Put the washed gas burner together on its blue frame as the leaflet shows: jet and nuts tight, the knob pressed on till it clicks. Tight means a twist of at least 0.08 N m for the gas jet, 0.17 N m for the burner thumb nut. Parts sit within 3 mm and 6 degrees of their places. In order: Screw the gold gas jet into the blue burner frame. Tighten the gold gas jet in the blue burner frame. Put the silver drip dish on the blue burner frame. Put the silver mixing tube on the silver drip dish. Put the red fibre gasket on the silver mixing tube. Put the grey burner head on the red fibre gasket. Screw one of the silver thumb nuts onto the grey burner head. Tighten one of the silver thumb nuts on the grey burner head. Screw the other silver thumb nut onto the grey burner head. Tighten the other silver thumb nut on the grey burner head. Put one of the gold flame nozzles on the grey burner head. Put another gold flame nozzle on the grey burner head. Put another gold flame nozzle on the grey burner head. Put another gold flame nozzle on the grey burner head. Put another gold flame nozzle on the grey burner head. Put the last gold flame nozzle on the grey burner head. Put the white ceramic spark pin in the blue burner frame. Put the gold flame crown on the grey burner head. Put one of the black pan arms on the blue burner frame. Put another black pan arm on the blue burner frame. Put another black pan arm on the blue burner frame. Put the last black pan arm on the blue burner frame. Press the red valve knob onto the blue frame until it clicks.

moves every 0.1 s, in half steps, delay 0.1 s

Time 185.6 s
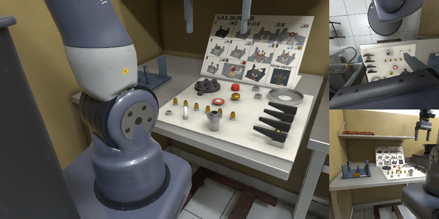C529 R527531387500600500409500541110e464462332

hold
B502504500
B506515500
B512529500
B518541500
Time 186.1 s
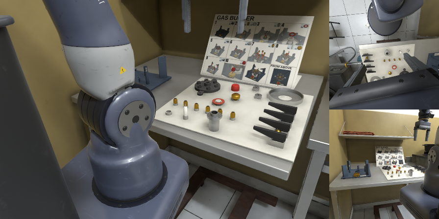C529 R524531390500600500409500541110e462462334

B521548500
B522551499
B521548499
B517540500
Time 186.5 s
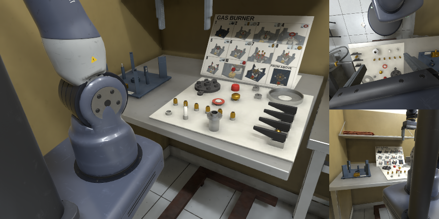C529 R508531408500600500409500541110e447462350

R503500497 B512529500
B506515500
hold
hold
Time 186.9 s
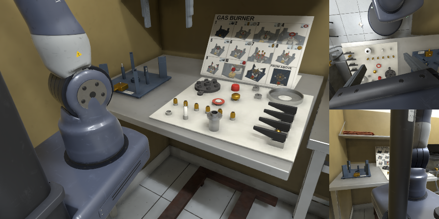C529 R500531416500600500409500541110e438462361

hold
hold
R532518488500504500460
R563538475500508500460
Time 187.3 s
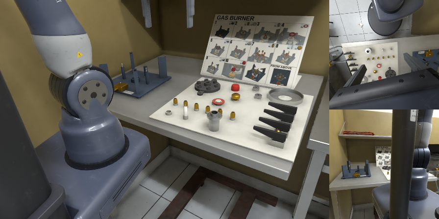C529 R501531415500600500409500541110e438462360

R581550470500510500460
R587554466500510500460
R588554464500512500460
R586554464498512499460
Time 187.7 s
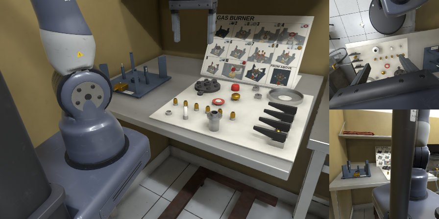C529 R519542408499600500412499548079e446461369

R586554464499512497460
R586556464501510498467
R586558464501510498500
R585558465499512497500
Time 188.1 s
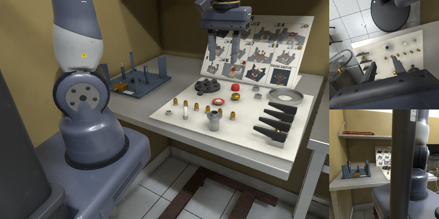C529 R537554401499600501416499555043e462462375

R584560467498512499500
R584562467498510499500
R581566470499510497500
R578572471501510498500
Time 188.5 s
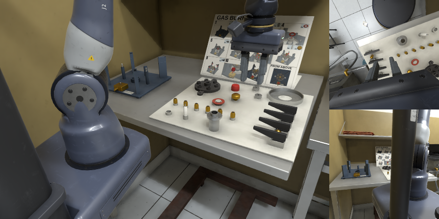C529 R555567394499600500421500562032e481467378

R572576475501510498500
R562580477499508497500
R547580482499506497500
R532574486
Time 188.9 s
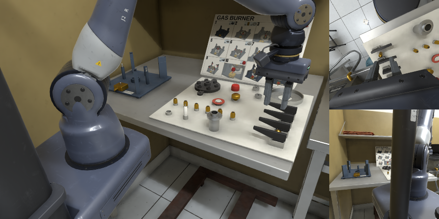C529 R570584388500600500425500567032e500476379

R516542494500502500500
R503512499
hold
R498500499
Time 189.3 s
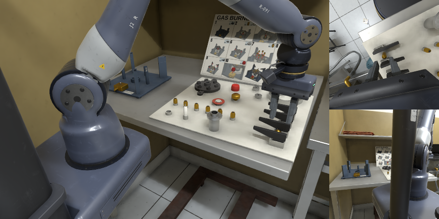C529 R573592387499600500426500568032e507481379

R500504500
R500526500
R498548499
R498550499
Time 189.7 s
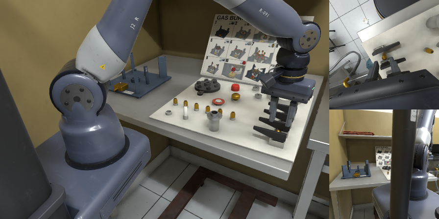C529 R573596387499600500426500568032e508482379

R500540500501500498500
R499528502
R497520501
R500510500
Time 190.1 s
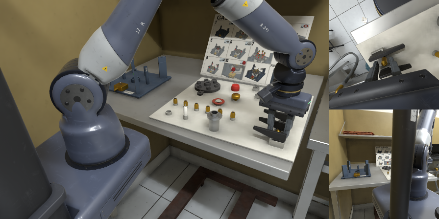C529 R573605387500600500426500568032e513486379

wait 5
R498498499
hold
R497498501
R497498501
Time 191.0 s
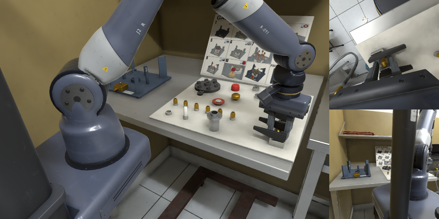C529 R573605387500600500426500568032e514487379

hold
R498498499500500500468
hold
hold
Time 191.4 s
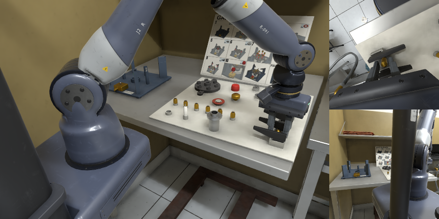C529 R573605387500600500426500568024e513487379

hold
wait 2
R500498500
R500484500
R494468504500498500500
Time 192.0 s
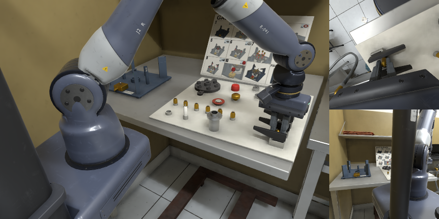C529 R573605387500600500426500568015e513487379

R468450519501484498500
R439442539503468497500
R420456558503456497500
R413476569503450499500
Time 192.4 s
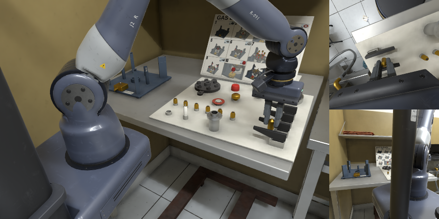C529 R567596391501600501419500558015e505480380

R412488575504444500500
R416492577504442500500
R420494576502440501500
R421494579502436501500
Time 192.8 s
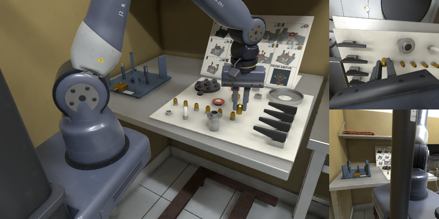C529 R548592407501600504402501521015e492472386

R419494580502434501500
R421492581502434501500
R422494582501432503500
R425494581501430503500
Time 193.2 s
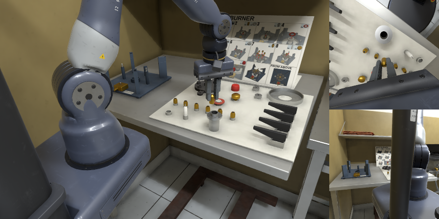C529 R531591425499600505404501472015e483470392

R422496582502428501500
R424496582502430501500
R422496583500430500500
R422496582500430500500
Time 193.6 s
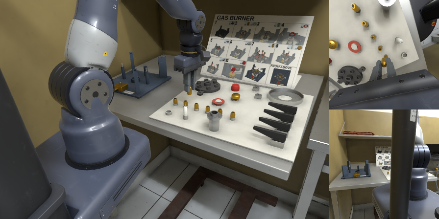C529 R514590443497600503432500427015e476469399

R425496581501430503500
R424496582501428503500
R425496581500430500500
R424496582500428500500
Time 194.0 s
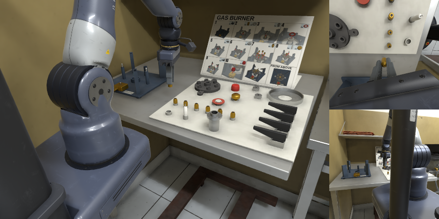C529 R497589460495600501478499402015e471471408

R424498582502428501500
R427498581502430501500
R429496582502430501500
R429496582503430499500
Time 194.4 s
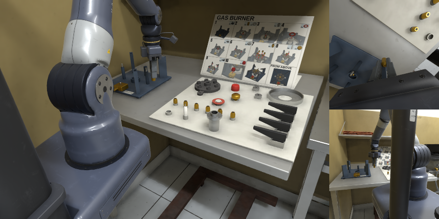C529 R481589478496600498532499405015e464475418

R431496581503430499500
R436498581503430499500
R445506585503428499500
R455520583505432498500
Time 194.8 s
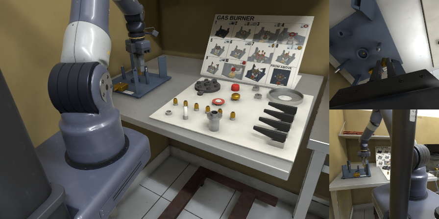C529 R466588497498600497576499435015e458482429

R468542567505448498500
R484556541504470500500
R495538517504486502500
R500512504502496501500
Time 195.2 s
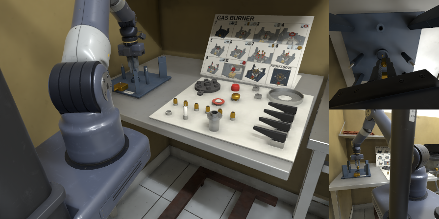C529 R458597511500600499595499469015e454492440

R502498496
hold
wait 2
R502498496
R504498495
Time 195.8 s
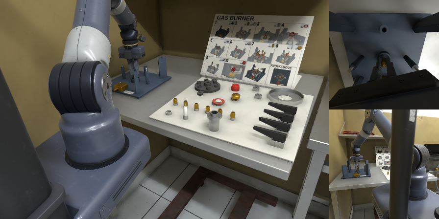C529 R458598512500600500595500470015e454493441

hold
hold
hold
R498502499
R498508499
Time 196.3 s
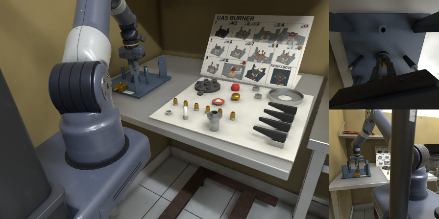C529 R459599512500600500595500470015e454493441

R500508500
R501506498
R501506498
R502508496500508500500
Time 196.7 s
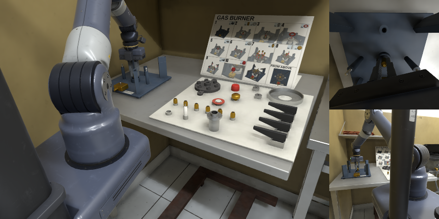C529 R458600512500600500595500470015e454494442

R502504496500546500500
R502504495500588500500
R502504495500608500500
R502504495500610500500
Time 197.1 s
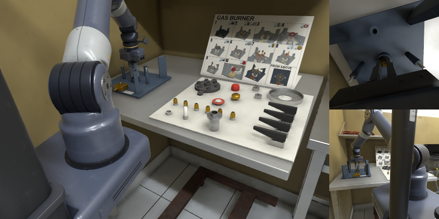C529 R458601512500600500580500440015e454495442

R502504495500612500500
R502504496500612500500
R502504496500612500500
R502504496500614500500
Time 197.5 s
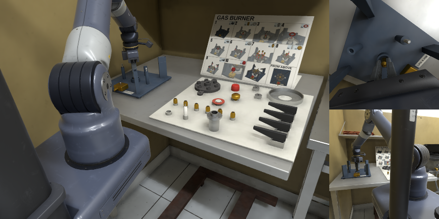C529 R458601512500600500511500401015e454495442

R502504496500610500500
R502504496500612500500
R502504496500612500500
R502504496500612500500
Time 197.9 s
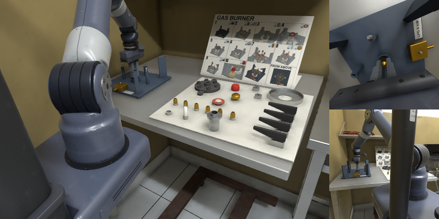C529 R458601512500600500433500425015e454494442

R503502497500612500500
R503502497500612500500
R503502497500614500500
R503502497500610500500
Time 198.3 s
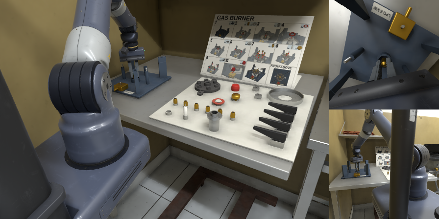C529 R458601512500600500400500500015e454494442

R503502497500612500500
R503502497500612500500
R503502497500612500500
R503502497500610500500
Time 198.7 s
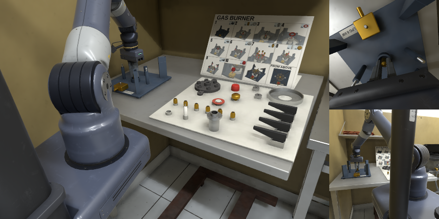C529 R458601512500600500432500574015e454494442

R503502497500612500500
R503502497500612500500
R504502495500614500500
R504502495500610500500
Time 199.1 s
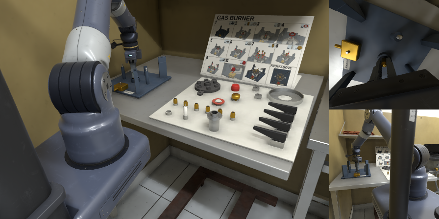C529 R458601512500600500509500600015e454495442

R504502495500610500500
R504502495500612500500
R504502495500610500500
R502502495500604500500
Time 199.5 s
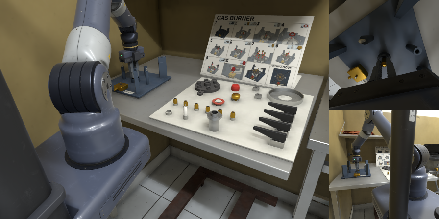C529 R458601512500600500579500561015e454495442

R502502495500566500500
R502502495500524500500
hold
hold
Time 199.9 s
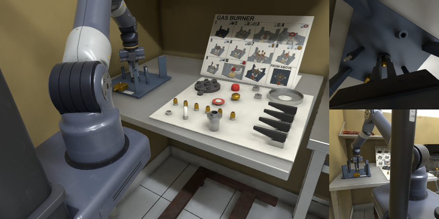C529 R458601512500600500599500515015e454495442

R502502495500500500515
R502502495500500500510
hold
hold
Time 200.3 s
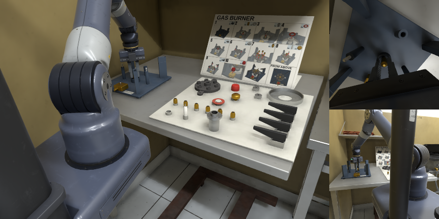C529 R458602512500600500599500515024e454495442

R501498498500492500500
R501498498500454500500
R502498496500412500500
R502498496500394500500
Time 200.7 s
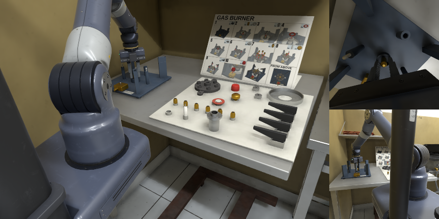C529 R458602512500600500596500529025e454495442

R501498498500390500500
R501498498500390500500
R499498497500390500500
R501498498500388500500
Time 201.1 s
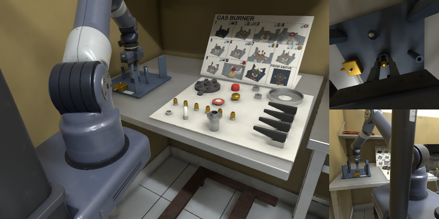C529 R458602512500600500544500590025e454495442

R501498498500388500500
R501498498500388500500
R501498498500388500500
R501498498499390502500
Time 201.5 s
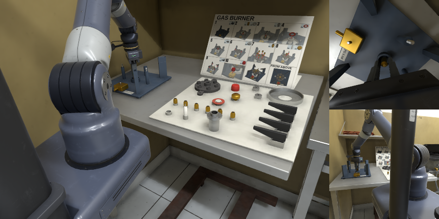C529 R458602512501600500462500593025e454495442

R502498496499390502500
R502498496500390500500
R502498496500390500500
R501498498500388500500
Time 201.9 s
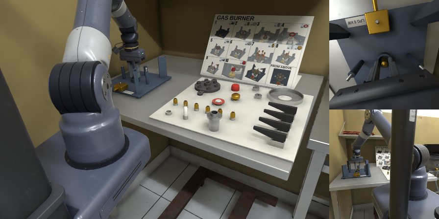C529 R458602512500600500406500535025e454495442

R501498498500388500500
R501498498500390500500
R501498498500390500500
R501498498500392500500
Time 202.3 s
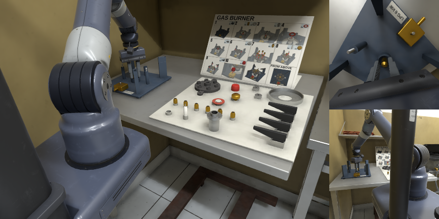C529 R458602512500600500412500453025e454495442

R500498496500390500500
R500498496500390500500
R501498498500388500500
R501498498500390500500
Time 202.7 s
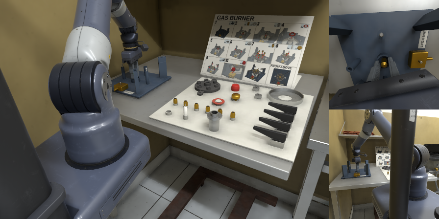C529 R458602512500600500475500403025e454495442

R501498498500390500500
R501498498500388500500
R501498498500388500500
R501498498500388500500
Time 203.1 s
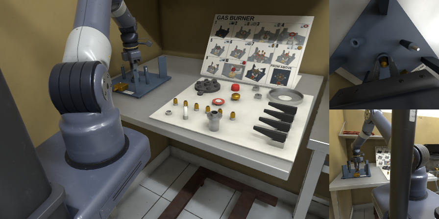C529 R458601512501600500555499416025e454495442

R501498498500396500500
R500498496499436502500
R500498496501476503500
hold
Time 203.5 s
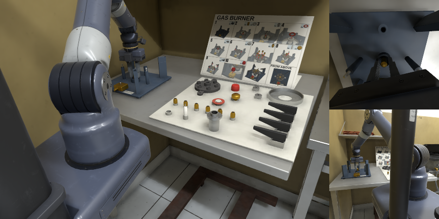C529 R458601512500600499596500471025e454495442

hold
R501498498500502500475
hold
R501498498
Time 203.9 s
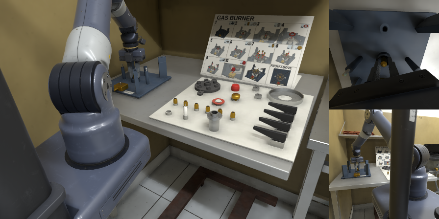C529 R458601512500600500596500472019e454495442

hold
R503498499501502498500
R503498499501514498500
R503498499500530500500
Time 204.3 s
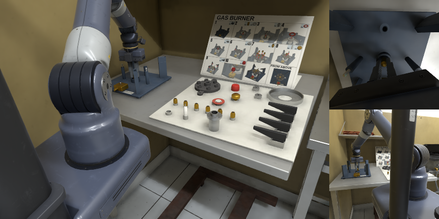C529 R458601512500600500595500470015e454495442

R503498499500536500500
R503498497500538500500
R503498497500538500500
R503498497500542500500
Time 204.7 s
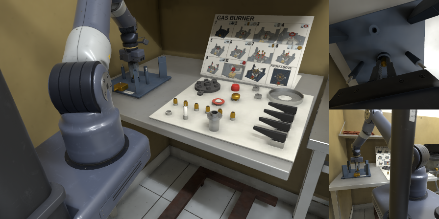C529 R458601512500600500584500446015e454495442

R503498497500568500500
R503498497500596500500
R503498497500610500500
R503498497500612500500
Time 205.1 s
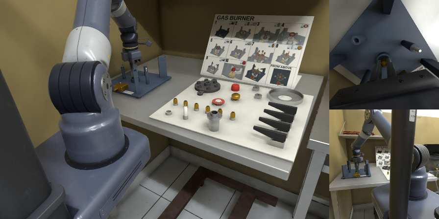C529 R458601512500600500542500409015e454495442

R503496497500612500500
R503496497500614500500
R503496497500612500500
R504498495500610500500
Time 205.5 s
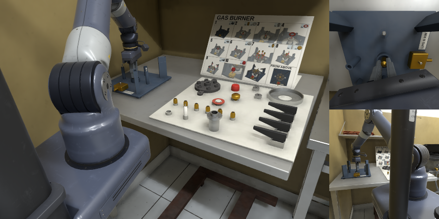C529 R458602512500600500460500408015e454495442

R504498495500612500500
R504498495500612500500
R504496495500612500500
R504496495500614500500
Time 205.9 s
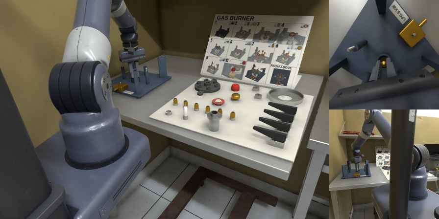C529 R458602512500600500406500467015e454495442

R502496495500612500500
R502496495500612500500
R502496495500612500500
R502496496500614500500
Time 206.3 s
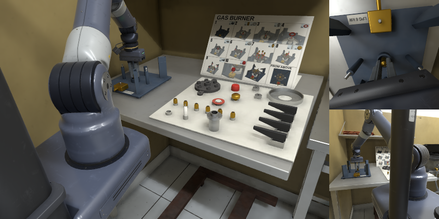C529 R458602512500600500412500548015e454495442

R502496496500612500500
R502496496500610500500
R502496496500612500500
R502496496500612500500
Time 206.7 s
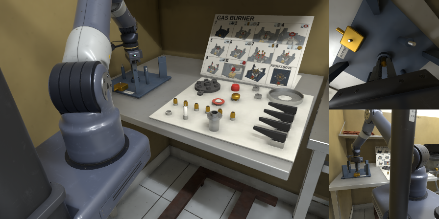C529 R458602512500600500478500597015e454495442

R502496496500610500500
R502496496500610500500
R502496496500612500500
R502496496500612500500
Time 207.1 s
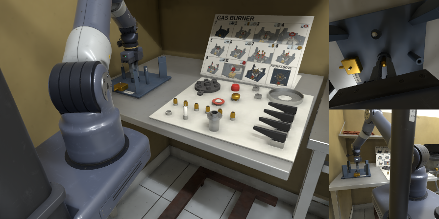C529 R458602512500600500557500582015e454495442

R501496498500610500500
R501496498500604500500
R501496498500564500500
R501496498500524500500
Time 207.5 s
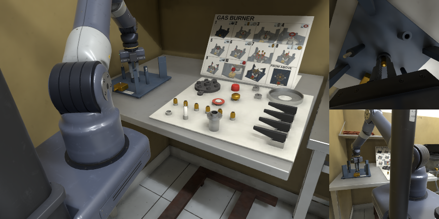C529 R458602512500600500598500519015e454495442

hold
hold
R501496498500500500515
R501496498500500500510
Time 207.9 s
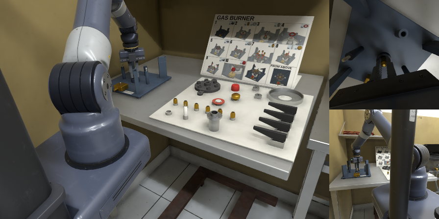C529 R458602512500600500599500515016e454495442

R502496496
R502498496
R502498496500492500500
R501500498500454500500
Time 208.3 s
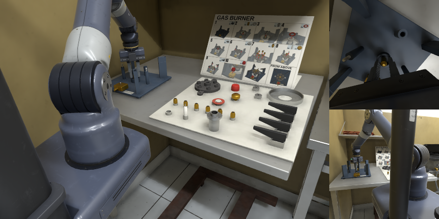C529 R458601512500600500599500516025e454495442

R501498498500412500500
R501498498500392500500
R502498496502388501500
R502498496502388501500
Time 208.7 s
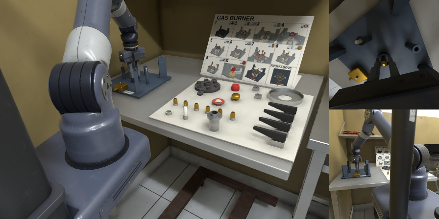C529 R458601512500600500570500572025e454495442

R501498498500388500500
R501498498500390500500
R501498498500390500500
R501498498500390500500
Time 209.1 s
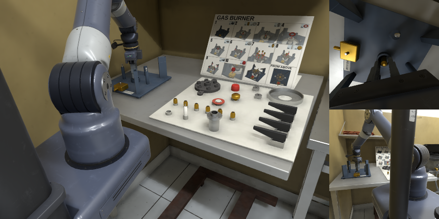C529 R458601512500600500493500600025e454495442

R501498498500392500500
R500498496500388500500
R502498496500390500500
R501498498500390500500
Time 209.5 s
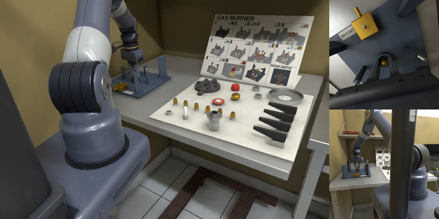C529 R458601512500600500421500562025e454495442

R501498498500390500500
R501498498500388500500
R501498498500390500500
R501498498500388500500
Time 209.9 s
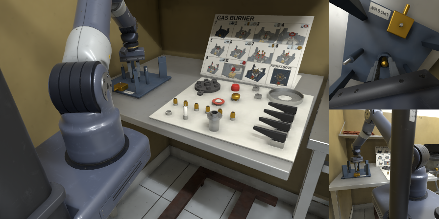C529 R458601512500600500401500484025e454495442

R501498498500388500500
R501498498500388500500
R501498498500390500500
R500498496500388500500
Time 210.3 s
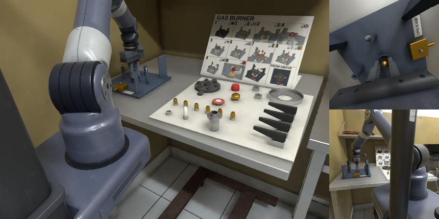C529 R458601512500600500446500416025e454495442

R500498496500390500500
R501498498500388500500
R501498498500388500500
R501498498500388500500
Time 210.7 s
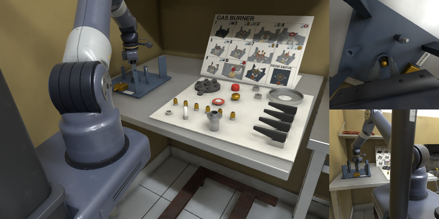C529 R458601512500600500526500403025e454495442

R501498498502388501500
R501498498502388501500
R500498496500396500500
R500498496500436500500
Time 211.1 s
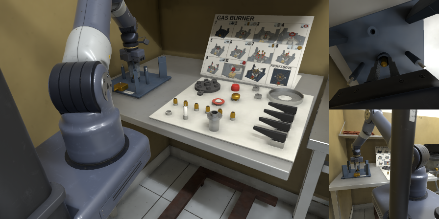C529 R458601512500600500589500454025e454495442

R501498498500476500500
hold
hold
R501498498500502500475
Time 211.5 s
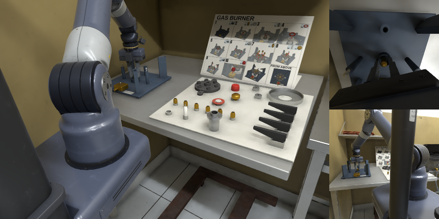C529 R458601512500600500596500473025e454495442

hold
hold
R502498496
R502498496502502501500
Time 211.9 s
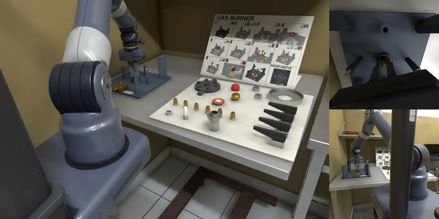C529 R458601512500600500596500472015e454495442

R502498496500516500500
R502498496500530500500
R502498496500536500500
R502498496500536500500
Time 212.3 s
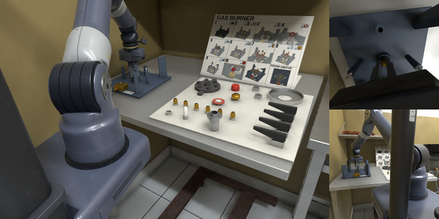C529 R458601512500600500591500458015e454495442

R502498496500536500500
R502498496500542500500
R502498496500568500500
R502498496500596500500
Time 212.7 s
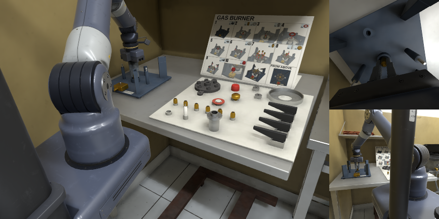C529 R458601512500600500573500431015e454495442

R502498496500608500500
R502498496500612500500
R502498496500612500500
R502498496500608500500
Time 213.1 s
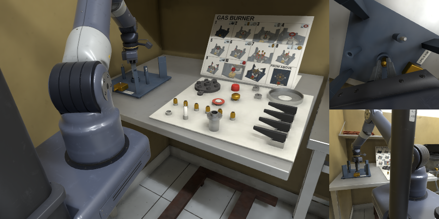C529 R458601512500600500501500400015e454495442

R502498496500612500500
R502498496500610500500
R502498496500610500500
R503498499500610500500
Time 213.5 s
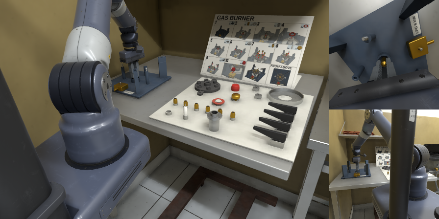C529 R458601512500600500427500432015e454495442

R503498499500612500500
R503498499500610500500
R503498499500612500500
R503498499500610500500
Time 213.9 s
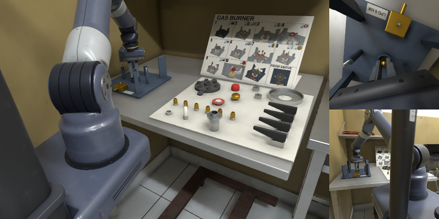C529 R458601512500600500400500509015e454495442

R503498497500612500500
R503498497500612500500
R503498497500610500500
R503498497500612500500
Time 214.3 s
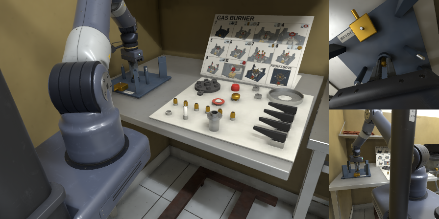C529 R458601512500600500439500580015e454495442

R503498497500612500500
R503498497500610500500
R503498497500612500500
R503498497500610500500
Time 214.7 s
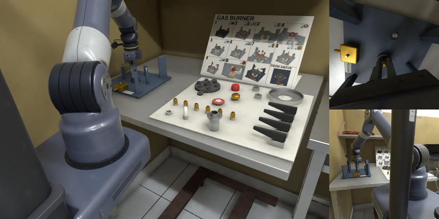C529 R458601512500600500518500598015e454495442

R503496497500612500500
R503496497500612500500
R504496495500612500500
R504496495500604500500
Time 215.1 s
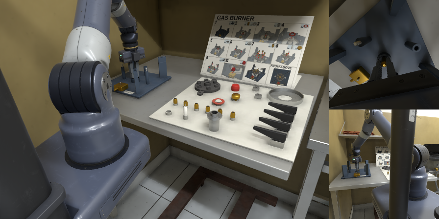C529 R458601512500600500585500552015e454495442

R502496495500566500500
R502496495500522500500
hold
hold
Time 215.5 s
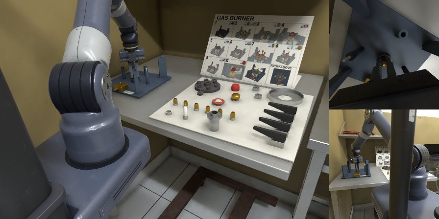C529 R458602512500600500599500515015e454495442

R502496495500500500515
R502496495500500500510
hold
R500498500500498500500
R500500500500476500500
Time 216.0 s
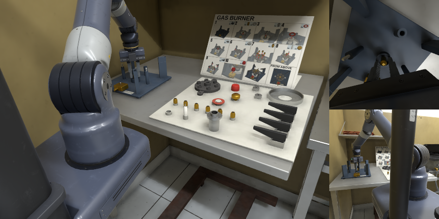C529 R458601511500600500599500514025e454494442

R501498498500436500500
R501498498500408500500
R501498498500398500500
R501498498500398500500
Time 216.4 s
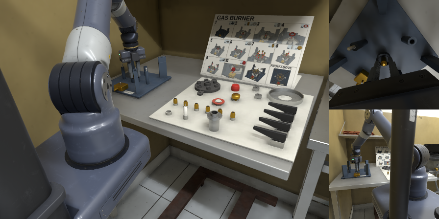C529 R458601512500600500585500553025e454495442

R501498498500396500500
R501498498500398500500
R502498496500398500500
R502498496500398500500
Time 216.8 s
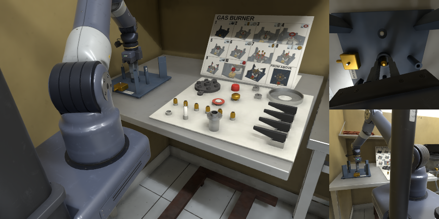C529 R458601512500600500524500597025e454495442

R501498498500398500500
R501498498500396500500
R501498498500398500500
R502498496500398500500
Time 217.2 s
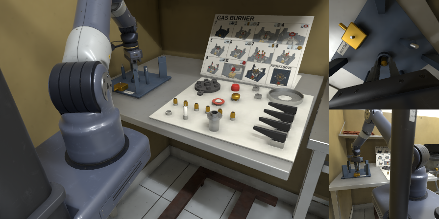C529 R458601512500600500450500586025e454495442

R502498496500396500500
R501498498500398500500
R501498498500398500500
R501498498500422500500
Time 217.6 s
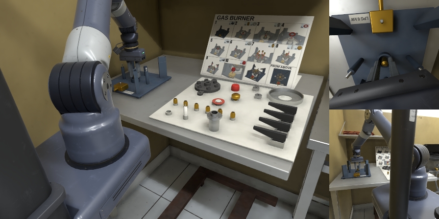C529 R458601512500600500404500527025e454495442

R501498498500462500500
R501498498500490500500
hold
hold
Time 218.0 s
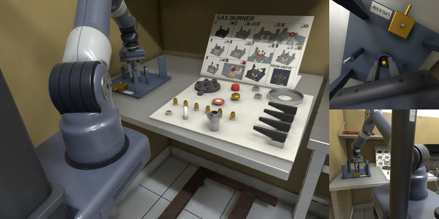C529 R458601512500600500400500492025e454495442

R500498496500500500475
hold
R501498498
hold
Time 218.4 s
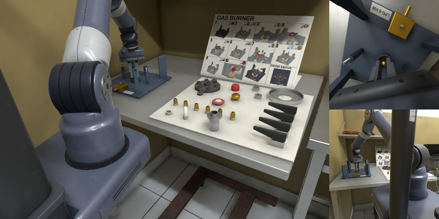C529 R458601512500600500400500491016e454495442

hold
hold
R503498499500508500500
R503498499500522500500
R503498499500532500500
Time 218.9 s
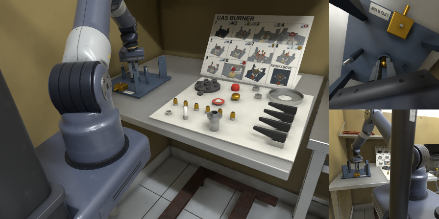C529 R458601512500600500400500496015e454495442

R503498499500536500500
R503498499500536500500
R503498499500536500500
R503498499500552500500
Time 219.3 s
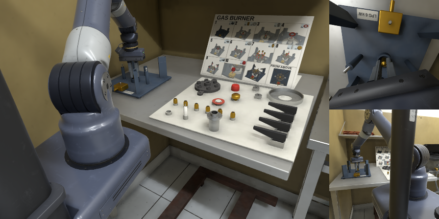C529 R458601512500600500402500522015e454495442

R503498499500580500500
R503498499500598500500
R504498500500604500500
R504498500500608500500
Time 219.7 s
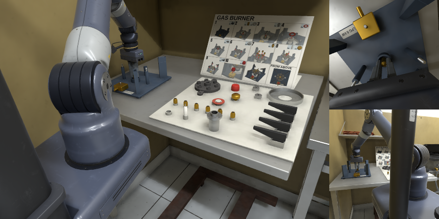C529 R458601512500600500432500573015e454495442

R505498498500608500500
R505498498501608498500
R503498497501608498500
R502498496500608500500
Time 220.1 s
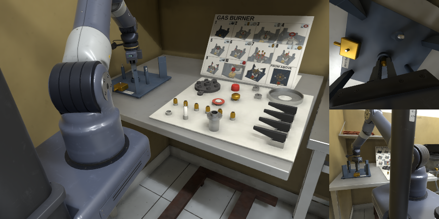C529 R458601512500600500504500600016e454495442

R501498498500606500500
R501498498500582500500
R501498498502542501500
hold
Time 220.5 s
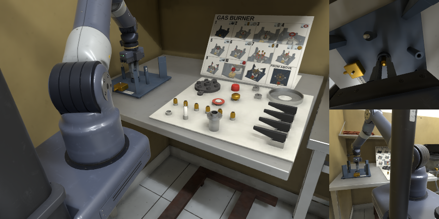C529 R458601512500600500564500577016e454495442

hold
R501498498501502498515
R501498498501502498512
hold
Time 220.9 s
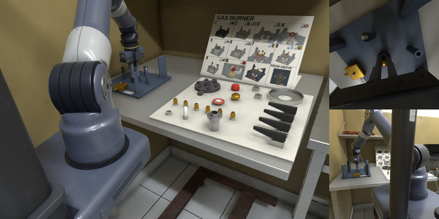C529 R458601512500600500566500575022e454495442

hold
R501494498
R501472498
R504446495
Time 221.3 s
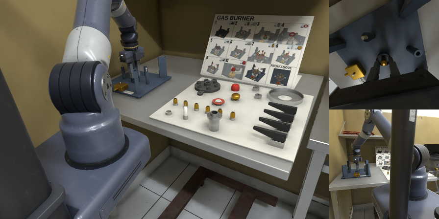C529 R458601512500600500566500575027e454495442

R524430485499504502500
R550428472499508502500
R572442460500512500500
R586462455500514500500
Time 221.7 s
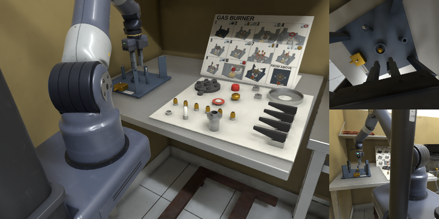C529 R466586508500600500569500572027e456488435

R592480451500514500500
R592486449500514500500
R592492449500516500500
R594494450500516500500
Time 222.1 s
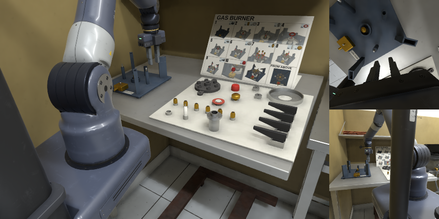C529 R485582498499600501577500564027e465482427

R594498450500514500500
R591500453500514500500
R592504449500516500500
R592504451501516498500
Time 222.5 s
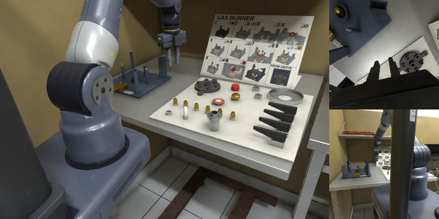C529 R506582487499600501584501555027e473480422

R594504450501516498500
R592506451500514500500
R593506452500514500500
R593506452501514498500
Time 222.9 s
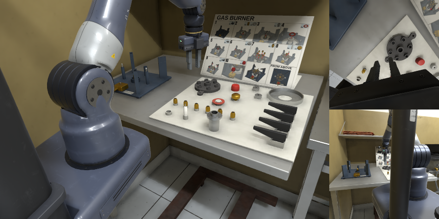C529 R526583477499600501589500545027e483481418

R594508450501516498500
R593510452500516500500
R593510453500516500500
R593510453500514500500
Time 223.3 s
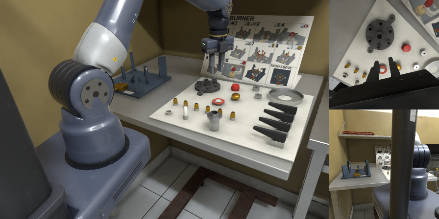C529 R547586466499600502594501534027e493484415

R593512453501514498500
R595514452501516498500
R596516455498514499500
R595520459498514499500
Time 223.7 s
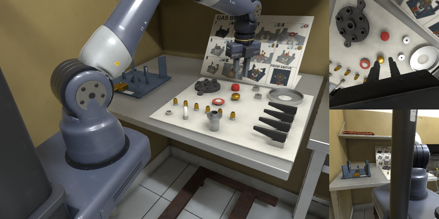C529 R568589457499600502597500523027e505491411

R591530462499514497500
R588540464499514497500
R567550473498510499500
R547552482498506499500
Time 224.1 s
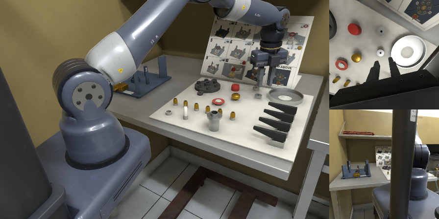C529 R587596449500600501599500513027e517504410

R524534491
hold
hold
hold
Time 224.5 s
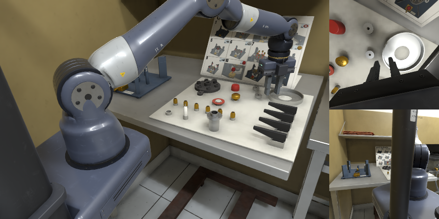C529 R592602447500600500599500511027e523513410

hold
hold
R496498500
R495498502
hold
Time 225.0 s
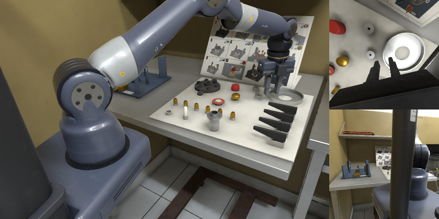C529 R592602447500600500599500511027e522512410

hold
hold
R499514497
R499528497
R498526499
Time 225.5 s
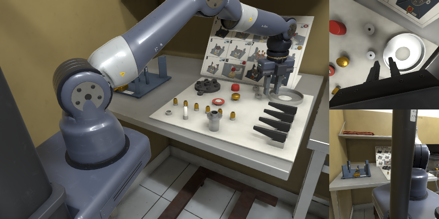C529 R592603448500600500599500512027e523513410

R500514500
R498506499
hold
R498498499
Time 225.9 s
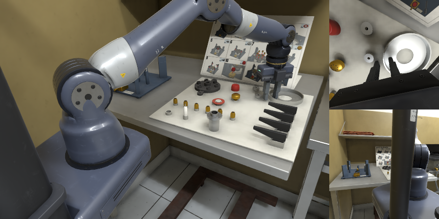C529 R592608448500600500599500512027e523515411

hold
R498498499500502500473
hold
hold
hold
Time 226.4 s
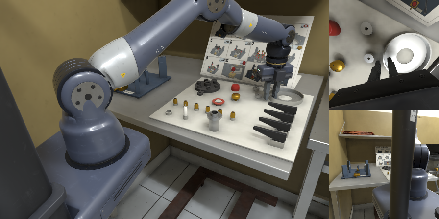C529 R592608448500600500599500511017e523515411

hold
hold
R499496497
R498484499
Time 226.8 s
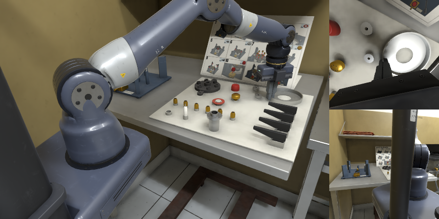C529 R592608448500600500599500511000e523515411

R496468500500498500500
R473442508500488500500
R448426514501478498500
R424430523503468499500
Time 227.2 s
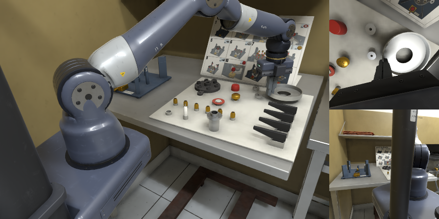C529 R590601448499600500599500514000e521510410

R411448528502462501500
R405458532499460502500
R403464536500458500500
R405470537500456500500
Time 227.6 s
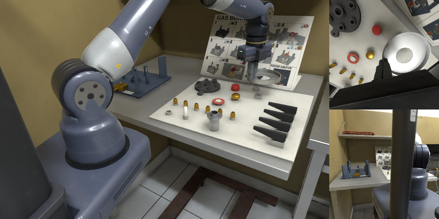C529 R571589455500600501592500540000e508494411

R404474539500456500500
R404476539499458502500
R403476540499456502500
R401476541500456500500
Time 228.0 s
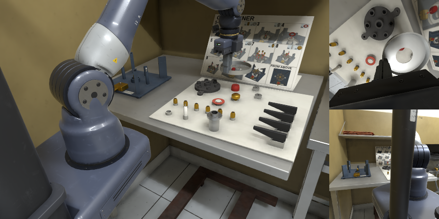C529 R551583463500600501574500568000e496485413

R401478541500456500500
R403480540500456500500
R405480541499456502500
R404480543499456502500
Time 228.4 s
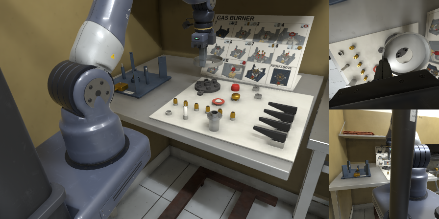C529 R529579472500600500547500588000e484479414

R402482544502454501500
R405486541502454501500
R405488541500454500500
R404492543500454500500
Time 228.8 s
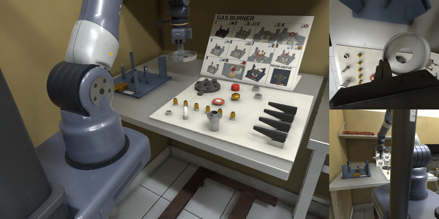C529 R509575482500600500514500599000e474476416

R406496544500454500500
R404500545500454500500
R404508543502454501500
R411524539502454501500
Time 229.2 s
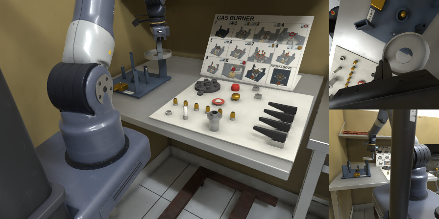C529 R487575492501600499479501598000e465477421

R417542535502456501500
R433566523499464502500
R456582511499472502500
R477588503501480503500
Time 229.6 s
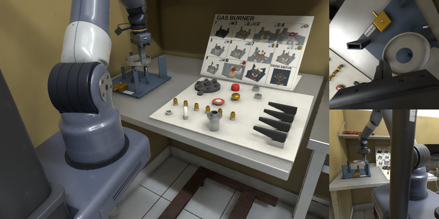C529 R470584500501600500449501586000e459481428

R490576498502490501500
R500544496502496501500
R500512496
hold
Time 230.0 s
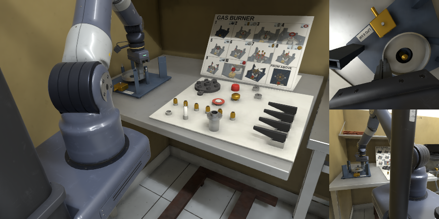C529 R466600500500600499441500580000e458488435

R501498498
hold
R503500499
R503504499
R503512499
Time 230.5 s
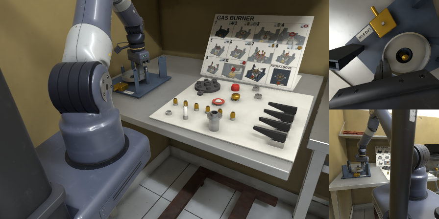C529 R466600500500600500441500580000e458488435

R501518498
R501522498
R501522498
R501512498
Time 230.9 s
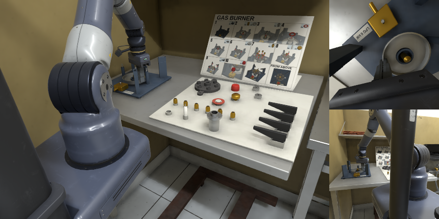C529 R467604500500600500441500580000e459490437

R499502497
hold
hold
R501500498500500500540
R501500498500500500540
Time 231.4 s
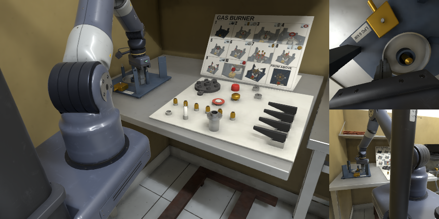C529 R467606500500600500441500580000e459490438

R501500498500500500540
hold
hold
hold
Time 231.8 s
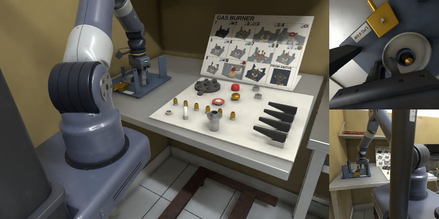C529 R467606500500600500441500580033e459491438

hold
hold
R501488498
R501468498
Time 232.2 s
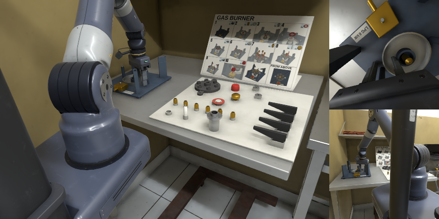C529 R467606500500600500441500580042e459491438

R506444485
R519426462
R533424440
R544438425
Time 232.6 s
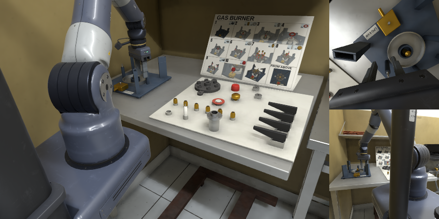C529 R469593496500600500441500580042e459484431

R551454415
R554466412
R558474412498502499500
R562478409
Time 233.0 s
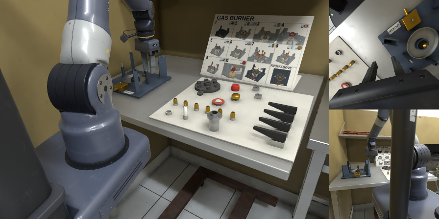C529 R480584478500600500441500581042e462473416

R561482411500502500500
R562486409500502500500
R564488410498502499500
R563488412498502499500
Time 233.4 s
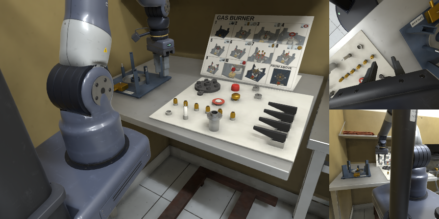C529 R494580458499600500442499582042e465467402

R564490410
R562494409498502499500
R561496411498504499500
R563498412
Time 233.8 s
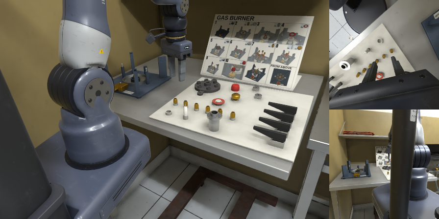C529 R507579439499600500444500583042e466465391

R565502413499502497500
R565506413499502497500
R562516414498504499500
R559528415
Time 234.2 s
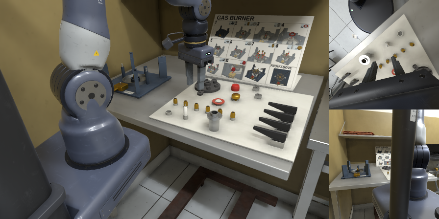C529 R521579420500600500445500584042e469464385

R551542429
R539556445
R523550467501502498500
R511526485
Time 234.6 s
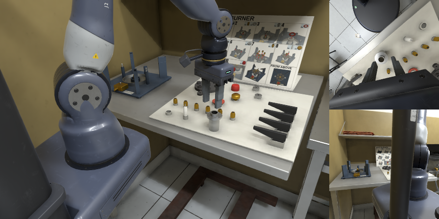C529 R530589406499600500446500584042e478466384

R503504497498500499500
hold
hold
R498500499500500500520
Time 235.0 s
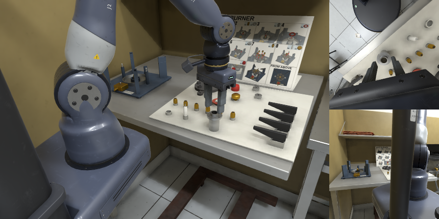C529 R531591405500600500446500584042e481467384

hold
R500500500
hold
hold
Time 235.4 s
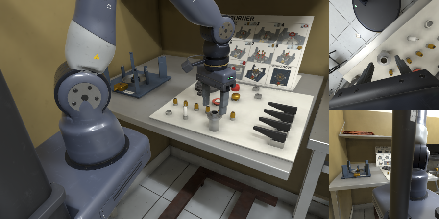C529 R531591405500600500446500584062e481467384

hold
R500506500
R501518498
R501526498
R500528500
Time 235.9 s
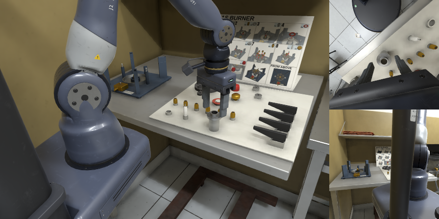C529 R531594405500600500446500584062e483468385

R497526501
R500520500
R501512498
R500506500
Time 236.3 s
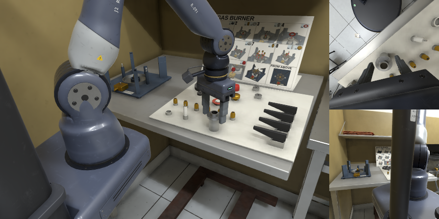C529 R531599405500600500446500584062e487470387

hold
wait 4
R501500498
hold
hold
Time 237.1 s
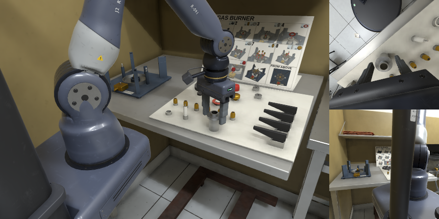C529 R531599405500600500446500584062e488470387

R500500500
hold
R500500500500500500460
R500498500500500500460
R500498500500500500460
R500500500500500500460
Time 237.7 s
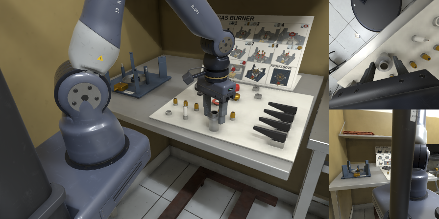C529 R532599405500600500446500584048e488471387

R500500500500500500460
R500500500500500500490
R500498500501500498490
R498486499501500498490
R495468502
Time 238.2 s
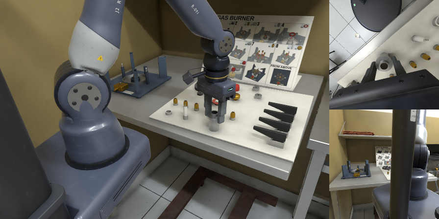C529 R532599405500600500446500584045e488471387

R482440521
R467420545
R454426565
R447442581499498502500
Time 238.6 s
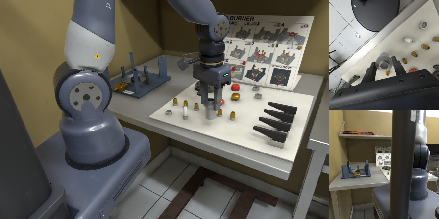C529 R528588410501600500446501584045e477466385

R442460588
R440472587502498501500
R439476589502498501500
R437478593502498501500
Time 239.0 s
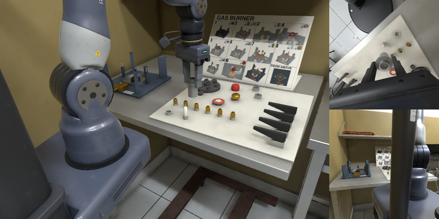C529 R516578428501600499446501584045e467464386

R436482594502498501500
R435486592501498503500
R435486594501498503500
R436486594502498501500
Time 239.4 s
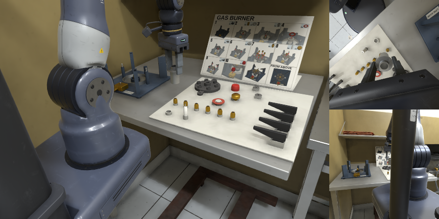C529 R502574448500600499444501583045e464464392

R437488593502498501500
R436492590
R435494592500498500500
R436494590
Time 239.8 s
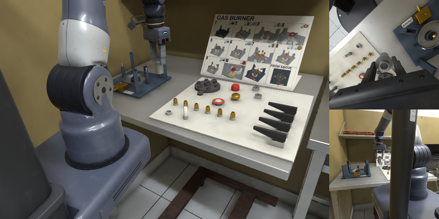C529 R488571468500600500443500582045e462467402

R435498592502498501500
R435502594
R436508594501498503500
R438514591502496501500
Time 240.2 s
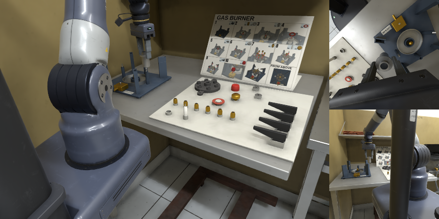C529 R474571489501600500442501582045e459473415

R441528585
R446542579
R462560556
R480566531
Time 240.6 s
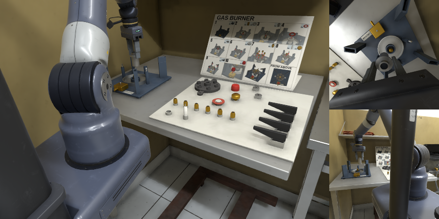C529 R460577508500600500441501581045e455483431

R493544510
hold
R502498496500498500500
hold
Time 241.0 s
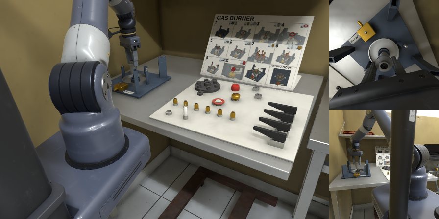C529 R457587512500600500441500581045e453489437

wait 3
R502496496
hold
hold
R502498496
hold
hold
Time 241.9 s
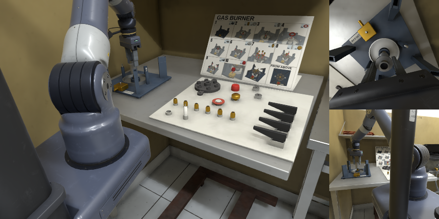C529 R458587512500600500440500580045e454489437

R503506499
R503518497499500502500
R502526496
R501526498
R501520498
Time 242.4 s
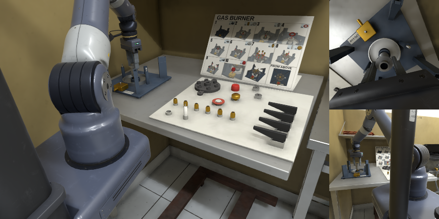C529 R458591512500600499440500580045e454490438

R501516498
R502514496
R502512496
R502506496
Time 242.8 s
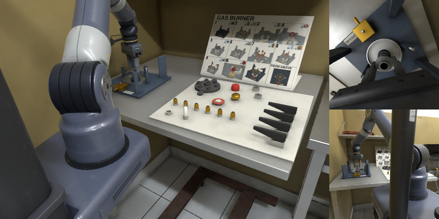C529 R458595512500600499440500580045e454492440

hold
hold
R501502498500500500515
hold
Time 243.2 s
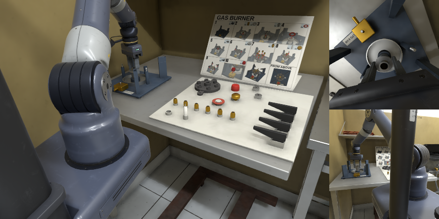C529 R458596512500600500440500580045e454492440

hold
hold
R502482496
R502452496
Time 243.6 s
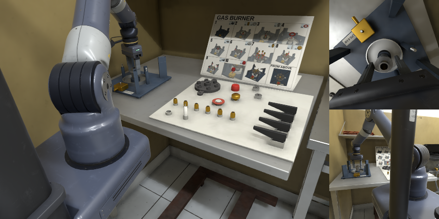C529 R458596512500600499440500580060e454493440

R515428487500504500500
R539420467500506500500
R564430449500510500500
R578454438500512500500
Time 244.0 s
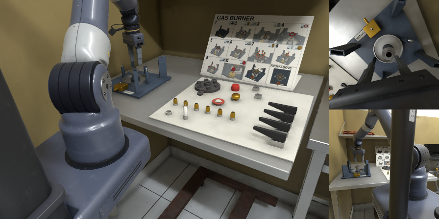C529 R464581508500600500443500582060e456486434

R586478433500514500500
R588492430500514500500
R591500428500514500500
R588502430498516499500
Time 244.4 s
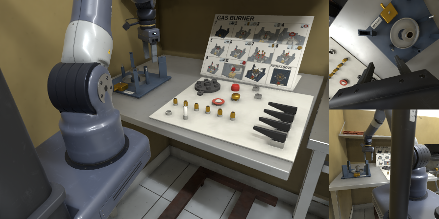C529 R482577493499600500452499588060e463478423

R587504431498516499500
R589510428501514498500
R588512430501514498500
R588514430498514499500
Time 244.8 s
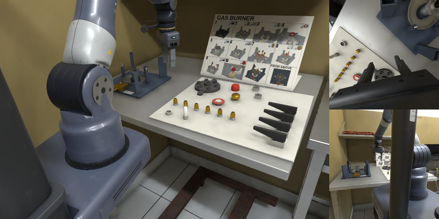C529 R501579478500600500462499592060e470474415

R587516431498514499500
R586520433500514500500
R587526431501516498500
R586532433499514497500
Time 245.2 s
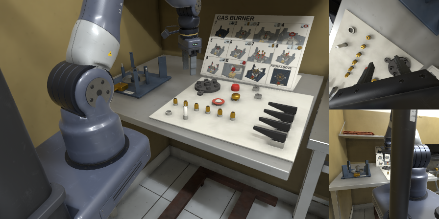C529 R521583464499600500472499596060e478474410

R581540435498514499500
R578550438500514500500
R565560448501510498500
R548566460499508497500
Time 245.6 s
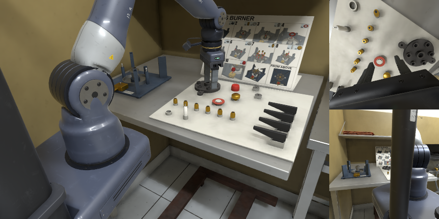C529 R538593450499600500483500598060e489478407

R528552477
R511526490500502500500
hold
hold
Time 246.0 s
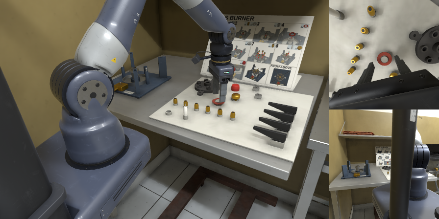C529 R543602446500600500485500599060e497483409

hold
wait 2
R497500501
hold
hold
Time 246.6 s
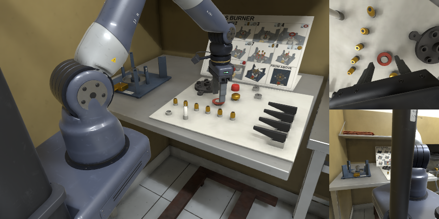C529 R543602446500600500485500599060e497483409

R498498499
hold
R500500500
R500512500
R501524498
R499522497
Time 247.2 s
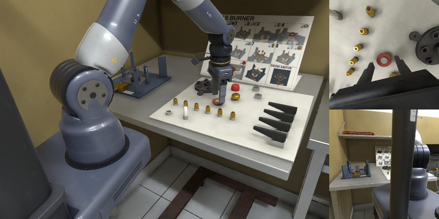C529 R543604446500600500485500599060e497484409

R499514497
hold
hold
hold
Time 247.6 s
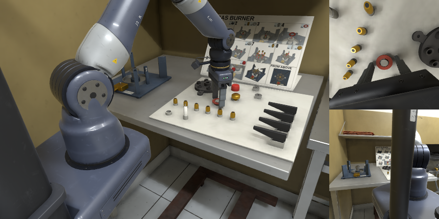C529 R543607446500600500485500599060e499486410

R500498500500500500460
R500500500500500500460
R498500499500500500460
R498498499501500498460
R499498497501500498490
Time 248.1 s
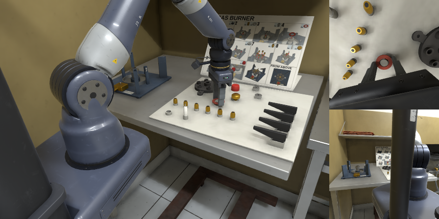C529 R543607446500600500485500599044e499486410

R501498498500500500490
R501494498500500500490
R498482499
R486458507
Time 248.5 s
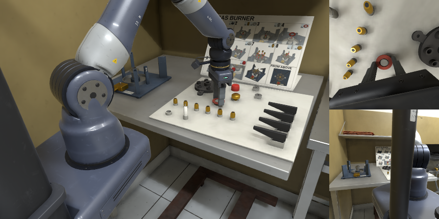C529 R543606446500600500485500599044e499485410

R468430523500502500500
R445422539499504502500
R429434552499506502500
R420450558500506500500
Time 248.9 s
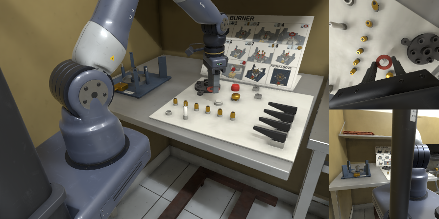C529 R537594451500600500487500599044e490479408

R416460561500506500500
R414468565
R416474566502504501500
R416478566502506501500
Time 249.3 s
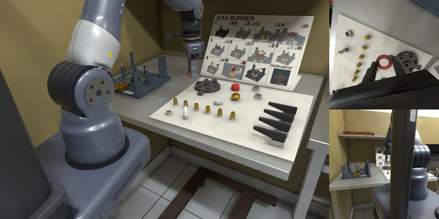C529 R518584465501600499491501600044e479475410

R416480566501508503500
R413482569501506503500
R412486566500506500500
R409490567500506500500
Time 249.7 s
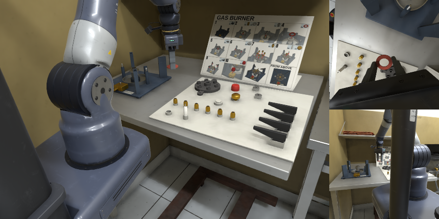C529 R500580480500600500496500600044e470475415

R413492564502506501500
R412494566502506501500
R414498565502506501500
R416508566502506501500
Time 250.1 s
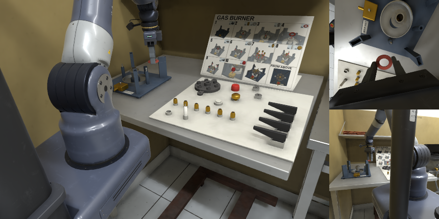C529 R480578495501600500501500600044e463478423

R417520564499506502500
R424536558499506502500
R445552541502504501500
R467546525
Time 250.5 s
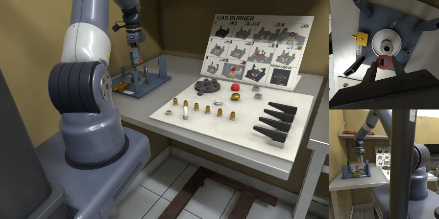C529 R462583509500600499505501600044e456486434

R485524509
hold
hold
hold
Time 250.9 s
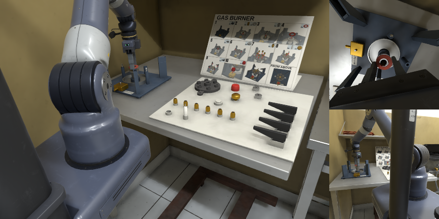C529 R458590512500600500506500600044e454490438

hold
hold
R504496495
hold
hold
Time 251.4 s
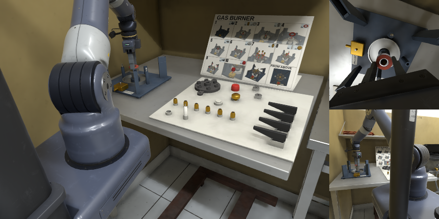C529 R458589512500600500506500600044e454490438

hold
R502500496
R502504496
hold
R501504498
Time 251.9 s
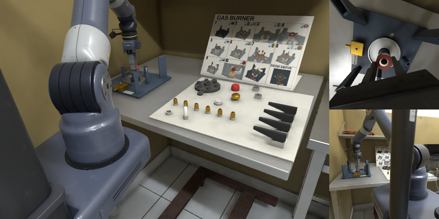C529 R458590512500600500506500600044e454490438

R501506498
R501508498
R502510496
R502510496
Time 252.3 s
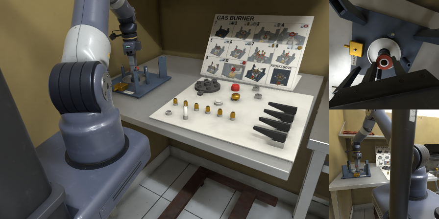C529 R458592512500600500506500600044e454490438

hold
hold
R499504497
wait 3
R502504496
R506504496
hold
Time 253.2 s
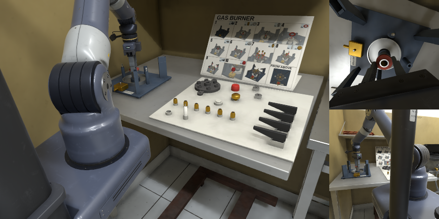C529 R458592512500600500506500600044e454491439

hold
R503504497
R501502498
hold
hold
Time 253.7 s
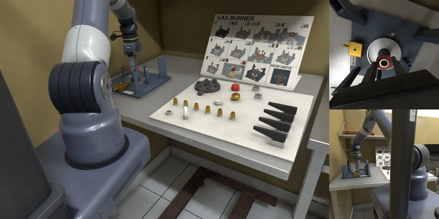C529 R458592512500600500506500600044e454491439

hold
R502502496500500500514
R502502496500500500512
hold
hold
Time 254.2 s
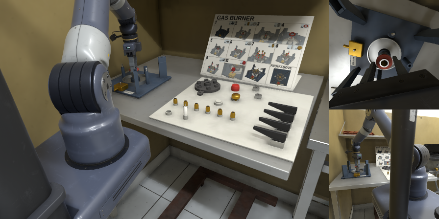C529 R458593512500600500506500600054e454491439

hold
R501496498
R501494498
hold
hold
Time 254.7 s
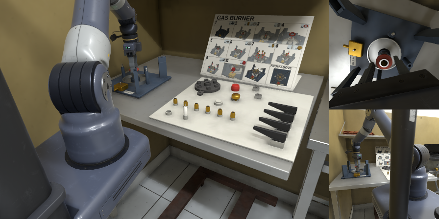C529 R458592512500600500506500600056e454491439

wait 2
R501494498
R501478498
R504458495
R527442488501494498500
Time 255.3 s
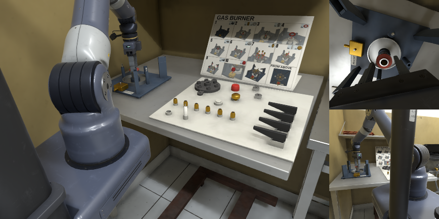C529 R458591512500600500506500600056e454490438

R554436478501486498500
R577450469500482500500
R589470463500480500500
R593490462499478497500
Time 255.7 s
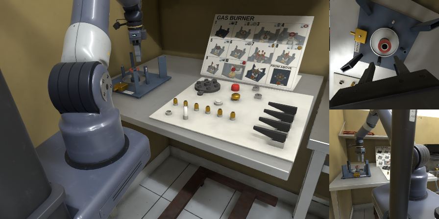C529 R469579508501600500497500600056e458484432

R593500462499476497500
R594506461501476498500
R593510462501478498500
R593514462499478497500
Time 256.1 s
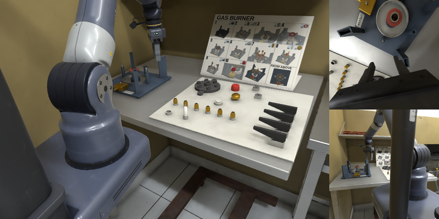C529 R489578500501600501480500598056e467482427

R595518463499478497500
R591520466500478500500
R589522467500478500500
R591526468500478500500
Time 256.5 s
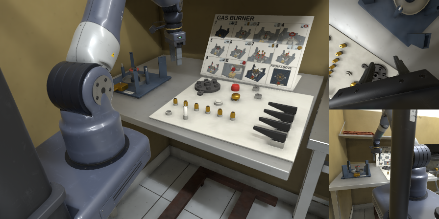C529 R509582492502600501464500593056e476483425

R590530470500480500500
R586538474500482500500
R581546479499482502500
R564554484499486502500
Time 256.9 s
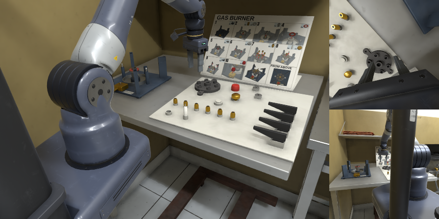C529 R529589486501600501449500586056e487488425

R542552488500490500500
R520532494
R508510497
hold
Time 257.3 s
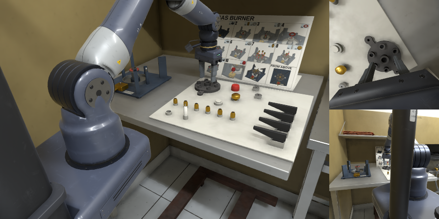C529 R539600484500600500443500582056e495496428

hold
R498498499
hold
R496498498
R496498500
hold
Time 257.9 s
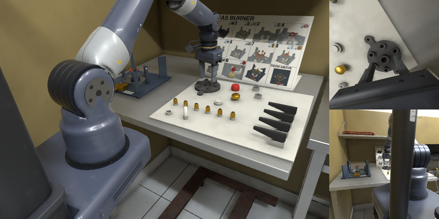C529 R539600484500600500443500582056e495496428

hold
hold
R499498497500500500483
hold
hold
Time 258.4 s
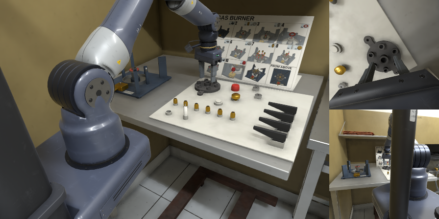C529 R539600484500600500443500582051e494496428

hold
R500508500
R500524500
R500528500
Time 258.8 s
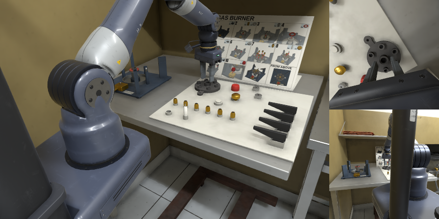C529 R539600485500600500443500582039e495496428

R501522498500500500500
R499512497
hold
hold
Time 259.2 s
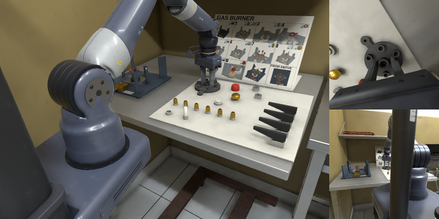C529 R539605485500600500443500582039e496499429

hold
hold
R501498498500500500461
hold
hold
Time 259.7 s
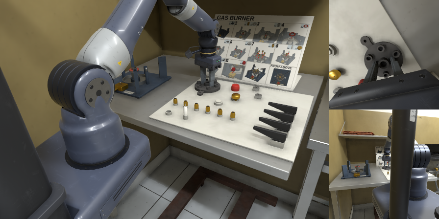C529 R539605485500600500443500582032e496499429

hold
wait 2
R498490499
R498476499
R487450501501494498500
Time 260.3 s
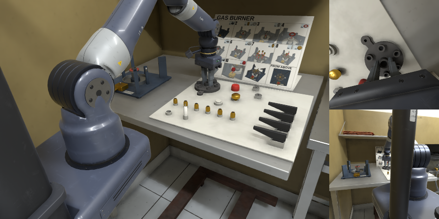C529 R539605485500600500443500582026e496499429

R466422503501482498500
R445408506503470497500
R428414510503462497500
R417430516503456499500
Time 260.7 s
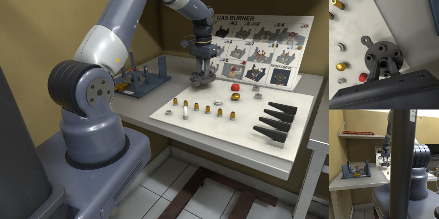C529 R532592485501600501433500574026e489490425

R410440520501452498500
R409448523501452498500
R406454524500452500500
R405460528499448502500
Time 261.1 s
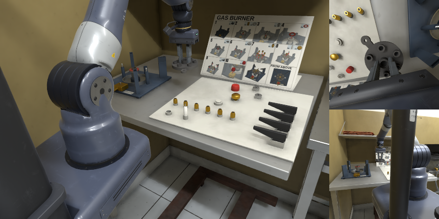C529 R513579490502600503412501547026e477481422

R403464532499446502500
R404472534500448500500
R405478537500448500500
R402486538499446502500
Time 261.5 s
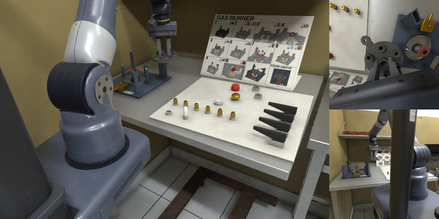C529 R493573497501600503400501509026e467479422

R405494537497448501500
R409504538498450499500
R413518538500452500500
R425532532500458500500
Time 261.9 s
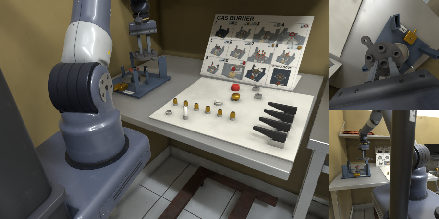C529 R471573506500600501405500469026e459481428

R441546524498468499500
R465538515498482499500
R487516505500492500500
hold
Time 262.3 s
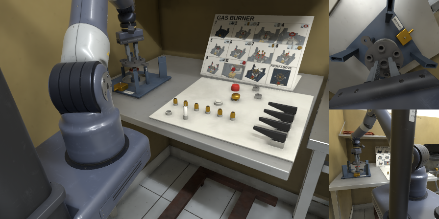C529 R458582512500600499415500447026e454487435

R502492496
hold
hold
R502494496
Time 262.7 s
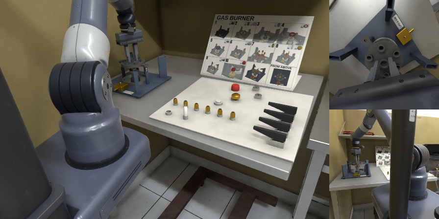C529 R458582512500600500416500446026e453487435

R504494495
hold
hold
hold
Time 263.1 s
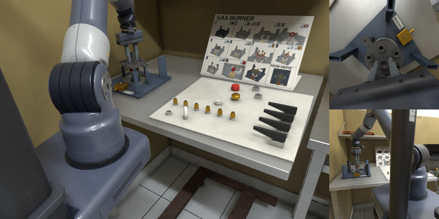C529 R458582512500600500416500446026e454487435

R501496498
R501500498
R501508498
R501516498
R501520498
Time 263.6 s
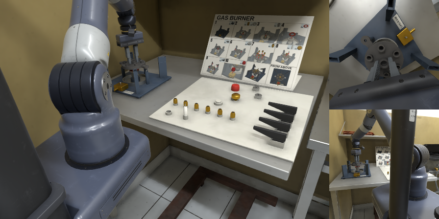C529 R458585512500600500416500446026e454488436

R502516496
R502506496
hold
hold
R502502496500500500515
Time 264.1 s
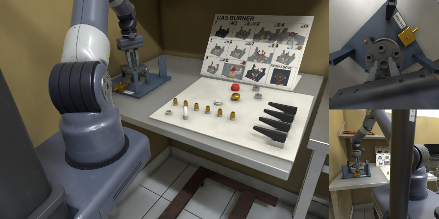C529 R458588512500600500416500446026e454489437

hold
hold
hold
hold
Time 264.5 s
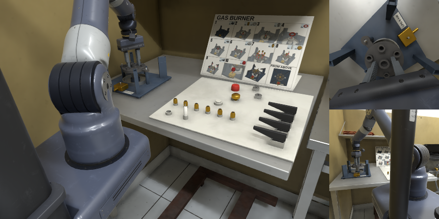C529 R458589512500600500416500446041e454490438

hold
R501488498
R501468498
R519448491500496500500
R549436478500490500500
R578448467500484500500
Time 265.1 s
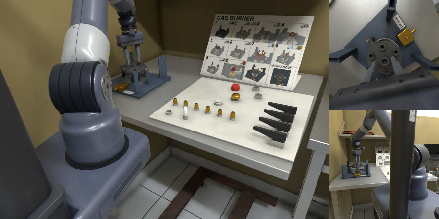C529 R459583512500600500417500445041e454487435

R594476461498480499500
R604500458498478499500
R604514458500478500500
R604520458500478500500
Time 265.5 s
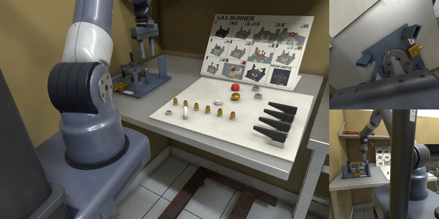C529 R479577504500600499425500434041e462483429

R599522459500480500500
R598526460501480498500
R601528459499478497500
R603528460499478497500
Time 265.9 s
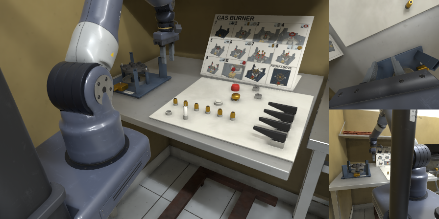C529 R501582496500600500437500422041e473483427

R601528464501478498500
R602528462500478500500
R602526462500480500500
R604524463501480498500
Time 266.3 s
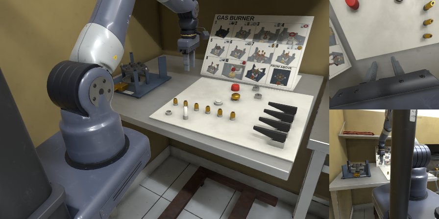C529 R523588488501600499451500413041e484487426

R604522463501478498500
R600518466501478498500
R604516467500478500500
R606512468500480500500
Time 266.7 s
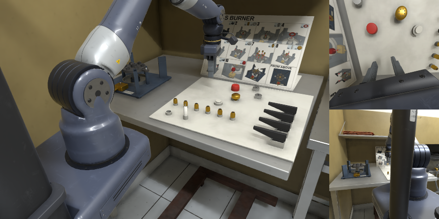C529 R546594480501600500466500406041e496494424

R605508470500480500500
R603506474500480500500
R605506474500478500500
R596518477500482500500
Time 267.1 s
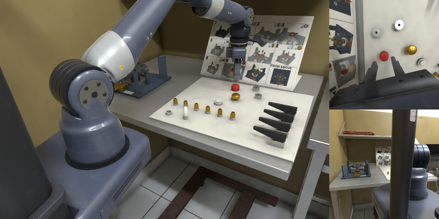C529 R569596474500600500481500402041e510506423

R578536482501486498500
R549536489501490498500
R520518494
hold
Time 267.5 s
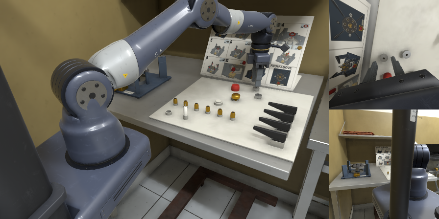C529 R586602470500600500493500400041e520523422

hold
hold
hold
hold
R496498500
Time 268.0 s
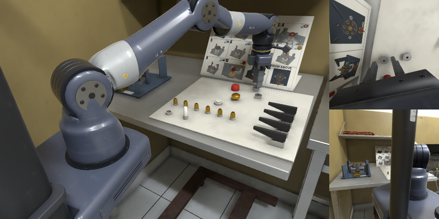C529 R587603470500600500493500400041e520523422

R495498502
hold
hold
hold
R499512497
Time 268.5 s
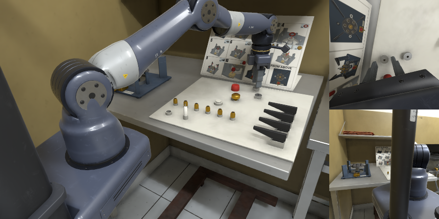C529 R586603470500600500493500400041e520523422

R498524499
R498524499
R498514499
hold
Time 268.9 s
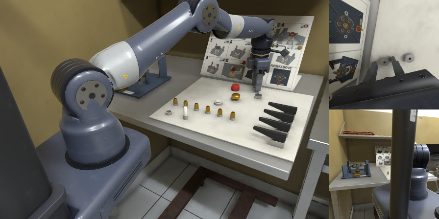C529 R586607470500600500493500400041e520525422

hold
hold
R499498497500500500460
hold
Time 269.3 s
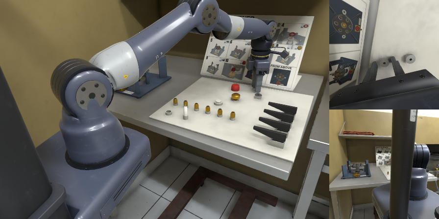C529 R586608470500600500493500400041e520525422

hold
hold
hold
hold
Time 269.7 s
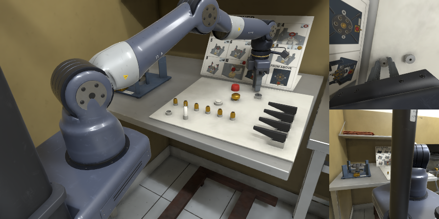C529 R586608470500600500493500400023e520525422

R498492499
R498482499
R481464498501494498500
R449446493501484494500
R418442492500476491500
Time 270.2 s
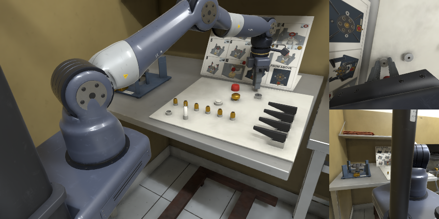C529 R585604470501600500494500400023e519521422

R399454497500472491500
R393468505501468494500
R392472511501468498500
R393470520500468500500
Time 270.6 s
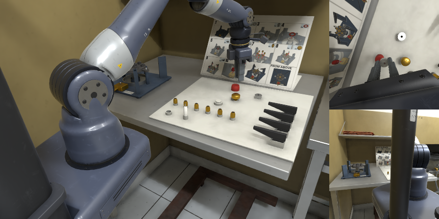C529 R565594470507600501515500401023e505497419

R397470525500468500500
R396470528499468502500
R397468531499468502500
R398468534499470502500
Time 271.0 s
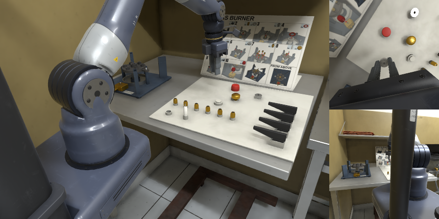C529 R542588475507600503538500408023e491486419

R397468535498470504500
R397466535498468504500
R399466536498468504500
R398468538498468504500
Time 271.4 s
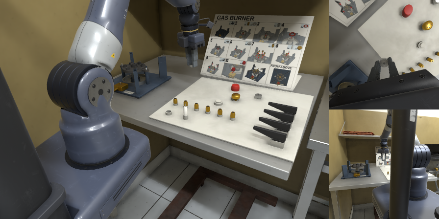C529 R520581483505600503559500419023e479480419

R398472538498468504500
R395474539498468504500
R395478541497468503500
R397492540497468503500
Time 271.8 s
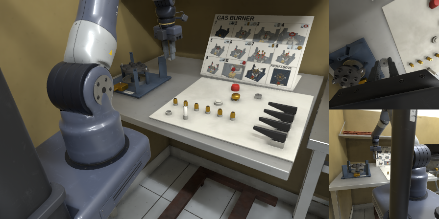C529 R498575492502600503577500436023e469477420

R402510538497468503500
R419532530498474504500
R448554519499484502500
R473554506499492502500
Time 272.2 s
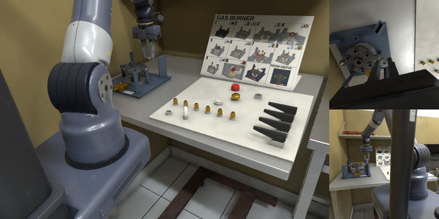C529 R477577500501600500589499455023e461480426

R491528500
hold
hold
hold
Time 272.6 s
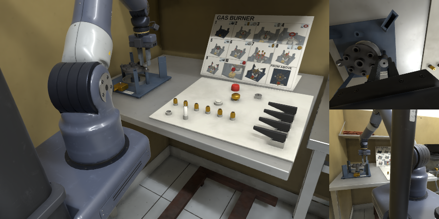C529 R473584501500600500591500458023e460483430

hold
R503498497
hold
R502498496
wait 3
R501502498
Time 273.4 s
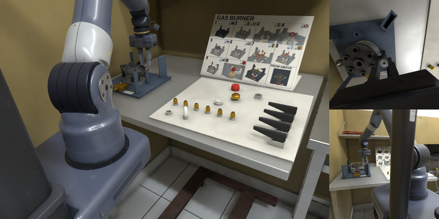C529 R473584501500600500591500458023e461483430

R501504498
R499508497
R499510497
R501510498
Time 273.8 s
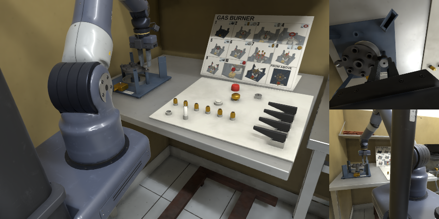C529 R473586501500600500591500458023e461483430

R501510498500506500500
R501506498500546500500
R501502498500588500500
R501502498500608500500
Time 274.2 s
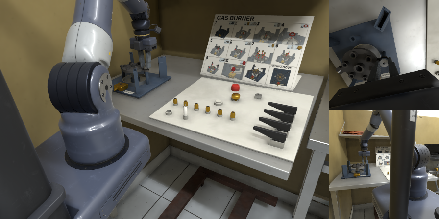C529 R473587501500600500579500438023e461484431

R501502498500610500500
R501502498500612500500
R502502496500612500500
R502502496500612500500
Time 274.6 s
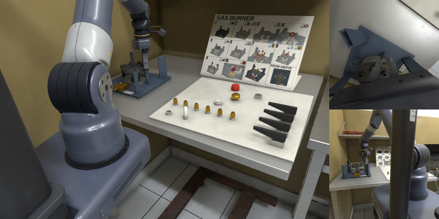C529 R473587501500600500509500400023e461484431

R501502498500612500500
R502502496500610500500
R502502496500614500500
R502502496500614500500
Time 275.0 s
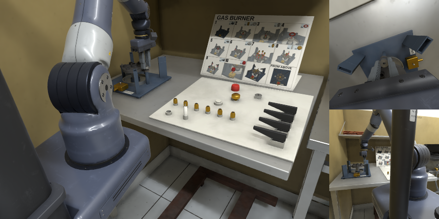C529 R473587501500600500432500426023e461484431

R502502496500612500500
R502502496500610500500
R502502496500610500500
R502502496500612500500
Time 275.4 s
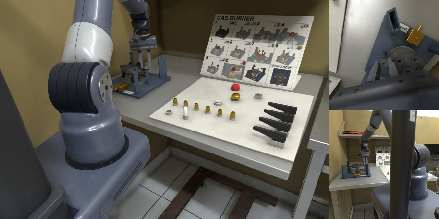C529 R473587501500600500400500501023e461484431

R502502496500612500500
R502502496500612500500
R502502496500610500500
R502502496500610500500
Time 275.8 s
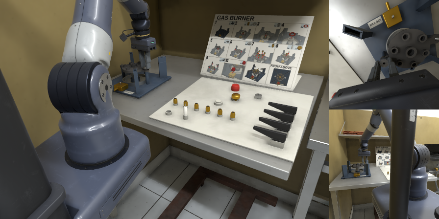C529 R473587501500600500433500575023e461484431

R502502496500612500500
R502502496500610500500
R502502496500612500500
R502500496500612500500
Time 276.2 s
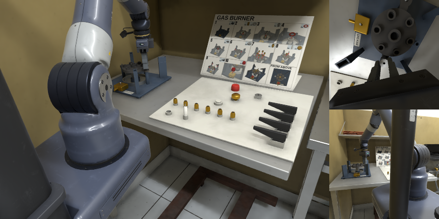C529 R473587501500600500510500600023e461484431

R502500496500612500500
R502500496500612500500
R502500496500612500500
R502500496500610500500
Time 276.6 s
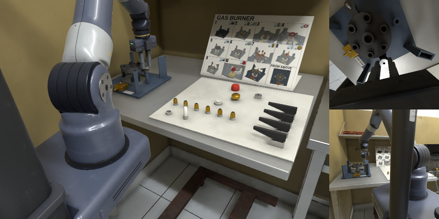C529 R473587501500600500581500559023e461484431

R502500496500604500500
R502500496500566500500
R502500496500522500500
hold
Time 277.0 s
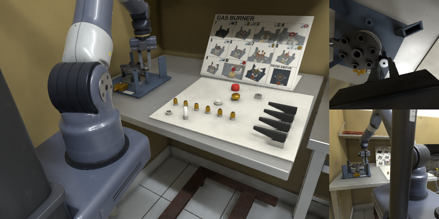C529 R473587501500600500600500504023e461484431

hold
R502500496501500498515
R502500496501500498510
hold
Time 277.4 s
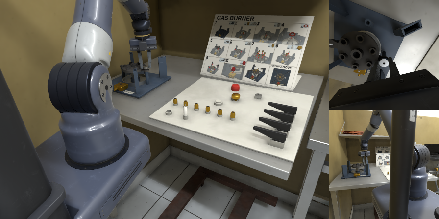C529 R473588501500600500600500503030e461484431

hold
R500498500500492500500
R501498498500456500500
R501498498500416500500
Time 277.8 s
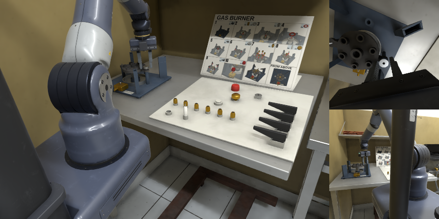C529 R473588501500600500600500509033e461484431

R501498498500400500500
R501500498500396500500
R501500498500396500500
R501498498500396500500
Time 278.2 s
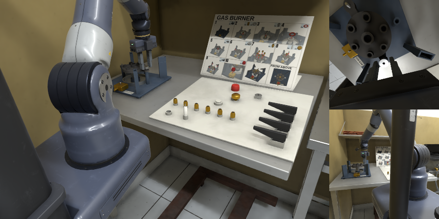C529 R473588501500600500567500574033e461484431

R501498498500394500500
R501498498500398500500
R501498498500396500500
R502498496500396500500
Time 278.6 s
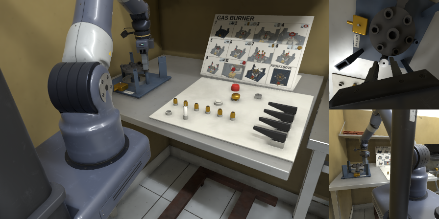C529 R473588502500600500494500600033e461484431

R502498496500396500500
R501498498500396500500
R499498497500398500500
R499500497500394500500
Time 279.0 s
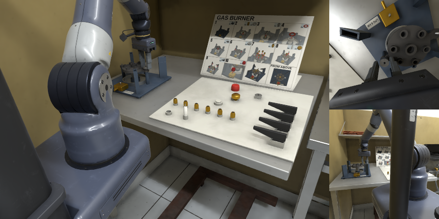C529 R474588501500600500426500567033e461484431

R501498498500394500500
R501498498500396500500
R501498498500398500500
R501498498500396500500
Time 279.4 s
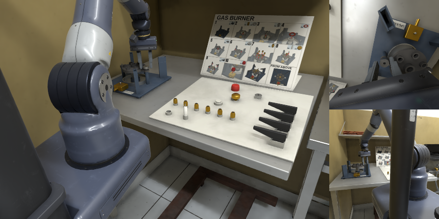C529 R473588501500600500400500495033e461484431

R502498496500396500500
R502498496500394500500
R501498498500396500500
R501500498500396500500
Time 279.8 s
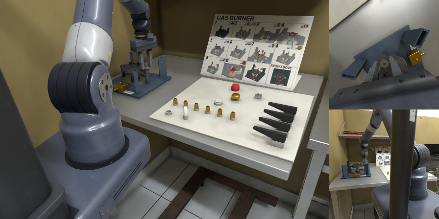C529 R474588501500600500434500425033e461484431

R499500497500396500500
R499498497500396500500
R501498498500396500500
R501498498500396500500
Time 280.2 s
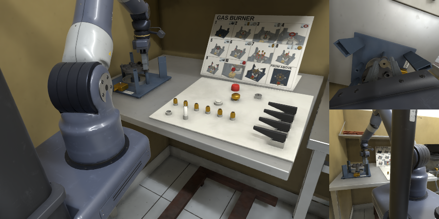C529 R473588501500600500506500400033e461484431

R501498498502398501500
R501498498502402501500
R501498498500440500500
R501498498500478500500
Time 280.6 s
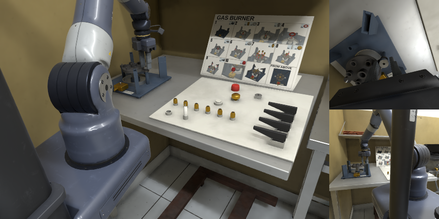C529 R474588501500600500570500429033e461484431

hold
hold
R499498497500502500467
hold
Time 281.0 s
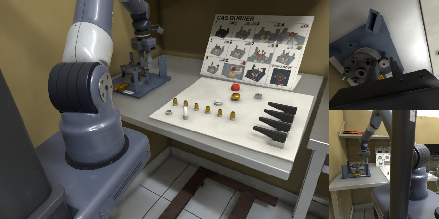C529 R474588501500600500573500432033e461484431

hold
hold
R502498496501502498500
R502498496501514498500
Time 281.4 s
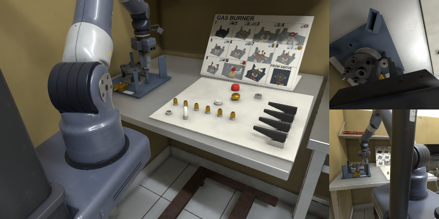C529 R473588502500600500573500431023e461484431

R502498496500528500500
R502498496500534500500
R502498496500534500500
R502498496500534500500
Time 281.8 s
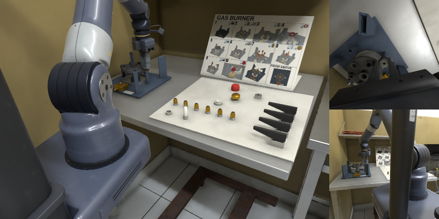C529 R473588501500600500558500418023e461484431

R502498496500540500500
R502498496500564500500
R502498496500590500500
R502498496500602500500
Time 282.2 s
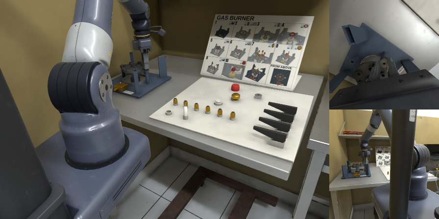C529 R473588501500600500521500402023e461484431

R502498496500606500500
R502498496500604500500
R502498496500604500500
R502498496500604500500
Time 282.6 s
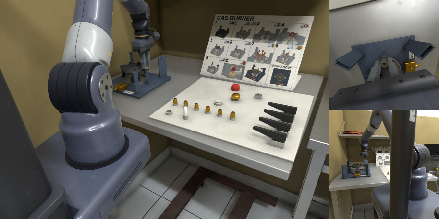C529 R473588501500600500446500416023e461484431

R502498496501606498500
R503498499501606498500
R503498499500604500500
R503498499500604500500
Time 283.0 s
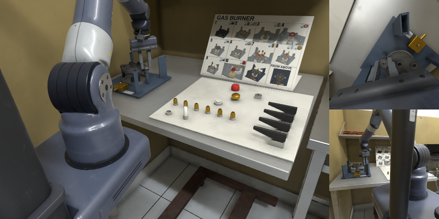C529 R473588501500600500402500480023e461484431

R503498499500604500500
R503498499501604498500
R503498499501604498500
R503498499503604499500
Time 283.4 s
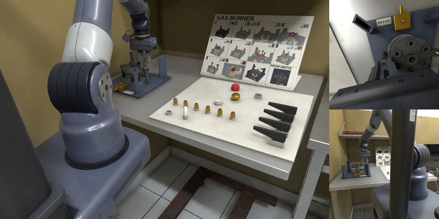C529 R473588501500600500416500555023e461484431

R503498499500604500500
R503498497500604500500
R503498497500604500500
R503498497500602500500
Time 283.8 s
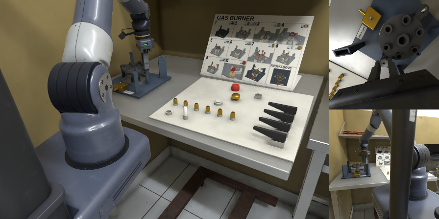C529 R473588501500600500480500598022e461484431

R503498497501604498500
R503498497501604498500
R503498497500606500500
R503498497500604500500
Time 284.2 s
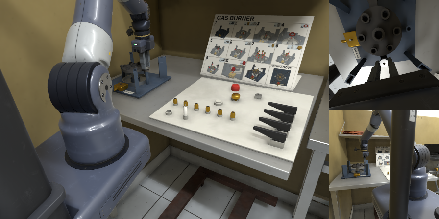C529 R473588501500600500555500583022e461484431

R503498497501602498500
R503498497500604500500
R503498497500598500500
R503498497500562500500
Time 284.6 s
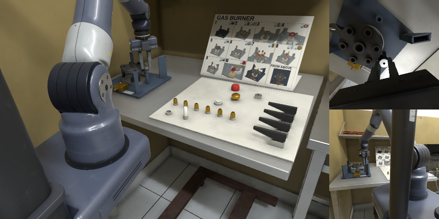C529 R473588501500600500598500521022e461484431

hold
hold
hold
R503498497500500500515
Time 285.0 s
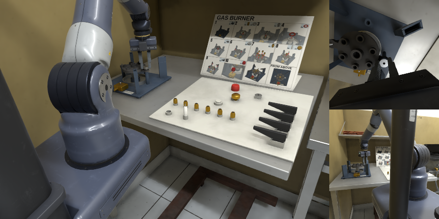C529 R473588501500600500600500503022e461484431

R503498497500500500511
R501498498
hold
R499498497501476498500
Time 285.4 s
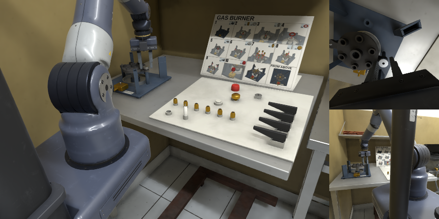C529 R474588501500600500600500503033e461484431

R501498498501434498500
R501498498500404500500
R501498498500396500500
R499498497500396500500
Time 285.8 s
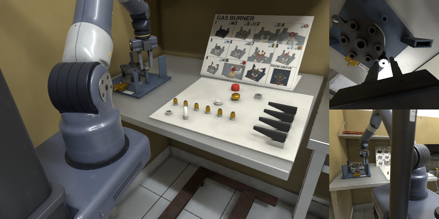C529 R474588501500600500585500552033e461484431

R499498497500398500500
R501498498500394500500
R501498498500394500500
R501498498500396500500
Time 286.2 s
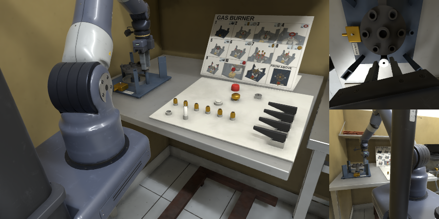C529 R473588501500600500523500597033e461484431

R501498498500396500500
R501500498500396500500
R501500498500398500500
R502498496500396500500
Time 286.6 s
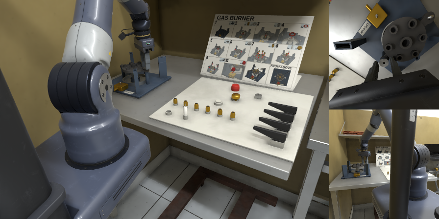C529 R473588502500600500448500585033e461484431

R502498496500396500500
R499498497500396500500
R499498497500396500500
R501498498500396500500
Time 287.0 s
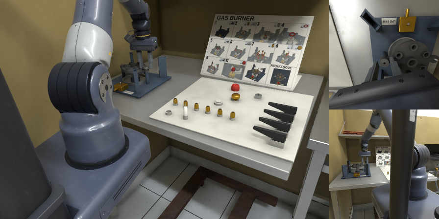C529 R473588501500600500403500523033e461484431

R501498498500398500500
R501498498500396500500
R501498498500394500500
R502500496500396500500
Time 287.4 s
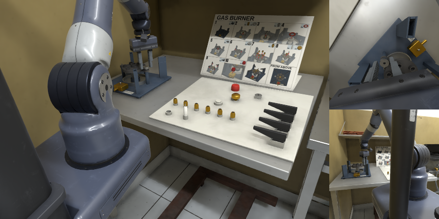C529 R473588501500600500414500448033e461484431

R502500496500396500500
R501498498501396498500
R499498497501394498500
R499498497500394500500
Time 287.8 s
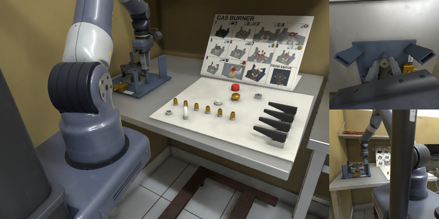C529 R474588501500600500476500403033e461484431

R501498498500396500500
R501498498500398500500
R501498498500396500500
R501498498500418500500
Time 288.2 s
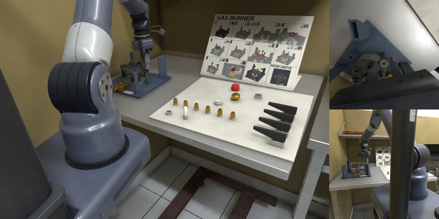C529 R473588501500600500552500414033e461484431

R501498498500460500500
hold
hold
R502500496500502500467
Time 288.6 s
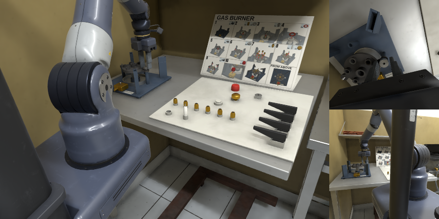C529 R473588501501600500573500432033e461484431

hold
R501498498
R502498496
R502498496500502500500
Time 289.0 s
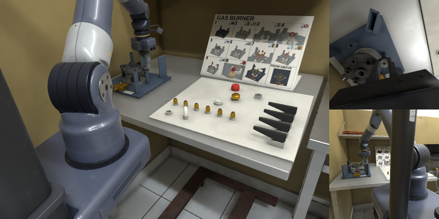C529 R473588502500600500573500432022e461484431

R502498496500514500500
R502498496500528500500
R502498496500534500500
R502498496500534500500
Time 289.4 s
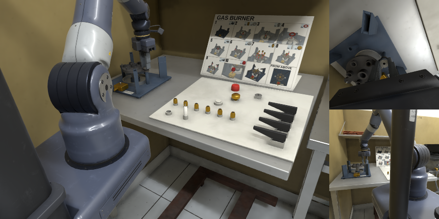C529 R473588502500600500563500422022e461484431

R502498496500536500500
R502498496500540500500
R502498496500564500500
R502498496500590500500
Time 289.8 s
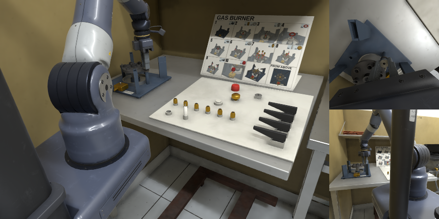C529 R473588501500600500537500407022e461484431

R502498496500602500500
R502498496500604500500
R502498496500602500500
R501498498500606500500
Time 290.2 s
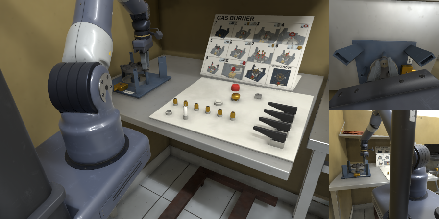C529 R473588501500600500463500407022e461484431

R501498498500604500500
R501498498500604500500
R503498499500604500500
R503498499501604498500
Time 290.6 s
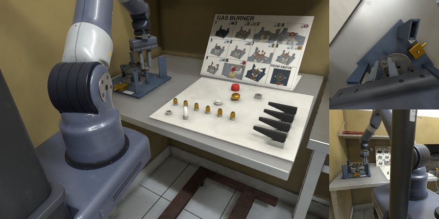C529 R473588501500600500408500461022e461484431

R503498499501604498500
R503498499501604498500
R503496499501604498500
R504496500501606498500
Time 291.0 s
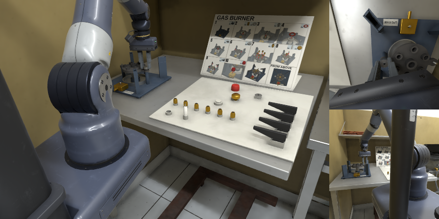C529 R473588501500600500407500538022e461484431

R504496500501604498500
R504496500501602498500
R504496500500602500500
R505496498500604500500
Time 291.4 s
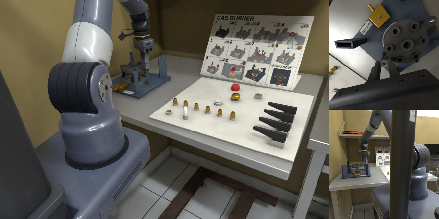C529 R473588501500600500460500592022e461484431

R505496498501606498500
R505496498501604498500
R505496498500604500500
R503496497498604499500
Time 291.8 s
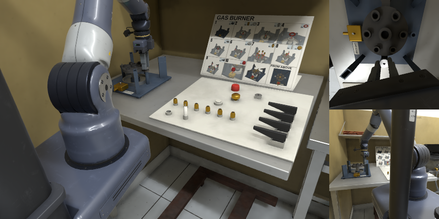C529 R473588502500600500538500593022e461484431

R503496497498604499500
R503496497500602500500
R503496497500602500500
R503496497500596500500
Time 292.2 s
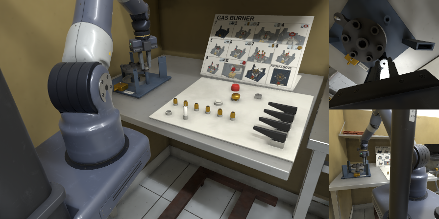C529 R473588502500600500592500539022e461484431

R503496497500562500500
R503496497500522500500
hold
hold
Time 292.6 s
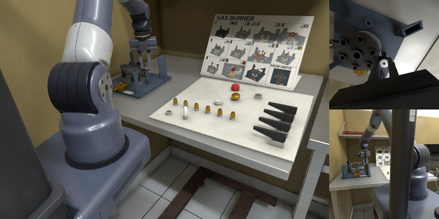C529 R473588502500600500600500503022e461484431

R503496497500500500515
R502496496500500500511
hold
hold
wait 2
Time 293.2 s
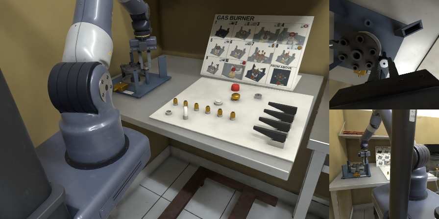C529 R473588502500600500600500502027e461484431

hold
R501498498
R501498498500492500500
R502498496500456500500
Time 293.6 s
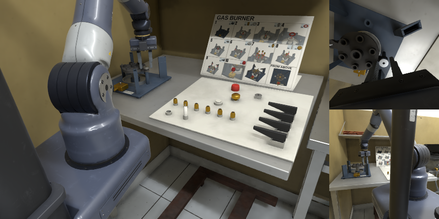C529 R473588502500600500600500503033e461484431

R502498496500416500500
R501498498500398500500
R501500498500398500500
R499500497500396500500
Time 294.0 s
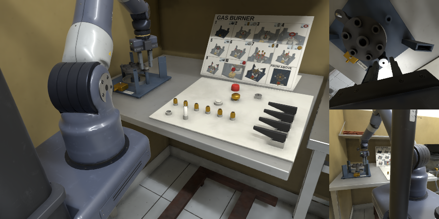C529 R474588501500600500580500560033e461484431

R499498497500396500500
R501498498500396500500
R501498498500396500500
R501498498500396500500
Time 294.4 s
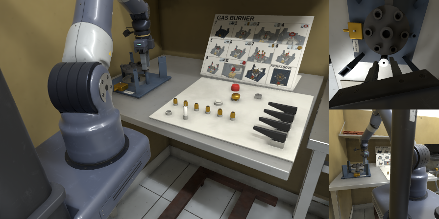C529 R473588501500600500515500599033e461484431

R501498498500394500500
R501498498500396500500
R502498496500398500500
R500498496500396500500
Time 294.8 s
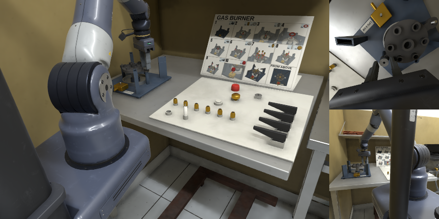C529 R473588502500600500439500580033e461484431

R499498497500398500500
R501500498500396500500
R501500498500396500500
R501498498500396500500
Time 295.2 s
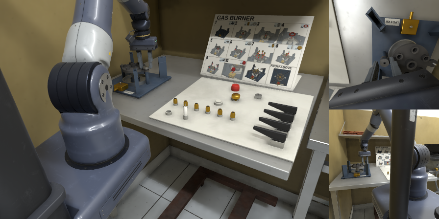C529 R473588501500600500401500514033e461484431

R501498498500396500500
R501498498500394500500
R501498498500396500500
R501498498500396500500
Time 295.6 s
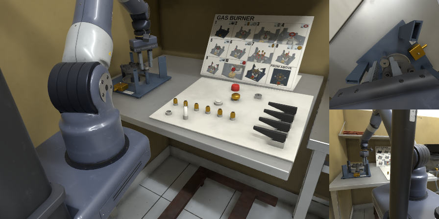C529 R473588501500600500421500439033e461484431

R502498496500398500500
R500498496500398500500
R499498497500398500500
R501498498500396500500
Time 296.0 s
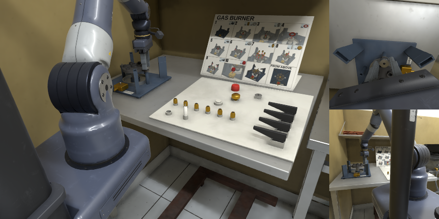C529 R473588501500600500486500401033e461484431

R501500498500398500500
R501500498500396500500
R501498498500404500500
R501498498500440500500
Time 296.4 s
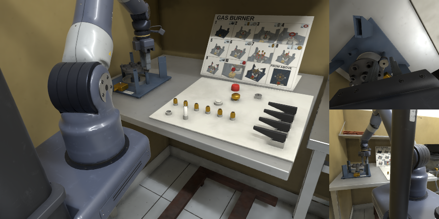C529 R474588501500600500559500420033e461484431

hold
hold
hold
R499498497502500501467
hold
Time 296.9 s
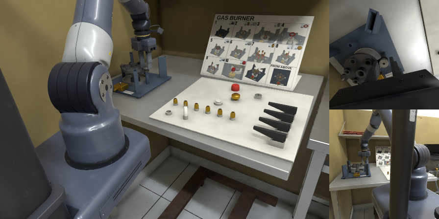C529 R474588501500600499573500432033e461484431

hold
hold
hold
hold
R502498496500508500500
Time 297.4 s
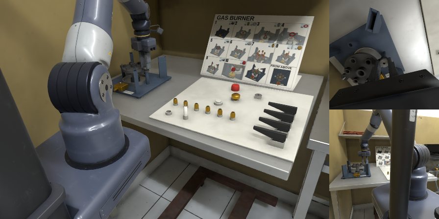C529 R473588501500600500573500432022e461484431

R502498496500522500500
R502498496500532500500
R502498496500534500500
R502498496500534500500
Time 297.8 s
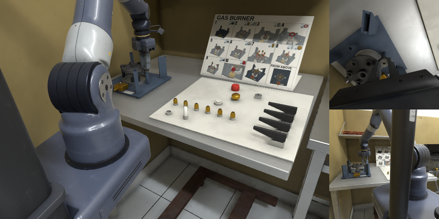C529 R473588501500600500563500422022e461484431

R502498496500534500500
R502498496500550500500
R502498496500580500500
R501498498500598500500
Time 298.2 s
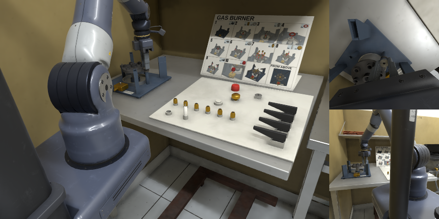C529 R473588501500600500537500407022e461484431

R501498498500602500500
R503498499500606500500
R503498499500606500500
R503498499500604500500
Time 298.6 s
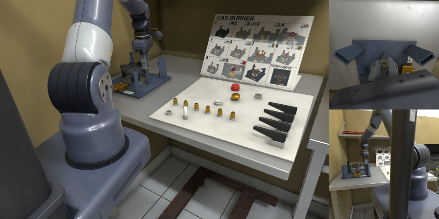C529 R473588501500600500462500407022e461484431

R501498498500602500500
R501498498500602500500
R503498499500604500500
R503498499500604500500
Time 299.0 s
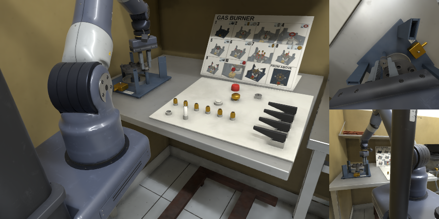C529 R473588501500600500408500461022e461484431

R503496499500602500500
R503496499500604500500
R503496499500604500500
R503496499500604500500
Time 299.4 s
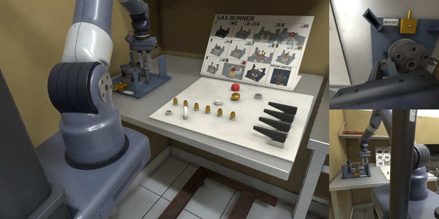C529 R473588501500600500407500537022e461484431

R503496499500606500500
R503496497500604500500
R503496497500604500500
R503496497500604500500
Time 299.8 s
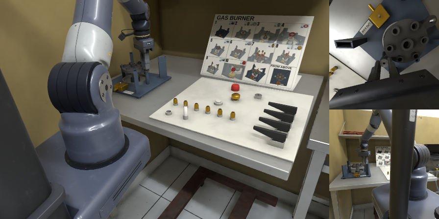C529 R473588501500600500461500592022e461484431

R503496497500606500500
R503496497501604498500
R503496497501604498500
R503496497500606500500
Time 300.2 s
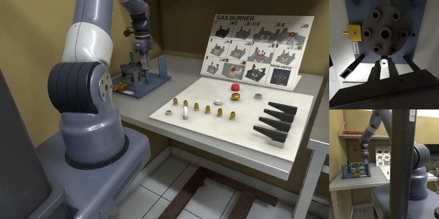C529 R473588501500600500537500593022e461484431

R503496497500604500500
R503496497500606500500
R503496497500602500500
R503496497500582500500
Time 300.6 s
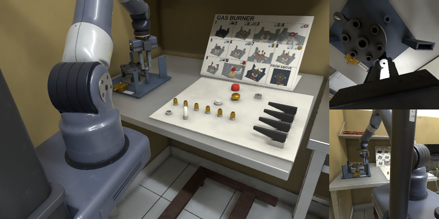C529 R473588502500600500592500539022e461484431

R503496497500540500500
hold
hold
R503496497500498500514
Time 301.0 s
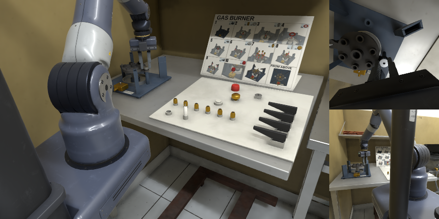C529 R473588502500600500600500503022e461484431

R503496497500498500511
hold
hold
R499498497500492500500
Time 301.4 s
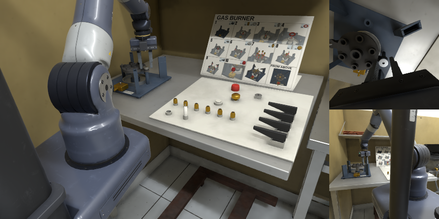C529 R474588501500600500600500503033e461484431

R499498497500456500500
R499498497500418500500
R501500498500400500500
R501500498500398500500
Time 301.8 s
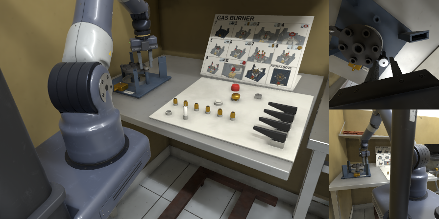C529 R473588501500600500594500535033e461484431

R501498498500396500500
R501496498502394501500
R502498496502396501500
R502498496500396500500
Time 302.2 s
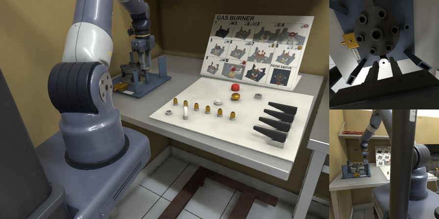C529 R473588502500600500542500591033e461484431

R501498498500394500500
R499498497500394500500
R499500497500398500500
R501498498500398500500
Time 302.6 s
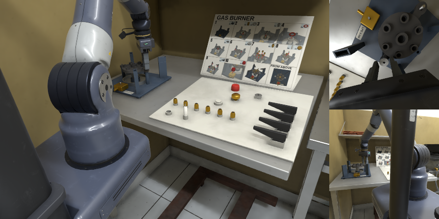C529 R473588501500600500465500594033e461484431

R501498498500396500500
R502498496500396500500
R501498498500398500500
R501498498500396500500
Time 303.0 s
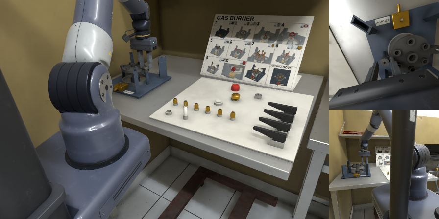C529 R473588501500600500409500542033e461484431

R499500497500396500500
R499500497500394500500
R501498498500396500500
R501498498500404500500
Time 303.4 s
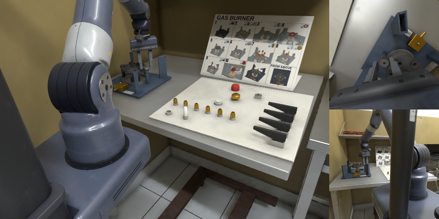C529 R473588501500600500406500465033e461484431

R502498496500438500500
hold
R501498498
hold
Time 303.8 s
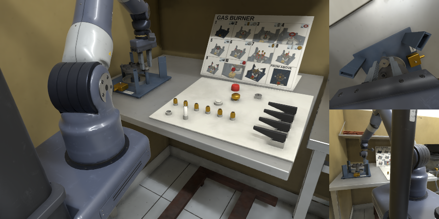C529 R473588501500600500432500427033e461484431

R501498498500500500495
hold
R501498498502500501495
hold
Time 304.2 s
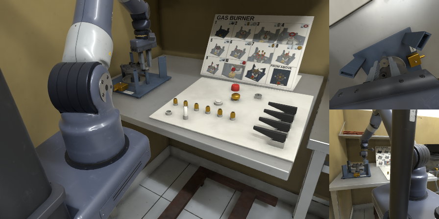C529 R473588501500600500432500427024e461484431

R501498498500500500495
hold
R501498498501504498500
R501498498500516500500
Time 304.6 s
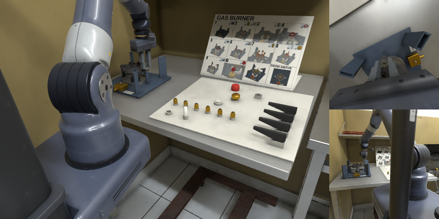C529 R473588501500600500432500427023e461484431

R501498498500528500495
R501498498500536500500
R501498498500538500504
R503498499500536500500
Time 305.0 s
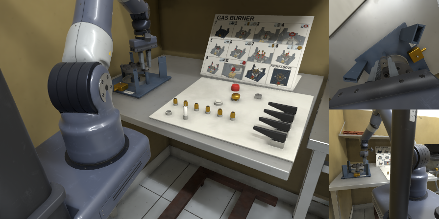C529 R473588501500600500418500443022e461484431

R503498499500542500500
R503498499501568498500
R503498499501594498500
R503498499500608500500
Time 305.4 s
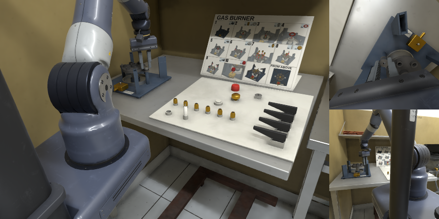C529 R473588501500600500401500483022e461484431

R503498499502612501500
R503498499501612498500
R503498499501610498500
R503498499501610498500
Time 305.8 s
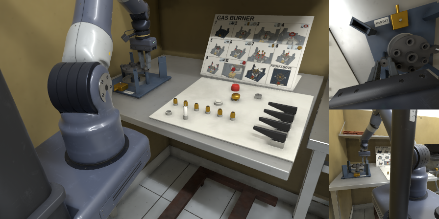C529 R473588501500600500421500561022e461484431

R504498500500612500500
R505498498500610500500
R505498498501610498500
R505498498501610498500
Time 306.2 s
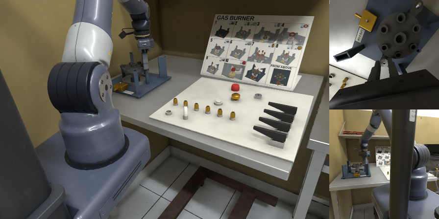C529 R473588501499600500492500600022e461484431

R505498498501610498500
R505498498501612498500
R504498495501604498500
R504498495500566500500
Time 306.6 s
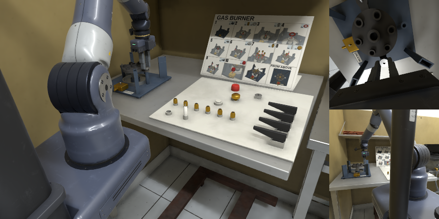C529 R473588502500600500567500574023e461484431

R502498496500524500504
hold
hold
R503498499500502500500
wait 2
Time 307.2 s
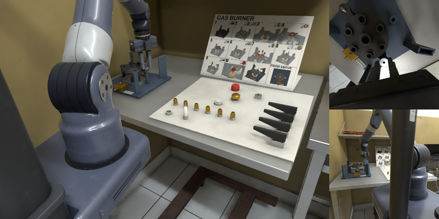C529 R473588501500600500580500560024e461484431

R501498498500502500517
hold
hold
hold
hold
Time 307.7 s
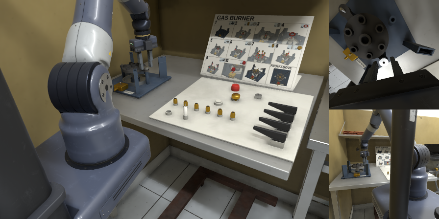C529 R473588501500600500580500560041e461484431

hold
R501488498
R501468498
R516448489500490500500
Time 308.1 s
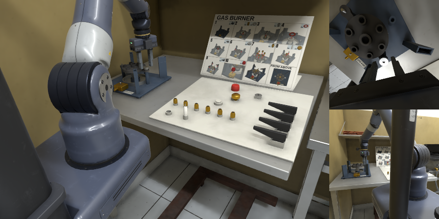C529 R473586501500600500580500559041e461484430

R544434476500476500500
R571440463500464500500
R590462454501454498500
R600484448499446497500
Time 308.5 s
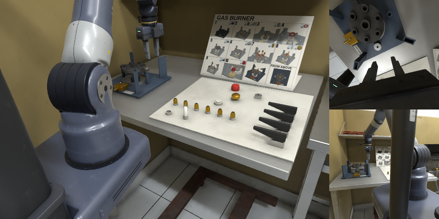C529 R484574496500600500567500575041e463479424

R602498447498446499500
R603504449498446499500
R603510449499444497500
R601516450499446497500
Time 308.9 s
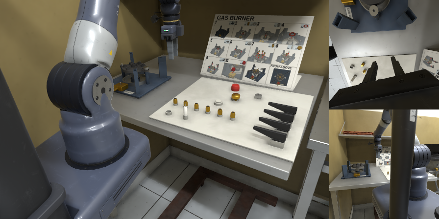C529 R507574485501600500532500595041e472477418

R601518450499446497500
R600518452501446498500
R597518453501446498500
R599520454501446498500
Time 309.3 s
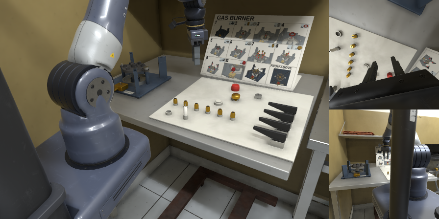C529 R529578475502600501491500600041e481479415

R599520454499448497500
R597522453499448497500
R597524453501446498500
R599528454500446500500
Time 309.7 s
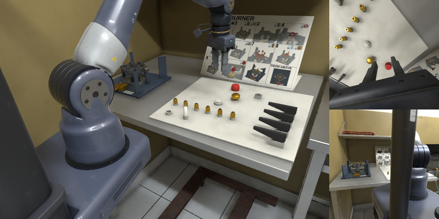C529 R550583465502600501453500588041e493483413

R597530458500450500500
R593536462498452499500
R590546465497452501500
R578556471497458501500
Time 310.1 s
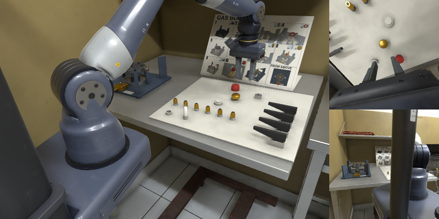C529 R571590456501600501423500564041e507493412

R561564481498470499500
R537552490498482499500
R513524495
hold
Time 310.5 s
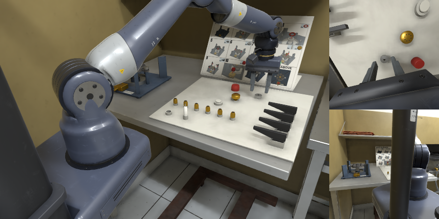C529 R583602453499600500412500548041e518507413

hold
hold
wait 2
R496498500
hold
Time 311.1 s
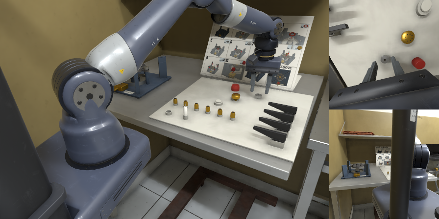C529 R583602453500600500412500548041e518507413

R497498501
hold
hold
R499512497
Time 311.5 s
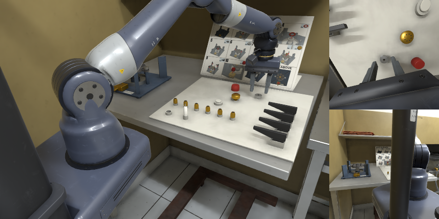C529 R583602453500600500412500548041e518507413

R499526497
R501526498
R500514500
R498504499
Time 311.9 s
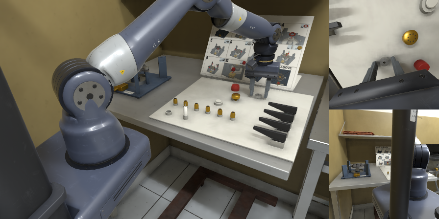C529 R583607453500600500412500548041e519509413

hold
hold
hold
R498498499500498500460
hold
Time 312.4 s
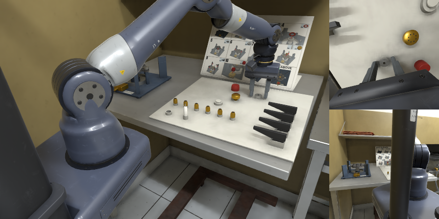C529 R583607453500600500412500548040e519510414

hold
hold
hold
hold
R499492497
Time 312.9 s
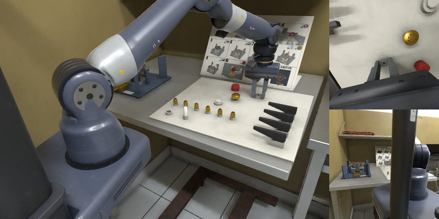C529 R583607453500600500412500547024e519510414

R499482497
R485460504500492500500
R460434511503476499500
R436428520503462499500
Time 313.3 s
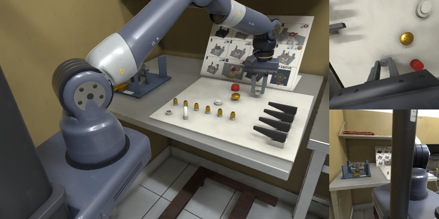C529 R581601454500600500410500543024e517507413

R418438527503450499500
R409454534503440499500
R408464536502438501500
R404468539502436501500
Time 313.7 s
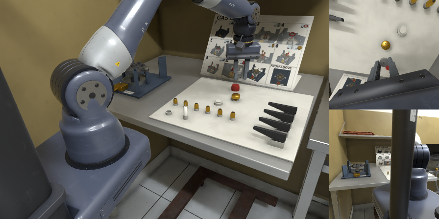C529 R563589460501600503400501505024e505492413

R405472541502434501500
R404474545502434501500
R404476545499434502500
R403478547499434502500
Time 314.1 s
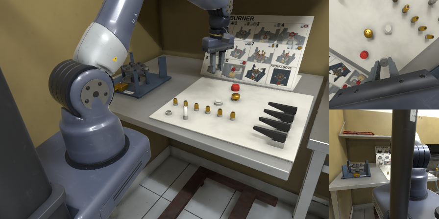C529 R542584470499600503410501456024e493484414

R407480547500434500500
R407480547500434500500
R407478548500434500500
R407478548500434500500
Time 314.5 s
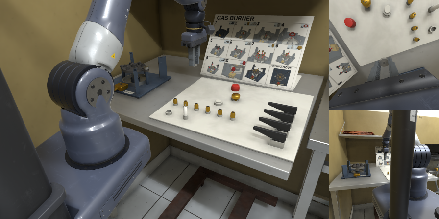C529 R522580480498600502442500418024e483481417

R405480546500434500500
R406482544500434500500
R407480547500432500500
R410480550500432500500
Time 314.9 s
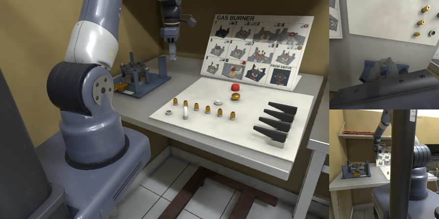C529 R501575491498600500489500401024e473479421

R408482549500432500500
R411484548502434501500
R409486547502434501500
R410488546500436500500
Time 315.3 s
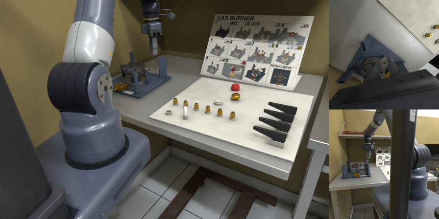C529 R481572502499600499540500408024e464480426

R408490545500434500500
R407494547502432501500
R407500547502434501500
R409512547502436501500
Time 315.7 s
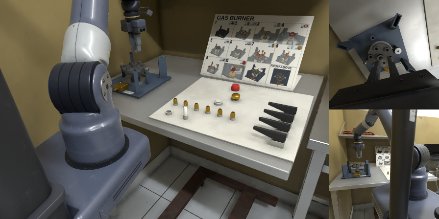C529 R461570513500600499579500439024e456484432

R414528547502436501500
R434544536502450501500
R458560521502470501500
R482552507502486501500
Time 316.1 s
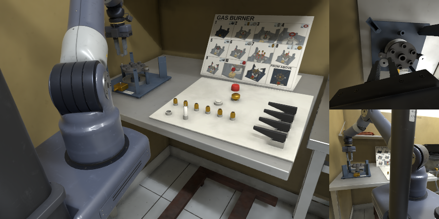C529 R444578522500600499597500476024e448493441

R496526500
hold
hold
hold
hold
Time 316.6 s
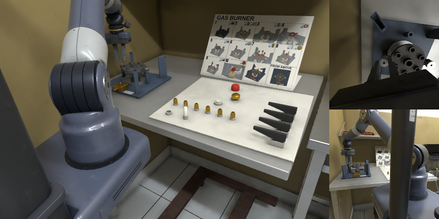C529 R443584523500600500598500480024e447496443

hold
R504496495
hold
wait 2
R500502496
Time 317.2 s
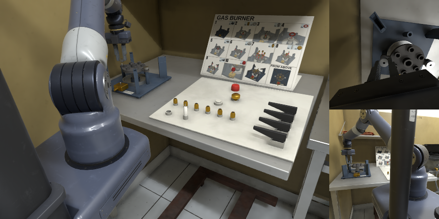C529 R443584523500600500598500480024e447496443

R498506495
R498508495
R499510497
R501510498
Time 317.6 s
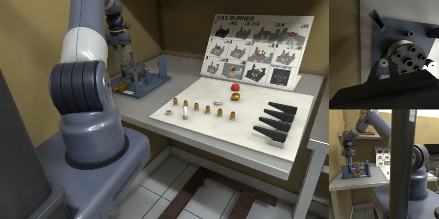C529 R443585522500600500598500480024e447496443

R501510498500506500500
R502506496502544501500
R502500496502584501500
R502500496500600500500
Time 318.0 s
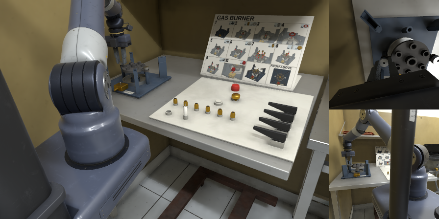C529 R443587522500600500591500459024e447497444

R502500496500604500500
R502500496500606500500
R502500496500608500500
R502500496500606500500
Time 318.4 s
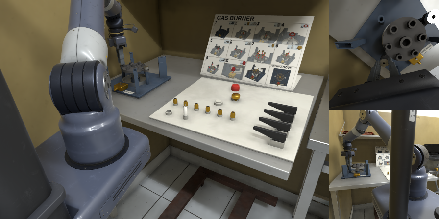C529 R443587522500600500535500406024e446497444

R503500497500606500500
R502500496500606500500
R502500496500606500500
R502500496500606500500
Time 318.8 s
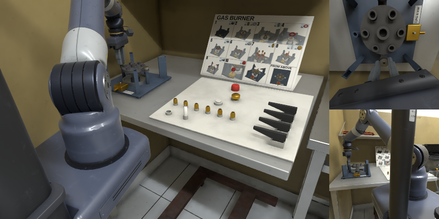C529 R443587522500600500458500409024e446497444

R502500496500604500500
R502500496500606500500
R502500496500606500500
R502500495500606500500
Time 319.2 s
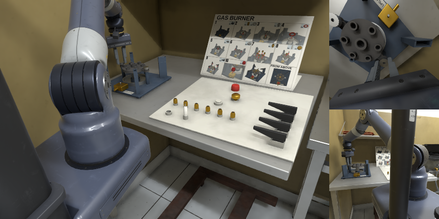C529 R443587523500600500406500467024e446497444

R502500495500606500500
R502500495500604500500
R502500495500606500500
R502500495500604500500
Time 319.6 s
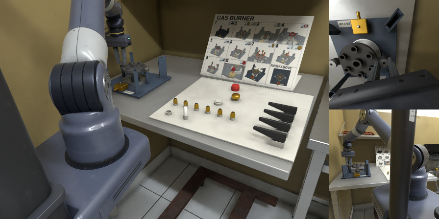C529 R443587523500600500410500544024e447497444

R502500495500604500500
R502500495500606500500
R502500495500600500500
R502500496500562500500
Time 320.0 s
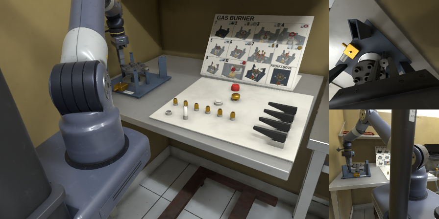C529 R443587522500600500468500595024e447497444

R502500496500520500500
hold
hold
R502500496500500500515
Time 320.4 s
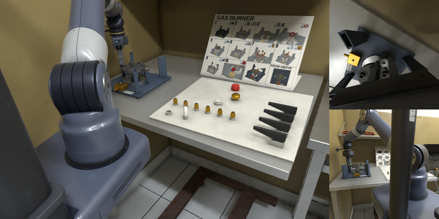C529 R443587522500600500485500599024e447497444

R502500496500500500510
hold
hold
R501498498500476500500
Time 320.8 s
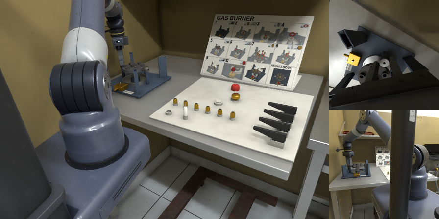C529 R443588522500600500485500599034e447497444

R501498498500434500500
R502498496502406501500
R502496496502396501500
R501496498500396500500
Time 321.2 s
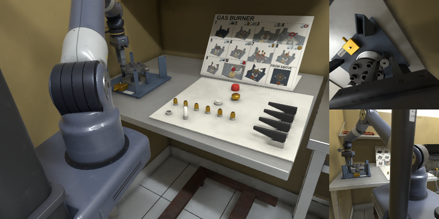C529 R443588522500600500439500579034e447497444

R501498498500394500500
R501500498500398500500
R502498496500394500500
R502498496500396500500
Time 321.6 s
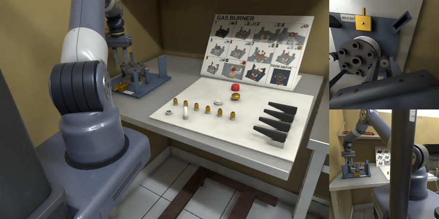C529 R443588522500600500401500512034e447497444

R502498496500396500500
R501498498500396500500
R501498498500398500500
R502498496500398500500
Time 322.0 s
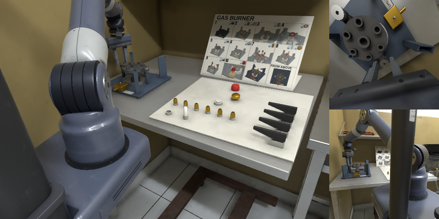C529 R443588522500600500421500438034e447497444

R502498496500396500500
R501498498502396501500
R501498498502396501500
R502498496500396500500
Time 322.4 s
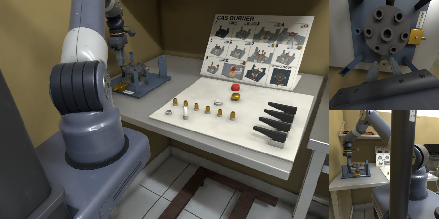C529 R443588522500600500488500401034e447497444

R501498498500394500500
R501498498500396500500
R502498496500396500500
R500498496500396500500
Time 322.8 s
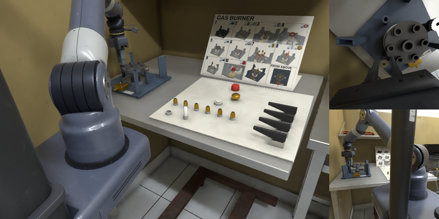C529 R443588522500600500562500421034e447497444

R499498497502396501500
R501498498502420501500
R503498497500462500500
R502498496500490500500
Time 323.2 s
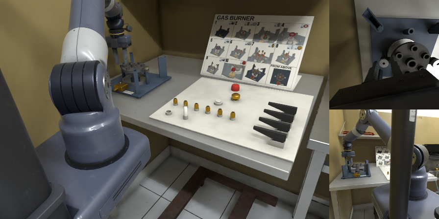C529 R443588522500600500597500475034e447497444

hold
R501496498
R501496498500502500466
hold
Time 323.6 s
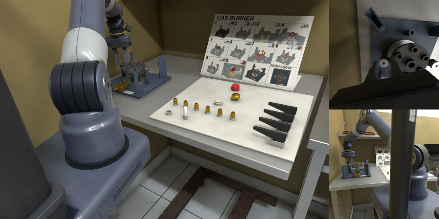C529 R443588522500600500597500476034e447497444

hold
hold
hold
hold
R503498497500508500500
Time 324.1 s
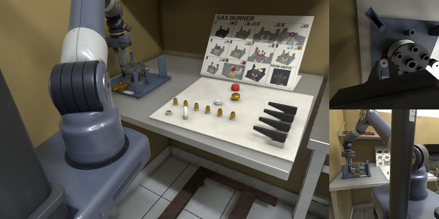C529 R443588522500600500597500476022e447497444

R503498497500522500500
R503498497500532500500
R503498497500534500500
R503498497500536500500
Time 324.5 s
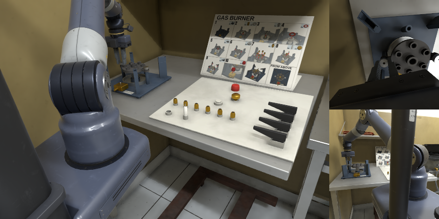C529 R443588522500600500592500460022e447497444

R503498497500536500500
R503498497500550500500
R503498497500578500500
R503498497500598500500
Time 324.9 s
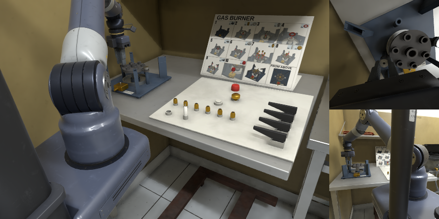C529 R443588522500600500573500431022e447497444

R503498497501604498500
R503498497501608498500
R503498497500606500500
R503498497500606500500
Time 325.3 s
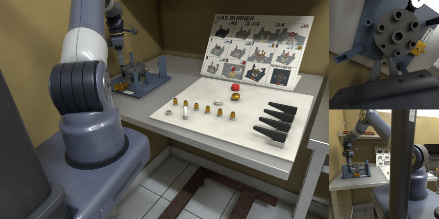C529 R443588522500600500504500400022e447497444

R503498497500606500500
R503498497500606500500
R504498495500606500500
R504498495500604500500
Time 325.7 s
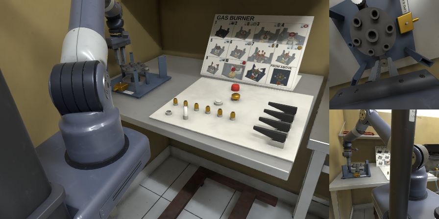C529 R443588522500600500432500427022e447497444

R504498495500606500500
R502498495500606500500
R502498495500604500500
R502498495500606500500
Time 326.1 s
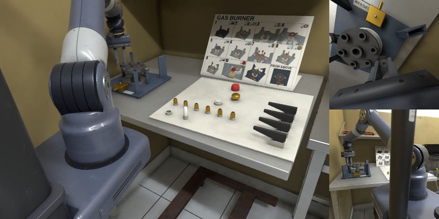C529 R443588523500600500400500496022e447497444

R502498495500606500500
R502498495500606500500
R502498495500606500500
R502498495500604500500
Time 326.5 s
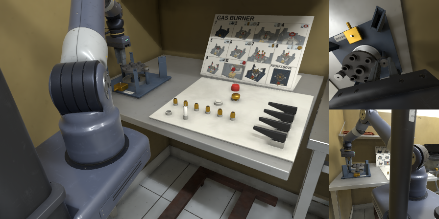C529 R443588523500600501427500569022e447497444

R502498495500604500500
R502498496500584500500
R502498496500540500500
hold
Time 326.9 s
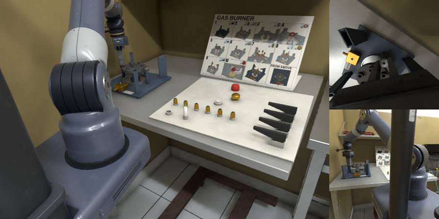C529 R443588522500600500483500599022e447497444

hold
R502498496500502500515
R502498496500502500511
hold
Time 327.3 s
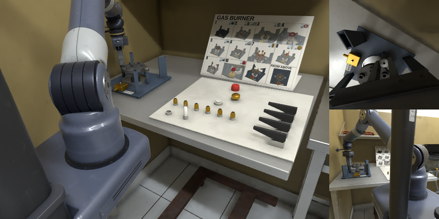C529 R443588522500600500485500599027e447497444

hold
R501496498500492500500
R501496498500456500500
R502498496500418500500
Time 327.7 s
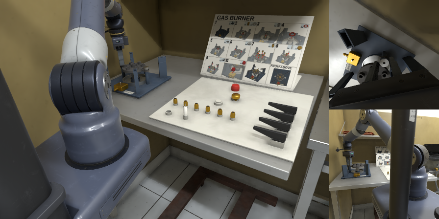C529 R443588522500600500478500598033e447497444

R502498496500400500500
R501498498500396500500
R501498498500396500500
R502498496500398500500
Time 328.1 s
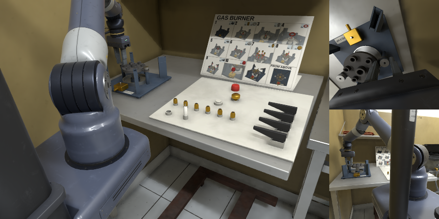C529 R443588522500600500418500557033e447497444

R502496496500396500500
R501498498500394500500
R501498498500396500500
R499498497500396500500
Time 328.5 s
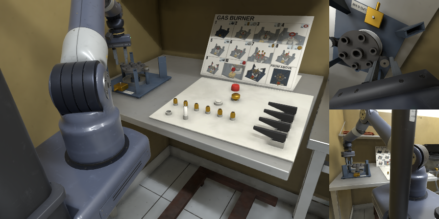C529 R443588522500600500402500483033e447497444

R500498496500396500500
R502498496500394500500
R501498498500394500500
R501498498500396500500
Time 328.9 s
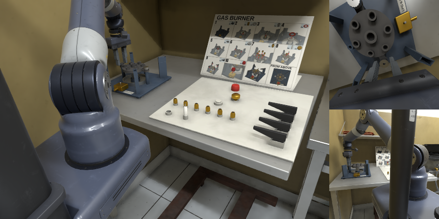C529 R443588522500600500443500418033e447497444

R501498498500396500500
R502496496500398500500
R502498496500396500500
R502498496500398500500
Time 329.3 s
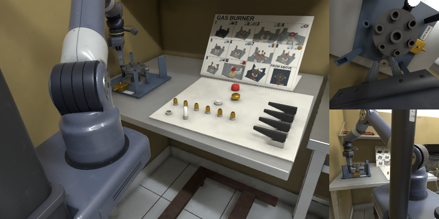C529 R443588522500600500517500402033e447497444

R501498498500396500500
R501498498502402501500
R502498496502440501500
R502498496500480500500
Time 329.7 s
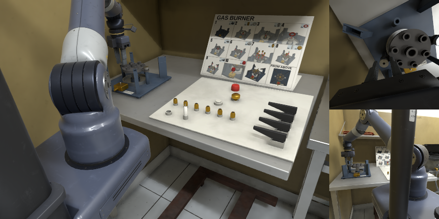C529 R443588522500600500578500438033e447497444

hold
R501498498
R501498498500500500467
hold
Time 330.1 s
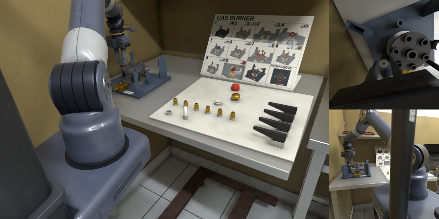C529 R443588522500600500581500441033e447497444

hold
hold
R502498496500504500500
R502498496500516500500
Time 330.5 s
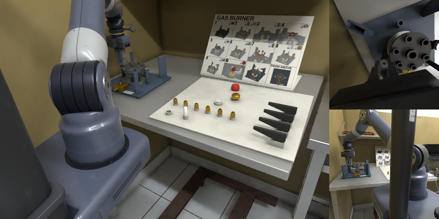C529 R443588522500600500581500441022e447497444

R502498496500528500500
R502498496500532500500
R502496496500534500500
R502498496500536500500
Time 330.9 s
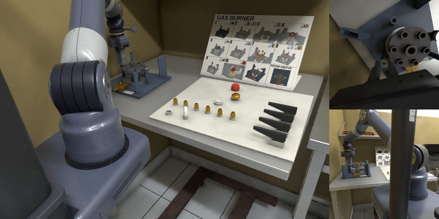C529 R443588522500600500567500426022e447497444

R502498496500540500500
R502498496500562500500
R502498496500588500500
R502498496500600500500
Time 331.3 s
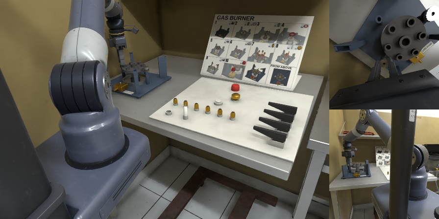C529 R443588522500600500531500405022e447497444

R502498496500604500500
R502498496500604500500
R502496496500606500500
R502496496500606500500
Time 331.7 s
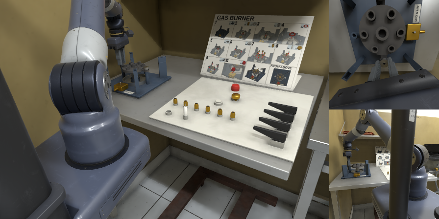C529 R443588522500600500456500410022e447497444

R502496496500604500500
R503496497500604500500
R503496497500604500500
R503496497500604500500
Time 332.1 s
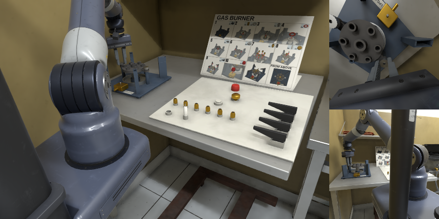C529 R443588522500600500405500469022e447497444

R503496497500602500500
R503496497500602500500
R503496497500604500500
R503496497500604500500
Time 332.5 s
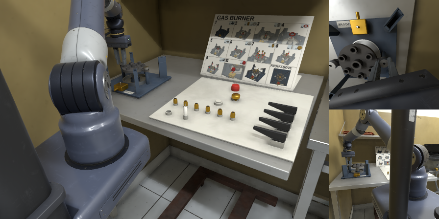C529 R443588522500600500410500544022e447497444

R503496497500606500500
R503496497500604500500
R503496497500598500500
R503496497500560500500
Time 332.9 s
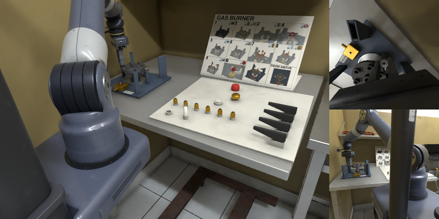C529 R443588522500600500468500595022e447497444

hold
hold
R503496497500500500500
hold
R503496497500500500515
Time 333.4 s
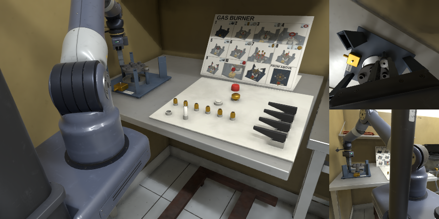C529 R443588522500600500485500599022e446497444

R503496497500500500511
hold
hold
R501498498500492500500
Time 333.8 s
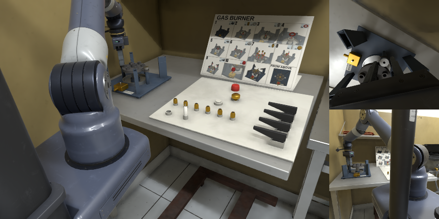C529 R443588522500600500486500599037e447497444

R502498496500456500500
R502498496500416500500
R501498498500400500500
R501498498500396500500
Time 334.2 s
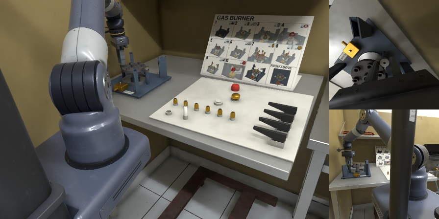C529 R443588522500600500446500584033e447497444

R502498496500396500500
R502498496500396500500
R501496498500394500500
R501498498500396500500
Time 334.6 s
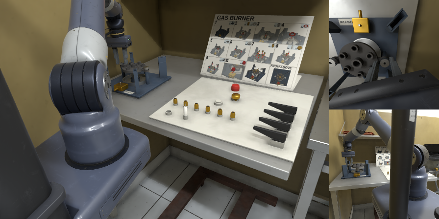C529 R443588522500600500402500522033e447497444

R499498497500396500500
R500498496500398500500
R502496496500396500500
R503498499500396500500
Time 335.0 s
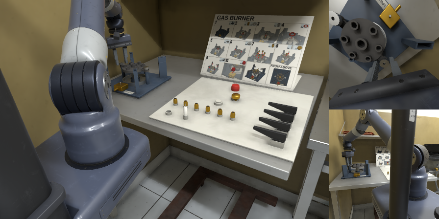C529 R443588522500600500416500446033e447497444

R501498498500396500500
R501498498500398500500
R501498498500398500500
R502498496500396500500
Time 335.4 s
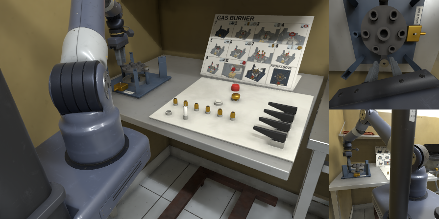C529 R443588522500600500478500402033e447497444

R502498496500396500500
R502498496500396500500
R501498498500396500500
R501498498500404500500
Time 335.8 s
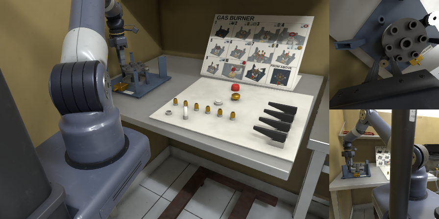C529 R443588522500600500554500416033e447497444

R502498496500440500500
R502498496502480501500
hold
R501496498500500500500
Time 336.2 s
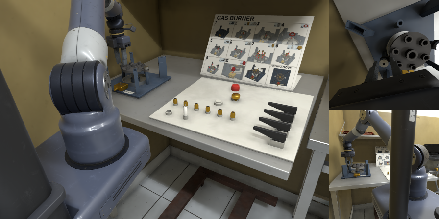C529 R443588522500600500581500441033e447497444

hold
hold
R502498496500500500467
hold
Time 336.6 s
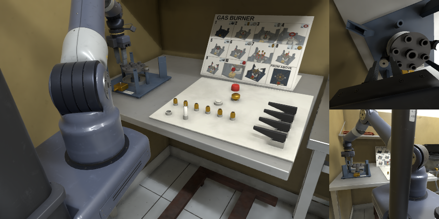C529 R443588522500600500581500441033e447497444

hold
hold
R502498496
hold
R502498496500504500500
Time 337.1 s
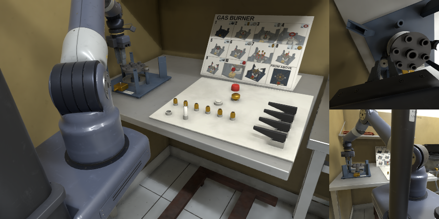C529 R443588522500600500581500441022e447497444

R502498496500516500500
R502498496500528500500
R502498496500534500500
R502498496500534500500
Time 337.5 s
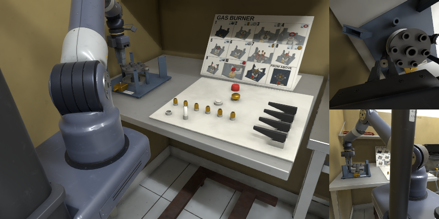C529 R443588522500600500572500430022e447497444

R502498496500534500500
R502498496500540500500
R502498496500564500500
R502498496500590500500
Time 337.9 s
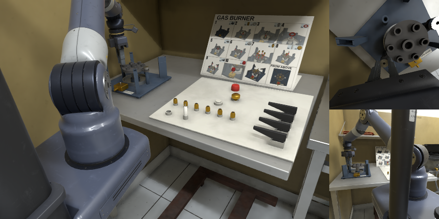C529 R443588522500600500547500412022e447497444

R502498496500600500500
R502498496500604500500
R502498496500604500500
R502498496500606500500
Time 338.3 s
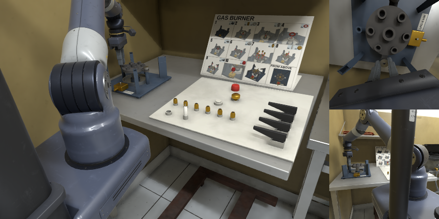C529 R443588522500600500473500404022e447497444

R502498496500602500500
R502498496500606500500
R502498496500606500500
R503498497500604500500
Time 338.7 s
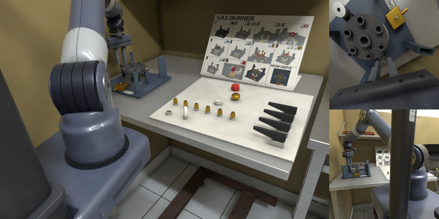C529 R443588522500600500413500450022e447497444

R503498497500604500500
R503498497500606500500
R503498497500606500500
R503498497500604500500
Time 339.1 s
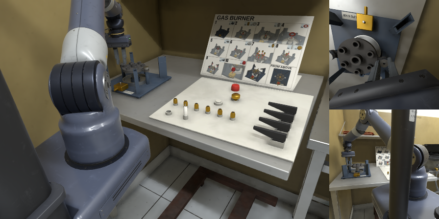C529 R443588522500600500404500527022e447497444

R503498497500602500500
R503498497500604500500
R503496497500606500500
R503496497500596500500
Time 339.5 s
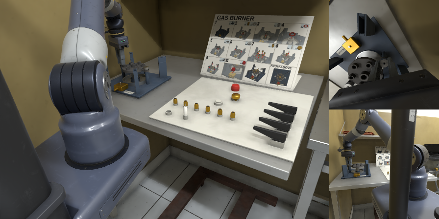C529 R443588522500600500450500587022e447497444

R503496497500562500500
hold
R503496497500504500500
hold
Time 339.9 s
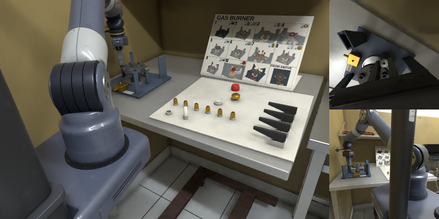C529 R443588522500600500485500599022e447497444

hold
R503496497500498500514
R503496497500498500511
hold
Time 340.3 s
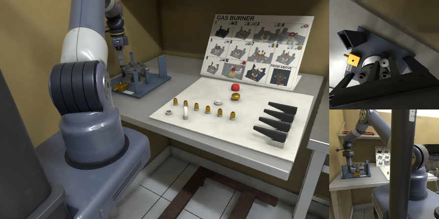C529 R443588522500600500485500599031e447497444

R501498498
R501500498500492500500
R501498498500456500500
R502498496500418500500
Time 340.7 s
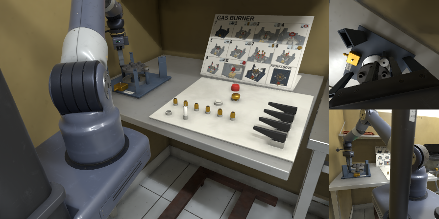C529 R443588522500600500479500598033e447497444

R500498496500400500500
R501498498500396500500
R501498498502396501500
R502498496500396500500
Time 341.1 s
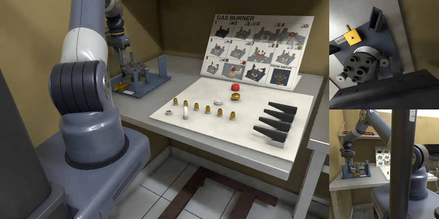C529 R443588522500600500418500558033e447497444

R502496496500394500500
R501498498500396500500
R502498496500396500500
R502498496500396500500
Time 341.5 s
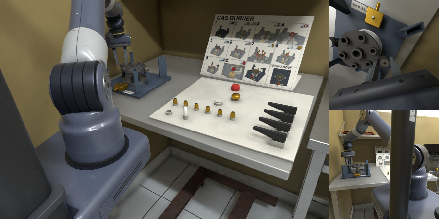C529 R443588522500600500401500483033e447497444

R501498498500396500500
R501498498500396500500
R501498498500396500500
R502496496502396501500
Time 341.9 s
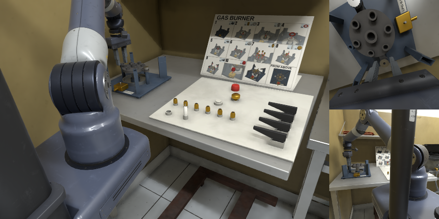C529 R443588522500600500443500418033e447497444

R502498496502396501500
R501498498500396500500
R501498498500396500500
R501498498500398500500
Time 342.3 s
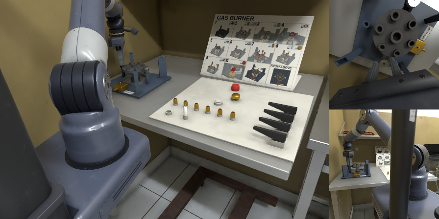C529 R443588522500600500518500402033e447497444

R502498496500396500500
R502498496500404500500
R502498496500438500500
hold
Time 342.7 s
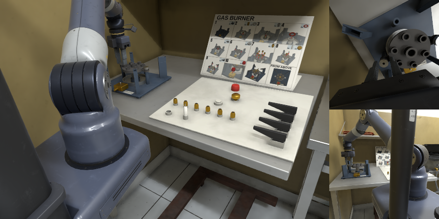C529 R443588522500600500578500438033e447497444

hold
R501498498502500501500
hold
hold
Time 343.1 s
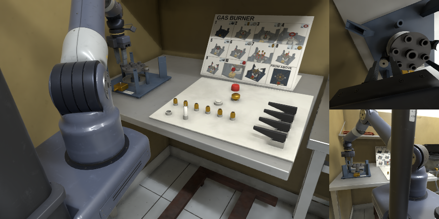C529 R443588522500600500581500441033e447497444

R502496496500500500467
hold
hold
hold
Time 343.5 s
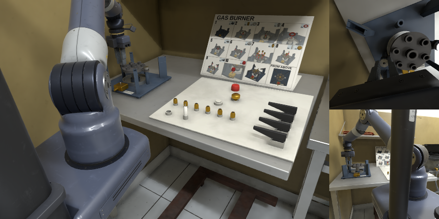C529 R443588522500600500581500441023e447497444

R503498497500504500500
R502498496500516500500
R502498496500528500500
R502498496500534500500
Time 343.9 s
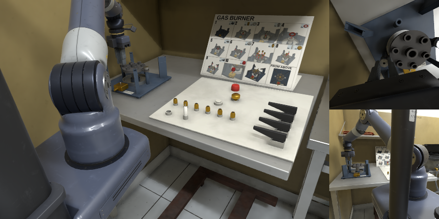C529 R443588522500600500576500435022e447497444

R503498497500534500500
R503498497500536500500
R503498497500540500500
R502498496500564500500
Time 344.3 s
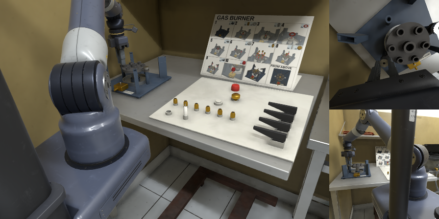C529 R443588522500600500557500418022e447497444

R502498496500592500500
R502498496500604500500
R503498497500606500500
R503498497500604500500
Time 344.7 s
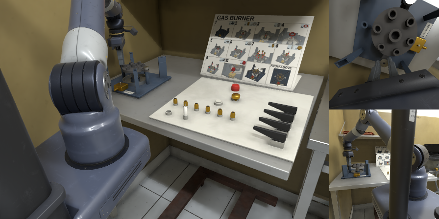C529 R443588522500600500493500400022e447497444

R503498497500604500500
R502498496500604500500
R503498497500604500500
R502498496500602500500
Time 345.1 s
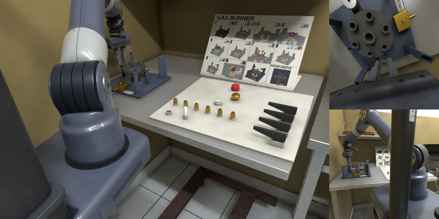C529 R443588522500600500425500434022e447497444

R502498496500604500500
R503498497500606500500
R503498497500604500500
R503498497500604500500
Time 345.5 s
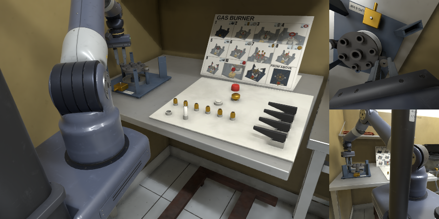C529 R443588522500600500400500507022e447497444

R503498497500604500500
R503498497500606500500
R503498497500604500500
R503498497500604500500
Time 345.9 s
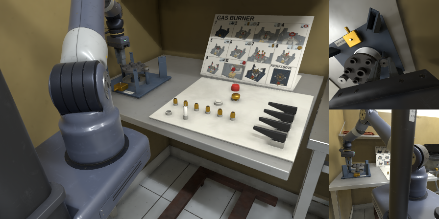C529 R443588522500600500434500575022e446497444

R503498497500596500500
R503498497500560500500
R503498497500522500500
hold
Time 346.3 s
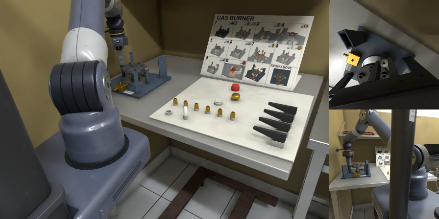C529 R443588522500600500484500599022e447497444

hold
R503498497500498500514
R503498497500498500511
R502498496
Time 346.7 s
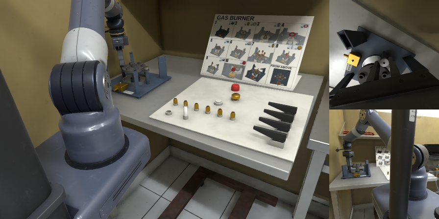C529 R443588522500600500485500599032e447497444

hold
R501496498502492501500
R501496498502456501500
R502498496500418500500
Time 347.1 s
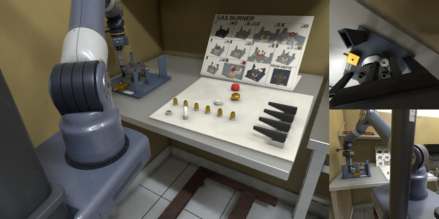C529 R443588522500600500478500598033e447497444

R502498496500400500500
R501498498500396500500
R501498498500396500500
R499498497500396500500
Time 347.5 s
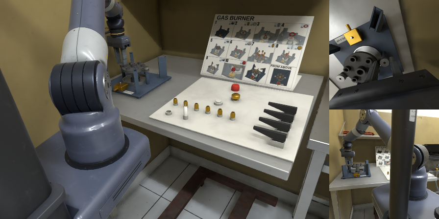C529 R443588522500600500418500557033e447497444

R500498496500396500500
R502498496500398500500
R503496499500396500500
R501496498500396500500
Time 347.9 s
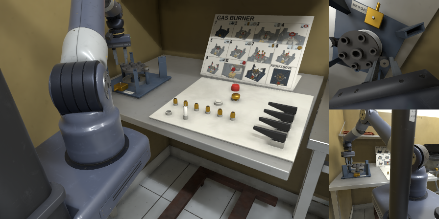C529 R443588522500600500402500483033e447497444

R502498496500396500500
R502498496500398500500
R502498496502396501500
R501498498502396501500
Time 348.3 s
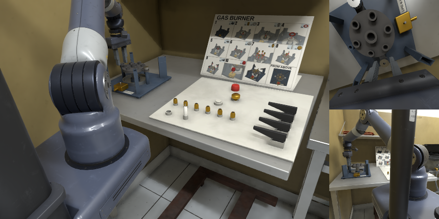C529 R443588522500600500443500418033e447497444

R501498498500396500500
R501498498500396500500
R502498496500396500500
R502498496500396500500
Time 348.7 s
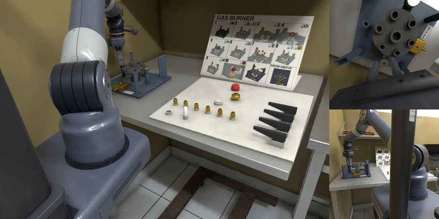C529 R443588522500600500518500402033e447497444

R502498496500398500500
R501498498502404501500
R501496498502438501500
hold
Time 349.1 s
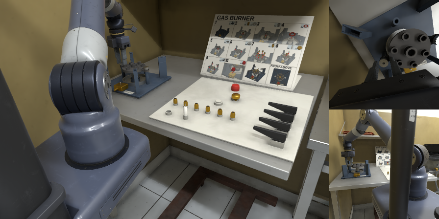C529 R443588522500600500578500438033e447497444

hold
hold
R502498496500500500467
hold
hold
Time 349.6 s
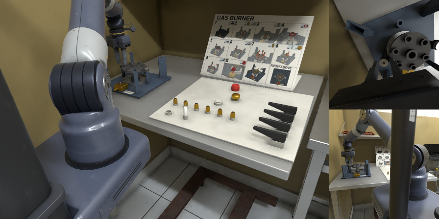C529 R443588522500600500581500441032e447497444

hold
hold
hold
R503498497500508500500
R503498497500522500500
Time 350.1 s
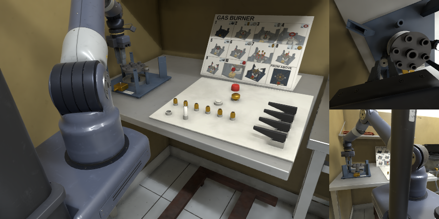C529 R443588522500600500581500441022e447497444

R503498497500532500500
R503498497500536500500
R503498497500536500500
R504498495500536500500
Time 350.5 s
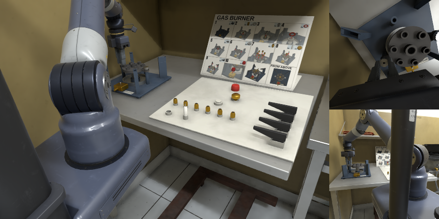C529 R443588522500600500567500426022e447497444

R504498495500552500500
R504498495500578500500
R504498495500598500500
R504498495500606500500
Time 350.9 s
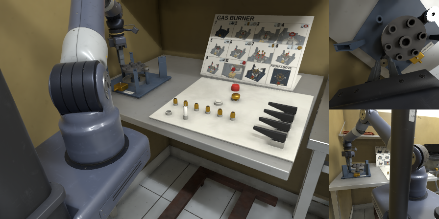C529 R443588522500600500532500405022e447497444

R504498495500608500500
R504498495500606500500
R503498497500604500500
R503498497500604500500
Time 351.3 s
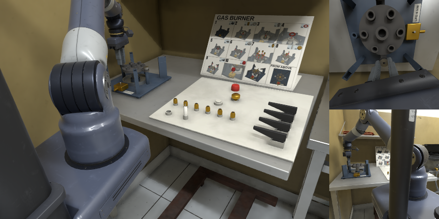C529 R443588522500600501456500410022e447497444

R503498497500606500500
R504498495500608500500
R504498495500606500500
R504498495500606500500
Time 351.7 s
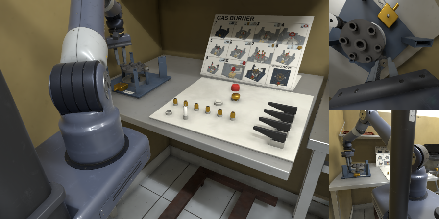C529 R443588522500600501405500467022e447497444

R502498496500606500500
R502498496499606502500
R502498496499606502500
R503498497500606500500
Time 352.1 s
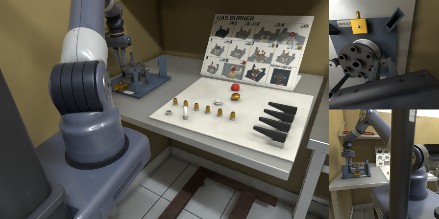C529 R443588522500600500410500544022e447497444

R503498497500606500500
R503498497500606500500
R502498496500584500500
R502498496500540500500
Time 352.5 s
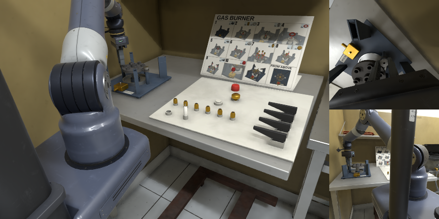C529 R443588522500600500468500595022e447497444

hold
hold
R502498496500500500514
R502498496500500500511
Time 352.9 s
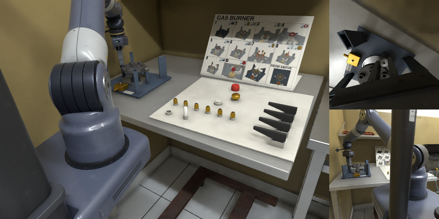C529 R443588522500600500485500599022e447497444

hold
hold
R501498498500494500500
R502498496500458500500
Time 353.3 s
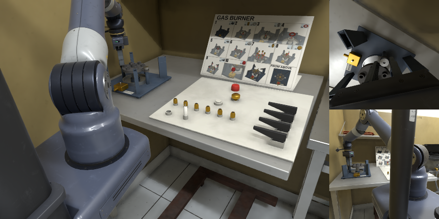C529 R443588522500600500485500599033e447497444

R502498496500418500500
R502498496502398501500
R501496498502396501500
R501496498500394500500
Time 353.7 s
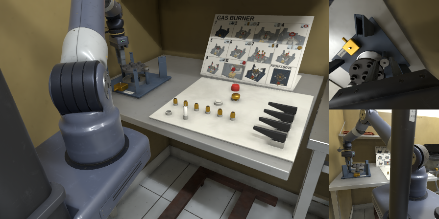C529 R443588522500600500439500579033e447497444

R501498498500396500500
R501498498500396500500
R502498496500396500500
R502498496500396500500
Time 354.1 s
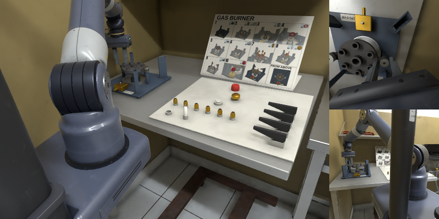C529 R443588522500600500401500512033e447497444

R502498496500396500500
R501496498500394500500
R501496498500402500500
R501498498500442500500
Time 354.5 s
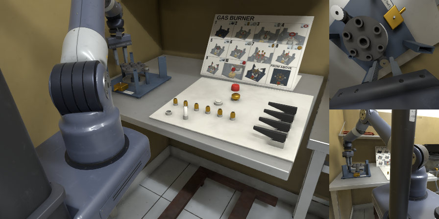C529 R443588522500600500422500438033e447497444

R502498496500478500500
hold
hold
R501498498502502501495
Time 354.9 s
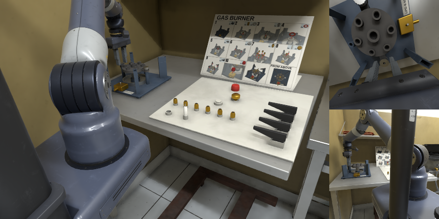C529 R443588522500600500441500419033e447497444

hold
R501498498500500500495
R501498498500500500495
R502498496500500500495
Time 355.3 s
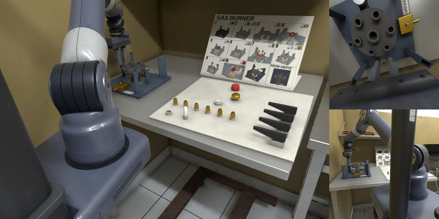C529 R443588522500600500441500419025e447497444

R502498496
R502498496500502500495
R502498496500516500495
R502498496500530500504
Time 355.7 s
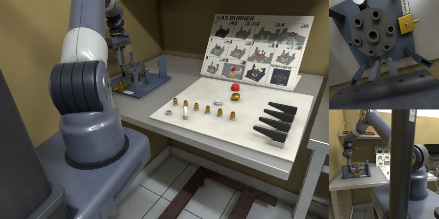C529 R443588522500600500439500421023e447497444

R502498496500536500500
R502498496500536500500
R502498496500536500500
R502498496500542500500
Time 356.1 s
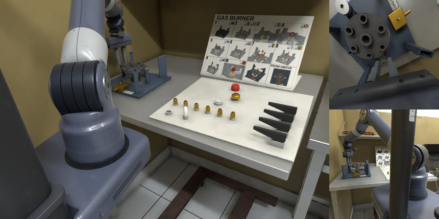C529 R443588522500600500420500439022e447497444

R502498496500568500500
R502498496500594500500
R503498497500608500500
R503498497500602500500
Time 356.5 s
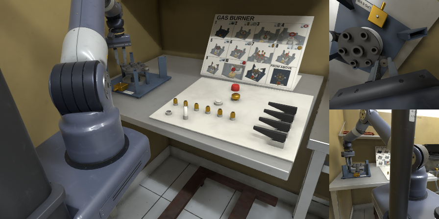C529 R443588522500600500400500492022e447497444

R503498497500564500500
R503498497500526500500
hold
hold
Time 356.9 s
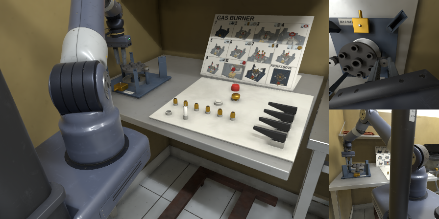C529 R443588522499600500405499530023e447497444

R503498499501502498514
R503498499501502498512
hold
hold
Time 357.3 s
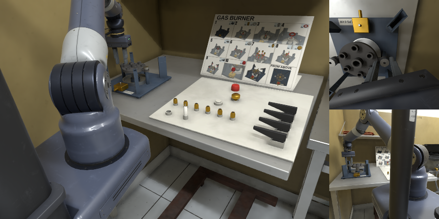C529 R443588522500600500405500531035e447497444

R501494498
R502478496
R505456493
R522436475
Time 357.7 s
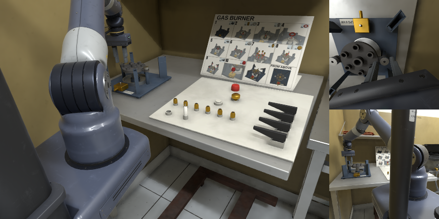C529 R443585522500600500405500531035e447496443

R542428455
R561442437
R571464429499498502500
R578480423
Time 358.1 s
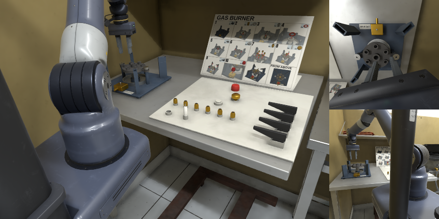C529 R453572512500600501405500531035e450486434

R578492423
R577500425
R577502425499498497500
R578504423
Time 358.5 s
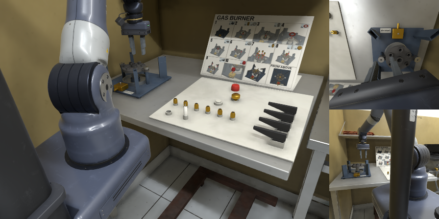C529 R470571496499600501405499530035e457476422

R576506422
R576506422
R576506422
R578508423500498500500
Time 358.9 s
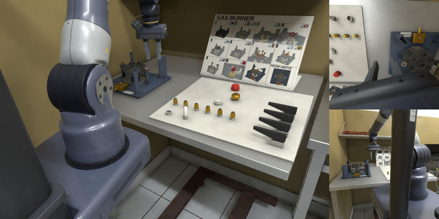C529 R486572479500600501404500529035e463471411

R577512425
R578512423
R577512425
R575512424498498499500
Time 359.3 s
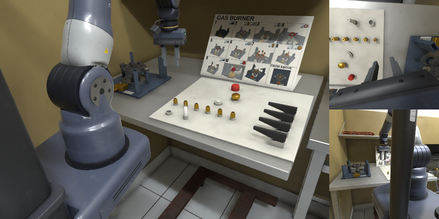C529 R503575463500600501404499528035e468468403

R575514424
R574516426
R574518426
R574522426
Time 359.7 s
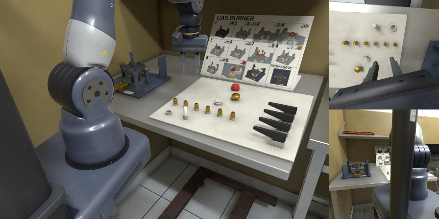C529 R520578447499600501404499527035e474468398

R574524426498498499500
R574526426
R574532428
R567544431501500498500
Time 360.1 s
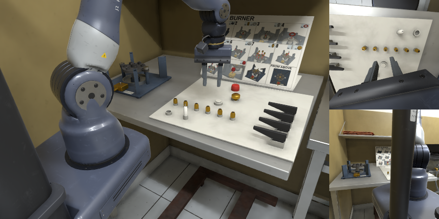C529 R536584430499600500404499526035e482470394

R561554437
R549560449
R533558469
R518538484498498499500
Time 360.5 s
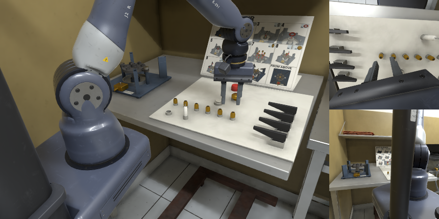C529 R548596418499600501404499526035e494475393

R504512495
hold
hold
hold
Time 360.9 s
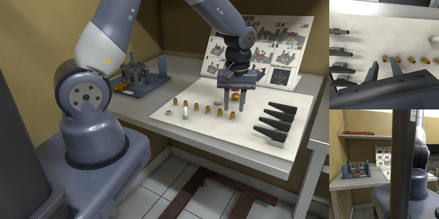C529 R549599417500600500403500525035e498478393

hold
R497500501
hold
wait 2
R499518502
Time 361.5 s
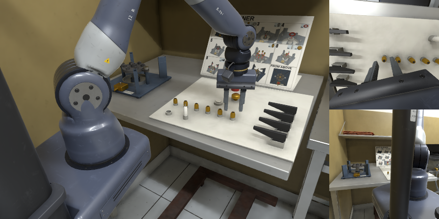C529 R549600417500600500403500525035e498478394

R501534503
R500532500
R500520500
hold
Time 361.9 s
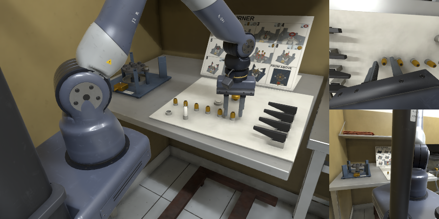C529 R549605418500600500403500525035e501480395

hold
hold
hold
R498500499500500500465
hold
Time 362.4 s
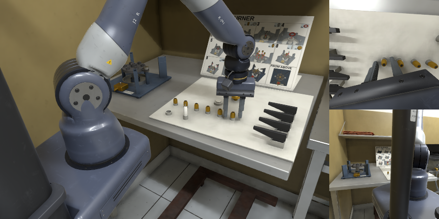C529 R549606418500600500403500525035e502481395

hold
hold
hold
hold
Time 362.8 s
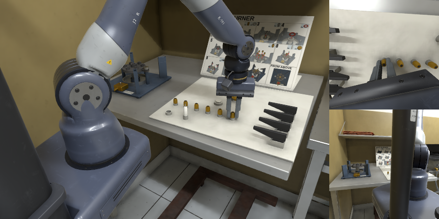C529 R549606418500600500403500525014e502481396

R501490498
R500476500
R491454509
R478430525
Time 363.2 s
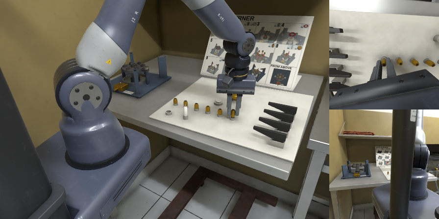C529 R549603418500600500403500525014e501480395

R461422544
R448434558
R441448570
R437460573
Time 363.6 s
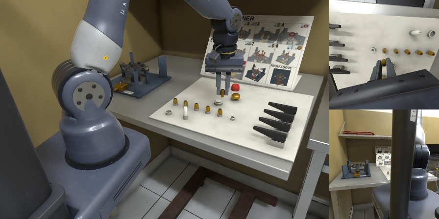C529 R540588428500600500403500525014e489473395

R434466576
R433470578
R435474578
R435478578
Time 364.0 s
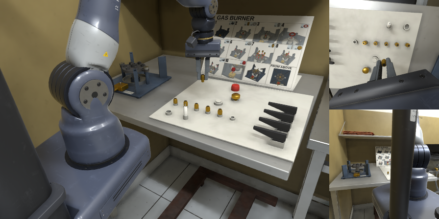C529 R526581445500600500403500525014e479470398

R435480578502502501500
R434480580
R432482579
R432482579
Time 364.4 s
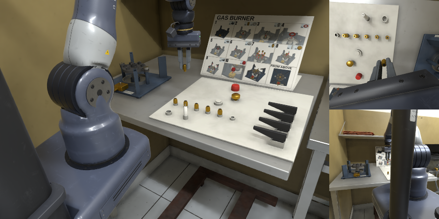C529 R512576463500600500404500526014e473470404

R433484578
R433484578
R434486580
R434488580
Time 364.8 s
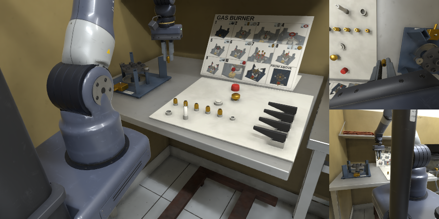C529 R497573480500600500404500526014e468472411

R432490579
R433492578
R435496578
R432500579
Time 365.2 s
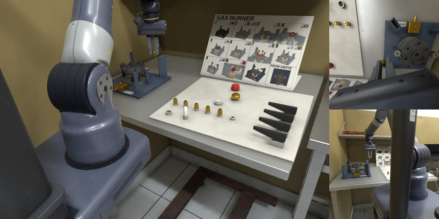C529 R482571498500600500404500526014e464477421

R436510577
R436520577
R444536567
R461550548
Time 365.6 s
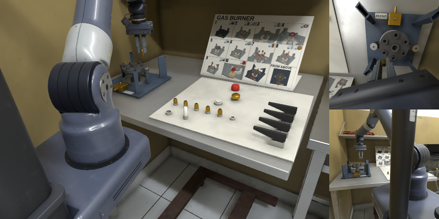C529 R468575515500600500404500526014e459487434

R479544528
R491520509
hold
hold
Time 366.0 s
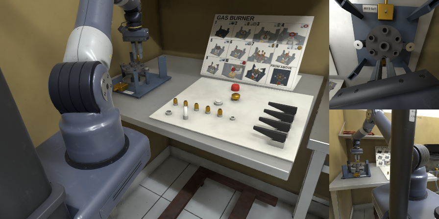C529 R464582521500600500404500526014e456494441

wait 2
R502498496
R504498495
R504496495
hold
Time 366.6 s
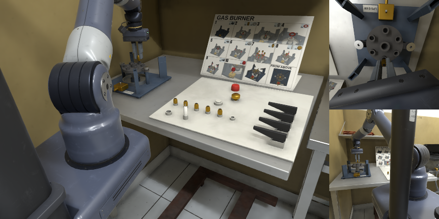C529 R464582520500600500404500526014e457494441

hold
hold
R500502496
R499506497
R499510497
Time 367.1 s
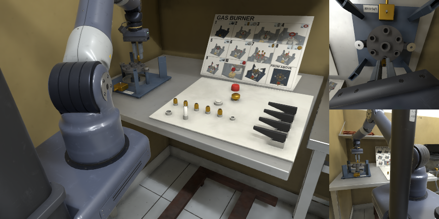C529 R464582520500600500404500526014e457494441

R499512497
R500512496
R500512496
hold
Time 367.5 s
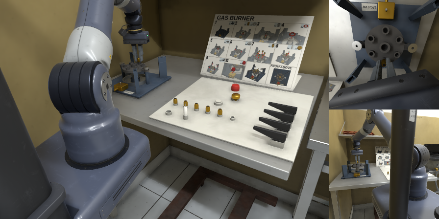C529 R464585520500600501404500526014e457494442

hold
R500500496
hold
R500500496500500500515
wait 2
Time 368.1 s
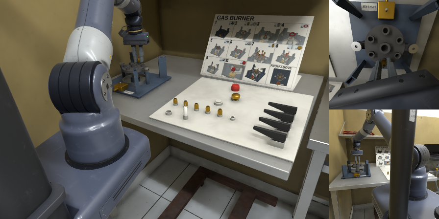C529 R464586520500600500404500526022e457495442

hold
R501494498
R502474496
R503450493
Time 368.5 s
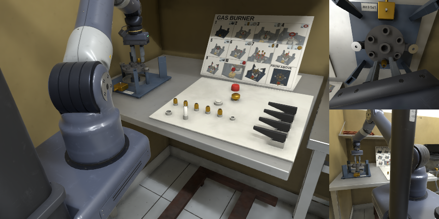C529 R464585520500600500404500526029e457495442

R520432474
R539430452500502500500
R555446430
R562468420
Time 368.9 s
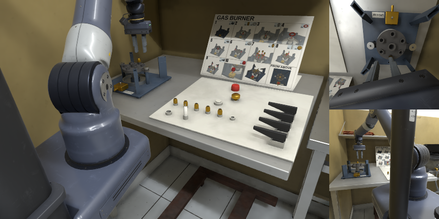C529 R469572513500600501404500527029e458487435

R566486415498502499500
R566496415
R566504415
R566508415500502500500
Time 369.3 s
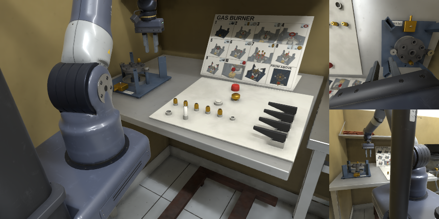C529 R483570495500600500404500528029e463477422

R566510415
R565510417500502500500
R566512415498502499500
R565514417498502499500
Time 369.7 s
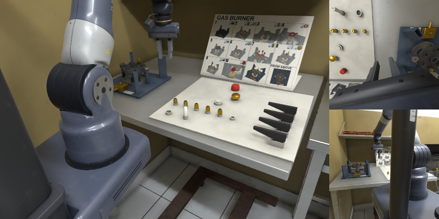C529 R498572478500600501404500530029e467472411

R565516417
R562518418500502500500
R565520417
R565522417498502499500
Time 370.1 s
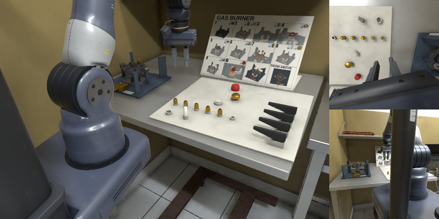C529 R512576460500600501405499531029e471469403

R564524419498502499500
R563528416
R562532420501502498500
R561538422
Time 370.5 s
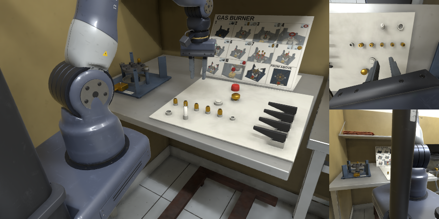C529 R526582442500600500405499532029e477469398

R558546427498502499500
R553556434498502499500
R540562450
R526560466500502500500
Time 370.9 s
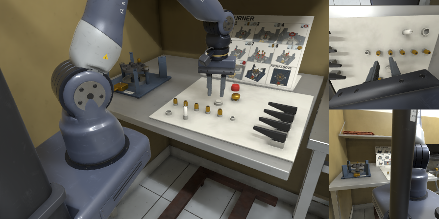C529 R538593427500600500406499533029e487472396

R514538482
hold
R500500500499500497500
hold
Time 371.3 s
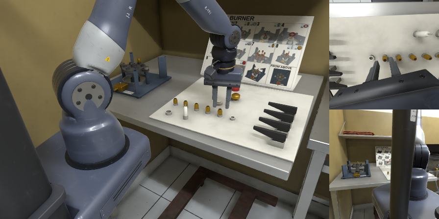C529 R541600424500600500406499534029e494476396

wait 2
R498498499
R497498501
hold
R497500501
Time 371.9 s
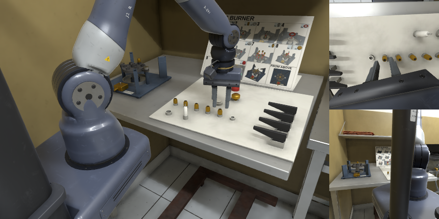C529 R540600424500600500406500534029e493476397

hold
hold
hold
R498518499
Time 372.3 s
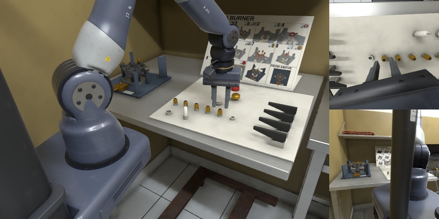C529 R540600424500600500406500534029e493476397

R498534499
R500532500
R501520498
R499510497
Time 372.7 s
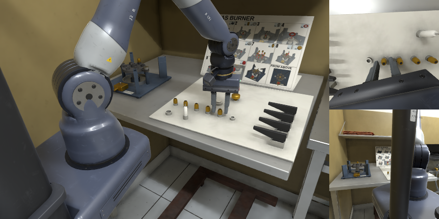C529 R540605424500600500406500534029e496478399

hold
hold
hold
R500498500500500500471
hold
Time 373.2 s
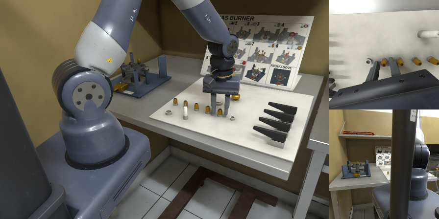C529 R540606424500600500406500534029e497479399

hold
R498500499
hold
hold
R500492500
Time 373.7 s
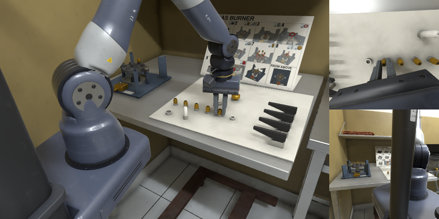C529 R540606424500600500406500534014e497479399

R500476500
R490452509
R473426527
R455420548
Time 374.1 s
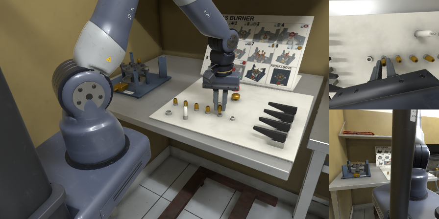C529 R539601425500600500406500534014e494476397

R444432563
R436448570
R431458577
R431468577
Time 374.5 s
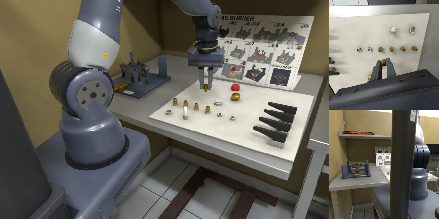C529 R528586438501600500406501534014e480470397

R429472578502502501500
R428474580
R430476580
R429478582
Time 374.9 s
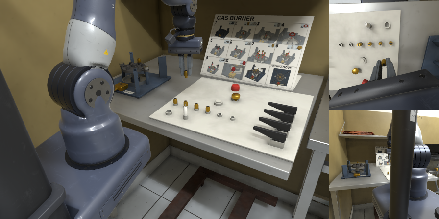C529 R512580455501600500406501535014e472469401

R426480583
R428482580
R429484582
R430486580501502503500
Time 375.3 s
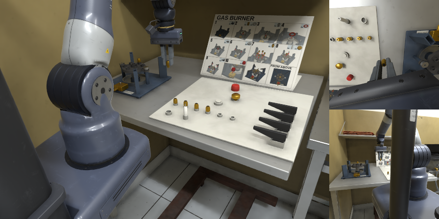C529 R496575473501600500406501535014e467470408

R428488580
R428490580
R427490581
R425492581
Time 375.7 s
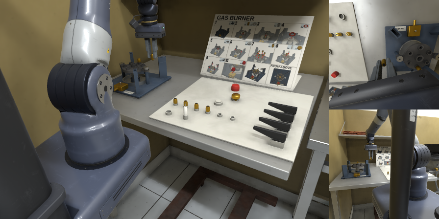C529 R481573491500600500407500536014e462475418

R425498581
R428508580500502500500
R430518579
R440534566
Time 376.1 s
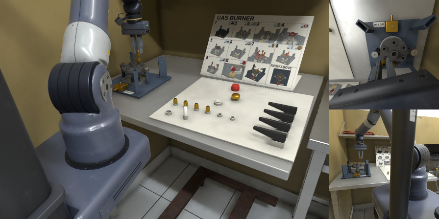C529 R464572509500600499407500536014e456483431

R454550550
R474544530
R491520511
hold
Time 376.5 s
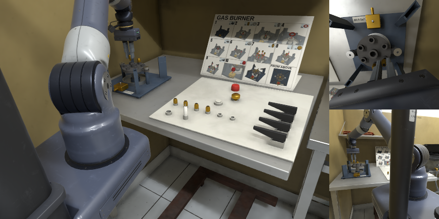C529 R454582521500600499407501536014e452494442

R502496496502500501500
hold
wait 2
R502498496
R504498495
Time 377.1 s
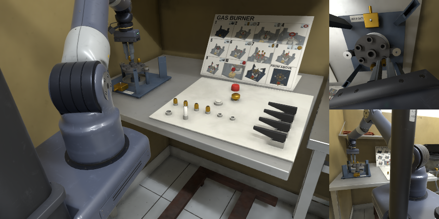C529 R454582521500600500407500536014e452494442

hold
hold
hold
R501502498
R501506498
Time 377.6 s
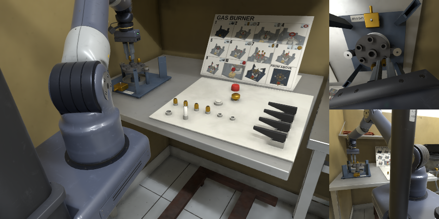C529 R454582521500600500407500536014e452494441

R501508498
R499510497
R499512497
R502512496
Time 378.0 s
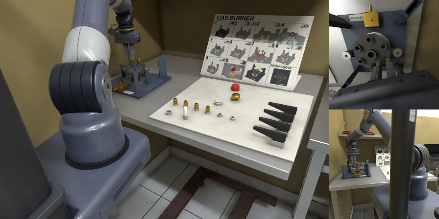C529 R454584521500600500407500536014e452495442

R502506496
hold
hold
R502502496500500500515
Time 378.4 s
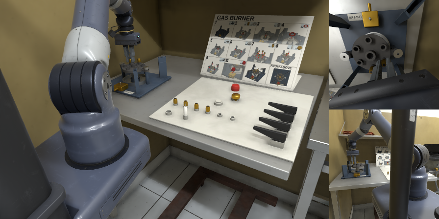C529 R454586521500600500407500536014e452495442

hold
hold
hold
R501484498
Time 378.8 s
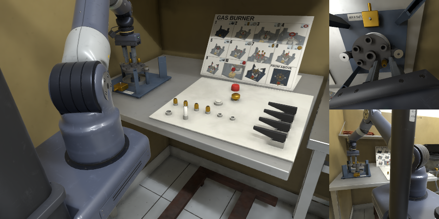C529 R454586521500600500407500536029e452495443

R501460498
R512440483
R533428460500502500500
R552436436500504500500
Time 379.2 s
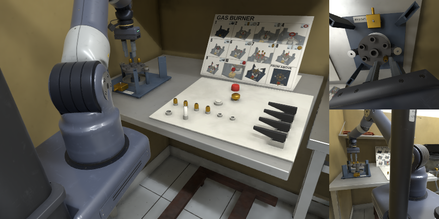C529 R456577519500600500407500537029e452492440

R564456423500506500500
R572478416500506500500
R571494413500506500500
R571502413498506499500
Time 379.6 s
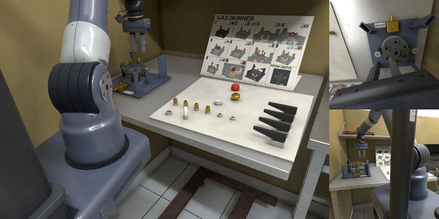C529 R470569503500600501409499540029e457480426

R574506412498506499500
R574510412500506500500
R571514413500506500500
R570514415498506499500
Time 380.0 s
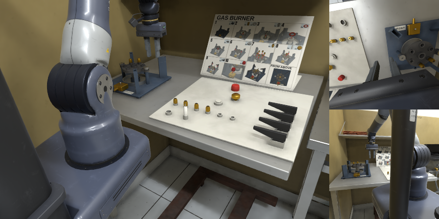C529 R486572484500600501411499545029e463472414

R570514415498506499500
R573516414500506500500
R572520416500506500500
R569524417499506497500
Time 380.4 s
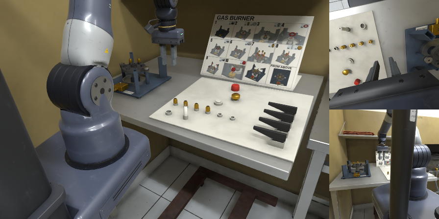C529 R501575465499600501413499549029e467469405

R569526419499506497500
R569530419498506499500
R569536417498506499500
R566544420500504500500
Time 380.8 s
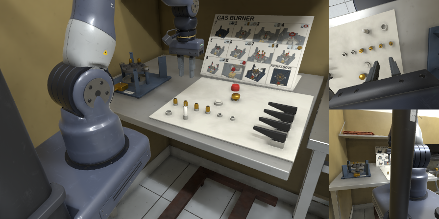C529 R516582448500600500415500553029e473468399

R564554423500504500500
R554562437498504499500
R540566454499504497500
R524554471
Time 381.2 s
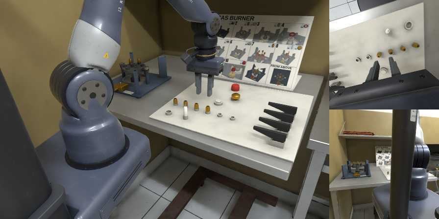C529 R529594433499600500417499555029e483471398

R507526488
hold
hold
R500498500
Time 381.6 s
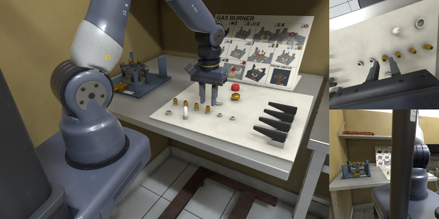C529 R531599430500600500417500556029e489474399

hold
hold
R499500502
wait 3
R498518499
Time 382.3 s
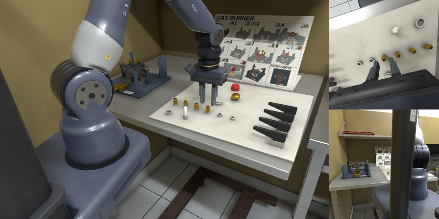C529 R531599431500600500417500556029e489474400

R498534499
R500534500
R500520500
R499508497
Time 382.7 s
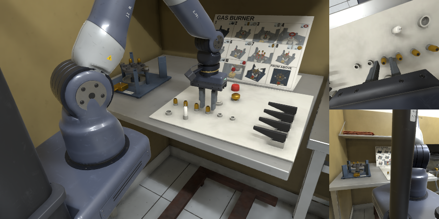C529 R531605431500600500417500556029e492477402

R499502497
hold
hold
R498498499500500500471
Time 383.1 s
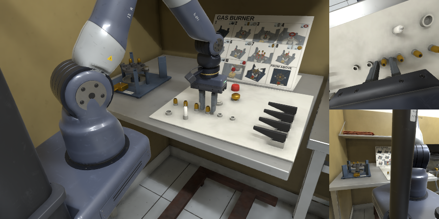C529 R531606431500600500417500556029e492478402

hold
hold
R500500500
hold
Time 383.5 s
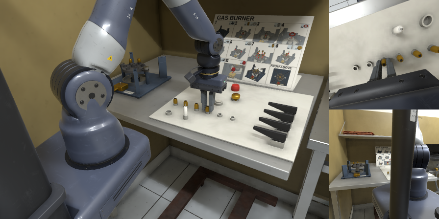C529 R531606431500600500417500556015e492477402

hold
R501498498
R501484498
R497466503
R483440519500502500500
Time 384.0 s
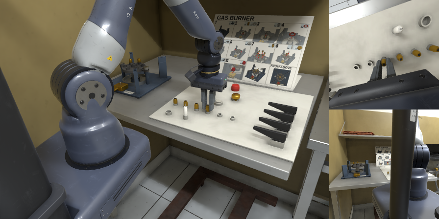C529 R531604431500600500417500556014e492477402

R466422537500504500500
R453424556500506500500
R447442566
R444452573501506503500
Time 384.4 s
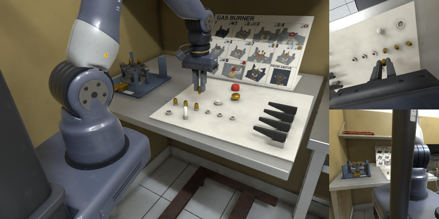C529 R523589440501600500419501558014e481471399

R442460577501508503500
R438466580500508500500
R438472580500506500500
R437472579502506501500
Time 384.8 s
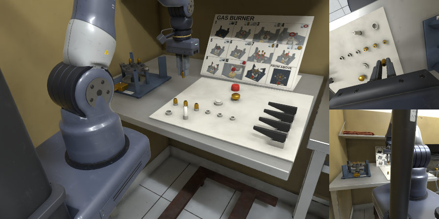C529 R510580457501600500422501562014e473469402

R436474581502506501500
R436476581502508501500
R435480583502508501500
R435484583502506501500
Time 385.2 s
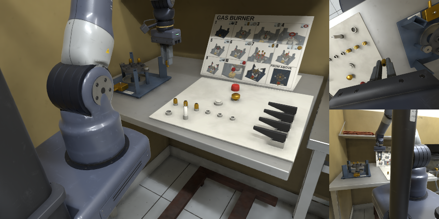C529 R496575475501600500425500567014e468471409

R436488581499506502500
R436492581499508502500
R433496582502508501500
R437508579502506501500
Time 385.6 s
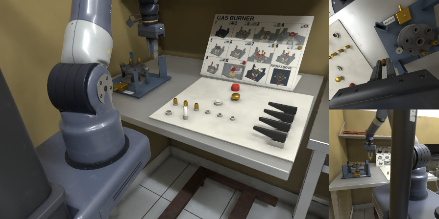C529 R482573494500600499429501571014e463476419

R437520577502506501500
R450538563502506501500
R465546544
R484532521502502501500
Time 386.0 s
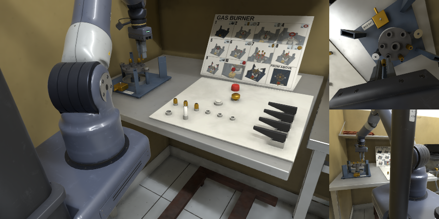C529 R469579509500600500432500574014e459484432

hold
hold
hold
hold
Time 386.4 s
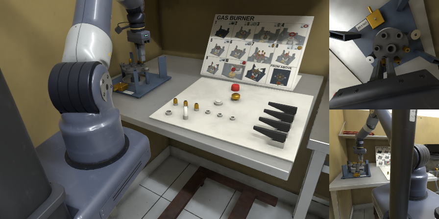C529 R468582511500600500433500574014e458487435

hold
R502498496
R502498495
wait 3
R501502498
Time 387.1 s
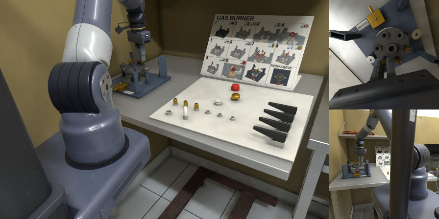C529 R468582511500600500433500574014e458487434

R500506500
R502510501
R503512499
R501512498500500500500
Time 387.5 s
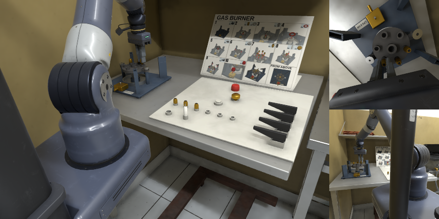C529 R468584511500600500433500574014e458488435

R499510497
R499506497
R502502496
hold
hold
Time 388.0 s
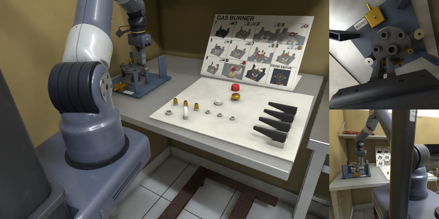C529 R468585511500600501433500574014e459488436

R502502496498500499514
hold
R501502498500500500500
hold
R502484496
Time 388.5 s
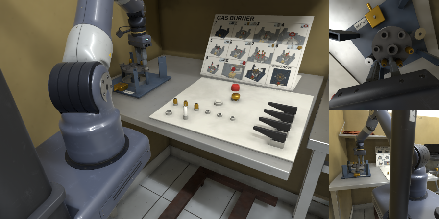C529 R468586511500600500433500574028e459489436

R502462496
R512442483
R529434458
R547442433
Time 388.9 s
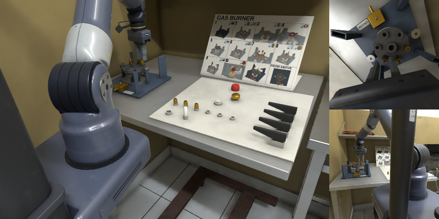C529 R469579510500600500433500574028e459486433

R556464418
R560488413
R563500412
R561508411
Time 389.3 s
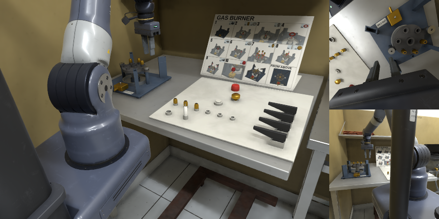C529 R481571494500600500433500574028e462476420

R562514409
R564518410
R563522412
R563526412
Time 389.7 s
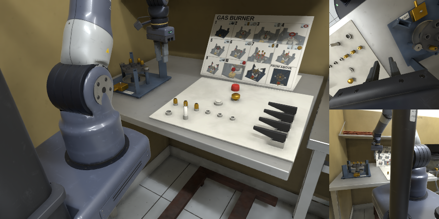C529 R494574475500600500433499574028e466471409

R560528413
R559532417
R559538417
R557546420
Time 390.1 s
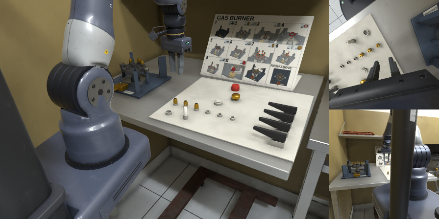C529 R508581456500600500433499574028e471469402

R554556423
R545564437
R534568454
R519552471
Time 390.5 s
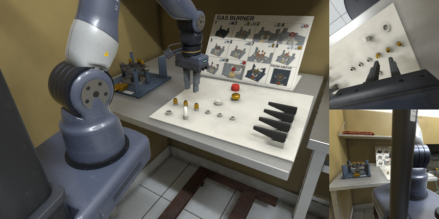C529 R519593440500600500433499574028e480471400

R507524488
hold
hold
hold
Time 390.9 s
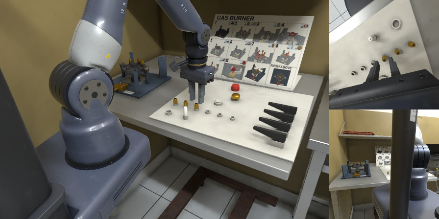C529 R522600437500600500433500574028e484473402

hold
hold
R497500501
hold
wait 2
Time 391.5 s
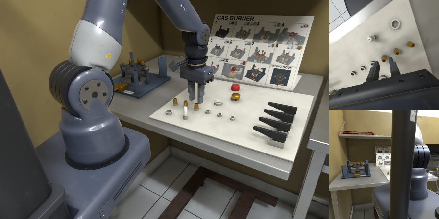C529 R521600437500600500433500574028e484473403

R500516500
R500534500
R499532497
R499520497
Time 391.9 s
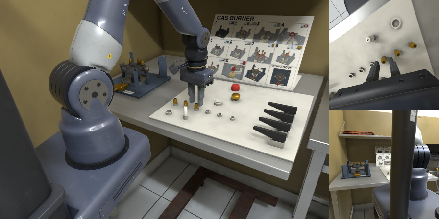C529 R521603437500600500433500574028e486475405

R501508498
hold
hold
hold
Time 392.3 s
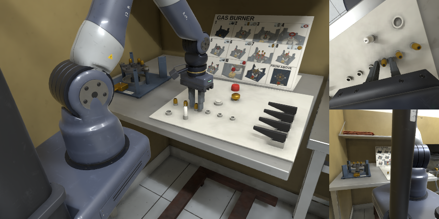C529 R522606437500600500433500574028e488477406

R498500499500498500472
hold
R500500500500500500500
R500498500
hold
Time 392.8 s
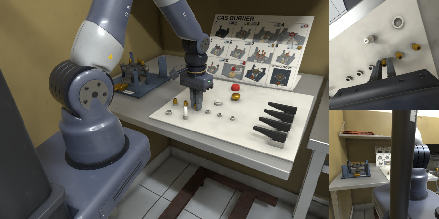C529 R521606437500600500432500573015e488477406

hold
R499492497
R499476497
R490454509
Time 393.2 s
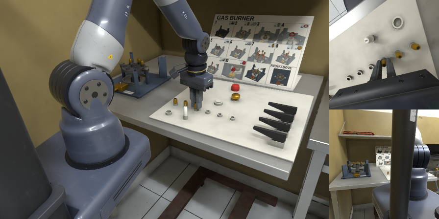C529 R521605437500600500432500574014e487476406

R473428527
R456420546
R443432560
R434446569
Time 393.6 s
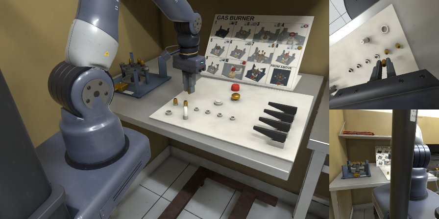C529 R514590444500600500432500574014e478470401

R428456573
R428464573502502501500
R428466573
R426470572
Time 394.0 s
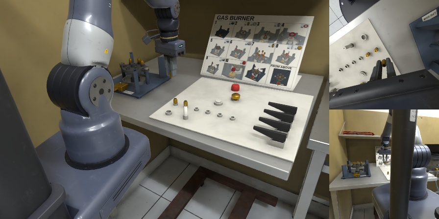C529 R499581460501600500433501574014e468468403

R425474576
R425478576499502502500
R422480577
R422484577
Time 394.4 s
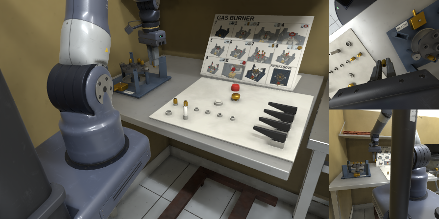C529 R482576477500600499434501575014e462470409

R425486576502500501500
R426488579
R424492578
R425502576502502501500
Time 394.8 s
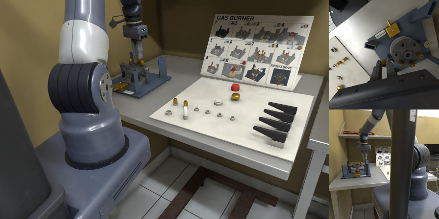C529 R466573494500600500434501575014e457474419

R424512578
R435530568
R452550549
R471546526
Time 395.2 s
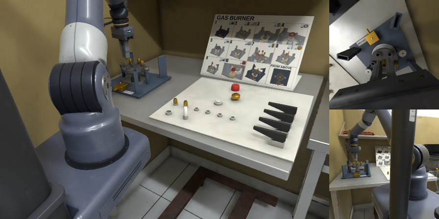C529 R450578510500600500434500576014e451483431

R490522509
R500502500
hold
hold
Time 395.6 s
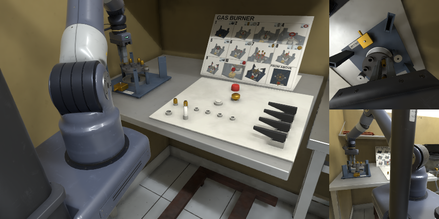C529 R448583513500600500434500576014e449488436

hold
hold
R502496495
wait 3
R501502498
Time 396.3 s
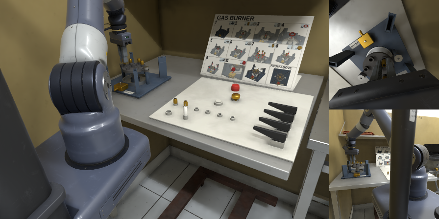C529 R448582513500600500434500575014e449487436

R502506496
R502510496
R501510498
R501512498
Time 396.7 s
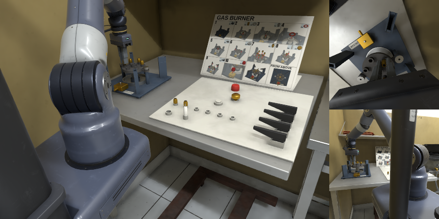C529 R448584513500600500434500575014e449488436

R502512496
R502506496
hold
hold
R502502496500500500514
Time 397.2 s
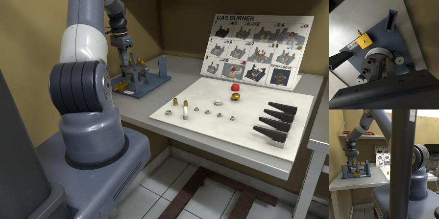C529 R448586513500600501434500575014e449489437

hold
R501500498
hold
R499484497
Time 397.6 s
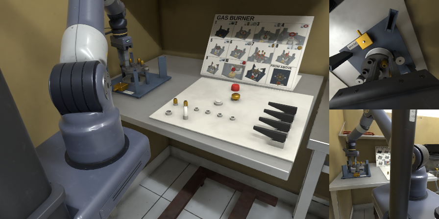C529 R448586513500600500434500576028e449489437

R501462498
R514442484
R535432461500498500500
R555442439
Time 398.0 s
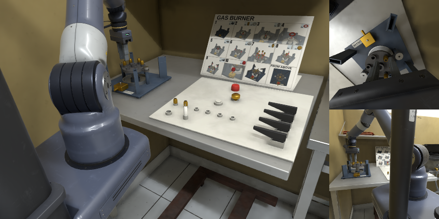C529 R450578511500600501434500575028e449486434

R569464423500496500500
R574488417500494500500
R579500415498494499500
R578508417498496499500
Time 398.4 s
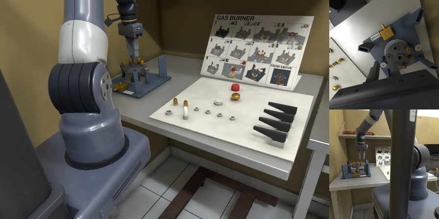C529 R464572494500600501432499573028e455475420

R576514418500496500500
R574518417500496500500
R574520417498496499500
R573524419498494499500
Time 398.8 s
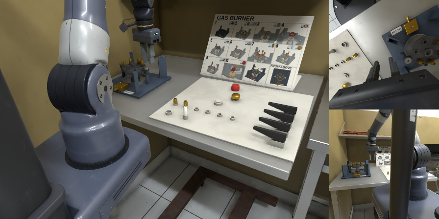C529 R481575477500600501429499571028e461470410

R575528419
R575532419500496500500
R571538422500496500500
R570546426499496497500
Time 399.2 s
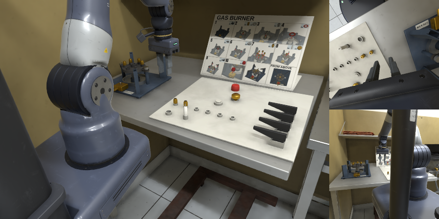C529 R497582459499600501427499568028e466468403

R567554431499496497500
R557562440498496499500
R542568455
R525552474501498498500
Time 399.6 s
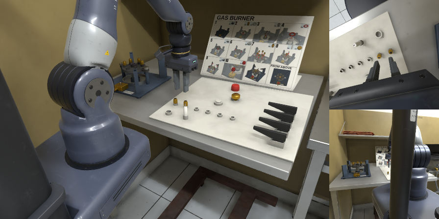C529 R510594445499600500425499566028e475470403

R511524490
hold
hold
hold
hold
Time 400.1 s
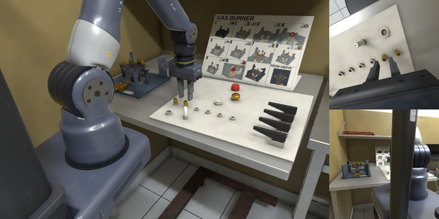C529 R513600443500600501424500566028e480473405

R498500499
R497500501
hold
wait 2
R501518498
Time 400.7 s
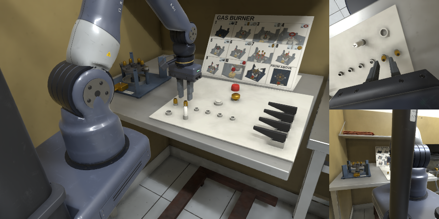C529 R512600444500600500425500566028e480473405

R501534498
R500532500
R500518500
R498508499
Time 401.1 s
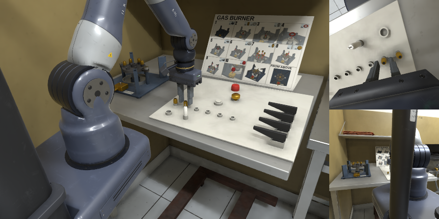C529 R513605444500600500425500566028e482475408

R499502497
hold
hold
R500500500500500500472
hold
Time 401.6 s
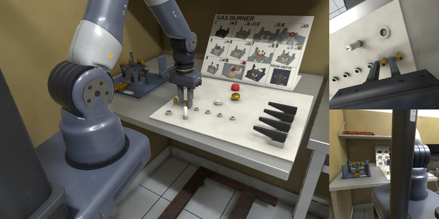C529 R512606444500600500425500566028e483476409

hold
hold
hold
hold
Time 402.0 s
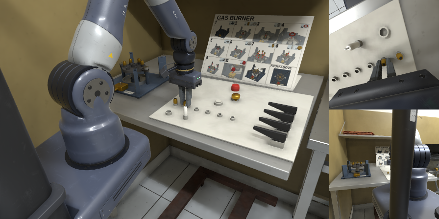C529 R512606444500600500425500566014e483476409

R501496498
R501484498
R497466501
R484438517500498500500
R469418536500494500500
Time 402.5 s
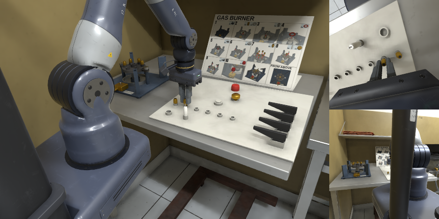C529 R512603444500600500425500566014e481474407

R454420554499492502500
R445434565499492502500
R439444574500492500500
R436450577500490500500
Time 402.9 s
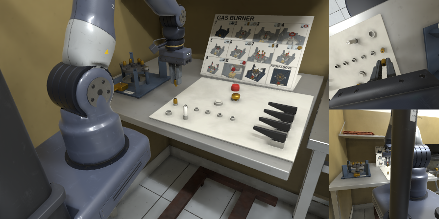C529 R503586455500600500421500562014e470469403

R433456578502488501500
R434462576501490503500
R430466579499490502500
R431470581500490500500
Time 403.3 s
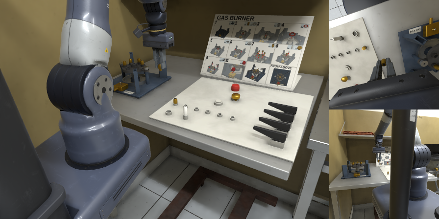C529 R489577472500600500417500555014e464469407

R431478583502488501500
R431486583502488501500
R431502583502488501500
R436518577502490501500
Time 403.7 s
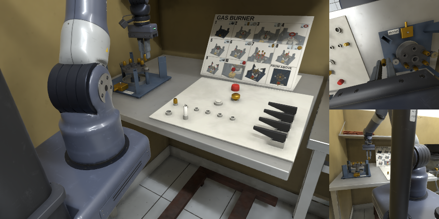C529 R474572490500600500412501548014e459473417

R454542554502494501500
R473558532502496501500
R489540510
R497512501
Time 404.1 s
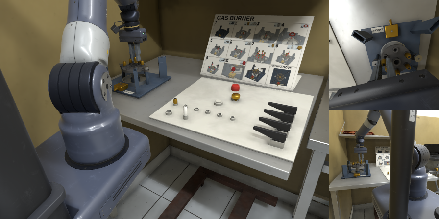C529 R463580503500600500410500543014e456481428

hold
hold
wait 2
R503498497
hold
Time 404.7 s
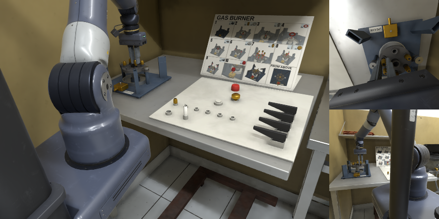C529 R462582503500600501410500543014e455482429

R502498496
hold
hold
R501502498
R501506498
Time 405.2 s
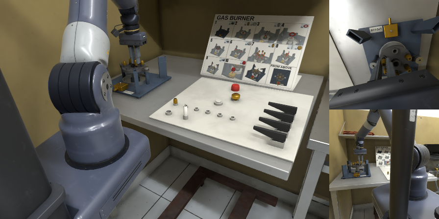C529 R463582503500600501410500543014e456482429

R501510498
R499512497
R499512497
R500512496
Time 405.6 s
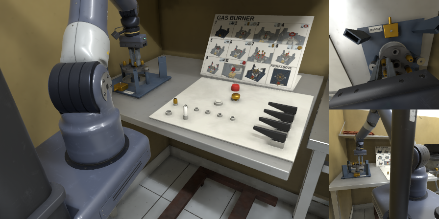C529 R463584503500600501410500543014e456482430

hold
hold
hold
R499500497500500500514
hold
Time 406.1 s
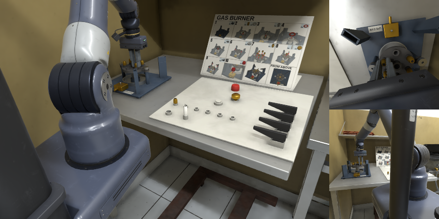C529 R463586503500600501410500543014e456483430

hold
hold
R503486497
R503462497
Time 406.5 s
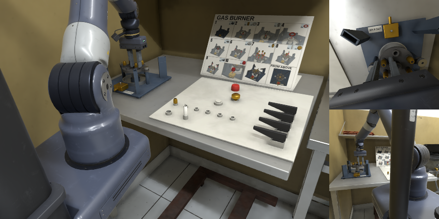C529 R462586503500600501410500543028e456483430

R512444483
R530438456
R550450432
R560474419499498502500
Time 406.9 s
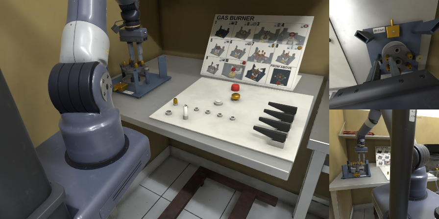C529 R465576499500600501410500543028e456478424

R564498415
R566512415
R564522415
R562528418
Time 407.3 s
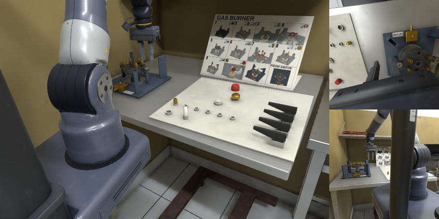C529 R479574481499600501409499542028e461471411

R562534418499498497500
R560542424
R557552425
R553562429
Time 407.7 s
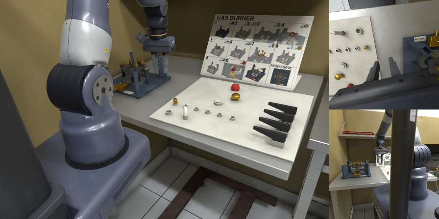C529 R493582464500600501409500541028e466469405

R545568439
R533570455498498499500
R520554474
R509524491500500500500
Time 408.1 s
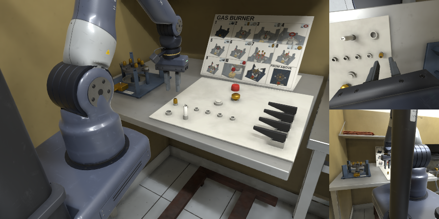C529 R502597451500600500409500541028e474472407

hold
hold
hold
hold
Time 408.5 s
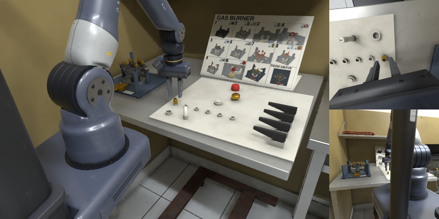C529 R503600450500600500409500541028e475473409

hold
R498500499
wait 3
R500518500
R500534500
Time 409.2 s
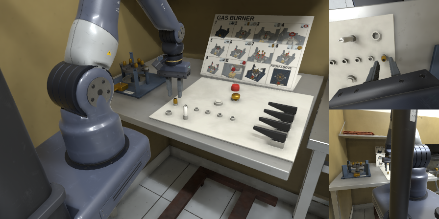C529 R503600450500600500409500541028e475473409

R501530498
R499518497
R499508497
hold
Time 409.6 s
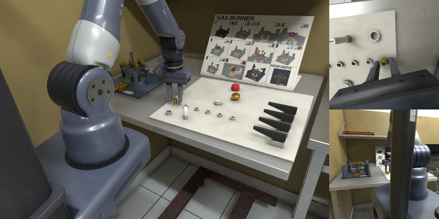C529 R503606450500600500409500541028e478476413

hold
R500500500500500500472
hold
hold
hold
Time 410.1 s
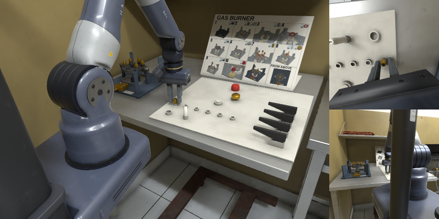C529 R503606450500600500409500541019e478476413

hold
hold
R501496498
R501482498
R497466501
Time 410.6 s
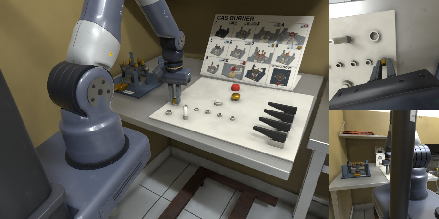C529 R503606450500600500409500541014e478476413

R485442515
R468424532
R456426546500498500500
R445436555
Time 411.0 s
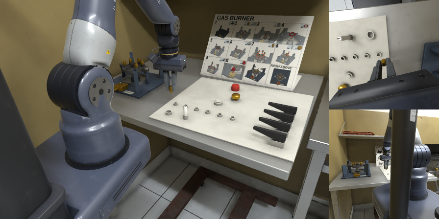C529 R498592455500600500409500541014e472471407

R440448561500498500500
R436454566
R435462568499498502500
R434468571501496503500
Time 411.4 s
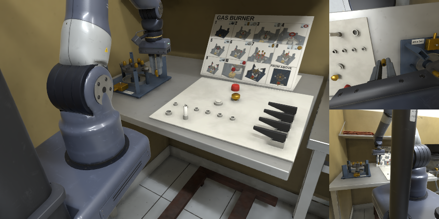C529 R485581469501600500408501540014e464469407

R431472572
R431474572
R431478572500498500500
R433486573
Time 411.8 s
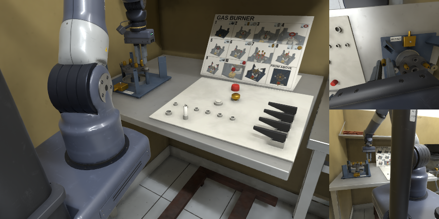C529 R470576485500600500408500538014e458471413

R433500573502498501500
R438514567502498501500
R448530554
R465542539502498501500
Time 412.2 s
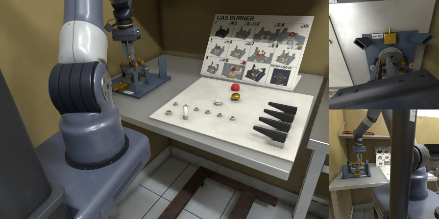C529 R456577500501600500407501537014e453478424

R483530519
R496510505
hold
hold
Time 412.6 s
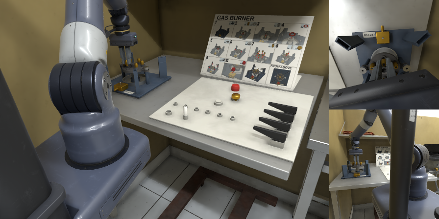C529 R452582504500600500407500536014e451482430

hold
hold
R502496496
hold
hold
R502498496
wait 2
R501502498
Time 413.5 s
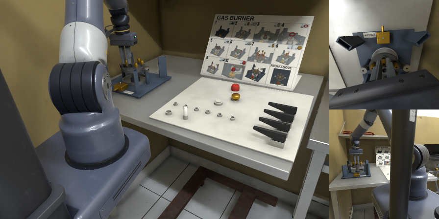C529 R452582504500600500407500536014e451482430

R499506497
R500510496
R500512496
R501512498
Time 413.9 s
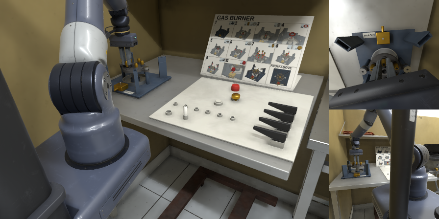C529 R452583504500600500407500536014e451482430

R501512498
R500512496
hold
hold
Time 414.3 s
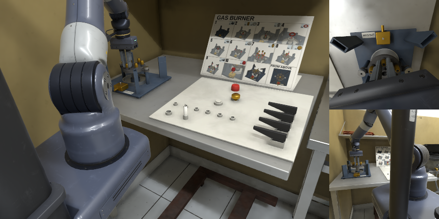C529 R452586504500600500407500536014e451483431

R500500496500500500515
R500500496500500500514
hold
R501498498
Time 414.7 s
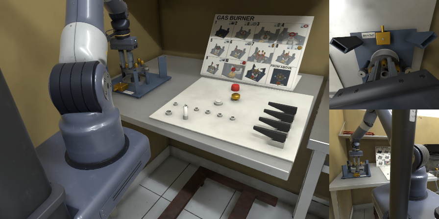C529 R452586503500600501407500536026e451483431

R501486498
R503462499
R511442485
R528430462
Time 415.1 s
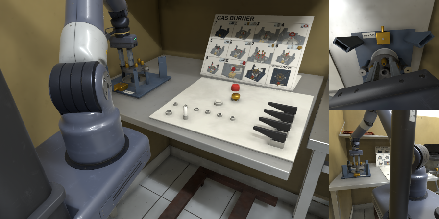C529 R452583504500600500407500536028e451482430

R542436440
R555456426
R560476419
R561488416498498499500
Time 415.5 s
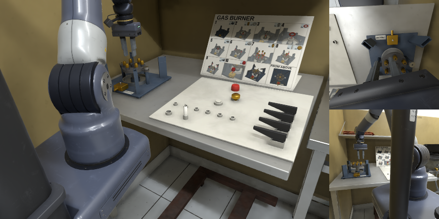C529 R460570492500600501407500536028e454473417

R560496413
R561500411
R562504414500500500500
R559508415
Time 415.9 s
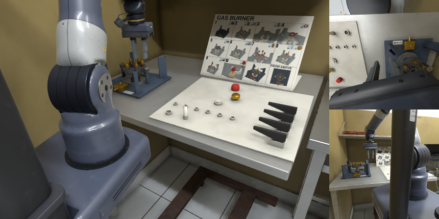C529 R474569474500600500406500535028e457467403

R559510415498498499500
R559512415
R561516417
R560520419500500500500
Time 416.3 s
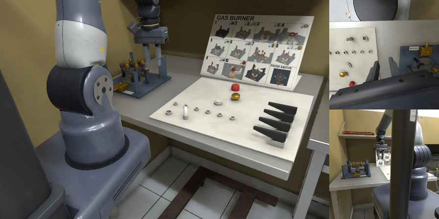C529 R487571455500600500406500534028e459464392

R560526419
R561530417
R556538422498498499500
R555548426
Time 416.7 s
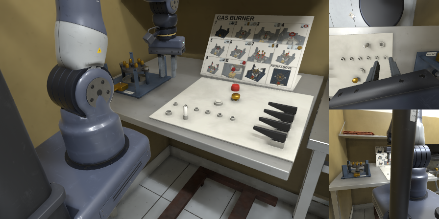C529 R500577438499600501406499534028e462463386

R547556438
R535562454
R520550474
R507522488
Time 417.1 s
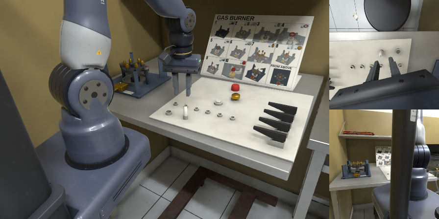C529 R510589424499600500406499533028e470465389

R502504496
hold
hold
hold
hold
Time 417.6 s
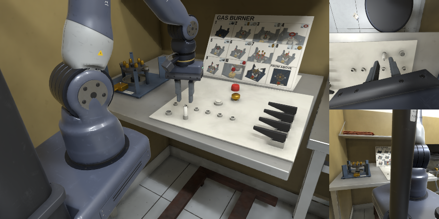C529 R511592423500600500406500533028e472466390

R499500502
hold
R499500502
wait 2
R499516497
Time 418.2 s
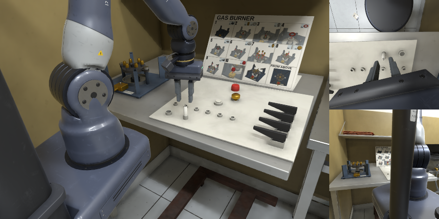C529 R510592423500600500406500533028e472466390

R499534497
R500542500
R500540500
R498534499
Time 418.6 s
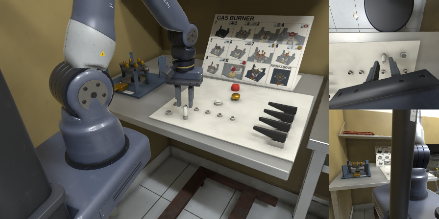C529 R510598423500600500406500533028e476468394

R498522499
R500510500
hold
hold
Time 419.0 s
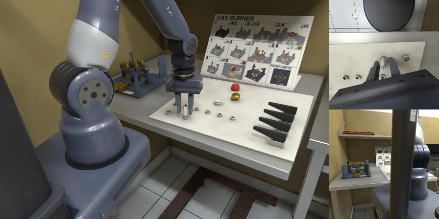C529 R510603424500600500406500533028e480470397

hold
R501498498500500500472
hold
hold
hold
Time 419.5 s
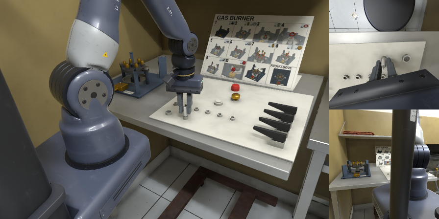C529 R510603423500600500406500533013e480470397

hold
hold
R498490499
R498474499
R494452513
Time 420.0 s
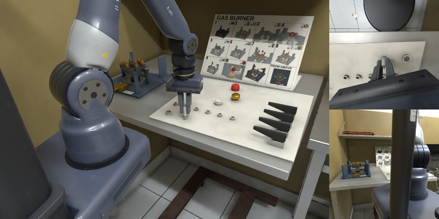C529 R510602423500600500406500533011e480470397

R486430536
R479424558
R471436575500498500500
R467454586502498501500
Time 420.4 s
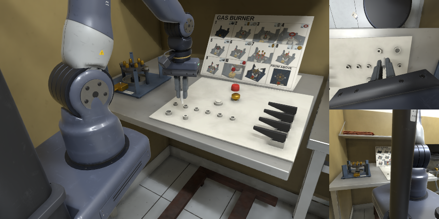C529 R508589431500600500406500533011e470465392

R466466592
R464472596
R463476599
R461480599502498501500
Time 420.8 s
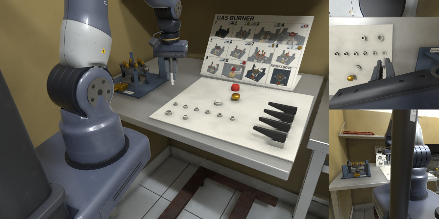C529 R500580450500600500405500533011e466466397

R462484597
R463486599
R463488598
R463488599503498499500
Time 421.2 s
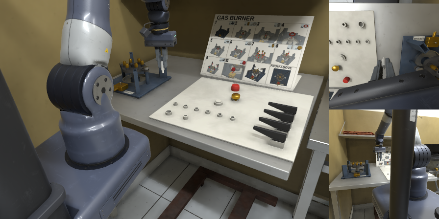C529 R492577472500600500405500532011e465470408

R462490601
R463494598
R463498598
R462502597502498501500
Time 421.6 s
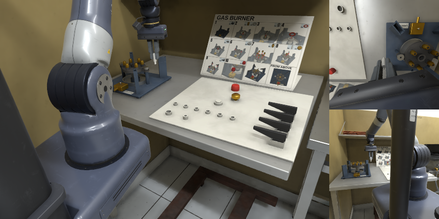C529 R484575494501600501405501531011e464477421

R461508594
R461518592
R464532591500498500500
R470544578499498502500
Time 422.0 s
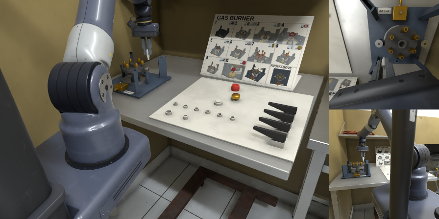C529 R475577515501600501405500530011e461489436

R477554558
R485544533
R495520511500500500500
hold
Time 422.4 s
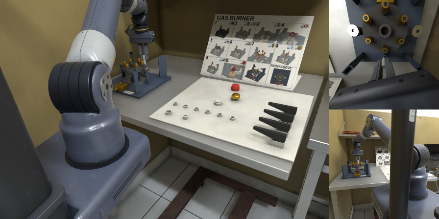C529 R469587529500600500404500529011e460504448

hold
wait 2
R502498496
R502496495
hold
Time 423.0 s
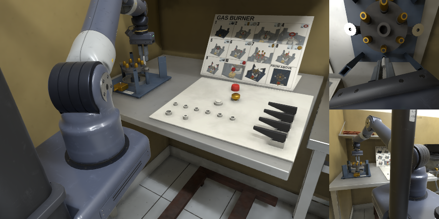C529 R469588529500600499404500529011e460505449

hold
hold
R501502498
R501506498
R501512498
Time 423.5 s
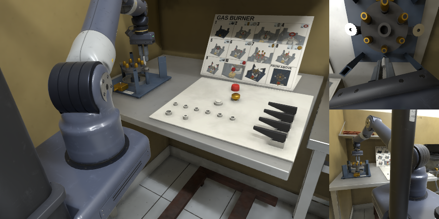C529 R470588529500600499404500529011e460505448

R501516498
R501518498
R502518496
hold
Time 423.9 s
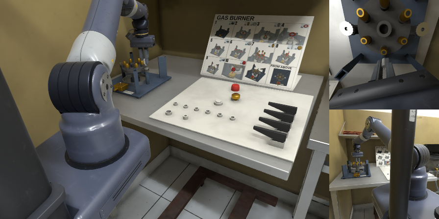C529 R470592529500600499404500529011e460506449

R502502496
hold
hold
R502502496498500499535
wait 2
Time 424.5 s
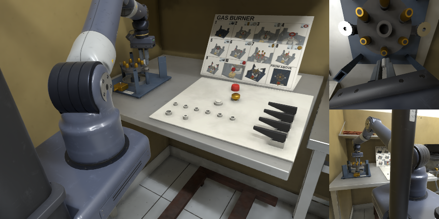C529 R470593529500600499404500529018e460507450

hold
hold
hold
R501474498507500499500
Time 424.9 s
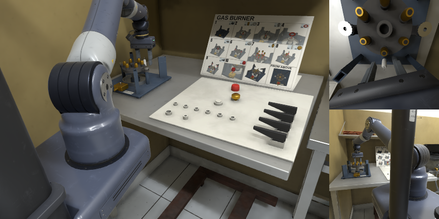C529 R470593529500600499404501529046e460507450

R500432500518500495500
R515418487519500495500
R543442462
R569472443500498500500
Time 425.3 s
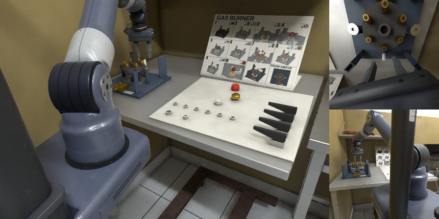C529 R471582528503600509404500529046e459497443

R579482434497498501500
R583484425497498501500
R584488423497498501500
R583492425496498500500
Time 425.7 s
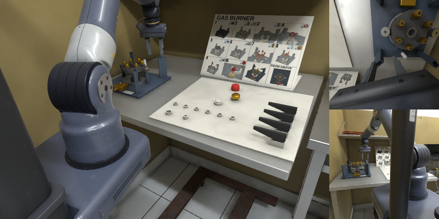C529 R487577515502600508404500528046e466487433

R585496426
R585500426
R585504426497498501500
R585508426496498500500
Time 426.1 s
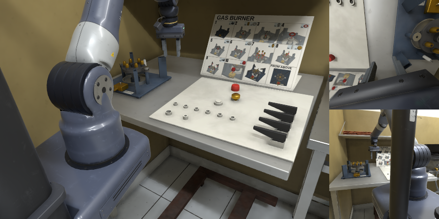C529 R505576499502600506404500527046e474482425

R585512426
R580512428497500501500
R584512428497498501500
R584516428496498498500
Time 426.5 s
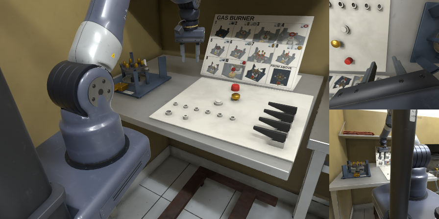C529 R523579483501600504404499526046e482481419

R582518429496498498500
R581522431
R581526431497500501500
R578534432497500501500
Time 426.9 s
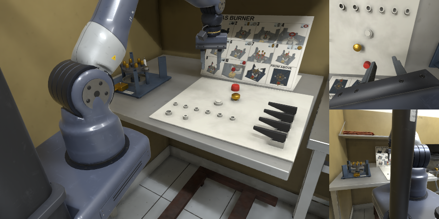C529 R542583468500600502403500525046e491482414

R575546435498498499500
R562558444498498499500
R544564460
R526554476498500499500
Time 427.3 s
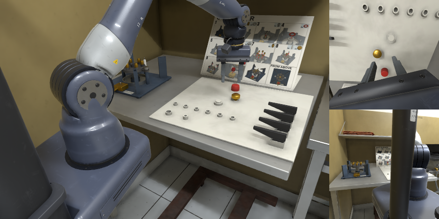C529 R557593455499600501403499524046e502488411

R509524491
R502504496
hold
hold
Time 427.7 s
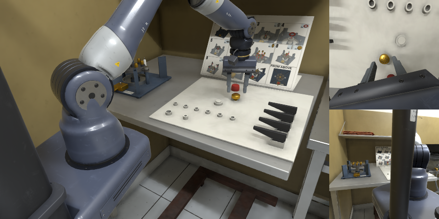C529 R561600452500600500403500524046e506492411

hold
hold
R495498502
hold
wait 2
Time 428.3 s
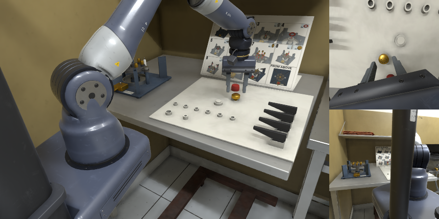C529 R561600452500600500403500524046e505492412

R499514497
R499528497
R499528497
R498518499
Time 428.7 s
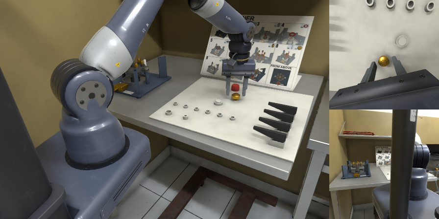C529 R561604452500600500403500524046e506493412

R498508499
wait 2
R499498497500500500460
R499498497500500500460
R499498497500500500460
hold
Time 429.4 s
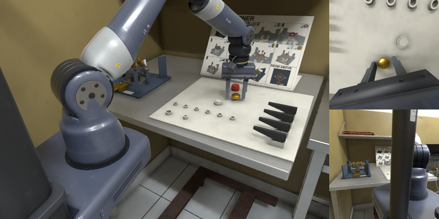C529 R561606452500600500403500524046e507495413

hold
R500498500501500498460
R500498500501500498466
R498498499500500500500
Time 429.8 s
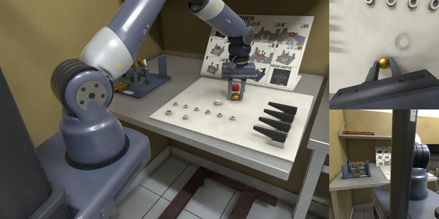C529 R561606452500600500403500524031e507494413

hold
R498488499
R496472500
R478444510500496500500
R455424522500492500500
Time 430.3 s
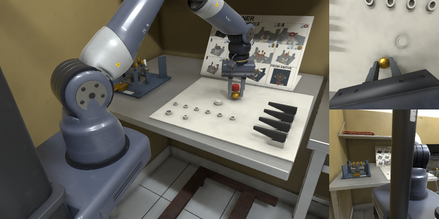C529 R560603452500600500403500524031e506493412

R437422533500488500500
R428434540500486500500
R421448546499484502500
R415456548500484500500
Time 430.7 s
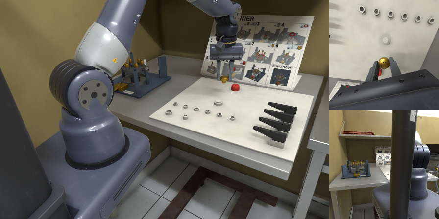C529 R548588459500600500401500516031e495484411

R414462547500484500500
R413466549500482500500
R413470549501482503500
R412470551501482503500
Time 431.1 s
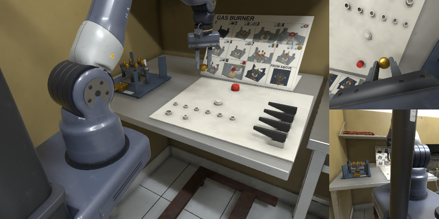C529 R530580470501600500400501503031e484478413

R413472549500482500500
R412476551500482500500
R409478552500482500500
R412478551502484501500
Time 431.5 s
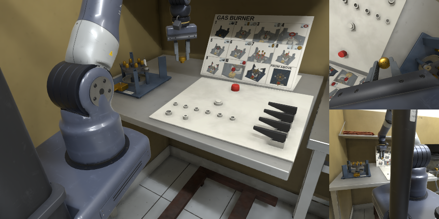C529 R510574481501600500401501489031e474476416

R410478550501482503500
R410482550499482502500
R410486550500482500500
R412488551502482501500
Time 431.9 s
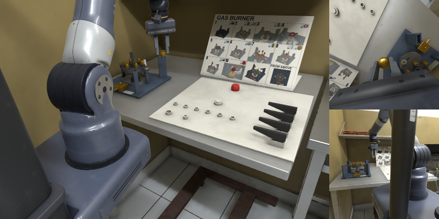C529 R490570493500600499403500476031e466476420

R409492552502482501500
R409500552500482500500
R411516548500482500500
R419534545501484503500
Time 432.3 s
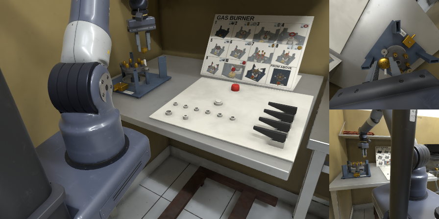C529 R471569504501600499407501463031e458480426

R445552530501490503500
R473560517502494501500
R489538504
R498512499
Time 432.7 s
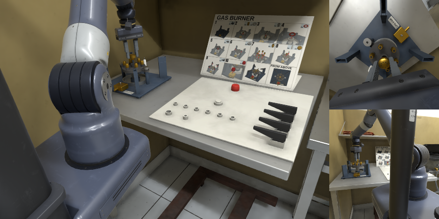C529 R458579512500600500411500455031e454486434

hold
R502498496
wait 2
R502496496
R504496495
hold
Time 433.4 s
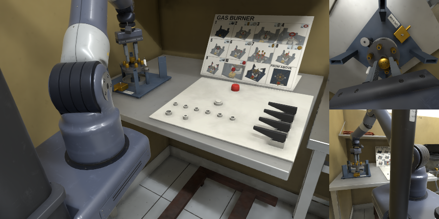C529 R457581512500600500411500455031e453487435

hold
hold
R502502496
R503506497502500501500
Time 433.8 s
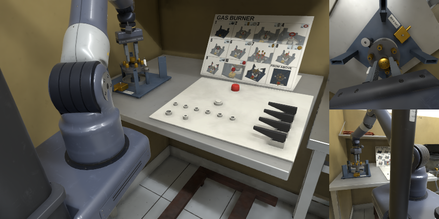C529 R458581512500600500411500455031e454487435

R503512497
R502514496502500501500
R502514496
R502512496
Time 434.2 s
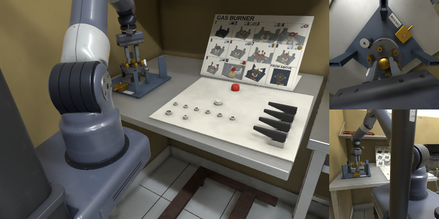C529 R458584512500600501411500455031e454487435

R501508498
hold
hold
R502504496500500500514
R502504496500500500508
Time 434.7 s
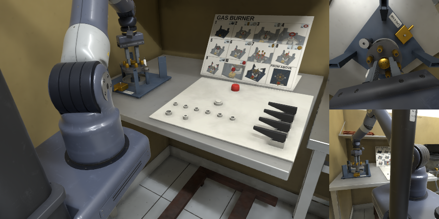C529 R458585512500600501411500455031e454488436

R501502498
hold
R499486497
R502466496
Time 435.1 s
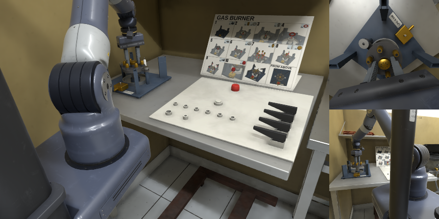C529 R458586512500600501411500455039e454488436

R515442487502508501500
R536426468502520501500
R555432450502532501500
R569450437502542501500
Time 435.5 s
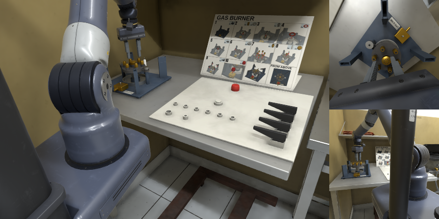C529 R462575509499600502408500461039e455482430

R579470430502548501500
R584484428502550501500
R584492428503550499500
R584498428503550499500
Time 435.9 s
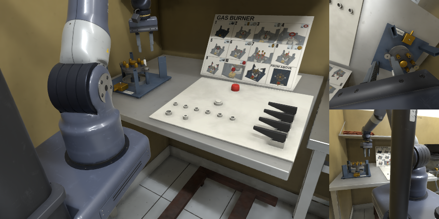C529 R478567494499600504400500495039e461474417

R587500427503550499500
R586502429503550499500
R587504427503552499500
R584506428501550498500
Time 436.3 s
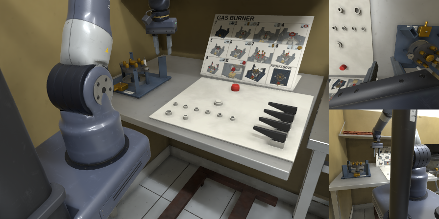C529 R497568479502600506406500533039e466470407

R584508428502550496500
R584508428502550496500
R585508426501550498500
R585508426502550496500
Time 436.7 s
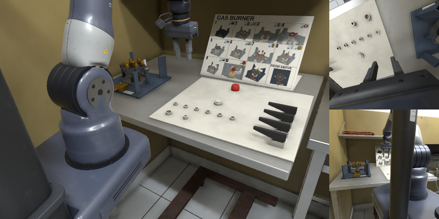C529 R515569464505600506425500566039e470468400

R583510425502550496500
R582510429502548496500
R582510427502550496500
R586512424500552496500
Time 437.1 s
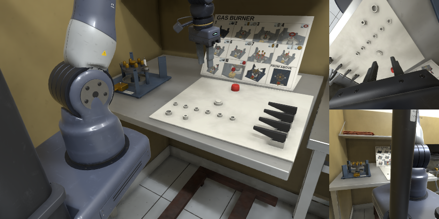C529 R534571448509599505454499589039e476468396

R586514424500550496500
R584516428500550496500
R584516428500550496500
R582518429499548497500
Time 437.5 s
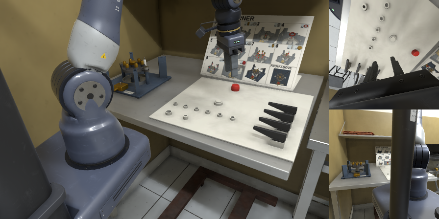C529 R553575432513599501492500600039e485471393

R582522429499548497500
R581526431498548495500
R578536432498548495500
R575546435499544497500
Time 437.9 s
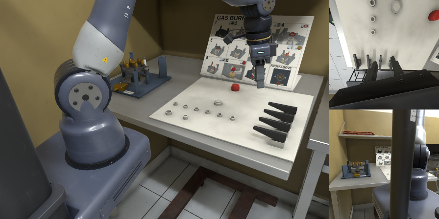C529 R571580416514599496528500596039e496476391

R562556444499536497500
R545564458499528497500
R527552475499516497500
R510526491499506497500
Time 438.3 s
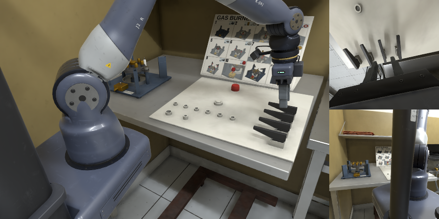C529 R584592404514599491554500584039e510485389

hold
R497498501
hold
R498498499
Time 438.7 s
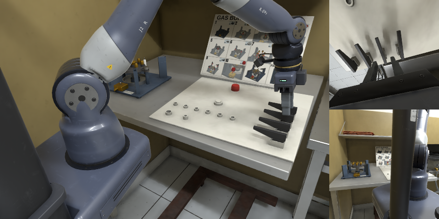C529 R586595403514598490557500582039e512487389

hold
R497498501
hold
R497500501
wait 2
R498518499
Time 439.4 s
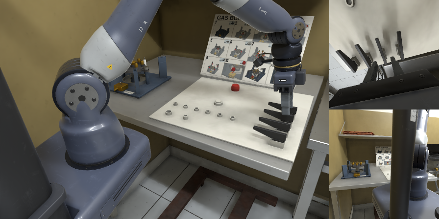C529 R586595403515598490556500583039e512487389

R498536499
R498536499
R498522499
R498510499
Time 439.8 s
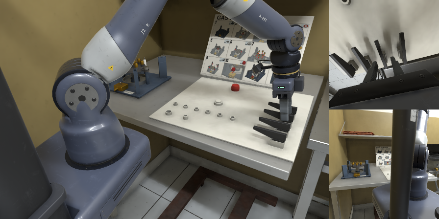C529 R586601403514598490556500583039e514490390

hold
hold
R498498499500500500461
hold
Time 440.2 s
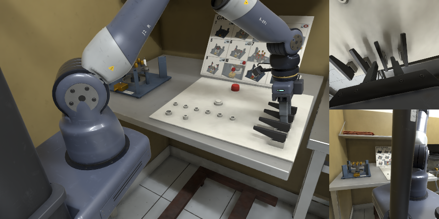C529 R586602403514598490556500583039e515490390

hold
hold
hold
hold
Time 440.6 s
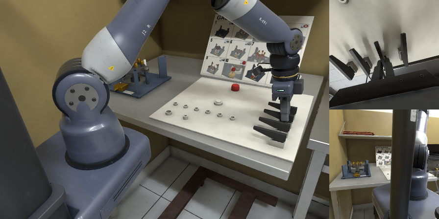C529 R585602403514598490556500583008e515490390

R498494499
R498470499
R497440503
R480418520500492500500
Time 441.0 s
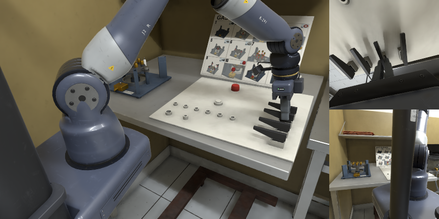C529 R585600403514598490556500583007e514489390

R463414540500482500500
R446426557500472500500
R435442568500466500500
R430458574499464502500
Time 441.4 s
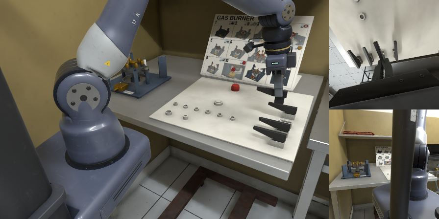C529 R578583411516598492546500589007e502480391

R426466579499462502500
R425472581502462501500
R422474582502462501500
R423478580500462500500
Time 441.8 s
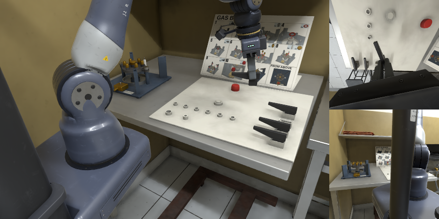C529 R563575428517598496519500598007e490473394

R423480580500460500500
R422484582502460501500
R425484581501462503500
R422484582499460502500
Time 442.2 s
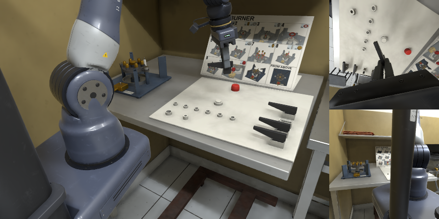C529 R546571446518598502490500599007e481470397

R422484582500460500500
R425484581502462501500
R424484582502462501500
R423486580502462501500
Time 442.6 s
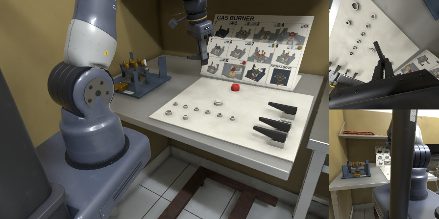C529 R529568464516598506461501592007e474469402

R424486578500462500500
R421486581500460500500
R421488581501460503500
R421488581501460503500
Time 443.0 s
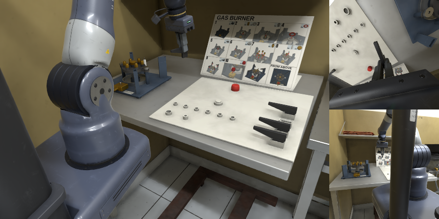C529 R512565482514598511436501577007e469471408

R421486581500462500500
R421488581500462500500
R421488581502460501500
R424490578502460501500
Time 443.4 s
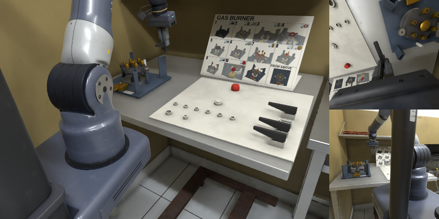C529 R495563500510599514416501554007e465474417

R422492577502460501500
R425494576500462500500
R422496577500460500500
R425500576502462501500
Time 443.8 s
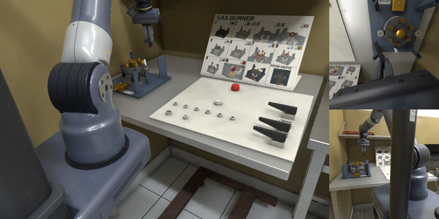C529 R477561517505599516404501527007e460481428

R424506578502462501500
R425518576502462501500
R426532572502464501500
R445546556500472500500
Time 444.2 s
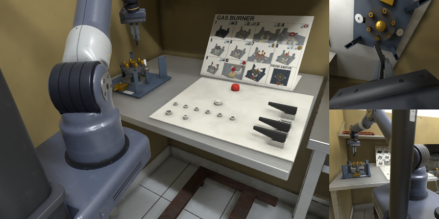C529 R460564535500599517400500498007e455494441

R462552538500480500500
R481534518502490501500
hold
hold
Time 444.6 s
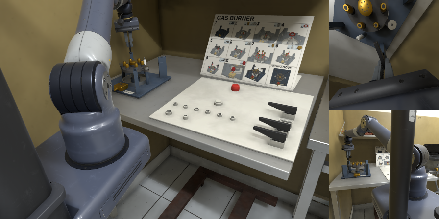C529 R451574544497599517402500482007e451506450

R502496496
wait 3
R504498495
hold
hold
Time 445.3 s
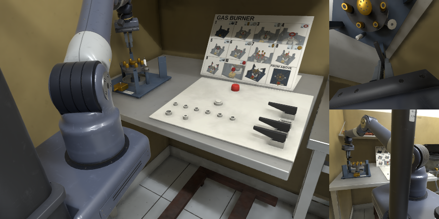C529 R451574544497598517402500482007e452506450

hold
R503500497502500501500
R503504497
R503510497502500501500
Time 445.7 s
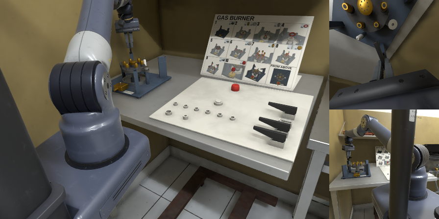C529 R452574544497598518402500482007e452506450

R503516497
R503518497
R503518497
R502516496
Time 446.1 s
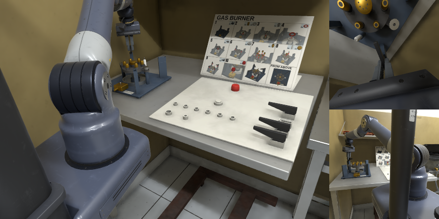C529 R452578544496598518402500482007e452506450

R502514496
R502508496
hold
hold
R502502496500500500517
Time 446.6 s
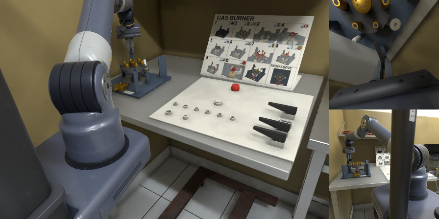C529 R452580544497598518402500482007e452506450

hold
hold
R502498496
hold
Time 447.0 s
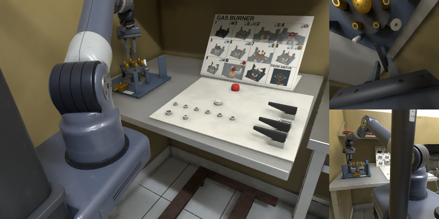C529 R452581544497598518402500482024e452507450

hold
R501482498
R501456498
R513434486500498500500
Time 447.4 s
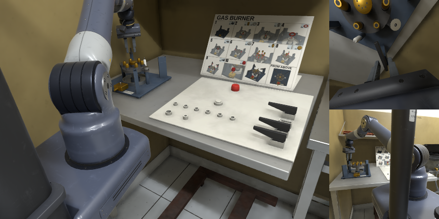C529 R452579544497598518402500482024e452506450

R535426465498494499500
R558432447496492500500
R571454433494490499500
R579474425495488498500
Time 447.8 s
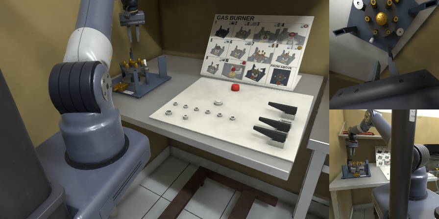C529 R461564536496599516403500478024e455497444

R581486420495486498500
R581494420492486499500
R582498423492486499500
R580500424495488498500
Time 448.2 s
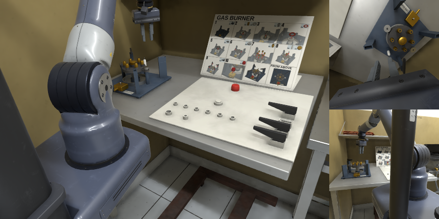C529 R478562520496599511405500468024e463486433

R583504421495488498500
R582508423493486497500
R582510423493486497500
R582508423495488498500
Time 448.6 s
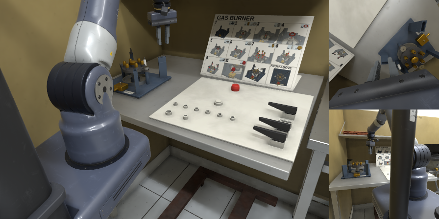C529 R496564503497600507409500458024e469481425

R583508421495488498500
R580508422493488495500
R581510420493486495500
R580510422495486496500
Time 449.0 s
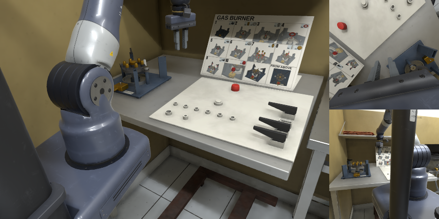C529 R514566487499600502414500450024e475477417

R584510423495488496500
R581510426495488496500
R581512426493488497500
R581512424493486495500
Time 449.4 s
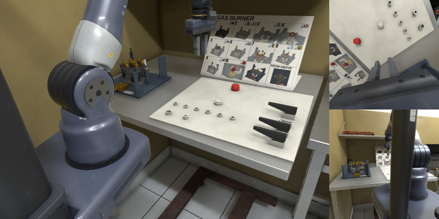C529 R532568470501600499419500441024e482476411

R581514424495486496500
R580514422495488496500
R580512422495488496500
R580512424496488494500
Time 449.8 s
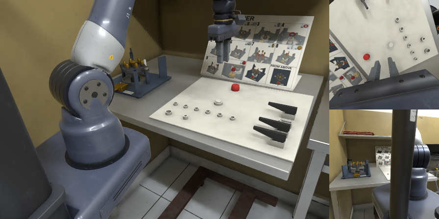C529 R550572454504600495425500434024e489478407

R581516424496486494500
R579518425493486495500
R580520428493488495500
R581524424496488494500
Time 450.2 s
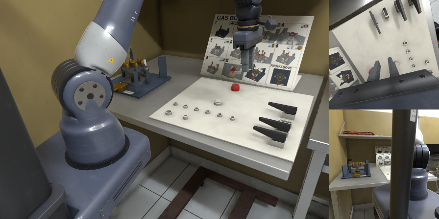C529 R568575438507599492433499426024e497480402

R579530425496488494500
R573536429496488494500
R570548435498488495500
R559558445498490495500
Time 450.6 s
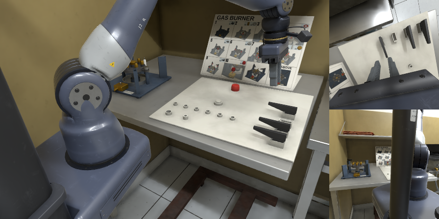C529 R585583422512599491440500420024e507486398

R545564458497494497500
R527552475499496497500
R510524491
R501504498
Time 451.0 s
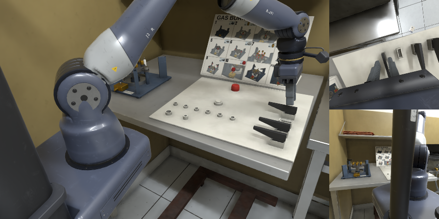C529 R594595414514599490443500417024e516494395

hold
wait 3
R495498502
hold
hold
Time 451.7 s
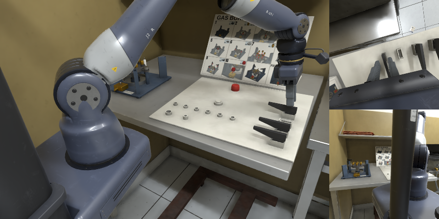C529 R594595415514599491443500418024e517494395

R498498499
hold
R498500499
R498516499
R498536499
R498536499
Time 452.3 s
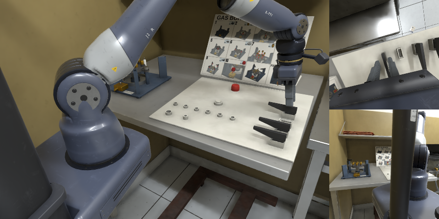C529 R593596415514599491443500418024e517495395

R498524499
R500508500
hold
hold
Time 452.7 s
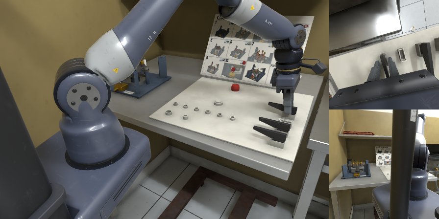C529 R593602415514599490443500418024e519498396

hold
R498498499500502500476
hold
hold
hold
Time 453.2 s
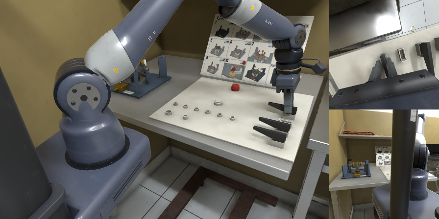C529 R593602415514599490443500418014e519498396

hold
hold
R499486497
R499456497
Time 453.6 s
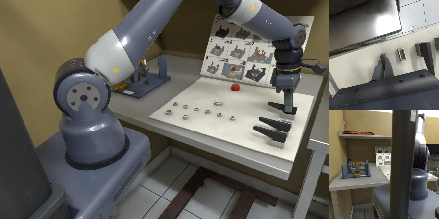C529 R593602415514599490443500418007e519498396

R490428507500498500500
R471412526500494500500
R450418544498490499500
R435430559498488499500
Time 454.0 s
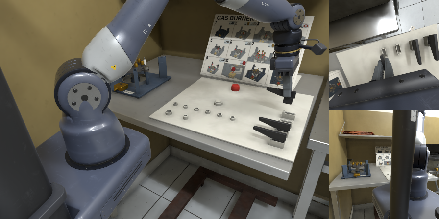C529 R590587418515598491445500416007e513491396

R427450566500486500500
R424462569502486501500
R420468572501486503500
R419472576499484502500
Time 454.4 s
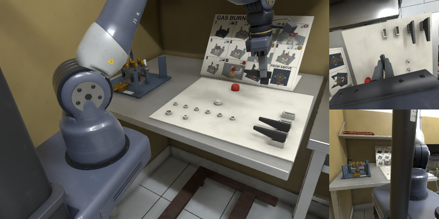C529 R574577433516598492454500411007e501481399

R419478574500484500500
R419480576500486500500
R417482575500486500500
R418484573502484501500
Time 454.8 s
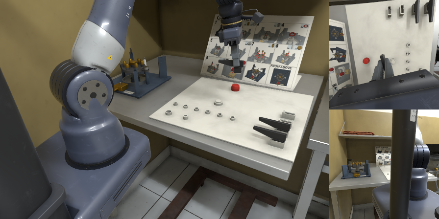C529 R556572450517598493465500406007e490477404

R419486574502484501500
R419486576500484500500
R419486576500484500500
R417486575502484501500
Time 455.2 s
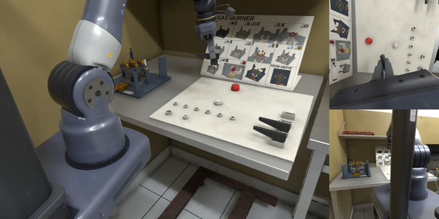C529 R538569466518598495476500403007e481475409

R419486576501484503500
R420488576499484502500
R422490577500484500500
R420488578502482501500
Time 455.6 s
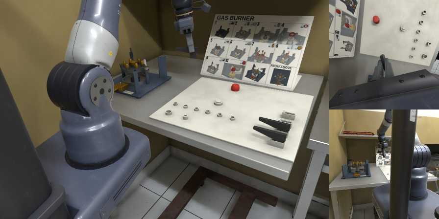C529 R521567483518598497488499401007e474476415

R420490578502482501500
R422496577502482501500
R424502578500482500500
R427508581500480500500
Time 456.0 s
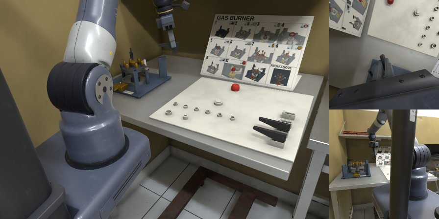C529 R503566501518598500502500400007e468480423

R437520577501478503500
R455536563501480503500
R473536541502486501500
R490518517
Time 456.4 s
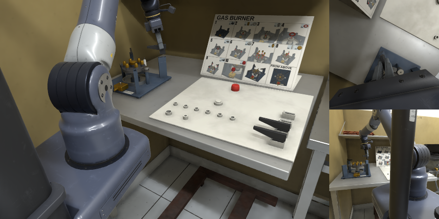C529 R491572517517599502517499401007e464488435

R499502502
hold
hold
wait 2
R504498495
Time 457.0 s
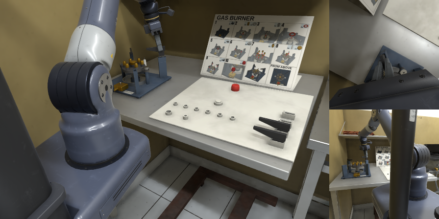C529 R490573518517598503518500402007e464490437

hold
hold
hold
R499500497
R502506496
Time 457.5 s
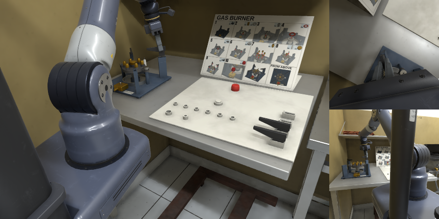C529 R491573518517598503518500402007e464490437

R502512496
R501516498
R499516497
R502520496
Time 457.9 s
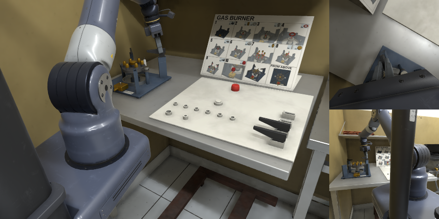C529 R490576518517599503518500402007e464491437

R502518496
R502516496
hold
R502502496
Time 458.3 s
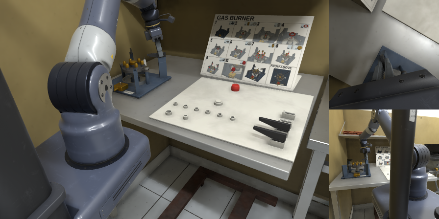C529 R490580518517599503518500402007e464492438

hold
hold
R502502496498500499517
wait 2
R501498498
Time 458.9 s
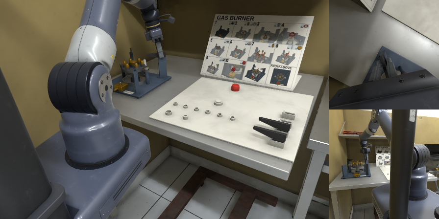C529 R491581518517599502518499402022e464492439

hold
hold
R501482498
R501456498
R508436482502512501500
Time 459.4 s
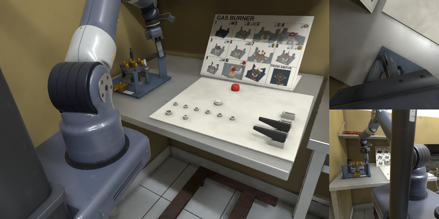C529 R491578518517598502518499402024e464492439

R520428454502532501500
R535434430501550503500
R543458418498562504500
R544480415498568504500
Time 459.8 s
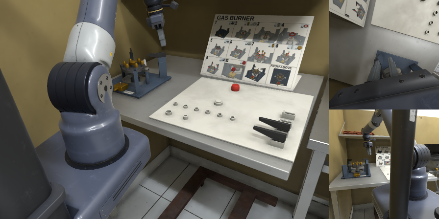C529 R496565507516599499490501400024e465484430

R545490413501568503500
R548496412501568503500
R548500412501570503500
R546504415501568503500
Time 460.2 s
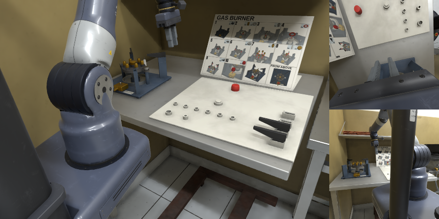C529 R506563489511599492442500419024e469477420

R546504415501568503500
R546506415501568503500
R548508416502568501500
R548510416502566501500
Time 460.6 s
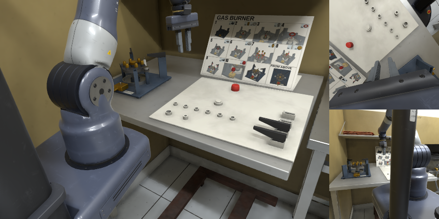C529 R516564471505599490409500458024e473473411

R547510414502568501500
R546510415503568499500
R546510415503568499500
R545512417503568499500
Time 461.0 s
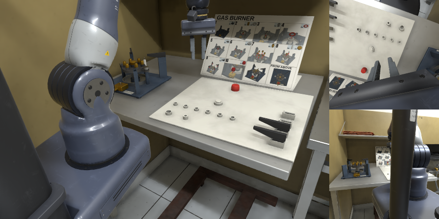C529 R527567452499600491400500509024e476470402

R547512418503568499500
R550512417503568499500
R549512419501568498500
R546514420501566498500
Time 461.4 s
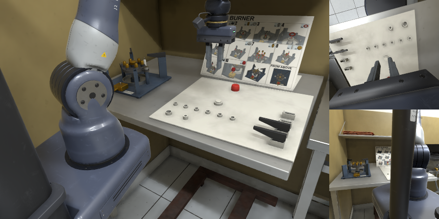C529 R537570434496600495418499557024e480469395

R547514418502566496500
R547516418502568496500
R549518419502568496500
R549520419499568497500
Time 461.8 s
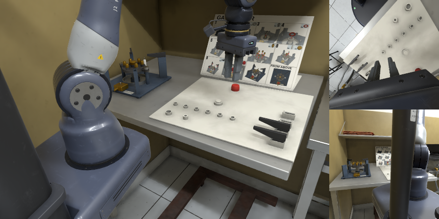C529 R548573417496600499457499590024e485469388

R550520417499568497500
R550526417500566496500
R550532417500568496500
R547540418497568497500
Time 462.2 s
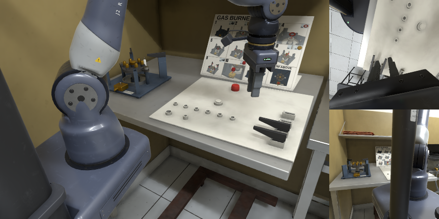C529 R559579399497600501507500600024e492472382

R545548422497564497500
R541556433499554497500
R531562450499540497500
R517552471499524497500
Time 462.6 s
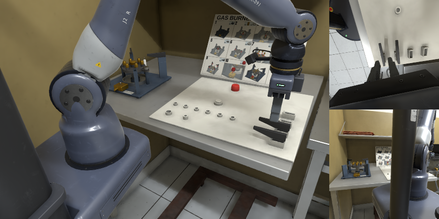C529 R568590383499600501550500587024e502477377

R506526487499510497500
hold
hold
hold
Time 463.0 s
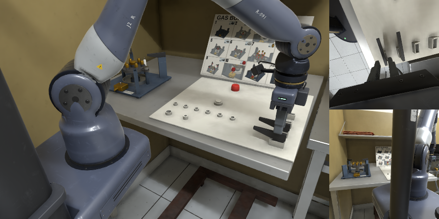C529 R570595380500600500557500583024e507481375

hold
hold
R497500503
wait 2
R499498502
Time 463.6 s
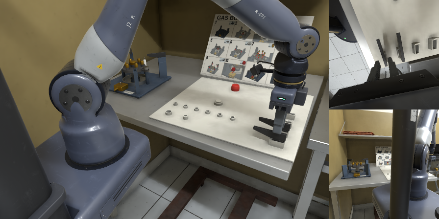C529 R569595381500600500556500583024e506480376

hold
R500502500
R498520499
R498536499
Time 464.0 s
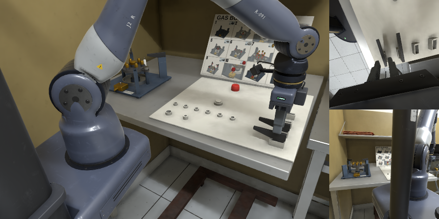C529 R570596381500600500556500583024e507481376

R498534499
R500522500
R500510500
hold
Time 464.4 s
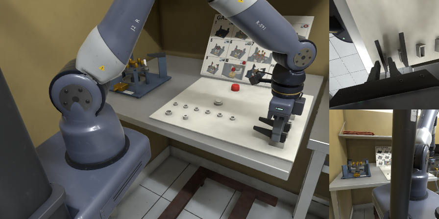C529 R570602381500600500556500583024e510483376

hold
R497498501500500500476
hold
hold
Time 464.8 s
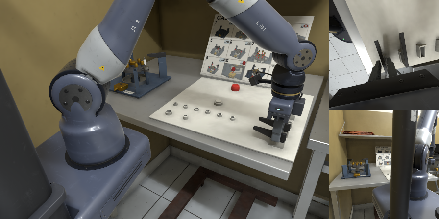C529 R569603381500600500556500583014e510484376

hold
hold
hold
R498494499
R500470500
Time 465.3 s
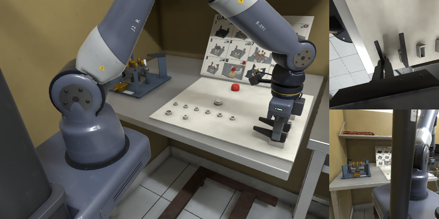C529 R569603381500600500556500583007e510484376

R497440501500498500500
R479418517500486500500
R459414534500470500500
R440424552500454500500
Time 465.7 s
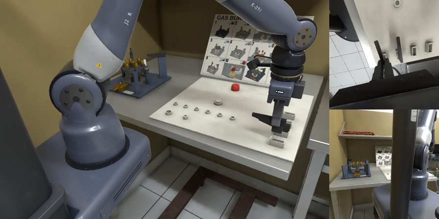C529 R567589383500600500550500587007e504478376

R427442562499444502500
R422456568499440502500
R420466572500438500500
R420472572502436501500
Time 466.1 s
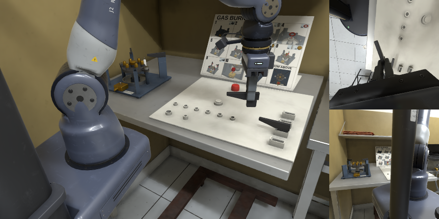C529 R551577397501600499511501599007e487469380

R418476571501434503500
R417480568499436502500
R416482572500436500500
R417484570502436501500
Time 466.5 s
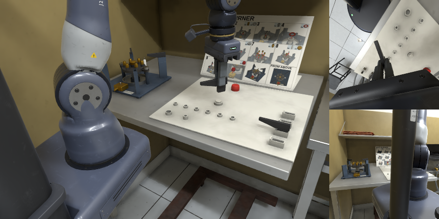C529 R534573412501600499463501593007e474465382

R416484572501434503500
R415484574501432503500
R415486574499434502500
R418486573500436500500
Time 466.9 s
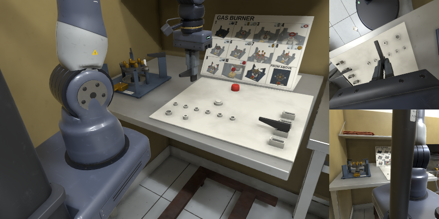C529 R515569428500600500423501563007e464463382

R418488573502434501500
R416488572501434503500
R418486573501434503500
R417486575501434503500
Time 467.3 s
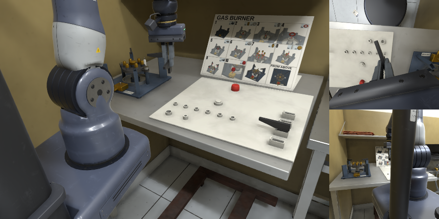C529 R497566444500600499402501519007e459462384

R418488573500434500500
R419490574500434500500
R417490575501434503500
R417490575501434503500
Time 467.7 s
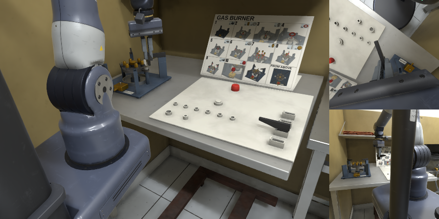C529 R479564460501600499405501470007e456463389

R417488575502434501500
R418492573502436501500
R417494575499434502500
R418496573499434502500
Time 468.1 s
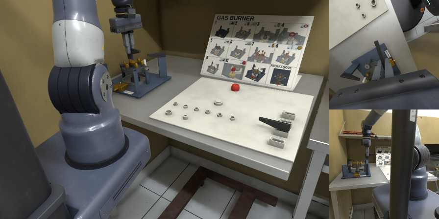C529 R461562476501600500431500428007e453465399

R418498573502434501500
R418502573502434501500
R419506569500436500500
R421518566502438501500
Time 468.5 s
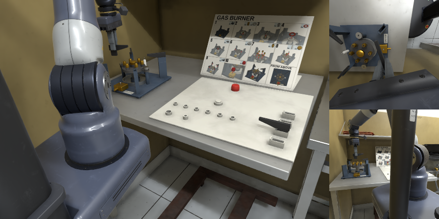C529 R442562492501600499474500403007e448471412

R425530561501442503500
R441546550501452503500
R462554536502468501500
R481536518502484501500
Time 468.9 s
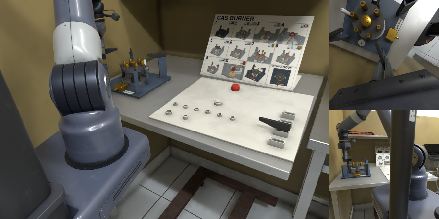C529 R427570505500600499514499401007e441480426

R497510503
hold
hold
hold
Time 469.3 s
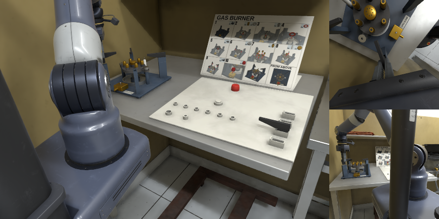C529 R426574506500600500518500402007e440482429

hold
R502498496
R502498495
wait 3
R501500498
R501506498499500502500
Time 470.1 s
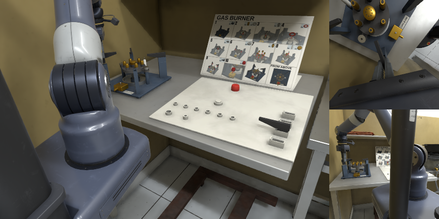C529 R426574506500600500518500402007e440482429

R501512498
R501516498
R501516498
R501518498
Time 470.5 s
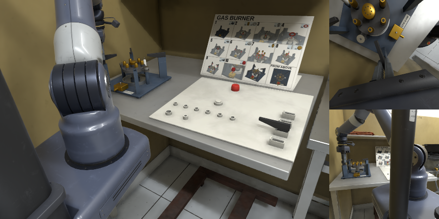C529 R426576506499600499518500402007e440483430

R502518496
R502516496
hold
hold
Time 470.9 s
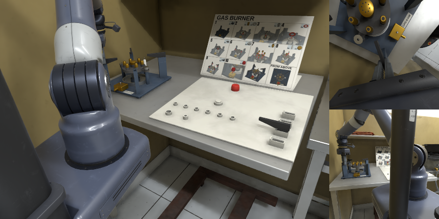C529 R426581506499600500518500402007e440484431

R501504498499498502517
hold
hold
hold
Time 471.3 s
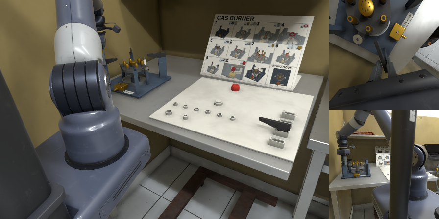C529 R426581506498600499519499402021e440485432

R502492496
R502470496
R507446494500502500500
R526428481500504500500
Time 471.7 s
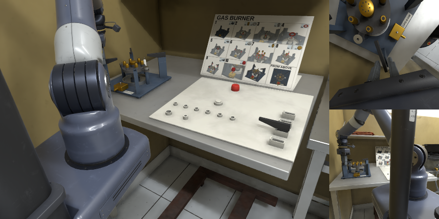C529 R426579506498600499519500402024e440484431

R549424463500508500500
R567442447500510500500
R580464437500512500500
R586482433501512498500
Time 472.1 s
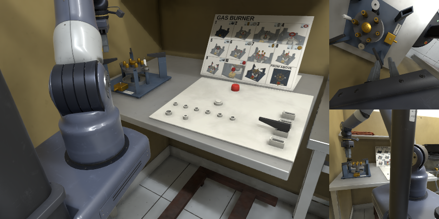C529 R435565499498600500513500401024e445475421

R590490430501514498500
R587496431500514500500
R589502432498514499500
R589504432498512499500
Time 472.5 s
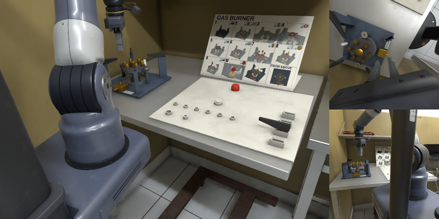C529 R454562485498600500503501400024e452468407

R589506432498512499500
R592506431501514498500
R588508434501514498500
R589508432498512499500
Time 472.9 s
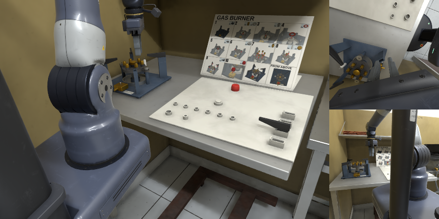C529 R473564470498600500493500400024e456465398

R589510432498512499500
R589510432499514497500
R589510432499514497500
R592510431498512499500
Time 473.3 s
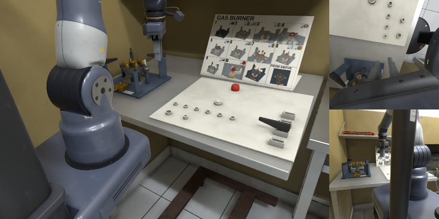C529 R493566456499600500483500401024e460464391

R591512433500512500500
R590512435501514498500
R590514435499514497500
R587514436498512499500
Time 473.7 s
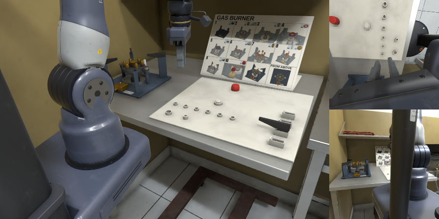C529 R512568441499600501474500404024e465464388

R590514435498512499500
R591514433499514497500
R589516432499514497500
R589518432499512497500
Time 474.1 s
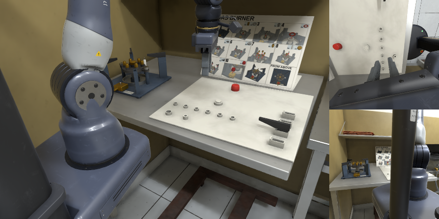C529 R531571427499600500464500407024e474465387

R589518437499512497500
R587520438498514499500
R587522438500514500500
R587528436500512500500
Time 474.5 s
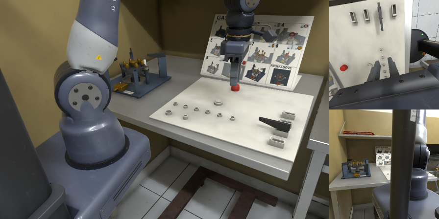C529 R550575413499600500455500411024e486469386

R582534438499512497500
R579546441499512497500
R574554445499510497500
R558564458498508499500
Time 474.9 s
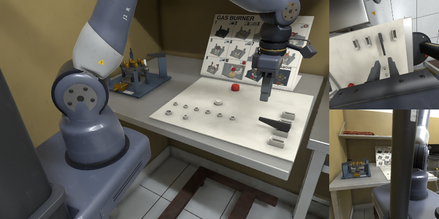C529 R568583399499600500447500415024e500477383

R539564471500506500500
R519540487501504498500
R505512498
hold
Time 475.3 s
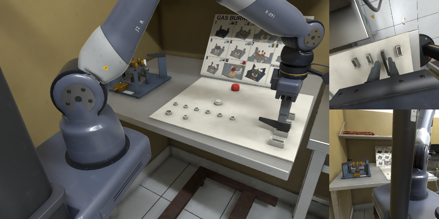C529 R578595392499600500443500418024e512485381

hold
hold
hold
R497500501
hold
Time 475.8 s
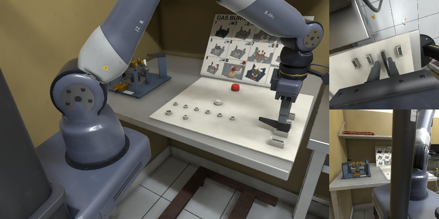C529 R578595392500600500443500418024e511485381

R497498501
R497498501
hold
hold
R497520501
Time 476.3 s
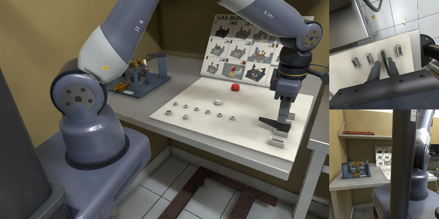C529 R577595392500600500443500418024e511485381

R496538500
R496536500
R497520501
R498510499
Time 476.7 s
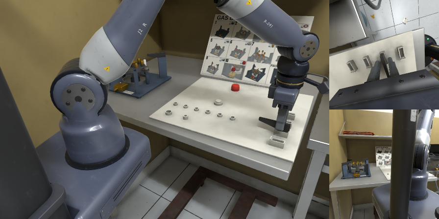C529 R577602392500600500443500418024e514488382

R498502499
hold
hold
R498498499500500500476
hold
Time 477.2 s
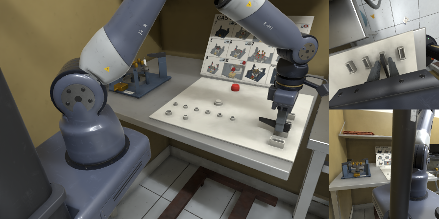C529 R577603392500600500443500418024e514488382

hold
hold
hold
hold
R499484502
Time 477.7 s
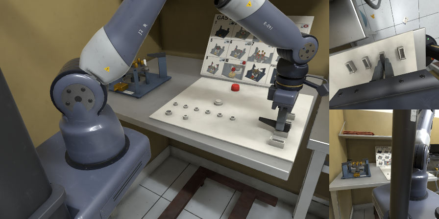C529 R577603392500600500443500418007e514488382

R499454502
R487428510500502500500
R466412522500506500500
R445418539500510500500
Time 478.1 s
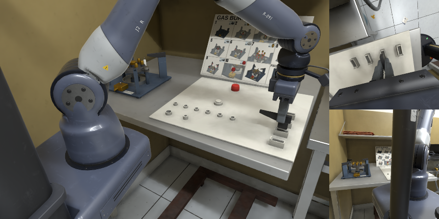C529 R576594393500600500442500418007e510484382

R432432551500514500500
R423448560500516500500
R417458564499516502500
R414466565499516502500
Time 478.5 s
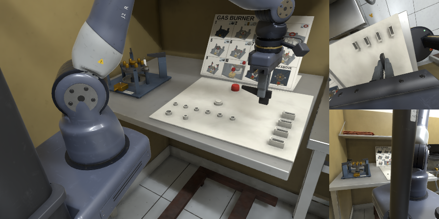C529 R562579404501600500435500424007e495473384

R414470565502516501500
R414474567502518501500
R414476567502518501500
R411478568499516502500
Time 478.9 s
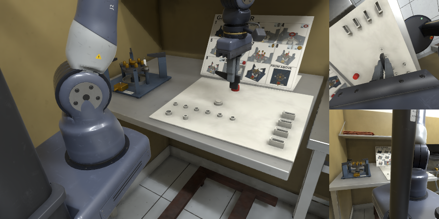C529 R544573418501600500426500433007e481467387

R411480568499516502500
R411482568502518501500
R409482567502518501500
R412484566502518501500
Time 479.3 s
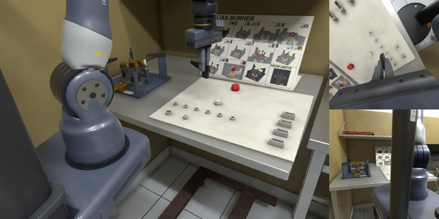C529 R524568433501600500418500443007e469464387

R411484568501518503500
R410484570501518503500
R412486570500518500500
R413488569500516500500
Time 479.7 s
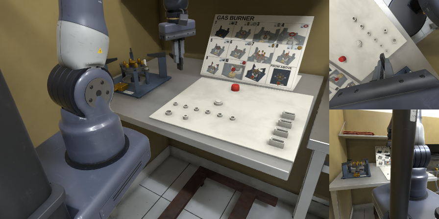C529 R505565448500600500411500455007e463463389

R415490569502516501500
R412494570501518503500
R413498569501518503500
R415508568502516501500
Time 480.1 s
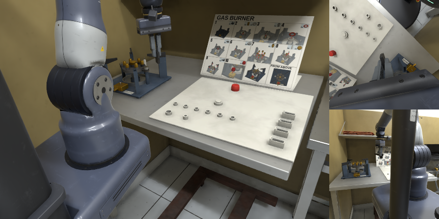C529 R486563463501600499406500467007e459464394

R415520569502516501500
R425536561502516501500
R446552544502512501500
R466548527
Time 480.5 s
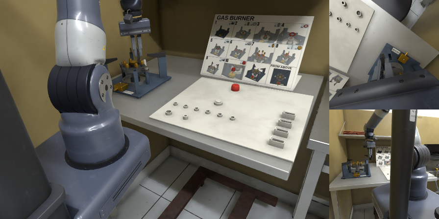C529 R468567477501600500402501479007e456467404

R486522511501502503500
R499504502
R503498497500500500500
hold
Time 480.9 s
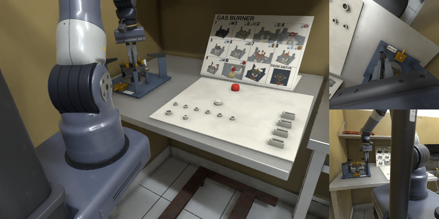C529 R463574481500600500402500482007e455469410

R501498498
hold
hold
R503498497
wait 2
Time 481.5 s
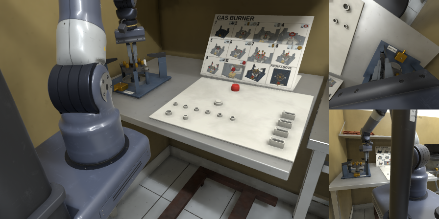C529 R464574480500600500402500482007e455470410

hold
R502502496
R502508496498500499500
R502514496
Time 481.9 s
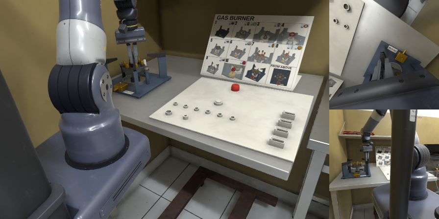C529 R464574480500600500402500482007e455469410

R501516498
R502518496
R502520495
R502520495
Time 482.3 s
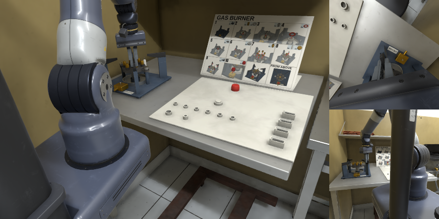C529 R464578480500600500402500482007e455470412

R502518495
R502510495
R502504495
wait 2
R502504495498500499540
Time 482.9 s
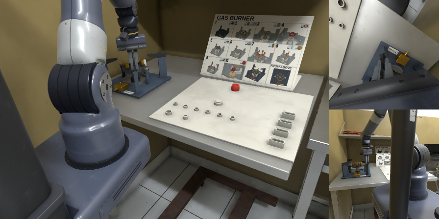C529 R464581480500600500402500482007e455471413

R502504495498500499540
R502504495498500499540
R501500498500500500533
hold
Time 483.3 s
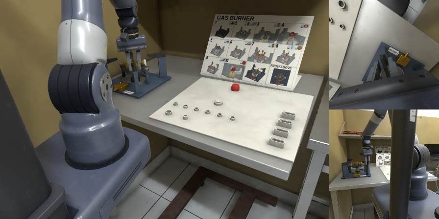C529 R464582480500600499402500482030e455471414

hold
hold
hold
R501484498
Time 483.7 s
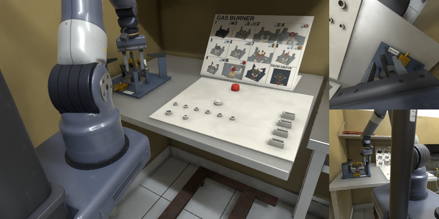C529 R464581480500600499402500482050e455471414

R501458498
R519440495500498500500
R550438491500492500500
R577454488502488501500
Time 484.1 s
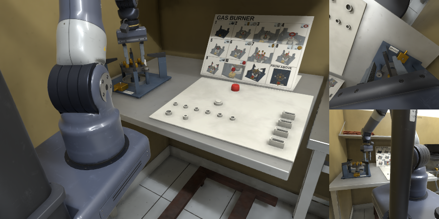C529 R467572480500600499402500480050e455469410

R596480486502486501500
R602504486500484500500
R603518484500484500500
R601526483500484500500
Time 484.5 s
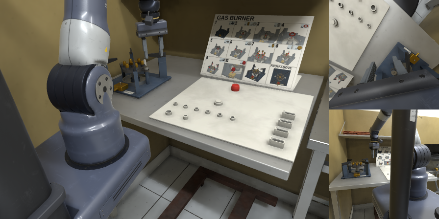C529 R488569477500600500405500469050e462469407

R600530485501484498500
R600532487503484499500
R602534488503484499500
R599536489501484498500
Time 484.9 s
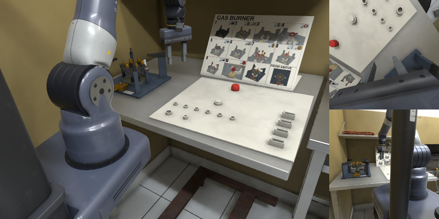C529 R510576474499600501409500458050e472473411

R598536491500484500500
R598536491500486500500
R600536492501486498500
R600536492501486498500
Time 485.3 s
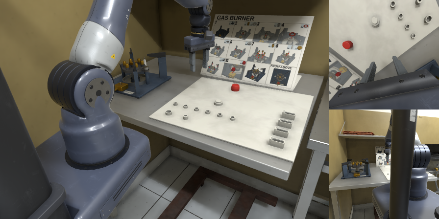C529 R531584472499600501415499448050e485480415

R598534495501486498500
R600536501501486498500
R601536505499486497500
R588540508499488497500
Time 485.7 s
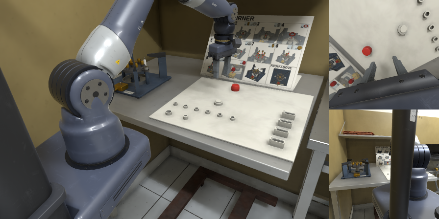C529 R553592472499600501421500439050e499492419

R569546511499490497500
R544540509499494497500
R516518503
hold
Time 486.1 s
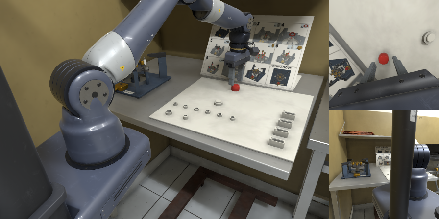C529 R566601474500600499425499434050e509506423

R498496499
hold
R498510499
R498528499
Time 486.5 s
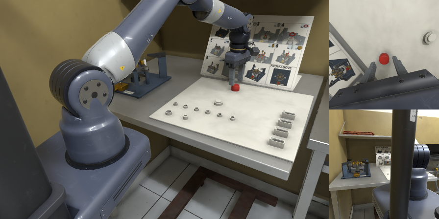C529 R567601474500600500425500434050e509506423

R500532500
R500524500
R499512497
hold
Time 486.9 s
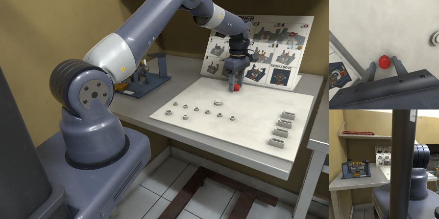C529 R567607475500600500425500434050e510509425

hold
hold
hold
R498498499
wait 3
R498498499500500500460
R498498499500500500460
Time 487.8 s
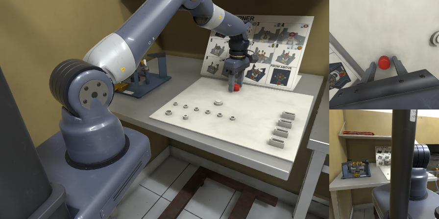C529 R566607474500600500425500434048e510509425

R498498499500500500460
R499498497500500500466
hold
hold
R499492497
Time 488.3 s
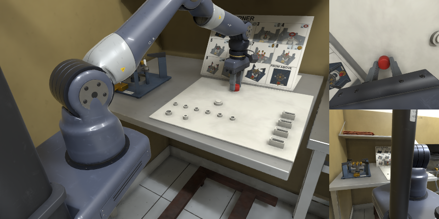C529 R566607474500600500425500434032e510509425

R499480497
R482460496
R452440494502500501500
R425434496
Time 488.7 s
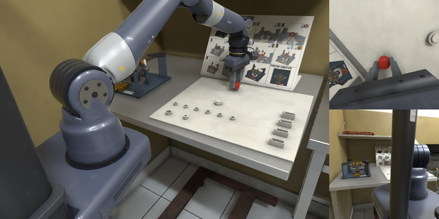C529 R565603474500600500425500434032e509506424

R409440497
R403452501499498502500
R400456504
R399458506
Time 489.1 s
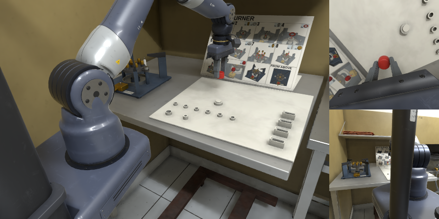C529 R547591474500600501425500433032e496490420

R399460506
R400462508501500503500
R399462510
R401462511
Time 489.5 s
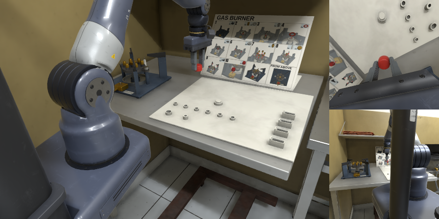C529 R525582476500600501425500433032e483480416

R398464512
R401468511500498500500
R398468512
R398470512
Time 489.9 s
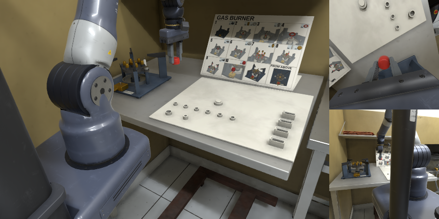C529 R503575479500600501426501433032e471473412

R395474515
R393478514
R395484515
R394492517499498502500
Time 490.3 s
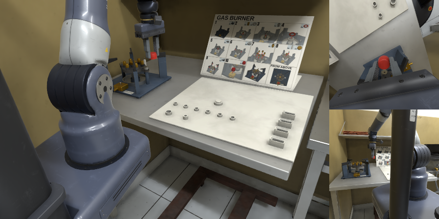C529 R480569482500600501426501433032e461470410

R398506518
R404526519
R414548521
R431570522500500500500
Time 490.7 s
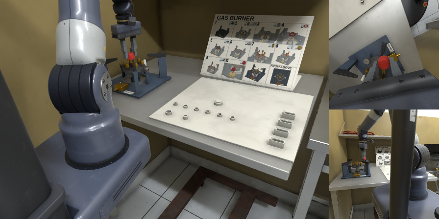C529 R458571486500600500427500432032e453471412

R450584519
R467588516
R480584511
R490560507500500500500
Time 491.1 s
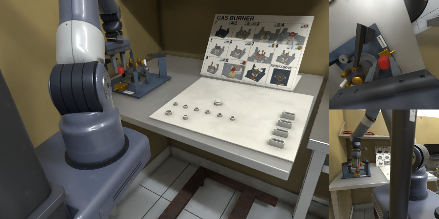C529 R446588490500600500427500432032e448477424

R497526501
hold
hold
hold
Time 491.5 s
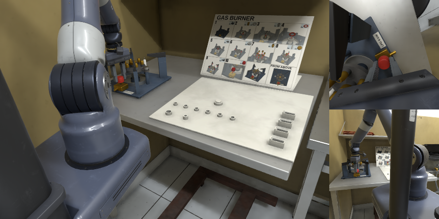C529 R444596492500600500427500432032e447481429

hold
hold
hold
R503498497
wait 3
R498502499
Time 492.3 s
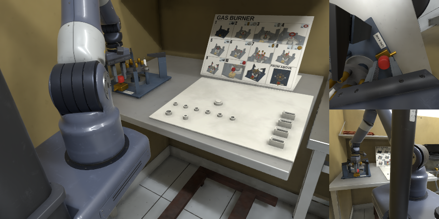C529 R445596491500600500427500432032e447481428

R498506499
R498510499
R499514497
R501514498
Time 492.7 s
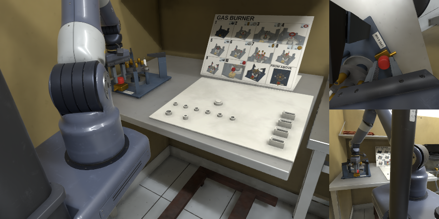C529 R444598492500600500427500432032e447482429

R502514496
R502508496
R502508496
hold
hold
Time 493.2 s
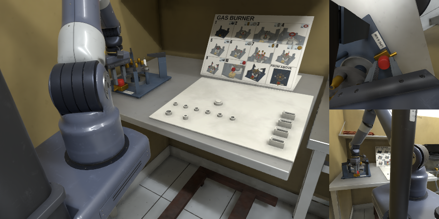C529 R444600492500600500427500432032e447483431

R502502496
R502498496
hold
hold
R502498496500500500514
R502498496500500500512
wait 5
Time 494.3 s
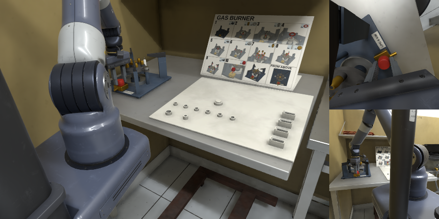C529 R444600492500600500427500432038e447483431

hold
R501484498
R501462498
R501436492
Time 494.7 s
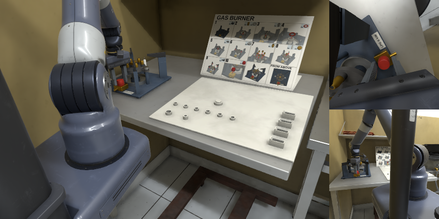C529 R444599492500600500427500432044e447482430

R503416484
R504406471
R504406462
R502410455
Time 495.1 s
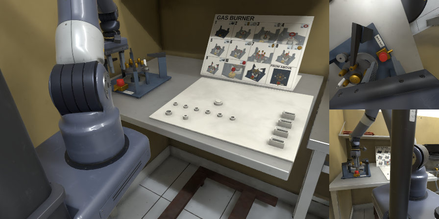C529 R444582488500600500427500432044e448475419

R501410448
R501418448
R503428453
R504452467
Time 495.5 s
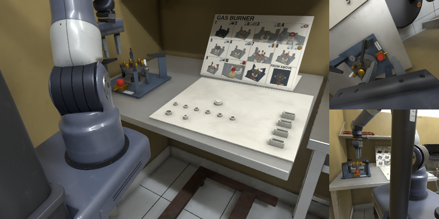C529 R445563478500600500427500432044e448466403

R503478484
hold
hold
hold
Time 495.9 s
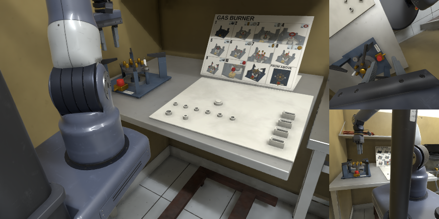C529 R445557474500600500427500432044e449464397

hold
hold
hold
hold
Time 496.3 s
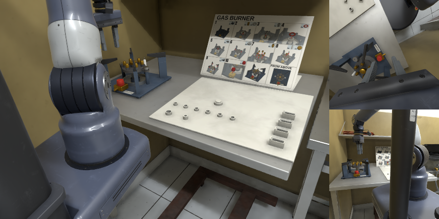C529 R445557474500600500427500432044e449464397

hold
hold
hold
hold
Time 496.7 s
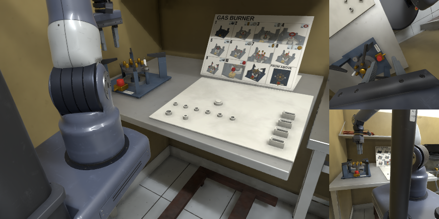C529 R445557474500600500427500432044e449464397

done
